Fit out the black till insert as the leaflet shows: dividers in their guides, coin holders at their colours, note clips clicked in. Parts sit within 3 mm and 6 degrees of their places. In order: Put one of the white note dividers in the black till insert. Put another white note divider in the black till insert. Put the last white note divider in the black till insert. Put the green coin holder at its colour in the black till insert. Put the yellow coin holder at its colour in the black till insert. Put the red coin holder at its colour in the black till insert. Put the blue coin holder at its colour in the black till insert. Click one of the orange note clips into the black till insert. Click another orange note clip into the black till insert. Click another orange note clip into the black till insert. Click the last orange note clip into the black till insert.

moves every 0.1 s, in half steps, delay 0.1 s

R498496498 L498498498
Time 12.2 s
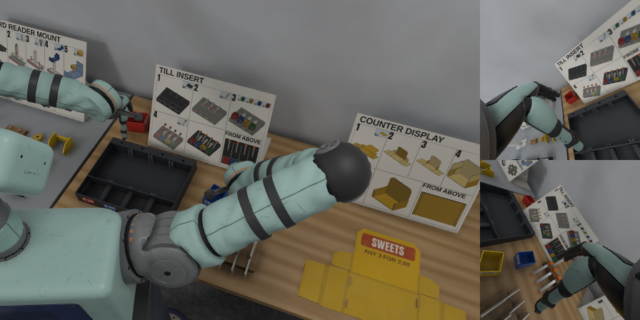C553 R508719390500600500497500600081t513490603i518589604m503589605e545619334 L435699430500600500503500400081t513510603i518411604m503411605e365632395

L498516500
L499582508500496500500e522548508
L498662511e534594510
L498688498500502500500e538610506
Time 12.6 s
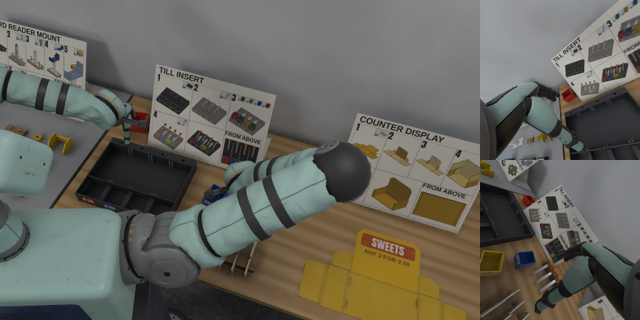C553 R508718390500600500497500600081t513490603i518589604m503589605e544619334 L435712431499600500505500400081t513510603i518411604m503410605e367636396

L500640488e530584499
L500562488
R497496494
L497496494
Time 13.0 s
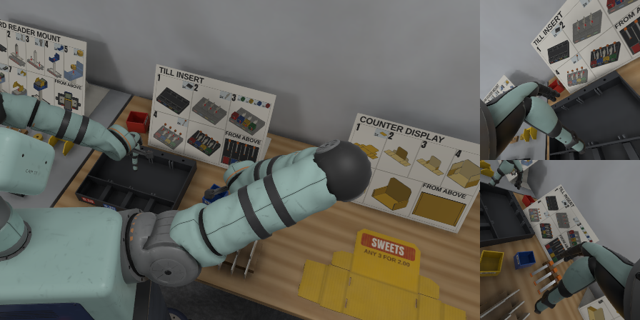C553 R508719390500600499497501600081t513490603i518589604m503589605e544619334 L435737430499600499503499400081t513510603i518411604m503410605e373654396

hold
hold
L498498500
hold
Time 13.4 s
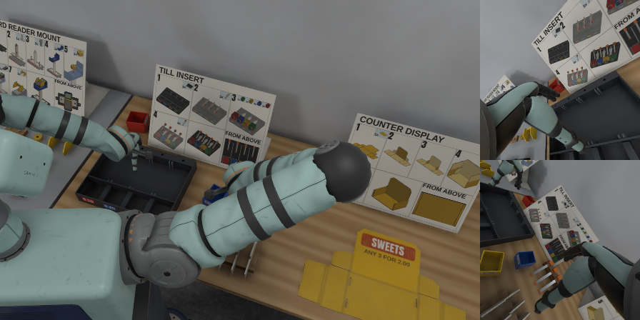C553 R508719390500600500497500600081t513490603i518589604m503589605e544619334 L435737430499600499503500400081t513510603i518411604m503410605e373654396

L496496499
hold
hold
hold
hold
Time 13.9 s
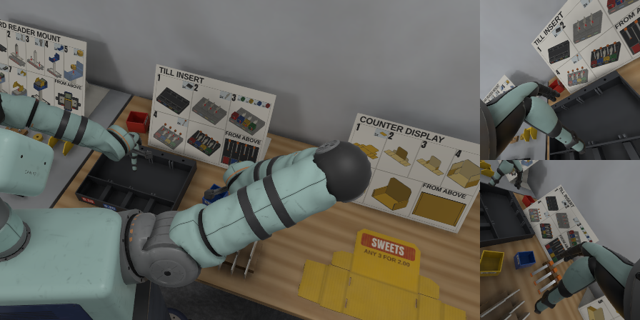C553 R508718390500600500497500600081t513490603i518589604m503589605e544619334 L435737430499600500503500400081t513510603i518411604m503410605e372653396

B499498496
B498493484
B495487468
B492481452
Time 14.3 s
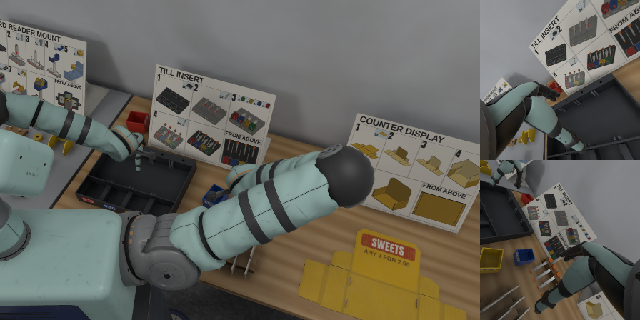C553 R513718385500600499502501600081t513490603i518589604m503589605e548619327 L443737429500600499498499400081t513510603i518411604m503410605e380653398

B490476442
B489474436
B489474435
B490476439
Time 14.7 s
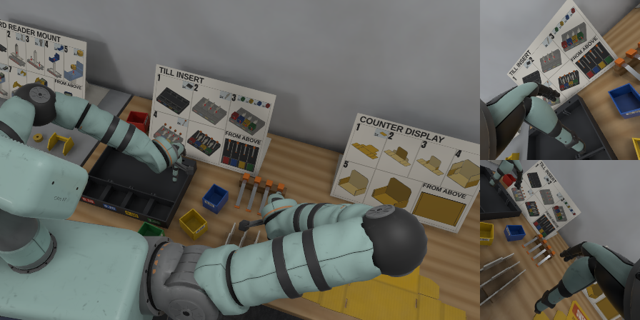C553 R538719361499600500521500598081t513490603i518589604m503589605e559619298 L476737417499600500480500402081t513510603i518411604m503410605e407653399

B491479449
L490496502500502498500 B493485463
B497492480
hold
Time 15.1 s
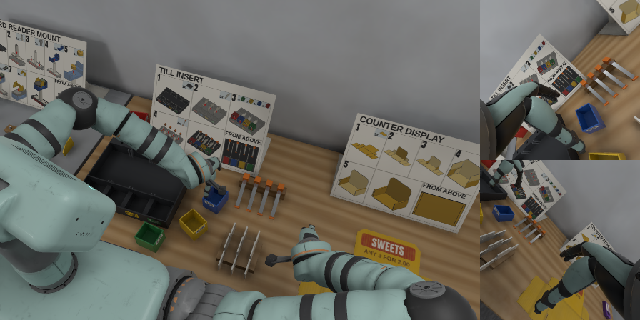C553 R548719344499600500532500595081t513490603i518589604m503589605e563619281 L493736407499600500468500405081t513510603i518411604m503410605e421653398

hold
L496500503
L500498498
hold
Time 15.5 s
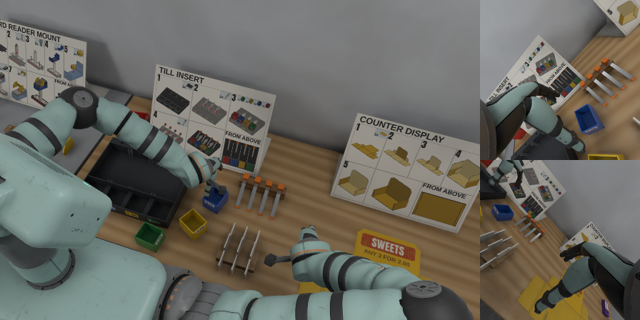C553 R548718345500600499532501595081t513490603i518589604m503589605e563619279 L493737408500600499468499405081t513510603i518411604m503410605e423653398

hold
hold
hold
hold
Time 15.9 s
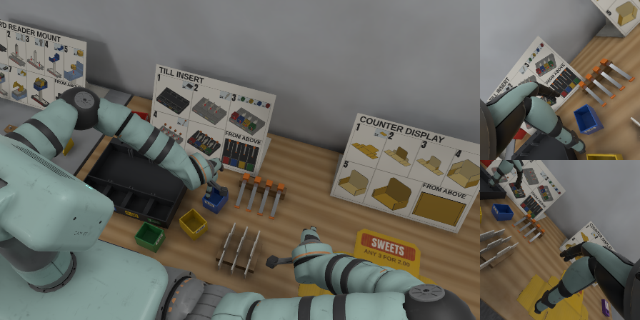C553 R548719344499600500532500595081t513490603i518589604m503589605e563619279 L494736407499600500468500405081t513510603i518411604m503410605e423653398

hold
Le489524504
L499496496e467568510
L499498496e456600506
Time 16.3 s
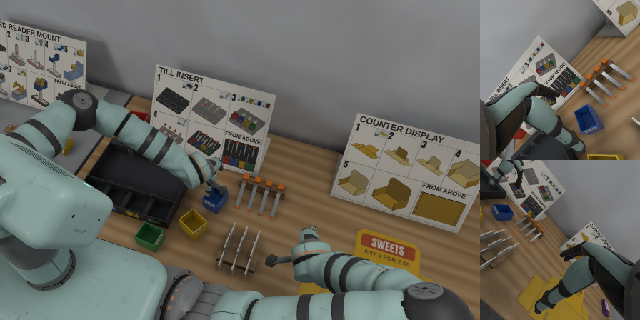C553 R548718344500600500532500595081t513490603i518589604m503589605e563619279 L494736407499600500468499405081t513510603i518411604m503410605e420660399

Le458614493
Le464616478
Le473616462
Le483610448
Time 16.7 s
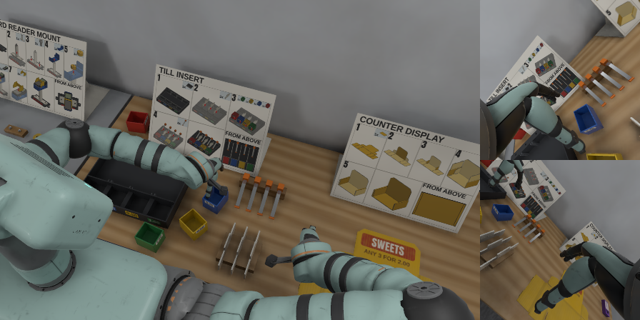C553 R548718345500600500532500595081t513490603i518589604m503589605e563619279 L494736407499600499467499405081t513510603i518411604m503410605e413678397

L498498498e493604436
Le503596426
Le512584419
Le516562428
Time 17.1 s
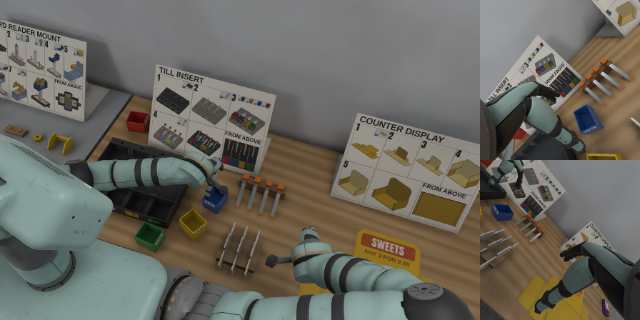C553 R548719344500600500532500595081t513490603i518589604m503589605e563619279 L494736407499600499468499405081t513510603i518411604m503410605e412705380

L496498499
hold
L498498498
hold
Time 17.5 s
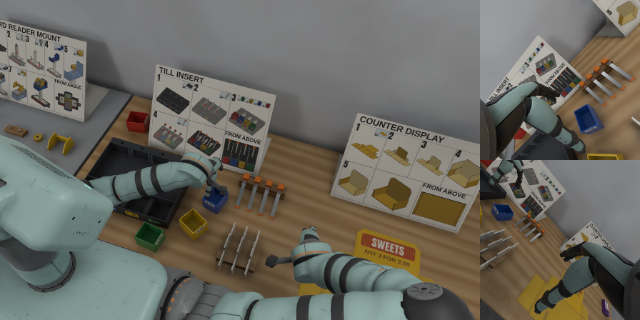C553 R548718344500600500532500595081t513490603i518589604m503589605e563619279 L493737407499600500468499405081t513510603i518411604m503410605e413708375

Lt500499500i500501500m500501500
R516494507500494500500 L499498494500506500500t500496501i500503501
R538492520500488500500 L500500488500514502500t500499500i500501500
R556490533500482500500 L503502483503522504500t500498501i500502501m500503500
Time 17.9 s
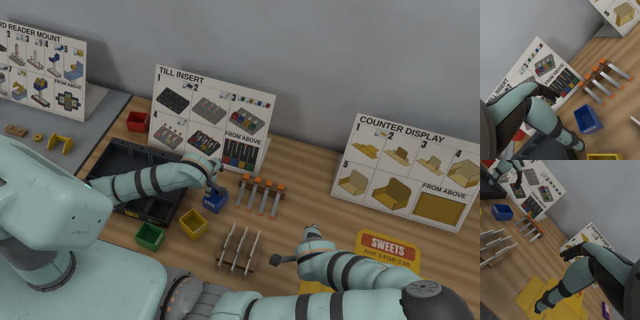C553 R552718347499600499528501596081t513490603i518589604m503589605e562617280 L494737406499600500463499407081t513508604i518413605m503411605e412708376

R572488540500478500500 L504504479503528504500t500496501i500503501m500502500
R579482543500476500500 L504504475503532504500i500504501m500505500
R577478544502474498500 L505504473503534504500t500495501i500503501m500501500
R575478546502474498500 L505506473503536504500t500487502i500507502m500504501
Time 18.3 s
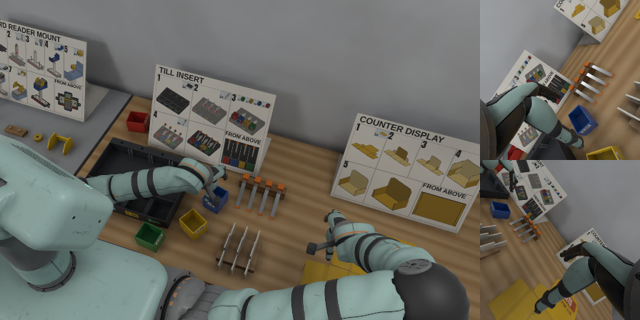C553 R569715356500600499509501600081t513490603i518589604m503589605e561615287 L495739401496600503442500418076t513504605i518417606m503415605e409708378

R573482546502476500500 L507506472503536504500t500497500i500502500m500503500
R566486541500478500500 L506506475503536504500t500498499i500502499m500505500
R556488533500482500500 L504506475503536504500i500505499m500505500
R543486525502486500500 L504506475503534504500t500499499i500503498m500505500
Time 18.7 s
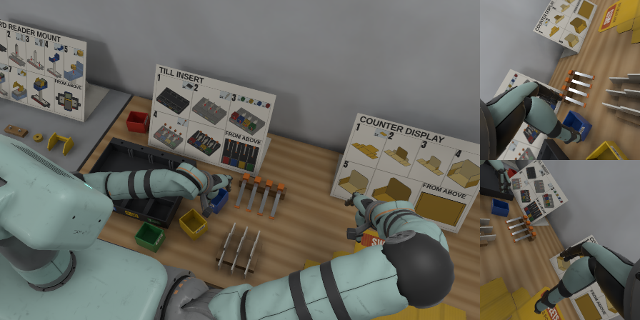C553 R585713365499600499492501600081t513490603i518589604m503589605e561618298 L497741396494600508422500438066t513500605i518422607m504419605e407707380

R530486519502490498500 L504504477505534503500t500496500m500505500
R516488511502494498500 L506504475505536503500t500495500i500504499m500505500
L503504473504536501500t500495500i500503500m500505500
L503504473504534501500t500495500i500505500m500505500
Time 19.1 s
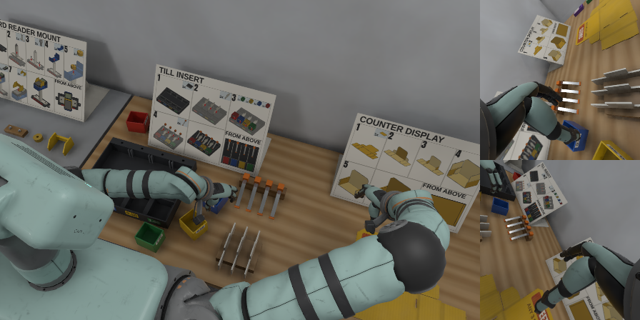C553 R590711369500600499487501599081t513490603i518589604m503589605e562620301 L498742391494599512410500457058t513496605i518426606m504424605e406705382

L505506473504534501500t500495500m500505500
L506506475504536501500t500495500i500504500m500505500
L504506475504536501500t500496500i500505500m500505500
L504506475504534501500t500496500m500505500
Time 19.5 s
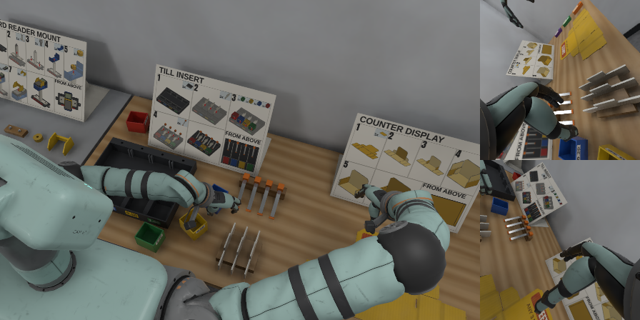C553 R589711369500600500487500599081t513490603i518589604m503589605e562620301 L500744385497598518401500487046t513490605i518432606m504431606e405703385

L505504473504534499500t500494500i500505500m500505500e504482513
L503504473504536499500t500496500i500505500m500505500
L503504473504536499500t500495500i500506500m500506500
L503512473504534499500i500506500m500505500
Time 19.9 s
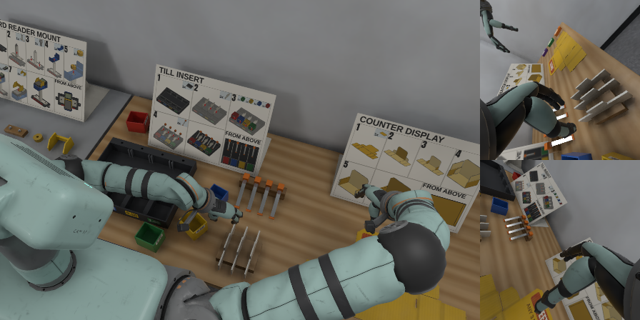C553 R589711369500600500487500599081t513490603i518589604m503589605e562620301 L502746380502598522401500510037t513486605i518437606m504436605e405700387

L504522475504532499500t500496500i500506500m500506500
L503536483504522497500t500496500
L499548492502510498500t500496500
L497544496500504500500t500498500i500502500
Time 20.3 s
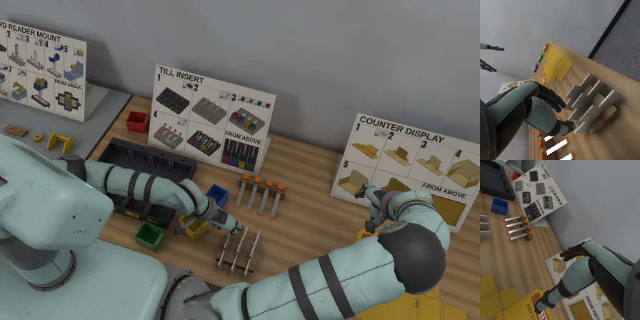C553 R590711369500600500487500599081t513490603i518589604m503589605e562620301 L503753376507597524404500530026t513481605i517443606m504442606e407699387

L495534497t500492499i500506499m500503499
L495520497t499500500i500500499m500501500
L497506496t499499500i500499500
Lm500499500
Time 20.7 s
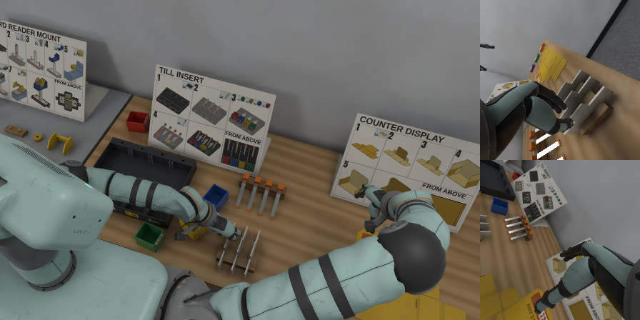C553 R589711369500600500487500599081t513490603i518589604m503589605e562620301 L503760376507597524405500531019t513477604i517446605m504444605e407702384

L498498498
Li500499500
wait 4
R495494497 L498496498
R495492497 L497494496
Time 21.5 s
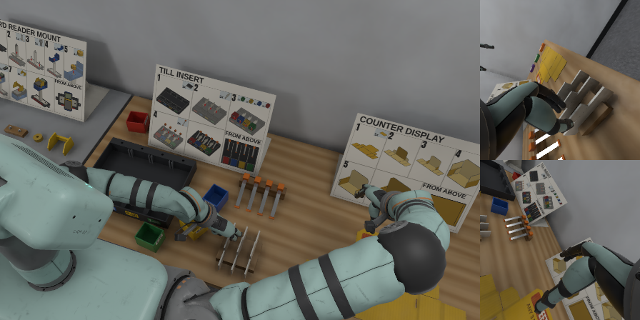C553 R589711368500600500487501599081t513490603i518589604m503589605e562620301 L503760376507597524405500530022t512478605i518443605m504443605e407702384

hold
hold
hold
L502510498500502500500
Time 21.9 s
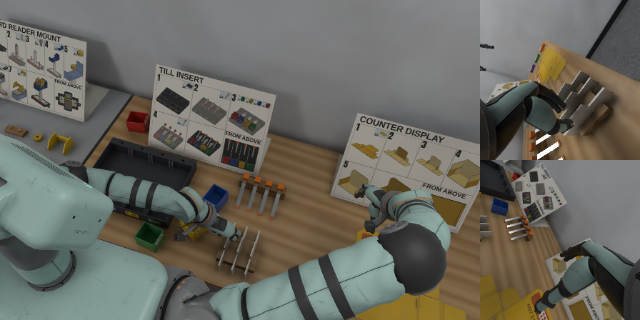C553 R589711368500600500487500599081t513490603i518589604m503589605e562620301 L503759375507597524405500530022t512478605i518443605m504443605e407702384

L506522497500504500500t500497500i500503500m500502500
L504528497502504498500t500495500i500505500m500505500
L498528498t500495500
L498522498t500495500i500505500m500505500
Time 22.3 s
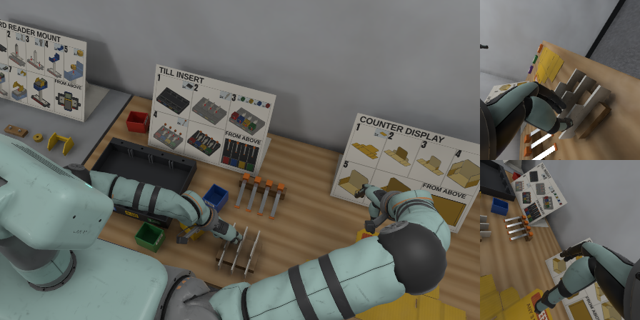C553 R589711368500600500487501599081t513490603i518589604m503589605e562620301 L504765375508597524406500533017t512475605i518446605m504446605e408704383

L498514498500500500500t501496499i500503499m500501500
Lt500499500i500502500m500502500
Lt500496499i500503499
Lt501492498i500505499m500503499
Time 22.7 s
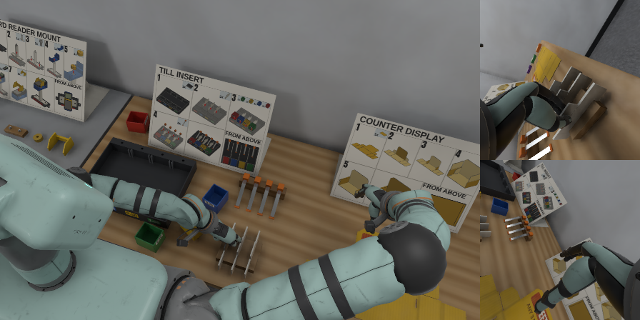C553 R589711368500600500487500599081t513490603i518589604m503589605e562620301 L504768375508597524406500533009t513471604i518450605m504450605e409705381

Lt500497500i500503500m500504500
Lt500498501i500502501m500504500
Lt499505501i500497501m500504501
L498498498m500505500
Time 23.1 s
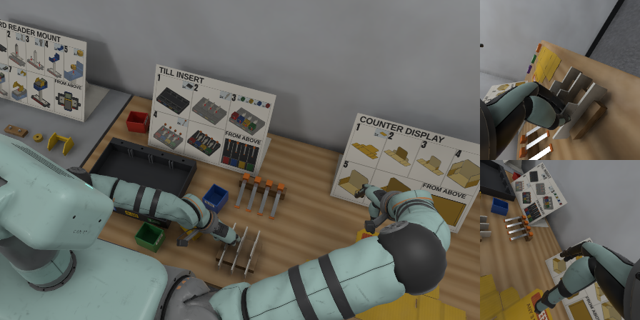C553 R589711368500600500487500599081t513490603i518589604m503589605e562620301 L504768375508597524406500533003t513469605i518453605m504453605e409705381

Lt500497499i500502499m500500499
Lt501489497i500508498m500502498
Lt502483494i499512496m500503497
Lt501485494i499510496m500506497
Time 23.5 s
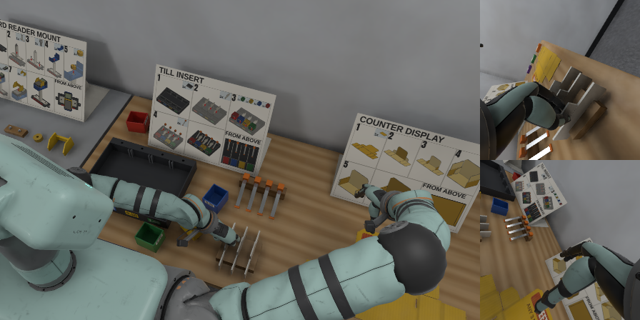C553 R589711368500600500487500599081t513490603i518589604m503589605e562620301 L504768375508597524406500533001t513467604i518454605m504454605e409705381

L500494498t501487495
L500492498
L498480498
L498466498
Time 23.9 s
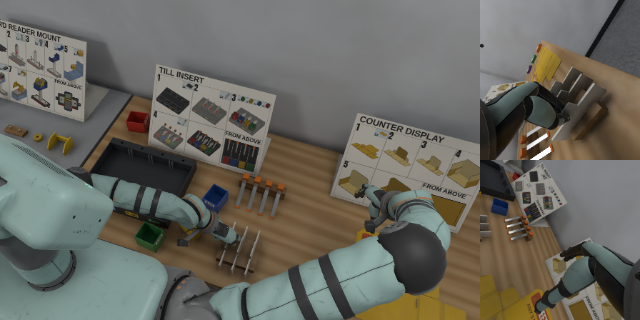C553 R589711368500600500487500599081t513490603i518589604m503589605e562620301 L504766375508597524406500533000t512467604i517455604m503455604e409704382

L498450500
L500438500
L498438500
L498446500
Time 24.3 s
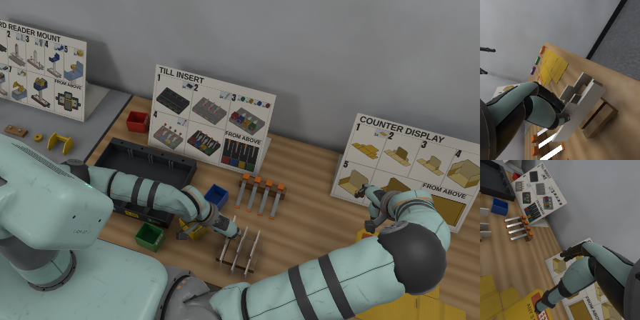C553 R589711368500600500487500599081t513490603i518589604m503589605e562620301 L504756375509597524406500533000t512467604i517455604m503455604e408701385

L498458500
L498470500
L498484500
L498492498
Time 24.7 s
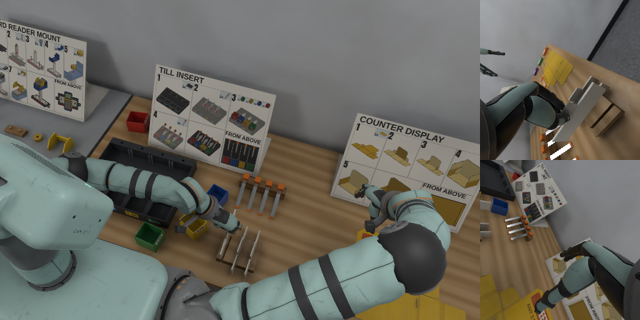C553 R589711368500600500487500599081t513490603i518589604m503589605e562620301 L504748376508597524406500533000t512467604i517455604m503455604e408698388

hold
hold
L476498514
L451498533498500500500t501489496i500508497m501504498
L431500548t500490496i500507497
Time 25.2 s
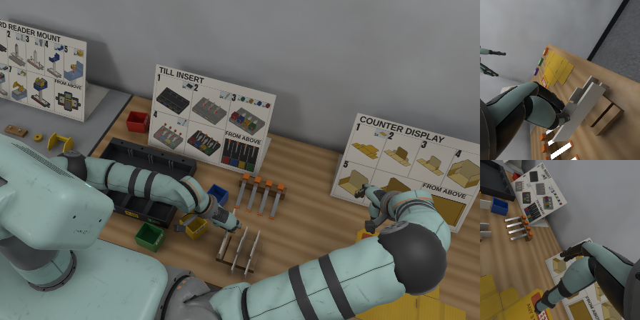C553 R589711368500600500487500599081t513490603i518589604m503589605e562620301 L503748377508597524406500533000t512467604i517455604m503455604e406697389

L419502557498500500500t500490497m500503499
L413500560496500501500t500491497
L411496562i500506498
R497496496 L412496564498502500500
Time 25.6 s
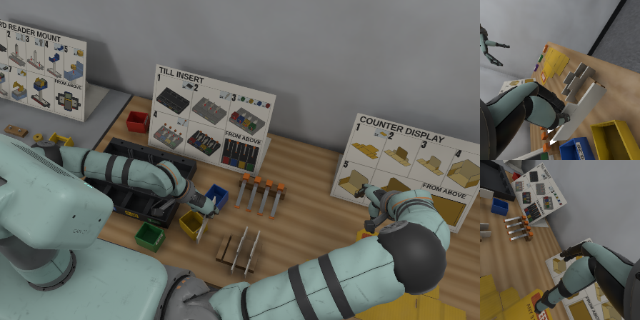C553 R589711368500600500487501599081t513490603i518589604m503589605e562620301 L484749391508597522406501533000t512467604i517455604m503455605e385693396

L412496566496502501500
L410498566496500501500
L408498565
L407498563498500500500t500491497
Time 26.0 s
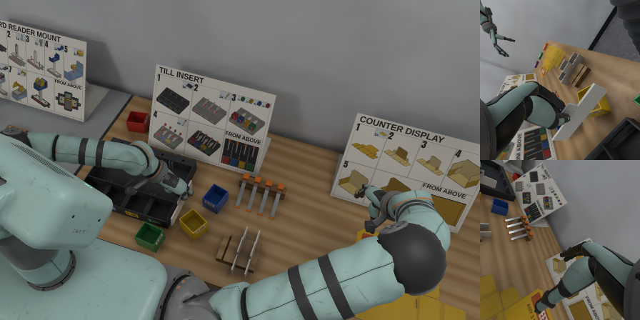C553 R589711368500600500487500599081t513490603i518589604m503589605e562620300 L467749403508598520406501533000t512467604i517455605m503455605e372687397

L407500563496500501500
L407500563
L409498562498500500500
L414498564
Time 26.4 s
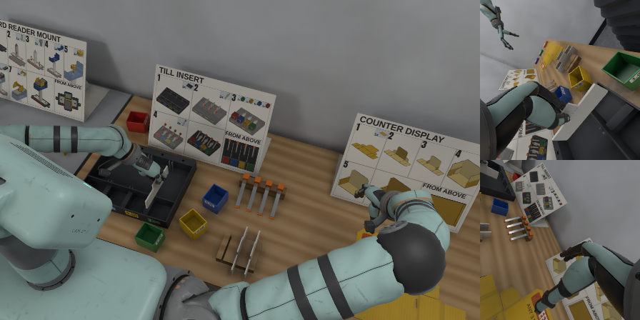C553 R589711368500600500487500599081t513490603i518589604m503589605e562620300 L445749419509598518406502533000t512467604i517455605m503455605e355681394

L416498565498500500500
L418498563496500501500
L417498561
L419496559498500500500
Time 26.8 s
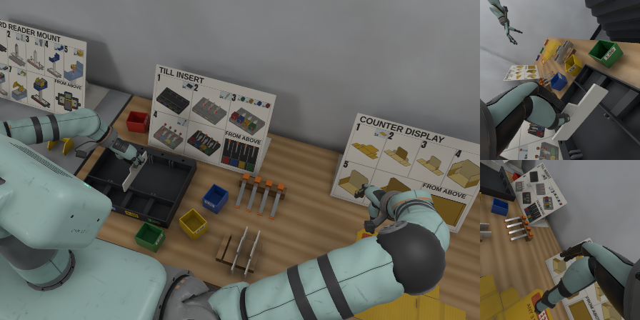C553 R589711368500600500487500599081t513490603i518589604m503589605e562620300 L428749432509598516406503533000t512467604i517455605m503455605e351681392

L422496556498500500500
L437508545
L455522532
L476526516500500502500
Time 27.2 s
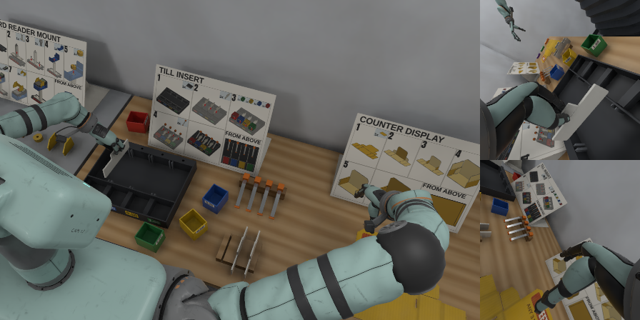C553 R589711368500600500487501599081t513490603i518589604m503589605e562620300 L411750445509599514406504534000t512467604i517455605m503455605e352683392

L492522503
L498514498
L498504500500500500500
hold
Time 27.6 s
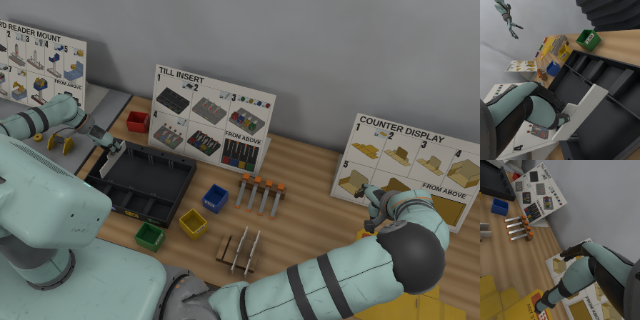C553 R589711368500600500487501599081t513490603i518589604m503589605e562620300 L409755447509599514406504534000t512467604i517455605m503455605e354685392

hold
L500498498t502491497
hold
hold
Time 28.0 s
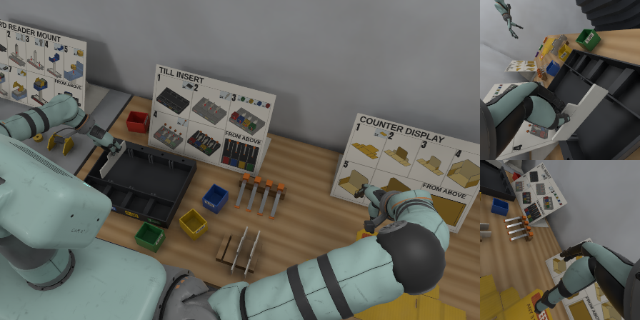C553 R589711368500600500487501599081t513490603i518589604m503589605e562620300 L409755447509599513406504534000t512467604i517455605m503455605e354685392

hold
L508496499502496498500
L514496500501494496500
L512496500
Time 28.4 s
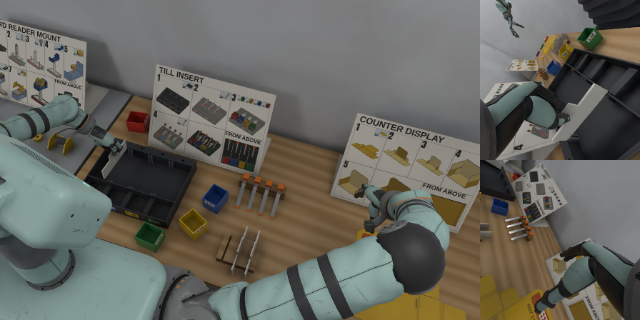C553 R589711368500600500487501599081t513490603i518589604m503589605e562620300 L411755447510598514405505532000t512467604i517455605m503455605e354686392

L506496501500498498500
L502496500500498498500
L502496500
hold
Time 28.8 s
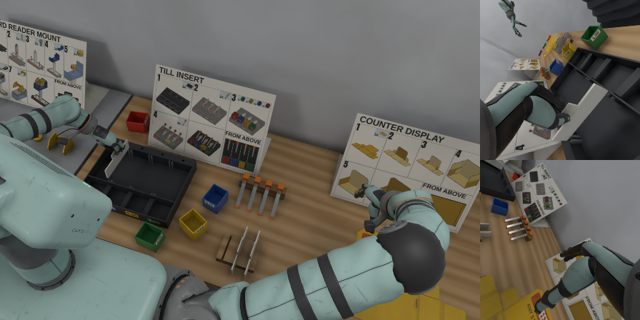C553 R589711368500600499487501599081t513490603i518589604m503589605e562620300 L412755448511598514405506530000t512467604i517455605m503455605e355686392

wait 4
L497498496
L497502496
L500506498500502500500
L499508496
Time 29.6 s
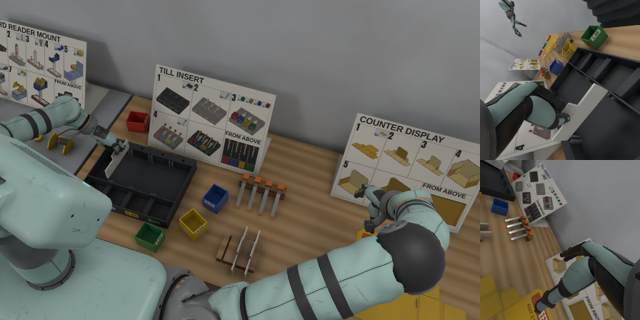C553 R589711368500600500487501599081t513490603i518589604m503589605e562620300 L412755448511598514405506530000t512467604i517455605m503455605e355686392

L499508496
L498508498
L498506498
hold
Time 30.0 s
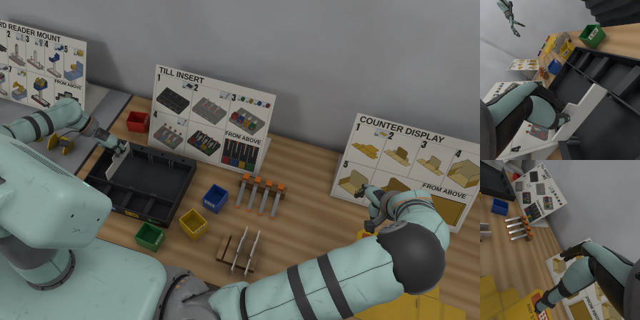C553 R589711368500600499487501599081t513490603i518589604m503589605e562620300 L412758447511598514405506531000t512467604i517455605m503455605e357688392

L498498498
hold
hold
hold
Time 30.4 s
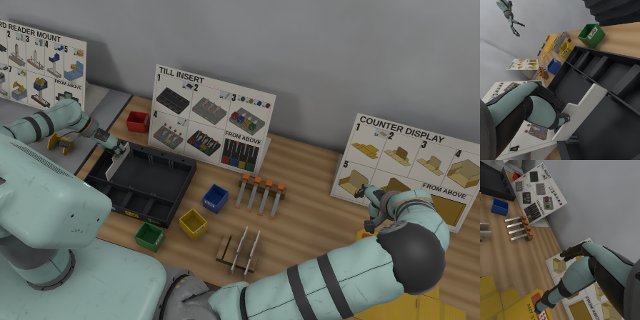C553 R589711368500600500487501599081t513490603i518589604m503589605e562620300 L412758447511598514405506531000t512467604i517455605m503455605e357688392

L501498504502500500500
L501498508
L500500502504500499500
L497504496508500499500e491498497
L497506494510500496500
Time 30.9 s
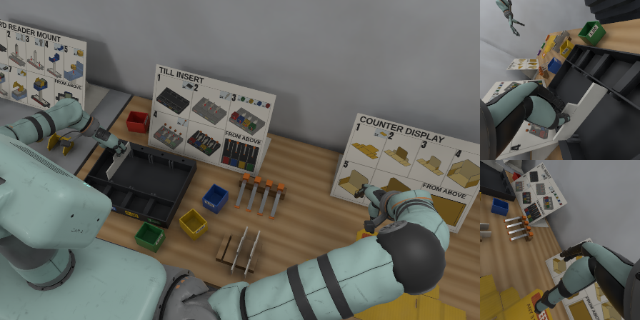C553 R589711368500600499487501599081t513490603i518589604m503589605e562620300 L412759449511598515405506531000t512467604i517455605m503455605e357689392

L499508492508500497500
L497508492506500499500
L497506494
L497508496
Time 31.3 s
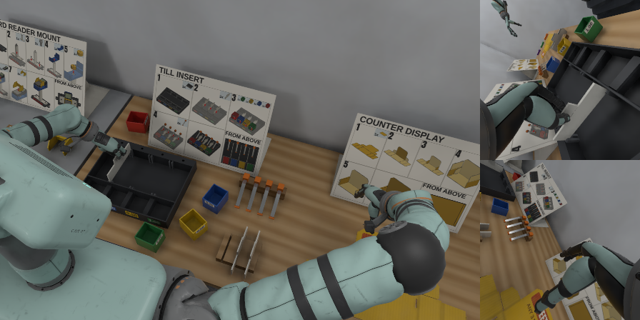C553 R589711368500600500487500599081t513490603i518589604m503589605e562620300 L412761448513597521405505532000t512467604i517455605m503455605e355689390

L499508496
L499508496
L499508496
L498506498
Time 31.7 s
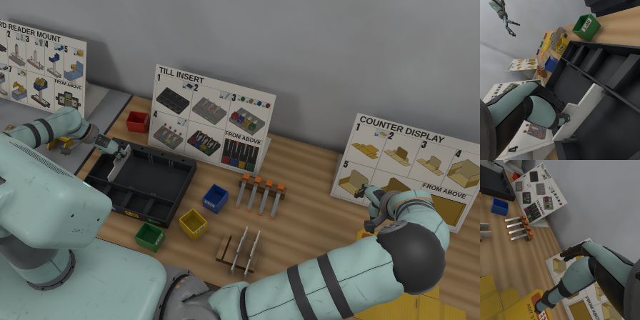C553 R589711368500600499487501599081t513490603i518589604m503589605e562620300 L412763447513597521405505532000t512467604i517455605m503455605e356691390

L498506498
L500508498
L500508500
L500506500
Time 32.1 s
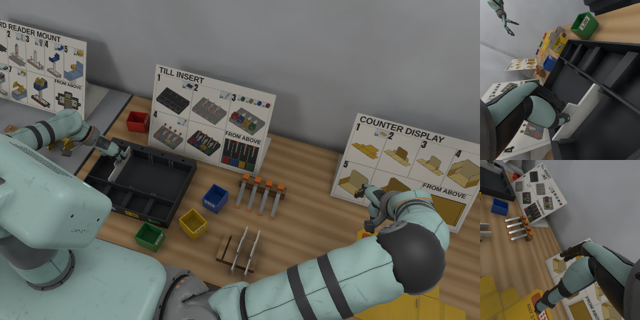C553 R589711368500600500487501599081t513490603i518589604m503589605e562620300 L412766447513597521405505532000t512467604i517455605m503455605e358692390

L500504498
L498506498
L498508498
L500506498
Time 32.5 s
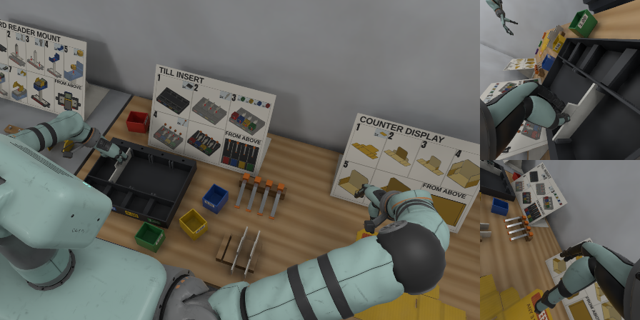C553 R589711368500600499487501599081t513490603i518589604m503589605e562620300 L412768447513597521405505532000t512467604i517455605m503455605e359694389

L502502498
L500500498
hold
hold
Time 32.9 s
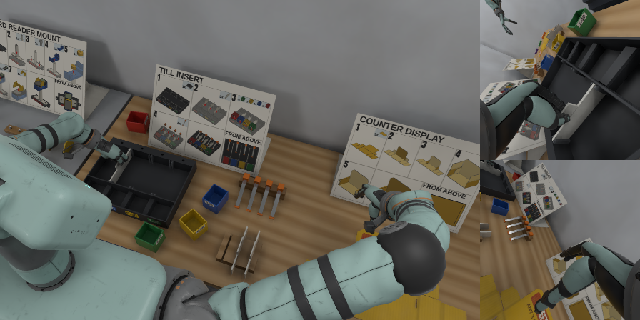C553 R589711368500600500487500599081t513490603i518589604m503589605e562620300 L412769447513597521405505532000t512467604i517456605m503455605e359694389

Lt500494498i500504498m500501499
L498498498t500499500i500501500m500501500
L498496498t500501500i500499500m500499500
L498492498t500502500i500498500m500499500
L500474500t500502500i500498500m500498500
L506452499t500502500i500497500m500497500
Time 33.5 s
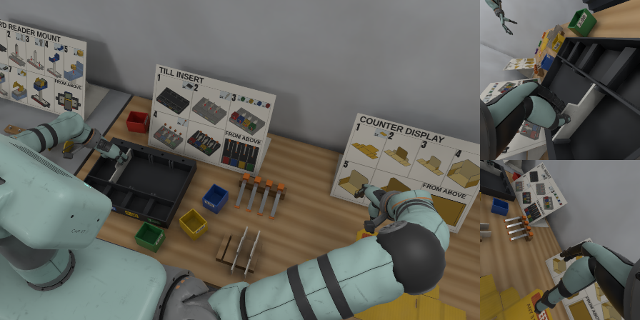C553 R589711368500600499487501599081t513490603i518589604m503589605e562620300 L412768447513597521405505532003t512469604i518454605m503454605e359693389

L520442486t500506500i500493500m500492500
L540442471t501506500i500493500
L561462455498500500500i500494500e489476508
L578482446496500501500t501502500e508486513
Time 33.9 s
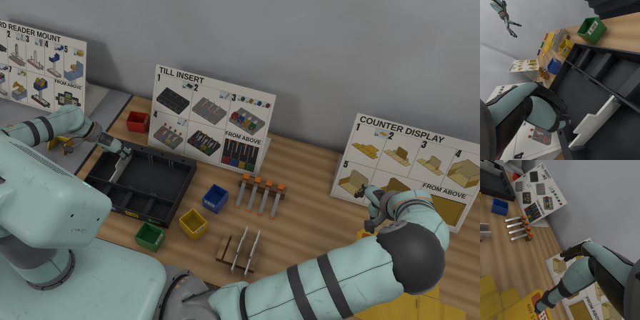C553 R589710368500600500487501599081t513490603i518589604m503589605e562620300 L419756443512597522405505532015t512475604i518447605m503447605e353686390

L585492441496500501500t500502500i500498500m500498500e520494513
L586496436496500501500
L584496437496500503500
L582496437
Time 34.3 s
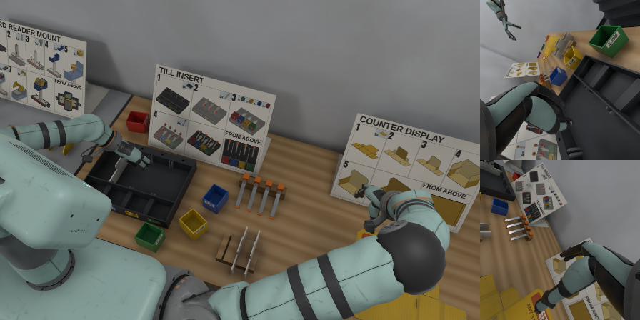C553 R589711368500600499487501599081t513490603i518589604m503589605e562620301 L438755430510598519405504531019t513477604i518445605m503444605e358685394

L578494436498500500500
L577496432496500501500
L577496432
L577496432498500502500i500499500
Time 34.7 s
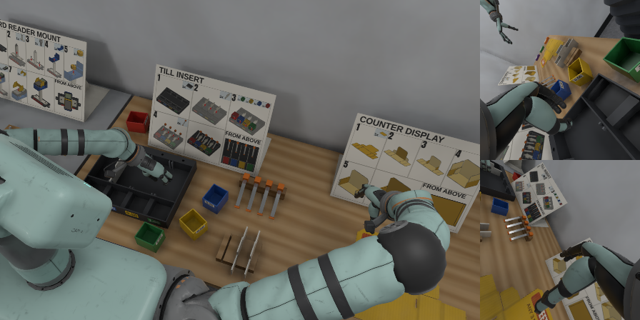C553 R589711368500600499487501599081t513490603i518589604m503589605e562620300 L453755418509598517405503531020t513477604i518445605m503444605e365685396

L578496436498500502500
L579494440498500502500
L580496437496500503500
L582498435
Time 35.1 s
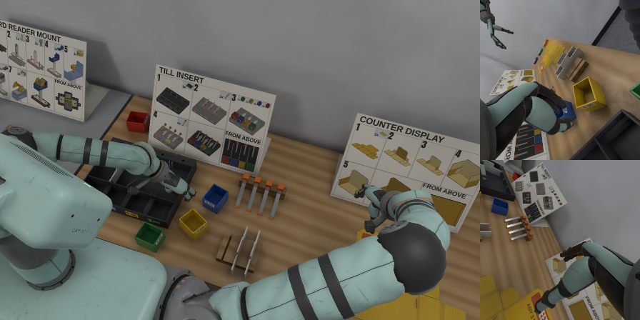C553 R589711368500600499487501599081t513490603i518589604m503589605e562620300 L474755402507599516405501531020t512477604i518444605m503444605e383689397

L579496431498500500500
L577494432498500500500
L580496435498500500500
L581498441498500502500t500501500m501499500
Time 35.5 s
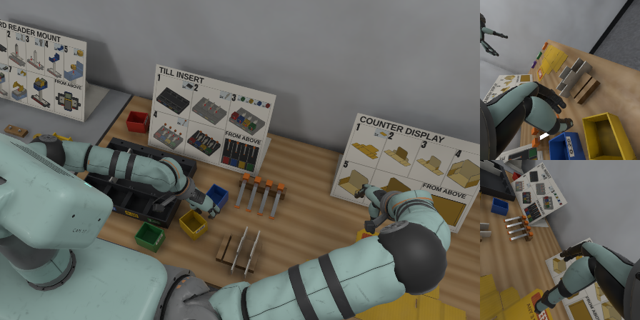C553 R589711368500600500487501599081t513490603i518589604m503589605e562620300 L492755387505599514405501531021t512477604i518444605m503444605e400693394

L578498446
L572498449498498500500
L558502458
L541508468500500500500
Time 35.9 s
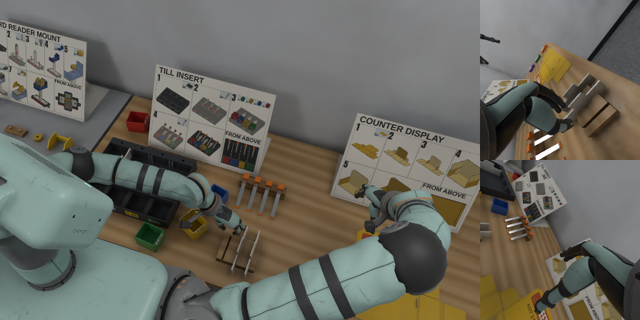C553 R589711368500600500487501599081t513490603i518589604m503589605e562620301 L509756376503599512405499530022t512478604i518444605m504443605e416694386

L521512482
L507512493
L499508496500500498500
L498502498
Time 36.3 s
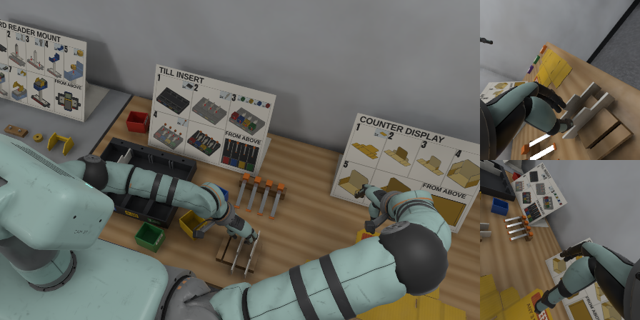C553 R589711368500600500487500599081t513490603i518589604m503589605e562620301 L514758372503599512405499530022t512478604i518444605m504443605e420695383

hold
L498498500
hold
hold
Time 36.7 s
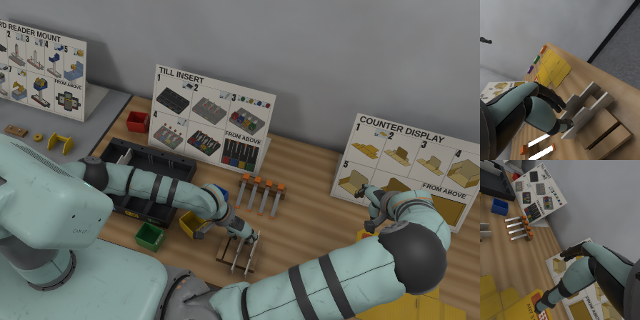C553 R589711368500600500487501599081t513490603i518589604m503589605e562620301 L514759372503599512405500530022t512478604i518444605m504443605e420696383

hold
L495508497500504500500
L495522495500506500500t500497500i500501500m500502500
L497528494t500495500i500504500m500504500
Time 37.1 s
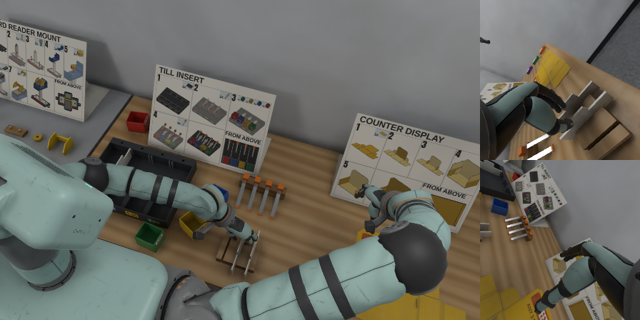C553 R589711368500600500487500599081t513490603i518589604m503589605e562620301 L513761372504599512405500532022t512478604i518444605m504443605e420696382

L497530496500502498500
L496524499t500496500m500504500e509502494
L495514497t500499500i500502500m500502500e510494500
Lt500496499i500502500
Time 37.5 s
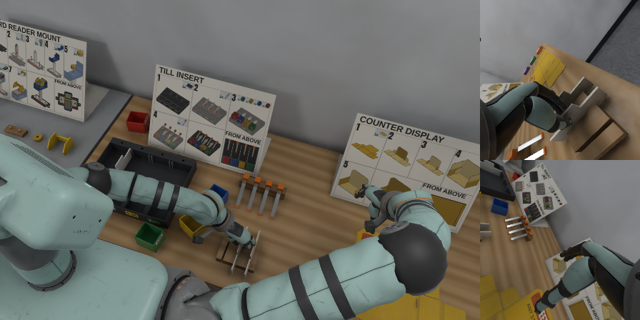C553 R589711368500600500487500599081t513490603i518589604m503589605e562620300 L513768372504599511406500533012t513473604i518448605m504448605e422697380

L498498498t500499500i500501500m500502500
Lt500498500m500501500
Lt501494498i500503499m500502499
Lt500497500i500504500m500504500
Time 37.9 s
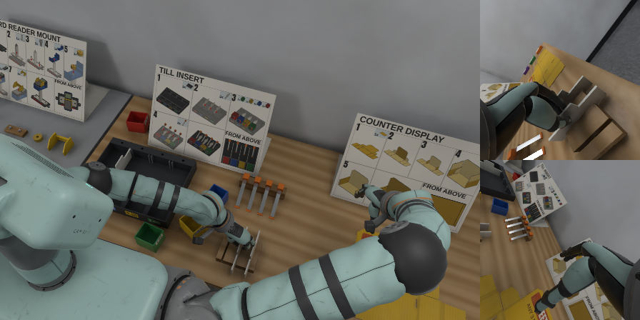C553 R589711368500600500487501599081t513490603i518589604m503589605e562620300 L513768372504599511406500533010t513471604i518449605m504449605e422697380

Lt500497500
Lm500504501
Lt500498501i500504500m499504500
Lt500499500m499505500
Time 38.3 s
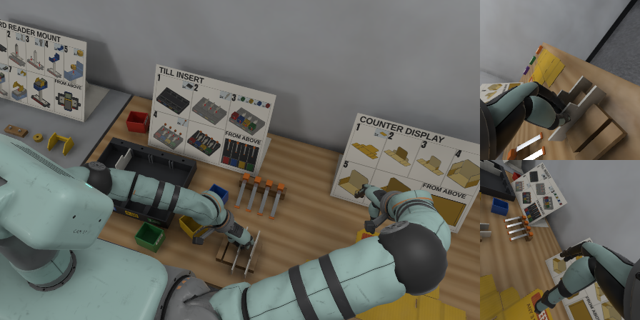C553 R589711368500600500487500599081t513490603i518589604m503589605e562620300 L513768372504599511406500533002t513468604i518453605m504453606e422697380

Lt500502500i500504500m500500499
Lt500496499i500501500m500501499
Lt501489496i500504498m501502498
Lt502483494i499507497m500505498
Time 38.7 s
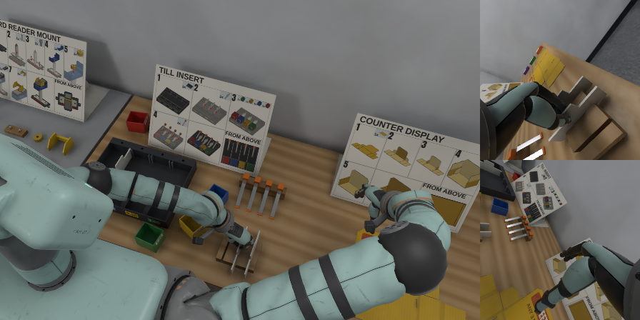C553 R589711368500600500487500599081t513490603i518589604m503589605e562620301 L513768372504599511406500533001t513468604i518455605m503454605e422697380

Lt502483494i499509496m500506498
L498496498t501485494
L498488498m501506497
L498474498
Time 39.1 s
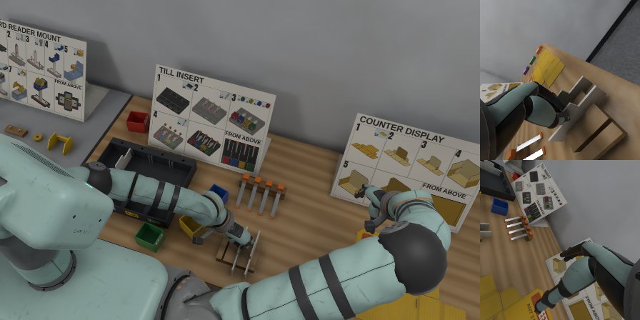C553 R589711368500600500487501599081t513490603i518589604m503589605e562620300 L513767372504599511406500533000t513466604i518455605m503454605e422697380

L498460498
L498444500
L500438500
L498444502
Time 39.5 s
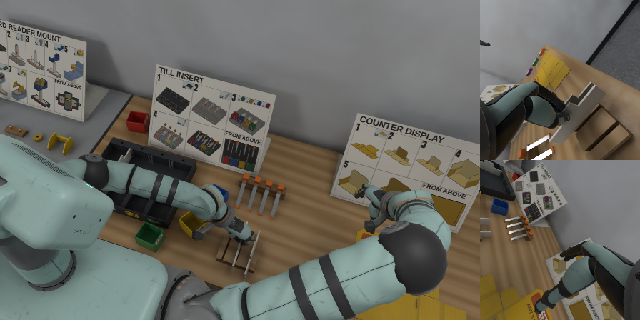C553 R589711368500600500487500599081t513490603i518589604m503589605e562620300 L514758372505599512406500533000t513466604i518455605m504455605e421694384

L496454501
L496462499
L495474497
hold
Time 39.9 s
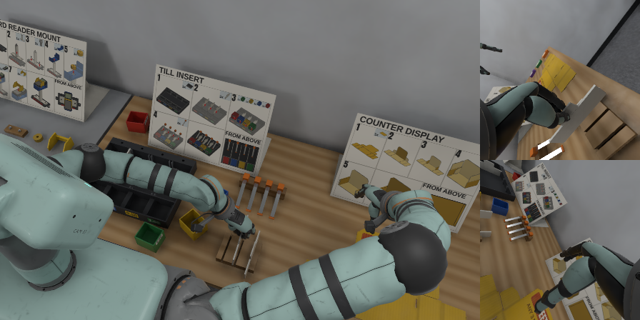C553 R589711368500600500487500599081t513490603i518589604m503589605e562620300 L513749372504599512406500533000t513466604i518455605m504455605e420689388

hold
hold
L478496516t501488495
L455496534t501489496i499508497
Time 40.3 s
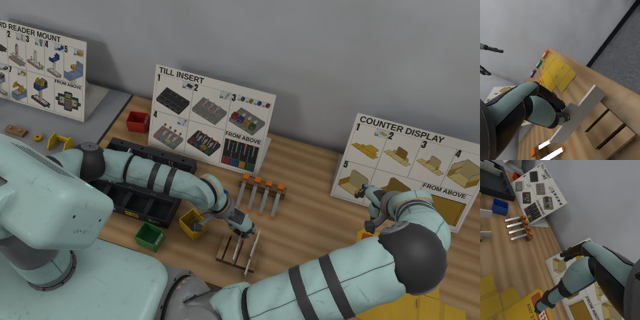C553 R589711368500600500487500599081t513490603i518589604m503589605e562620300 L512749374504599512406500533000t513466604i518455605m504455605e418689389

L436498550498500500500i499507497
L423498562t501490496m500505498
L418498567498502498500
L418498567496502499500i500506497m500504498
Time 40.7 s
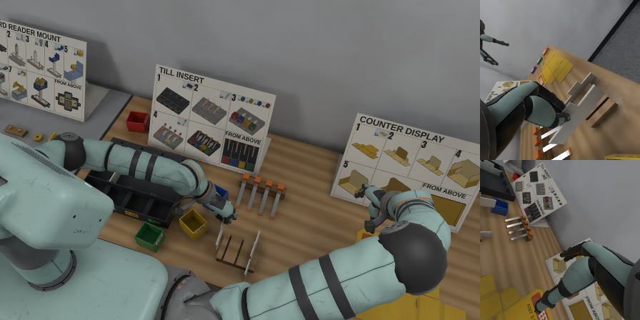C553 R589711368500600500487500599081t513490603i518589604m503589605e562620300 L496749386505599510406501534000t513467604i517455605m504455605e402688396

L418498565t501490497
L414498564498500500500
L414498564i500506498
L414496566498500498500
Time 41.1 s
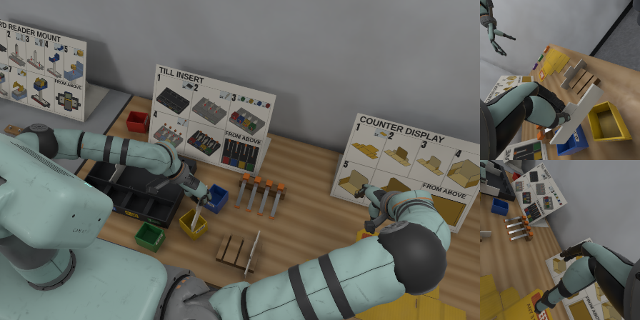C553 R589711368500600500487500599081t513490603i518589604m503589605e562620300 L478749401506599509406502534000t513467604i517454605m504455605e385685399

L414498566496502499500
L415498570
L415498570498500500500
L414498568498500500500
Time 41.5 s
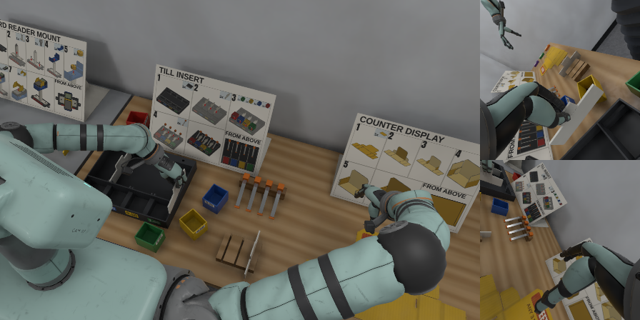C553 R589711368500600500487500599081t513490603i518589604m503589605e562620300 L462749414507600507406504535000t513467604i517454605m504455605e375684399

L416496565
L416496563498500500500
L417498559
L422498554498502498500
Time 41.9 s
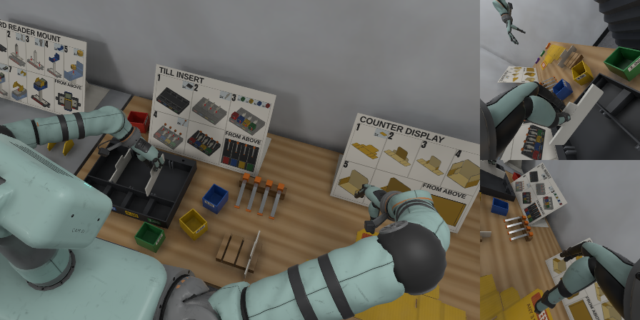C553 R589711368500600500487500599081t513490603i518589604m503589605e562620300 L442749431507600505406505535000t513467604i517454605m504455605e364684396

L434502550
L449510543
L471520529e517504505
L488524514
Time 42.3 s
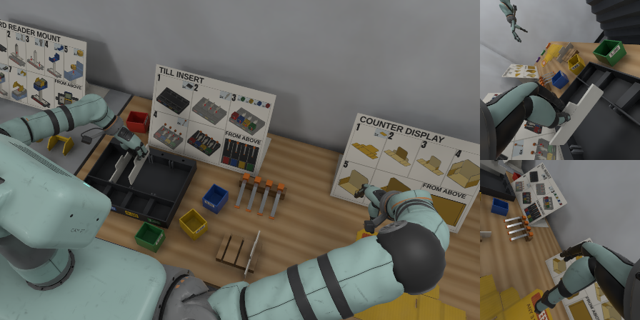C553 R589711368500600500487500599081t513490603i518589604m503589605e562620300 L431751440508600504407506536000t513467604i517454605m504455605e363685396

L497516505
L498506500
L498502498
hold
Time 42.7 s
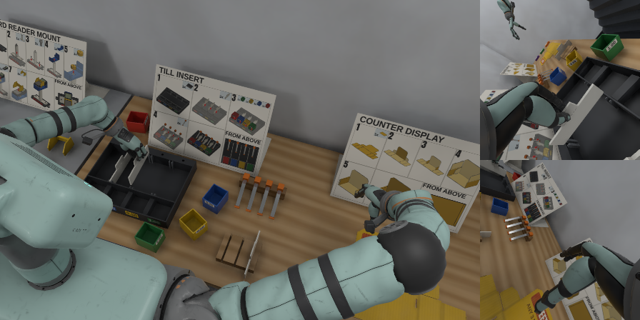C553 R589711368500600500487500599081t513490603i518589604m503589605e562620300 L431754441507600504407506535000t513467604i517454605m504455605e366686396

L500500498
hold
hold
L498496498
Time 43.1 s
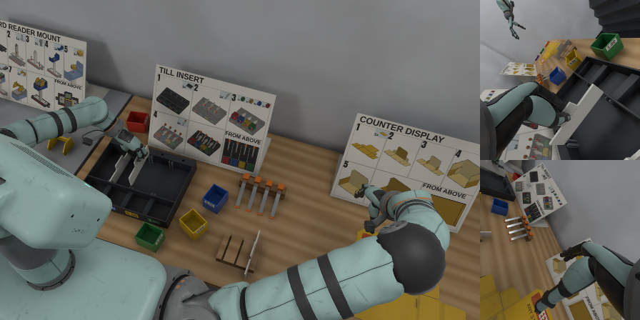C553 R589711368500600499487501599081t513490603i518589604m503589605e562620300 L431755441507600504407505535000t513467604i517454605m504455605e366686396

hold
Lt500491497
hold
L500498500498506502500
L500500500499512506500
L500502500499510504500
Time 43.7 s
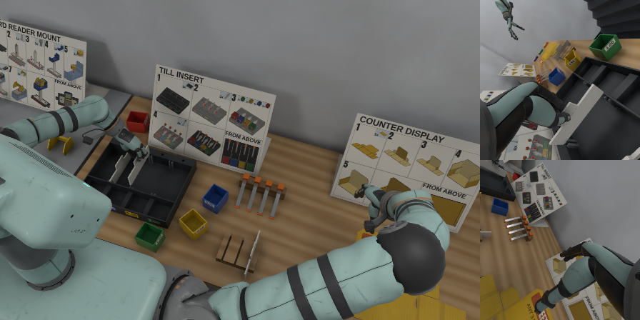C553 R589711368500600500487501599081t513490603i518589604m503589605e562620300 L431755441505600503408504540000t513467604i517454605m504455605e369686397

L500502500
L501504496
L499506496
L495506497
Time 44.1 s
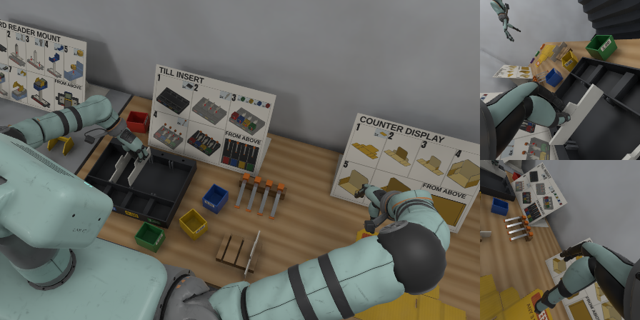C553 R589711368500600499487501599081t513490603i518589604m503589605e562620300 L431756441505600502409503541000t513467604i517454605m504455605e370687397

L495506497
L498504498
L498500498
hold
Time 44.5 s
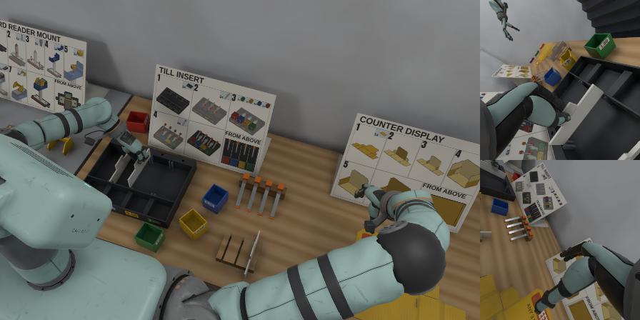C553 R589711368500600500487501599081t513490603i518589604m503589605e562620300 L431758441505600502409504541000t513467604i517454605m504455605e371688397

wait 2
L500498502502500500500
L501502506504500501500
L498504502506500501500
L495506495508500499500
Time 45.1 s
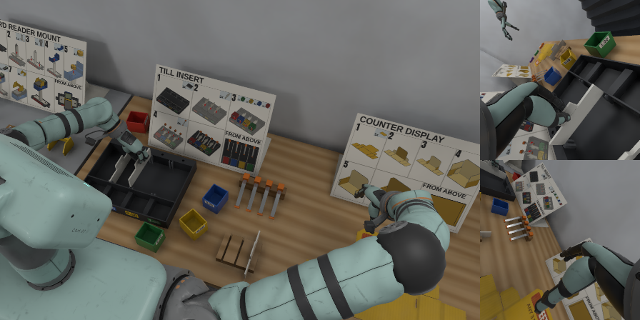C553 R589711368500600500487500599081t513490603i518589604m503589605e562620300 L431759442504600504409502541000t513467604i517454605m504455605e371688397

L495506493508500497500
L495508493508500497500
L497508494506500497500
L497506496
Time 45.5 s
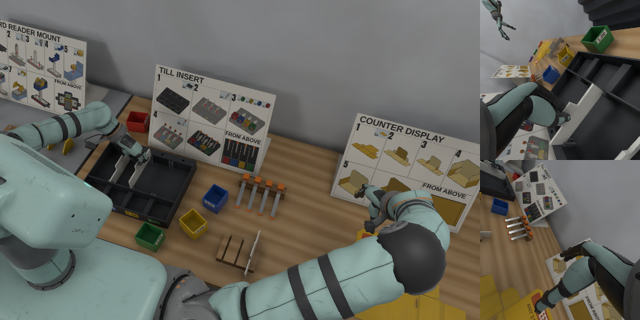C553 R589711368500600500487500599081t513490603i518589604m503589605e562620300 L430761441506599510409502541000t513467604i517454605m504455605e368690395

L497506496
L497508496
L500508498
L500506498
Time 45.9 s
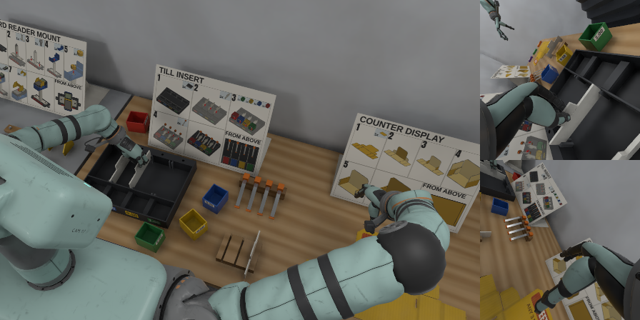C553 R589711368500600500487501599081t513490603i518589604m503589605e562620300 L430763441507599510409502541000t513467604i517454605m504455605e369690395

L500506498
L498508498
L498506498
L500506500
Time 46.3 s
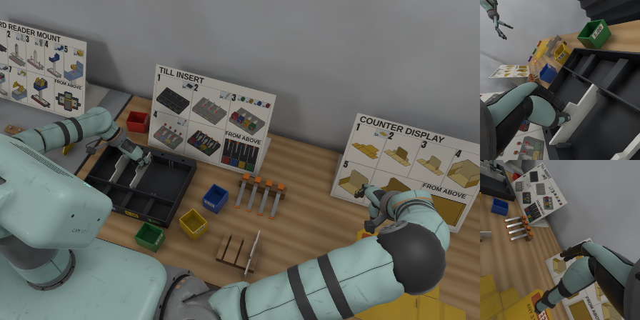C553 R589711368500600500487501599081t513490603i518589604m503589605e562620300 L431765441507599510409502541000t513467604i517454605m504455605e370692394

L500506500
L500506498
L500508498
L500508498
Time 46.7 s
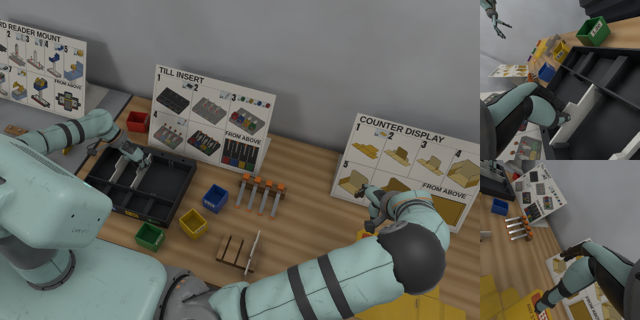C553 R589711368500600500487500599081t513490603i518589604m503589605e562620300 L431767441507599510409502541000t513467604i517454605m504455605e372693394

L500506498t499491497
hold
hold
hold
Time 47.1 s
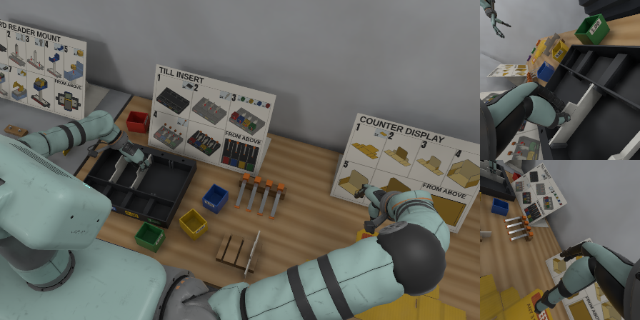C553 R589711368500600500487500599081t513490603i518589604m503589605e562620300 L431769441507599511409502541000t513467604i517455605m504455605e373694394

Lt499494498i500503499m500502499
L498498500t500499500i500501500m500501500
L498496498t500501500i500499500m500499500
L498492498t500501500i500499500m500498500
L496474499t500502500i500498500m500498500
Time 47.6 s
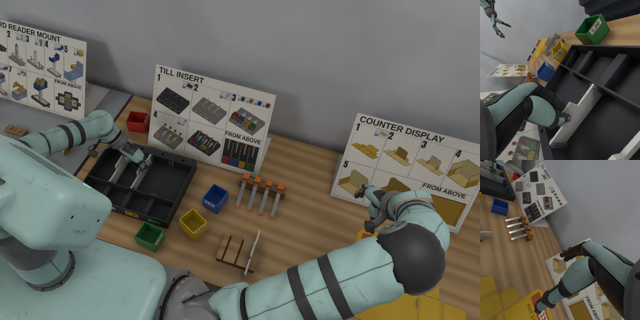C553 R589711368500600500487501599081t513490603i518589604m503589605e562620301 L431768441507599510409502541001t513468605i517454605m504455605e373693394

L499452496t500502500i500497500m500497500
L517440481t500507500i500493500m500493500e467466510
L539440467502498500500t500502500i500498500m500497500
L559464451t500506499i500494500m500493500
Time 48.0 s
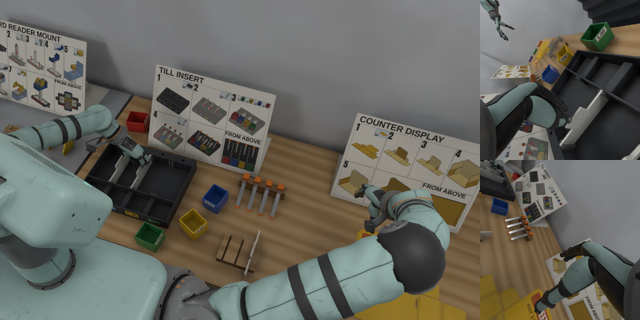C553 R589711368500600500487501599081t513490603i518589604m503589605e562620300 L434758439506599511409501541010t513472605i517449605m504450605e366687396

L575488438502498498500
L584498433504496497500t500504500
L586498432
L585498430502498498500
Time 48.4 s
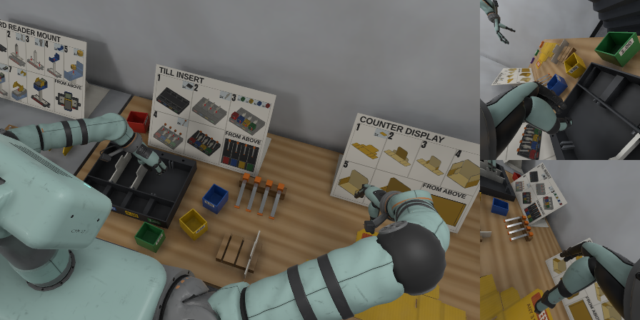C553 R589711368500600500487501599081t513490603i518589604m503589605e562620300 L451756426507599514408501539019t513477604i517445605m504445605e370688396

L585498428504498497500e546500510
L583498431504498497500
L584498433504496499500i500499500
L584498433
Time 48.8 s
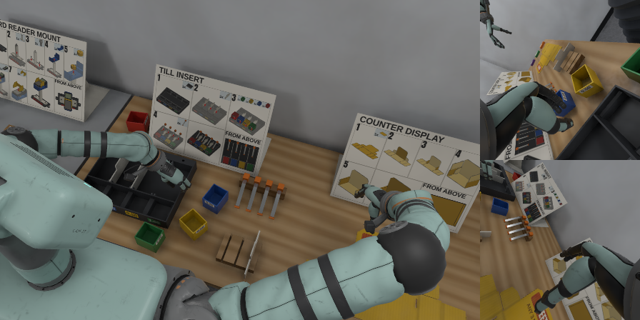C553 R589711368500600500487501599081t513490603i518589604m503589605e562620300 L467756413507598516407501537020t513477605i517445605m504444605e378688398

L582498433502498498500
L582498433504496497500
L578500434m500499500
L578498436504498497500
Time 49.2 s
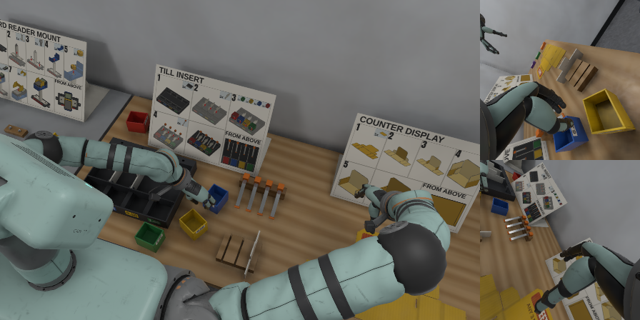C553 R589711368500600499487501599081t513490603i518589604m503589605e562620300 L486757398507598518406500535021t513477605i517444605m504444605e393690396

L578496438504496497500
L578494438504496499500
L578496436506498499500t500501500
L576496436504498497500
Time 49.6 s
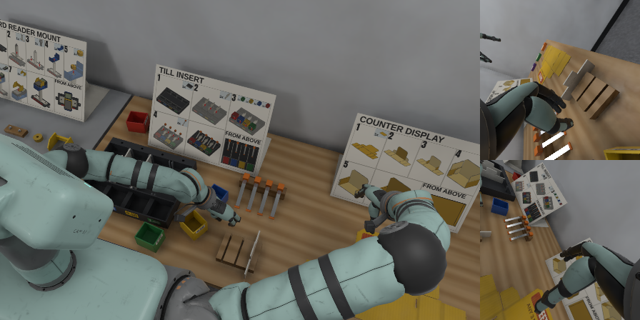C553 R589711368500600500487501599081t513490603i518589604m503589605e562620300 L504757384507598520405500533021t513477605i517444605m504444605e409694390

L571498441504496497500e577496454
L559504451e570484461
L544508464e557482468
L523512480502500500500e537488479
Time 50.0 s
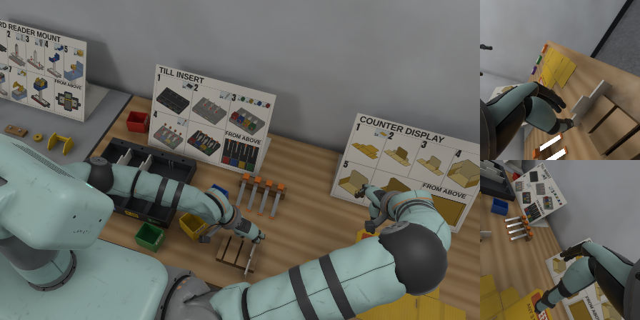C553 R589711368500600500487500599081t513490603i518589604m503589605e562620300 L520758372507597523405500531022t513478605i517444605m504444605e426694381

L507510491e518492489
L497504496e507498495
Le502500498
L495496497
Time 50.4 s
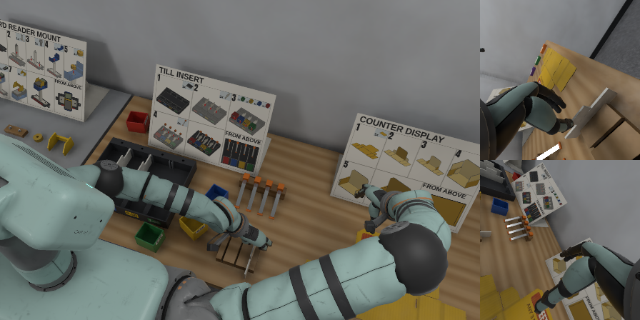C553 R589711368500600500487500599081t513490603i518589604m503589605e562620301 L524760369507597524405500531022t513478605i517444605m504443605e431692378

hold
L496496499
hold
hold
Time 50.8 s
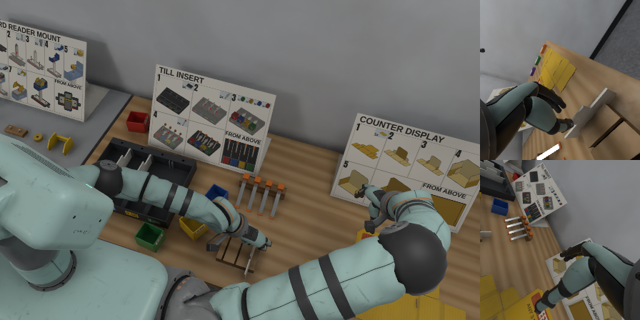C553 R589711368500600500487500599081t513490603i518589604m503589605e562620300 L523760369507597524405500531022t513478605i517444605m504443605e430692378

L498496498
L498498498
L497506496
L495518497t500496500i500502500m500502500
L491524497500502498500t500494500i500504500m500504500
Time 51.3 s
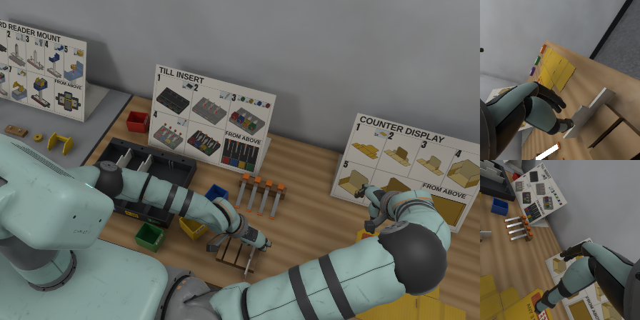C553 R589711368500600500487500599081t513490603i518589604m503589605e562620300 L523762369507597524405500531022t513478605i517444605m504444605e431692377

L491526497502504498500i500504500
L494520499t500496500i500505500m500504500
L495512497t500498499i500501500m499500500
L495504497t501493498i500504499m500502500
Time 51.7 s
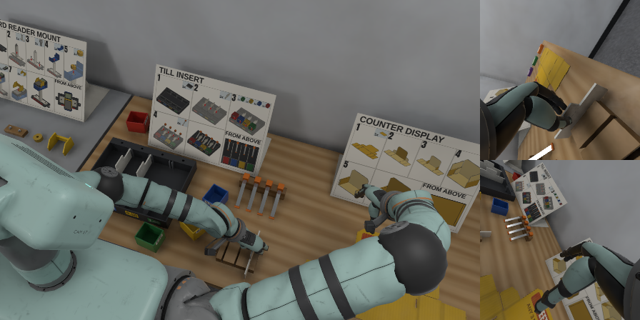C553 R589711368500600500487500599081t513490603i518589604m503589605e562620300 L522768368508597524405500532011t513472605i517449605m504448605e430695375

Lt500499500i500501500m500500501
Lt500494499i500504499m500502500
Lt499502501i500500501
Lt500497501i500504501m500505500
Lt500498501i500503501m500505500
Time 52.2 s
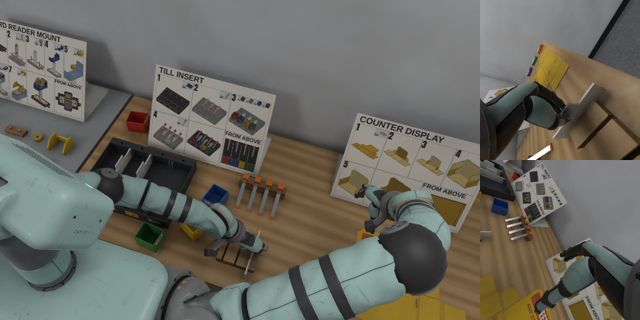C553 R589711368500600500487500599081t513490603i518589604m503589605e562620300 L522768368508597524405500532006t513469604i517451606m503450605e430696375

Lt500496500i500506500m500505500
Lt500495500i500506499m500505500
Lt500496499i500504499m500501500
Lt501489496i500507497m500502498
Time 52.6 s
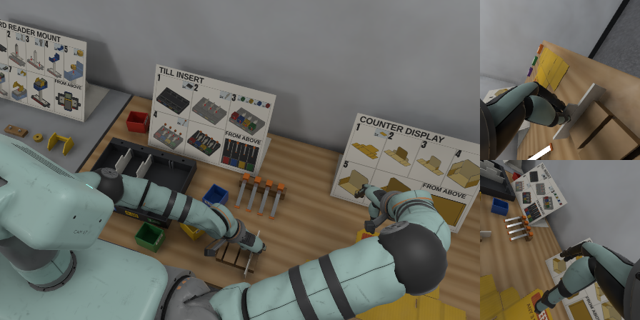C553 R589711368500600500487500599081t513490603i518589604m503589605e562620300 L522768368508597524405500532001t513468606i518455606m503454606e430696375

Lt502483492i499510495m500503497
Lt502482492i499512495m500505497
L498496498
L498492500m501506498
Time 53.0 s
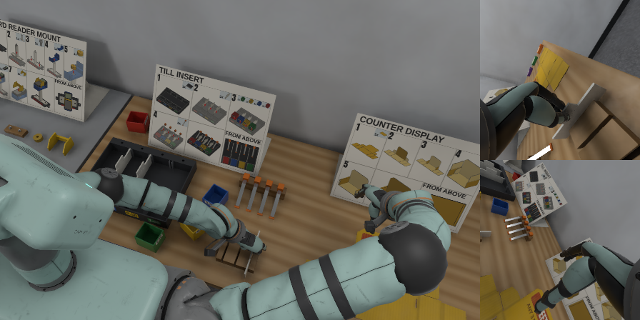C553 R589711368500600500487501599081t513490603i518589604m503589605e562620301 L522768368508597524405500532000t513466604i518455606m503454605e430696375

L498480500
L498466498
L498450498
L496438499
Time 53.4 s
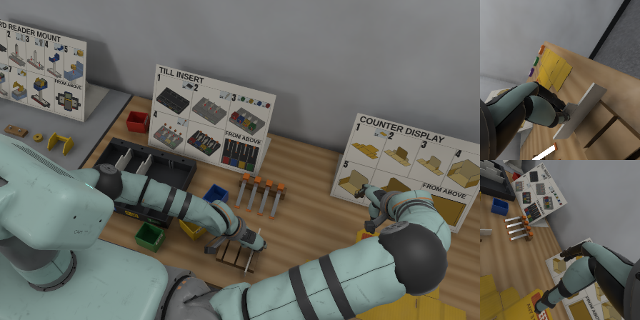C553 R589711368500600500487500599081t513490603i518589604m503589605e562620300 L523763369509597524405500532000t513466604i518455606m504454605e430694377

L496438499
L496448499e502470522
L498458498e505468517
L499468496e506472513
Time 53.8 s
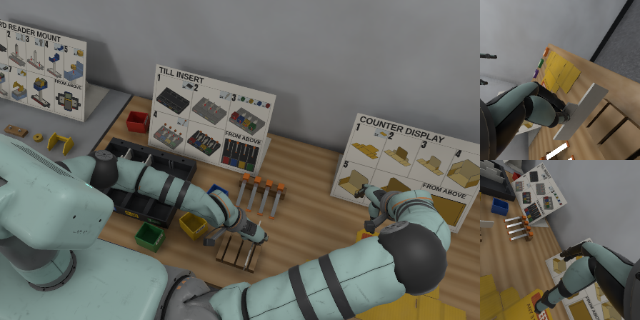C553 R589711368500600499487501599081t513490603i518589604m503589605e562620300 L522750369509597524405500532000t513466604i518455606m504454605e428687383

L498480498
hold
L498496498
hold
L494496501
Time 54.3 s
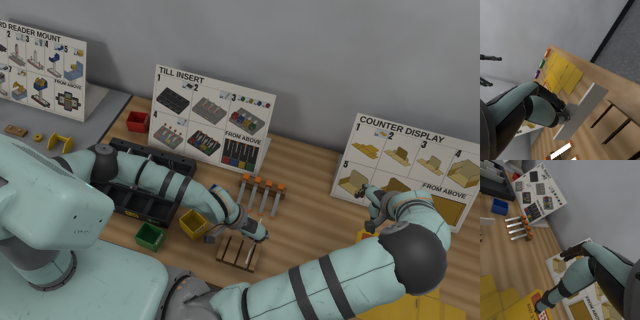C553 R589711368500600500487500599081t513490603i518589604m503589605e562620300 L523748368508597524405500532000t513466604i518455606m504454605e429685384

L476496516t502486495i499511495
L457496536498500498500t502487495m500505497
L437496556i499510496
L421496569498500498500t502487495i498509496
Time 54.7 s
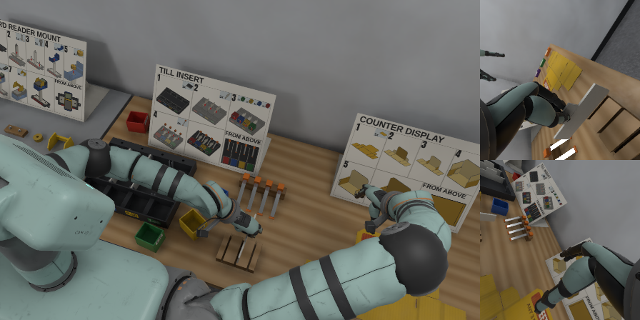C553 R589711368500600500487500599081t513490603i518589604m503589605e562620300 L514748376509597523405501532000t513466605i519455606m504454605e420685391

L417496573496500499500m500504498
L420496575496500499500
L421496571498500498500t502488496i499509497
L420496567498500498500
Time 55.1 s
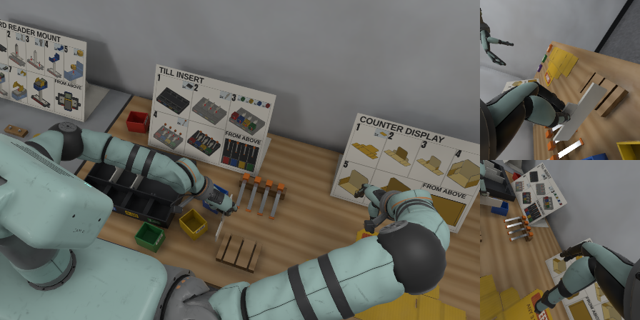C553 R589711368500600500487501599081t513490603i518589604m503589605e562620300 L499747390511597521405503532000t513466604i517455606m504454605e407682398

L420498567498500498500
L416500567498500498500
L414500568496498499500
L415498572496498499500
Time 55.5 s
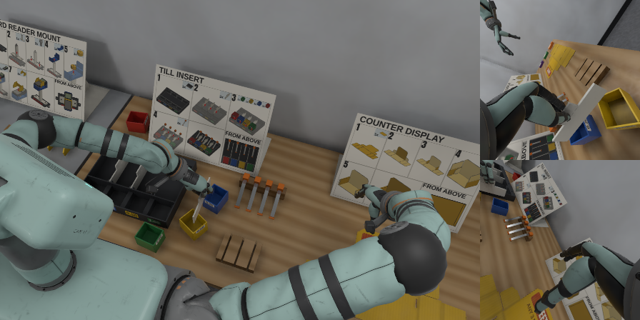C553 R589711368500600500487500599081t513490603i518589604m503589605e562620300 L482748405512597519405505532000t513466605i517455606m504454605e390677403

L419498573498500498500
L421498573498500498500
L419498571498500498500
L418498567498500498500
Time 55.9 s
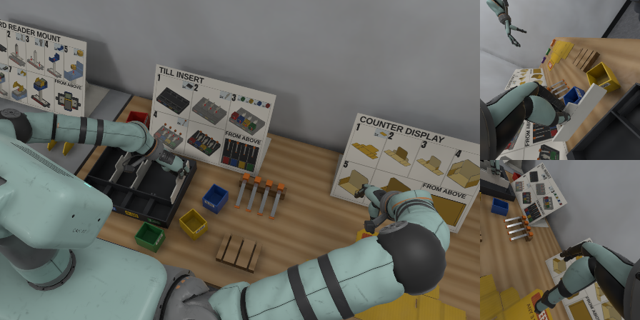C553 R589711368500600500487500599081t513490603i518589604m503589605e562620300 L462748424514598517405508531000t513466605i517455606m504454605e372678401

L427502559498500498500
L438510549
L460522529500500498500
L480530512
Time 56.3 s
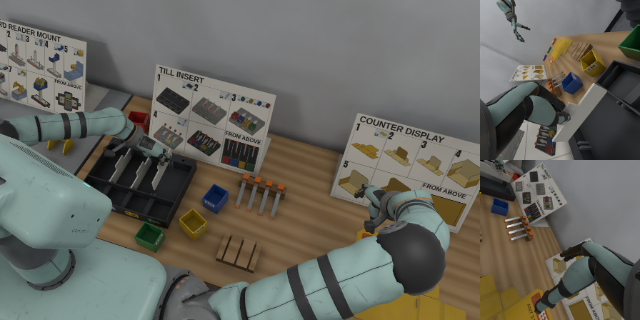C553 R589711368500600500487500599081t513490603i518589604m503589605e562620300 L449751435515598515405510531000t513466605i517455606m504454605e367683398

L492522501
L498508498
L500502498
L500500498
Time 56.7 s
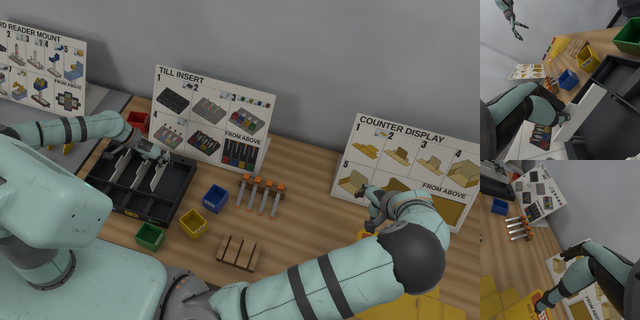C553 R589711368500600500487501599081t513490603i518589604m503589605e562620300 L449754435515598515405510531000t513466605i517455606m504454605e367685397

hold
L498498500
hold
hold
Lt501488496m500503499
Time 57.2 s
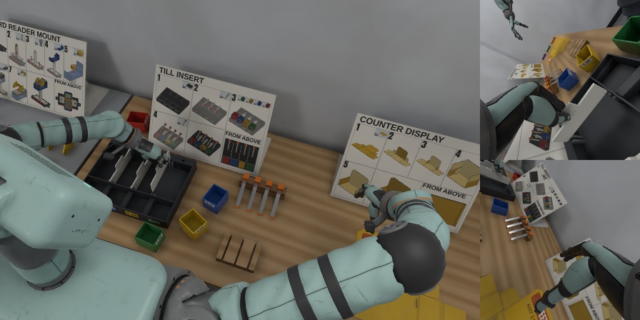C553 R589711368500600500487501599081t513490603i518589604m503589605e562620300 L449754435515598515405510531000t513466605i517455606m504454605e368685397

hold
L500498498
L500502498497504505500
L502506500493506507500
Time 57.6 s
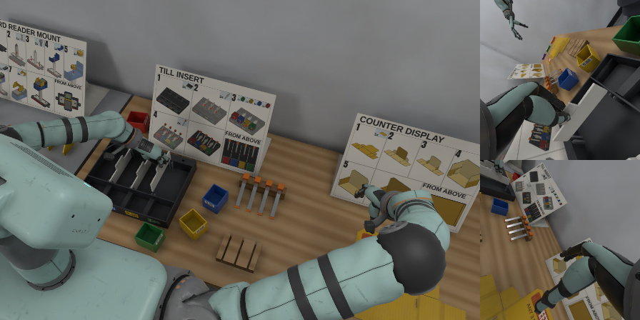C553 R589711368500600500487500599081t513490603i518589604m503589605e562620300 L449755435515598515405509531000t513466605i517455606m503454605e368685397

L502506500495506505500
L500506500e517498503
L498506498
L497506496
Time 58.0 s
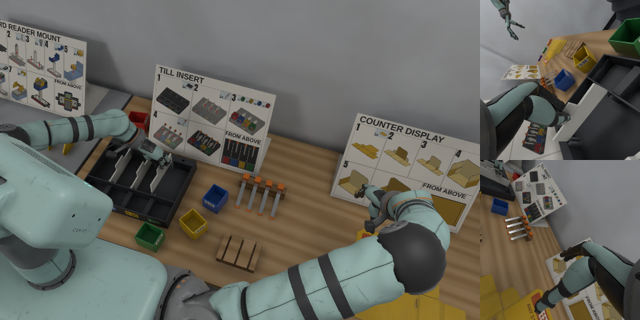C553 R589711368500600499487501599081t513490603i518589604m503589605e562620300 L449757436512599512406507534000t513466605i517455606m503454605e372685398

L499506496
hold
L498500498
hold
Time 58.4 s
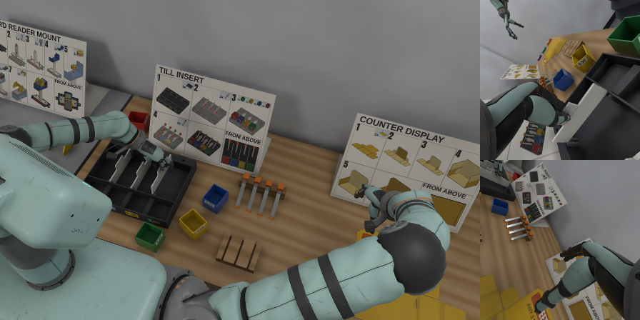C553 R589711368500600500487500599081t513490603i518589604m503589605e562620300 L449758435512599512406507534000t513466605i517455606m503454605e373686398

hold
L498496498
hold
L496496501500500498500
L494498503499500496500
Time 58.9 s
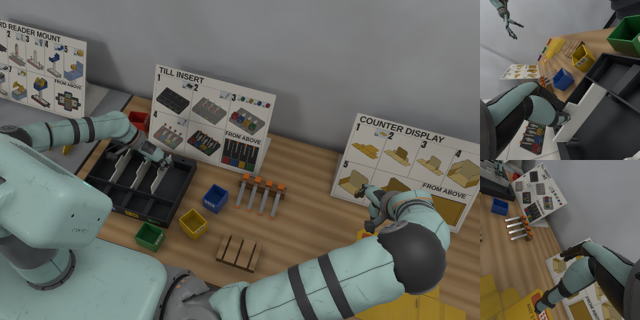C553 R589711368500600500487501599081t513490603i518589604m503589605e562620300 L449758435512599512406508534000t513466605i517455606m503454605e373686398

L494500501503500495500
L495502497507500495500
L497506494508500497500
L497508492508500497500
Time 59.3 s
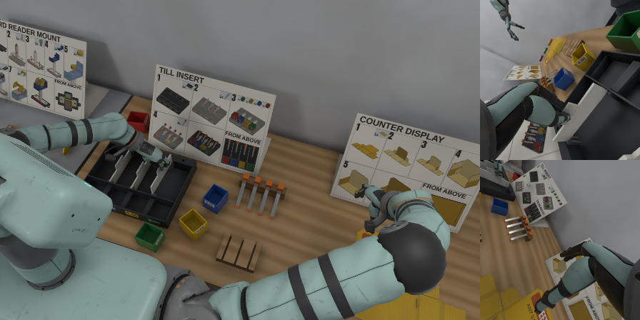C553 R589711368500600500487501599081t513490603i518589604m503589605e562620300 L449759436515598514407510534000t513466605i517455606m503454605e372688397

L497506492506500497500
L497506496
L497508496502500500500
L497508496
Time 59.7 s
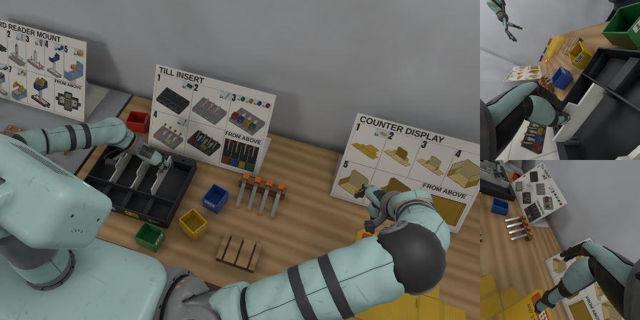C553 R589711368500600500487500599081t513490603i518589604m503589605e562620300 L449762435517597518407510535000t513466605i517455606m503454605e370689396

L500508498
L500508498t500489496m500504498
L498506498
L498504498
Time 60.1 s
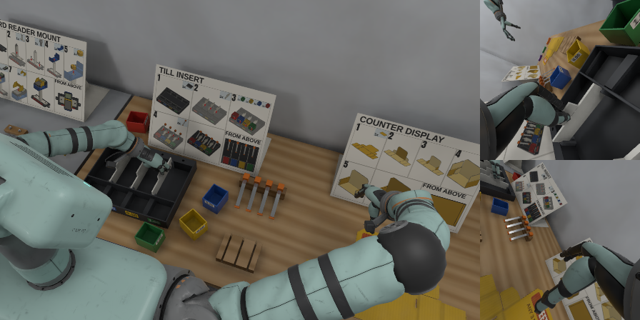C553 R589711368500600500487501599081t513490603i518589604m503589605e562620300 L449764435517597518407510535000t513466605i517455606m503454605e371691395

L498504498
L498506498
L497508496
L498508498
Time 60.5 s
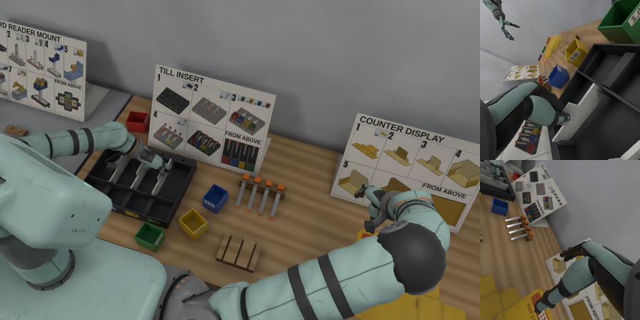C553 R589711368500600500487500599081t513490603i518589604m503589605e562620300 L449766435517597518407510535000t513466605i517455606m503454605e372692394

L498508498
L498506498
L498506498
L498502498
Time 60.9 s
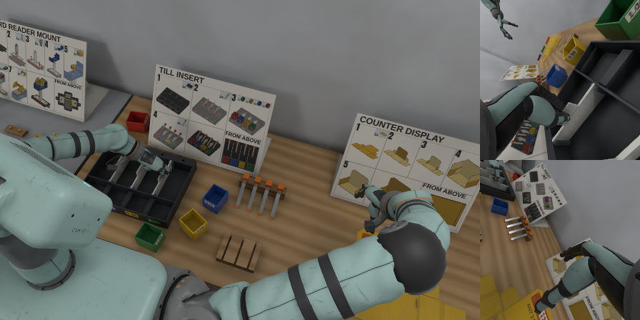C553 R589711368500600500487501599081t513490603i518589604m503589605e562620300 L449768435517597518407510535000t513466605i517455606m503454605e374694393

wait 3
Lt500495498i500504498m500502499
L498496498t500501500i500499500m500499500
hold
L498490498t500501500i500498500m500498500
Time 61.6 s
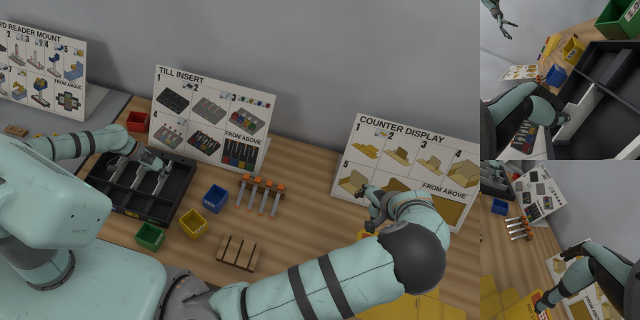C553 R589711368500600500487501599081t513490603i518589604m503589605e562620300 L449768435517597518407510535002t512468605i517454606m503453605e373694393

L497474496t500502500i500498500m500498500
L497456492t500500499i500500499m500499500
L495446472496502503500t500506500i500494500m500494500
L497444448495504505500t500502500i500498500m500497500e465450518
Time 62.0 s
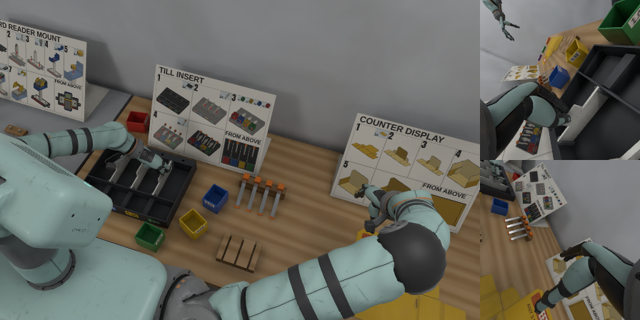C553 R589711368500600499487501599081t513490603i518589604m503589605e562620300 L449763434517597518407509535004t512469605i517452606m503451605e370691395

L497464423491506508500t500507500i500493500m500492500e468456512
L494488406489508508500t500502500i500498500m500498500e477472506
L493498400489508508500t500507500i500493500m500493500
L492498396490508510500t500502500i500499500m500499500
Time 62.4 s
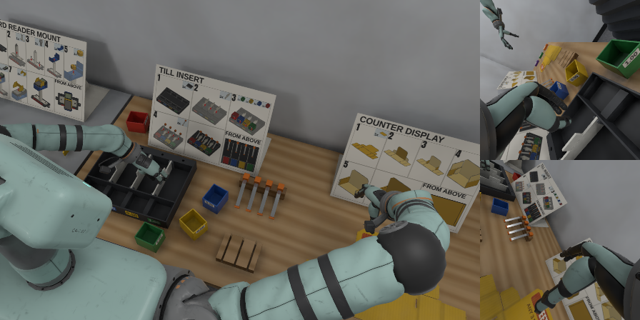C553 R589711368500600500487500599081t513490603i518589604m503589605e562620300 L448756419512598513408506538015t512474605i517447606m503445605e363682397

L492496394488508510500t500507500i500494500m500493500
L492496398488508510500t500502500i500499500m500499500
L492502406490508510500t500507500i500493500m501493500
L494506418492506510500t500502500i500499500m501499500e511496506
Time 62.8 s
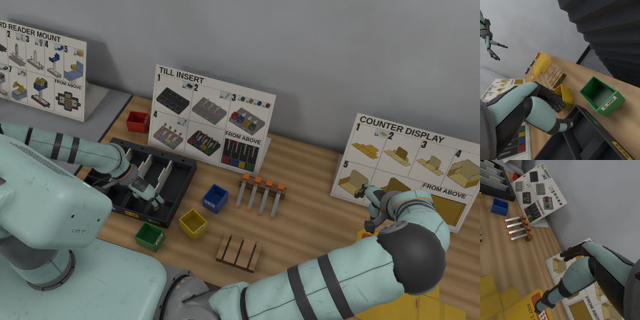C553 R589711368500600500487500599081t513490603i518589604m503589605e562620300 L446756394504600504410502543025t512479605i518442606m503441605e361677398

L496518440493504507500t501507500i500494500m500493500e514508502
L495528462t501510500i500490500m500490500e511520496
L495524481t500515500i500484500m500485500
L496516490498502500500t500518500i500482500m500482500
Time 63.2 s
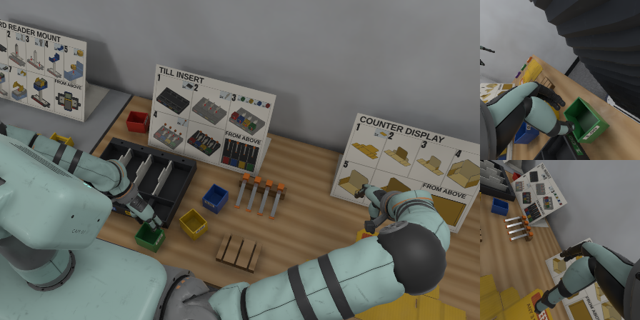C553 R589711368500600500487500599081t513490603i518589604m503589605e562620300 L445760383500600501411500545036t513485605i518437606m503434605e363679398

L497506496t500519499i500482499m500482500
L498500498500500500500t500515499i500489500
Li500493499
hold
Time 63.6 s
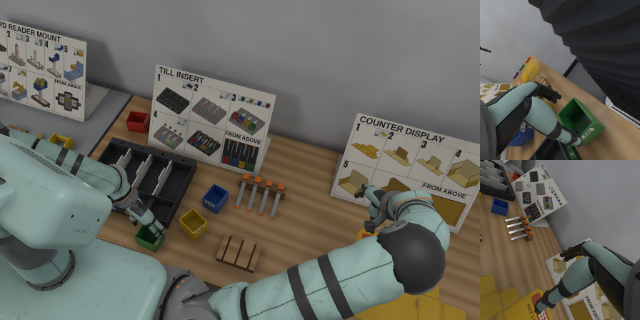C553 R589711368500600500487501599081t513490603i518589604m503589605e562620300 L445763382500600500411500546078t513506604i518415605m503414606e363681398

hold
L500508500500496500500
L500520500500492498500t500495501i500502501m500502500
L500528500i500504501m500504500
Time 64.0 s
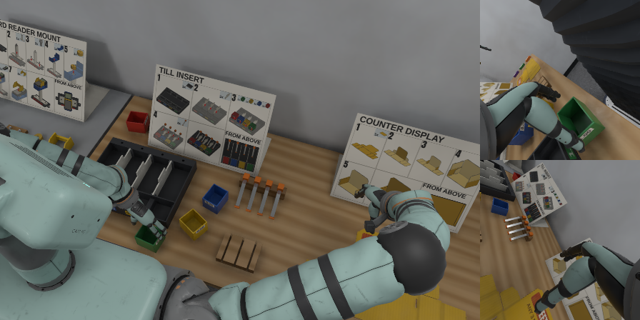C553 R589711368500600500487500599081t513490603i518589604m503589605e562620300 L445765382500600500410500543081t512508604i518413605m503412605e364683397

L500528500502498500500t500495501m500504500
L500524500t500499500i500502500m500500499
L500514500t500492501i500503501m500502500
L500506498t500499500i500500499m500502500
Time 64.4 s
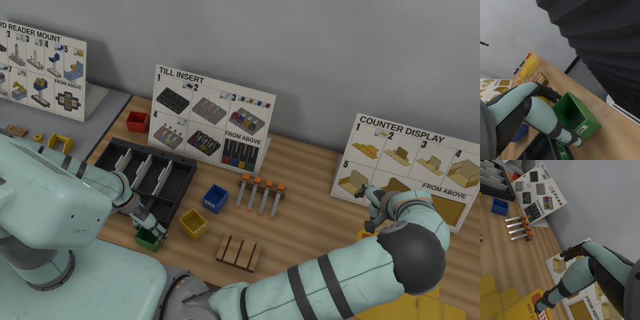C553 R589711368500600500487501599081t513490603i518589604m503589605e562620300 L446771382500600500409500542075t513504605i518417606m503415605e365686396

L498500498t500495501i500502501
Lt500489501i500508501m500505500
Lt500486501i500508501
Lt501487501i500508501m500504501
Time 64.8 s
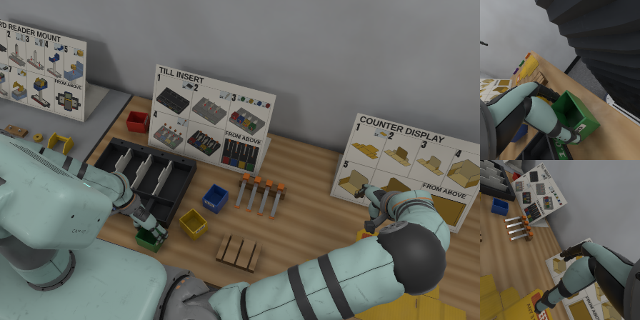C553 R589711368500600500487500599081t513490603i518589604m503589605e562620300 L446771382500600501409500542065t512498606i518421607m503420605e365687396

Lt501486500i500509500m500504500
L498496498t501486500i499510500m500505500
L498492498t501485500i499511501
L498482498t501483499i499512500m500506500
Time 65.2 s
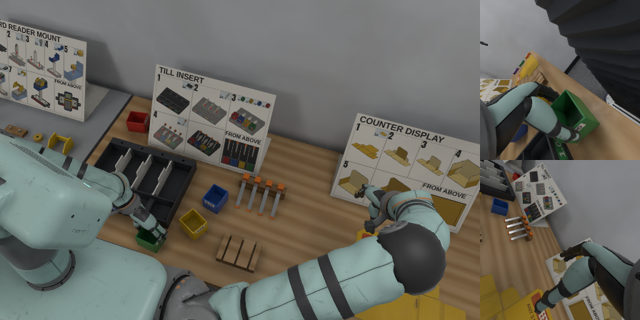C553 R589711368500600500487501599081t513490603i518589604m503589605e562620300 L446771382500600501409500542063t513497606i518421606m504420605e365687396

L498470498t501481499i500513500
L497452496
L497438496t501478498i500515500m500507499
L497440496t501477498i500516500m500508500
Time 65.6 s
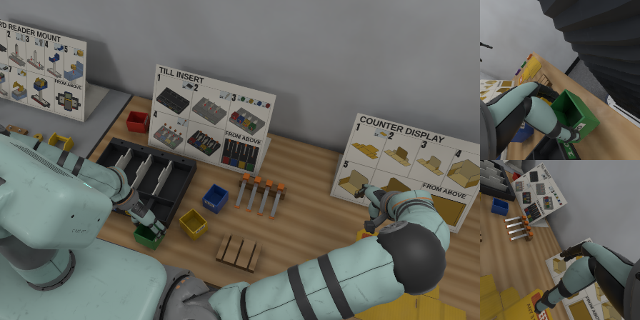C553 R589711368500600500487501599081t513490603i518589604m503589605e562620300 L446763382500600501409500542063t513497605i518422606m503421605e363683397

L497448496t501476498i499517500m500509500
L498458498i499516500m500508500
L500468498t501480499i499513501m500507500
L500482498t501482499i500512501m500506500
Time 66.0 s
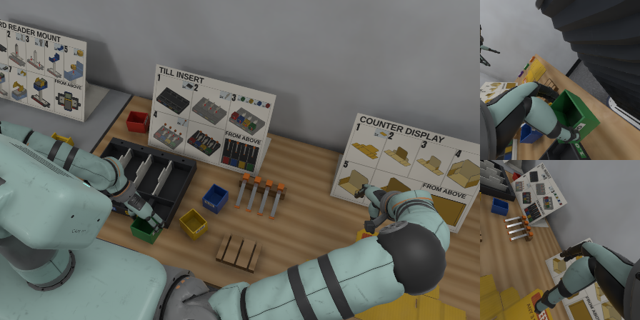C553 R589711368500600500487500599081t513490603i518589604m503589605e562620300 L445753382500600501409500542062t513497605i517422606m503421605e361676399

L498492498t500484499i500511500
Lm500505499
L498498498m500505500
Lt500486500i500509501m500504500
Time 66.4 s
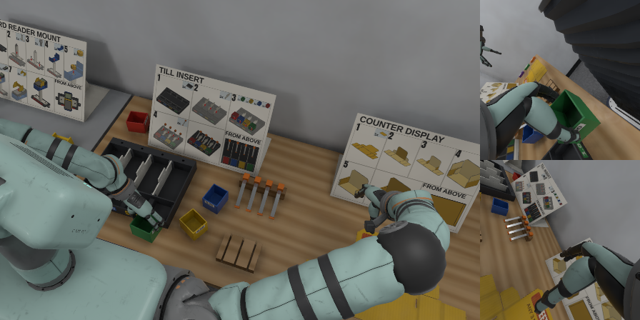C553 R589711368500600500487501599081t513490603i518589604m503589605e562620300 L445752382500600501409500542063t513497605i518422606m503421605e361674399

Lt500489500i500507501m500503500
L498496502500496500500t500491500i500506501m500503500
L499496506500486500500
L500496510500478502500
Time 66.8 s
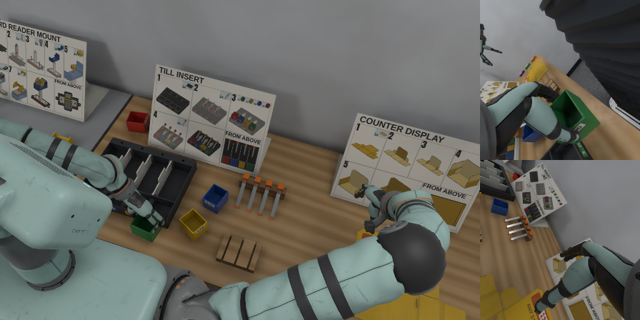C553 R589711368500600500487500599081t513490603i518589604m503589605e562620300 L446752383500600501408500540064t512497605i518422606m503421605e361674399

L500496512502470502500
L500496514502464502500
L501496516502462502500
L499496516502462502500
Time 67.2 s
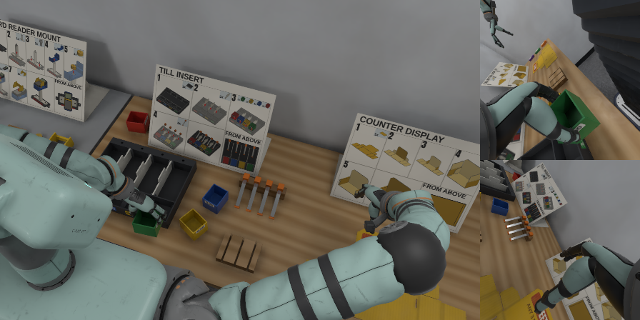C553 R589711368500600500487500599081t513490603i518589604m503589605e562620300 L446751386498600501401498513064t512498605i518422606m503421605e357678396

L499496516502464502500
L499496518502464502500
L501496518502464502500
L503496516502462502500
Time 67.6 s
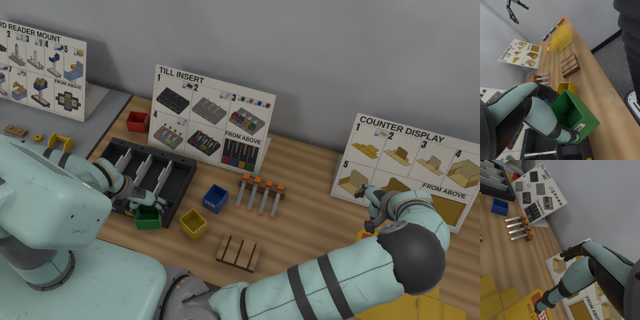C553 R589711368500600500487500599081t513490603i518589604m503589605e562620300 L446751390496600501401496489064t512498605i518422606m503421605e355683394

L501494516500462502500
L501494516500464502500
L503496516503464504500
L503498518501464504500
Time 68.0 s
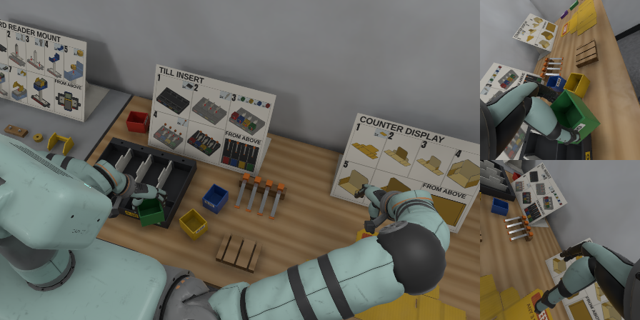C553 R589711368500600500487501599081t513490603i518589604m503589605e562620300 L447750394494600500408494461064t512498605i518422606m503421605e355688391

L503498518500464502500
L501496518500464502500
L499496518501464504500
L499496518501464504500
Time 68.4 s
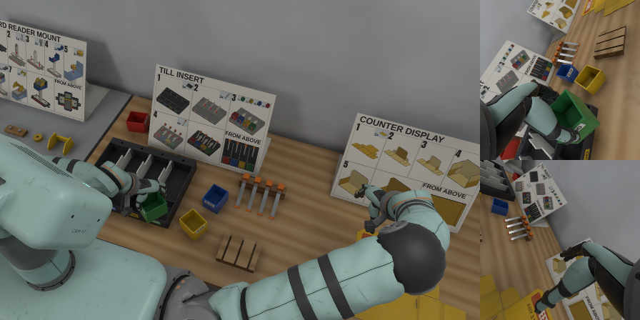C553 R589711368500600500487501599081t513490603i518589604m503589605e562620301 L448750398492600498422492438064t512498605i518422606m503421605e359693389

L501498516500464502500
L500498514500462502500
L500496514500462502500e526514499
L503494516498464502500
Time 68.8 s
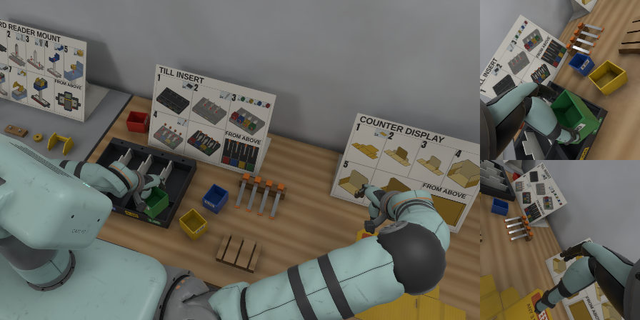C553 R589711368500600500487500599081t513490603i518589604m503589605e562620300 L448750402491599494446490416064t512498605i518422606m503421605e365698388

L501494516498468502500
L500504514500472502500
L500518510500476502500
L499524504500484502500
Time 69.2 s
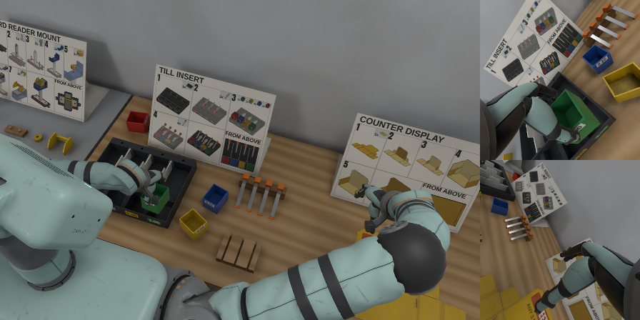C553 R589711368500600500487501599081t513490603i518589604m503589605e562620300 L449752406491599491466488407064t512498605i518422606m503421605e370702387

L498524500500494500500
L498516498
L498508498t501491501m501503500
hold
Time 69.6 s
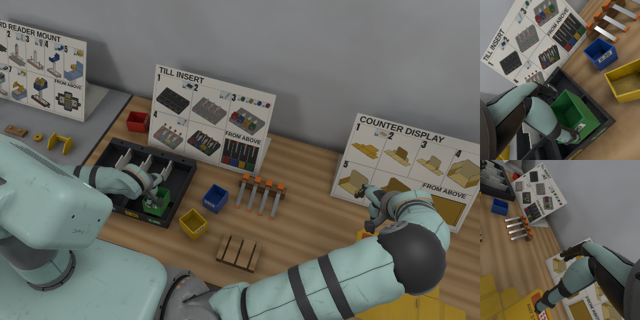C553 R589711368500600500487500599081t513490603i518589604m503589605e562620300 L449756406491599491469488406064t512498605i518422606m503421605e371703386

hold
L498498498
L496498499
hold
Lt501490500i499507500
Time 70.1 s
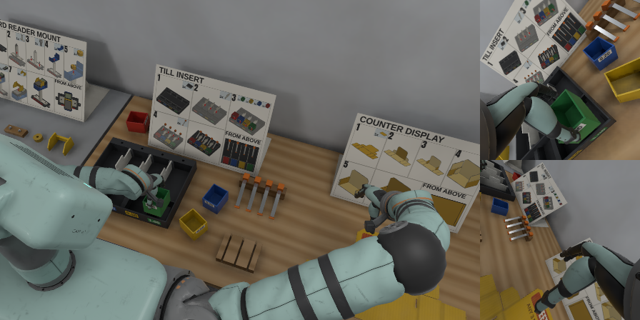C553 R589711368500600500487501599081t513490603i518589604m503589605e562620300 L449757406491599491469488406064t513498605i518422606m504421605e370703386

L498496498
hold
hold
L498500498500498500500
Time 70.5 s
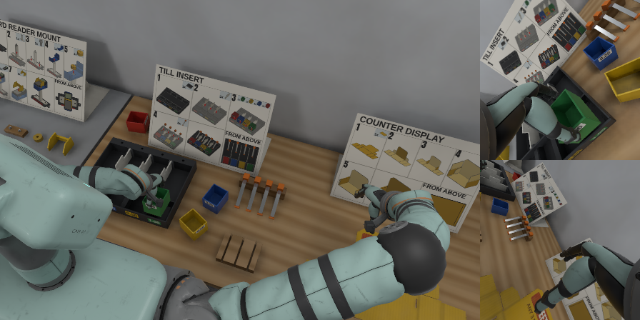C553 R589711368500600500487500599081t513490603i518589604m503589605e562620300 L449757406491599491469488406064t513498605i517422605m504421605e370703386

L500504498500496498500
L500506498
L498508498
L498510498
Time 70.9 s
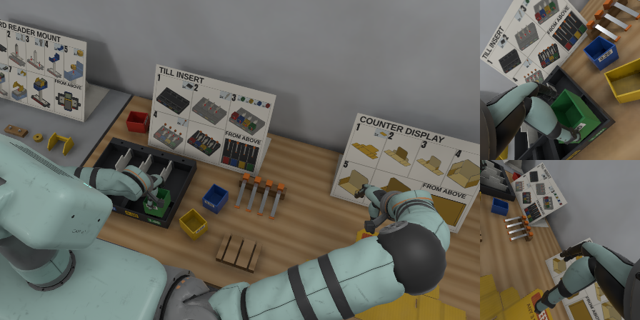C553 R589711368500600500487501599081t513490603i518589604m503589605e562620300 L449758406492599490471488405064t513498605i517422605m504421605e371704385

L498506502
L499502506
L498502502504500497500
L495504495510500496500
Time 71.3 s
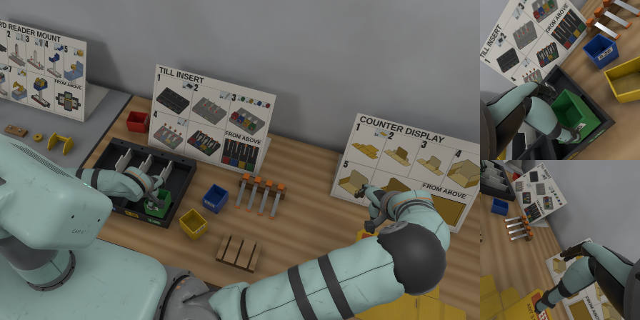C553 R589711368500600500487500599081t513490603i518589604m503589605e562620300 L449760407492599491470489405064t513498605i517422605m504421605e371705385

L495506493513500496500
L497506492511500496500
L497506492510500496500
L497506494
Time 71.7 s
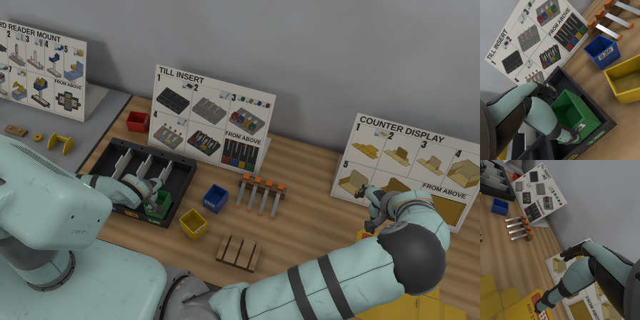C553 R589711368500600500487500599081t513490603i518589604m503589605e562620300 L449761406494600498470496405064t513498605i517422605m504421605e370706383

L499506496
L499508496
L498508498
L496508499
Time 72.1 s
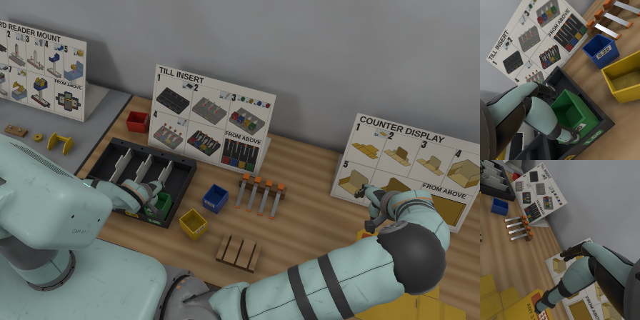C553 R589711368500600499487501599081t513490603i518589604m503589605e562620301 L449764405495600500470499405064t513498605i517422605m504421605e370708381

L496508499e503496504
L498508498
L498508498
L498510498
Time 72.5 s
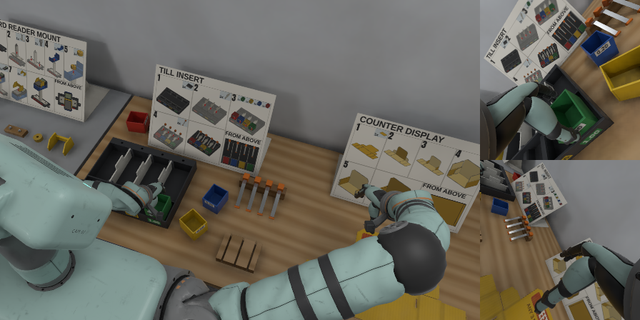C553 R589711368500600500487501599081t513490603i518589604m503589605e562620301 L449766405495600500470499405064t513498605i517422605m504421605e370707382

L498510498
L497508496
L498508498
L496510499
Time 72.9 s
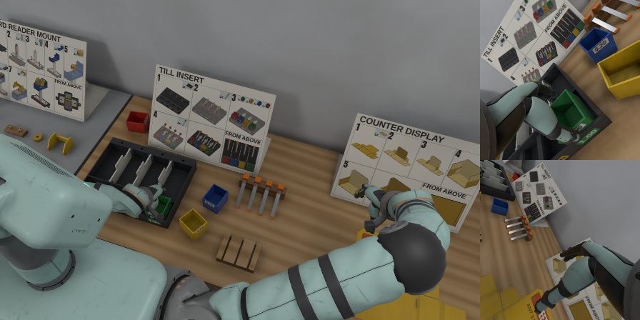C553 R589711368500600500487501599081t513490603i518589604m503589605e562620300 L449769405495600500470499405064t513498605i517422605m504421605e370708381

L496508499
hold
L498500498
Lt499490500i500507501m499503500
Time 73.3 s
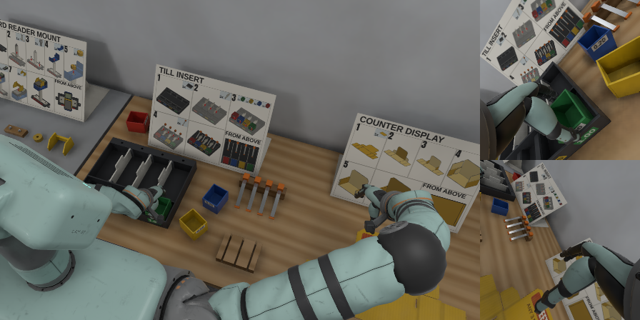C553 R589711368500600500487500599081t513490603i518589604m503589605e562620301 L449770405495600501470499405064t513498605i517422605m504421605e370708381

hold
Lt500494500i500504501m500502500
Lt501499500i500501500m501500500
L498498498t501501500i500499500m501499500
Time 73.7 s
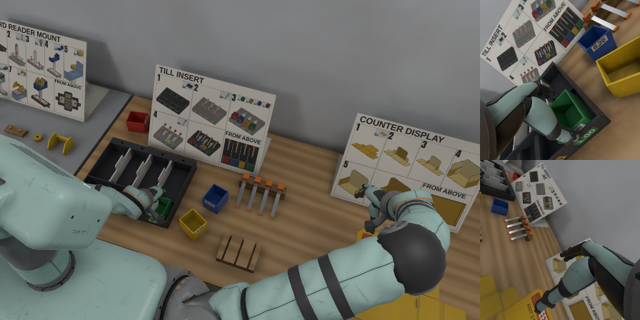C553 R589711368500600500487500599081t513490603i518589604m503589605e562620301 L449770405495600501470499405064t512498605i517422606m504421605e370709381

L497496496t501501500i500498499m500498500
L498486498t500502500i500498500m500497500
L496468499t500503500i500497500m500497500
L501448496500502500500t500503500i500497500m500497500
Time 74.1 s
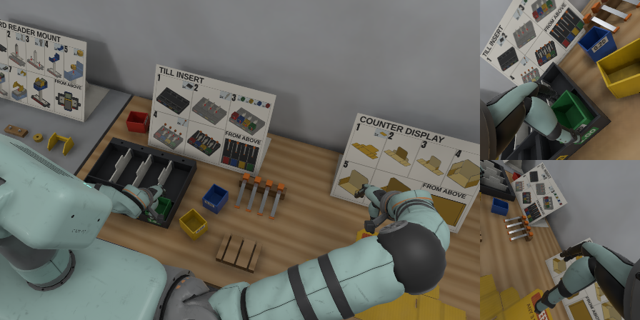C553 R589711368500600499487501599081t513490603i518589604m503589605e562620301 L449767405495600500470499405070t513501605i517418605m504418605e370708381

L514432489500508500500t500505500i500497500m500497500e503482520
L532436484500516498500t500503500i500499500m499499500
L551466479500526498500
L565490475500534498500i500501500m499501500
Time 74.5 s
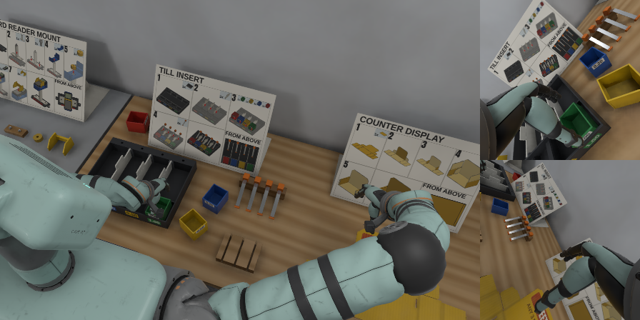C553 R589711368500600500487500599081t513490603i518589604m503589605e562620301 L456756402496600501459499409076t513505605i518416605m504416605e373705385

L566498470499536496500
L562500471499534494500t500498500i500501500m500501500e539488516
L556500472497532496500t500499500m500501500
L547506476497528496500t500499500i500501500m500502500
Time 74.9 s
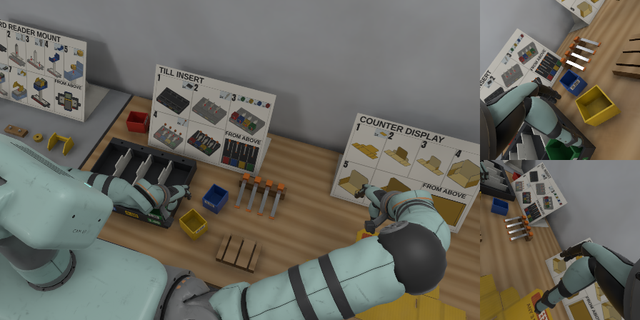C553 R589711368500600500487501599081t513490603i518589604m503589605e562620301 L470757396498600501437499423074t513503605i517417605m503417605e382703388

L534518484499520496500
L521526490500510498500
L510522496500504498500
L500514500
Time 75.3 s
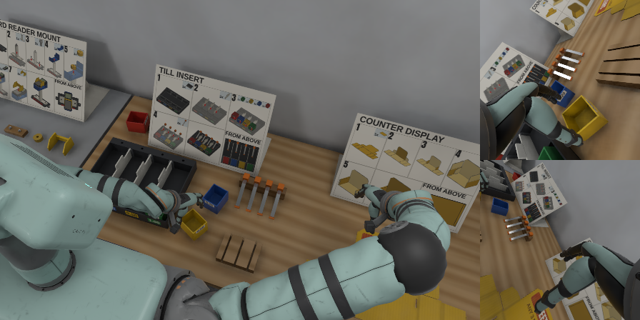C553 R589711368500600500487500599081t513490603i518589604m503589605e562620300 L476762394500600500429500429073t513503605i517418605m503418605e386704387

hold
hold
L496498499
hold
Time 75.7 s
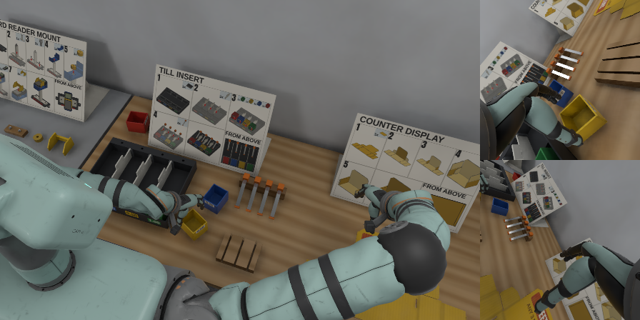C553 R589711368500600500487500599081t513490603i518589604m503589605e562620301 L476763394500600500429500429073t513503605i517418605m503418605e386704387

hold
L505508495500502500500
L511520494500506500500t500498500i500503500m500503501
L507526495t500496500i500505500m500505501
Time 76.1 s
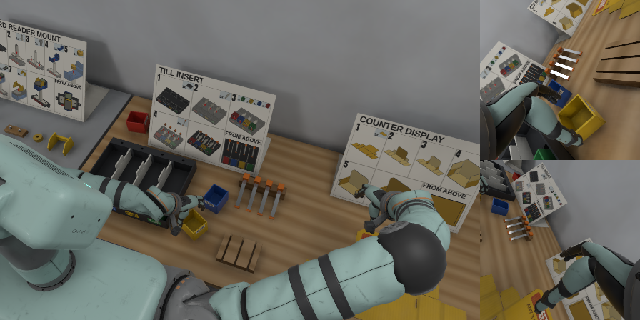C553 R589711368500600500487500599081t513490603i518589604m503589605e562620301 L477764393500600500428500430073t513503605i517418605m503418605e387705386

L502528498t500496500m500505500
L498524498t499500500i500501500m501500500
L498514500t500492501i500505501m500503500e506500501
L498506500t500499500i500501500m500501500
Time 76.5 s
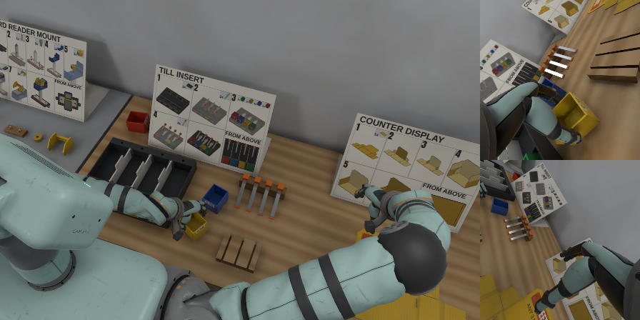C553 R589711368500600500487500599081t513490603i518589604m503589605e562620301 L478770393500600500427500431065t513500605i517422605m504422605e388707385

Lt500494500i500504500m500503500
Lt500488500i500508500m500505500
Lt500501500i501500500m500502500
Li500499500
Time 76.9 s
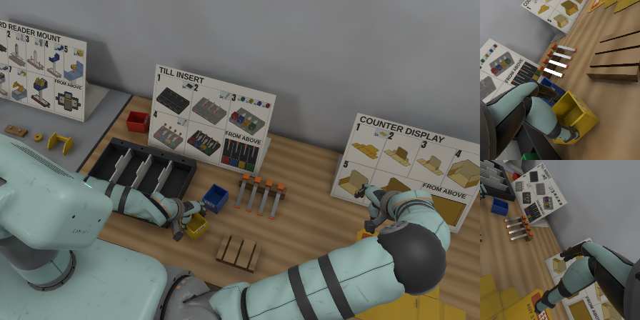C553 R589711368500600500487500599081t513490603i518589604m503589605e562620300 L478771393500600500427500431054t513493605i517427606m503426605e389706385

Lt500491499i500507499m500503499
Lt501476497i499516499m500508499
Lt502467493i499521497m500511498
Lt502472495i500519498m500509499
Lt501477496i500517498m500509499
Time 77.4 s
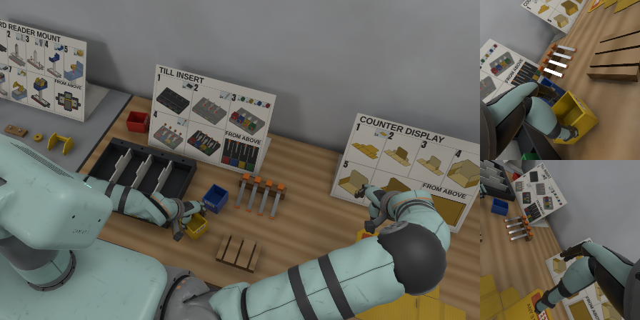C553 R589711368500600500487500599081t513490603i518589604m503589605e562620300 L478771393500600500427500431051t513492605i517428605m503427605e389706385

L496496499t501484498i500513499m500507499
L496492499t500489499i500509500m500505500
L498480498t500492500i500507500m500504500
L500466498t500494500i500505500m500503500
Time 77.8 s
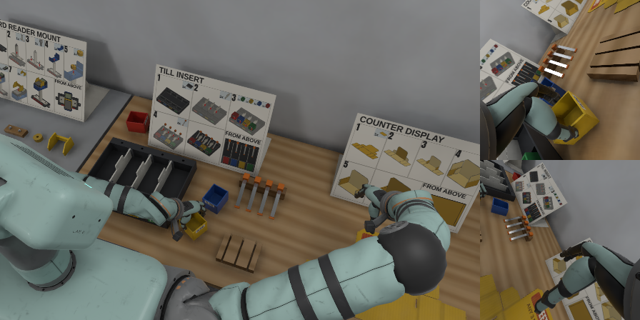C553 R589711368500600500487500599081t513490603i518589604m503589605e562620300 L477769393500600500427500431053t513493605i518428605m503428605e388706385

L498448498t500495500i500504500m500502500
L496438499t501495500i500503500
L496440501t501493500i500504500m500502500
L496448501t501490500i500506500m500503500e499478518
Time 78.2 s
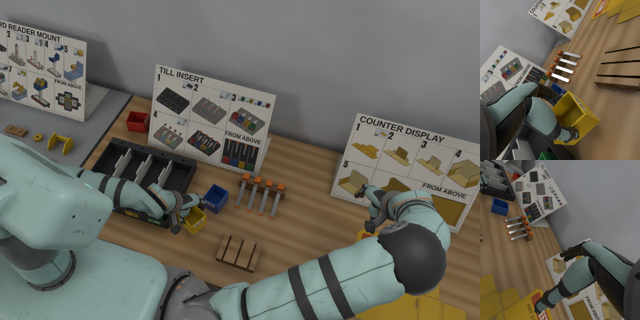C553 R589711368500600500487500599081t513490603i518589604m503589605e562620300 L477758393500600500427500431054t513494605i518428605m503428605e387703388

L498458500t500489500i500507500
L500470498
L499482496t500491499
Lt500489499m500504499
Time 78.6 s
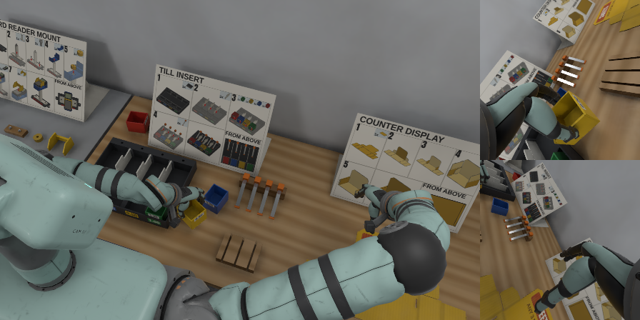C553 R589711368500600500487501599081t513490603i518589604m503589605e562620300 L477751393500600500427500431053t513494605i518428606m503428606e387700390

Lt501488499i499508499m500505499
Lt501489499i499507499m500504499
L496498501500502500500t501490500
L485496505500508500500t500489500i500507500
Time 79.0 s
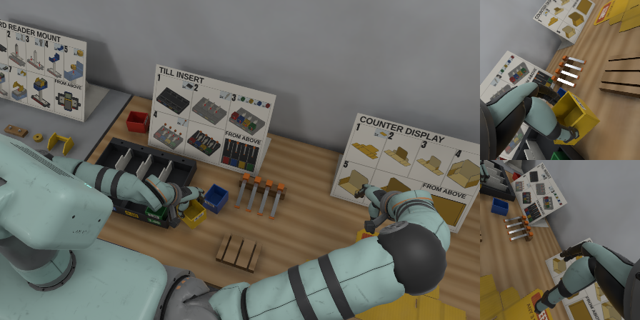C553 R589711368500600500487500599081t513490603i518589604m503589605e562620300 L477751393500600500427500431053t513494604i517429605m503428605e387700390

L471494509500518498500t500488500
L458494515498526498500
L447494519498532498500
L445492522498536498500
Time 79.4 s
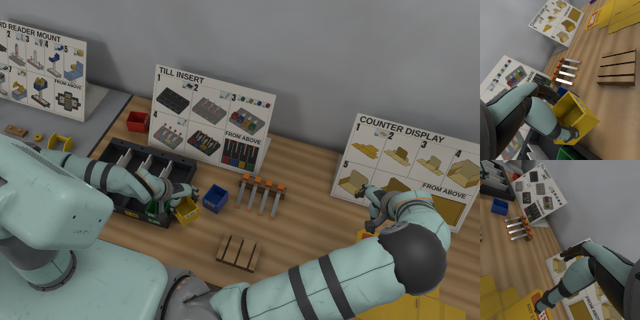C553 R589711368500600500487500599081t513490603i518589604m503589605e562620300 L471751396500600499418500443053t513494605i518429605m503428605e380696393

L445494524496536499500
L445494522496536499500
L443492522496538499500
L443492522496538499500e469422522
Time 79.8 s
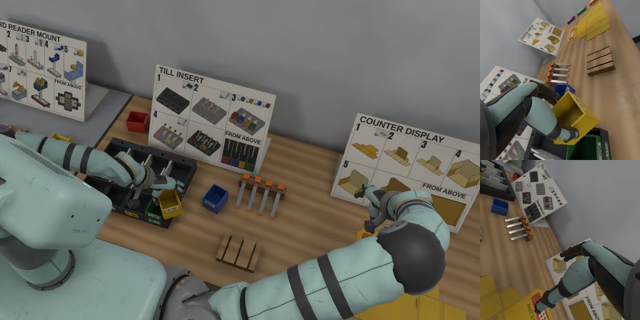C553 R589711368500600500487501599081t513490603i518589604m503589605e562620300 L459750401501600497405500468053t513494605i518429605m503428605e367685397

L443494520496536499500
L443494520496536501500
L441494522496536501500
L442494526496534501500
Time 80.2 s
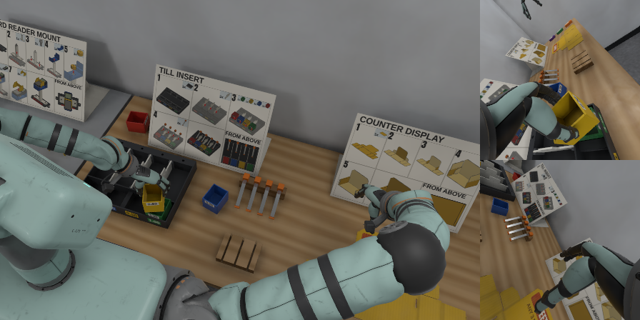C553 R589711368500600500487501599081t513490603i518589604m503589605e562620300 L445749406500600494400500499053t513494605i518429605m503428605e361665402

L446494526496534501500
L449496521496536501500
L452502516496532501500
L463518510496524499500
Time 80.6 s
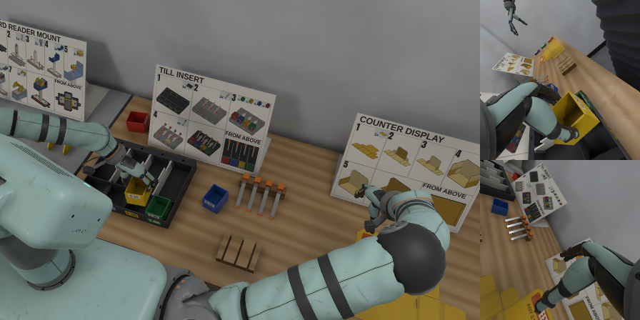C553 R589711368500600500487500599081t513490603i518589604m503589605e562620300 L434749411498600492403500524053t513494605i518429605m503428605e355669398

L477532506498516500500
L488530502500508500500
L496522501
L500512498
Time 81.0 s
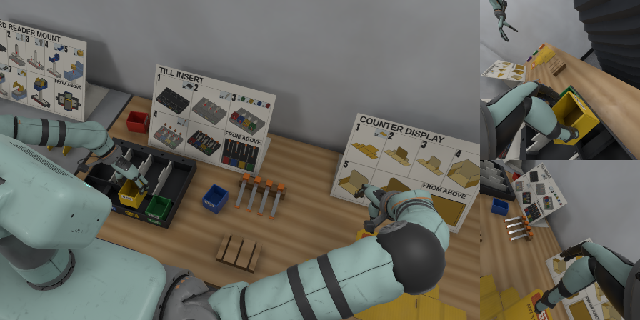C553 R589711368500600499487501599081t513490603i518589604m503589605e562620300 L431756412498600491405501531053t513494605i518429605m503428605e356675397

hold
L498498498
L500498500
hold
hold
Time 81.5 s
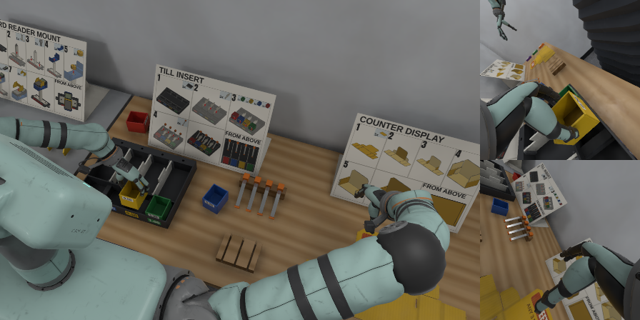C553 R589711368500600500487500599081t513490603i518589604m503589605e562620300 L431757412498600491405501531053t513494605i518429605m503428605e356675397

hold
L498500498
L500504498496502503500
L502506498
L500508498
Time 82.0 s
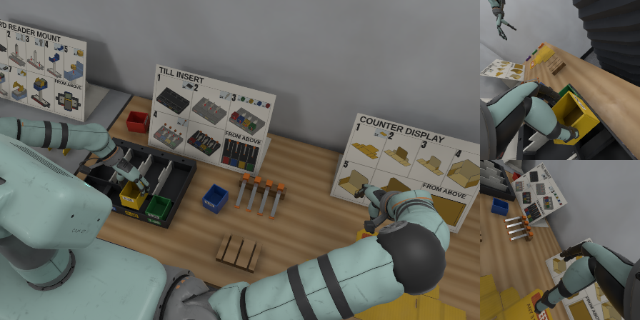C553 R589711368500600500487501599081t513490603i518589604m503589605e562620300 L431758412497599490405500532053t513494605i518429605m503428605e357676397

L498508500
L501504504
L501502504
L498502500506500499500
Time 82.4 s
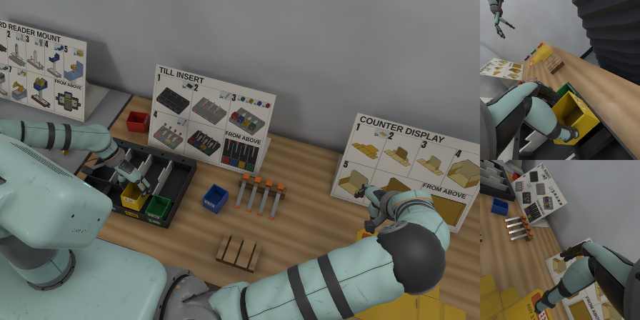C553 R589711368500600500487501599081t513490603i518589604m503589605e562620300 L432760413496599490405500532053t513494605i518429605m503428605e359678397

L497504494511500496500
L496506490511500496500
L494506491511500496500
L495506493510500496500
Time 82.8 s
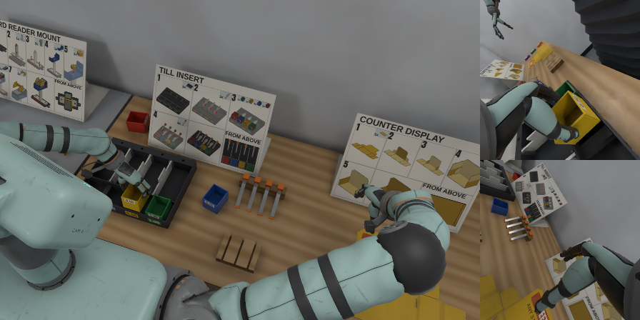C553 R589711368500600500487500599081t513490603i518589604m503589605e562620300 L432761412498600496405500532053t513494605i518429605m503428605e357678396

L497506492
L499506494
L500508498
L498508500
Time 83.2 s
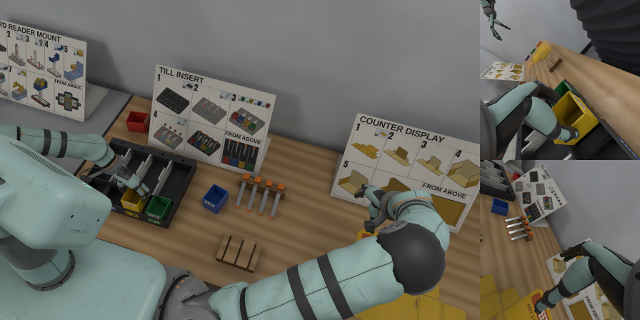C553 R589711368500600500487501599081t513490603i518589604m503589605e562620300 L431763411500600500405500532053t513494605i518429605m503428605e356679395

L500506498
L500506498
L498510498
L497510496e506506501
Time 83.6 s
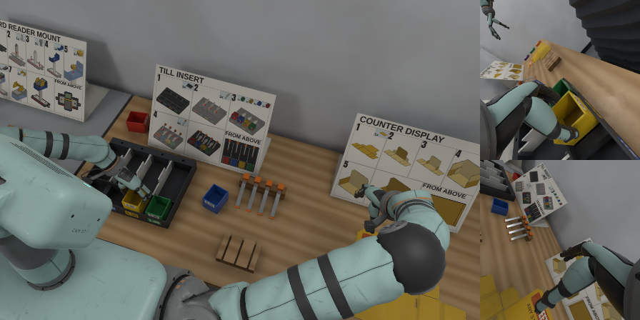C553 R589711368500600500487501599081t513490603i518589604m503589605e562620300 L431766411500600500405500532053t513494605i518429605m503428605e357681395

L497508496e506504501
L498508498e504506499
L498508498
L498508498
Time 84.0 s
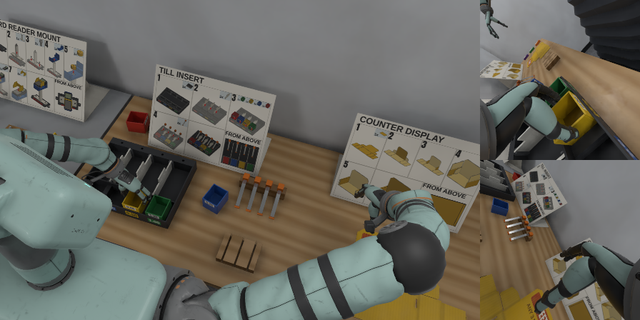C553 R589711368500600500487500599081t513490603i518589604m503589605e562620300 L431768411500600499405500532053t513494605i518429605m503428605e357682395

L498506498
L498506498
hold
hold
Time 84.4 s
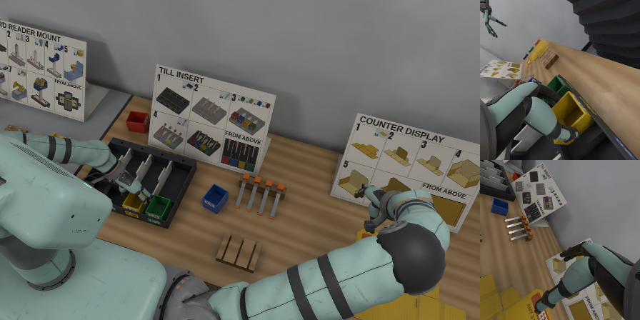C553 R589711368500600500487500599081t513490603i518589604m503589605e562620300 L431770411500600500405500532053t513494605i518429605m503428605e358684394

Lt500489500
L500498498t500495500i500503500m500502500
L500496498t500501500i500499500m500499500
L498492498
L498482498t500501500i500498500m500498500
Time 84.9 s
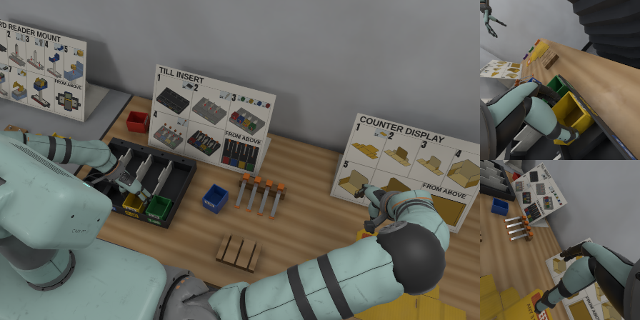C553 R589711368500600499487501599081t513490603i518589604m503589605e562620300 L431770411500600500405500532055t513495605i518428605m503428605e358684394

L498468498t500502500i500498500m500497500
L497454496t500504500i500496500m500496500
L497448496t500505500i500494500m500494500
L498452498
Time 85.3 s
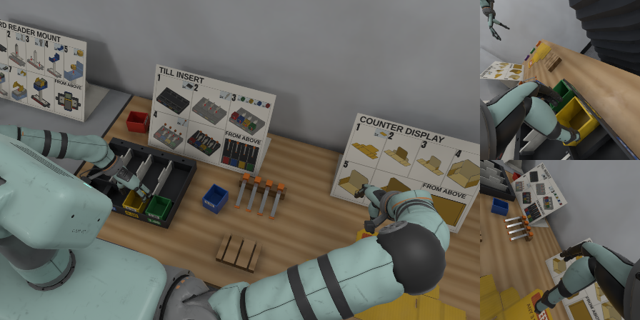C553 R589711368500600500487500599081t513490603i518589604m503589605e562620300 L431763411500600500405500532061t513498605i518425605m503424605e356679395

L498460498
L498476498
L498490498
hold
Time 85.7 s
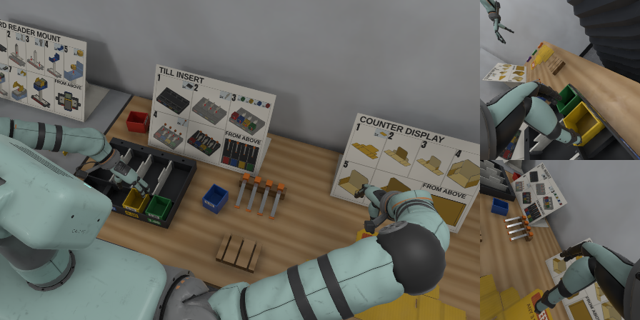C553 R589711368500600499487501599081t513490603i518589604m503589605e562620300 L431756411500600500405500532068t513501605i518421605m503420605e353674396

hold
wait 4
Re501506496
L500496498
R498496498e497508496 Le497500507
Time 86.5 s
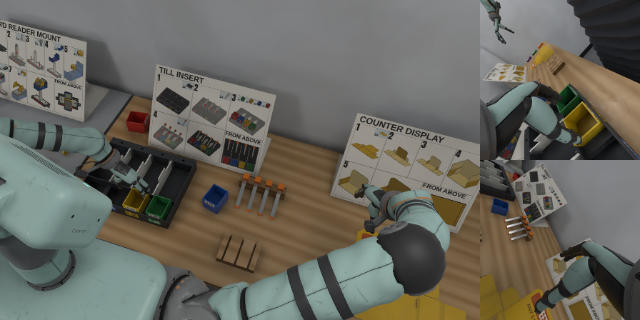C553 R589711368500600499487501599081t513490603i518589604m503589605e562621300 L431756411500600500405500532068t513501605i518421605m503420605e353674396

Re493508497 Le495500507
R498496498e493510497 Le493506505
R498492498e493508497 Le492506503
Re493510497 L498494498e492508503
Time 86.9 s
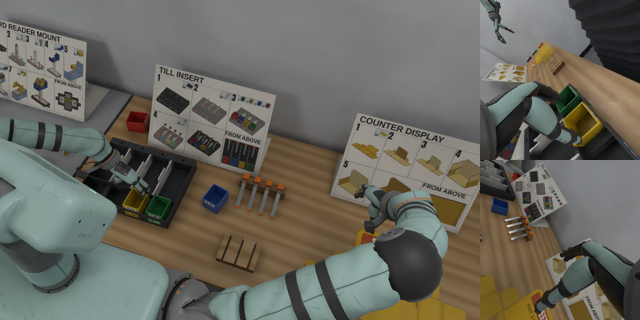C553 R589711368500600500487500599081t513490603i518589604m503589605e561622299 L431756411500600500405500532068t513501605i518421605m503420605e352674397

Re491512497 Le492510503
Re490514500 Le493510505
Re487514498 Le491512506
Re487516498 Le491514506
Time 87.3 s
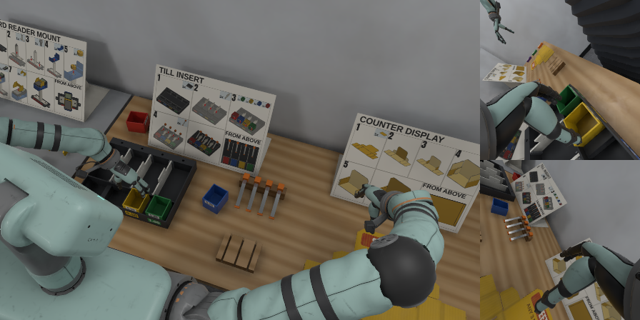C553 R589710368500600500487500599081t513490603i518589604m503589605e559626297 L431756411500600500405500532068t513501605i518421605m503420605e350677398

Re486516498 Le491514506
R498494498e486518500 Le490514504
Re486518500 Le490516504
Re484518503 Le490514504
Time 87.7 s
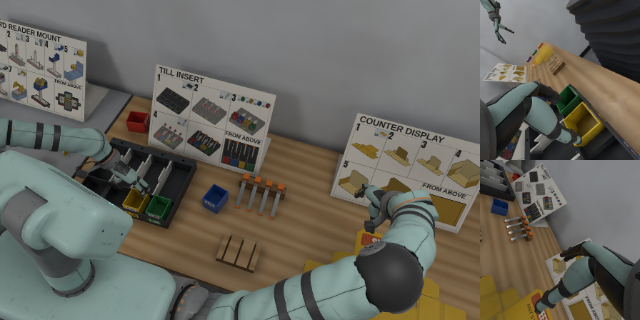C553 R589710368500600500487500599081t513490603i518589604m503589605e556628297 L431756411500600500405500532068t513501605i518421605m503420605e348679399

Re484520503 Le492516503
Re484520503 Le492518503
Re485520505 Le492518503
Re483520505 Le492518503
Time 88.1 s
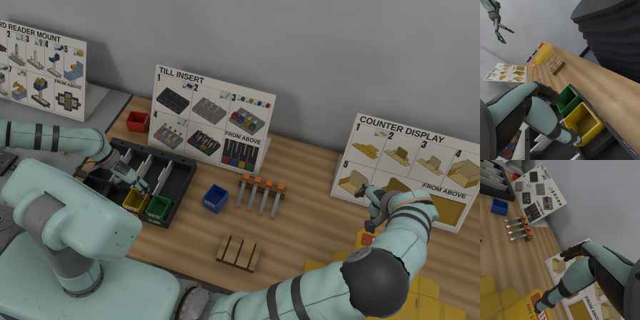C553 R589710368500600500487500599081t513490603i518589604m503589605e552634296 L431755411500600500405500532068t513501605i518421605m503420605e346684400

Re483522505 Le492518503
Re483524507 Le492520503
Re485526505 Le492522503
Re489532498 Le492522503
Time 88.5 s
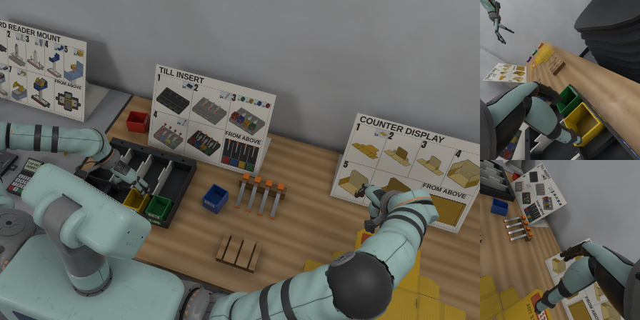C553 R589710368500600500487500599081t513490603i518589604m503589605e549637297 L431755411500600500405500532068t513501605i518421605m503420605e344687400

Re494538491 Le492522503
Re496540490 Le494524503
Re497540492 L500498498e494524503
R498498498e497542494 Le494524503
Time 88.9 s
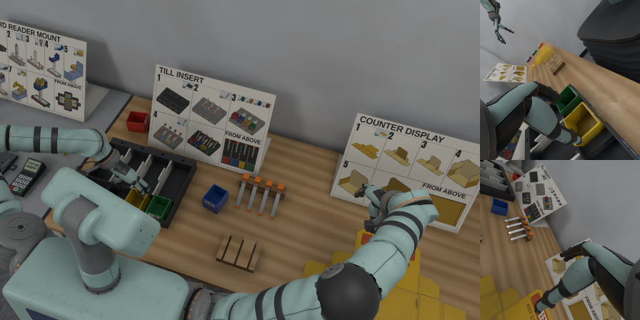C553 R589710368500600500487500599081t513490603i518589604m503589605e547645295 L431755411500600500405500532068t513501605i518421605m503420605e343691401

Re499542494 Le494526503
Re501536496 Le496524503
Re502530498 Le498518502
R499500496e504526499 L498500498e498516502
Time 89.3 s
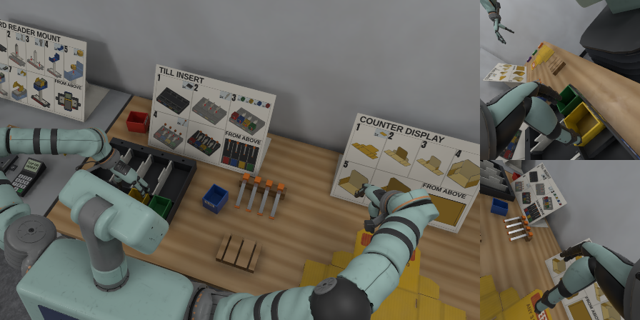C553 R589710368500600500487500599081t513490603i518589604m503589605e546653293 L431755411500600500405500532068t513501605i518421605m503420605e341696401

Re504524501 Le498516502
L500500498
R498500500e505516503 Le501510504
Re505514503
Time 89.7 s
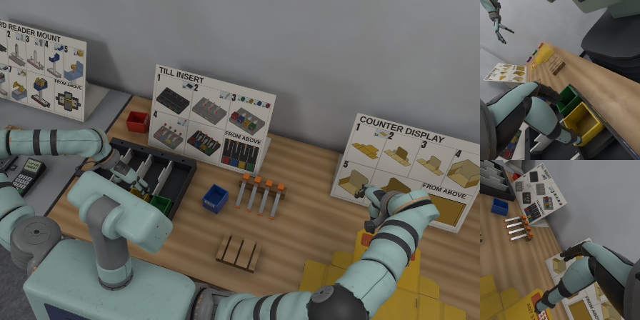C553 R589710368500600500487500599081t513490603i518589604m503589605e546658292 L431756411500600500405500532068t513501605i518421605m503420605e341699401

hold
hold
hold
hold
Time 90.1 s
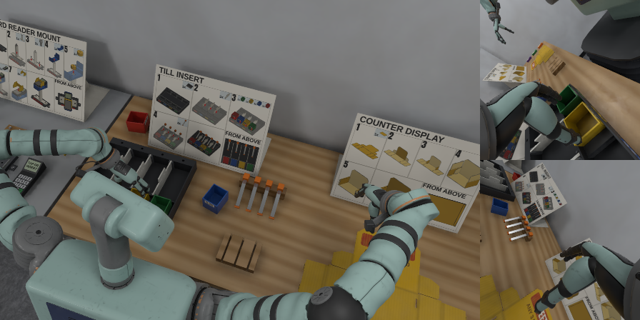C553 R589710368500600500487500599081t513490603i518589604m503589605e546659292 L431756411500600500405500532068t513501605i518421605m503420605e341700401

hold
L496500511500492500500
L494500525500484500500
L491498542500476500500
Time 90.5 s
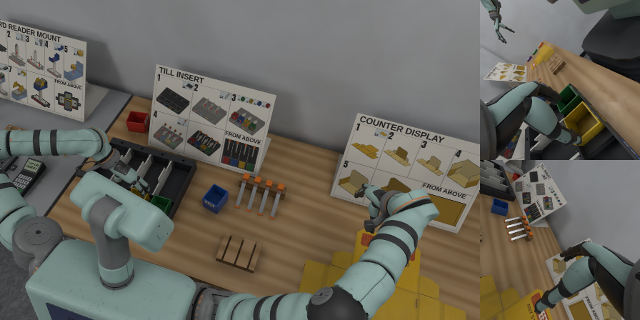C553 R589710368500600500487500599081t513490603i518589604m503589605e546659292 L430756413500600500404500528068t513501605i518421605m503420605e340700401

L487498555500468500500i500499500
L488498561502464500500
L489496563502464500500
L488496561502464500500
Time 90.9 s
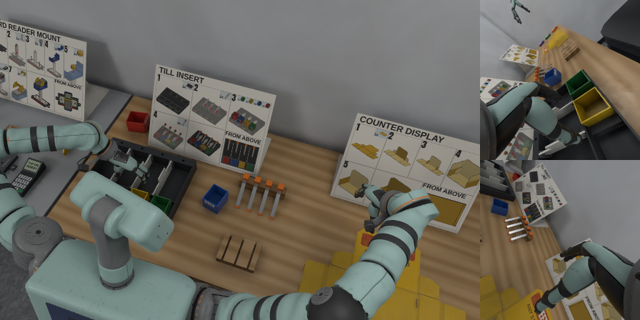C553 R589710368500600500487500599081t513490603i518589604m503589605e546659292 L428756425500600499400500505068t513501605i518420605m503420605e339700400

L486500561502464500500t500501500m500499500
L486500561502464500500
L487498563502464500500
L487498565502464500500
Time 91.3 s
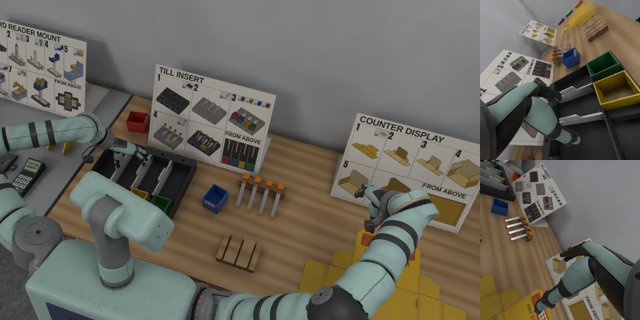C553 R589710368500600500487500599081t513490603i518589604m503589605e546659292 L426756439500600499403500477070t513502605i518420605m503420605e340700401

L487498565502464500500i500499500
L488496561500464500500e517494513
L490496559500464500500
L488496557502464502500
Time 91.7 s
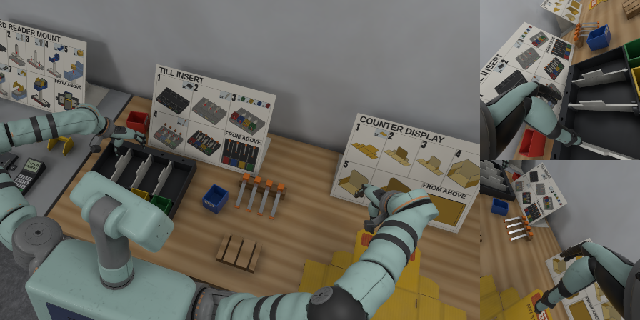C553 R589710368500600500487501599081t513490603i518589604m503589605e546659292 L423756453501600499412500452070t513502605i518419605m503420605e343699403

L488498557502464502500m500499500
L487500563502462502500
L487500567502462500500
L489498567502464500500
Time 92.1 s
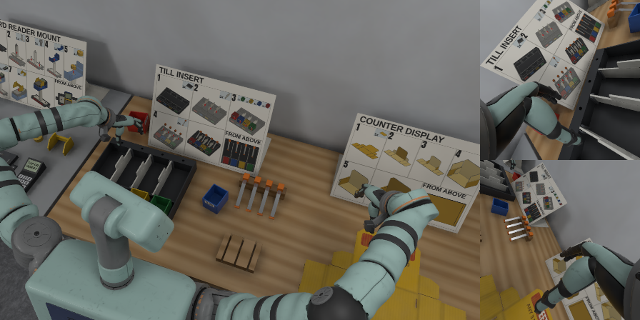C553 R589710368500600500487500599081t513490603i518589604m503589605e546659292 L421756465500600499427499432071t513502605i518419605m503419605e346700406

L489498565502464502500t500501500
L491496563502464502500
L490496561502464500500i500499500m500499500
L488496561502464502500
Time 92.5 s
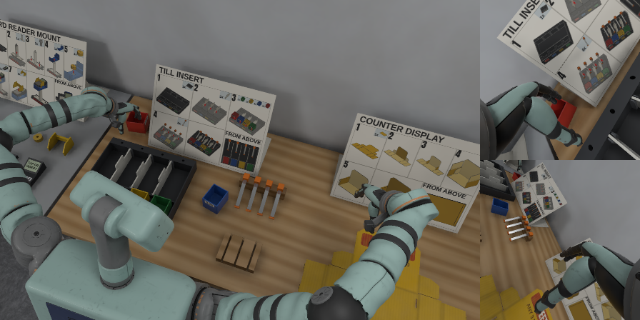C553 R589711368500600500487501599081t513490603i518589604m503589605e546659292 L419756480500600499448499415071t513503605i518419605m503419605e353701411

L486496561502464502500
L488500557502466500500
L490504548502470502500
L494518536502478502500
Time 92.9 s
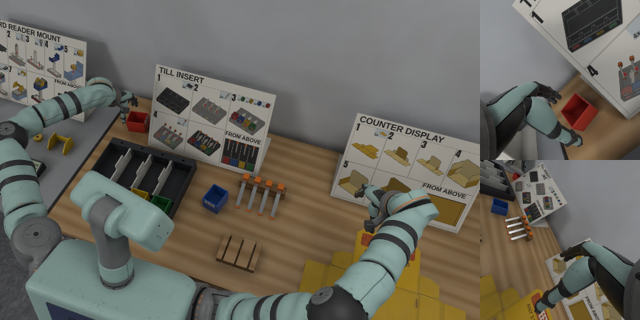C553 R589711368500600500487501599081t513490603i518589604m503589605e546659292 L416756494500600499472499404073t513503605i518418605m503418605e361702416

L498530521502486502500e529512513
L499526508
L500514500502498500500
hold
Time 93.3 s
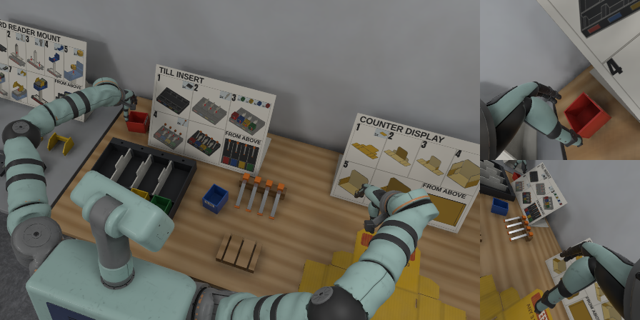C553 R589711368500600499487501599081t513490603i518589604m503589605e546659291 L415762500499600500484500401073t513503605i518418605m503418605e366704418

L499500496
L500500498
hold
hold
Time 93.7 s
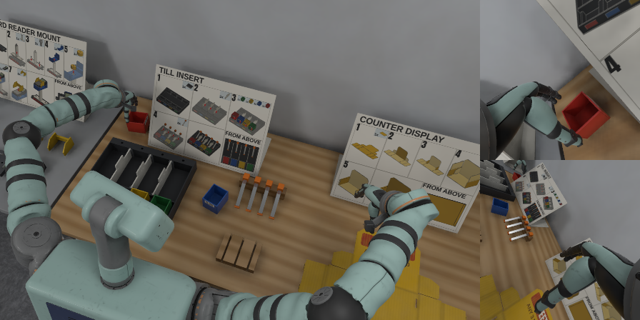C553 R589710368500600500487500599081t513490603i518589604m503589605e546659292 L416763499500600500484500401073t513503605i518418605m503418605e366704418

hold
hold
hold
L499498496
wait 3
L510504498
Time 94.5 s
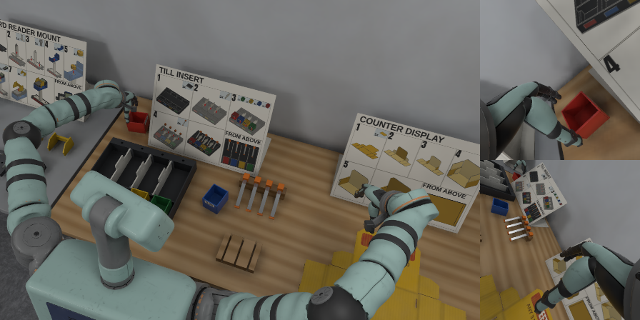C553 R589711368500600500487501599081t513490603i518589604m503589605e546659292 L416763499500600500484500401073t513503605i518418605m503418605e366704418

L520512501500498500500t500498500i500503500m500503500
L518524501t500496500i500505500m500505500
L510532498
L502526498t500498500i500501500m500501500
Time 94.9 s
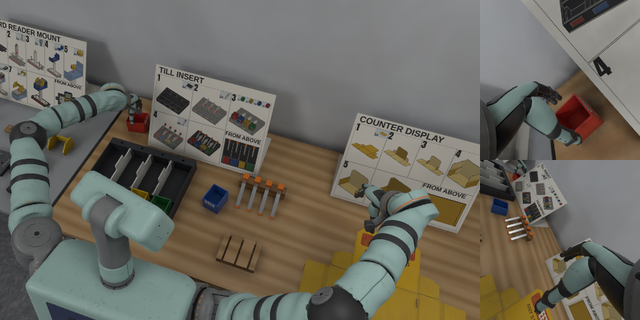C553 R589711368500600499487501599081t513490603i518589604m503589605e546659292 L419767500500600500485500401067t513501605i518422605m503421605e369706420

L498518498t500493500i500505500m500503500
L498508498t500499500i500501500m500501500
Lt500495500i500504500m500503500
Lt500502500i500499500m500500501
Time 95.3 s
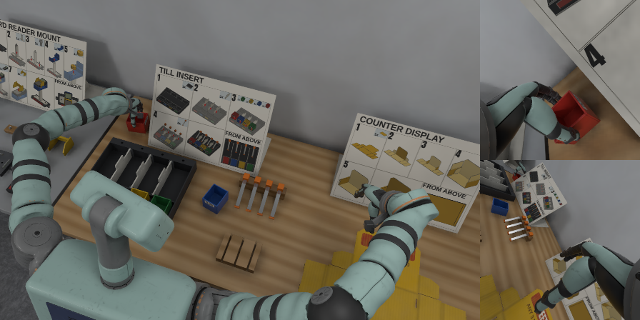C553 R589711368500600500487501599081t513490603i518589604m503589605e546659291 L419771500500600500485500401059t513496605i518425605m503424605e370709420

Lt500499500i500502500m500503500
Lt500498500m500501500
Lt501487500i500509500m500505500
Lt500497500i500502500m500503500
Lt500492500i500506500m500504500
Lt501482498i500513499m500507499
Lt501476497i500516499m500508499
L500496498t501479497i500514499m500507499
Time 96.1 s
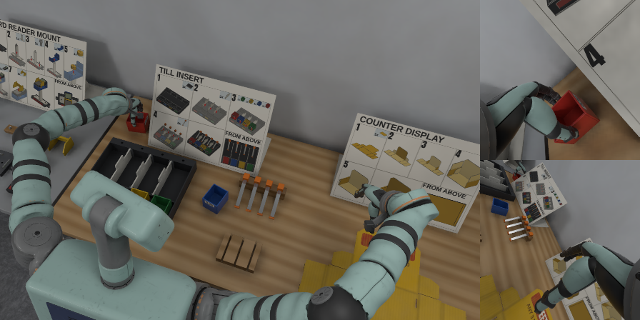C553 R589711368500600499487501599081t513490603i518589604m503589605e546659292 L419771500500600500485500401052t513493605i518428605m503428605e370709420

L500492498t501481498m500508499
L500480498t501486498i499511499m500506499
L500468500t501489499i499508499m500505499
L500450500t500491500i499507500m500504500
L500438498t500493500i500504500m500502500
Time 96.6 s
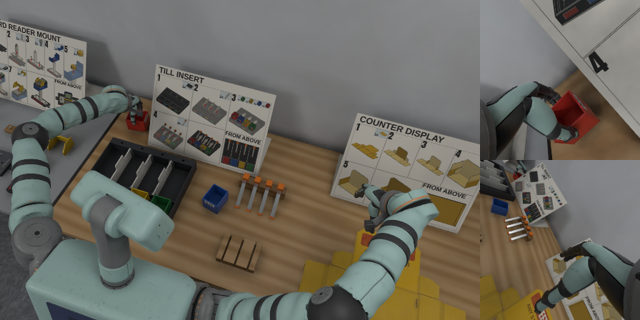C553 R589711368500600499487501599081t513490603i518589604m503589605e546659291 L420768500500600500485500401052t513494605i518429605m503428605e370707420

L497438496t500495500i500503500
L495446495t500496500i500503500m500501500
L498456498t500495500
L498468500t500494500m500502500
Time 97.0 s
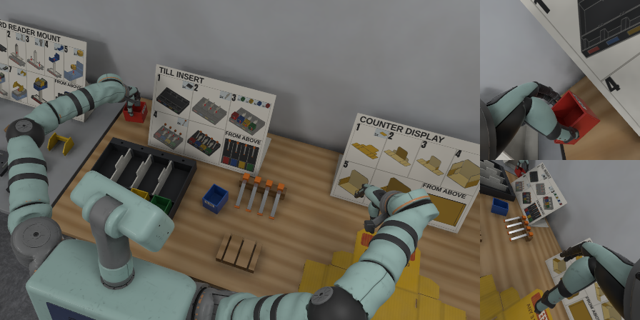C553 R589711368500600500487501599081t513490603i518589604m503589605e546659291 L419756500500600500485500401054t513495605i518428605m503428605e369702419

L498482500t500493500i500504500
Lt500492500
hold
L497496496
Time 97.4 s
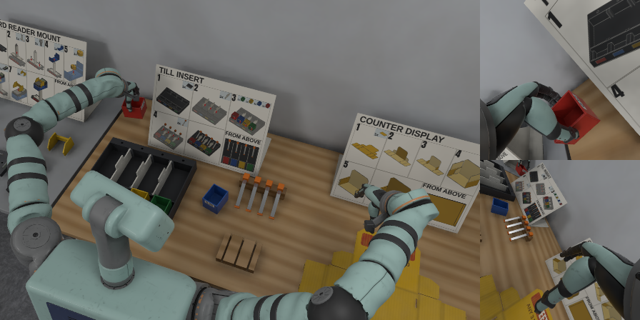C553 R589711368500600499487501599081t513490603i518589604m503589605e546659292 L419752500500600500485500401054t513494605i518428605m503428605e369701419

hold
L500496498e503516504
Le499534504
Le497550505
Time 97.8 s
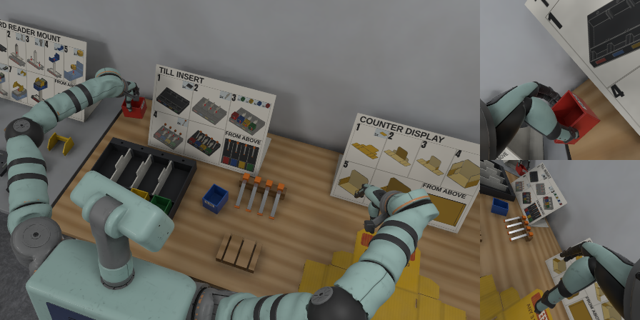C553 R589711368500600500487500599081t513490603i518589604m503589605e546659291 L419752500499600500485500401054t513494605i518428605m503428605e368704419

Le501554506
Le505554505
Le507554505
Le513556506
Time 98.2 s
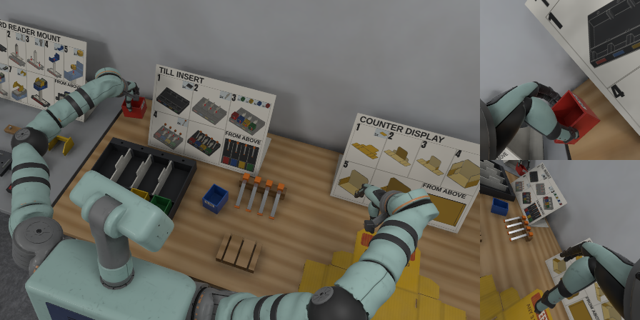C553 R589711368500600500487500599081t513490603i518589604m503589605e546659291 L419752500500600500485500401054t513494605i518428605m503428605e368713420

Le517556505
Le523554502
L496496489500504500500t501489500i500507500m501504500e510544498
L491494473500514500500m501504499
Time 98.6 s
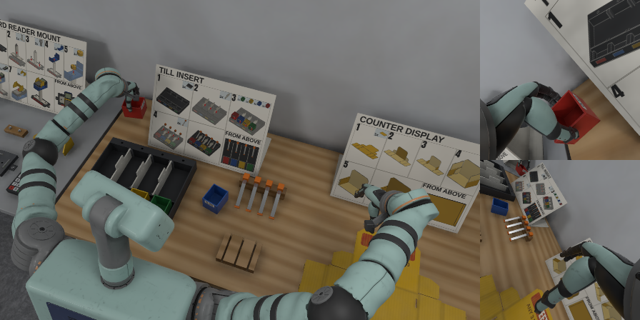C553 R589711369500600500487501599081t513490603i518589604m503589605e546659291 L419751500500600500484500401053t513494605i518428605m503428605e370726420

L487494460500524498500t501488499
L484492452500530498500i500508499m500505499
L481494449500534498500
L481494447497536496500
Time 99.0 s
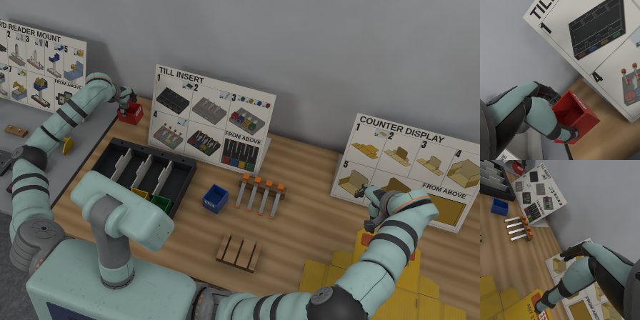C553 R589710368500600500487500599081t513490603i518589604m503589605e546659291 L416751491500600500466500406053t513494605i518429605m504428605e362728417

L480494445497536496500
L482494442498536498500
L482494442498536498500
L484494444498538498500
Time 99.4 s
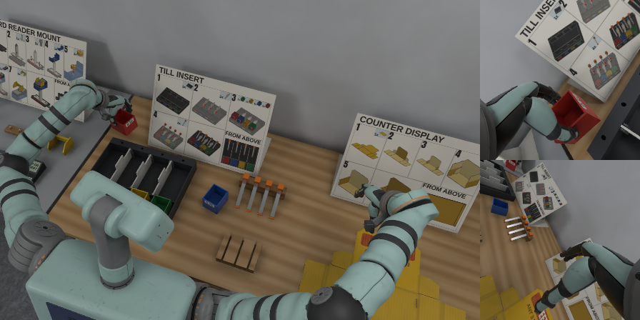C553 R589711368500600500487501599081t513490603i518589604m503589605e546660292 L412750480501600499442500418053t513494604i518429605m504428605e351729411

L484494442495538497500
L483494440495536497500
L484494442498536498500
L484494444498538498500
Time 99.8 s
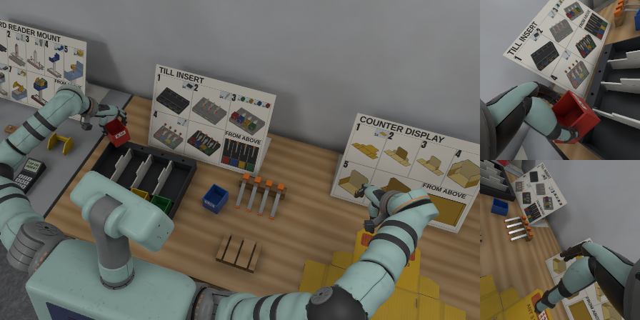C553 R589710368500600500487501599081t513490603i518589604m503589605e546660292 L408750466502600498420501440053t513494604i518429605m504428605e341729403

L483494446496538499500
L481496447496536499500
L481496447496536499500
L483492446496536499500
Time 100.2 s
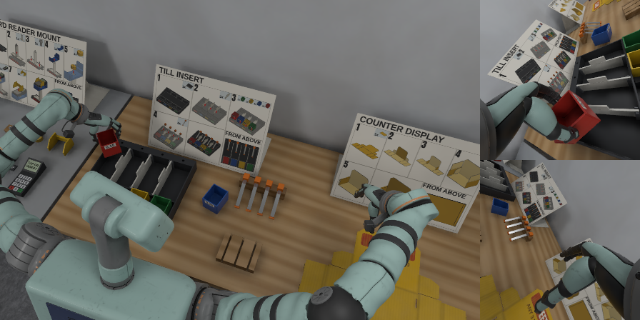C553 R589711368500600499487501599081t513490603i518589604m503589605e546660292 L404750454502600496407500464053t513494604i518429605m504428605e335728398

L485492446496536499500e490500488
L486494446496538499500
L485496446496538501500
L480496443496536501500
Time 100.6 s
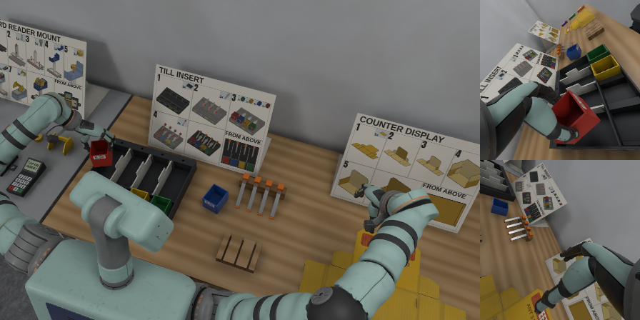C553 R589711368500600500487501599081t513490603i518589604m503589605e546659292 L401749443501600494400500491053t513494604i518429605m504428605e332727394

L480494443496536501500
L482494442496536501500
L484496444494536501500
L485498448494534501500
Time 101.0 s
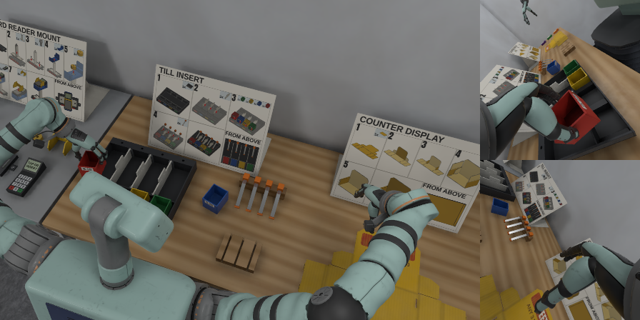C553 R589710368500600500487501599081t513490603i518589604m503589605e546659292 L397748433499600493401500514053t513494604i518429605m504428605e329725390

L489512457496526501500
L495530468498518500500
L497534482
L497528492
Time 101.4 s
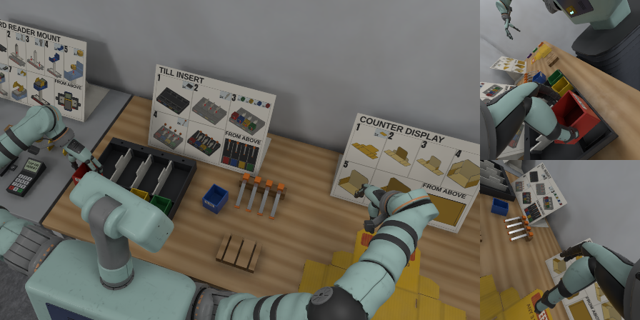C553 R589711368500600500487501599081t513490603i518589604m503589605e546659292 L395753425497600492405500531053t513494604i518429605m504428605e327725387

L498516498
L500506500
hold
hold
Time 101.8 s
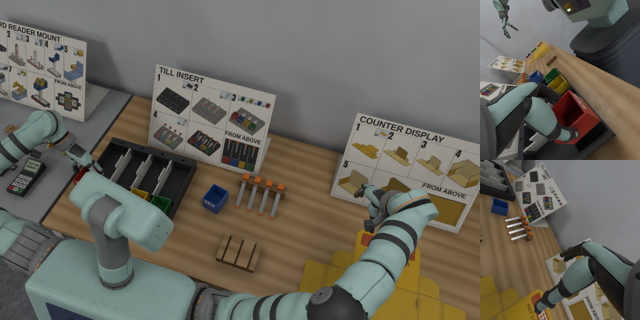C553 R589711368500600499487501599081t513490603i518589604m503589605e546659292 L395757425497600491405500531053t513494604i518429605m504428605e327728386

hold
hold
L499498496
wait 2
L500496498
L500500498500502500500
L500506500e507516507
L498508500
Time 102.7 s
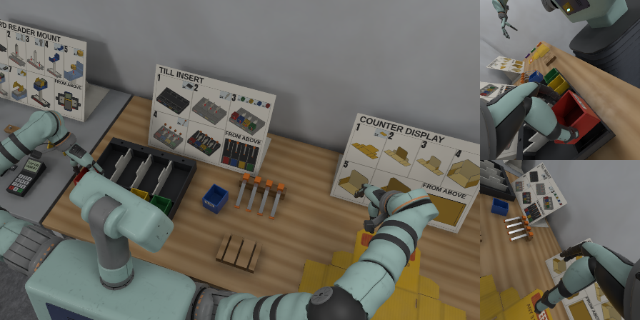C553 R589710368500600500487501599081t513490603i518589604m503589605e546659292 L395758425497600491405500532053t513494604i518429605m504428605e327730387

L498508498
L497508496
L500504500
L503502506
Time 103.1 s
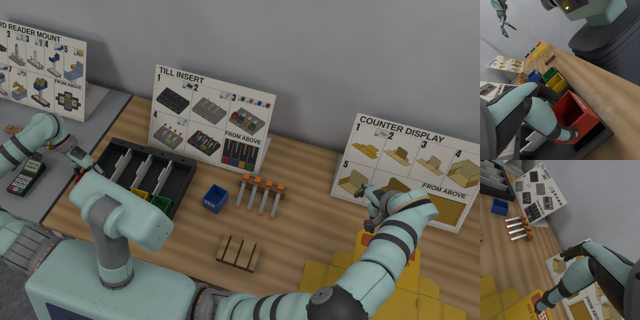C553 R589711368500600499487501599081t513490603i518589604m503589605e546659292 L394760425497600491405500532053t513494604i518429605m504428605e327731386

L503504504504500497500
L499502496510500496500
L496502490511500496500
L496504489511500496500
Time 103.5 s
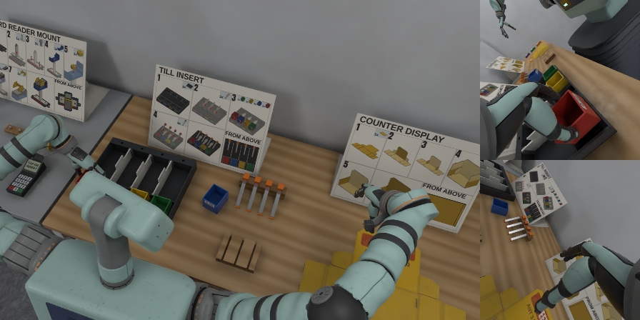C553 R589711369500600499487501599081t513490603i518589604m503589605e546659292 L395761426499600495405500532053t513494604i518429605m504428605e327733386

L498506490510500496500
L499506494506500499500
L497506496
L498506498
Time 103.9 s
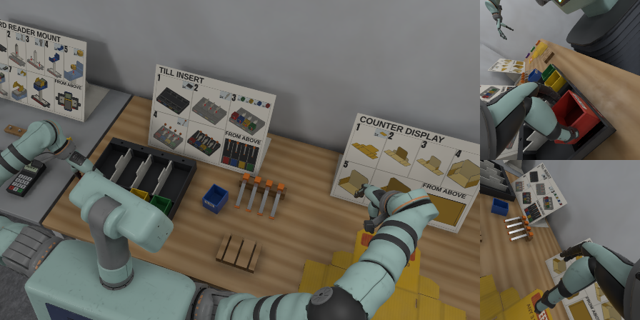C553 R589711368500600499487501599081t513490603i518589604m503589605e546659292 L394763424500600501405500532053t513494604i518429605m504428605e326736382

L498508498
L498508498
L498508498
L500510498
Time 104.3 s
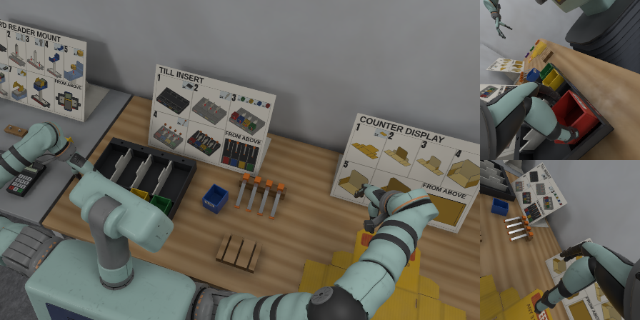C553 R589711368500600499487501599081t513490603i518589604m503589605e546659292 L394765424500600501405500532053t513494604i518429605m504428605e326737382

L502510498
L500510498t502489500i499507500
L498508498
L497508496
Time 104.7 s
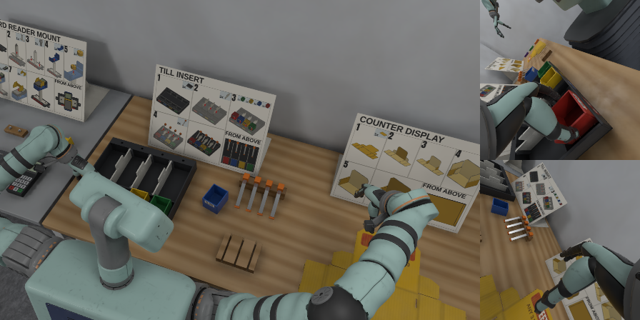C553 R589711368500600499487501599081t513490603i518589604m503589605e546659292 L394768424500600501405500532053t514494605i518428605m504428605e326740381

L499508496
L500508498
L499508496
L499504496
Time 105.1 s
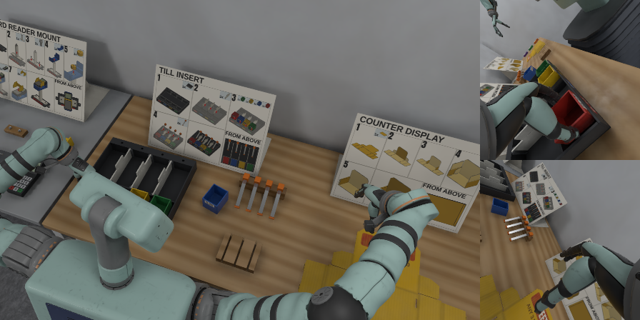C553 R589711368500600499487501599081t513490603i518589604m503589605e546659292 L394771424500600501405500532053t513494605i517429605m503428605e326741381

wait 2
Lt501491500i500505500m500503500
L497498496t500497500i500502500m500501500
Lt500501500i500499500m500499500
L497492496i500499500m500499500
L500474498t501502500i500498500m500498500
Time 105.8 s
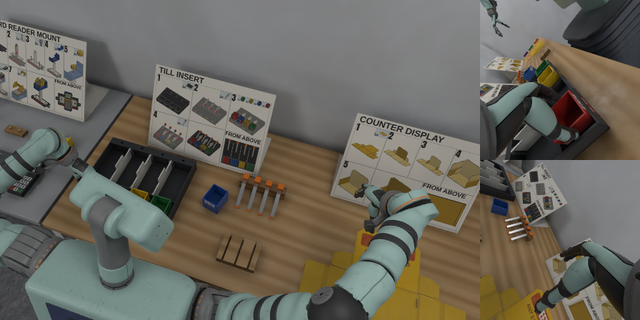C553 R589711368500600499487501599081t513490603i518589604m503589605e546659292 L394770424500600501405500532055t513495605i517427605m503427605e326741380

L504454497t501503500i500498500m500497500
L517434495t500506500i500493500m500494500
L537426494498502500500t500503500i500497500m500497500
L568450494496506501500t499503500i500495500m500496500e532482557
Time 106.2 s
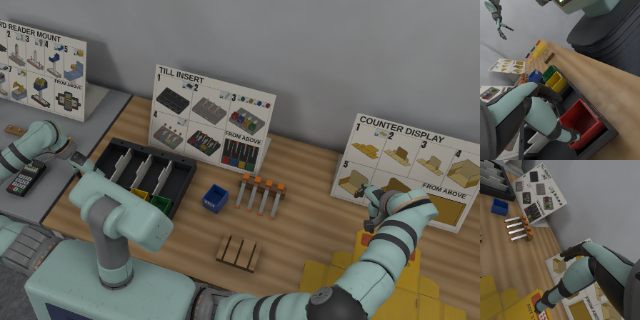C553 R589710368500600500487501599081t513490603i518589604m503589605e546659292 L397760424500600501405500532063t513499605i517423605m503423605e326735383

L593478496496508501500t500502500m500497500e555512574
L603492494496508501500
L604498492496508499500t500501500
L604498490496508499500
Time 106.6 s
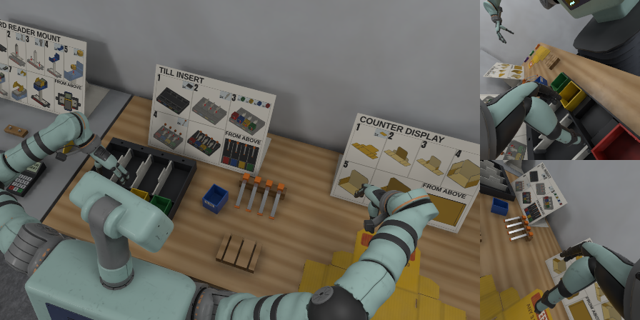C553 R589711369500600499487501599081t513490603i518589604m503589605e546659292 L417755423498600497407499538069t513502605i517420605m503420605e336733397

L604498490496508499500i500499500m500499500
L604498492496508501500
L606500494496506501500t500501500e600520552
L608500491498506498500e607520544
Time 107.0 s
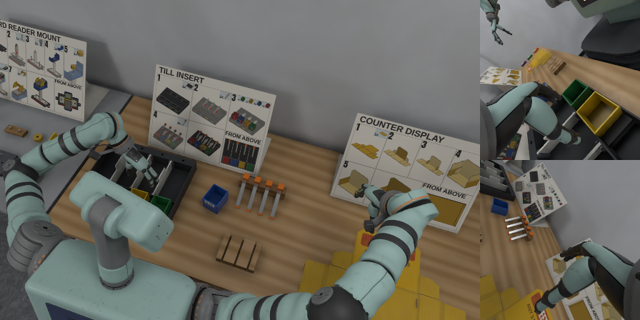C553 R589711368500600499487501599081t513490603i518589604m503589605e546659292 L439755421496600494410499543070t513502605i517419605m503419605e355736411

L608498489498508498500i500499500m500499500e608512536
L606496490496508501500e608504528
L605498488496508501500
L603500486498508500500
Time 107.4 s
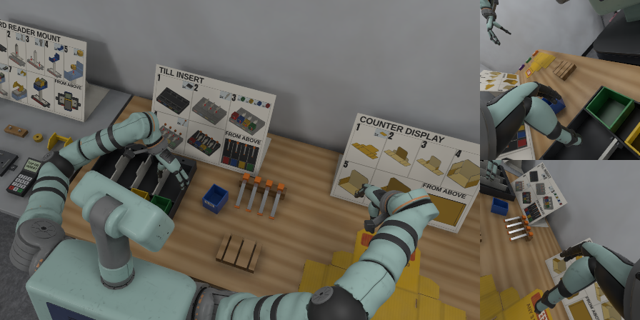C553 R589711368500600499487501599081t513490603i518589604m503589605e546659292 L463755419494599490413500549072t513503605i517418605m503419605e378738420

L602500488498508500500
L596500489498506500500
L585506489498504498500
L562520493498504498500
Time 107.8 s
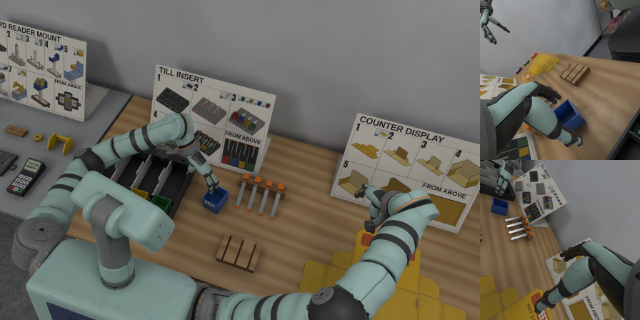C553 R589711368500600499487501599081t513490603i518589604m503589605e546659292 L485756417492599488416499553072t513503605i517418605m503418605e401736421

L534530498
L514526500
L504516499
L500508498
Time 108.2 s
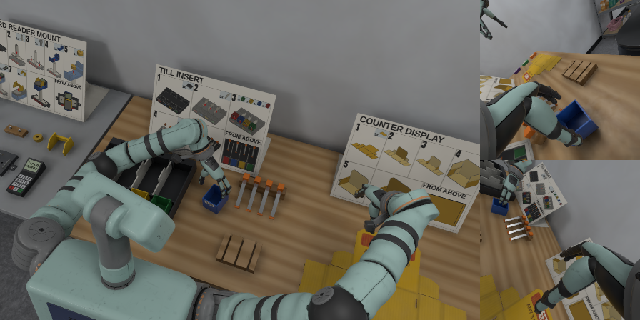C553 R589711368500600499487501599081t513490603i518589604m503589605e546659292 L492762417492599487416500555072t513503605i517418605m503418605e410738419

hold
L500498498
hold
hold
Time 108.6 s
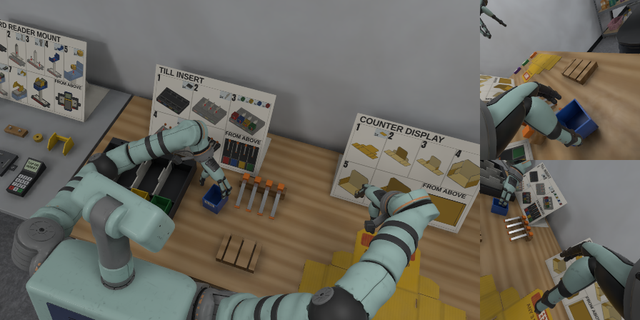C553 R589711368500600500487500599081t513490603i518589604m503589605e546659291 L492763417492599487416500555072t513503605i517418605m503418605e410739418

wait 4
L496498499
hold
hold
hold
L506508499
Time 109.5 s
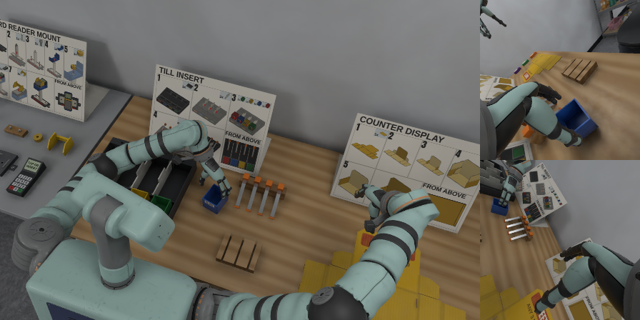C553 R589711368500600500487500599081t513490603i518589604m503589605e546659292 L492763417492599487416500555072t513503605i517418605m503418605e410739418

L512520498t500498500i500503500m500503500
L508528497502498500500t500497500m500501500
L500528498t500486501i500509501m500505500
L498522498500500500500t500497500i500503500
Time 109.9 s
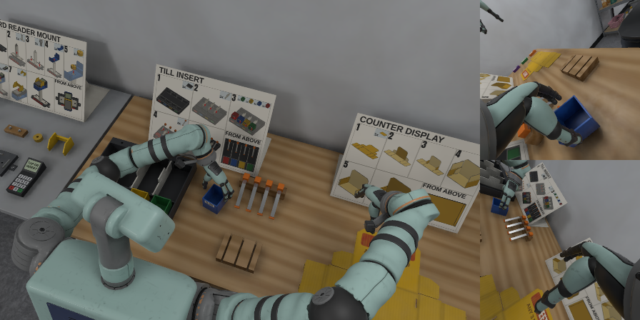C553 R589711368500600500487501599081t513490603i518589604m503589605e546659292 L494769417492599488416500554065t513499605i517422605m503420605e411742417

L498514498t500491500i500507500m500505500
L498506498t501482499i500513500m500508500
Lt500503499i500498500m501500500
Lt500506499m500498500
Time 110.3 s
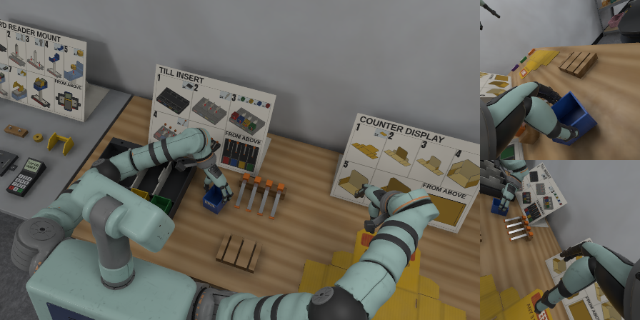C553 R589711368500600500487500599081t513490603i518589604m503589605e546659291 L494771417492599488416500554054t513492605i517427606m503426605e412743416

Lt500495500i500505500m500502500
Lt501481498i500513499m500507499
Lt502469495i500521498m500512499
Lt502471495i500520498
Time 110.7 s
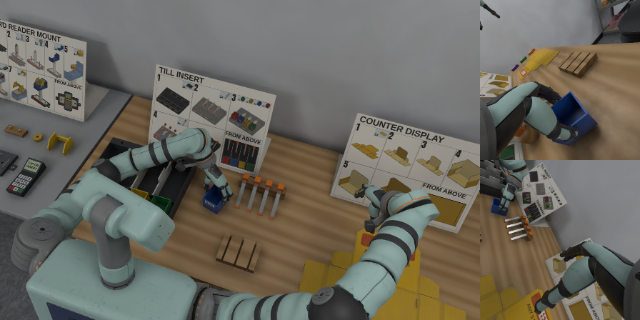C553 R589711368500600500487501599081t513490603i518589604m503589605e546659292 L494771417492599488416500554053t513492605i518428606m503427605e412743416

Lt501476496i500517498
Lt500483498i500512499m500507499
L496488499t500488499i499509500m500505500
L496472499t500491500i499507500m500504500
L496456499t500493500i500505500m500503500
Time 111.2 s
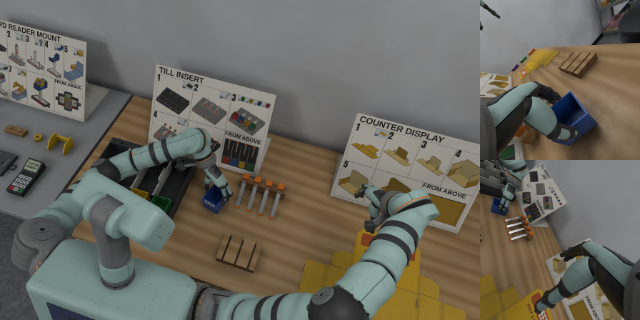C553 R589711368500600500487501599081t513490603i518589604m503589605e546659291 L494770417492599488416500554052t513493605i518428606m503427605e411742417

L496442499t500495500i500504500m500502500
L496438501t501493500i500505500
L496440501t501490499i500506499m500503499
L498450500t501488499i500507499m500504499
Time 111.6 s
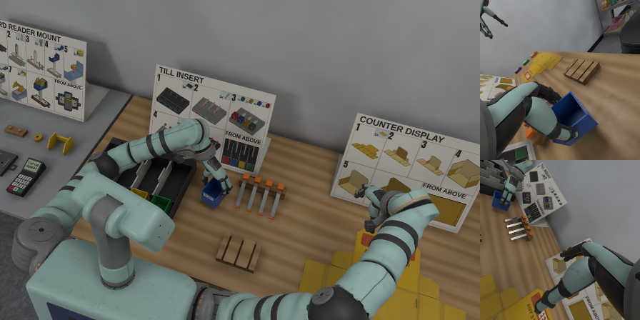C553 R589711368500600500487500599081t513490603i518589604m503589605e546659291 L494760417492599488416500554054t513494605i518428606m503427606e412736419

L498462498t501487499
L498476498t501490500m500503500
L498488498t500493500i500505500m500502500
Lt500495500i500504500
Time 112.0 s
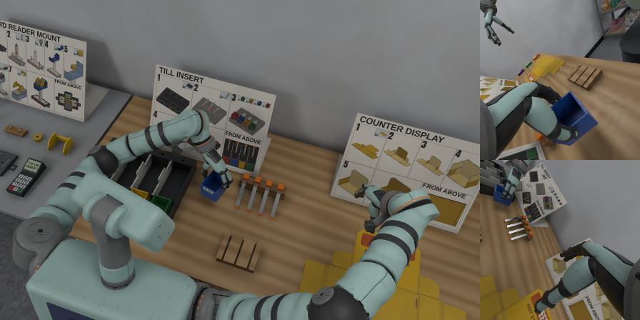C553 R589711368500600500487501599081t513490603i518589604m503589605e546659292 L494752417492599488416500554053t513493605i518428605m503427605e412731420

Lt500495500i500503500m500501500
Lt500496500
L484496501500498500500t500491500i500505500m500503500e492510499
L460496503500496500500t501487499i500508500
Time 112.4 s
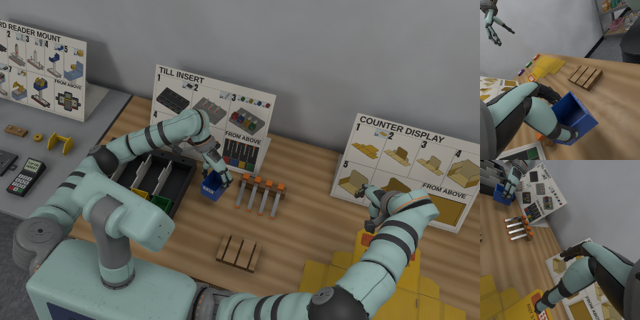C553 R589711368500600500487500599081t513490603i518589604m503589605e546659291 L493751417492599488416500554054t513494605i518428605m503427605e411732420

L432492504498494500500m500504499
L405490504498494502500
L391490503496492503500i499508500
L389490501496490503500m500504500
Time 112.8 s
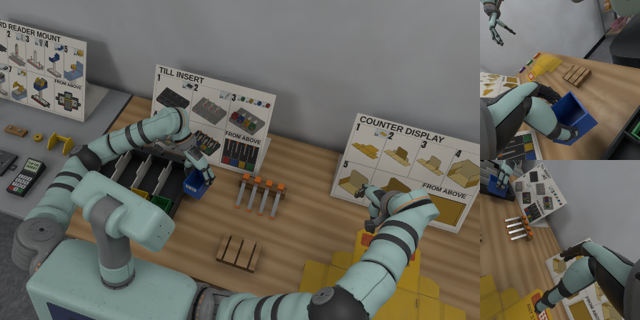C553 R589711368500600500487500599081t513490603i518589604m503589605e546659291 L477750418492599487413500550053t513493605i518428605m503427605e399733422

L390492499496492503500
L390494499496492503500
L391498501495492505500e401500477
L388498499495492505500e403498468
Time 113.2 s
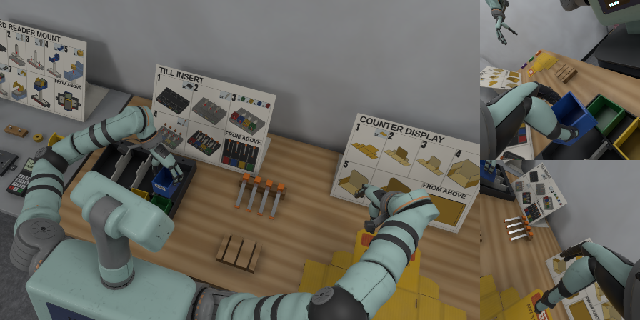C553 R589711368500600500487500599081t513490603i518589604m503589605e546659291 L453749419492599485410500543053t513493605i517428605m503427605e375733420

L388496499496492503500
L389494503496492503500
L391494503496490503500
L395494502496492503500
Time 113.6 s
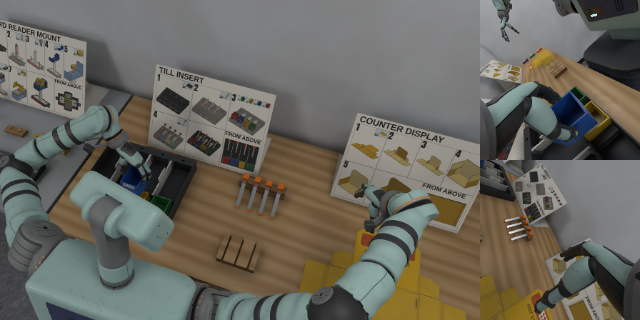C553 R589711368500600500487500599081t513490603i518589604m503589605e546659292 L430749419492598482407499537053t513493605i517428605m503427605e353731411

L413506501496494503500
L440522496496496503500
L466530494
L487528494t499488500
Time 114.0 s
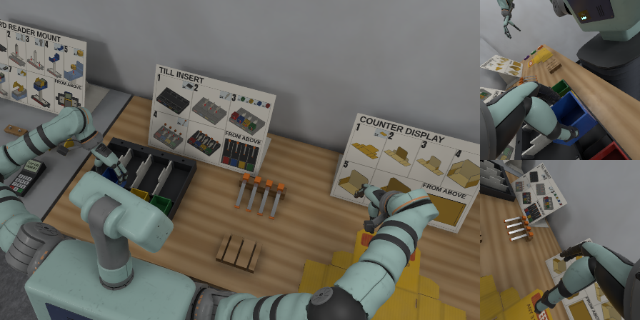C553 R589710368500600500487500599081t513490603i518589604m503589605e546659292 L413752419492598479405499532053t513493605i517428605m503427605e338727400

L497520496500500502500
L500510498
L500502498
L500500498
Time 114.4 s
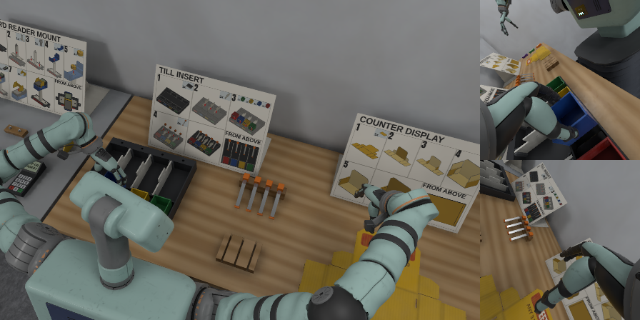C553 R589711368500600499487501599081t513490603i518589604m503589605e546659292 L413757419491597479405499532053t512493605i517428605m503427605e336729398

hold
hold
L498498498
hold
Lt501488499i500508500
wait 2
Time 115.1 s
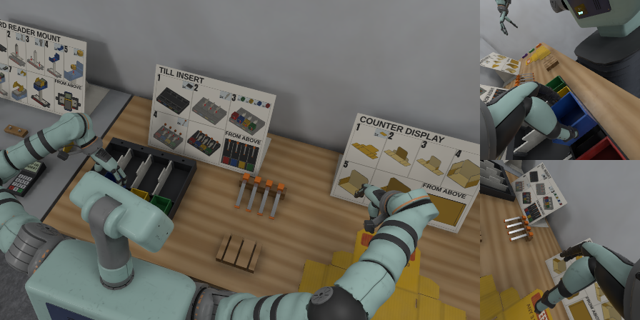C553 R589711368500600499487501599081t513490603i518589604m503589605e546659292 L413757419491597479405499532053t512493605i517428605m503427605e336730398

hold
hold
L502498498
hold
hold
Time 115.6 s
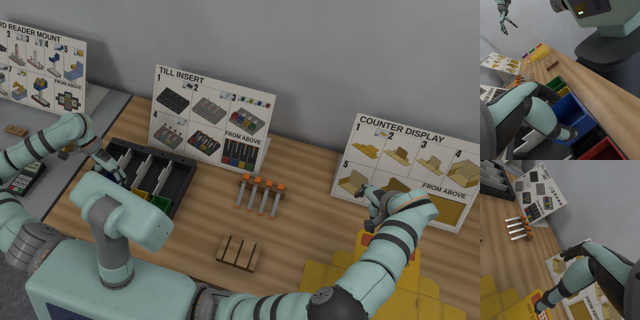C553 R589711368500600499487501599081t513490603i518589604m503589605e546659292 L413757419491597479405498532053t512493605i517428605m503427605e336730398

hold
L499498496498498500500
L501502496496496501500
L502506498
L500508498
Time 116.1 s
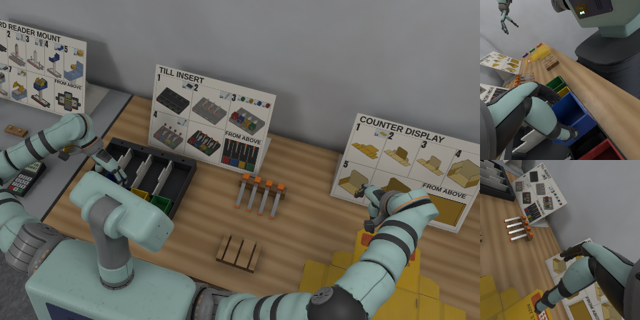C553 R589711368500600500487501599081t513490603i518589604m503589605e546659292 L413758418491597478405499531053t512493605i517428605m503427605e337730398

L500508498
L500504502
L499502506
L500504502506500497500
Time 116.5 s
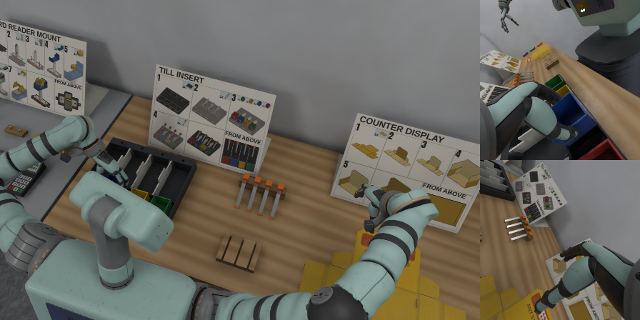C553 R589711368500600499487501599081t513490603i518589604m503589605e546659292 L413760419491597477405499531053t512493605i517428605m503427605e337731398

L499504494511500496500t502488499e494516491
L498504490513500496500
L496506490511500496500
L497506492508500497500
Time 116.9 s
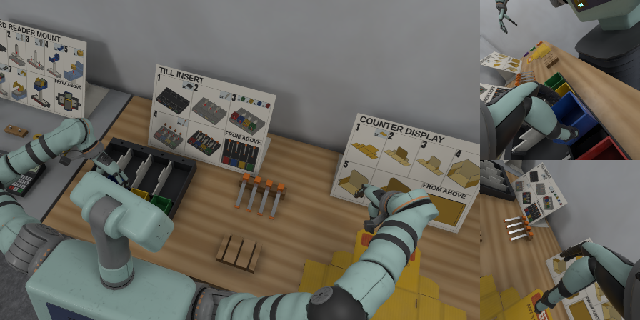C553 R589711368500600499487501599081t513490603i518589604m503589605e546660292 L414761419494599484405499531053t513493605i517428605m503427605e336734397

L499508494
L499508496
L499508496
L499508496
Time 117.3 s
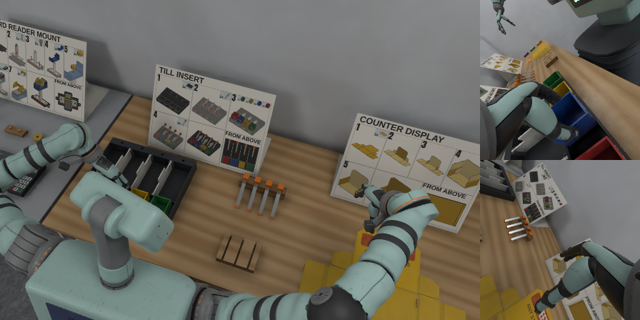C553 R589711368500600499487501599081t513490603i518589604m503589605e546660292 L413764418495599487405499531053t514493605i517428605m503427605e334736395

L500510498
L500510498
L502510498
L502510498
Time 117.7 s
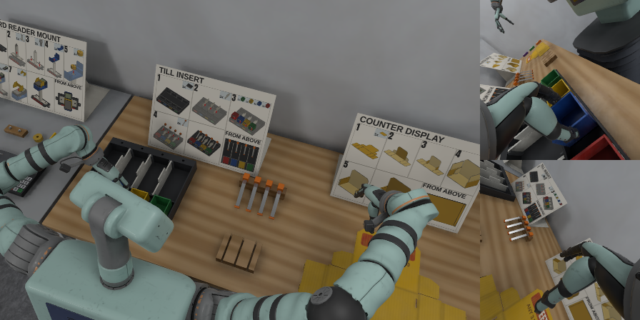C553 R589710368500600500487501599081t513490603i518589604m503589605e546660292 L413766418495599487405499531053t513494604i517429606m503428605e335737394

L500508498
L499508496
L499508496
L500508498
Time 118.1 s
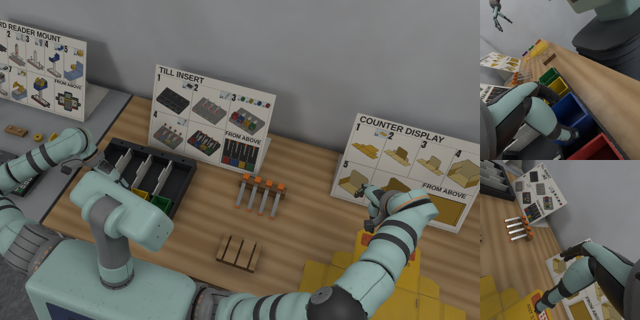C553 R589711368500600499487501599081t513490603i518589604m503589605e546660292 L413769418495599487405499531053t513494604i517429606m503428605e334738394

L500508498
L502508498
hold
L500498498
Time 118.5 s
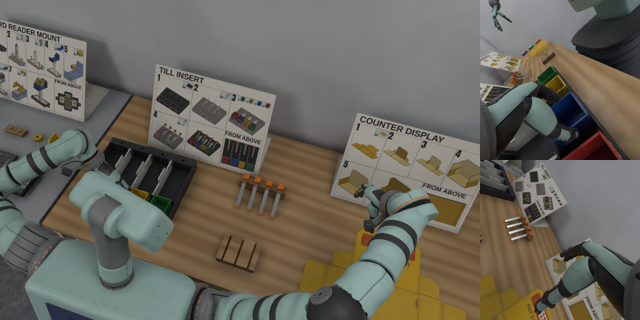C553 R589710368500600500487501599081t513490603i518589604m503589605e546659292 L413770418496599487405500531053t513494604i517429605m503429605e335740393

hold
L502498498
hold
hold
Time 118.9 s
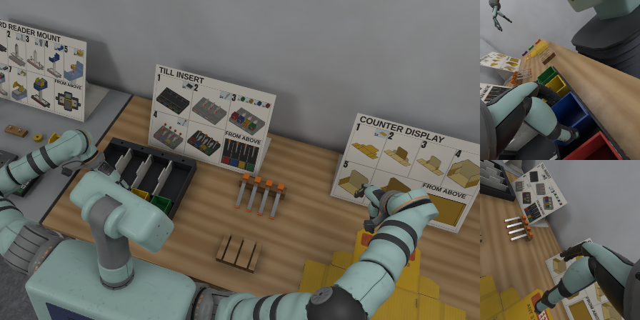C553 R589711368500600499487501599081t513490603i518589604m503589605e546660292 L413770418496599487405500531053t513495604i517429606m504429605e334739393

hold
Lt501487500i500506500
Lt500494500i500503500m500501500
L502496498t500501500i500499500m500499500
L501492496
L499490496t500501500i500498500m500498500
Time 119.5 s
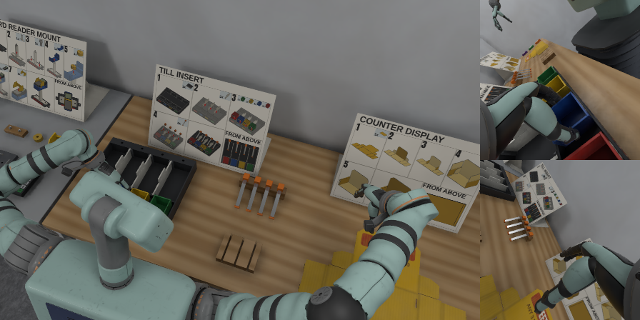C553 R589710368500600499487501599081t513490603i518589604m503589605e546660292 L413770418495599487405500531055t513496604i518429606m503429605e335739393

L497480496t500501500i500497500m500497500
L498466498t500503500i500496500m500496500
L500456498t500505500i500493500m500493500
L500452498t500504500
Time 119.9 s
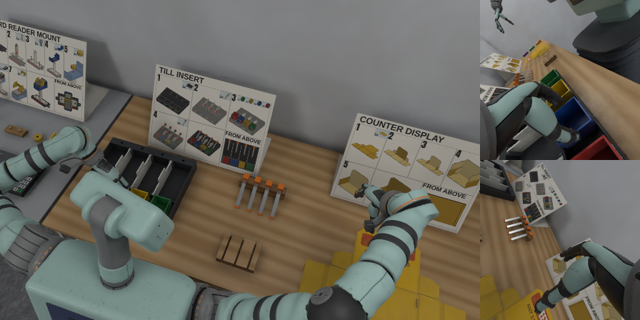C553 R589710368500600500487501599081t513490603i518589604m503589605e546660292 L413764417495599487405499531062t513499604i518424606m503424605e334735394

L500456498t500502500
L500462498
L500478498500500500500
hold
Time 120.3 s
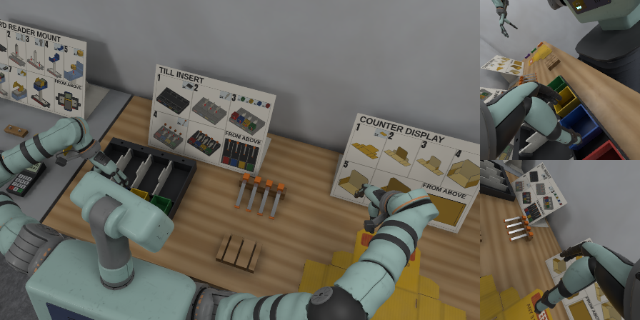C553 R589711368500600499487501599081t513490603i518589604m503589605e546660292 L413756417495599487405499531068t513501604i518421606m503421605e334731396

L498498498
hold
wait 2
B500496500
B500483500
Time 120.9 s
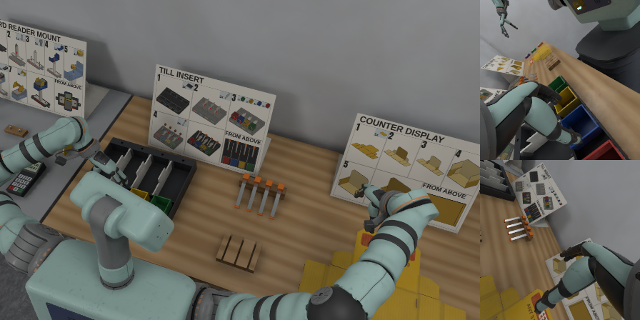C553 R589710368500600499487501599081t513490603i518589604m503589605e547660291 L413756417495599487405499531068t513501604i518421606m503421605e335730395

B500468500
L513492494 B500460500
B500460499
B500470499
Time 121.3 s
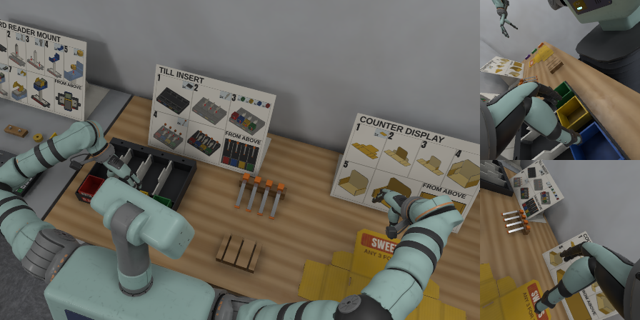C553 R603711364500600500487500599081t513490603i518589604m503589605e558660288 L427756413495599487405499531068t513501604i518421606m503421605e345730392

B500486500
hold
hold
hold
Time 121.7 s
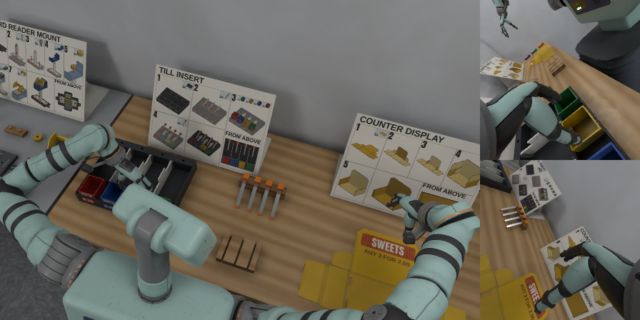C553 R606710362501600499487501599081t513490603i518589604m503589605e564659285 L431757412496599487405500531068t513501604i518421606m503421605e352730389

hold
hold
hold
hold
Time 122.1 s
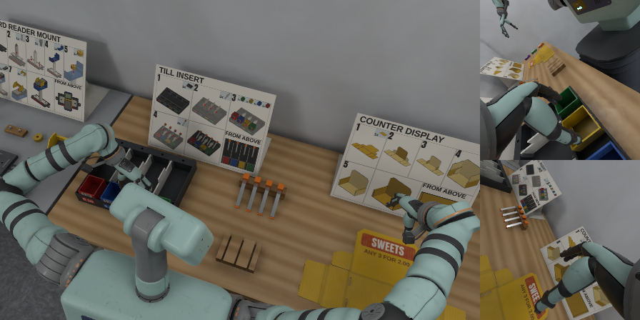C553 R608711362500600500487500599081t513490603i518589604m503589605e565660285 L433756411495599487405499531068t513501604i518421606m503421605e353730390

hold
Lm500501500
Lt500502500i499497500m500512498
Lt500505500i497493499m500533484
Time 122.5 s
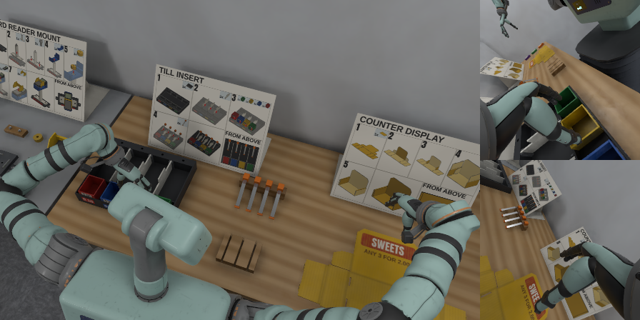C553 R607710362500600499487501599081t513490603i518589604m503589605e565660285 L432756411495599487405499531067t513502604i517420606m503423605e353730390

Lt500508499i496492498m501539469
Lt500507499i496493498m502529463
Lt500505499m502514474
Li499498500m501504488
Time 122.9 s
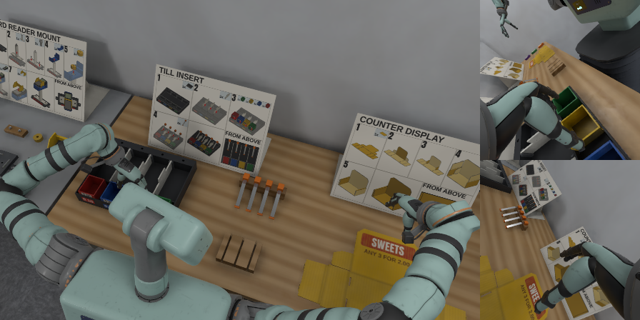C553 R608711362500600499487501599081t513490603i518589604m503589605e565660285 L432756411495599487405499531060t513509604i513412604m505461572e353730390

Lm500502494
Lm500500496
L508498501500496500500
L521498504502488500500t500495502i500505502m500500498
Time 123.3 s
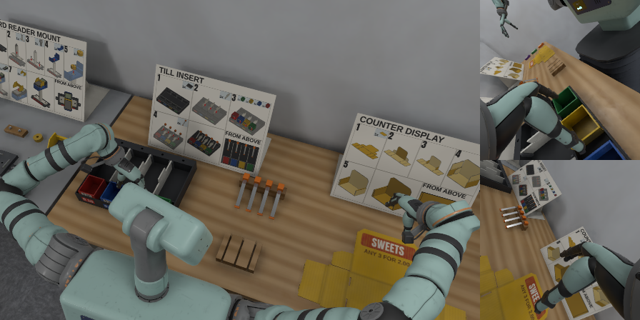C553 R608710362500600500487501599081t513490603i518589604m503589605e565660285 L433756411495599487404499530060t513511603i513412604m505463563e353730390

L538496510502480500500t500498501i500502501
L553496513504470499500t500496501i500504501
L564498515504464497500t500495501i500504501
L570498516504464497500t500494501i500504501
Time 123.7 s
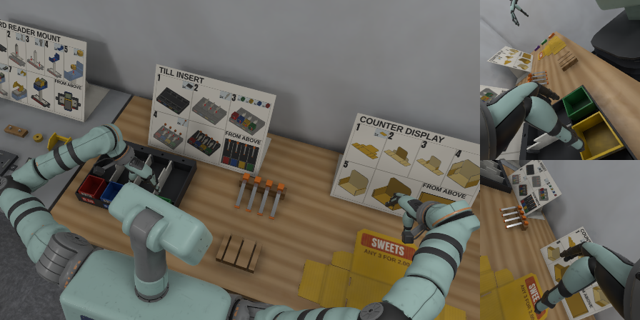C553 R608711362500600499487501599081t513490603i518589604m503589605e565660285 L442756414497599488401499513055t513508604i513416606m505464562e357732393

L572496516506462499500t500499500i500499499
L574494518506462499500t500497500i500499499
L574494518504462497500i500499499
L572496518504462497500i500499499e559512536
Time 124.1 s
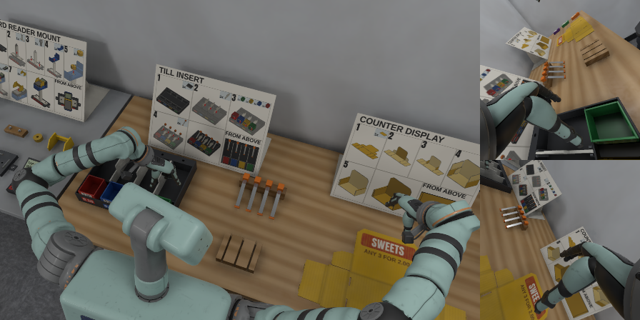C553 R608711362500600499487501599081t513490603i518589604m503589605e565659285 L458756418500600490401498485048t513503605i513421607m505464562e366733401

L572496518506460499500t500499499i500503498e565510535
L572496520506460499500t500497499
L572494520506462499500t500496500i500495499
L573494522504462501500t500495500i500489499
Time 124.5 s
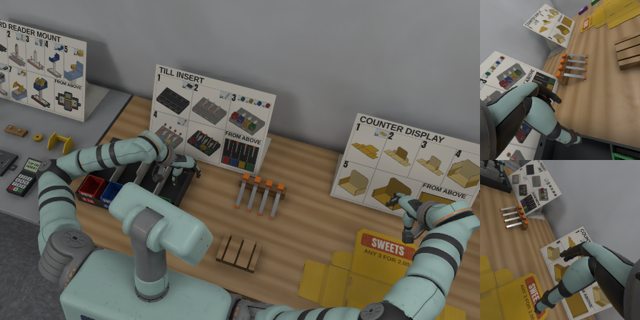C553 R608711362500600499487501599081t513490603i518589604m503589605e565659285 L476756423502600494411499454043t513499604i513424606m505464562e384734411

L573494524504462501500t500495500
L575496522504462499500
L574498518504462499500t500496500
L574496516506462501500t500496500
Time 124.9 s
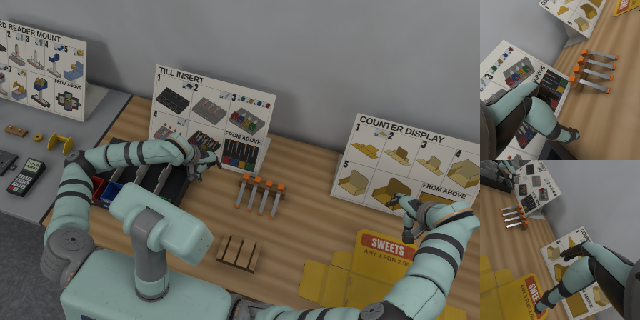C553 R608711362500600499487501599081t513490603i518589604m503589605e565659285 L491756428502600495425499433043t513495604i513415605m505464562e398731415

L572494516504462501500
L570494518504460501500t500497500
L568496519504462501500
L564498517504466501500t500498500
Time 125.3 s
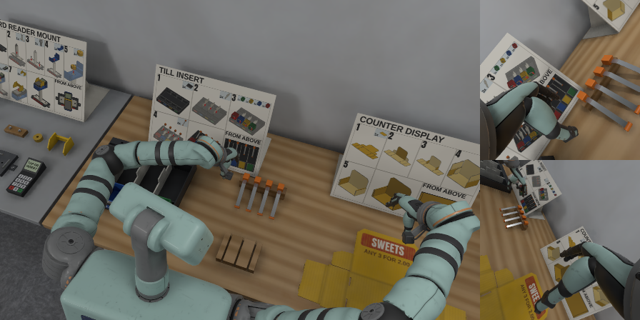C553 R608711362500600499487501599081t513490603i518589604m503589605e565659285 L509756433501600498451499413039t513491604i513415605m505464562e423726416

L553506513502470502500t500498500
L538516510502476502500
L523520506502484500500
L511518502t500499500
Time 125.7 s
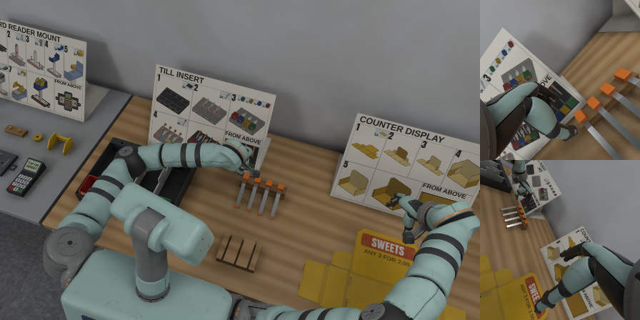C553 R608711362500600500487501599081t513490603i518589604m503589605e564659285 L519759435500600499467499406038t513489605i513415605m505464562e436725413

L502512500502498500500t500498500
L498506498
hold
L498498498t500498500
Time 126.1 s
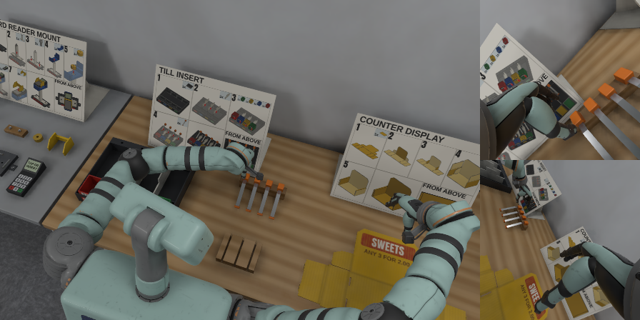C553 R608711362500600500487500599081t513490603i518589604m503589605e564659285 L519761435500600500468500405036t513488605i513415605m505464562e437726413

hold
L498498498
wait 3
Lt500501500i500503501
Lt500497500i500507502m500500498
Lt500501500i500503500m500500501
Lt500499500i500507499m500500501
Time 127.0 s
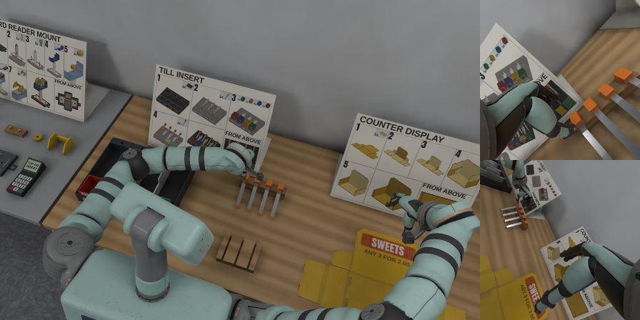C553 R608711362500600500487500599081t513490603i518589604m503589605e565659285 L519761435500600500468500405032t513486605i513419606m505464561e437726413

Li500506499
hold
Li500507499
L498500498i500510500
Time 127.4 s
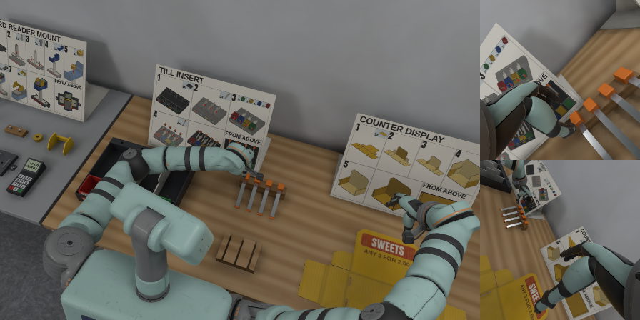C553 R608711362500600500487500599081t513490603i518589604m503589605e564659285 L519761435500600500468500405028t513486605i513426606m505464563e437726413

L497510496t500494499i500506500m500500499
L499522496500502500500t500501500i499500500m500499500
L499526496t500497500i500503500m500499500
L499524496t500498501i500505500m500500501
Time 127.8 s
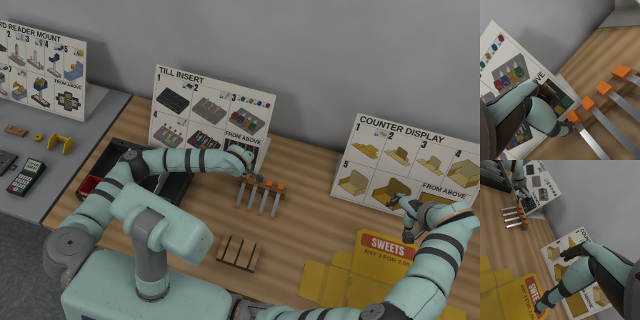C553 R608711362500600500487500599081t513490603i518589604m503589605e564659285 L520765435499600500467500406023t513483604i513432606m505463562e437729412

L497518496502502498500t500497500i500505500
L497510496i500506500
Lt500492498i500509498m500500499
Lt501482495i502518495m500500497
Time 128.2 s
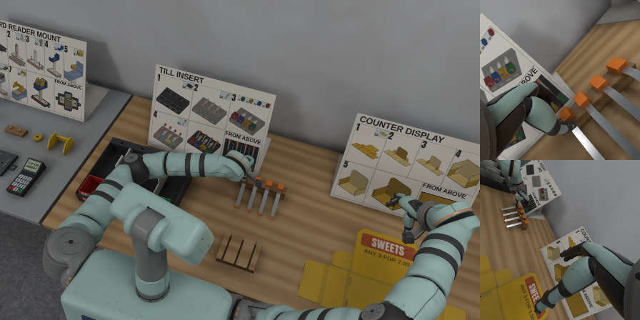C553 R608711362500600500487501599081t513490603i518589604m503589605e564659285 L520769435500600501466501406018t513481605i513437606m505463563e436731412

L498498498t502479494i503519494
Lt503474490i504524490m500500497
Lt503474489i503525489m500500497
Lt503474489i504526489
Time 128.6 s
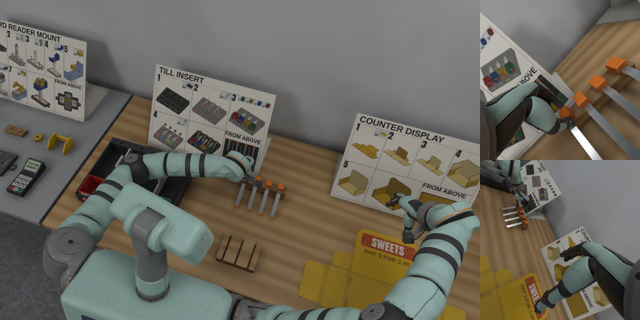C553 R608711362500600500487501599081t513490603i518589604m503589605e565659285 L520769435500600501466501406007t513474603i513445604m505463560e436731412

L498490498t503473488m500500497
L497476496t503474489
L497462496t503476490i504523490m500500497
L498446498t503479492i504520493
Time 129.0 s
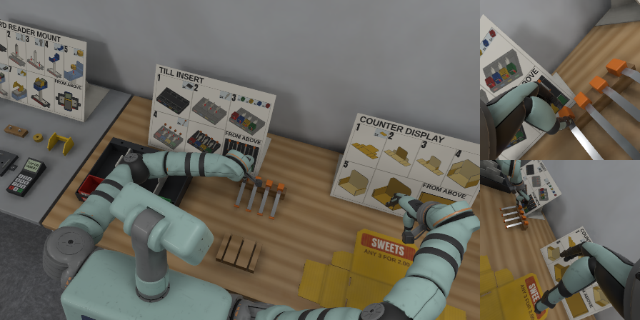C553 R608711362500600499487501599081t513490603i518589604m503589605e564659285 L520766434500600501466501406007t513474604i513446604m505463556e436729413

L498440498t502482494i503516495m500500498
L496440499t502485495i503514496m500500498
L496446499t502487496i500514496m500499498
L496460501t502488496i501512496
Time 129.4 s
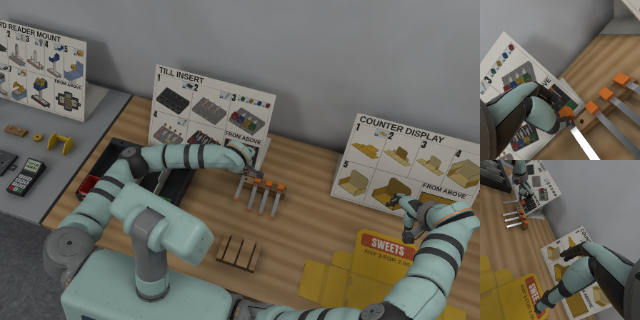C553 R608711362500600500487500599081t513490603i518589604m503589605e564659285 L520756434500600501466501406007t513474604i515445605m505463554e437723413

L498472500t502489496i501512496
L498486500t502490497i501511497
Lt502489497i501512496
Lt502485495i501515495
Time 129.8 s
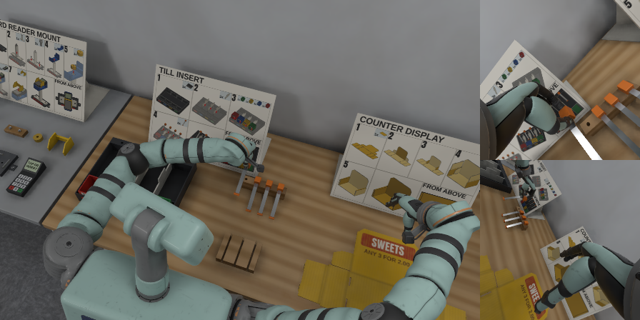C553 R608711362500600500487501599081t513490603i518589604m503589605e565659285 L520750435500600501466501406008t513474604i514445605m505462553e437720413

Lt502484494i502516494
L488496500t502484495i502516495
L467496506t501485496i502514496
L442496514t501486496i501513496
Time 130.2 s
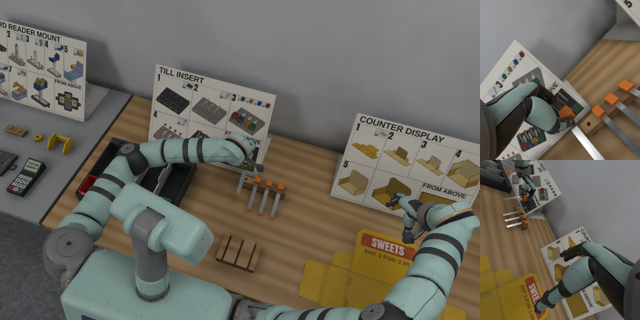C553 R608711362500600500487500599081t513490603i518589604m503589605e564659285 L519750435500600501466501406008t514474604i514445605m505462553e436720414

L418494520498498500500t501487496
L405494527
L402494531500498502500i502513496
L404496531500498502500t501488496i502512496
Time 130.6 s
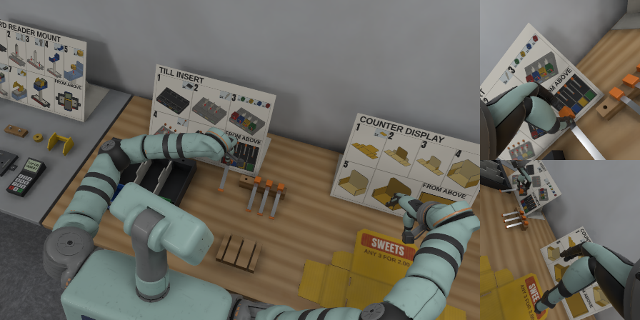C553 R608711362500600500487500599081t513490603i518589604m503589605e565659285 L503749440501600500467501406008t513474604i513445605m505462553e421721417

L401496527
L399494528500498500500
L398494532e414510486
L396496534498498502500e418510482
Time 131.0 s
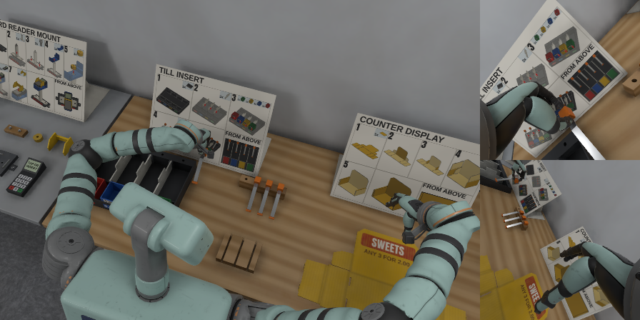C553 R608711362500600500487500599081t513490603i518589604m503589605e565659285 L479749447501600501468501405008t513474604i513445605m505462553e396723416

L396496534
L398496532500498500500
L400498530
L403498527500498502500
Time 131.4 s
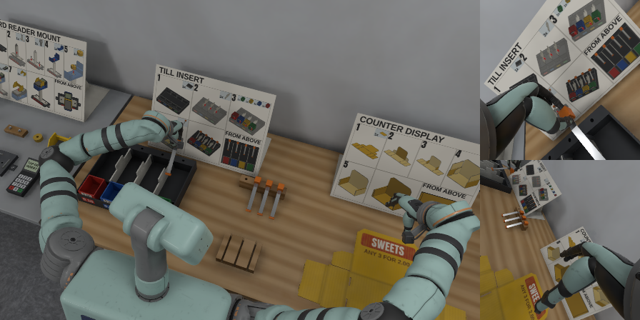C553 R608711362500600500487500599081t513490603i518589604m503589605e565660285 L460749454500600501469501405008t513474604i513445605m505462553e382723412

L404498529500496502500
L402500531
L404502533
L407500534500498500500
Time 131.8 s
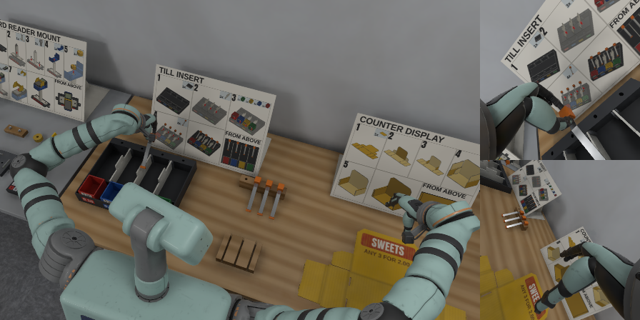C553 R608711362500600500487500599081t513490603i518589604m503589605e565660285 L438749461500600501471501404008t513474604i513445605m505462553e367721403

L406496533
L409498528502498502500
L421512522
L440528517
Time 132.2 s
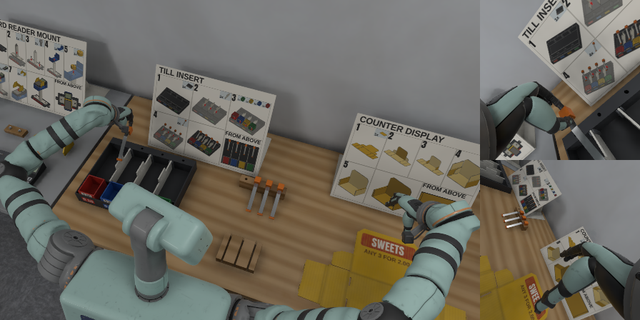C553 R608710362500600500487500599081t513490603i518589604m503589605e565660285 L418750468500600501472501404008t513474604i513445605m505462553e357719396

L467542508500498500500t500488497
L490544502
L498536498
L499522496
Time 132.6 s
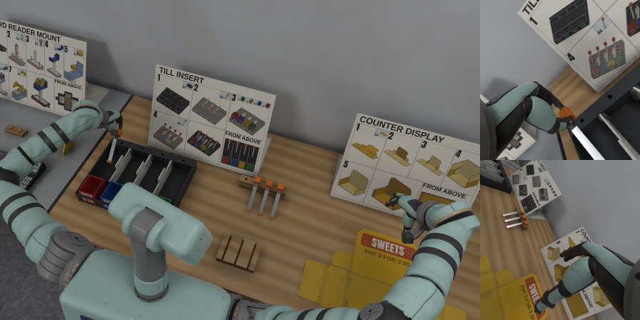C553 R608711362500600499487501599081t513490603i518589604m503589605e565660285 L410759471500600501473501404008t513475604i513445605m505462553e354721392

L499508496
hold
hold
hold
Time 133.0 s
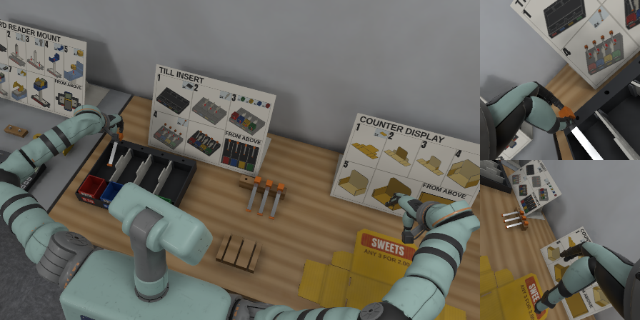C553 R608711362500600499487501599081t513490603i518589604m503589605e565659285 L409762471500600501473501404008t512475604i513445605m505462553e354722392

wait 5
L502498498500502500500
L504502497498506498500
L506506497498508498500
L504508497498506498500
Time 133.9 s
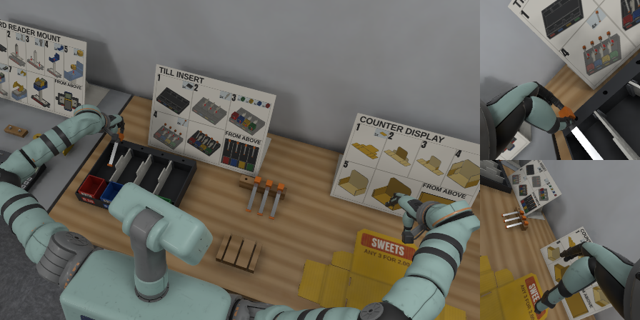C553 R608711362500600499487501599081t513490603i518589604m503589605e565659285 L410763471500600500469500405008t512475604i513445605m505462553e354723392

L501508496
L499508496
L499508496
L497508496
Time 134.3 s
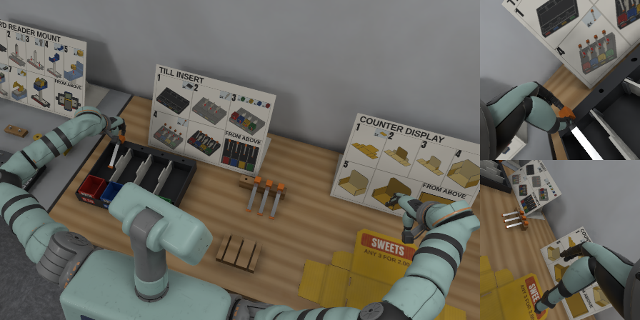C553 R608711362500600499487501599081t513490603i518589604m503589605e565659285 L410765471501600500468500405008t512475604i513445605m505462553e354724392

L498508498
L500508498
L500508498
L498508500
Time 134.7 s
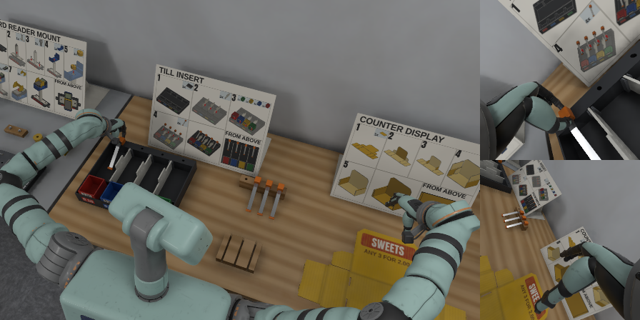C553 R608711362500600499487501599081t513490603i518589604m503589605e565659285 L410768471501600500468500405008t512475604i513445605m505462553e354725392

L498508498
L500512498
L500516498
L500498498
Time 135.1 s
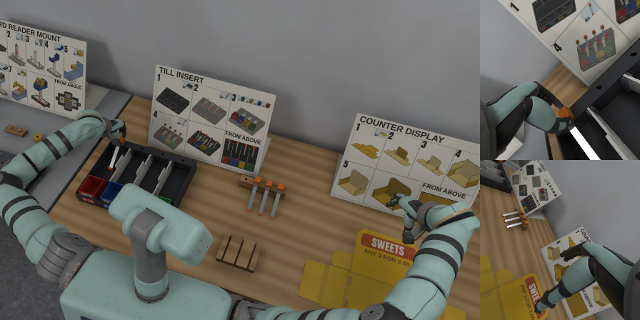C553 R608711362500600500487500599081t513490603i518589604m503589605e565659285 L410768471501600500468500405008t511474604i513445605m505462553e354725392

hold
L500500500
hold
Lt502488496i502511497
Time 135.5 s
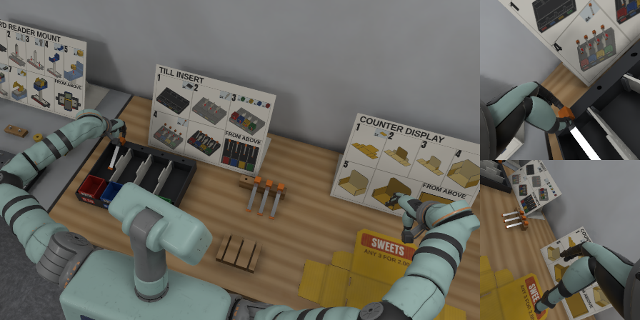C553 R608711362500600499487501599081t513490603i518589604m503589605e565660285 L410768471501600500468500405008t512474604i513445604m505462553e354725392

hold
hold
L502500498
hold
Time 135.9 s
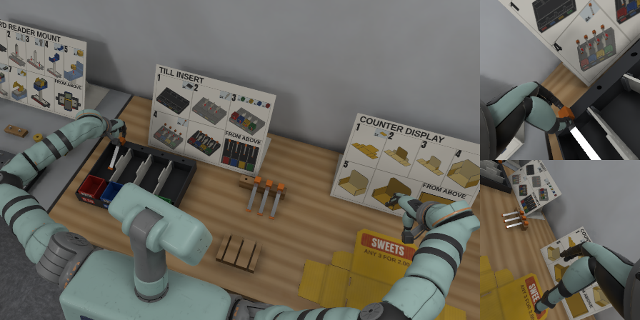C553 R607710362500600500487501599081t513490603i518589604m503589605e565660285 L410768471501600500468500405008t512474604i513445605m505462553e354725392

hold
L502502498t501494499i501506499
L500502498t501500500i500501500
Lt500501500i500499500
L500500498t500502500i500499500
L500498498t500503500i500498500
L500494500t500504500i500497500
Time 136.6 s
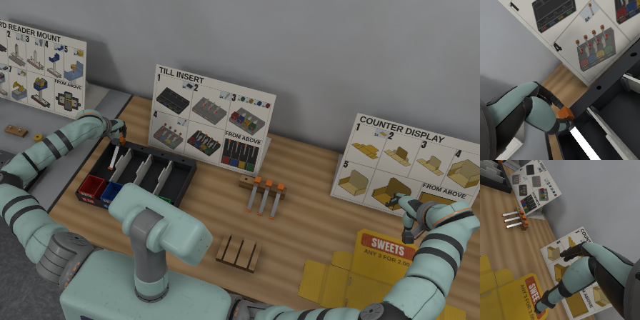C553 R608711362500600499487501599081t513490603i518589604m503589605e565660285 L410768471501600499468500405010t511475604i513443605m505462553e354725392

L500476498t501510500i500493500m500501503
L505456495i500494500m500501506
L525444492i500496500m500501507
L550444485m500500506
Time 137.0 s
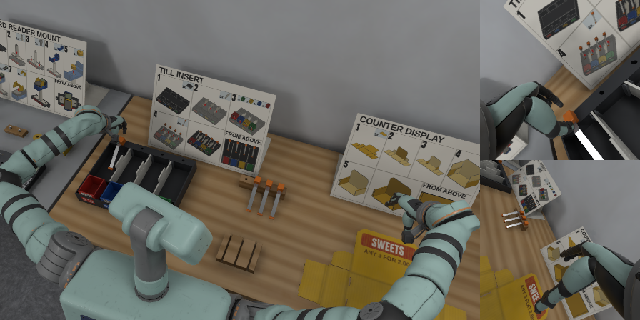C553 R607710362500600499487501599081t513490603i518589604m503589605e565659285 L412762470501600500468500405021t512484604i513437605m505463557e354723392

L577466476m500500504
L596488469t501500501
L600496466
L597496465m500500501
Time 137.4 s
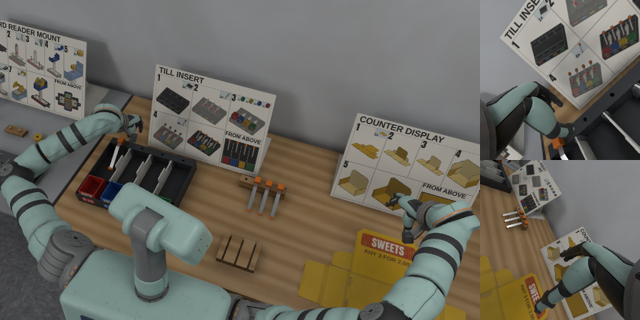C553 R608711362500600499487501599081t513490603i518589604m503589605e565659285 L432756464500600500468500405023t513485604i513436605m505464562e363724401

L597498463
L601500464
L600500466
L600498468
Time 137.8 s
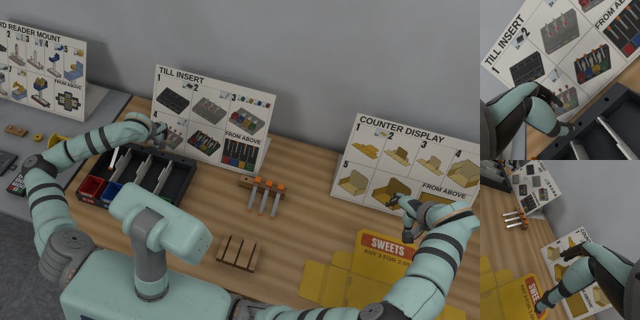C553 R608711362500600499487501599081t513490603i518589604m503589605e565659285 L454757457500600500468500405023t513485605i513436605m505464562e377727409

L600498466
L599498464
L595496465
L593494466502502500500
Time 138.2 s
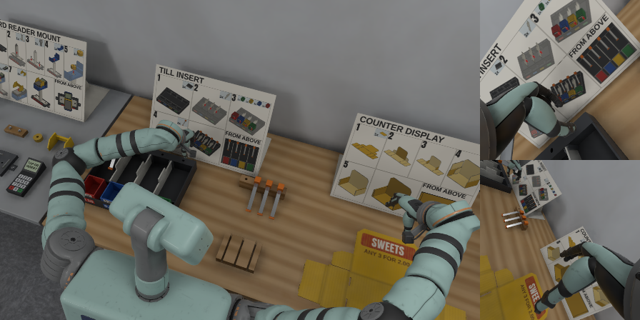C553 R608711362500600499487501599081t513490603i518589604m503589605e565659285 L474757450500600499468500405023t513485605i513436605m505464562e391727414

L592494466
L592496468
L595498465500500500500
L597500465
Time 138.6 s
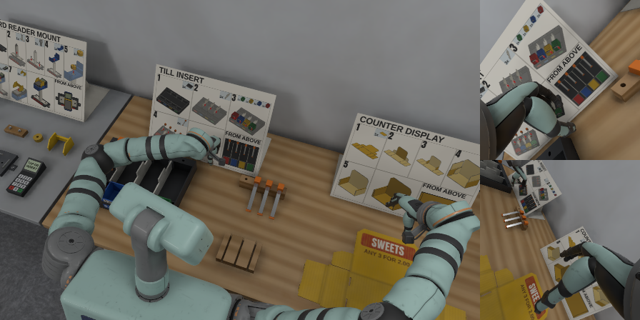C553 R608711362500600499487501599081t513490603i518589604m503589605e565659285 L498757442499600500468500405023t513485605i513436605m505464562e416726417

L595498463
L593496464
L588498467
L578502470
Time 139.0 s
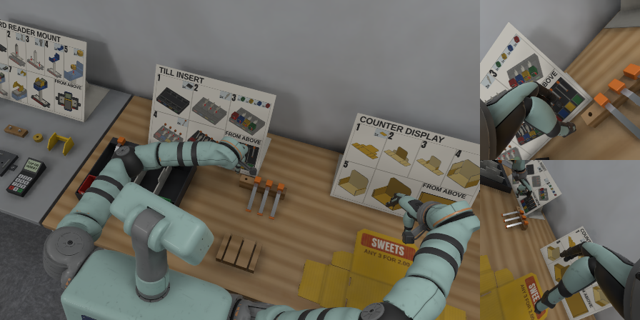C553 R608711362500600499487501599081t513490603i518589604m503589605e564659285 L517757436499600500468499405023t513485605i513436605m505464562e432725414

L561510477
L538518485
L517516493
L504512499
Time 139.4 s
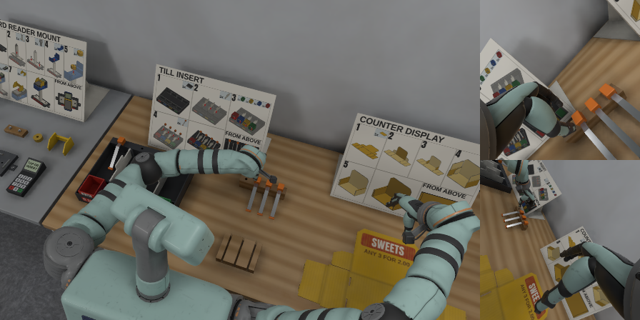C553 R608711362500600500487501599081t513490603i518589604m503589605e564659285 L529761431499600500468500405023t513485605i513436605m505464562e446725409

L498506500
hold
L496498499
hold
hold
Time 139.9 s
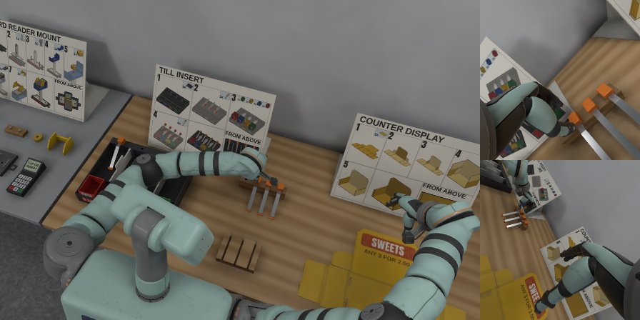C553 R608711362500600500487500599081t513490603i518589604m503589605e564659285 L529762432500600500468500405023t513485605i513436605m505464562e446726409

hold
hold
L496496499
L494496501
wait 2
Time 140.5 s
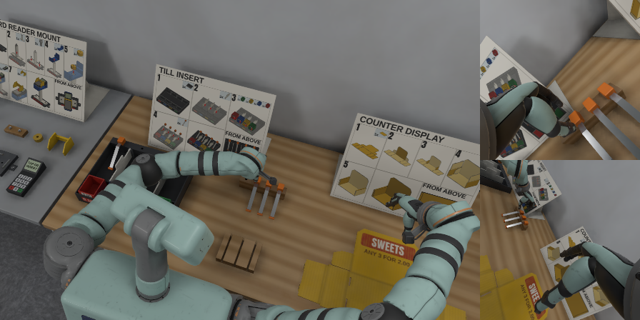C553 R608711362500600500487500599081t513490603i518589604m503589605e564659285 L529762432500600500468500405023t513485605i513436605m505464562e446726409

hold
L495506497
L495518497t500497500i500502501
L496524499t500496500i500504501
L498524498500502500500i500504500
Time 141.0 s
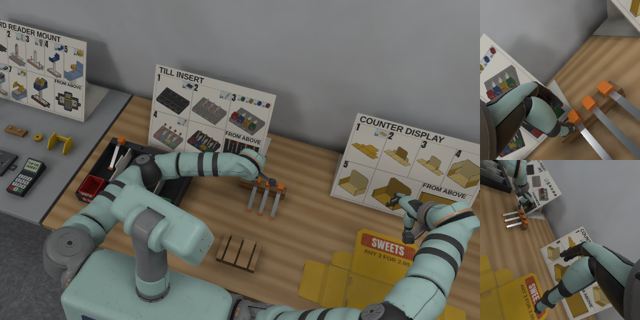C553 R608711362500600500487500599081t513490603i518589604m503589605e564659285 L528764432500600500468500405022t513485605i513436605m505464562e445728409

L498518498t500492498i500508498m500500499
L498512498t500499500i500502500m500499500
Lm500499500
Li500498501m500500501
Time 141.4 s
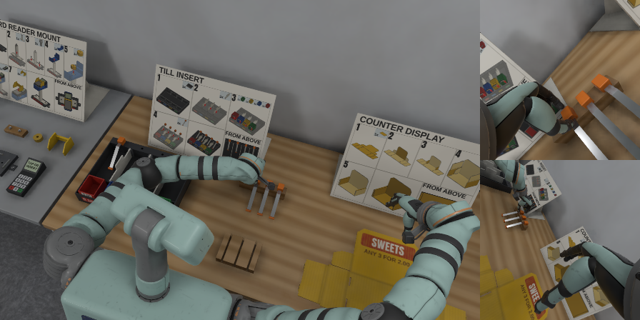C553 R608711362500600500487501599081t513490603i518589604m503589605e564659285 L528769432499600500467500406013t513479604i513443605m505464562e445730408

Lt500499500i500503500
Lt500497499i500504499
Lt501487497i501514496m500500498
Lt502476492i503523491m500500497
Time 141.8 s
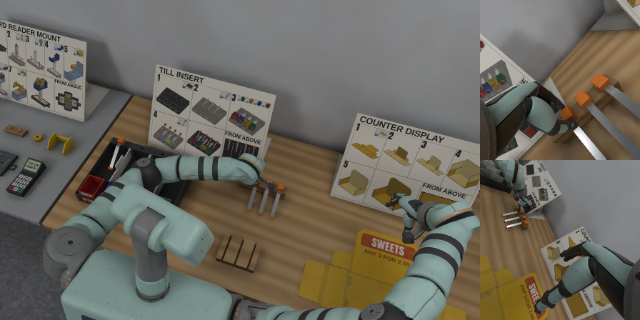C553 R608711362500600500487500599081t513490603i518589604m503589605e564659285 L528769432500600500467500406014t513479604i513443606m505463563e445730408

Lt503470488i505528487
Lt503472488m500500497
Lt503473489i505526488m500500497
L498494498t502476490i504523490
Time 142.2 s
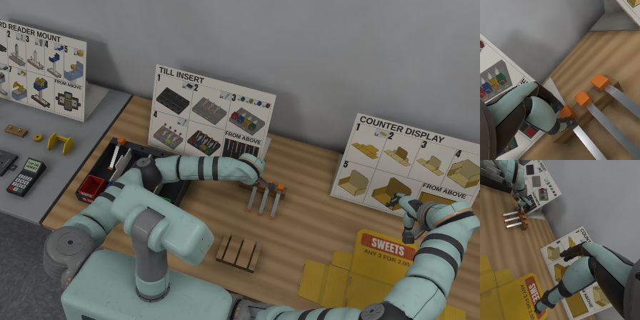C553 R608711362500600500487500599081t513490603i518589604m503589605e564659285 L528769432500600500467500406007t513475604i513447604m505463559e445730408

L498490498t502479492i504520492m500500497
L498480500t501483494i502517494
L498466500t502486496i500515495m500500497
L496450499t504487496i498514495
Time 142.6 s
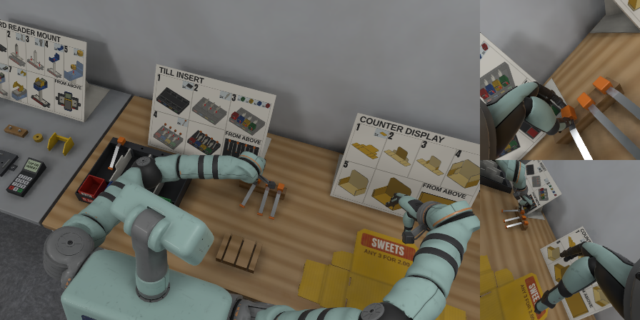C553 R608711362500600500487501599081t513490603i518589604m503589605e564659285 L529766432500600500467500406007t511475604i516446605m505463556e445729409

L496440499t504489497i501513496m500500498
L496440499t503490497i501510497m500499498
L495446497t501491498i500509498
L495456497i501509497
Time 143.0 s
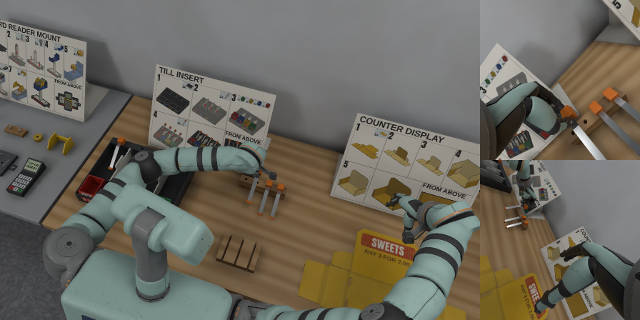C553 R608711362500600500487500599081t513490603i518589604m503589605e564659285 L528753432500600500467500406009t514476604i513446605m505463553e446722409

L498468498t500490497i501511497
L498482498
Lt501491497i501509497
hold
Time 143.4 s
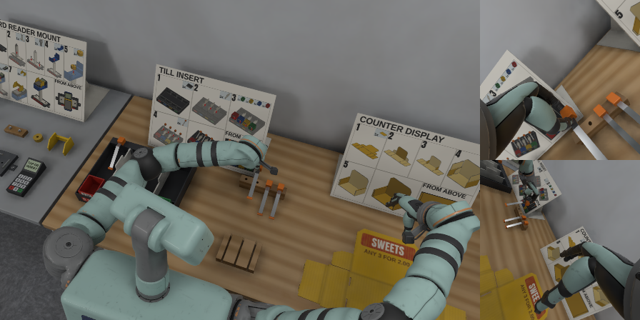C553 R608711362500600500487501599081t513490603i518589604m503589605e564659285 L528749432500600500467500406009t513476604i513446605m505462553e446720409

hold
L475494506t501489497i502510497
L450494517i502511497
L425496523t501488497
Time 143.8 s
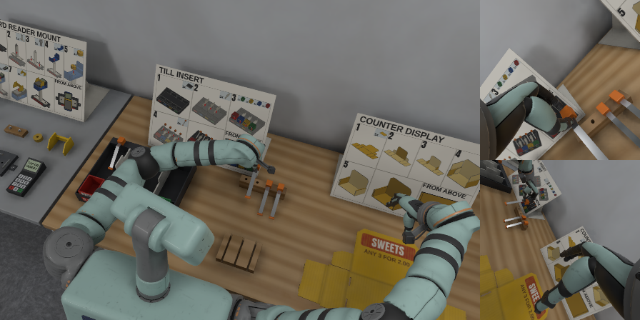C553 R608711362500600500487500599081t513490603i518589604m503589605e564659285 L523749434500600500467500406009t514476604i513446605m505462553e441720412

L407498528t500488497i501512497
L400496530
L402494529
L402494531
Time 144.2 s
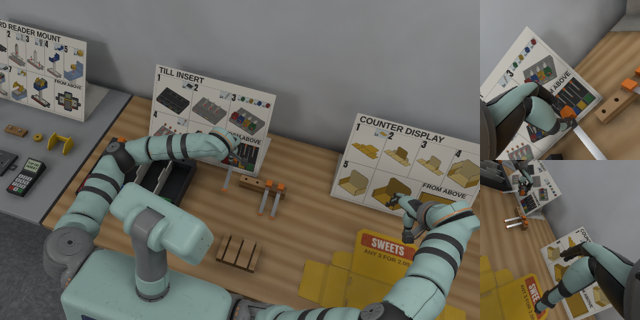C553 R608711362500600500487500599081t513490603i518589604m503589605e564659285 L503749441500600501467501406009t513476604i513446605m505462553e422723417

L400494532498498500500
L400494530
L401494527
L399496528
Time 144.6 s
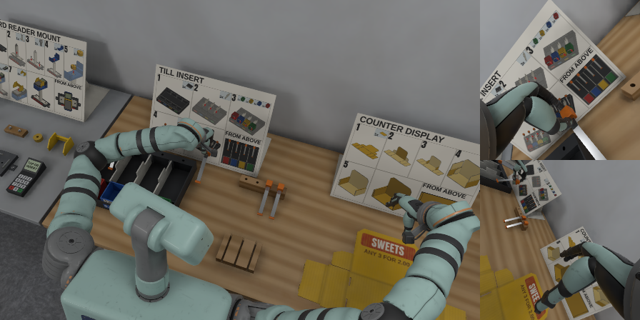C553 R608711362500600500487500599081t513490603i518589604m503589605e565659285 L484748447501600500467500405009t513476604i513446605m505462553e406723417

L398496530
L398496534498500500500
L401496536
L400496532e430506470
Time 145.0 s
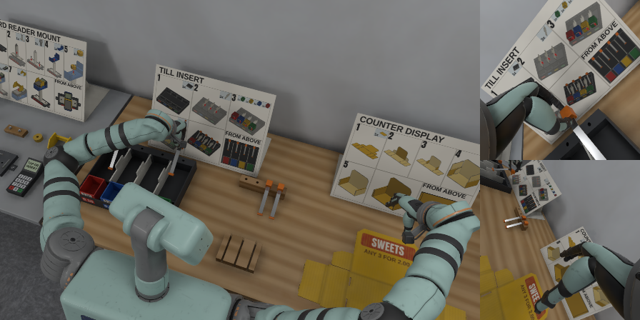C553 R608711362500600500487500599081t513490603i518589604m503589605e565660285 L463748454501600499467500405009t513476604i513446605m505462553e387724414

L399496528
L395496528
L397498528500498500500
L409512528
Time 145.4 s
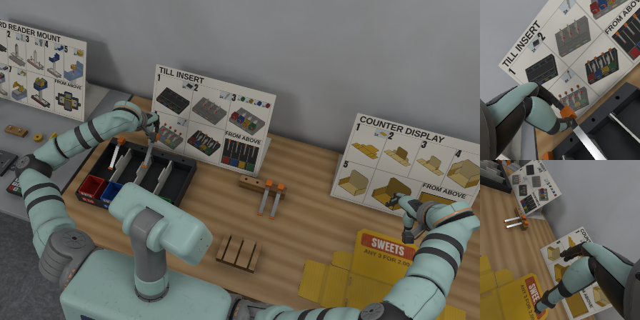C553 R608711362500600500487500599081t513490603i518589604m503589605e565659285 L440748461501600499467499405009t513476604i513446605m505462553e370724406

L431526524
L460542513
L484550503
L496542499
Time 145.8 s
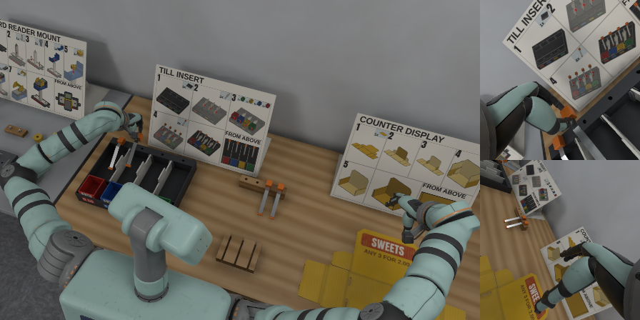C553 R608711362500600500487501599081t513490603i518589604m503589605e565659285 L428755465501600499468499405009t513476604i513446605m505462553e362725399

L500528498
L500512498
L500502498
L500500498
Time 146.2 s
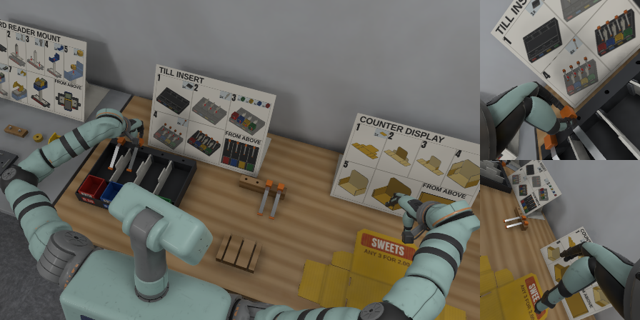C553 R608711362500600500487501599081t513490603i518589604m503589605e565659285 L428761465501600499468499405009t513476604i513446605m505462553e361728398

hold
L498498500
hold
L498498498
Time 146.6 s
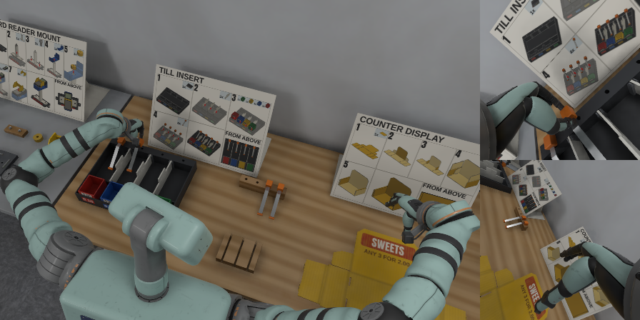C553 R608711362500600499487501599081t513490603i518589604m503589605e565659285 L427762466501600499468499405009t513476604i513446605m505462553e361728398

L500498498
L500498498
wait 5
L502498498
hold
hold
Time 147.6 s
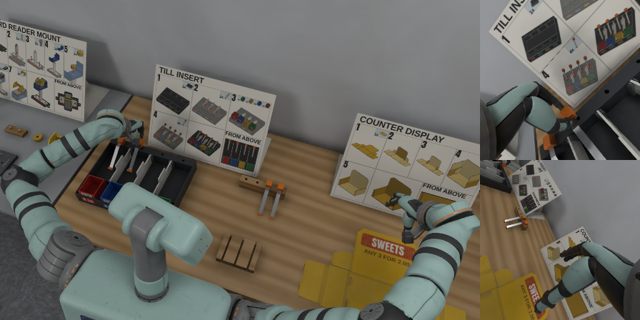C553 R608711362500600499487501599081t513490603i518589604m503589605e565659285 L428762465501600499468499405009t513476604i513446605m505462553e361729398

hold
L499498496500500498500
L501502496503502493500
L501506496505502493500
L499508496
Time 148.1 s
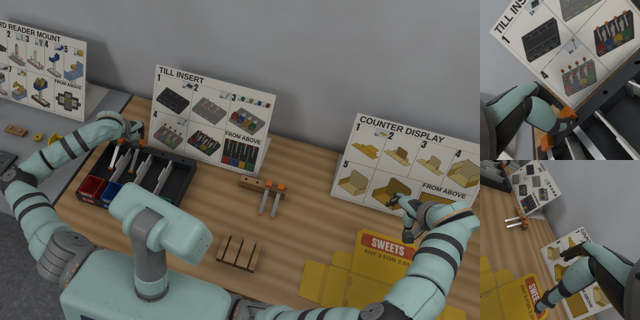C553 R608711362500600499487501599081t513490603i518589604m503589605e565659285 L428763465504600501467502406009t513476604i513446605m505462553e360730397

L500510498t499488497i502513496
L502510500
L500508498
L500508498
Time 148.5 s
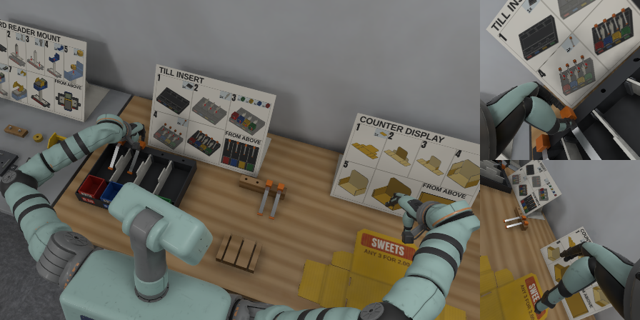C553 R608711362500600499487501599081t513490603i518589604m503589605e565659285 L428766465504600501467502406009t511476604i513446605m505462553e360731397

L498508498
L498508498t502488497
L498508500
L500508500
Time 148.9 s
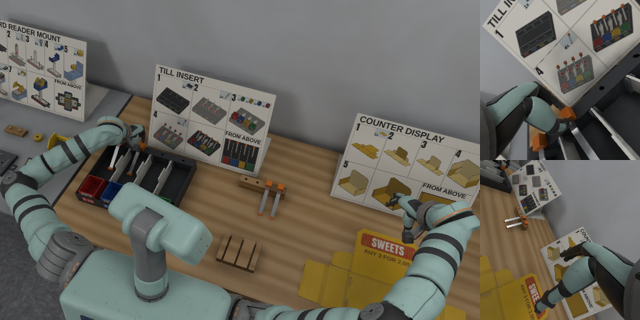C553 R608710362500600500487500599081t513490603i518589604m503589605e565659285 L428768465504600501467502406009t511476604i513447605m505462553e360732397

L500510500
L498498500
hold
L500500500
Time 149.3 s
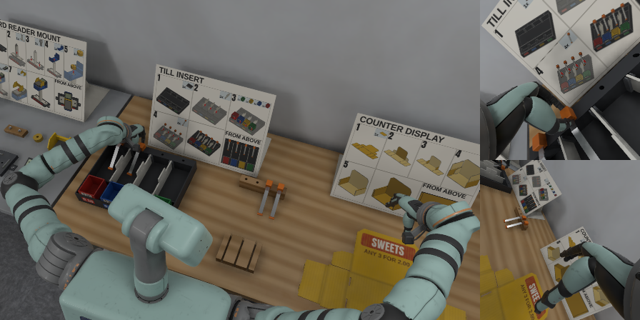C553 R608711362500600499487501599081t513490603i518589604m503589605e565659285 L428768465504600501467502406009t511477604i513447605m505462553e360732397

Lt503487496i502511496
hold
hold
L500496498
L498494498
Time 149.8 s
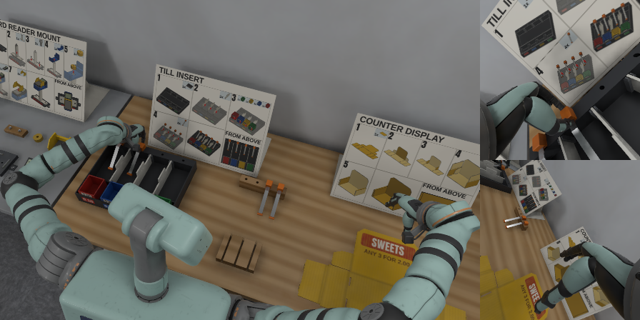C553 R608711362500600499487501599081t513490603i518589604m503589605e565659285 L428768465504600501467502406009t511476604i513447605m505462553e360732397

hold
L500494498
hold
L500494498
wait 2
L500496498502498500500
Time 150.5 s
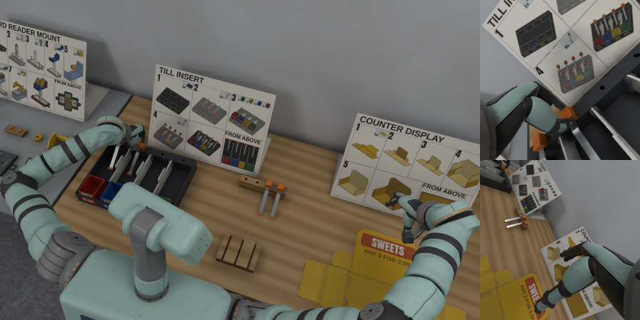C553 R608710362500600499487501599081t513490603i518589604m503589605e565659285 L428768465504600501467502406009t512477604i513447605m505462553e360732397

L500500498502494500500
L500504498502492500500t504487496
L500506498500492502500
L500510498500494502500
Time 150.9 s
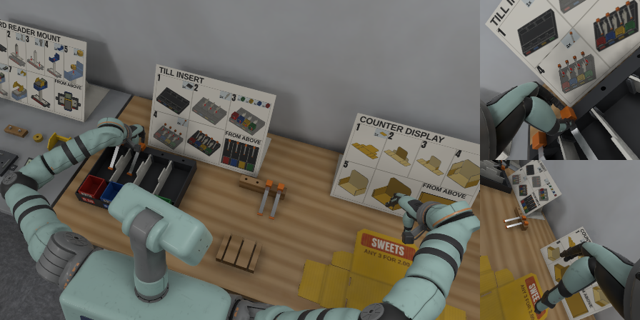C553 R608710362500600500487500599081t513490603i518589604m503589605e565659285 L428768465504600502471503404009t511476604i513447605m505462553e360732397

L500514498502494502500
L500514498500494502500
L498498502498502500500
L498498502t506489498
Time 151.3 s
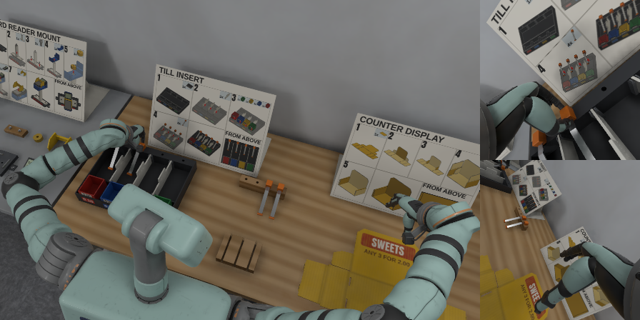C553 R608711362500600500487500599081t513490603i518589604m503589605e565659286 L428768465503600502474503404009t511476603i513447605m505462553e361732397

L498498500502502498500
hold
hold
L500500498
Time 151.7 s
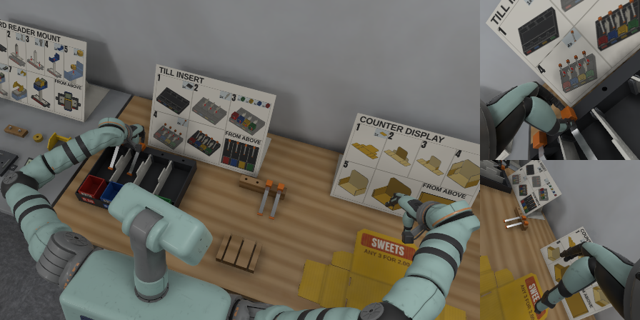C553 R608711362500600500487501599081t513490603i518589604m503589605e565659285 L428768465504600502473503404009t512477604i513448605m505462553e360732397

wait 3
Lt505487497i501510497
hold
hold
L500486498
L500474498
L500470498
L499476496t504485496
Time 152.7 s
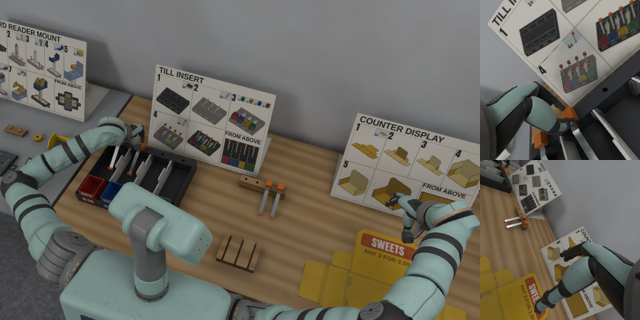C553 R608711362500600499487501599081t513490603i518589604m503589605e565659285 L428766466504600502473503404009t513477604i513449605m505462553e360731397

L500488498t498494498i500504499
L498492500i501504499
L498500498t496505503i499496503m500501510
Lt497503503i499497503
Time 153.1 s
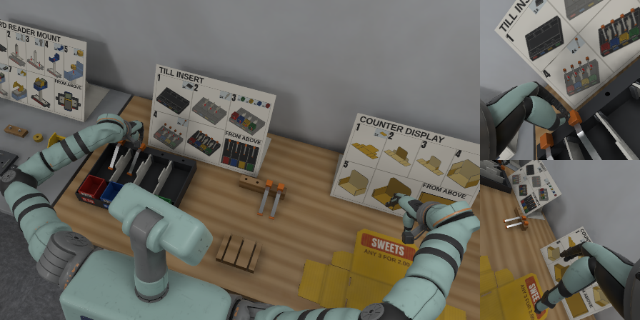C553 R608711362500600500487500599081t513490603i518589604m503589605e565659285 L428763465504600503473503404000t515465602i514456603m505462553e360730397

Lt498502502i499498502
L500496498t499497501i500503501
Lt500495500i501505500
Lt500504500i499497500
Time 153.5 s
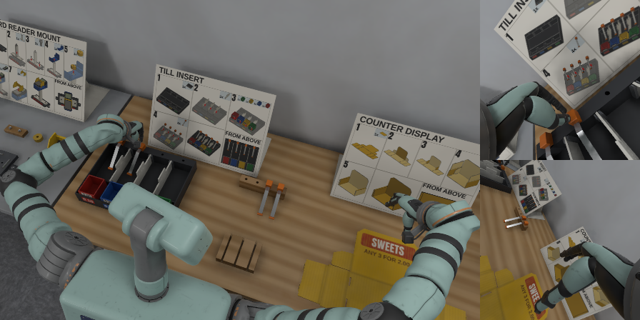C553 R608711362500600500487501599081t513490603i518589604m503589605e565659285 L428763465504600502473503404000t512468604i513453606m505463562e360730397

L500496498t500512500i499489499
L500496498500504502500t501502500i500498500
L501496496497518505500t500505500i499494499
L503500495495526507500t500507500i499492499
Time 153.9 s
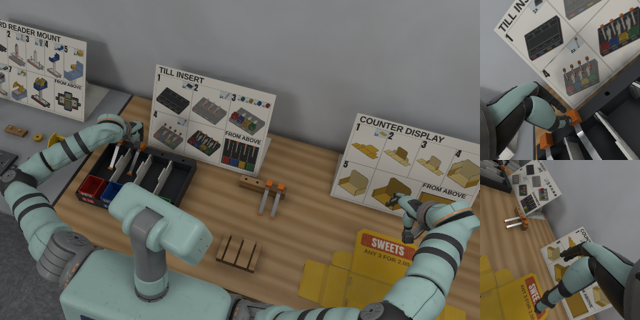C553 R608711362500600499487501599081t513490603i518589604m503589605e565659285 L428763465503600502470503405003t513472605i513449606m505463563e360729397

L501508496499518504500t500514500i499486499
L499514496500506502500t500501500i500499500
L499514496t500502500i500498500
L502512498t500496500
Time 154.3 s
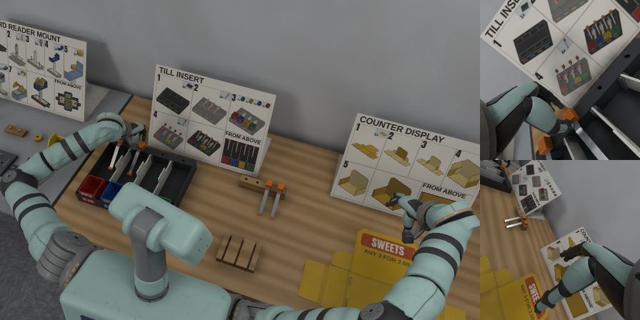C553 R608711362500600499487501599081t513490603i518589604m503589605e565659285 L428766465500600500459500409015t513480605i512441606m505463563e361731397

L502506500i500501500
L500502498
Li500502500
hold
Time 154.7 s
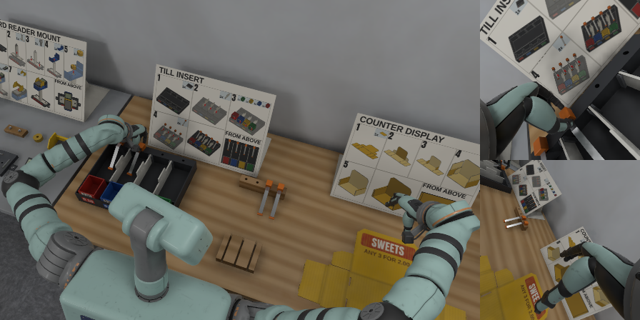C553 R608711362500600499487501599081t513490603i518589604m503589605e565659285 L429768465500600500460500409012t513477605i513443606m505463563e361732397

Lt500498500i500503500
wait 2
L500496498500498500500t500497499i500504499
L500496498500496500500t501490497i502511497m500500499
L500498498500494500500t502484495i503517494m500500497
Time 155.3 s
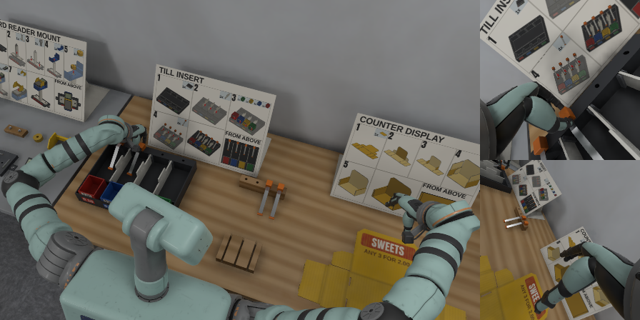C553 R608711362500600499487501599081t513490603i518589604m503589605e565659285 L429767465500600500461500408010t513476605i512444606m505463563e361732397

L500498498500490500500t502480493i504521492
L500496498500486500500m500500497
L500496498500486500500m500500497
L499496496500490500500
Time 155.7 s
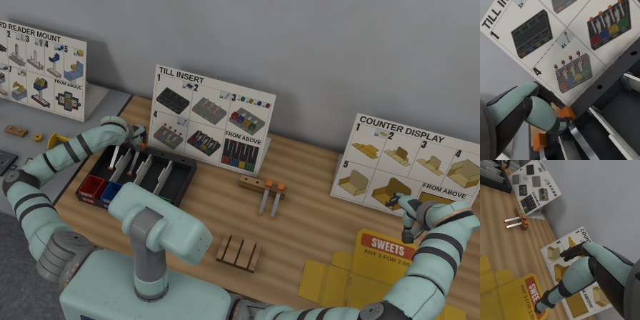C553 R608710362500600499487501599081t513490603i518589604m503589605e565659285 L429768465500600500469500405007t512475604i515446605m506463559e361731398

Lm500500497
L500496498500498500500
hold
Lt504481493m500500498
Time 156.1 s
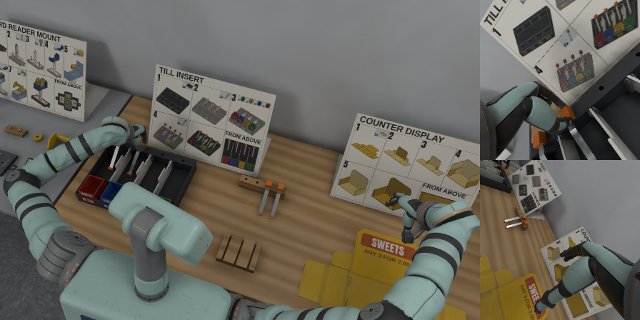C553 R608711362500600499487501599081t513490603i518589604m503589605e565659285 L429768465500600500472500404007t512475604i516446606m506463556e362731398

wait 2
L500496498500492500500t504481493m500499498
L500496498502484500500
L500496500502482500500
L500496500500482500500
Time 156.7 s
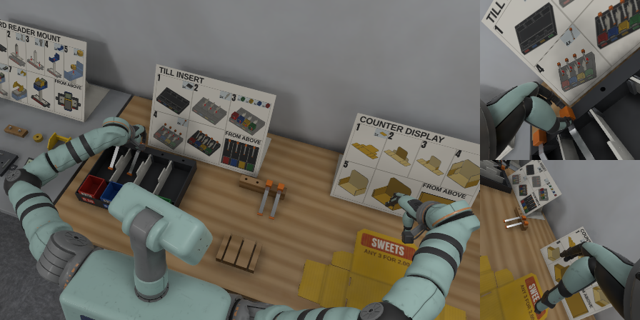C553 R608711362500600499487501599081t513490603i518589604m503589605e565659285 L429768465500600501479501402008t512475604i516446606m506462553e363731399

L500496500500484500500t506480493i500519493
L500496500500484500500
Lt508480493
L496496501500494500500
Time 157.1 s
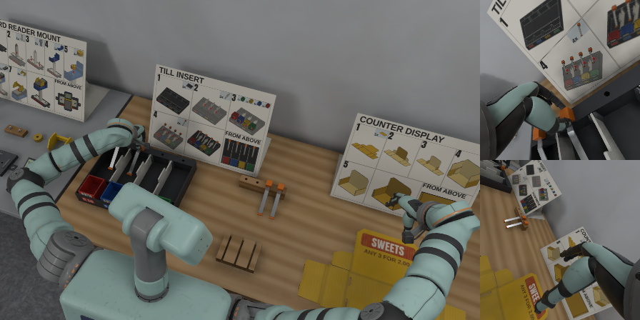C553 R608711362500600500487501599081t513490603i518589604m503589605e565659285 L429768465500600500490500400008t510475604i515447605m506462553e364732400

Lt511479493i502517494
L496498499
hold
hold
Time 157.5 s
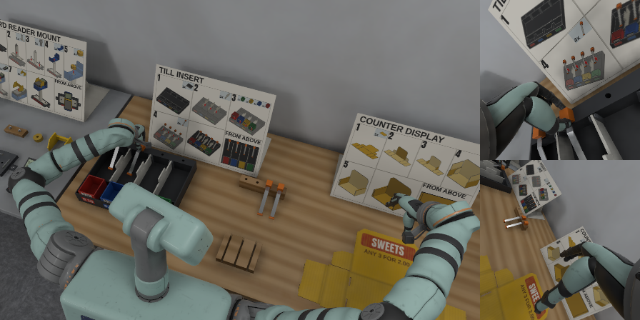C553 R608711362500600500487501599081t513490603i518589604m503589605e565659285 L429768465500600500492500400008t510476604i515447605m506462553e364732400

hold
hold
Lt511479493i500518493
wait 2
L496496499500510500500t507489497i502509497
L495498497500522500500t501499500i502500500
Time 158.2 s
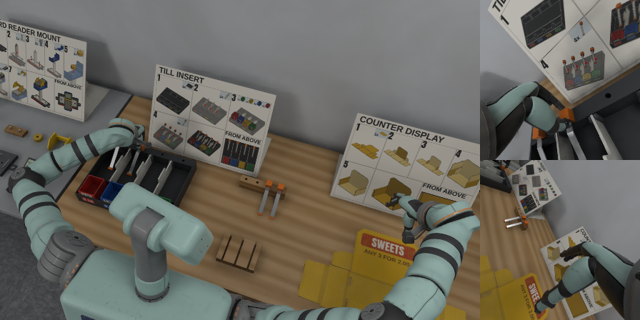C553 R608711362500600499487501599081t513490603i518589604m503589605e565659285 L429768465500600500492500400009t510476605i513447605m506462553e364731400

L495498497500526500500t500501500i502499500
L496498499500528500500i501499500
L498498498500530500500t499502500i500499500
L500498498500528500500t499503500i500498500
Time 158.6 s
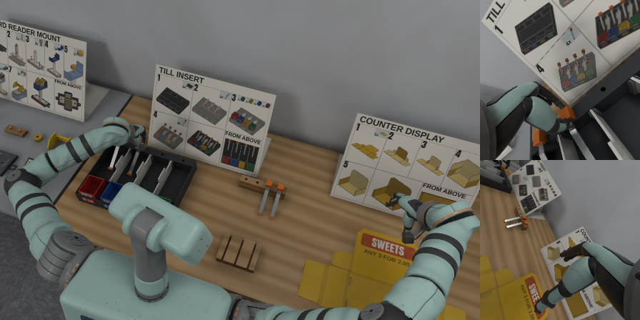C553 R608711362500600500487500599081t513490603i518589604m503589605e565659285 L428768465500600500473500404011t511477605i515445606m506462553e362731398

L500496498500518500500t500505500i499496500m500501503
L498496498t502505500m500500505
Lt502503500i499498500m500500505
Lt502497500i499501500m500500507
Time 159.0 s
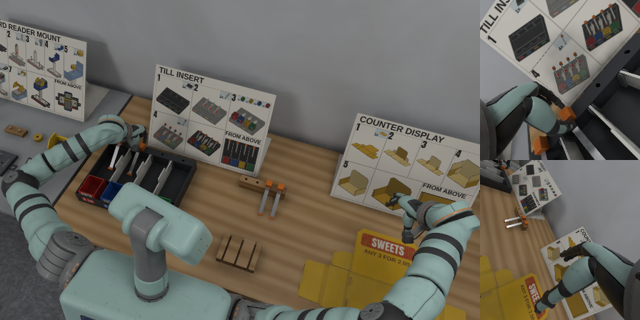C553 R608711362500600499487501599081t513490603i518589604m503589605e565659285 L428768465499600500460500408016t511481605i514441606m506463555e361731397

Lt501491499i499507499m500501505
Lt500496500i499503500
Lt501493498i501507498
Lt500498499i500503499
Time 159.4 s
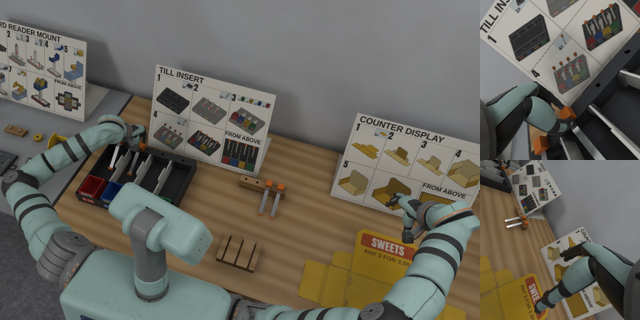C553 R608711362500600499487501599081t513490603i518589604m503589605e565659285 L428768465499600500460500408010t513477604i513444605m506464562e361731397

L500498498t501491497i501510497m500500499
Lt501484495i502516495m500500497
Lt502476492i504523491
Lt502476491i504523490m500500497
Lt503476491i504523490m500500497
hold
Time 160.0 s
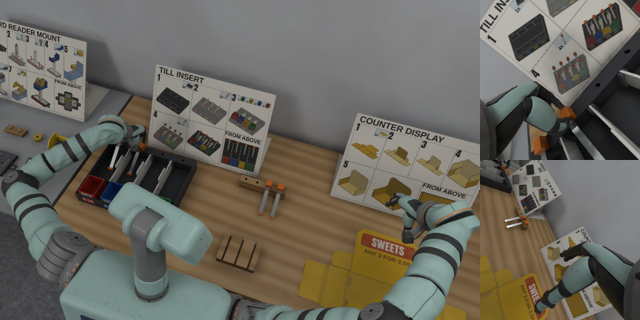C553 R608710362500600500487501599081t513490603i518589604m503589605e565659285 L428768465499600500460500408007t513475604i514446605m506464559e361731397

Li502524490m500500497
L501494496
hold
L499492496i504524489m500500498
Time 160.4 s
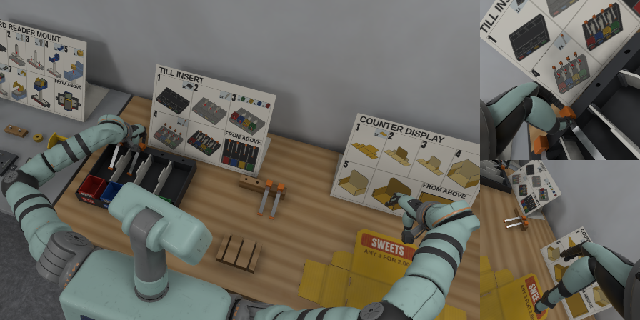C553 R608711362500600499487501599081t513490603i518589604m503589605e565659285 L428768465499600500460500408007t513475604i513446605m506464556e361731397

L497490496
L497488496
L497486496m500499499
hold
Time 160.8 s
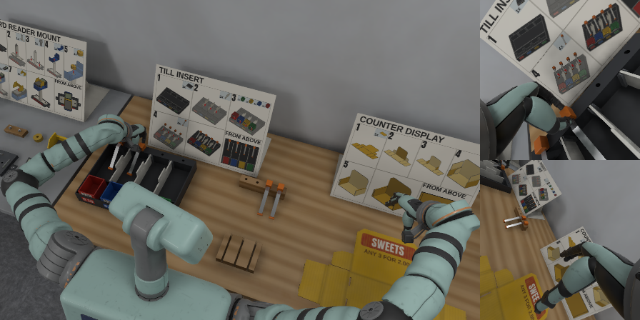C553 R608711362500600499487501599081t513490603i518589604m503589605e565659285 L428767465500600500460500408007t513475604i513446605m506463554e361731397

L499492496
hold
hold
hold
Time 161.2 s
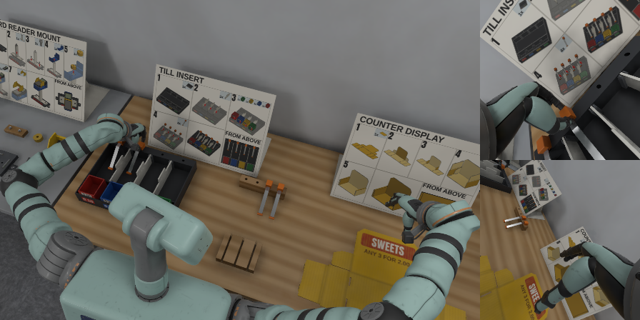C553 R608711362500600499487501599081t513490603i518589604m503589605e565659285 L428766465500600500460500408008t513475604i513446605m506463553e360730397

hold
L498486498498496500500t502480493i503520492m500499499
L498476498498492498500t502482494i503518493
L500478498500490498500t502484494i503516494
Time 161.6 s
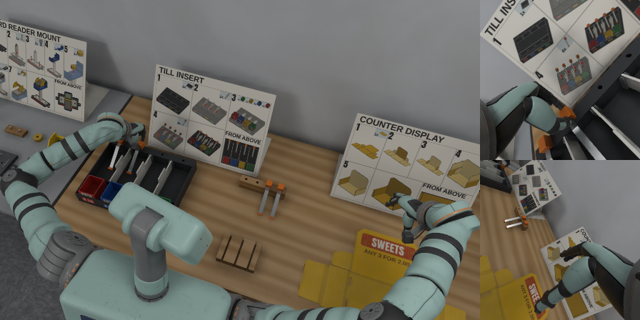C553 R608711362500600499487501599081t513490603i518589604m503589605e565659285 L428764465500600499462499407008t513475604i513446605m506462553e361730398

L500486500500490498500t502485495i503515495
L500492500500494500500t501486495i502514495
L500496500t501487496i502513496
hold
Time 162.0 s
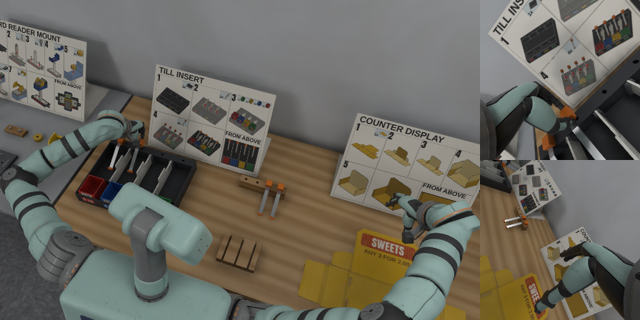C553 R608711362500600499487501599081t513490603i518589604m503589605e565659285 L428762465500600499467500406009t513475604i513446605m506462552e361728398

Lt501488496i502512496
L500496498
hold
Lt501488497
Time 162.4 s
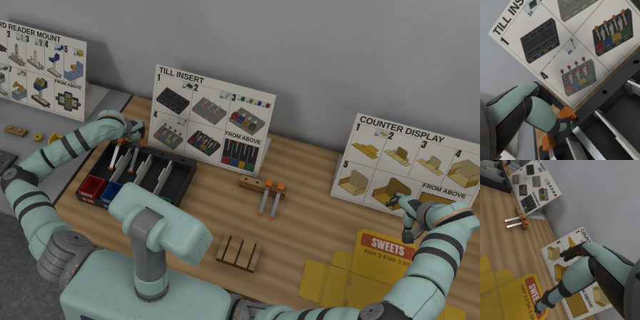C553 R608711362500600500487501599081t513490603i518589604m503589605e565659285 L428762465500600499467500406009t513476604i513446605m506462552e361728398

hold
hold
L500500498500498500500i502511497
L498504498
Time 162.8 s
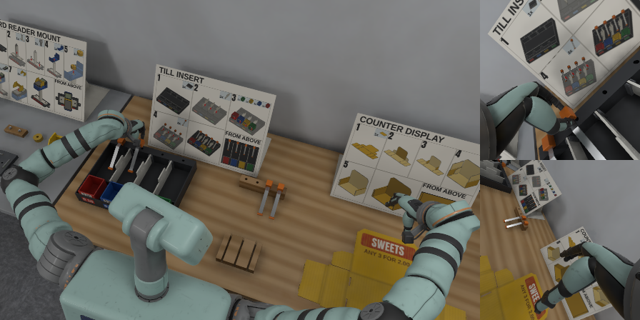C553 R608711362500600499487501599081t513490603i518589604m503589605e565659285 L428762465500600499467500405009t513476604i513447605m506462552e361728398

L498506498500498500500
L498508498
L498508498
L500508498
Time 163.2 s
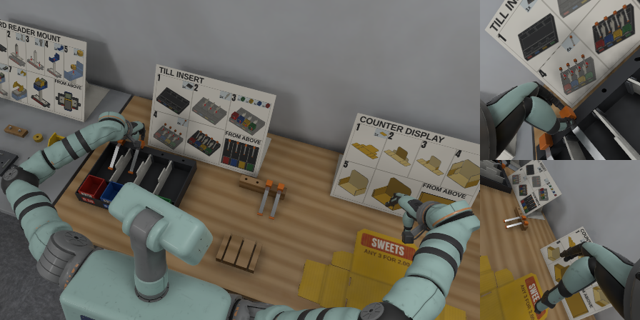C553 R608711362500600499487501599081t513490603i518589604m503589605e565659285 L428765465500600499469499405009t513476604i513446605m506462552e361729398

L500506498
L500504498
hold
L500498498
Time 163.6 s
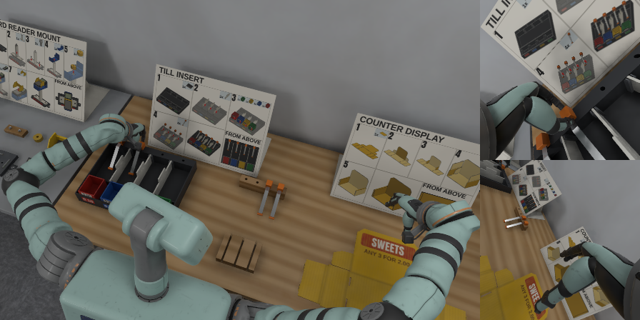C553 R608711362500600499487501599081t513490603i518589604m503589605e565659285 L428766465500600499469499405009t513476604i513446605m506462552e361730398

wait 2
L500498498
L500500498504500499500
L500502498506500501500
L499504496
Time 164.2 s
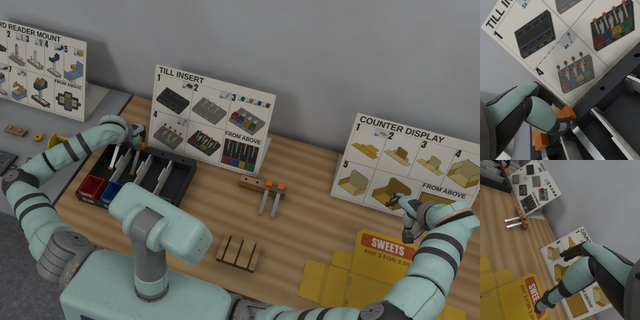C553 R608711362500600499487501599081t513490603i518589604m503589605e565659285 L428767465500600501469501405009t513476604i513446605m506462552e361731398

L497506496502500500500
L498506498
L500508498
L500512498
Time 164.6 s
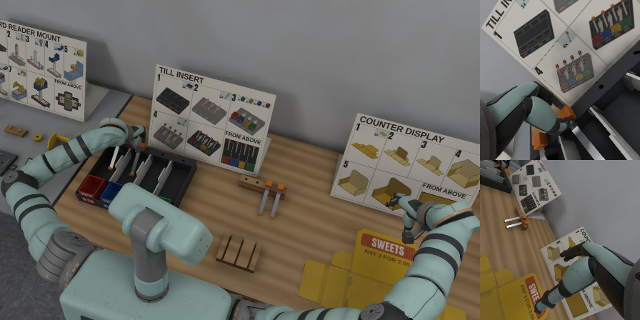C553 R608711362500600500487500599081t513490603i518589604m503589605e565659285 L428768465500600503469503405009t513475604i513446605m506462552e361731397

L498498500
L498498500
hold
hold
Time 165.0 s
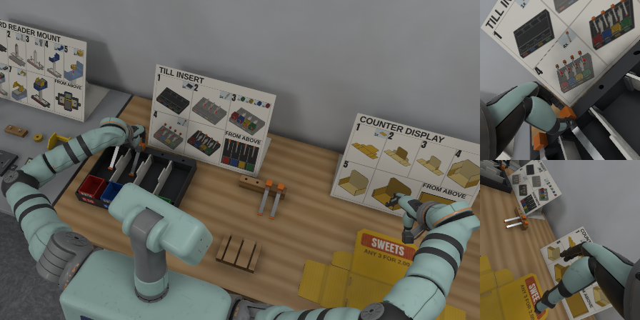C553 R608711362500600499487501599081t513490603i518589604m503589605e565659285 L428768465500600502469502405009t513476604i513446605m506462552e361731397

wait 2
L498496498
L498494498
L500494498
L500494498
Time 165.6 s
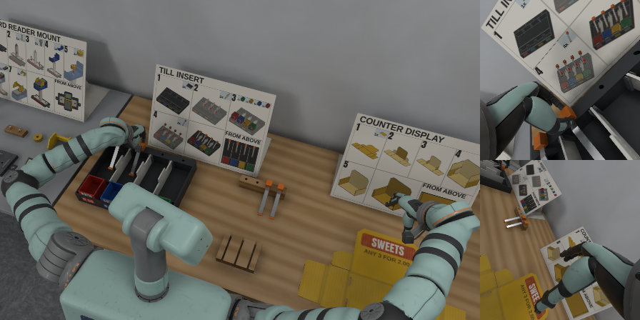C553 R608711362500600499487501599081t513490603i518589604m503589605e565659285 L428768465500600502469502405009t513476604i513446605m506462552e361731397

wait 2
L500496498t501494498i501506498
L498498498t500499500i500500501
Lt500501500i500499500
L500494498t500502500i500498500
L500494500t500502500i500498499
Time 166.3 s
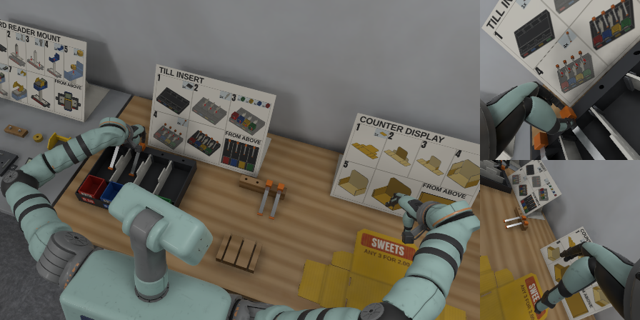C553 R608711362500600500487500599081t513490603i518589604m503589605e565659285 L428767465500600502469502405012t513477604i513444606m506462552e361731397

L500490500t500503500i500497500
L498472500t500508500i500493500m500501504
L502454498t500508500i500493500m500501505
L528450487t500505500
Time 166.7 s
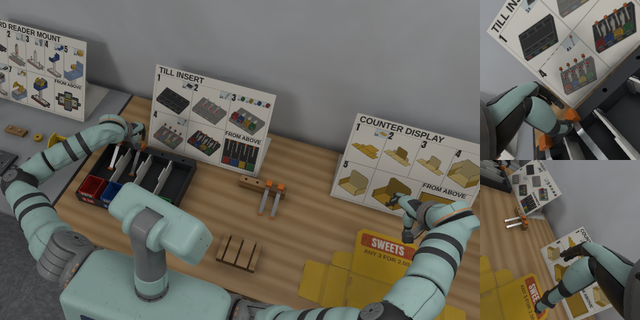C553 R608711362500600499487501599081t513490603i518589604m503589605e565659285 L429762465500600502469502405020t513483604i513438605m506463555e361728398

L557456478m499500505
L582472470m499500505
L597488465i499500500
L602496466498502500500m500501503
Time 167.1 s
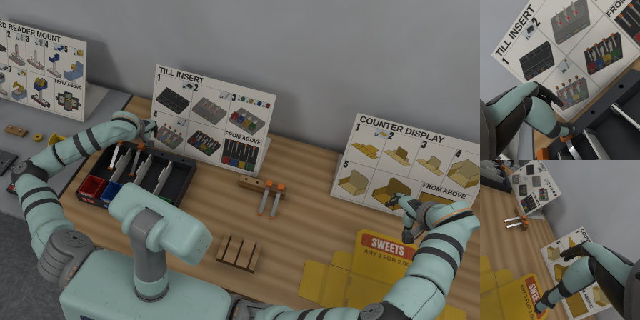C553 R608711362500600499487501599081t513490603i518589604m503589605e565659285 L445756459500600502469502405023t513485604i513436605m505463561e371728406

L600498468
L600496468
L604494468
L604494466
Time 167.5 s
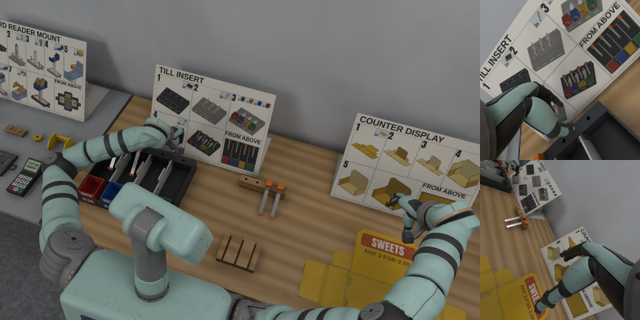C553 R608711362500600499487501599081t513490603i518589604m503589605e565659285 L468756453500600501468501405023t513485604i512436605m505464562e389729414

L599496464
L595498463
L591498464
L591496464500500498500
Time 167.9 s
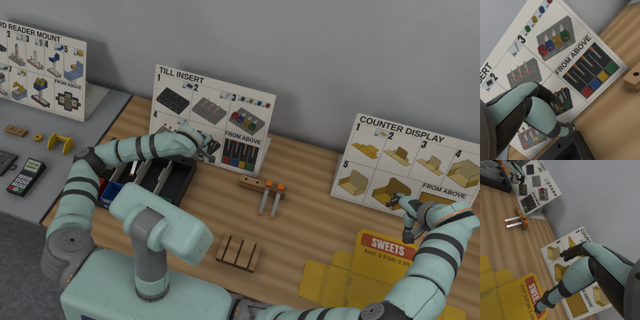C553 R608711362500600499487501599081t513490603i518589604m503589605e565659285 L487756446499600501468501405023t513485604i512436605m505464562e404729417

L593496466
L595498465
L597498463
L597496463500502498500
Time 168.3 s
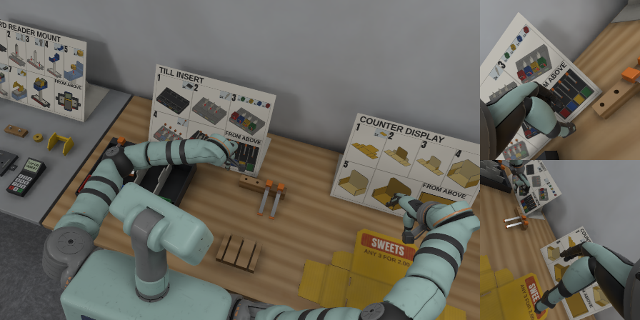C553 R608711362500600499487501599081t513490603i518589604m503589605e565659285 L512756437499600501468500405023t513485604i512436605m505464562e430727415

L595494465
L588496469
L578502472
L561512479
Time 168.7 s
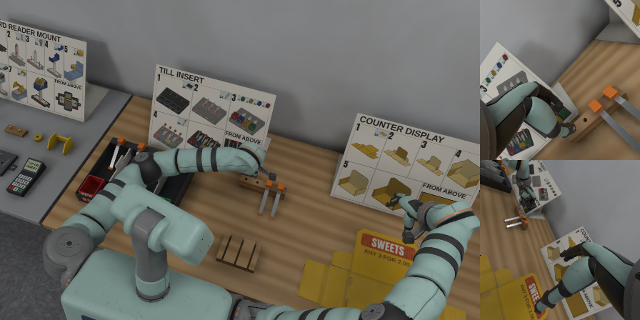C553 R608711362500600499487501599081t513490603i518589604m503589605e564659285 L530756431499600500468500405023t513485604i512436605m505464562e446725409

L542522485
L521520492
L504512497
hold
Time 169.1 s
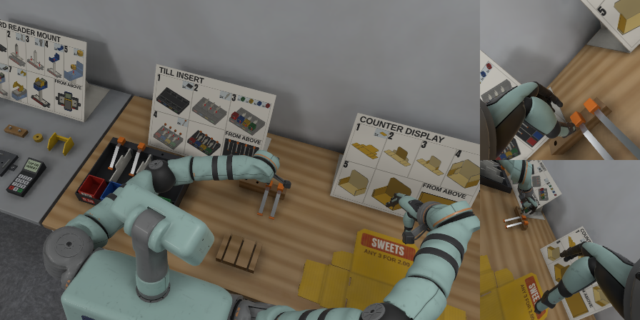C553 R608711362500600499487501599081t513490603i518589604m503589605e564659285 L538761428500600500467500405023t513485604i512436605m505464562e455726403

L496498499
hold
hold
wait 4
L496496499
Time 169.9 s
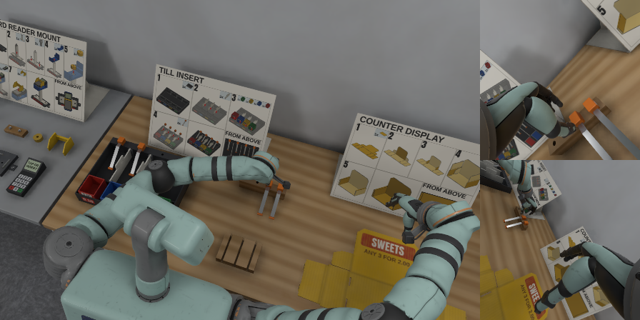C553 R608711362500600500487501599081t513490603i518589604m503589605e564659285 L538761428500600500467500405023t513485604i512436605m505464562e455726403

L494496499
hold
hold
hold
L498508498
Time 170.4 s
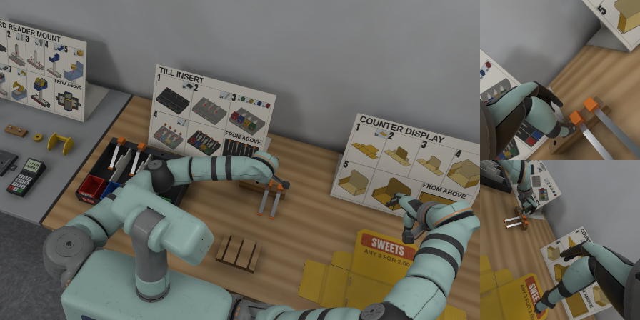C553 R608711362500600500487500599081t513490603i518589604m503589605e564659285 L538761428500600500467500405023t513485604i512436605m505464562e455726403

L498520498t500497500i500503500
L498526500i501503500
L498524500498502502500t501487498i502513498m500500498
L498518498t500497500i500503500m500499500
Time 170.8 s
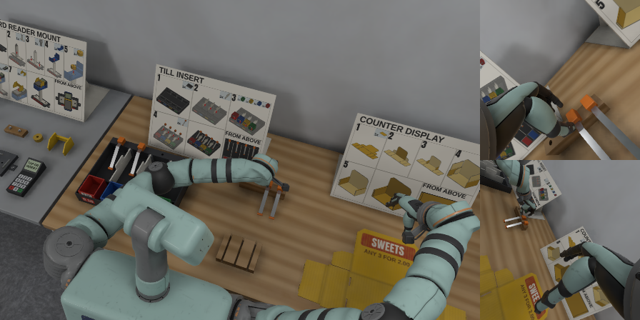C553 R608711362500600500487500599081t513490603i518589604m503589605e564659285 L538766429500600500467500405020t513484604i513438605m505464562e455728403

L496510499t501490498i501511498m500500499
Lt499503501i499496501m500500501
L496498499t499503501
Lt500499500i500502500
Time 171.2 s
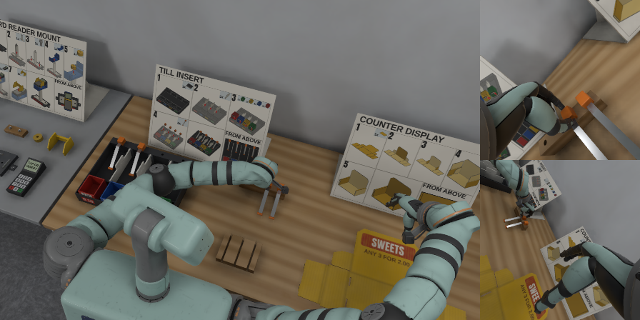C553 R608711362500600500487500599081t513490603i518589604m503589605e564659285 L538769429499600500467499406010t513477604i514445605m505464561e455730402

Lt501485496i502516495m500500498
Lt503472490i504528489m500500497
Lt500498500i499500500m500500501
Lt501487497i501510497m500499500
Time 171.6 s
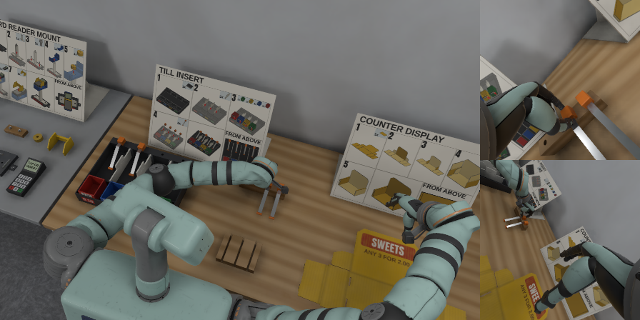C553 R608711362500600500487501599081t513490603i518589604m503589605e564659285 L538769429499600500467499406008t513476604i514447604m505464560e455730403

Lt502477491i503520491m500500498
Lt503476490i504523490m500500497
Lt502478492i503521492m500500497
L498492498t502480493i504519493m500500497
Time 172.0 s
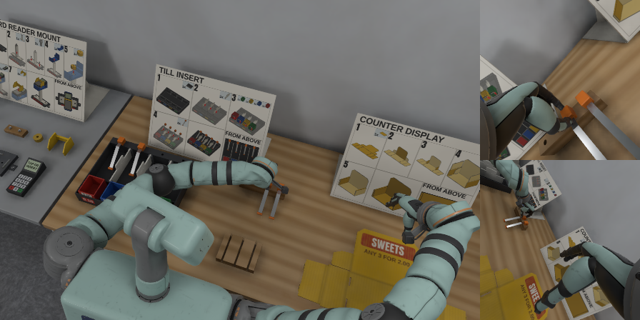C553 R608711362500600500487500599081t513490603i518589604m503589605e564659285 L538769429499600500467499406007t513475604i513447604m505464559e455730403

L498480498t501482494i503518494
L497466496t501484495i503515495m500500497
L495450497t501487496i500513496
L496438499t502489497i501511497m500500498
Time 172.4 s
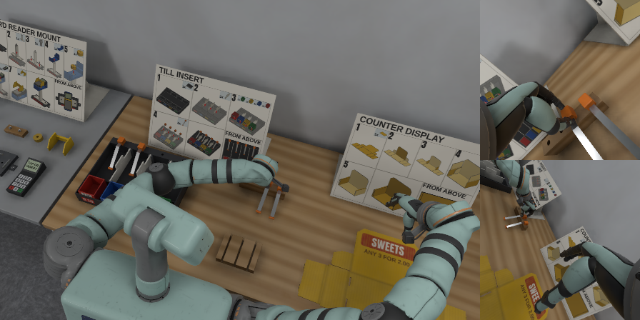C553 R608711362500600499487501599081t513490603i518589604m503589605e564659285 L538764429499600500467499406008t512475604i514446605m505463555e455727403

L498436498t502491498i501509498m500499498
L497444496t501492498i501508498
L497458496t501493498
L500470498i501507498
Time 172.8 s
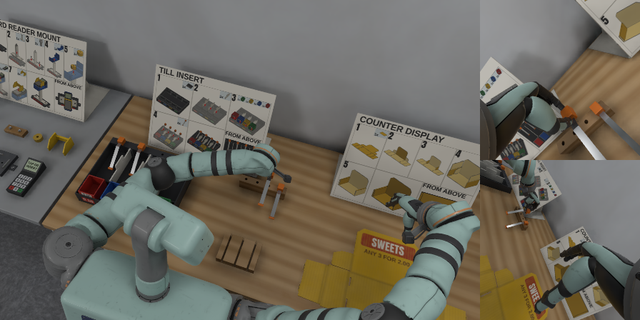C553 R608711362500600500487500599081t513490603i518589604m503589605e564659285 L538753428499600500467499406009t513476604i513446605m505463553e456722403

L498484500t500494499i501506498
L498492498
Lt501493498i501507498
Lt501490497i501509497
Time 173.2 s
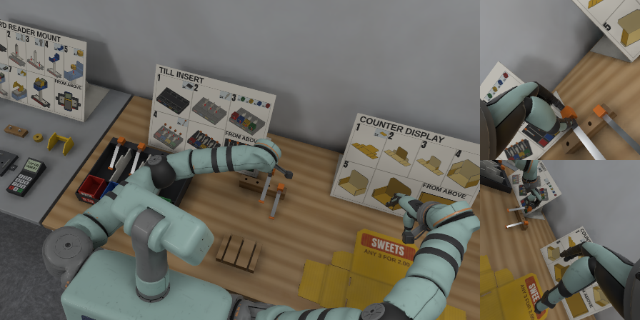C553 R608711362500600500487501599081t513490603i518589604m503589605e564659285 L538749429499600499467499406010t513476604i513446605m505462553e456720403

L492496499t501488497i501511497
L473498507t501488497i502512497
L450498515t501487496i502512496
L427496523
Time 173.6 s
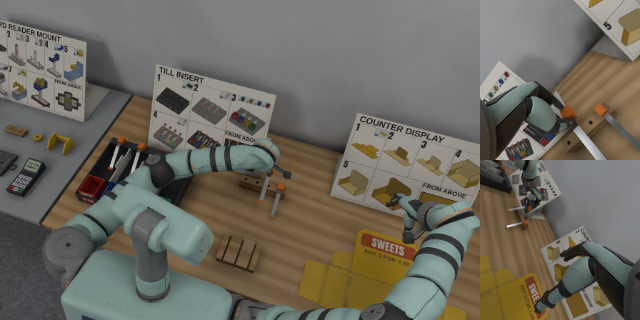C553 R608711362500600500487500599081t513490603i518589604m503589605e564659285 L536749429499600500467500406009t513476604i513446605m505462553e454720404

L414494529502498498500
L406494531e415508537
L402494531
L396496534
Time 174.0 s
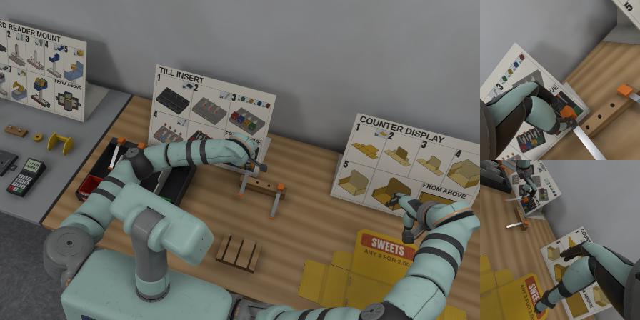C553 R608711362500600500487500599081t513490603i518589604m503589605e564659285 L519749435501600501467501406009t513476604i513446605m505462553e437723413

L392496535
L392496531
L393496527500498500500
L396496530
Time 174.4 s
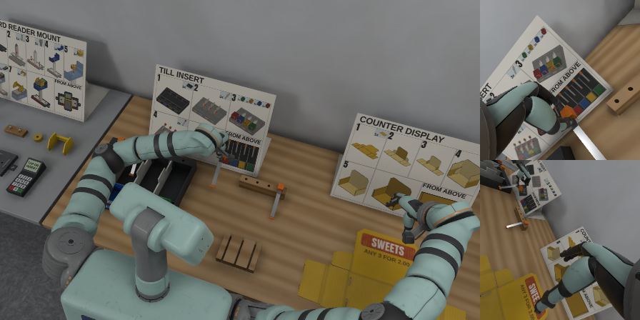C553 R608711362500600500487500599081t513490603i518589604m503589605e565659285 L493749444501600501467502405009t513475604i513446605m505462553e410726417

L398498534
L400500534500500500500
L400500532e417514480
L398502530500498500500e420512473
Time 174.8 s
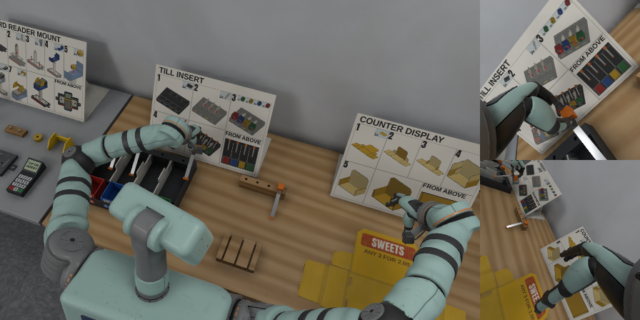C553 R608711362500600500487500599081t513490603i518589604m503589605e565659285 L472749451502600502468502405009t513475604i513446605m505462553e390728414

L400504530e424508471
L407510528
L423520524
L452534514
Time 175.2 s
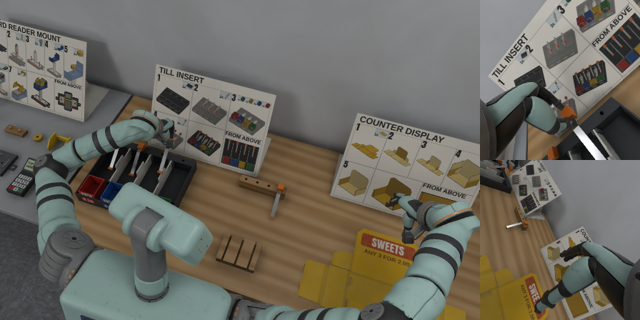C553 R608711362500600500487500599081t513490603i518589604m503589605e565659285 L453751457502600502468502405009t513475604i513446605m505462553e377729409

L479546506
L492542499
L495528497
L497512496
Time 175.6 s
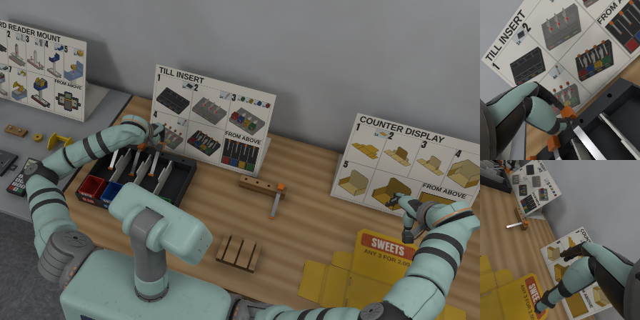C553 R608711362500600499487501599081t513490603i518589604m503589605e565659285 L446761459502600502469502405009t513475604i513446605m505462553e372734405

hold
hold
hold
L497496496
hold
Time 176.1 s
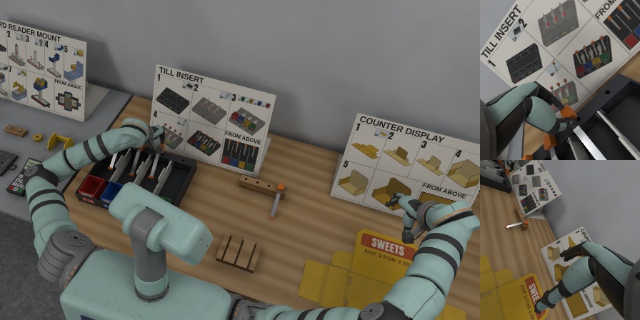C553 R608711362500600500487501599081t513490603i518589604m503589605e565659285 L446762459502600502469502405009t513475604i513446605m505462553e372734405

hold
L500498498
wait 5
L500498498
hold
hold
hold
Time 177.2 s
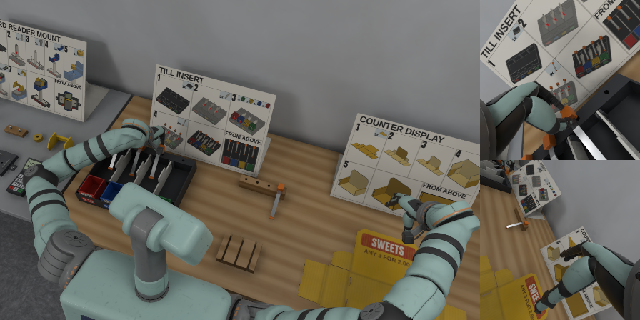C553 R608711362500600499487501599081t513490603i518589604m503589605e565659285 L446762459502600502469502405009t513475604i513446605m505462553e372734405

L500498498502500498500
L500502498503500495500
L500506498
L500506498
L500508498500502500500t500488496
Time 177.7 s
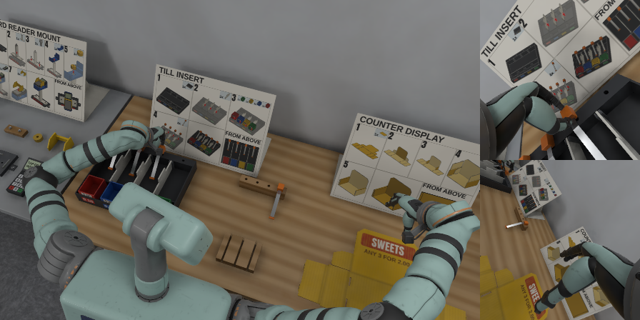C553 R608711362500600500487501599081t513490603i518589604m503589605e565659285 L446763459503600503469504405009t513475604i513446605m505462553e371735404

L500508498
L498506498
hold
L498498498
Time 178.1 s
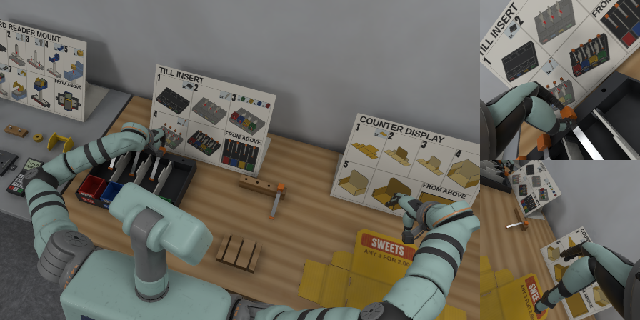C553 R608711362500600499487501599081t513490603i518589604m503589605e565659285 L447765459503600503468504405009t512476604i513446605m505462553e371736404

L498498498
hold
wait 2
L500498498500496500500
L500502498502494500500
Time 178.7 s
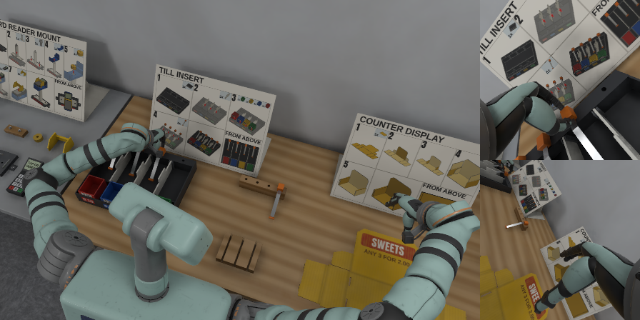C553 R608711362500600500487501599081t513490603i518589604m503589605e565659285 L446766459503600503468504405009t512476604i513446605m505462553e371737403

L500504498502496500500
L500506498500498500500
L500506498
L498508498
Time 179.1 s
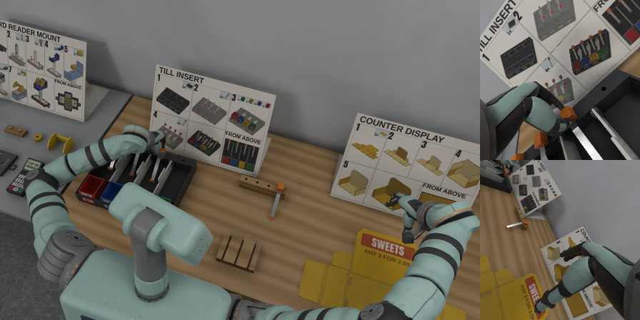C553 R608711362500600500487501599081t513490603i518589604m503589605e565659285 L446767459503600504471504404009t512476604i513446605m505462553e371738403

L498508498
L500510498
L500512498
L498498500
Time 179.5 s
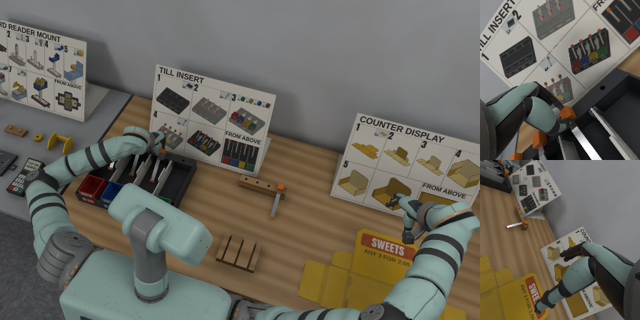C553 R608710362500600500487500599081t513490603i518589604m503589605e565659285 L446768459503600504471505404008t511475603i513446605m505462553e371738403

L498498500t503489498
hold
hold
hold
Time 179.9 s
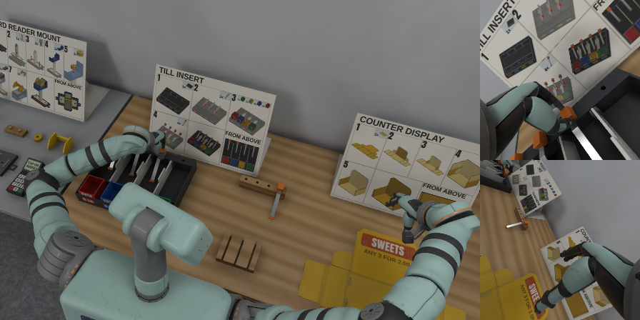C553 R608711362500600499487501599081t513490603i518589604m503589605e565660285 L446768459503600504471504404009t512476604i513446604m505462553e371738403

hold
L497498496
L497494496
hold
hold
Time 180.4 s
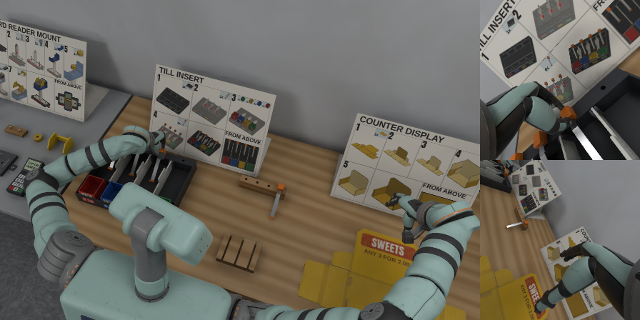C553 R608711362500600499487501599081t513490603i518589604m503589605e565659285 L446767459503600503471504404009t512475604i513446605m505462553e371738403

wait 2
L498498498t501491498i501510498
Lt500497499i500503499
L500498498t500501500i500499500
L500496500i500499500
Lt500502500i500498500
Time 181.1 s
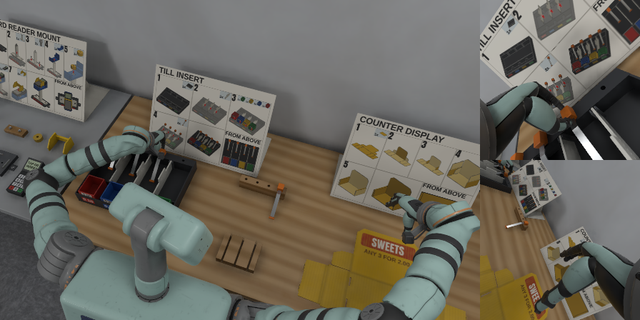C553 R608711362500600500487500599081t513490603i518589604m503589605e565659285 L446767459503600504471504404010t512476604i513445605m505462553e371738403

L498490500t500502500i500498500
L500472500t500507500i500494500m500500501
L506454497t501509500i500494500m500501505
L531448489t501507500i500495500m500500505
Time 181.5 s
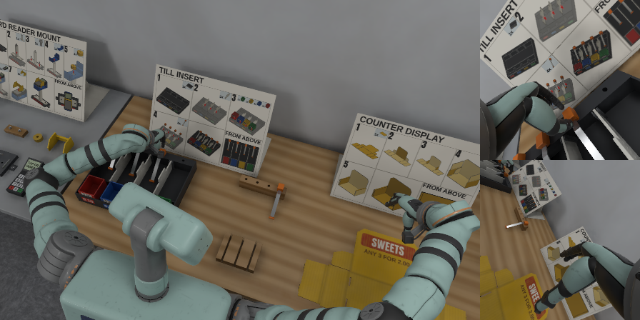C553 R608711362500600499487501599081t513490603i518589604m503589605e565659285 L447764459503600504471504404016t512481604i513441605m505462554e372735405

L559452478498500498500t501503500i500497500m500500505
L580472470498502498500m500500505
L594490467497502496500i500499500
L599494464
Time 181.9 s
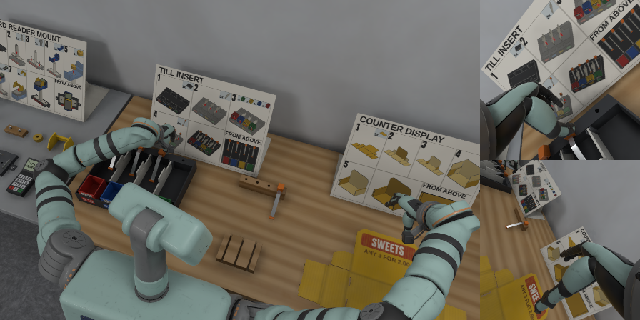C553 R608711362500600499487501599081t513490603i518589604m503589605e565659285 L458756455504600503470504405023t513485604i513437605m505463559e380733410

L601492462499502496500
L603492460497502496500m500500501
L605496461497500496500
L605498463499500494500
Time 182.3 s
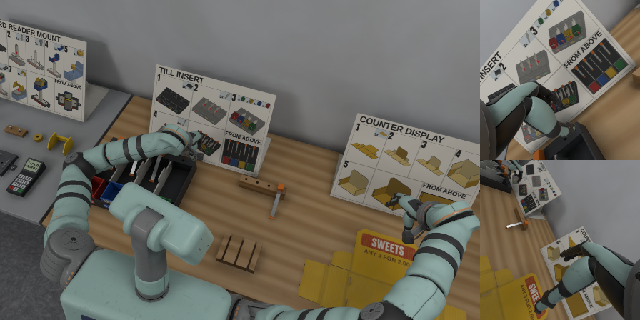C553 R608711362500600499487501599081t513490603i518589604m503589605e565659285 L481756447506600501470502405023t513485604i513436605m505463562e399733415

L603498464499502494500
L597496465497502496500
L595494465497502496500
L597496465499502494500
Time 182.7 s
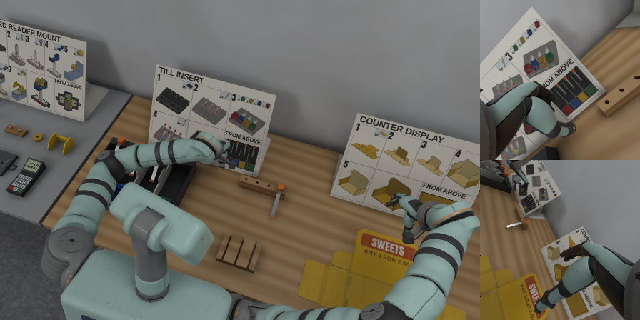C553 R608711362500600499487501599081t513490603i518589604m503589605e564659285 L507756438508600498469501405023t513485604i513436605m505463562e426731415

L600498466499500494500
L597498465499500494500
L595500463499502494500
L592500466
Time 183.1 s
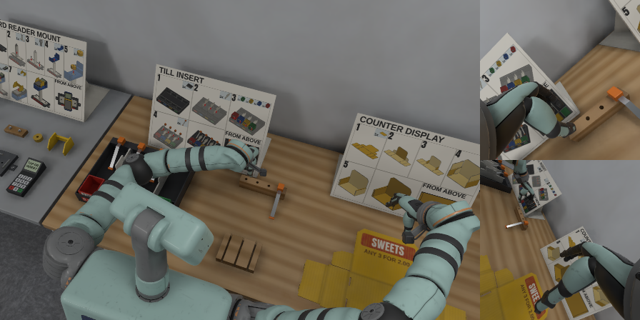C553 R608711362500600499487501599081t513490603i518589604m503589605e564659285 L530756431511599497469500405023t513485604i513436605m505463562e446729408

L582500470499500496500
L561510477499500496500
L538520485499502496500
L517520495
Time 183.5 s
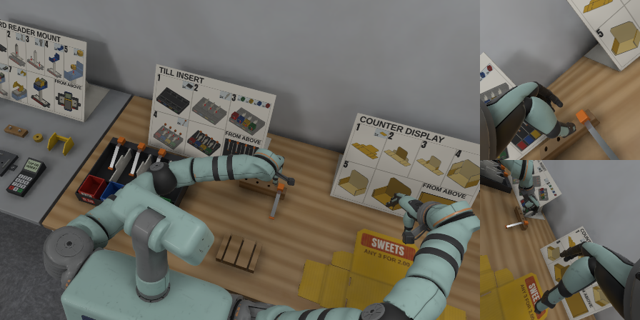C553 R608711362500600500487500599081t513490603i518589604m503589605e564659285 L545757425512599495468499405023t513485604i513436605m505463562e458727401

L502514502
L496508503
hold
hold
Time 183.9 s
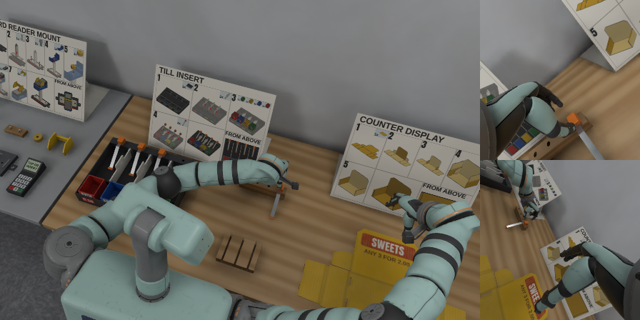C553 R608711362500600499487501599081t513490603i518589604m503589605e564659285 L548761425513599495468500405023t513485604i513436605m505463562e459728399

hold
L496496501
hold
hold
hold
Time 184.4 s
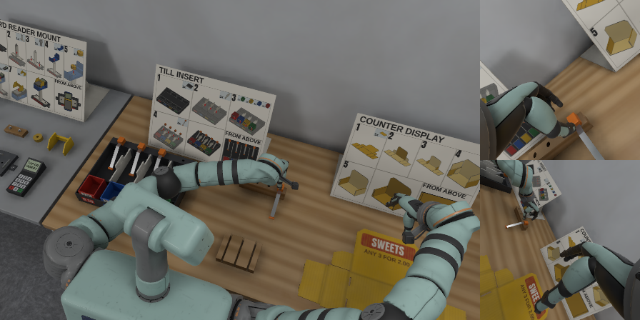C553 R608711362500600500487501599081t513490603i518589604m503589605e564659285 L548761425513599495468500405023t513485604i513436605m505463562e459728399

hold
hold
L495496497
hold
L496496499
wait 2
L498508498500500498500
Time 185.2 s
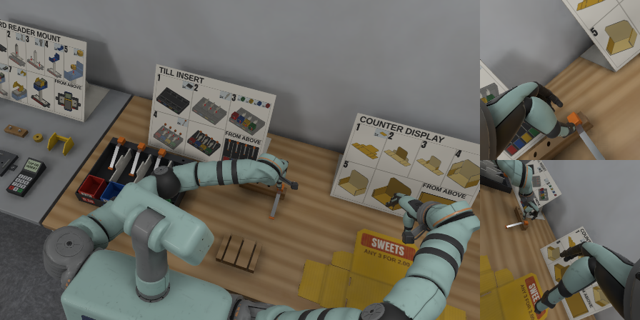C553 R608711362500600500487501599081t513490603i518589604m503589605e564659285 L547761425513599495468500405023t513485604i513436605m505463562e459728400

L498520498t500497500i500502500
L496526501i500503500
L494526501t501487498i502513498m500500498
L494520501502502498500t500497500i500503500m499500500
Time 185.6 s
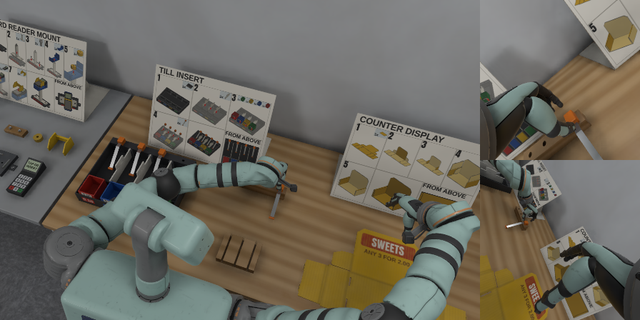C553 R608711362500600500487500599081t513490603i518589604m503589605e564659285 L548765425514599495468500405021t513484604i513438605m505463562e459731399

L496512499t500489498i501510498m500500499
L496504499500500500500t499503501i499496501m500500501
Lt499503501
Lt499505501
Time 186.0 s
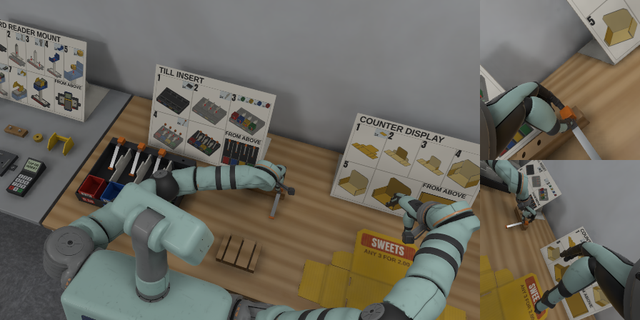C553 R608711362500600500487500599081t513490603i518589604m503589605e564659285 L547769425514599495467500406012t513478604i513444605m505463562e458733399

Lt500499500i500501500
Lt500496500i500504500
hold
Lt500496499
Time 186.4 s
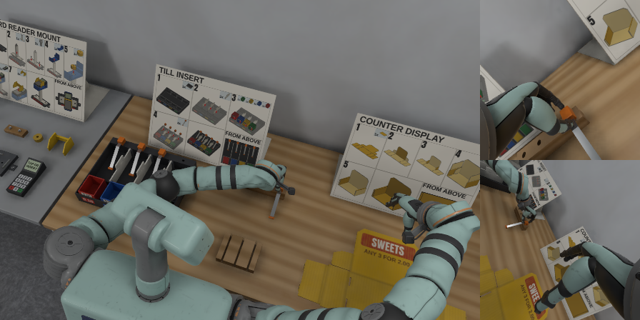C553 R608711362500600500487500599081t513490603i518589604m503589605e564659285 L547769425514599495467500406011t513478605i513444605m505463562e458733400

Lt501487497i501511497m500500498
Lt502480493i503518493m500500497
Li503517494
L498494498m500500497
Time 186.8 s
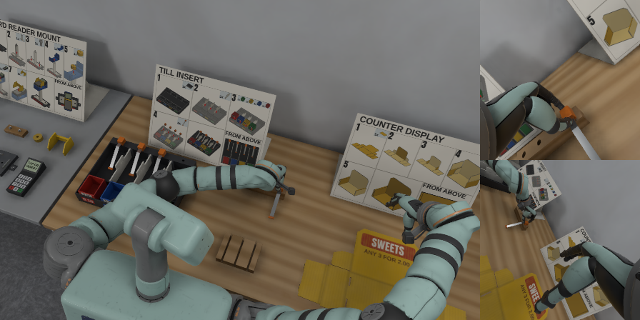C553 R608711362500600500487500599081t513490603i518589604m503589605e564659285 L547769425514599495467500406008t513475604i514446605m505463560e458733399

L498492498t502482494
L498480500t502483495i501515495m500500497
L498466500t502484495
L498450500t502485495i500513495m500500497
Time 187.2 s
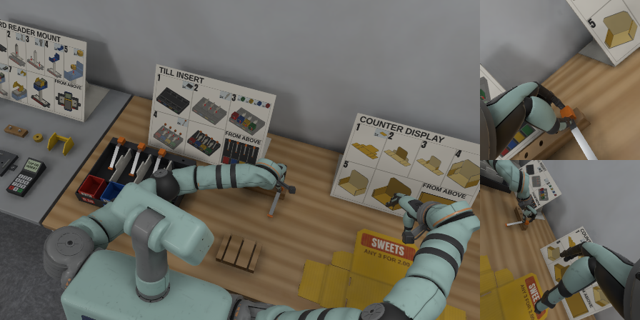C553 R608711362500600500487500599081t513490603i518589604m503589605e564659285 L547766425514599495467500406008t512475604i514446605m505463557e458731400

L498438498t502487496i501512496
L495438497t502489497i501510497m500500498
L496444499t502490498i502509498m500500498
L498456498m500499498
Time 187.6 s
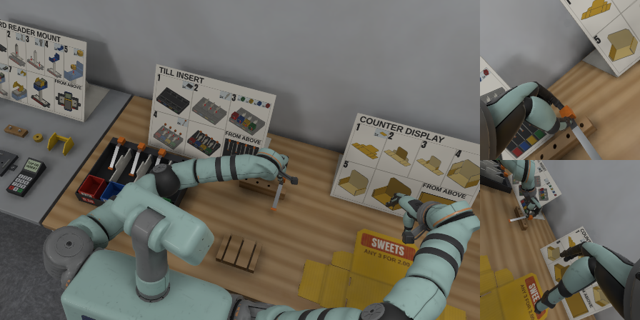C553 R608711362500600500487501599081t513490603i518589604m503589605e564659285 L547755426514599495467500406008t513475604i513445605m505463554e459726400

L500468498
L500482498t500492498i501508498
Lt500494498i500507498
Lt500495498i500506498
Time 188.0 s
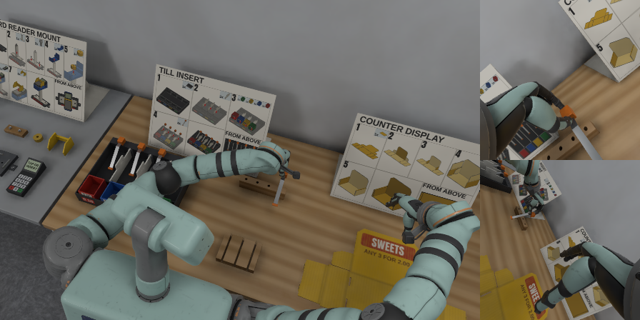C553 R608711362500600500487500599081t513490603i518589604m503589605e564659285 L548749426514599495467500406009t513475604i513445605m505462553e460723400

Lt500496499i500505499m500500501
L492496499t500493498i501506498
L470496505t501489497i502510497e477504518
L446496514t501487496i502512496e455510532
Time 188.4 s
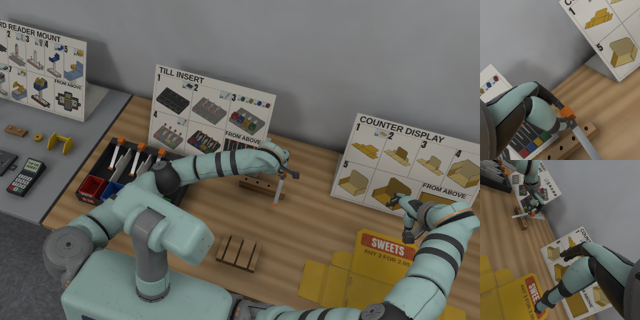C553 R608711362500600500487500599081t513490603i518589604m503589605e564659285 L547749426514599495467500406009t513475604i513445605m505462553e459723400

L421496522e432520542
L403496527m500500499e418522545
L397496528
L397496528500498502500
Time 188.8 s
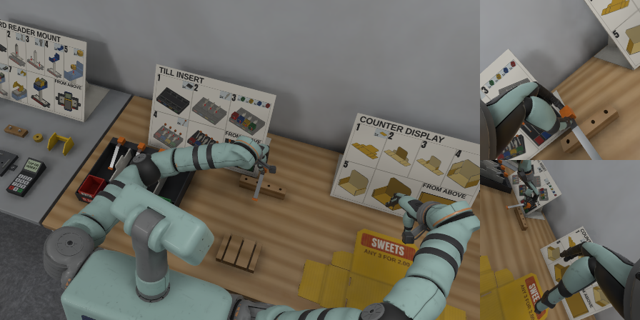C553 R608711362500600500487500599081t513490603i518589604m503589605e564659285 L529749431515599496467501406008t513475604i513445605m505462553e445727409

L398496530
L398496532
L398496534
L396498534
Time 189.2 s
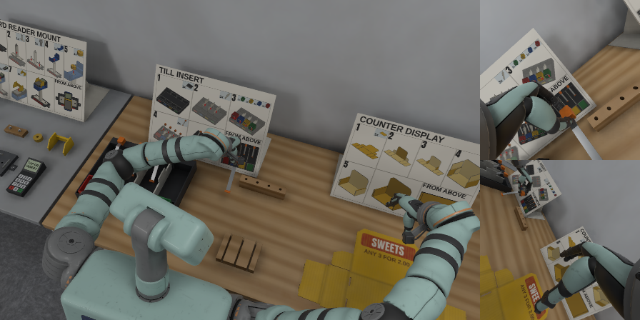C553 R608711362500600500487500599081t513490603i518589604m503589605e565659285 L508749438515599497468502405008t513475604i513445605m505462553e425730415

L392498533
L388496532
L390494531
L394494533
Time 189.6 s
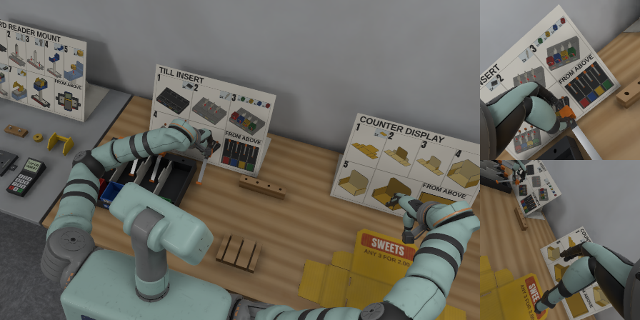C553 R608711362500600500487500599081t513490603i518589604m503589605e565659285 L484749446515599496468501405008t513475604i513445605m505462553e403732416

L402504531500498500500e423512477
L413516527e435520475
L446536515
L479552506
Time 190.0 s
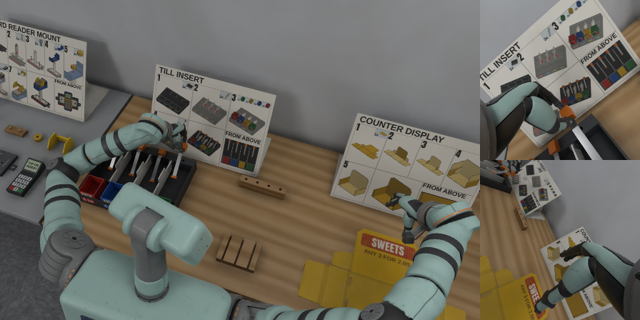C553 R608711362500600500487500599081t513490603i518589604m503589605e565659285 L465751452515599497469502405008t513475604i513445605m505462553e385734411

L494546499
L499532496500500502500
L501516496
hold
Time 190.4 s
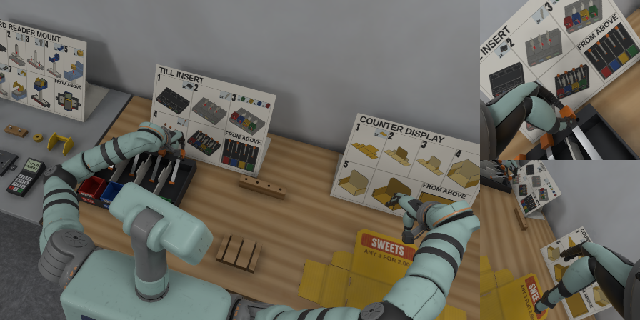C553 R608711362500600499487501599081t513490603i518589604m503589605e565659285 L464761452514599496468501405008t513475604i513445605m505462553e382740408

hold
L500498498
hold
L498498498
hold
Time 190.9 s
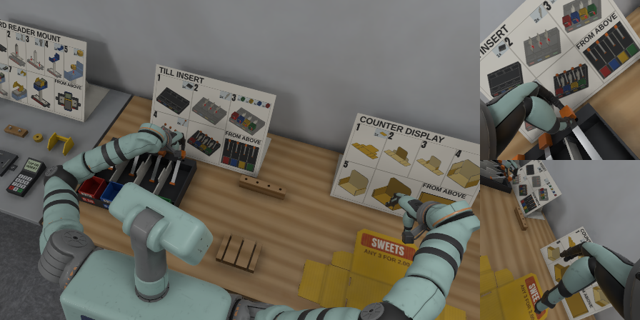C553 R608711362500600499487501599081t513490603i518589604m503589605e565659285 L464761452514599496468501405008t513475604i513445605m505462553e383740408

hold
L500498498
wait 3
L498498498
L500504498500502498500
L502508500
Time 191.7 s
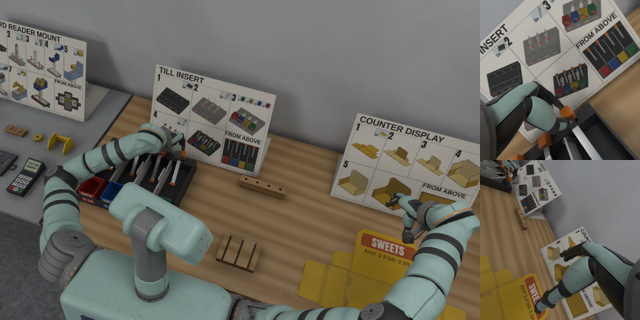C553 R608711362500600500487501599081t513490603i518589604m503589605e565659285 L464762452515599496468501405008t513475604i513445605m505462553e382741408

L500508500
L498508498
L499508496
L499506496
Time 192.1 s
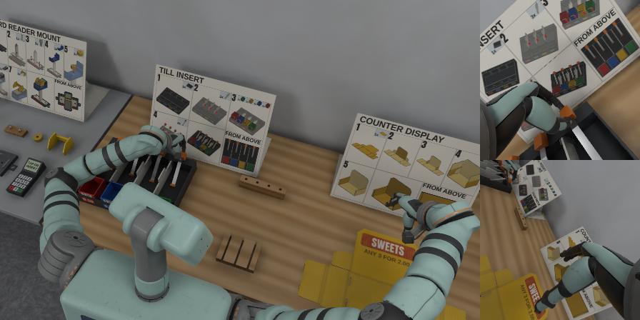C553 R608711362500600499487501599081t513490603i518589604m503589605e565659285 L465764452515599496468501405008t513475604i513445605m505462553e382742408

L498506498t500487497i502512497
L498504500
hold
L500498498
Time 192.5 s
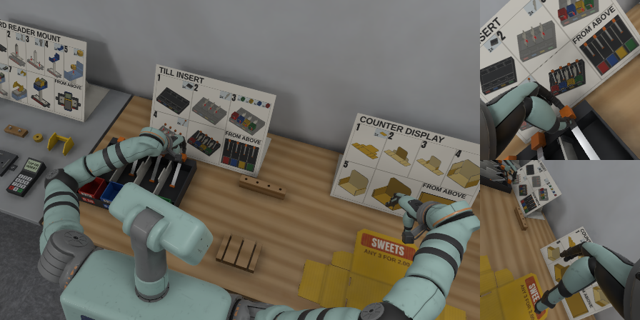C553 R608711362500600500487501599081t513490603i518589604m503589605e565659285 L465766452515599496468501405008t512475604i513445605m505462553e382743407

hold
hold
hold
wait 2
L500498498
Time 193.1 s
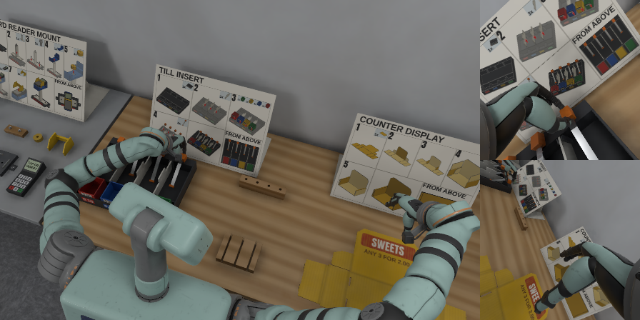C553 R608711362500600500487501599081t513490603i518589604m503589605e565659285 L465766452515599496468501405008t512475605i513445605m505462553e382743407

hold
hold
hold
L498496498502494500500
L498496498502488500500
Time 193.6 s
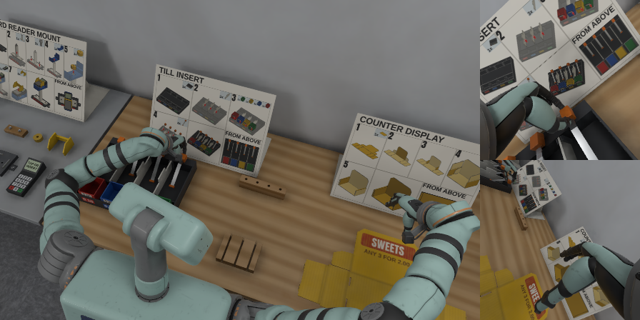C553 R608711362500600500487501599081t513490603i518589604m503589605e565659285 L465766452515599496468501405008t512475605i513445605m505462553e383743407

L498496498500490500500
hold
L498496500t502488496
hold
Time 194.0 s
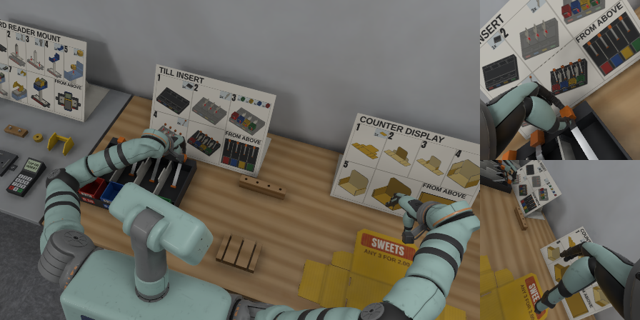C553 R608711362500600500487501599081t513490603i518589604m503589605e565659285 L465766452515599497474501404008t512475605i513445605m505462553e383743408

hold
hold
L498500498
L498504498
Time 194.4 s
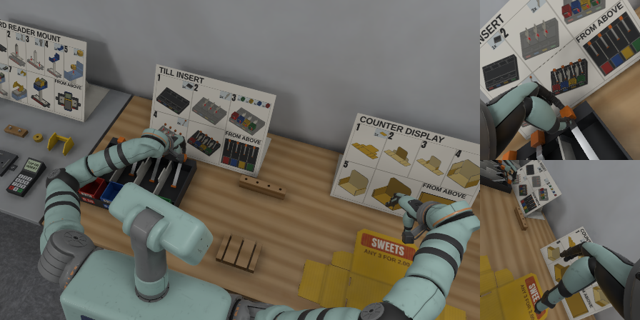C553 R608711362500600500487501599081t513490603i518589604m503589605e565659285 L465766453515599497474502404008t512475604i513445605m505462553e383743408

L498506498500498500500
L498508498
L497510496
L497514496
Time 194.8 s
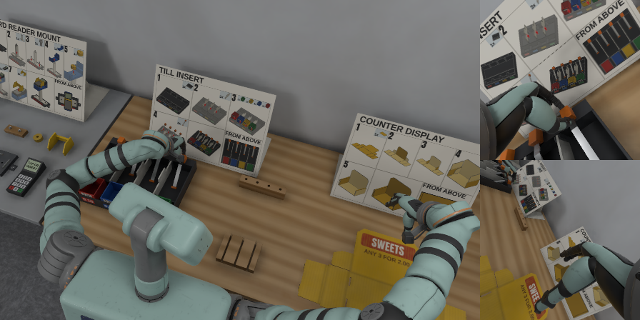C553 R608711362500600500487500599081t513490603i518589604m503589605e565659285 L465768452515599498474502403008t512475604i513446605m505462553e383744407

L498498500
L498498500
hold
hold
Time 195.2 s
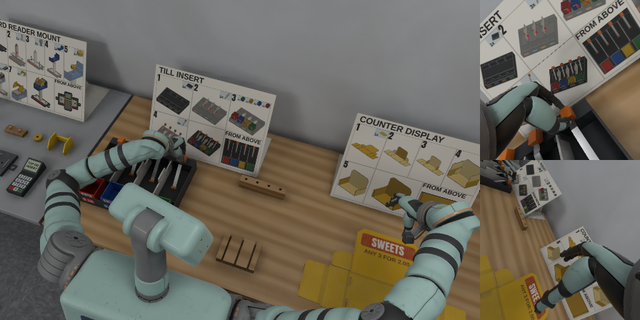C553 R608711362500600499487501599081t513490603i518589604m503589605e565660285 L465768452515599497474501403008t512475604i513446605m505462553e383744407

hold
hold
L498494498
L497492496
hold
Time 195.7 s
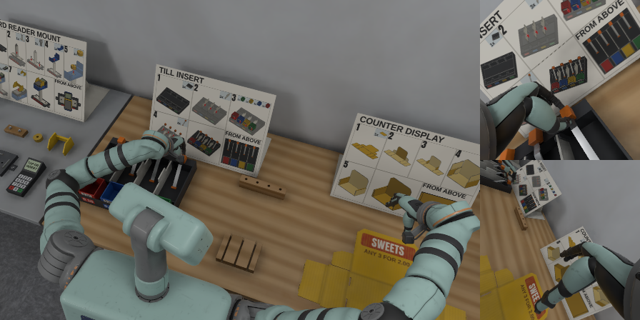C553 R608711362500600499487501599081t513490603i518589604m503589605e565659285 L465768452515599497474501403008t512475604i513445605m505462553e383744407

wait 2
L498494498t501494498i500506498
Lt500501500i500501500
Li500499500
L498492500t500502500i500499500
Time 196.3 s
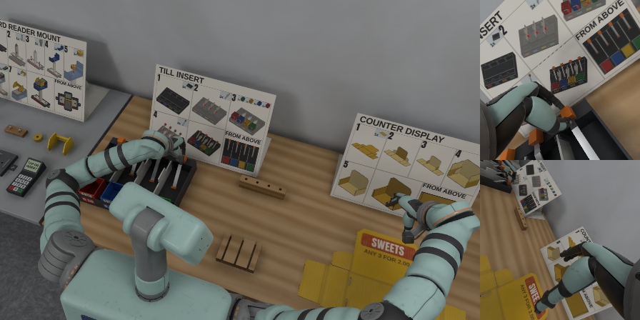C553 R608711362500600500487501599081t513490603i518589604m503589605e565659285 L465767452515599497474501403009t512475604i513445605m505462553e383744407

L498492498t500502500i500498500
L498490498t500503500i500497500
L498476498t500508500i500492500m500501504
L497458496i500494500m500500505
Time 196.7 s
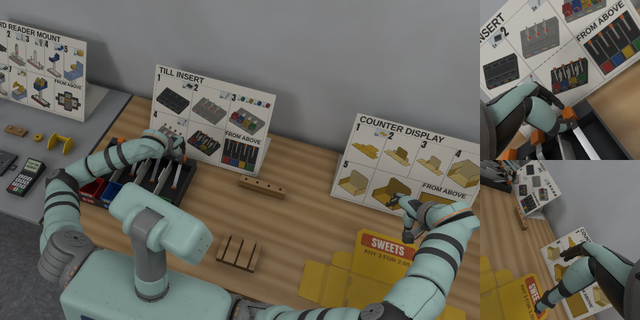C553 R608711362500600500487500599081t513490603i518589604m503589605e565659285 L464766452515599498474501403013t512478604i513442606m505462553e383743408

L491436493m500500505
L478424488500500502500m500500505
L454434471501500508500m500500504
L434452459502500512500m500501504
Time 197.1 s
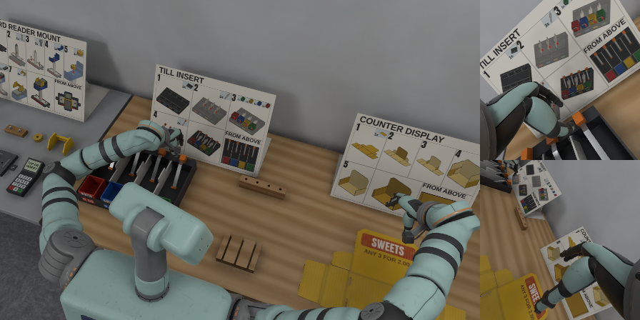C553 R608711362500600499487501599081t513490603i518589604m503589605e565659285 L462754451514599498474502403023t512485604i513436606m505463558e381735409

L429464451500500514500
L433472453500500514500
L443480461500500510500
L454484471499500508500
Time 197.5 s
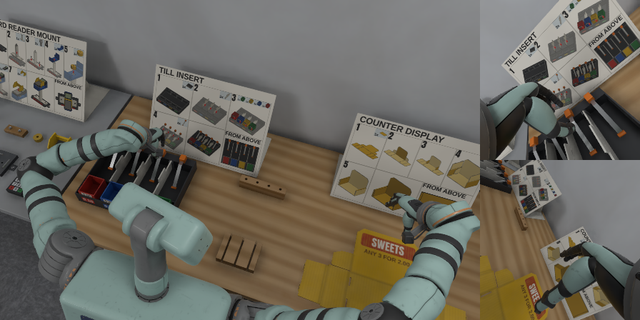C553 R608710362500600500487500599081t513490603i518589604m503589605e565659285 L448746442505600500474501403023t512485604i513436606m505464562e369725405

L468488481499500506500
L480492487499500504500
L488494492
L495496495500500502500
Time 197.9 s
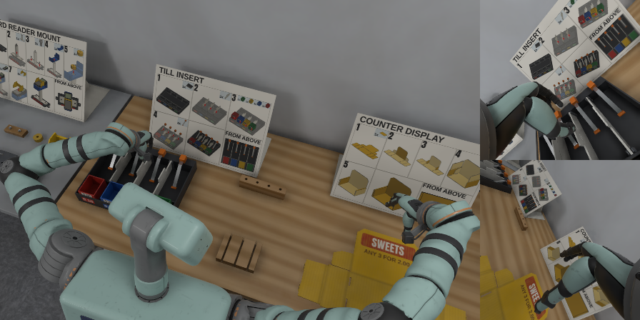C553 R608711362500600500487501599081t513490603i518589604m503589605e565659285 L440744437501600500474500403023t512485604i513436606m505464562e363720401

hold
hold
hold
hold
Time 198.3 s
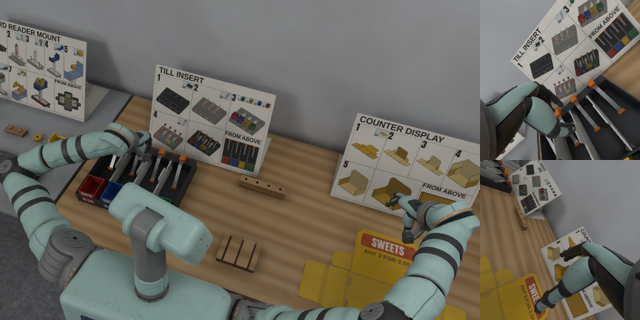C553 R608711362500600499487501599081t513490603i518589604m503589605e565659285 L440744437500600500474500403023t512485604i513436606m505464562e363720400

hold
hold
hold
hold
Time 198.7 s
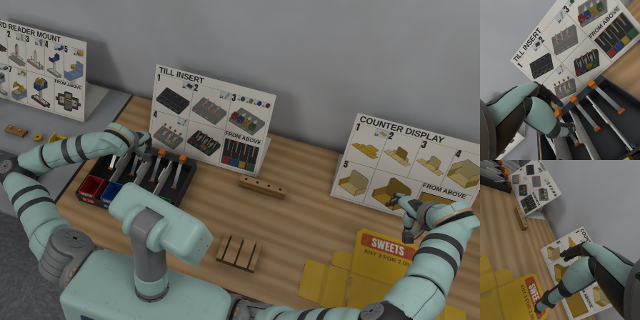C553 R608711362500600500487501599081t513490603i518589604m503589605e565659285 L440744437500600500474500403023t512485604i513436606m505464562e363720400

hold
hold
hold
hold
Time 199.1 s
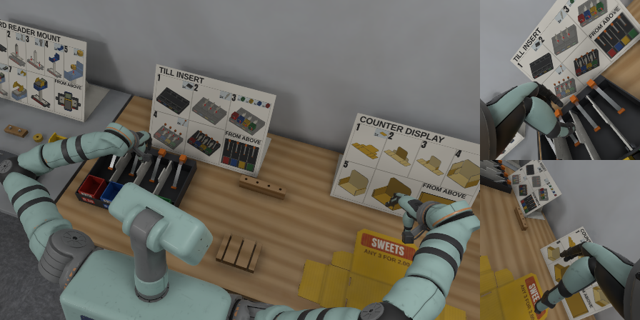C553 R608711362500600500487501599081t513490603i518589604m503589605e565659285 L440744437500600500474500403023t512485604i513436606m505464562e363720400

done
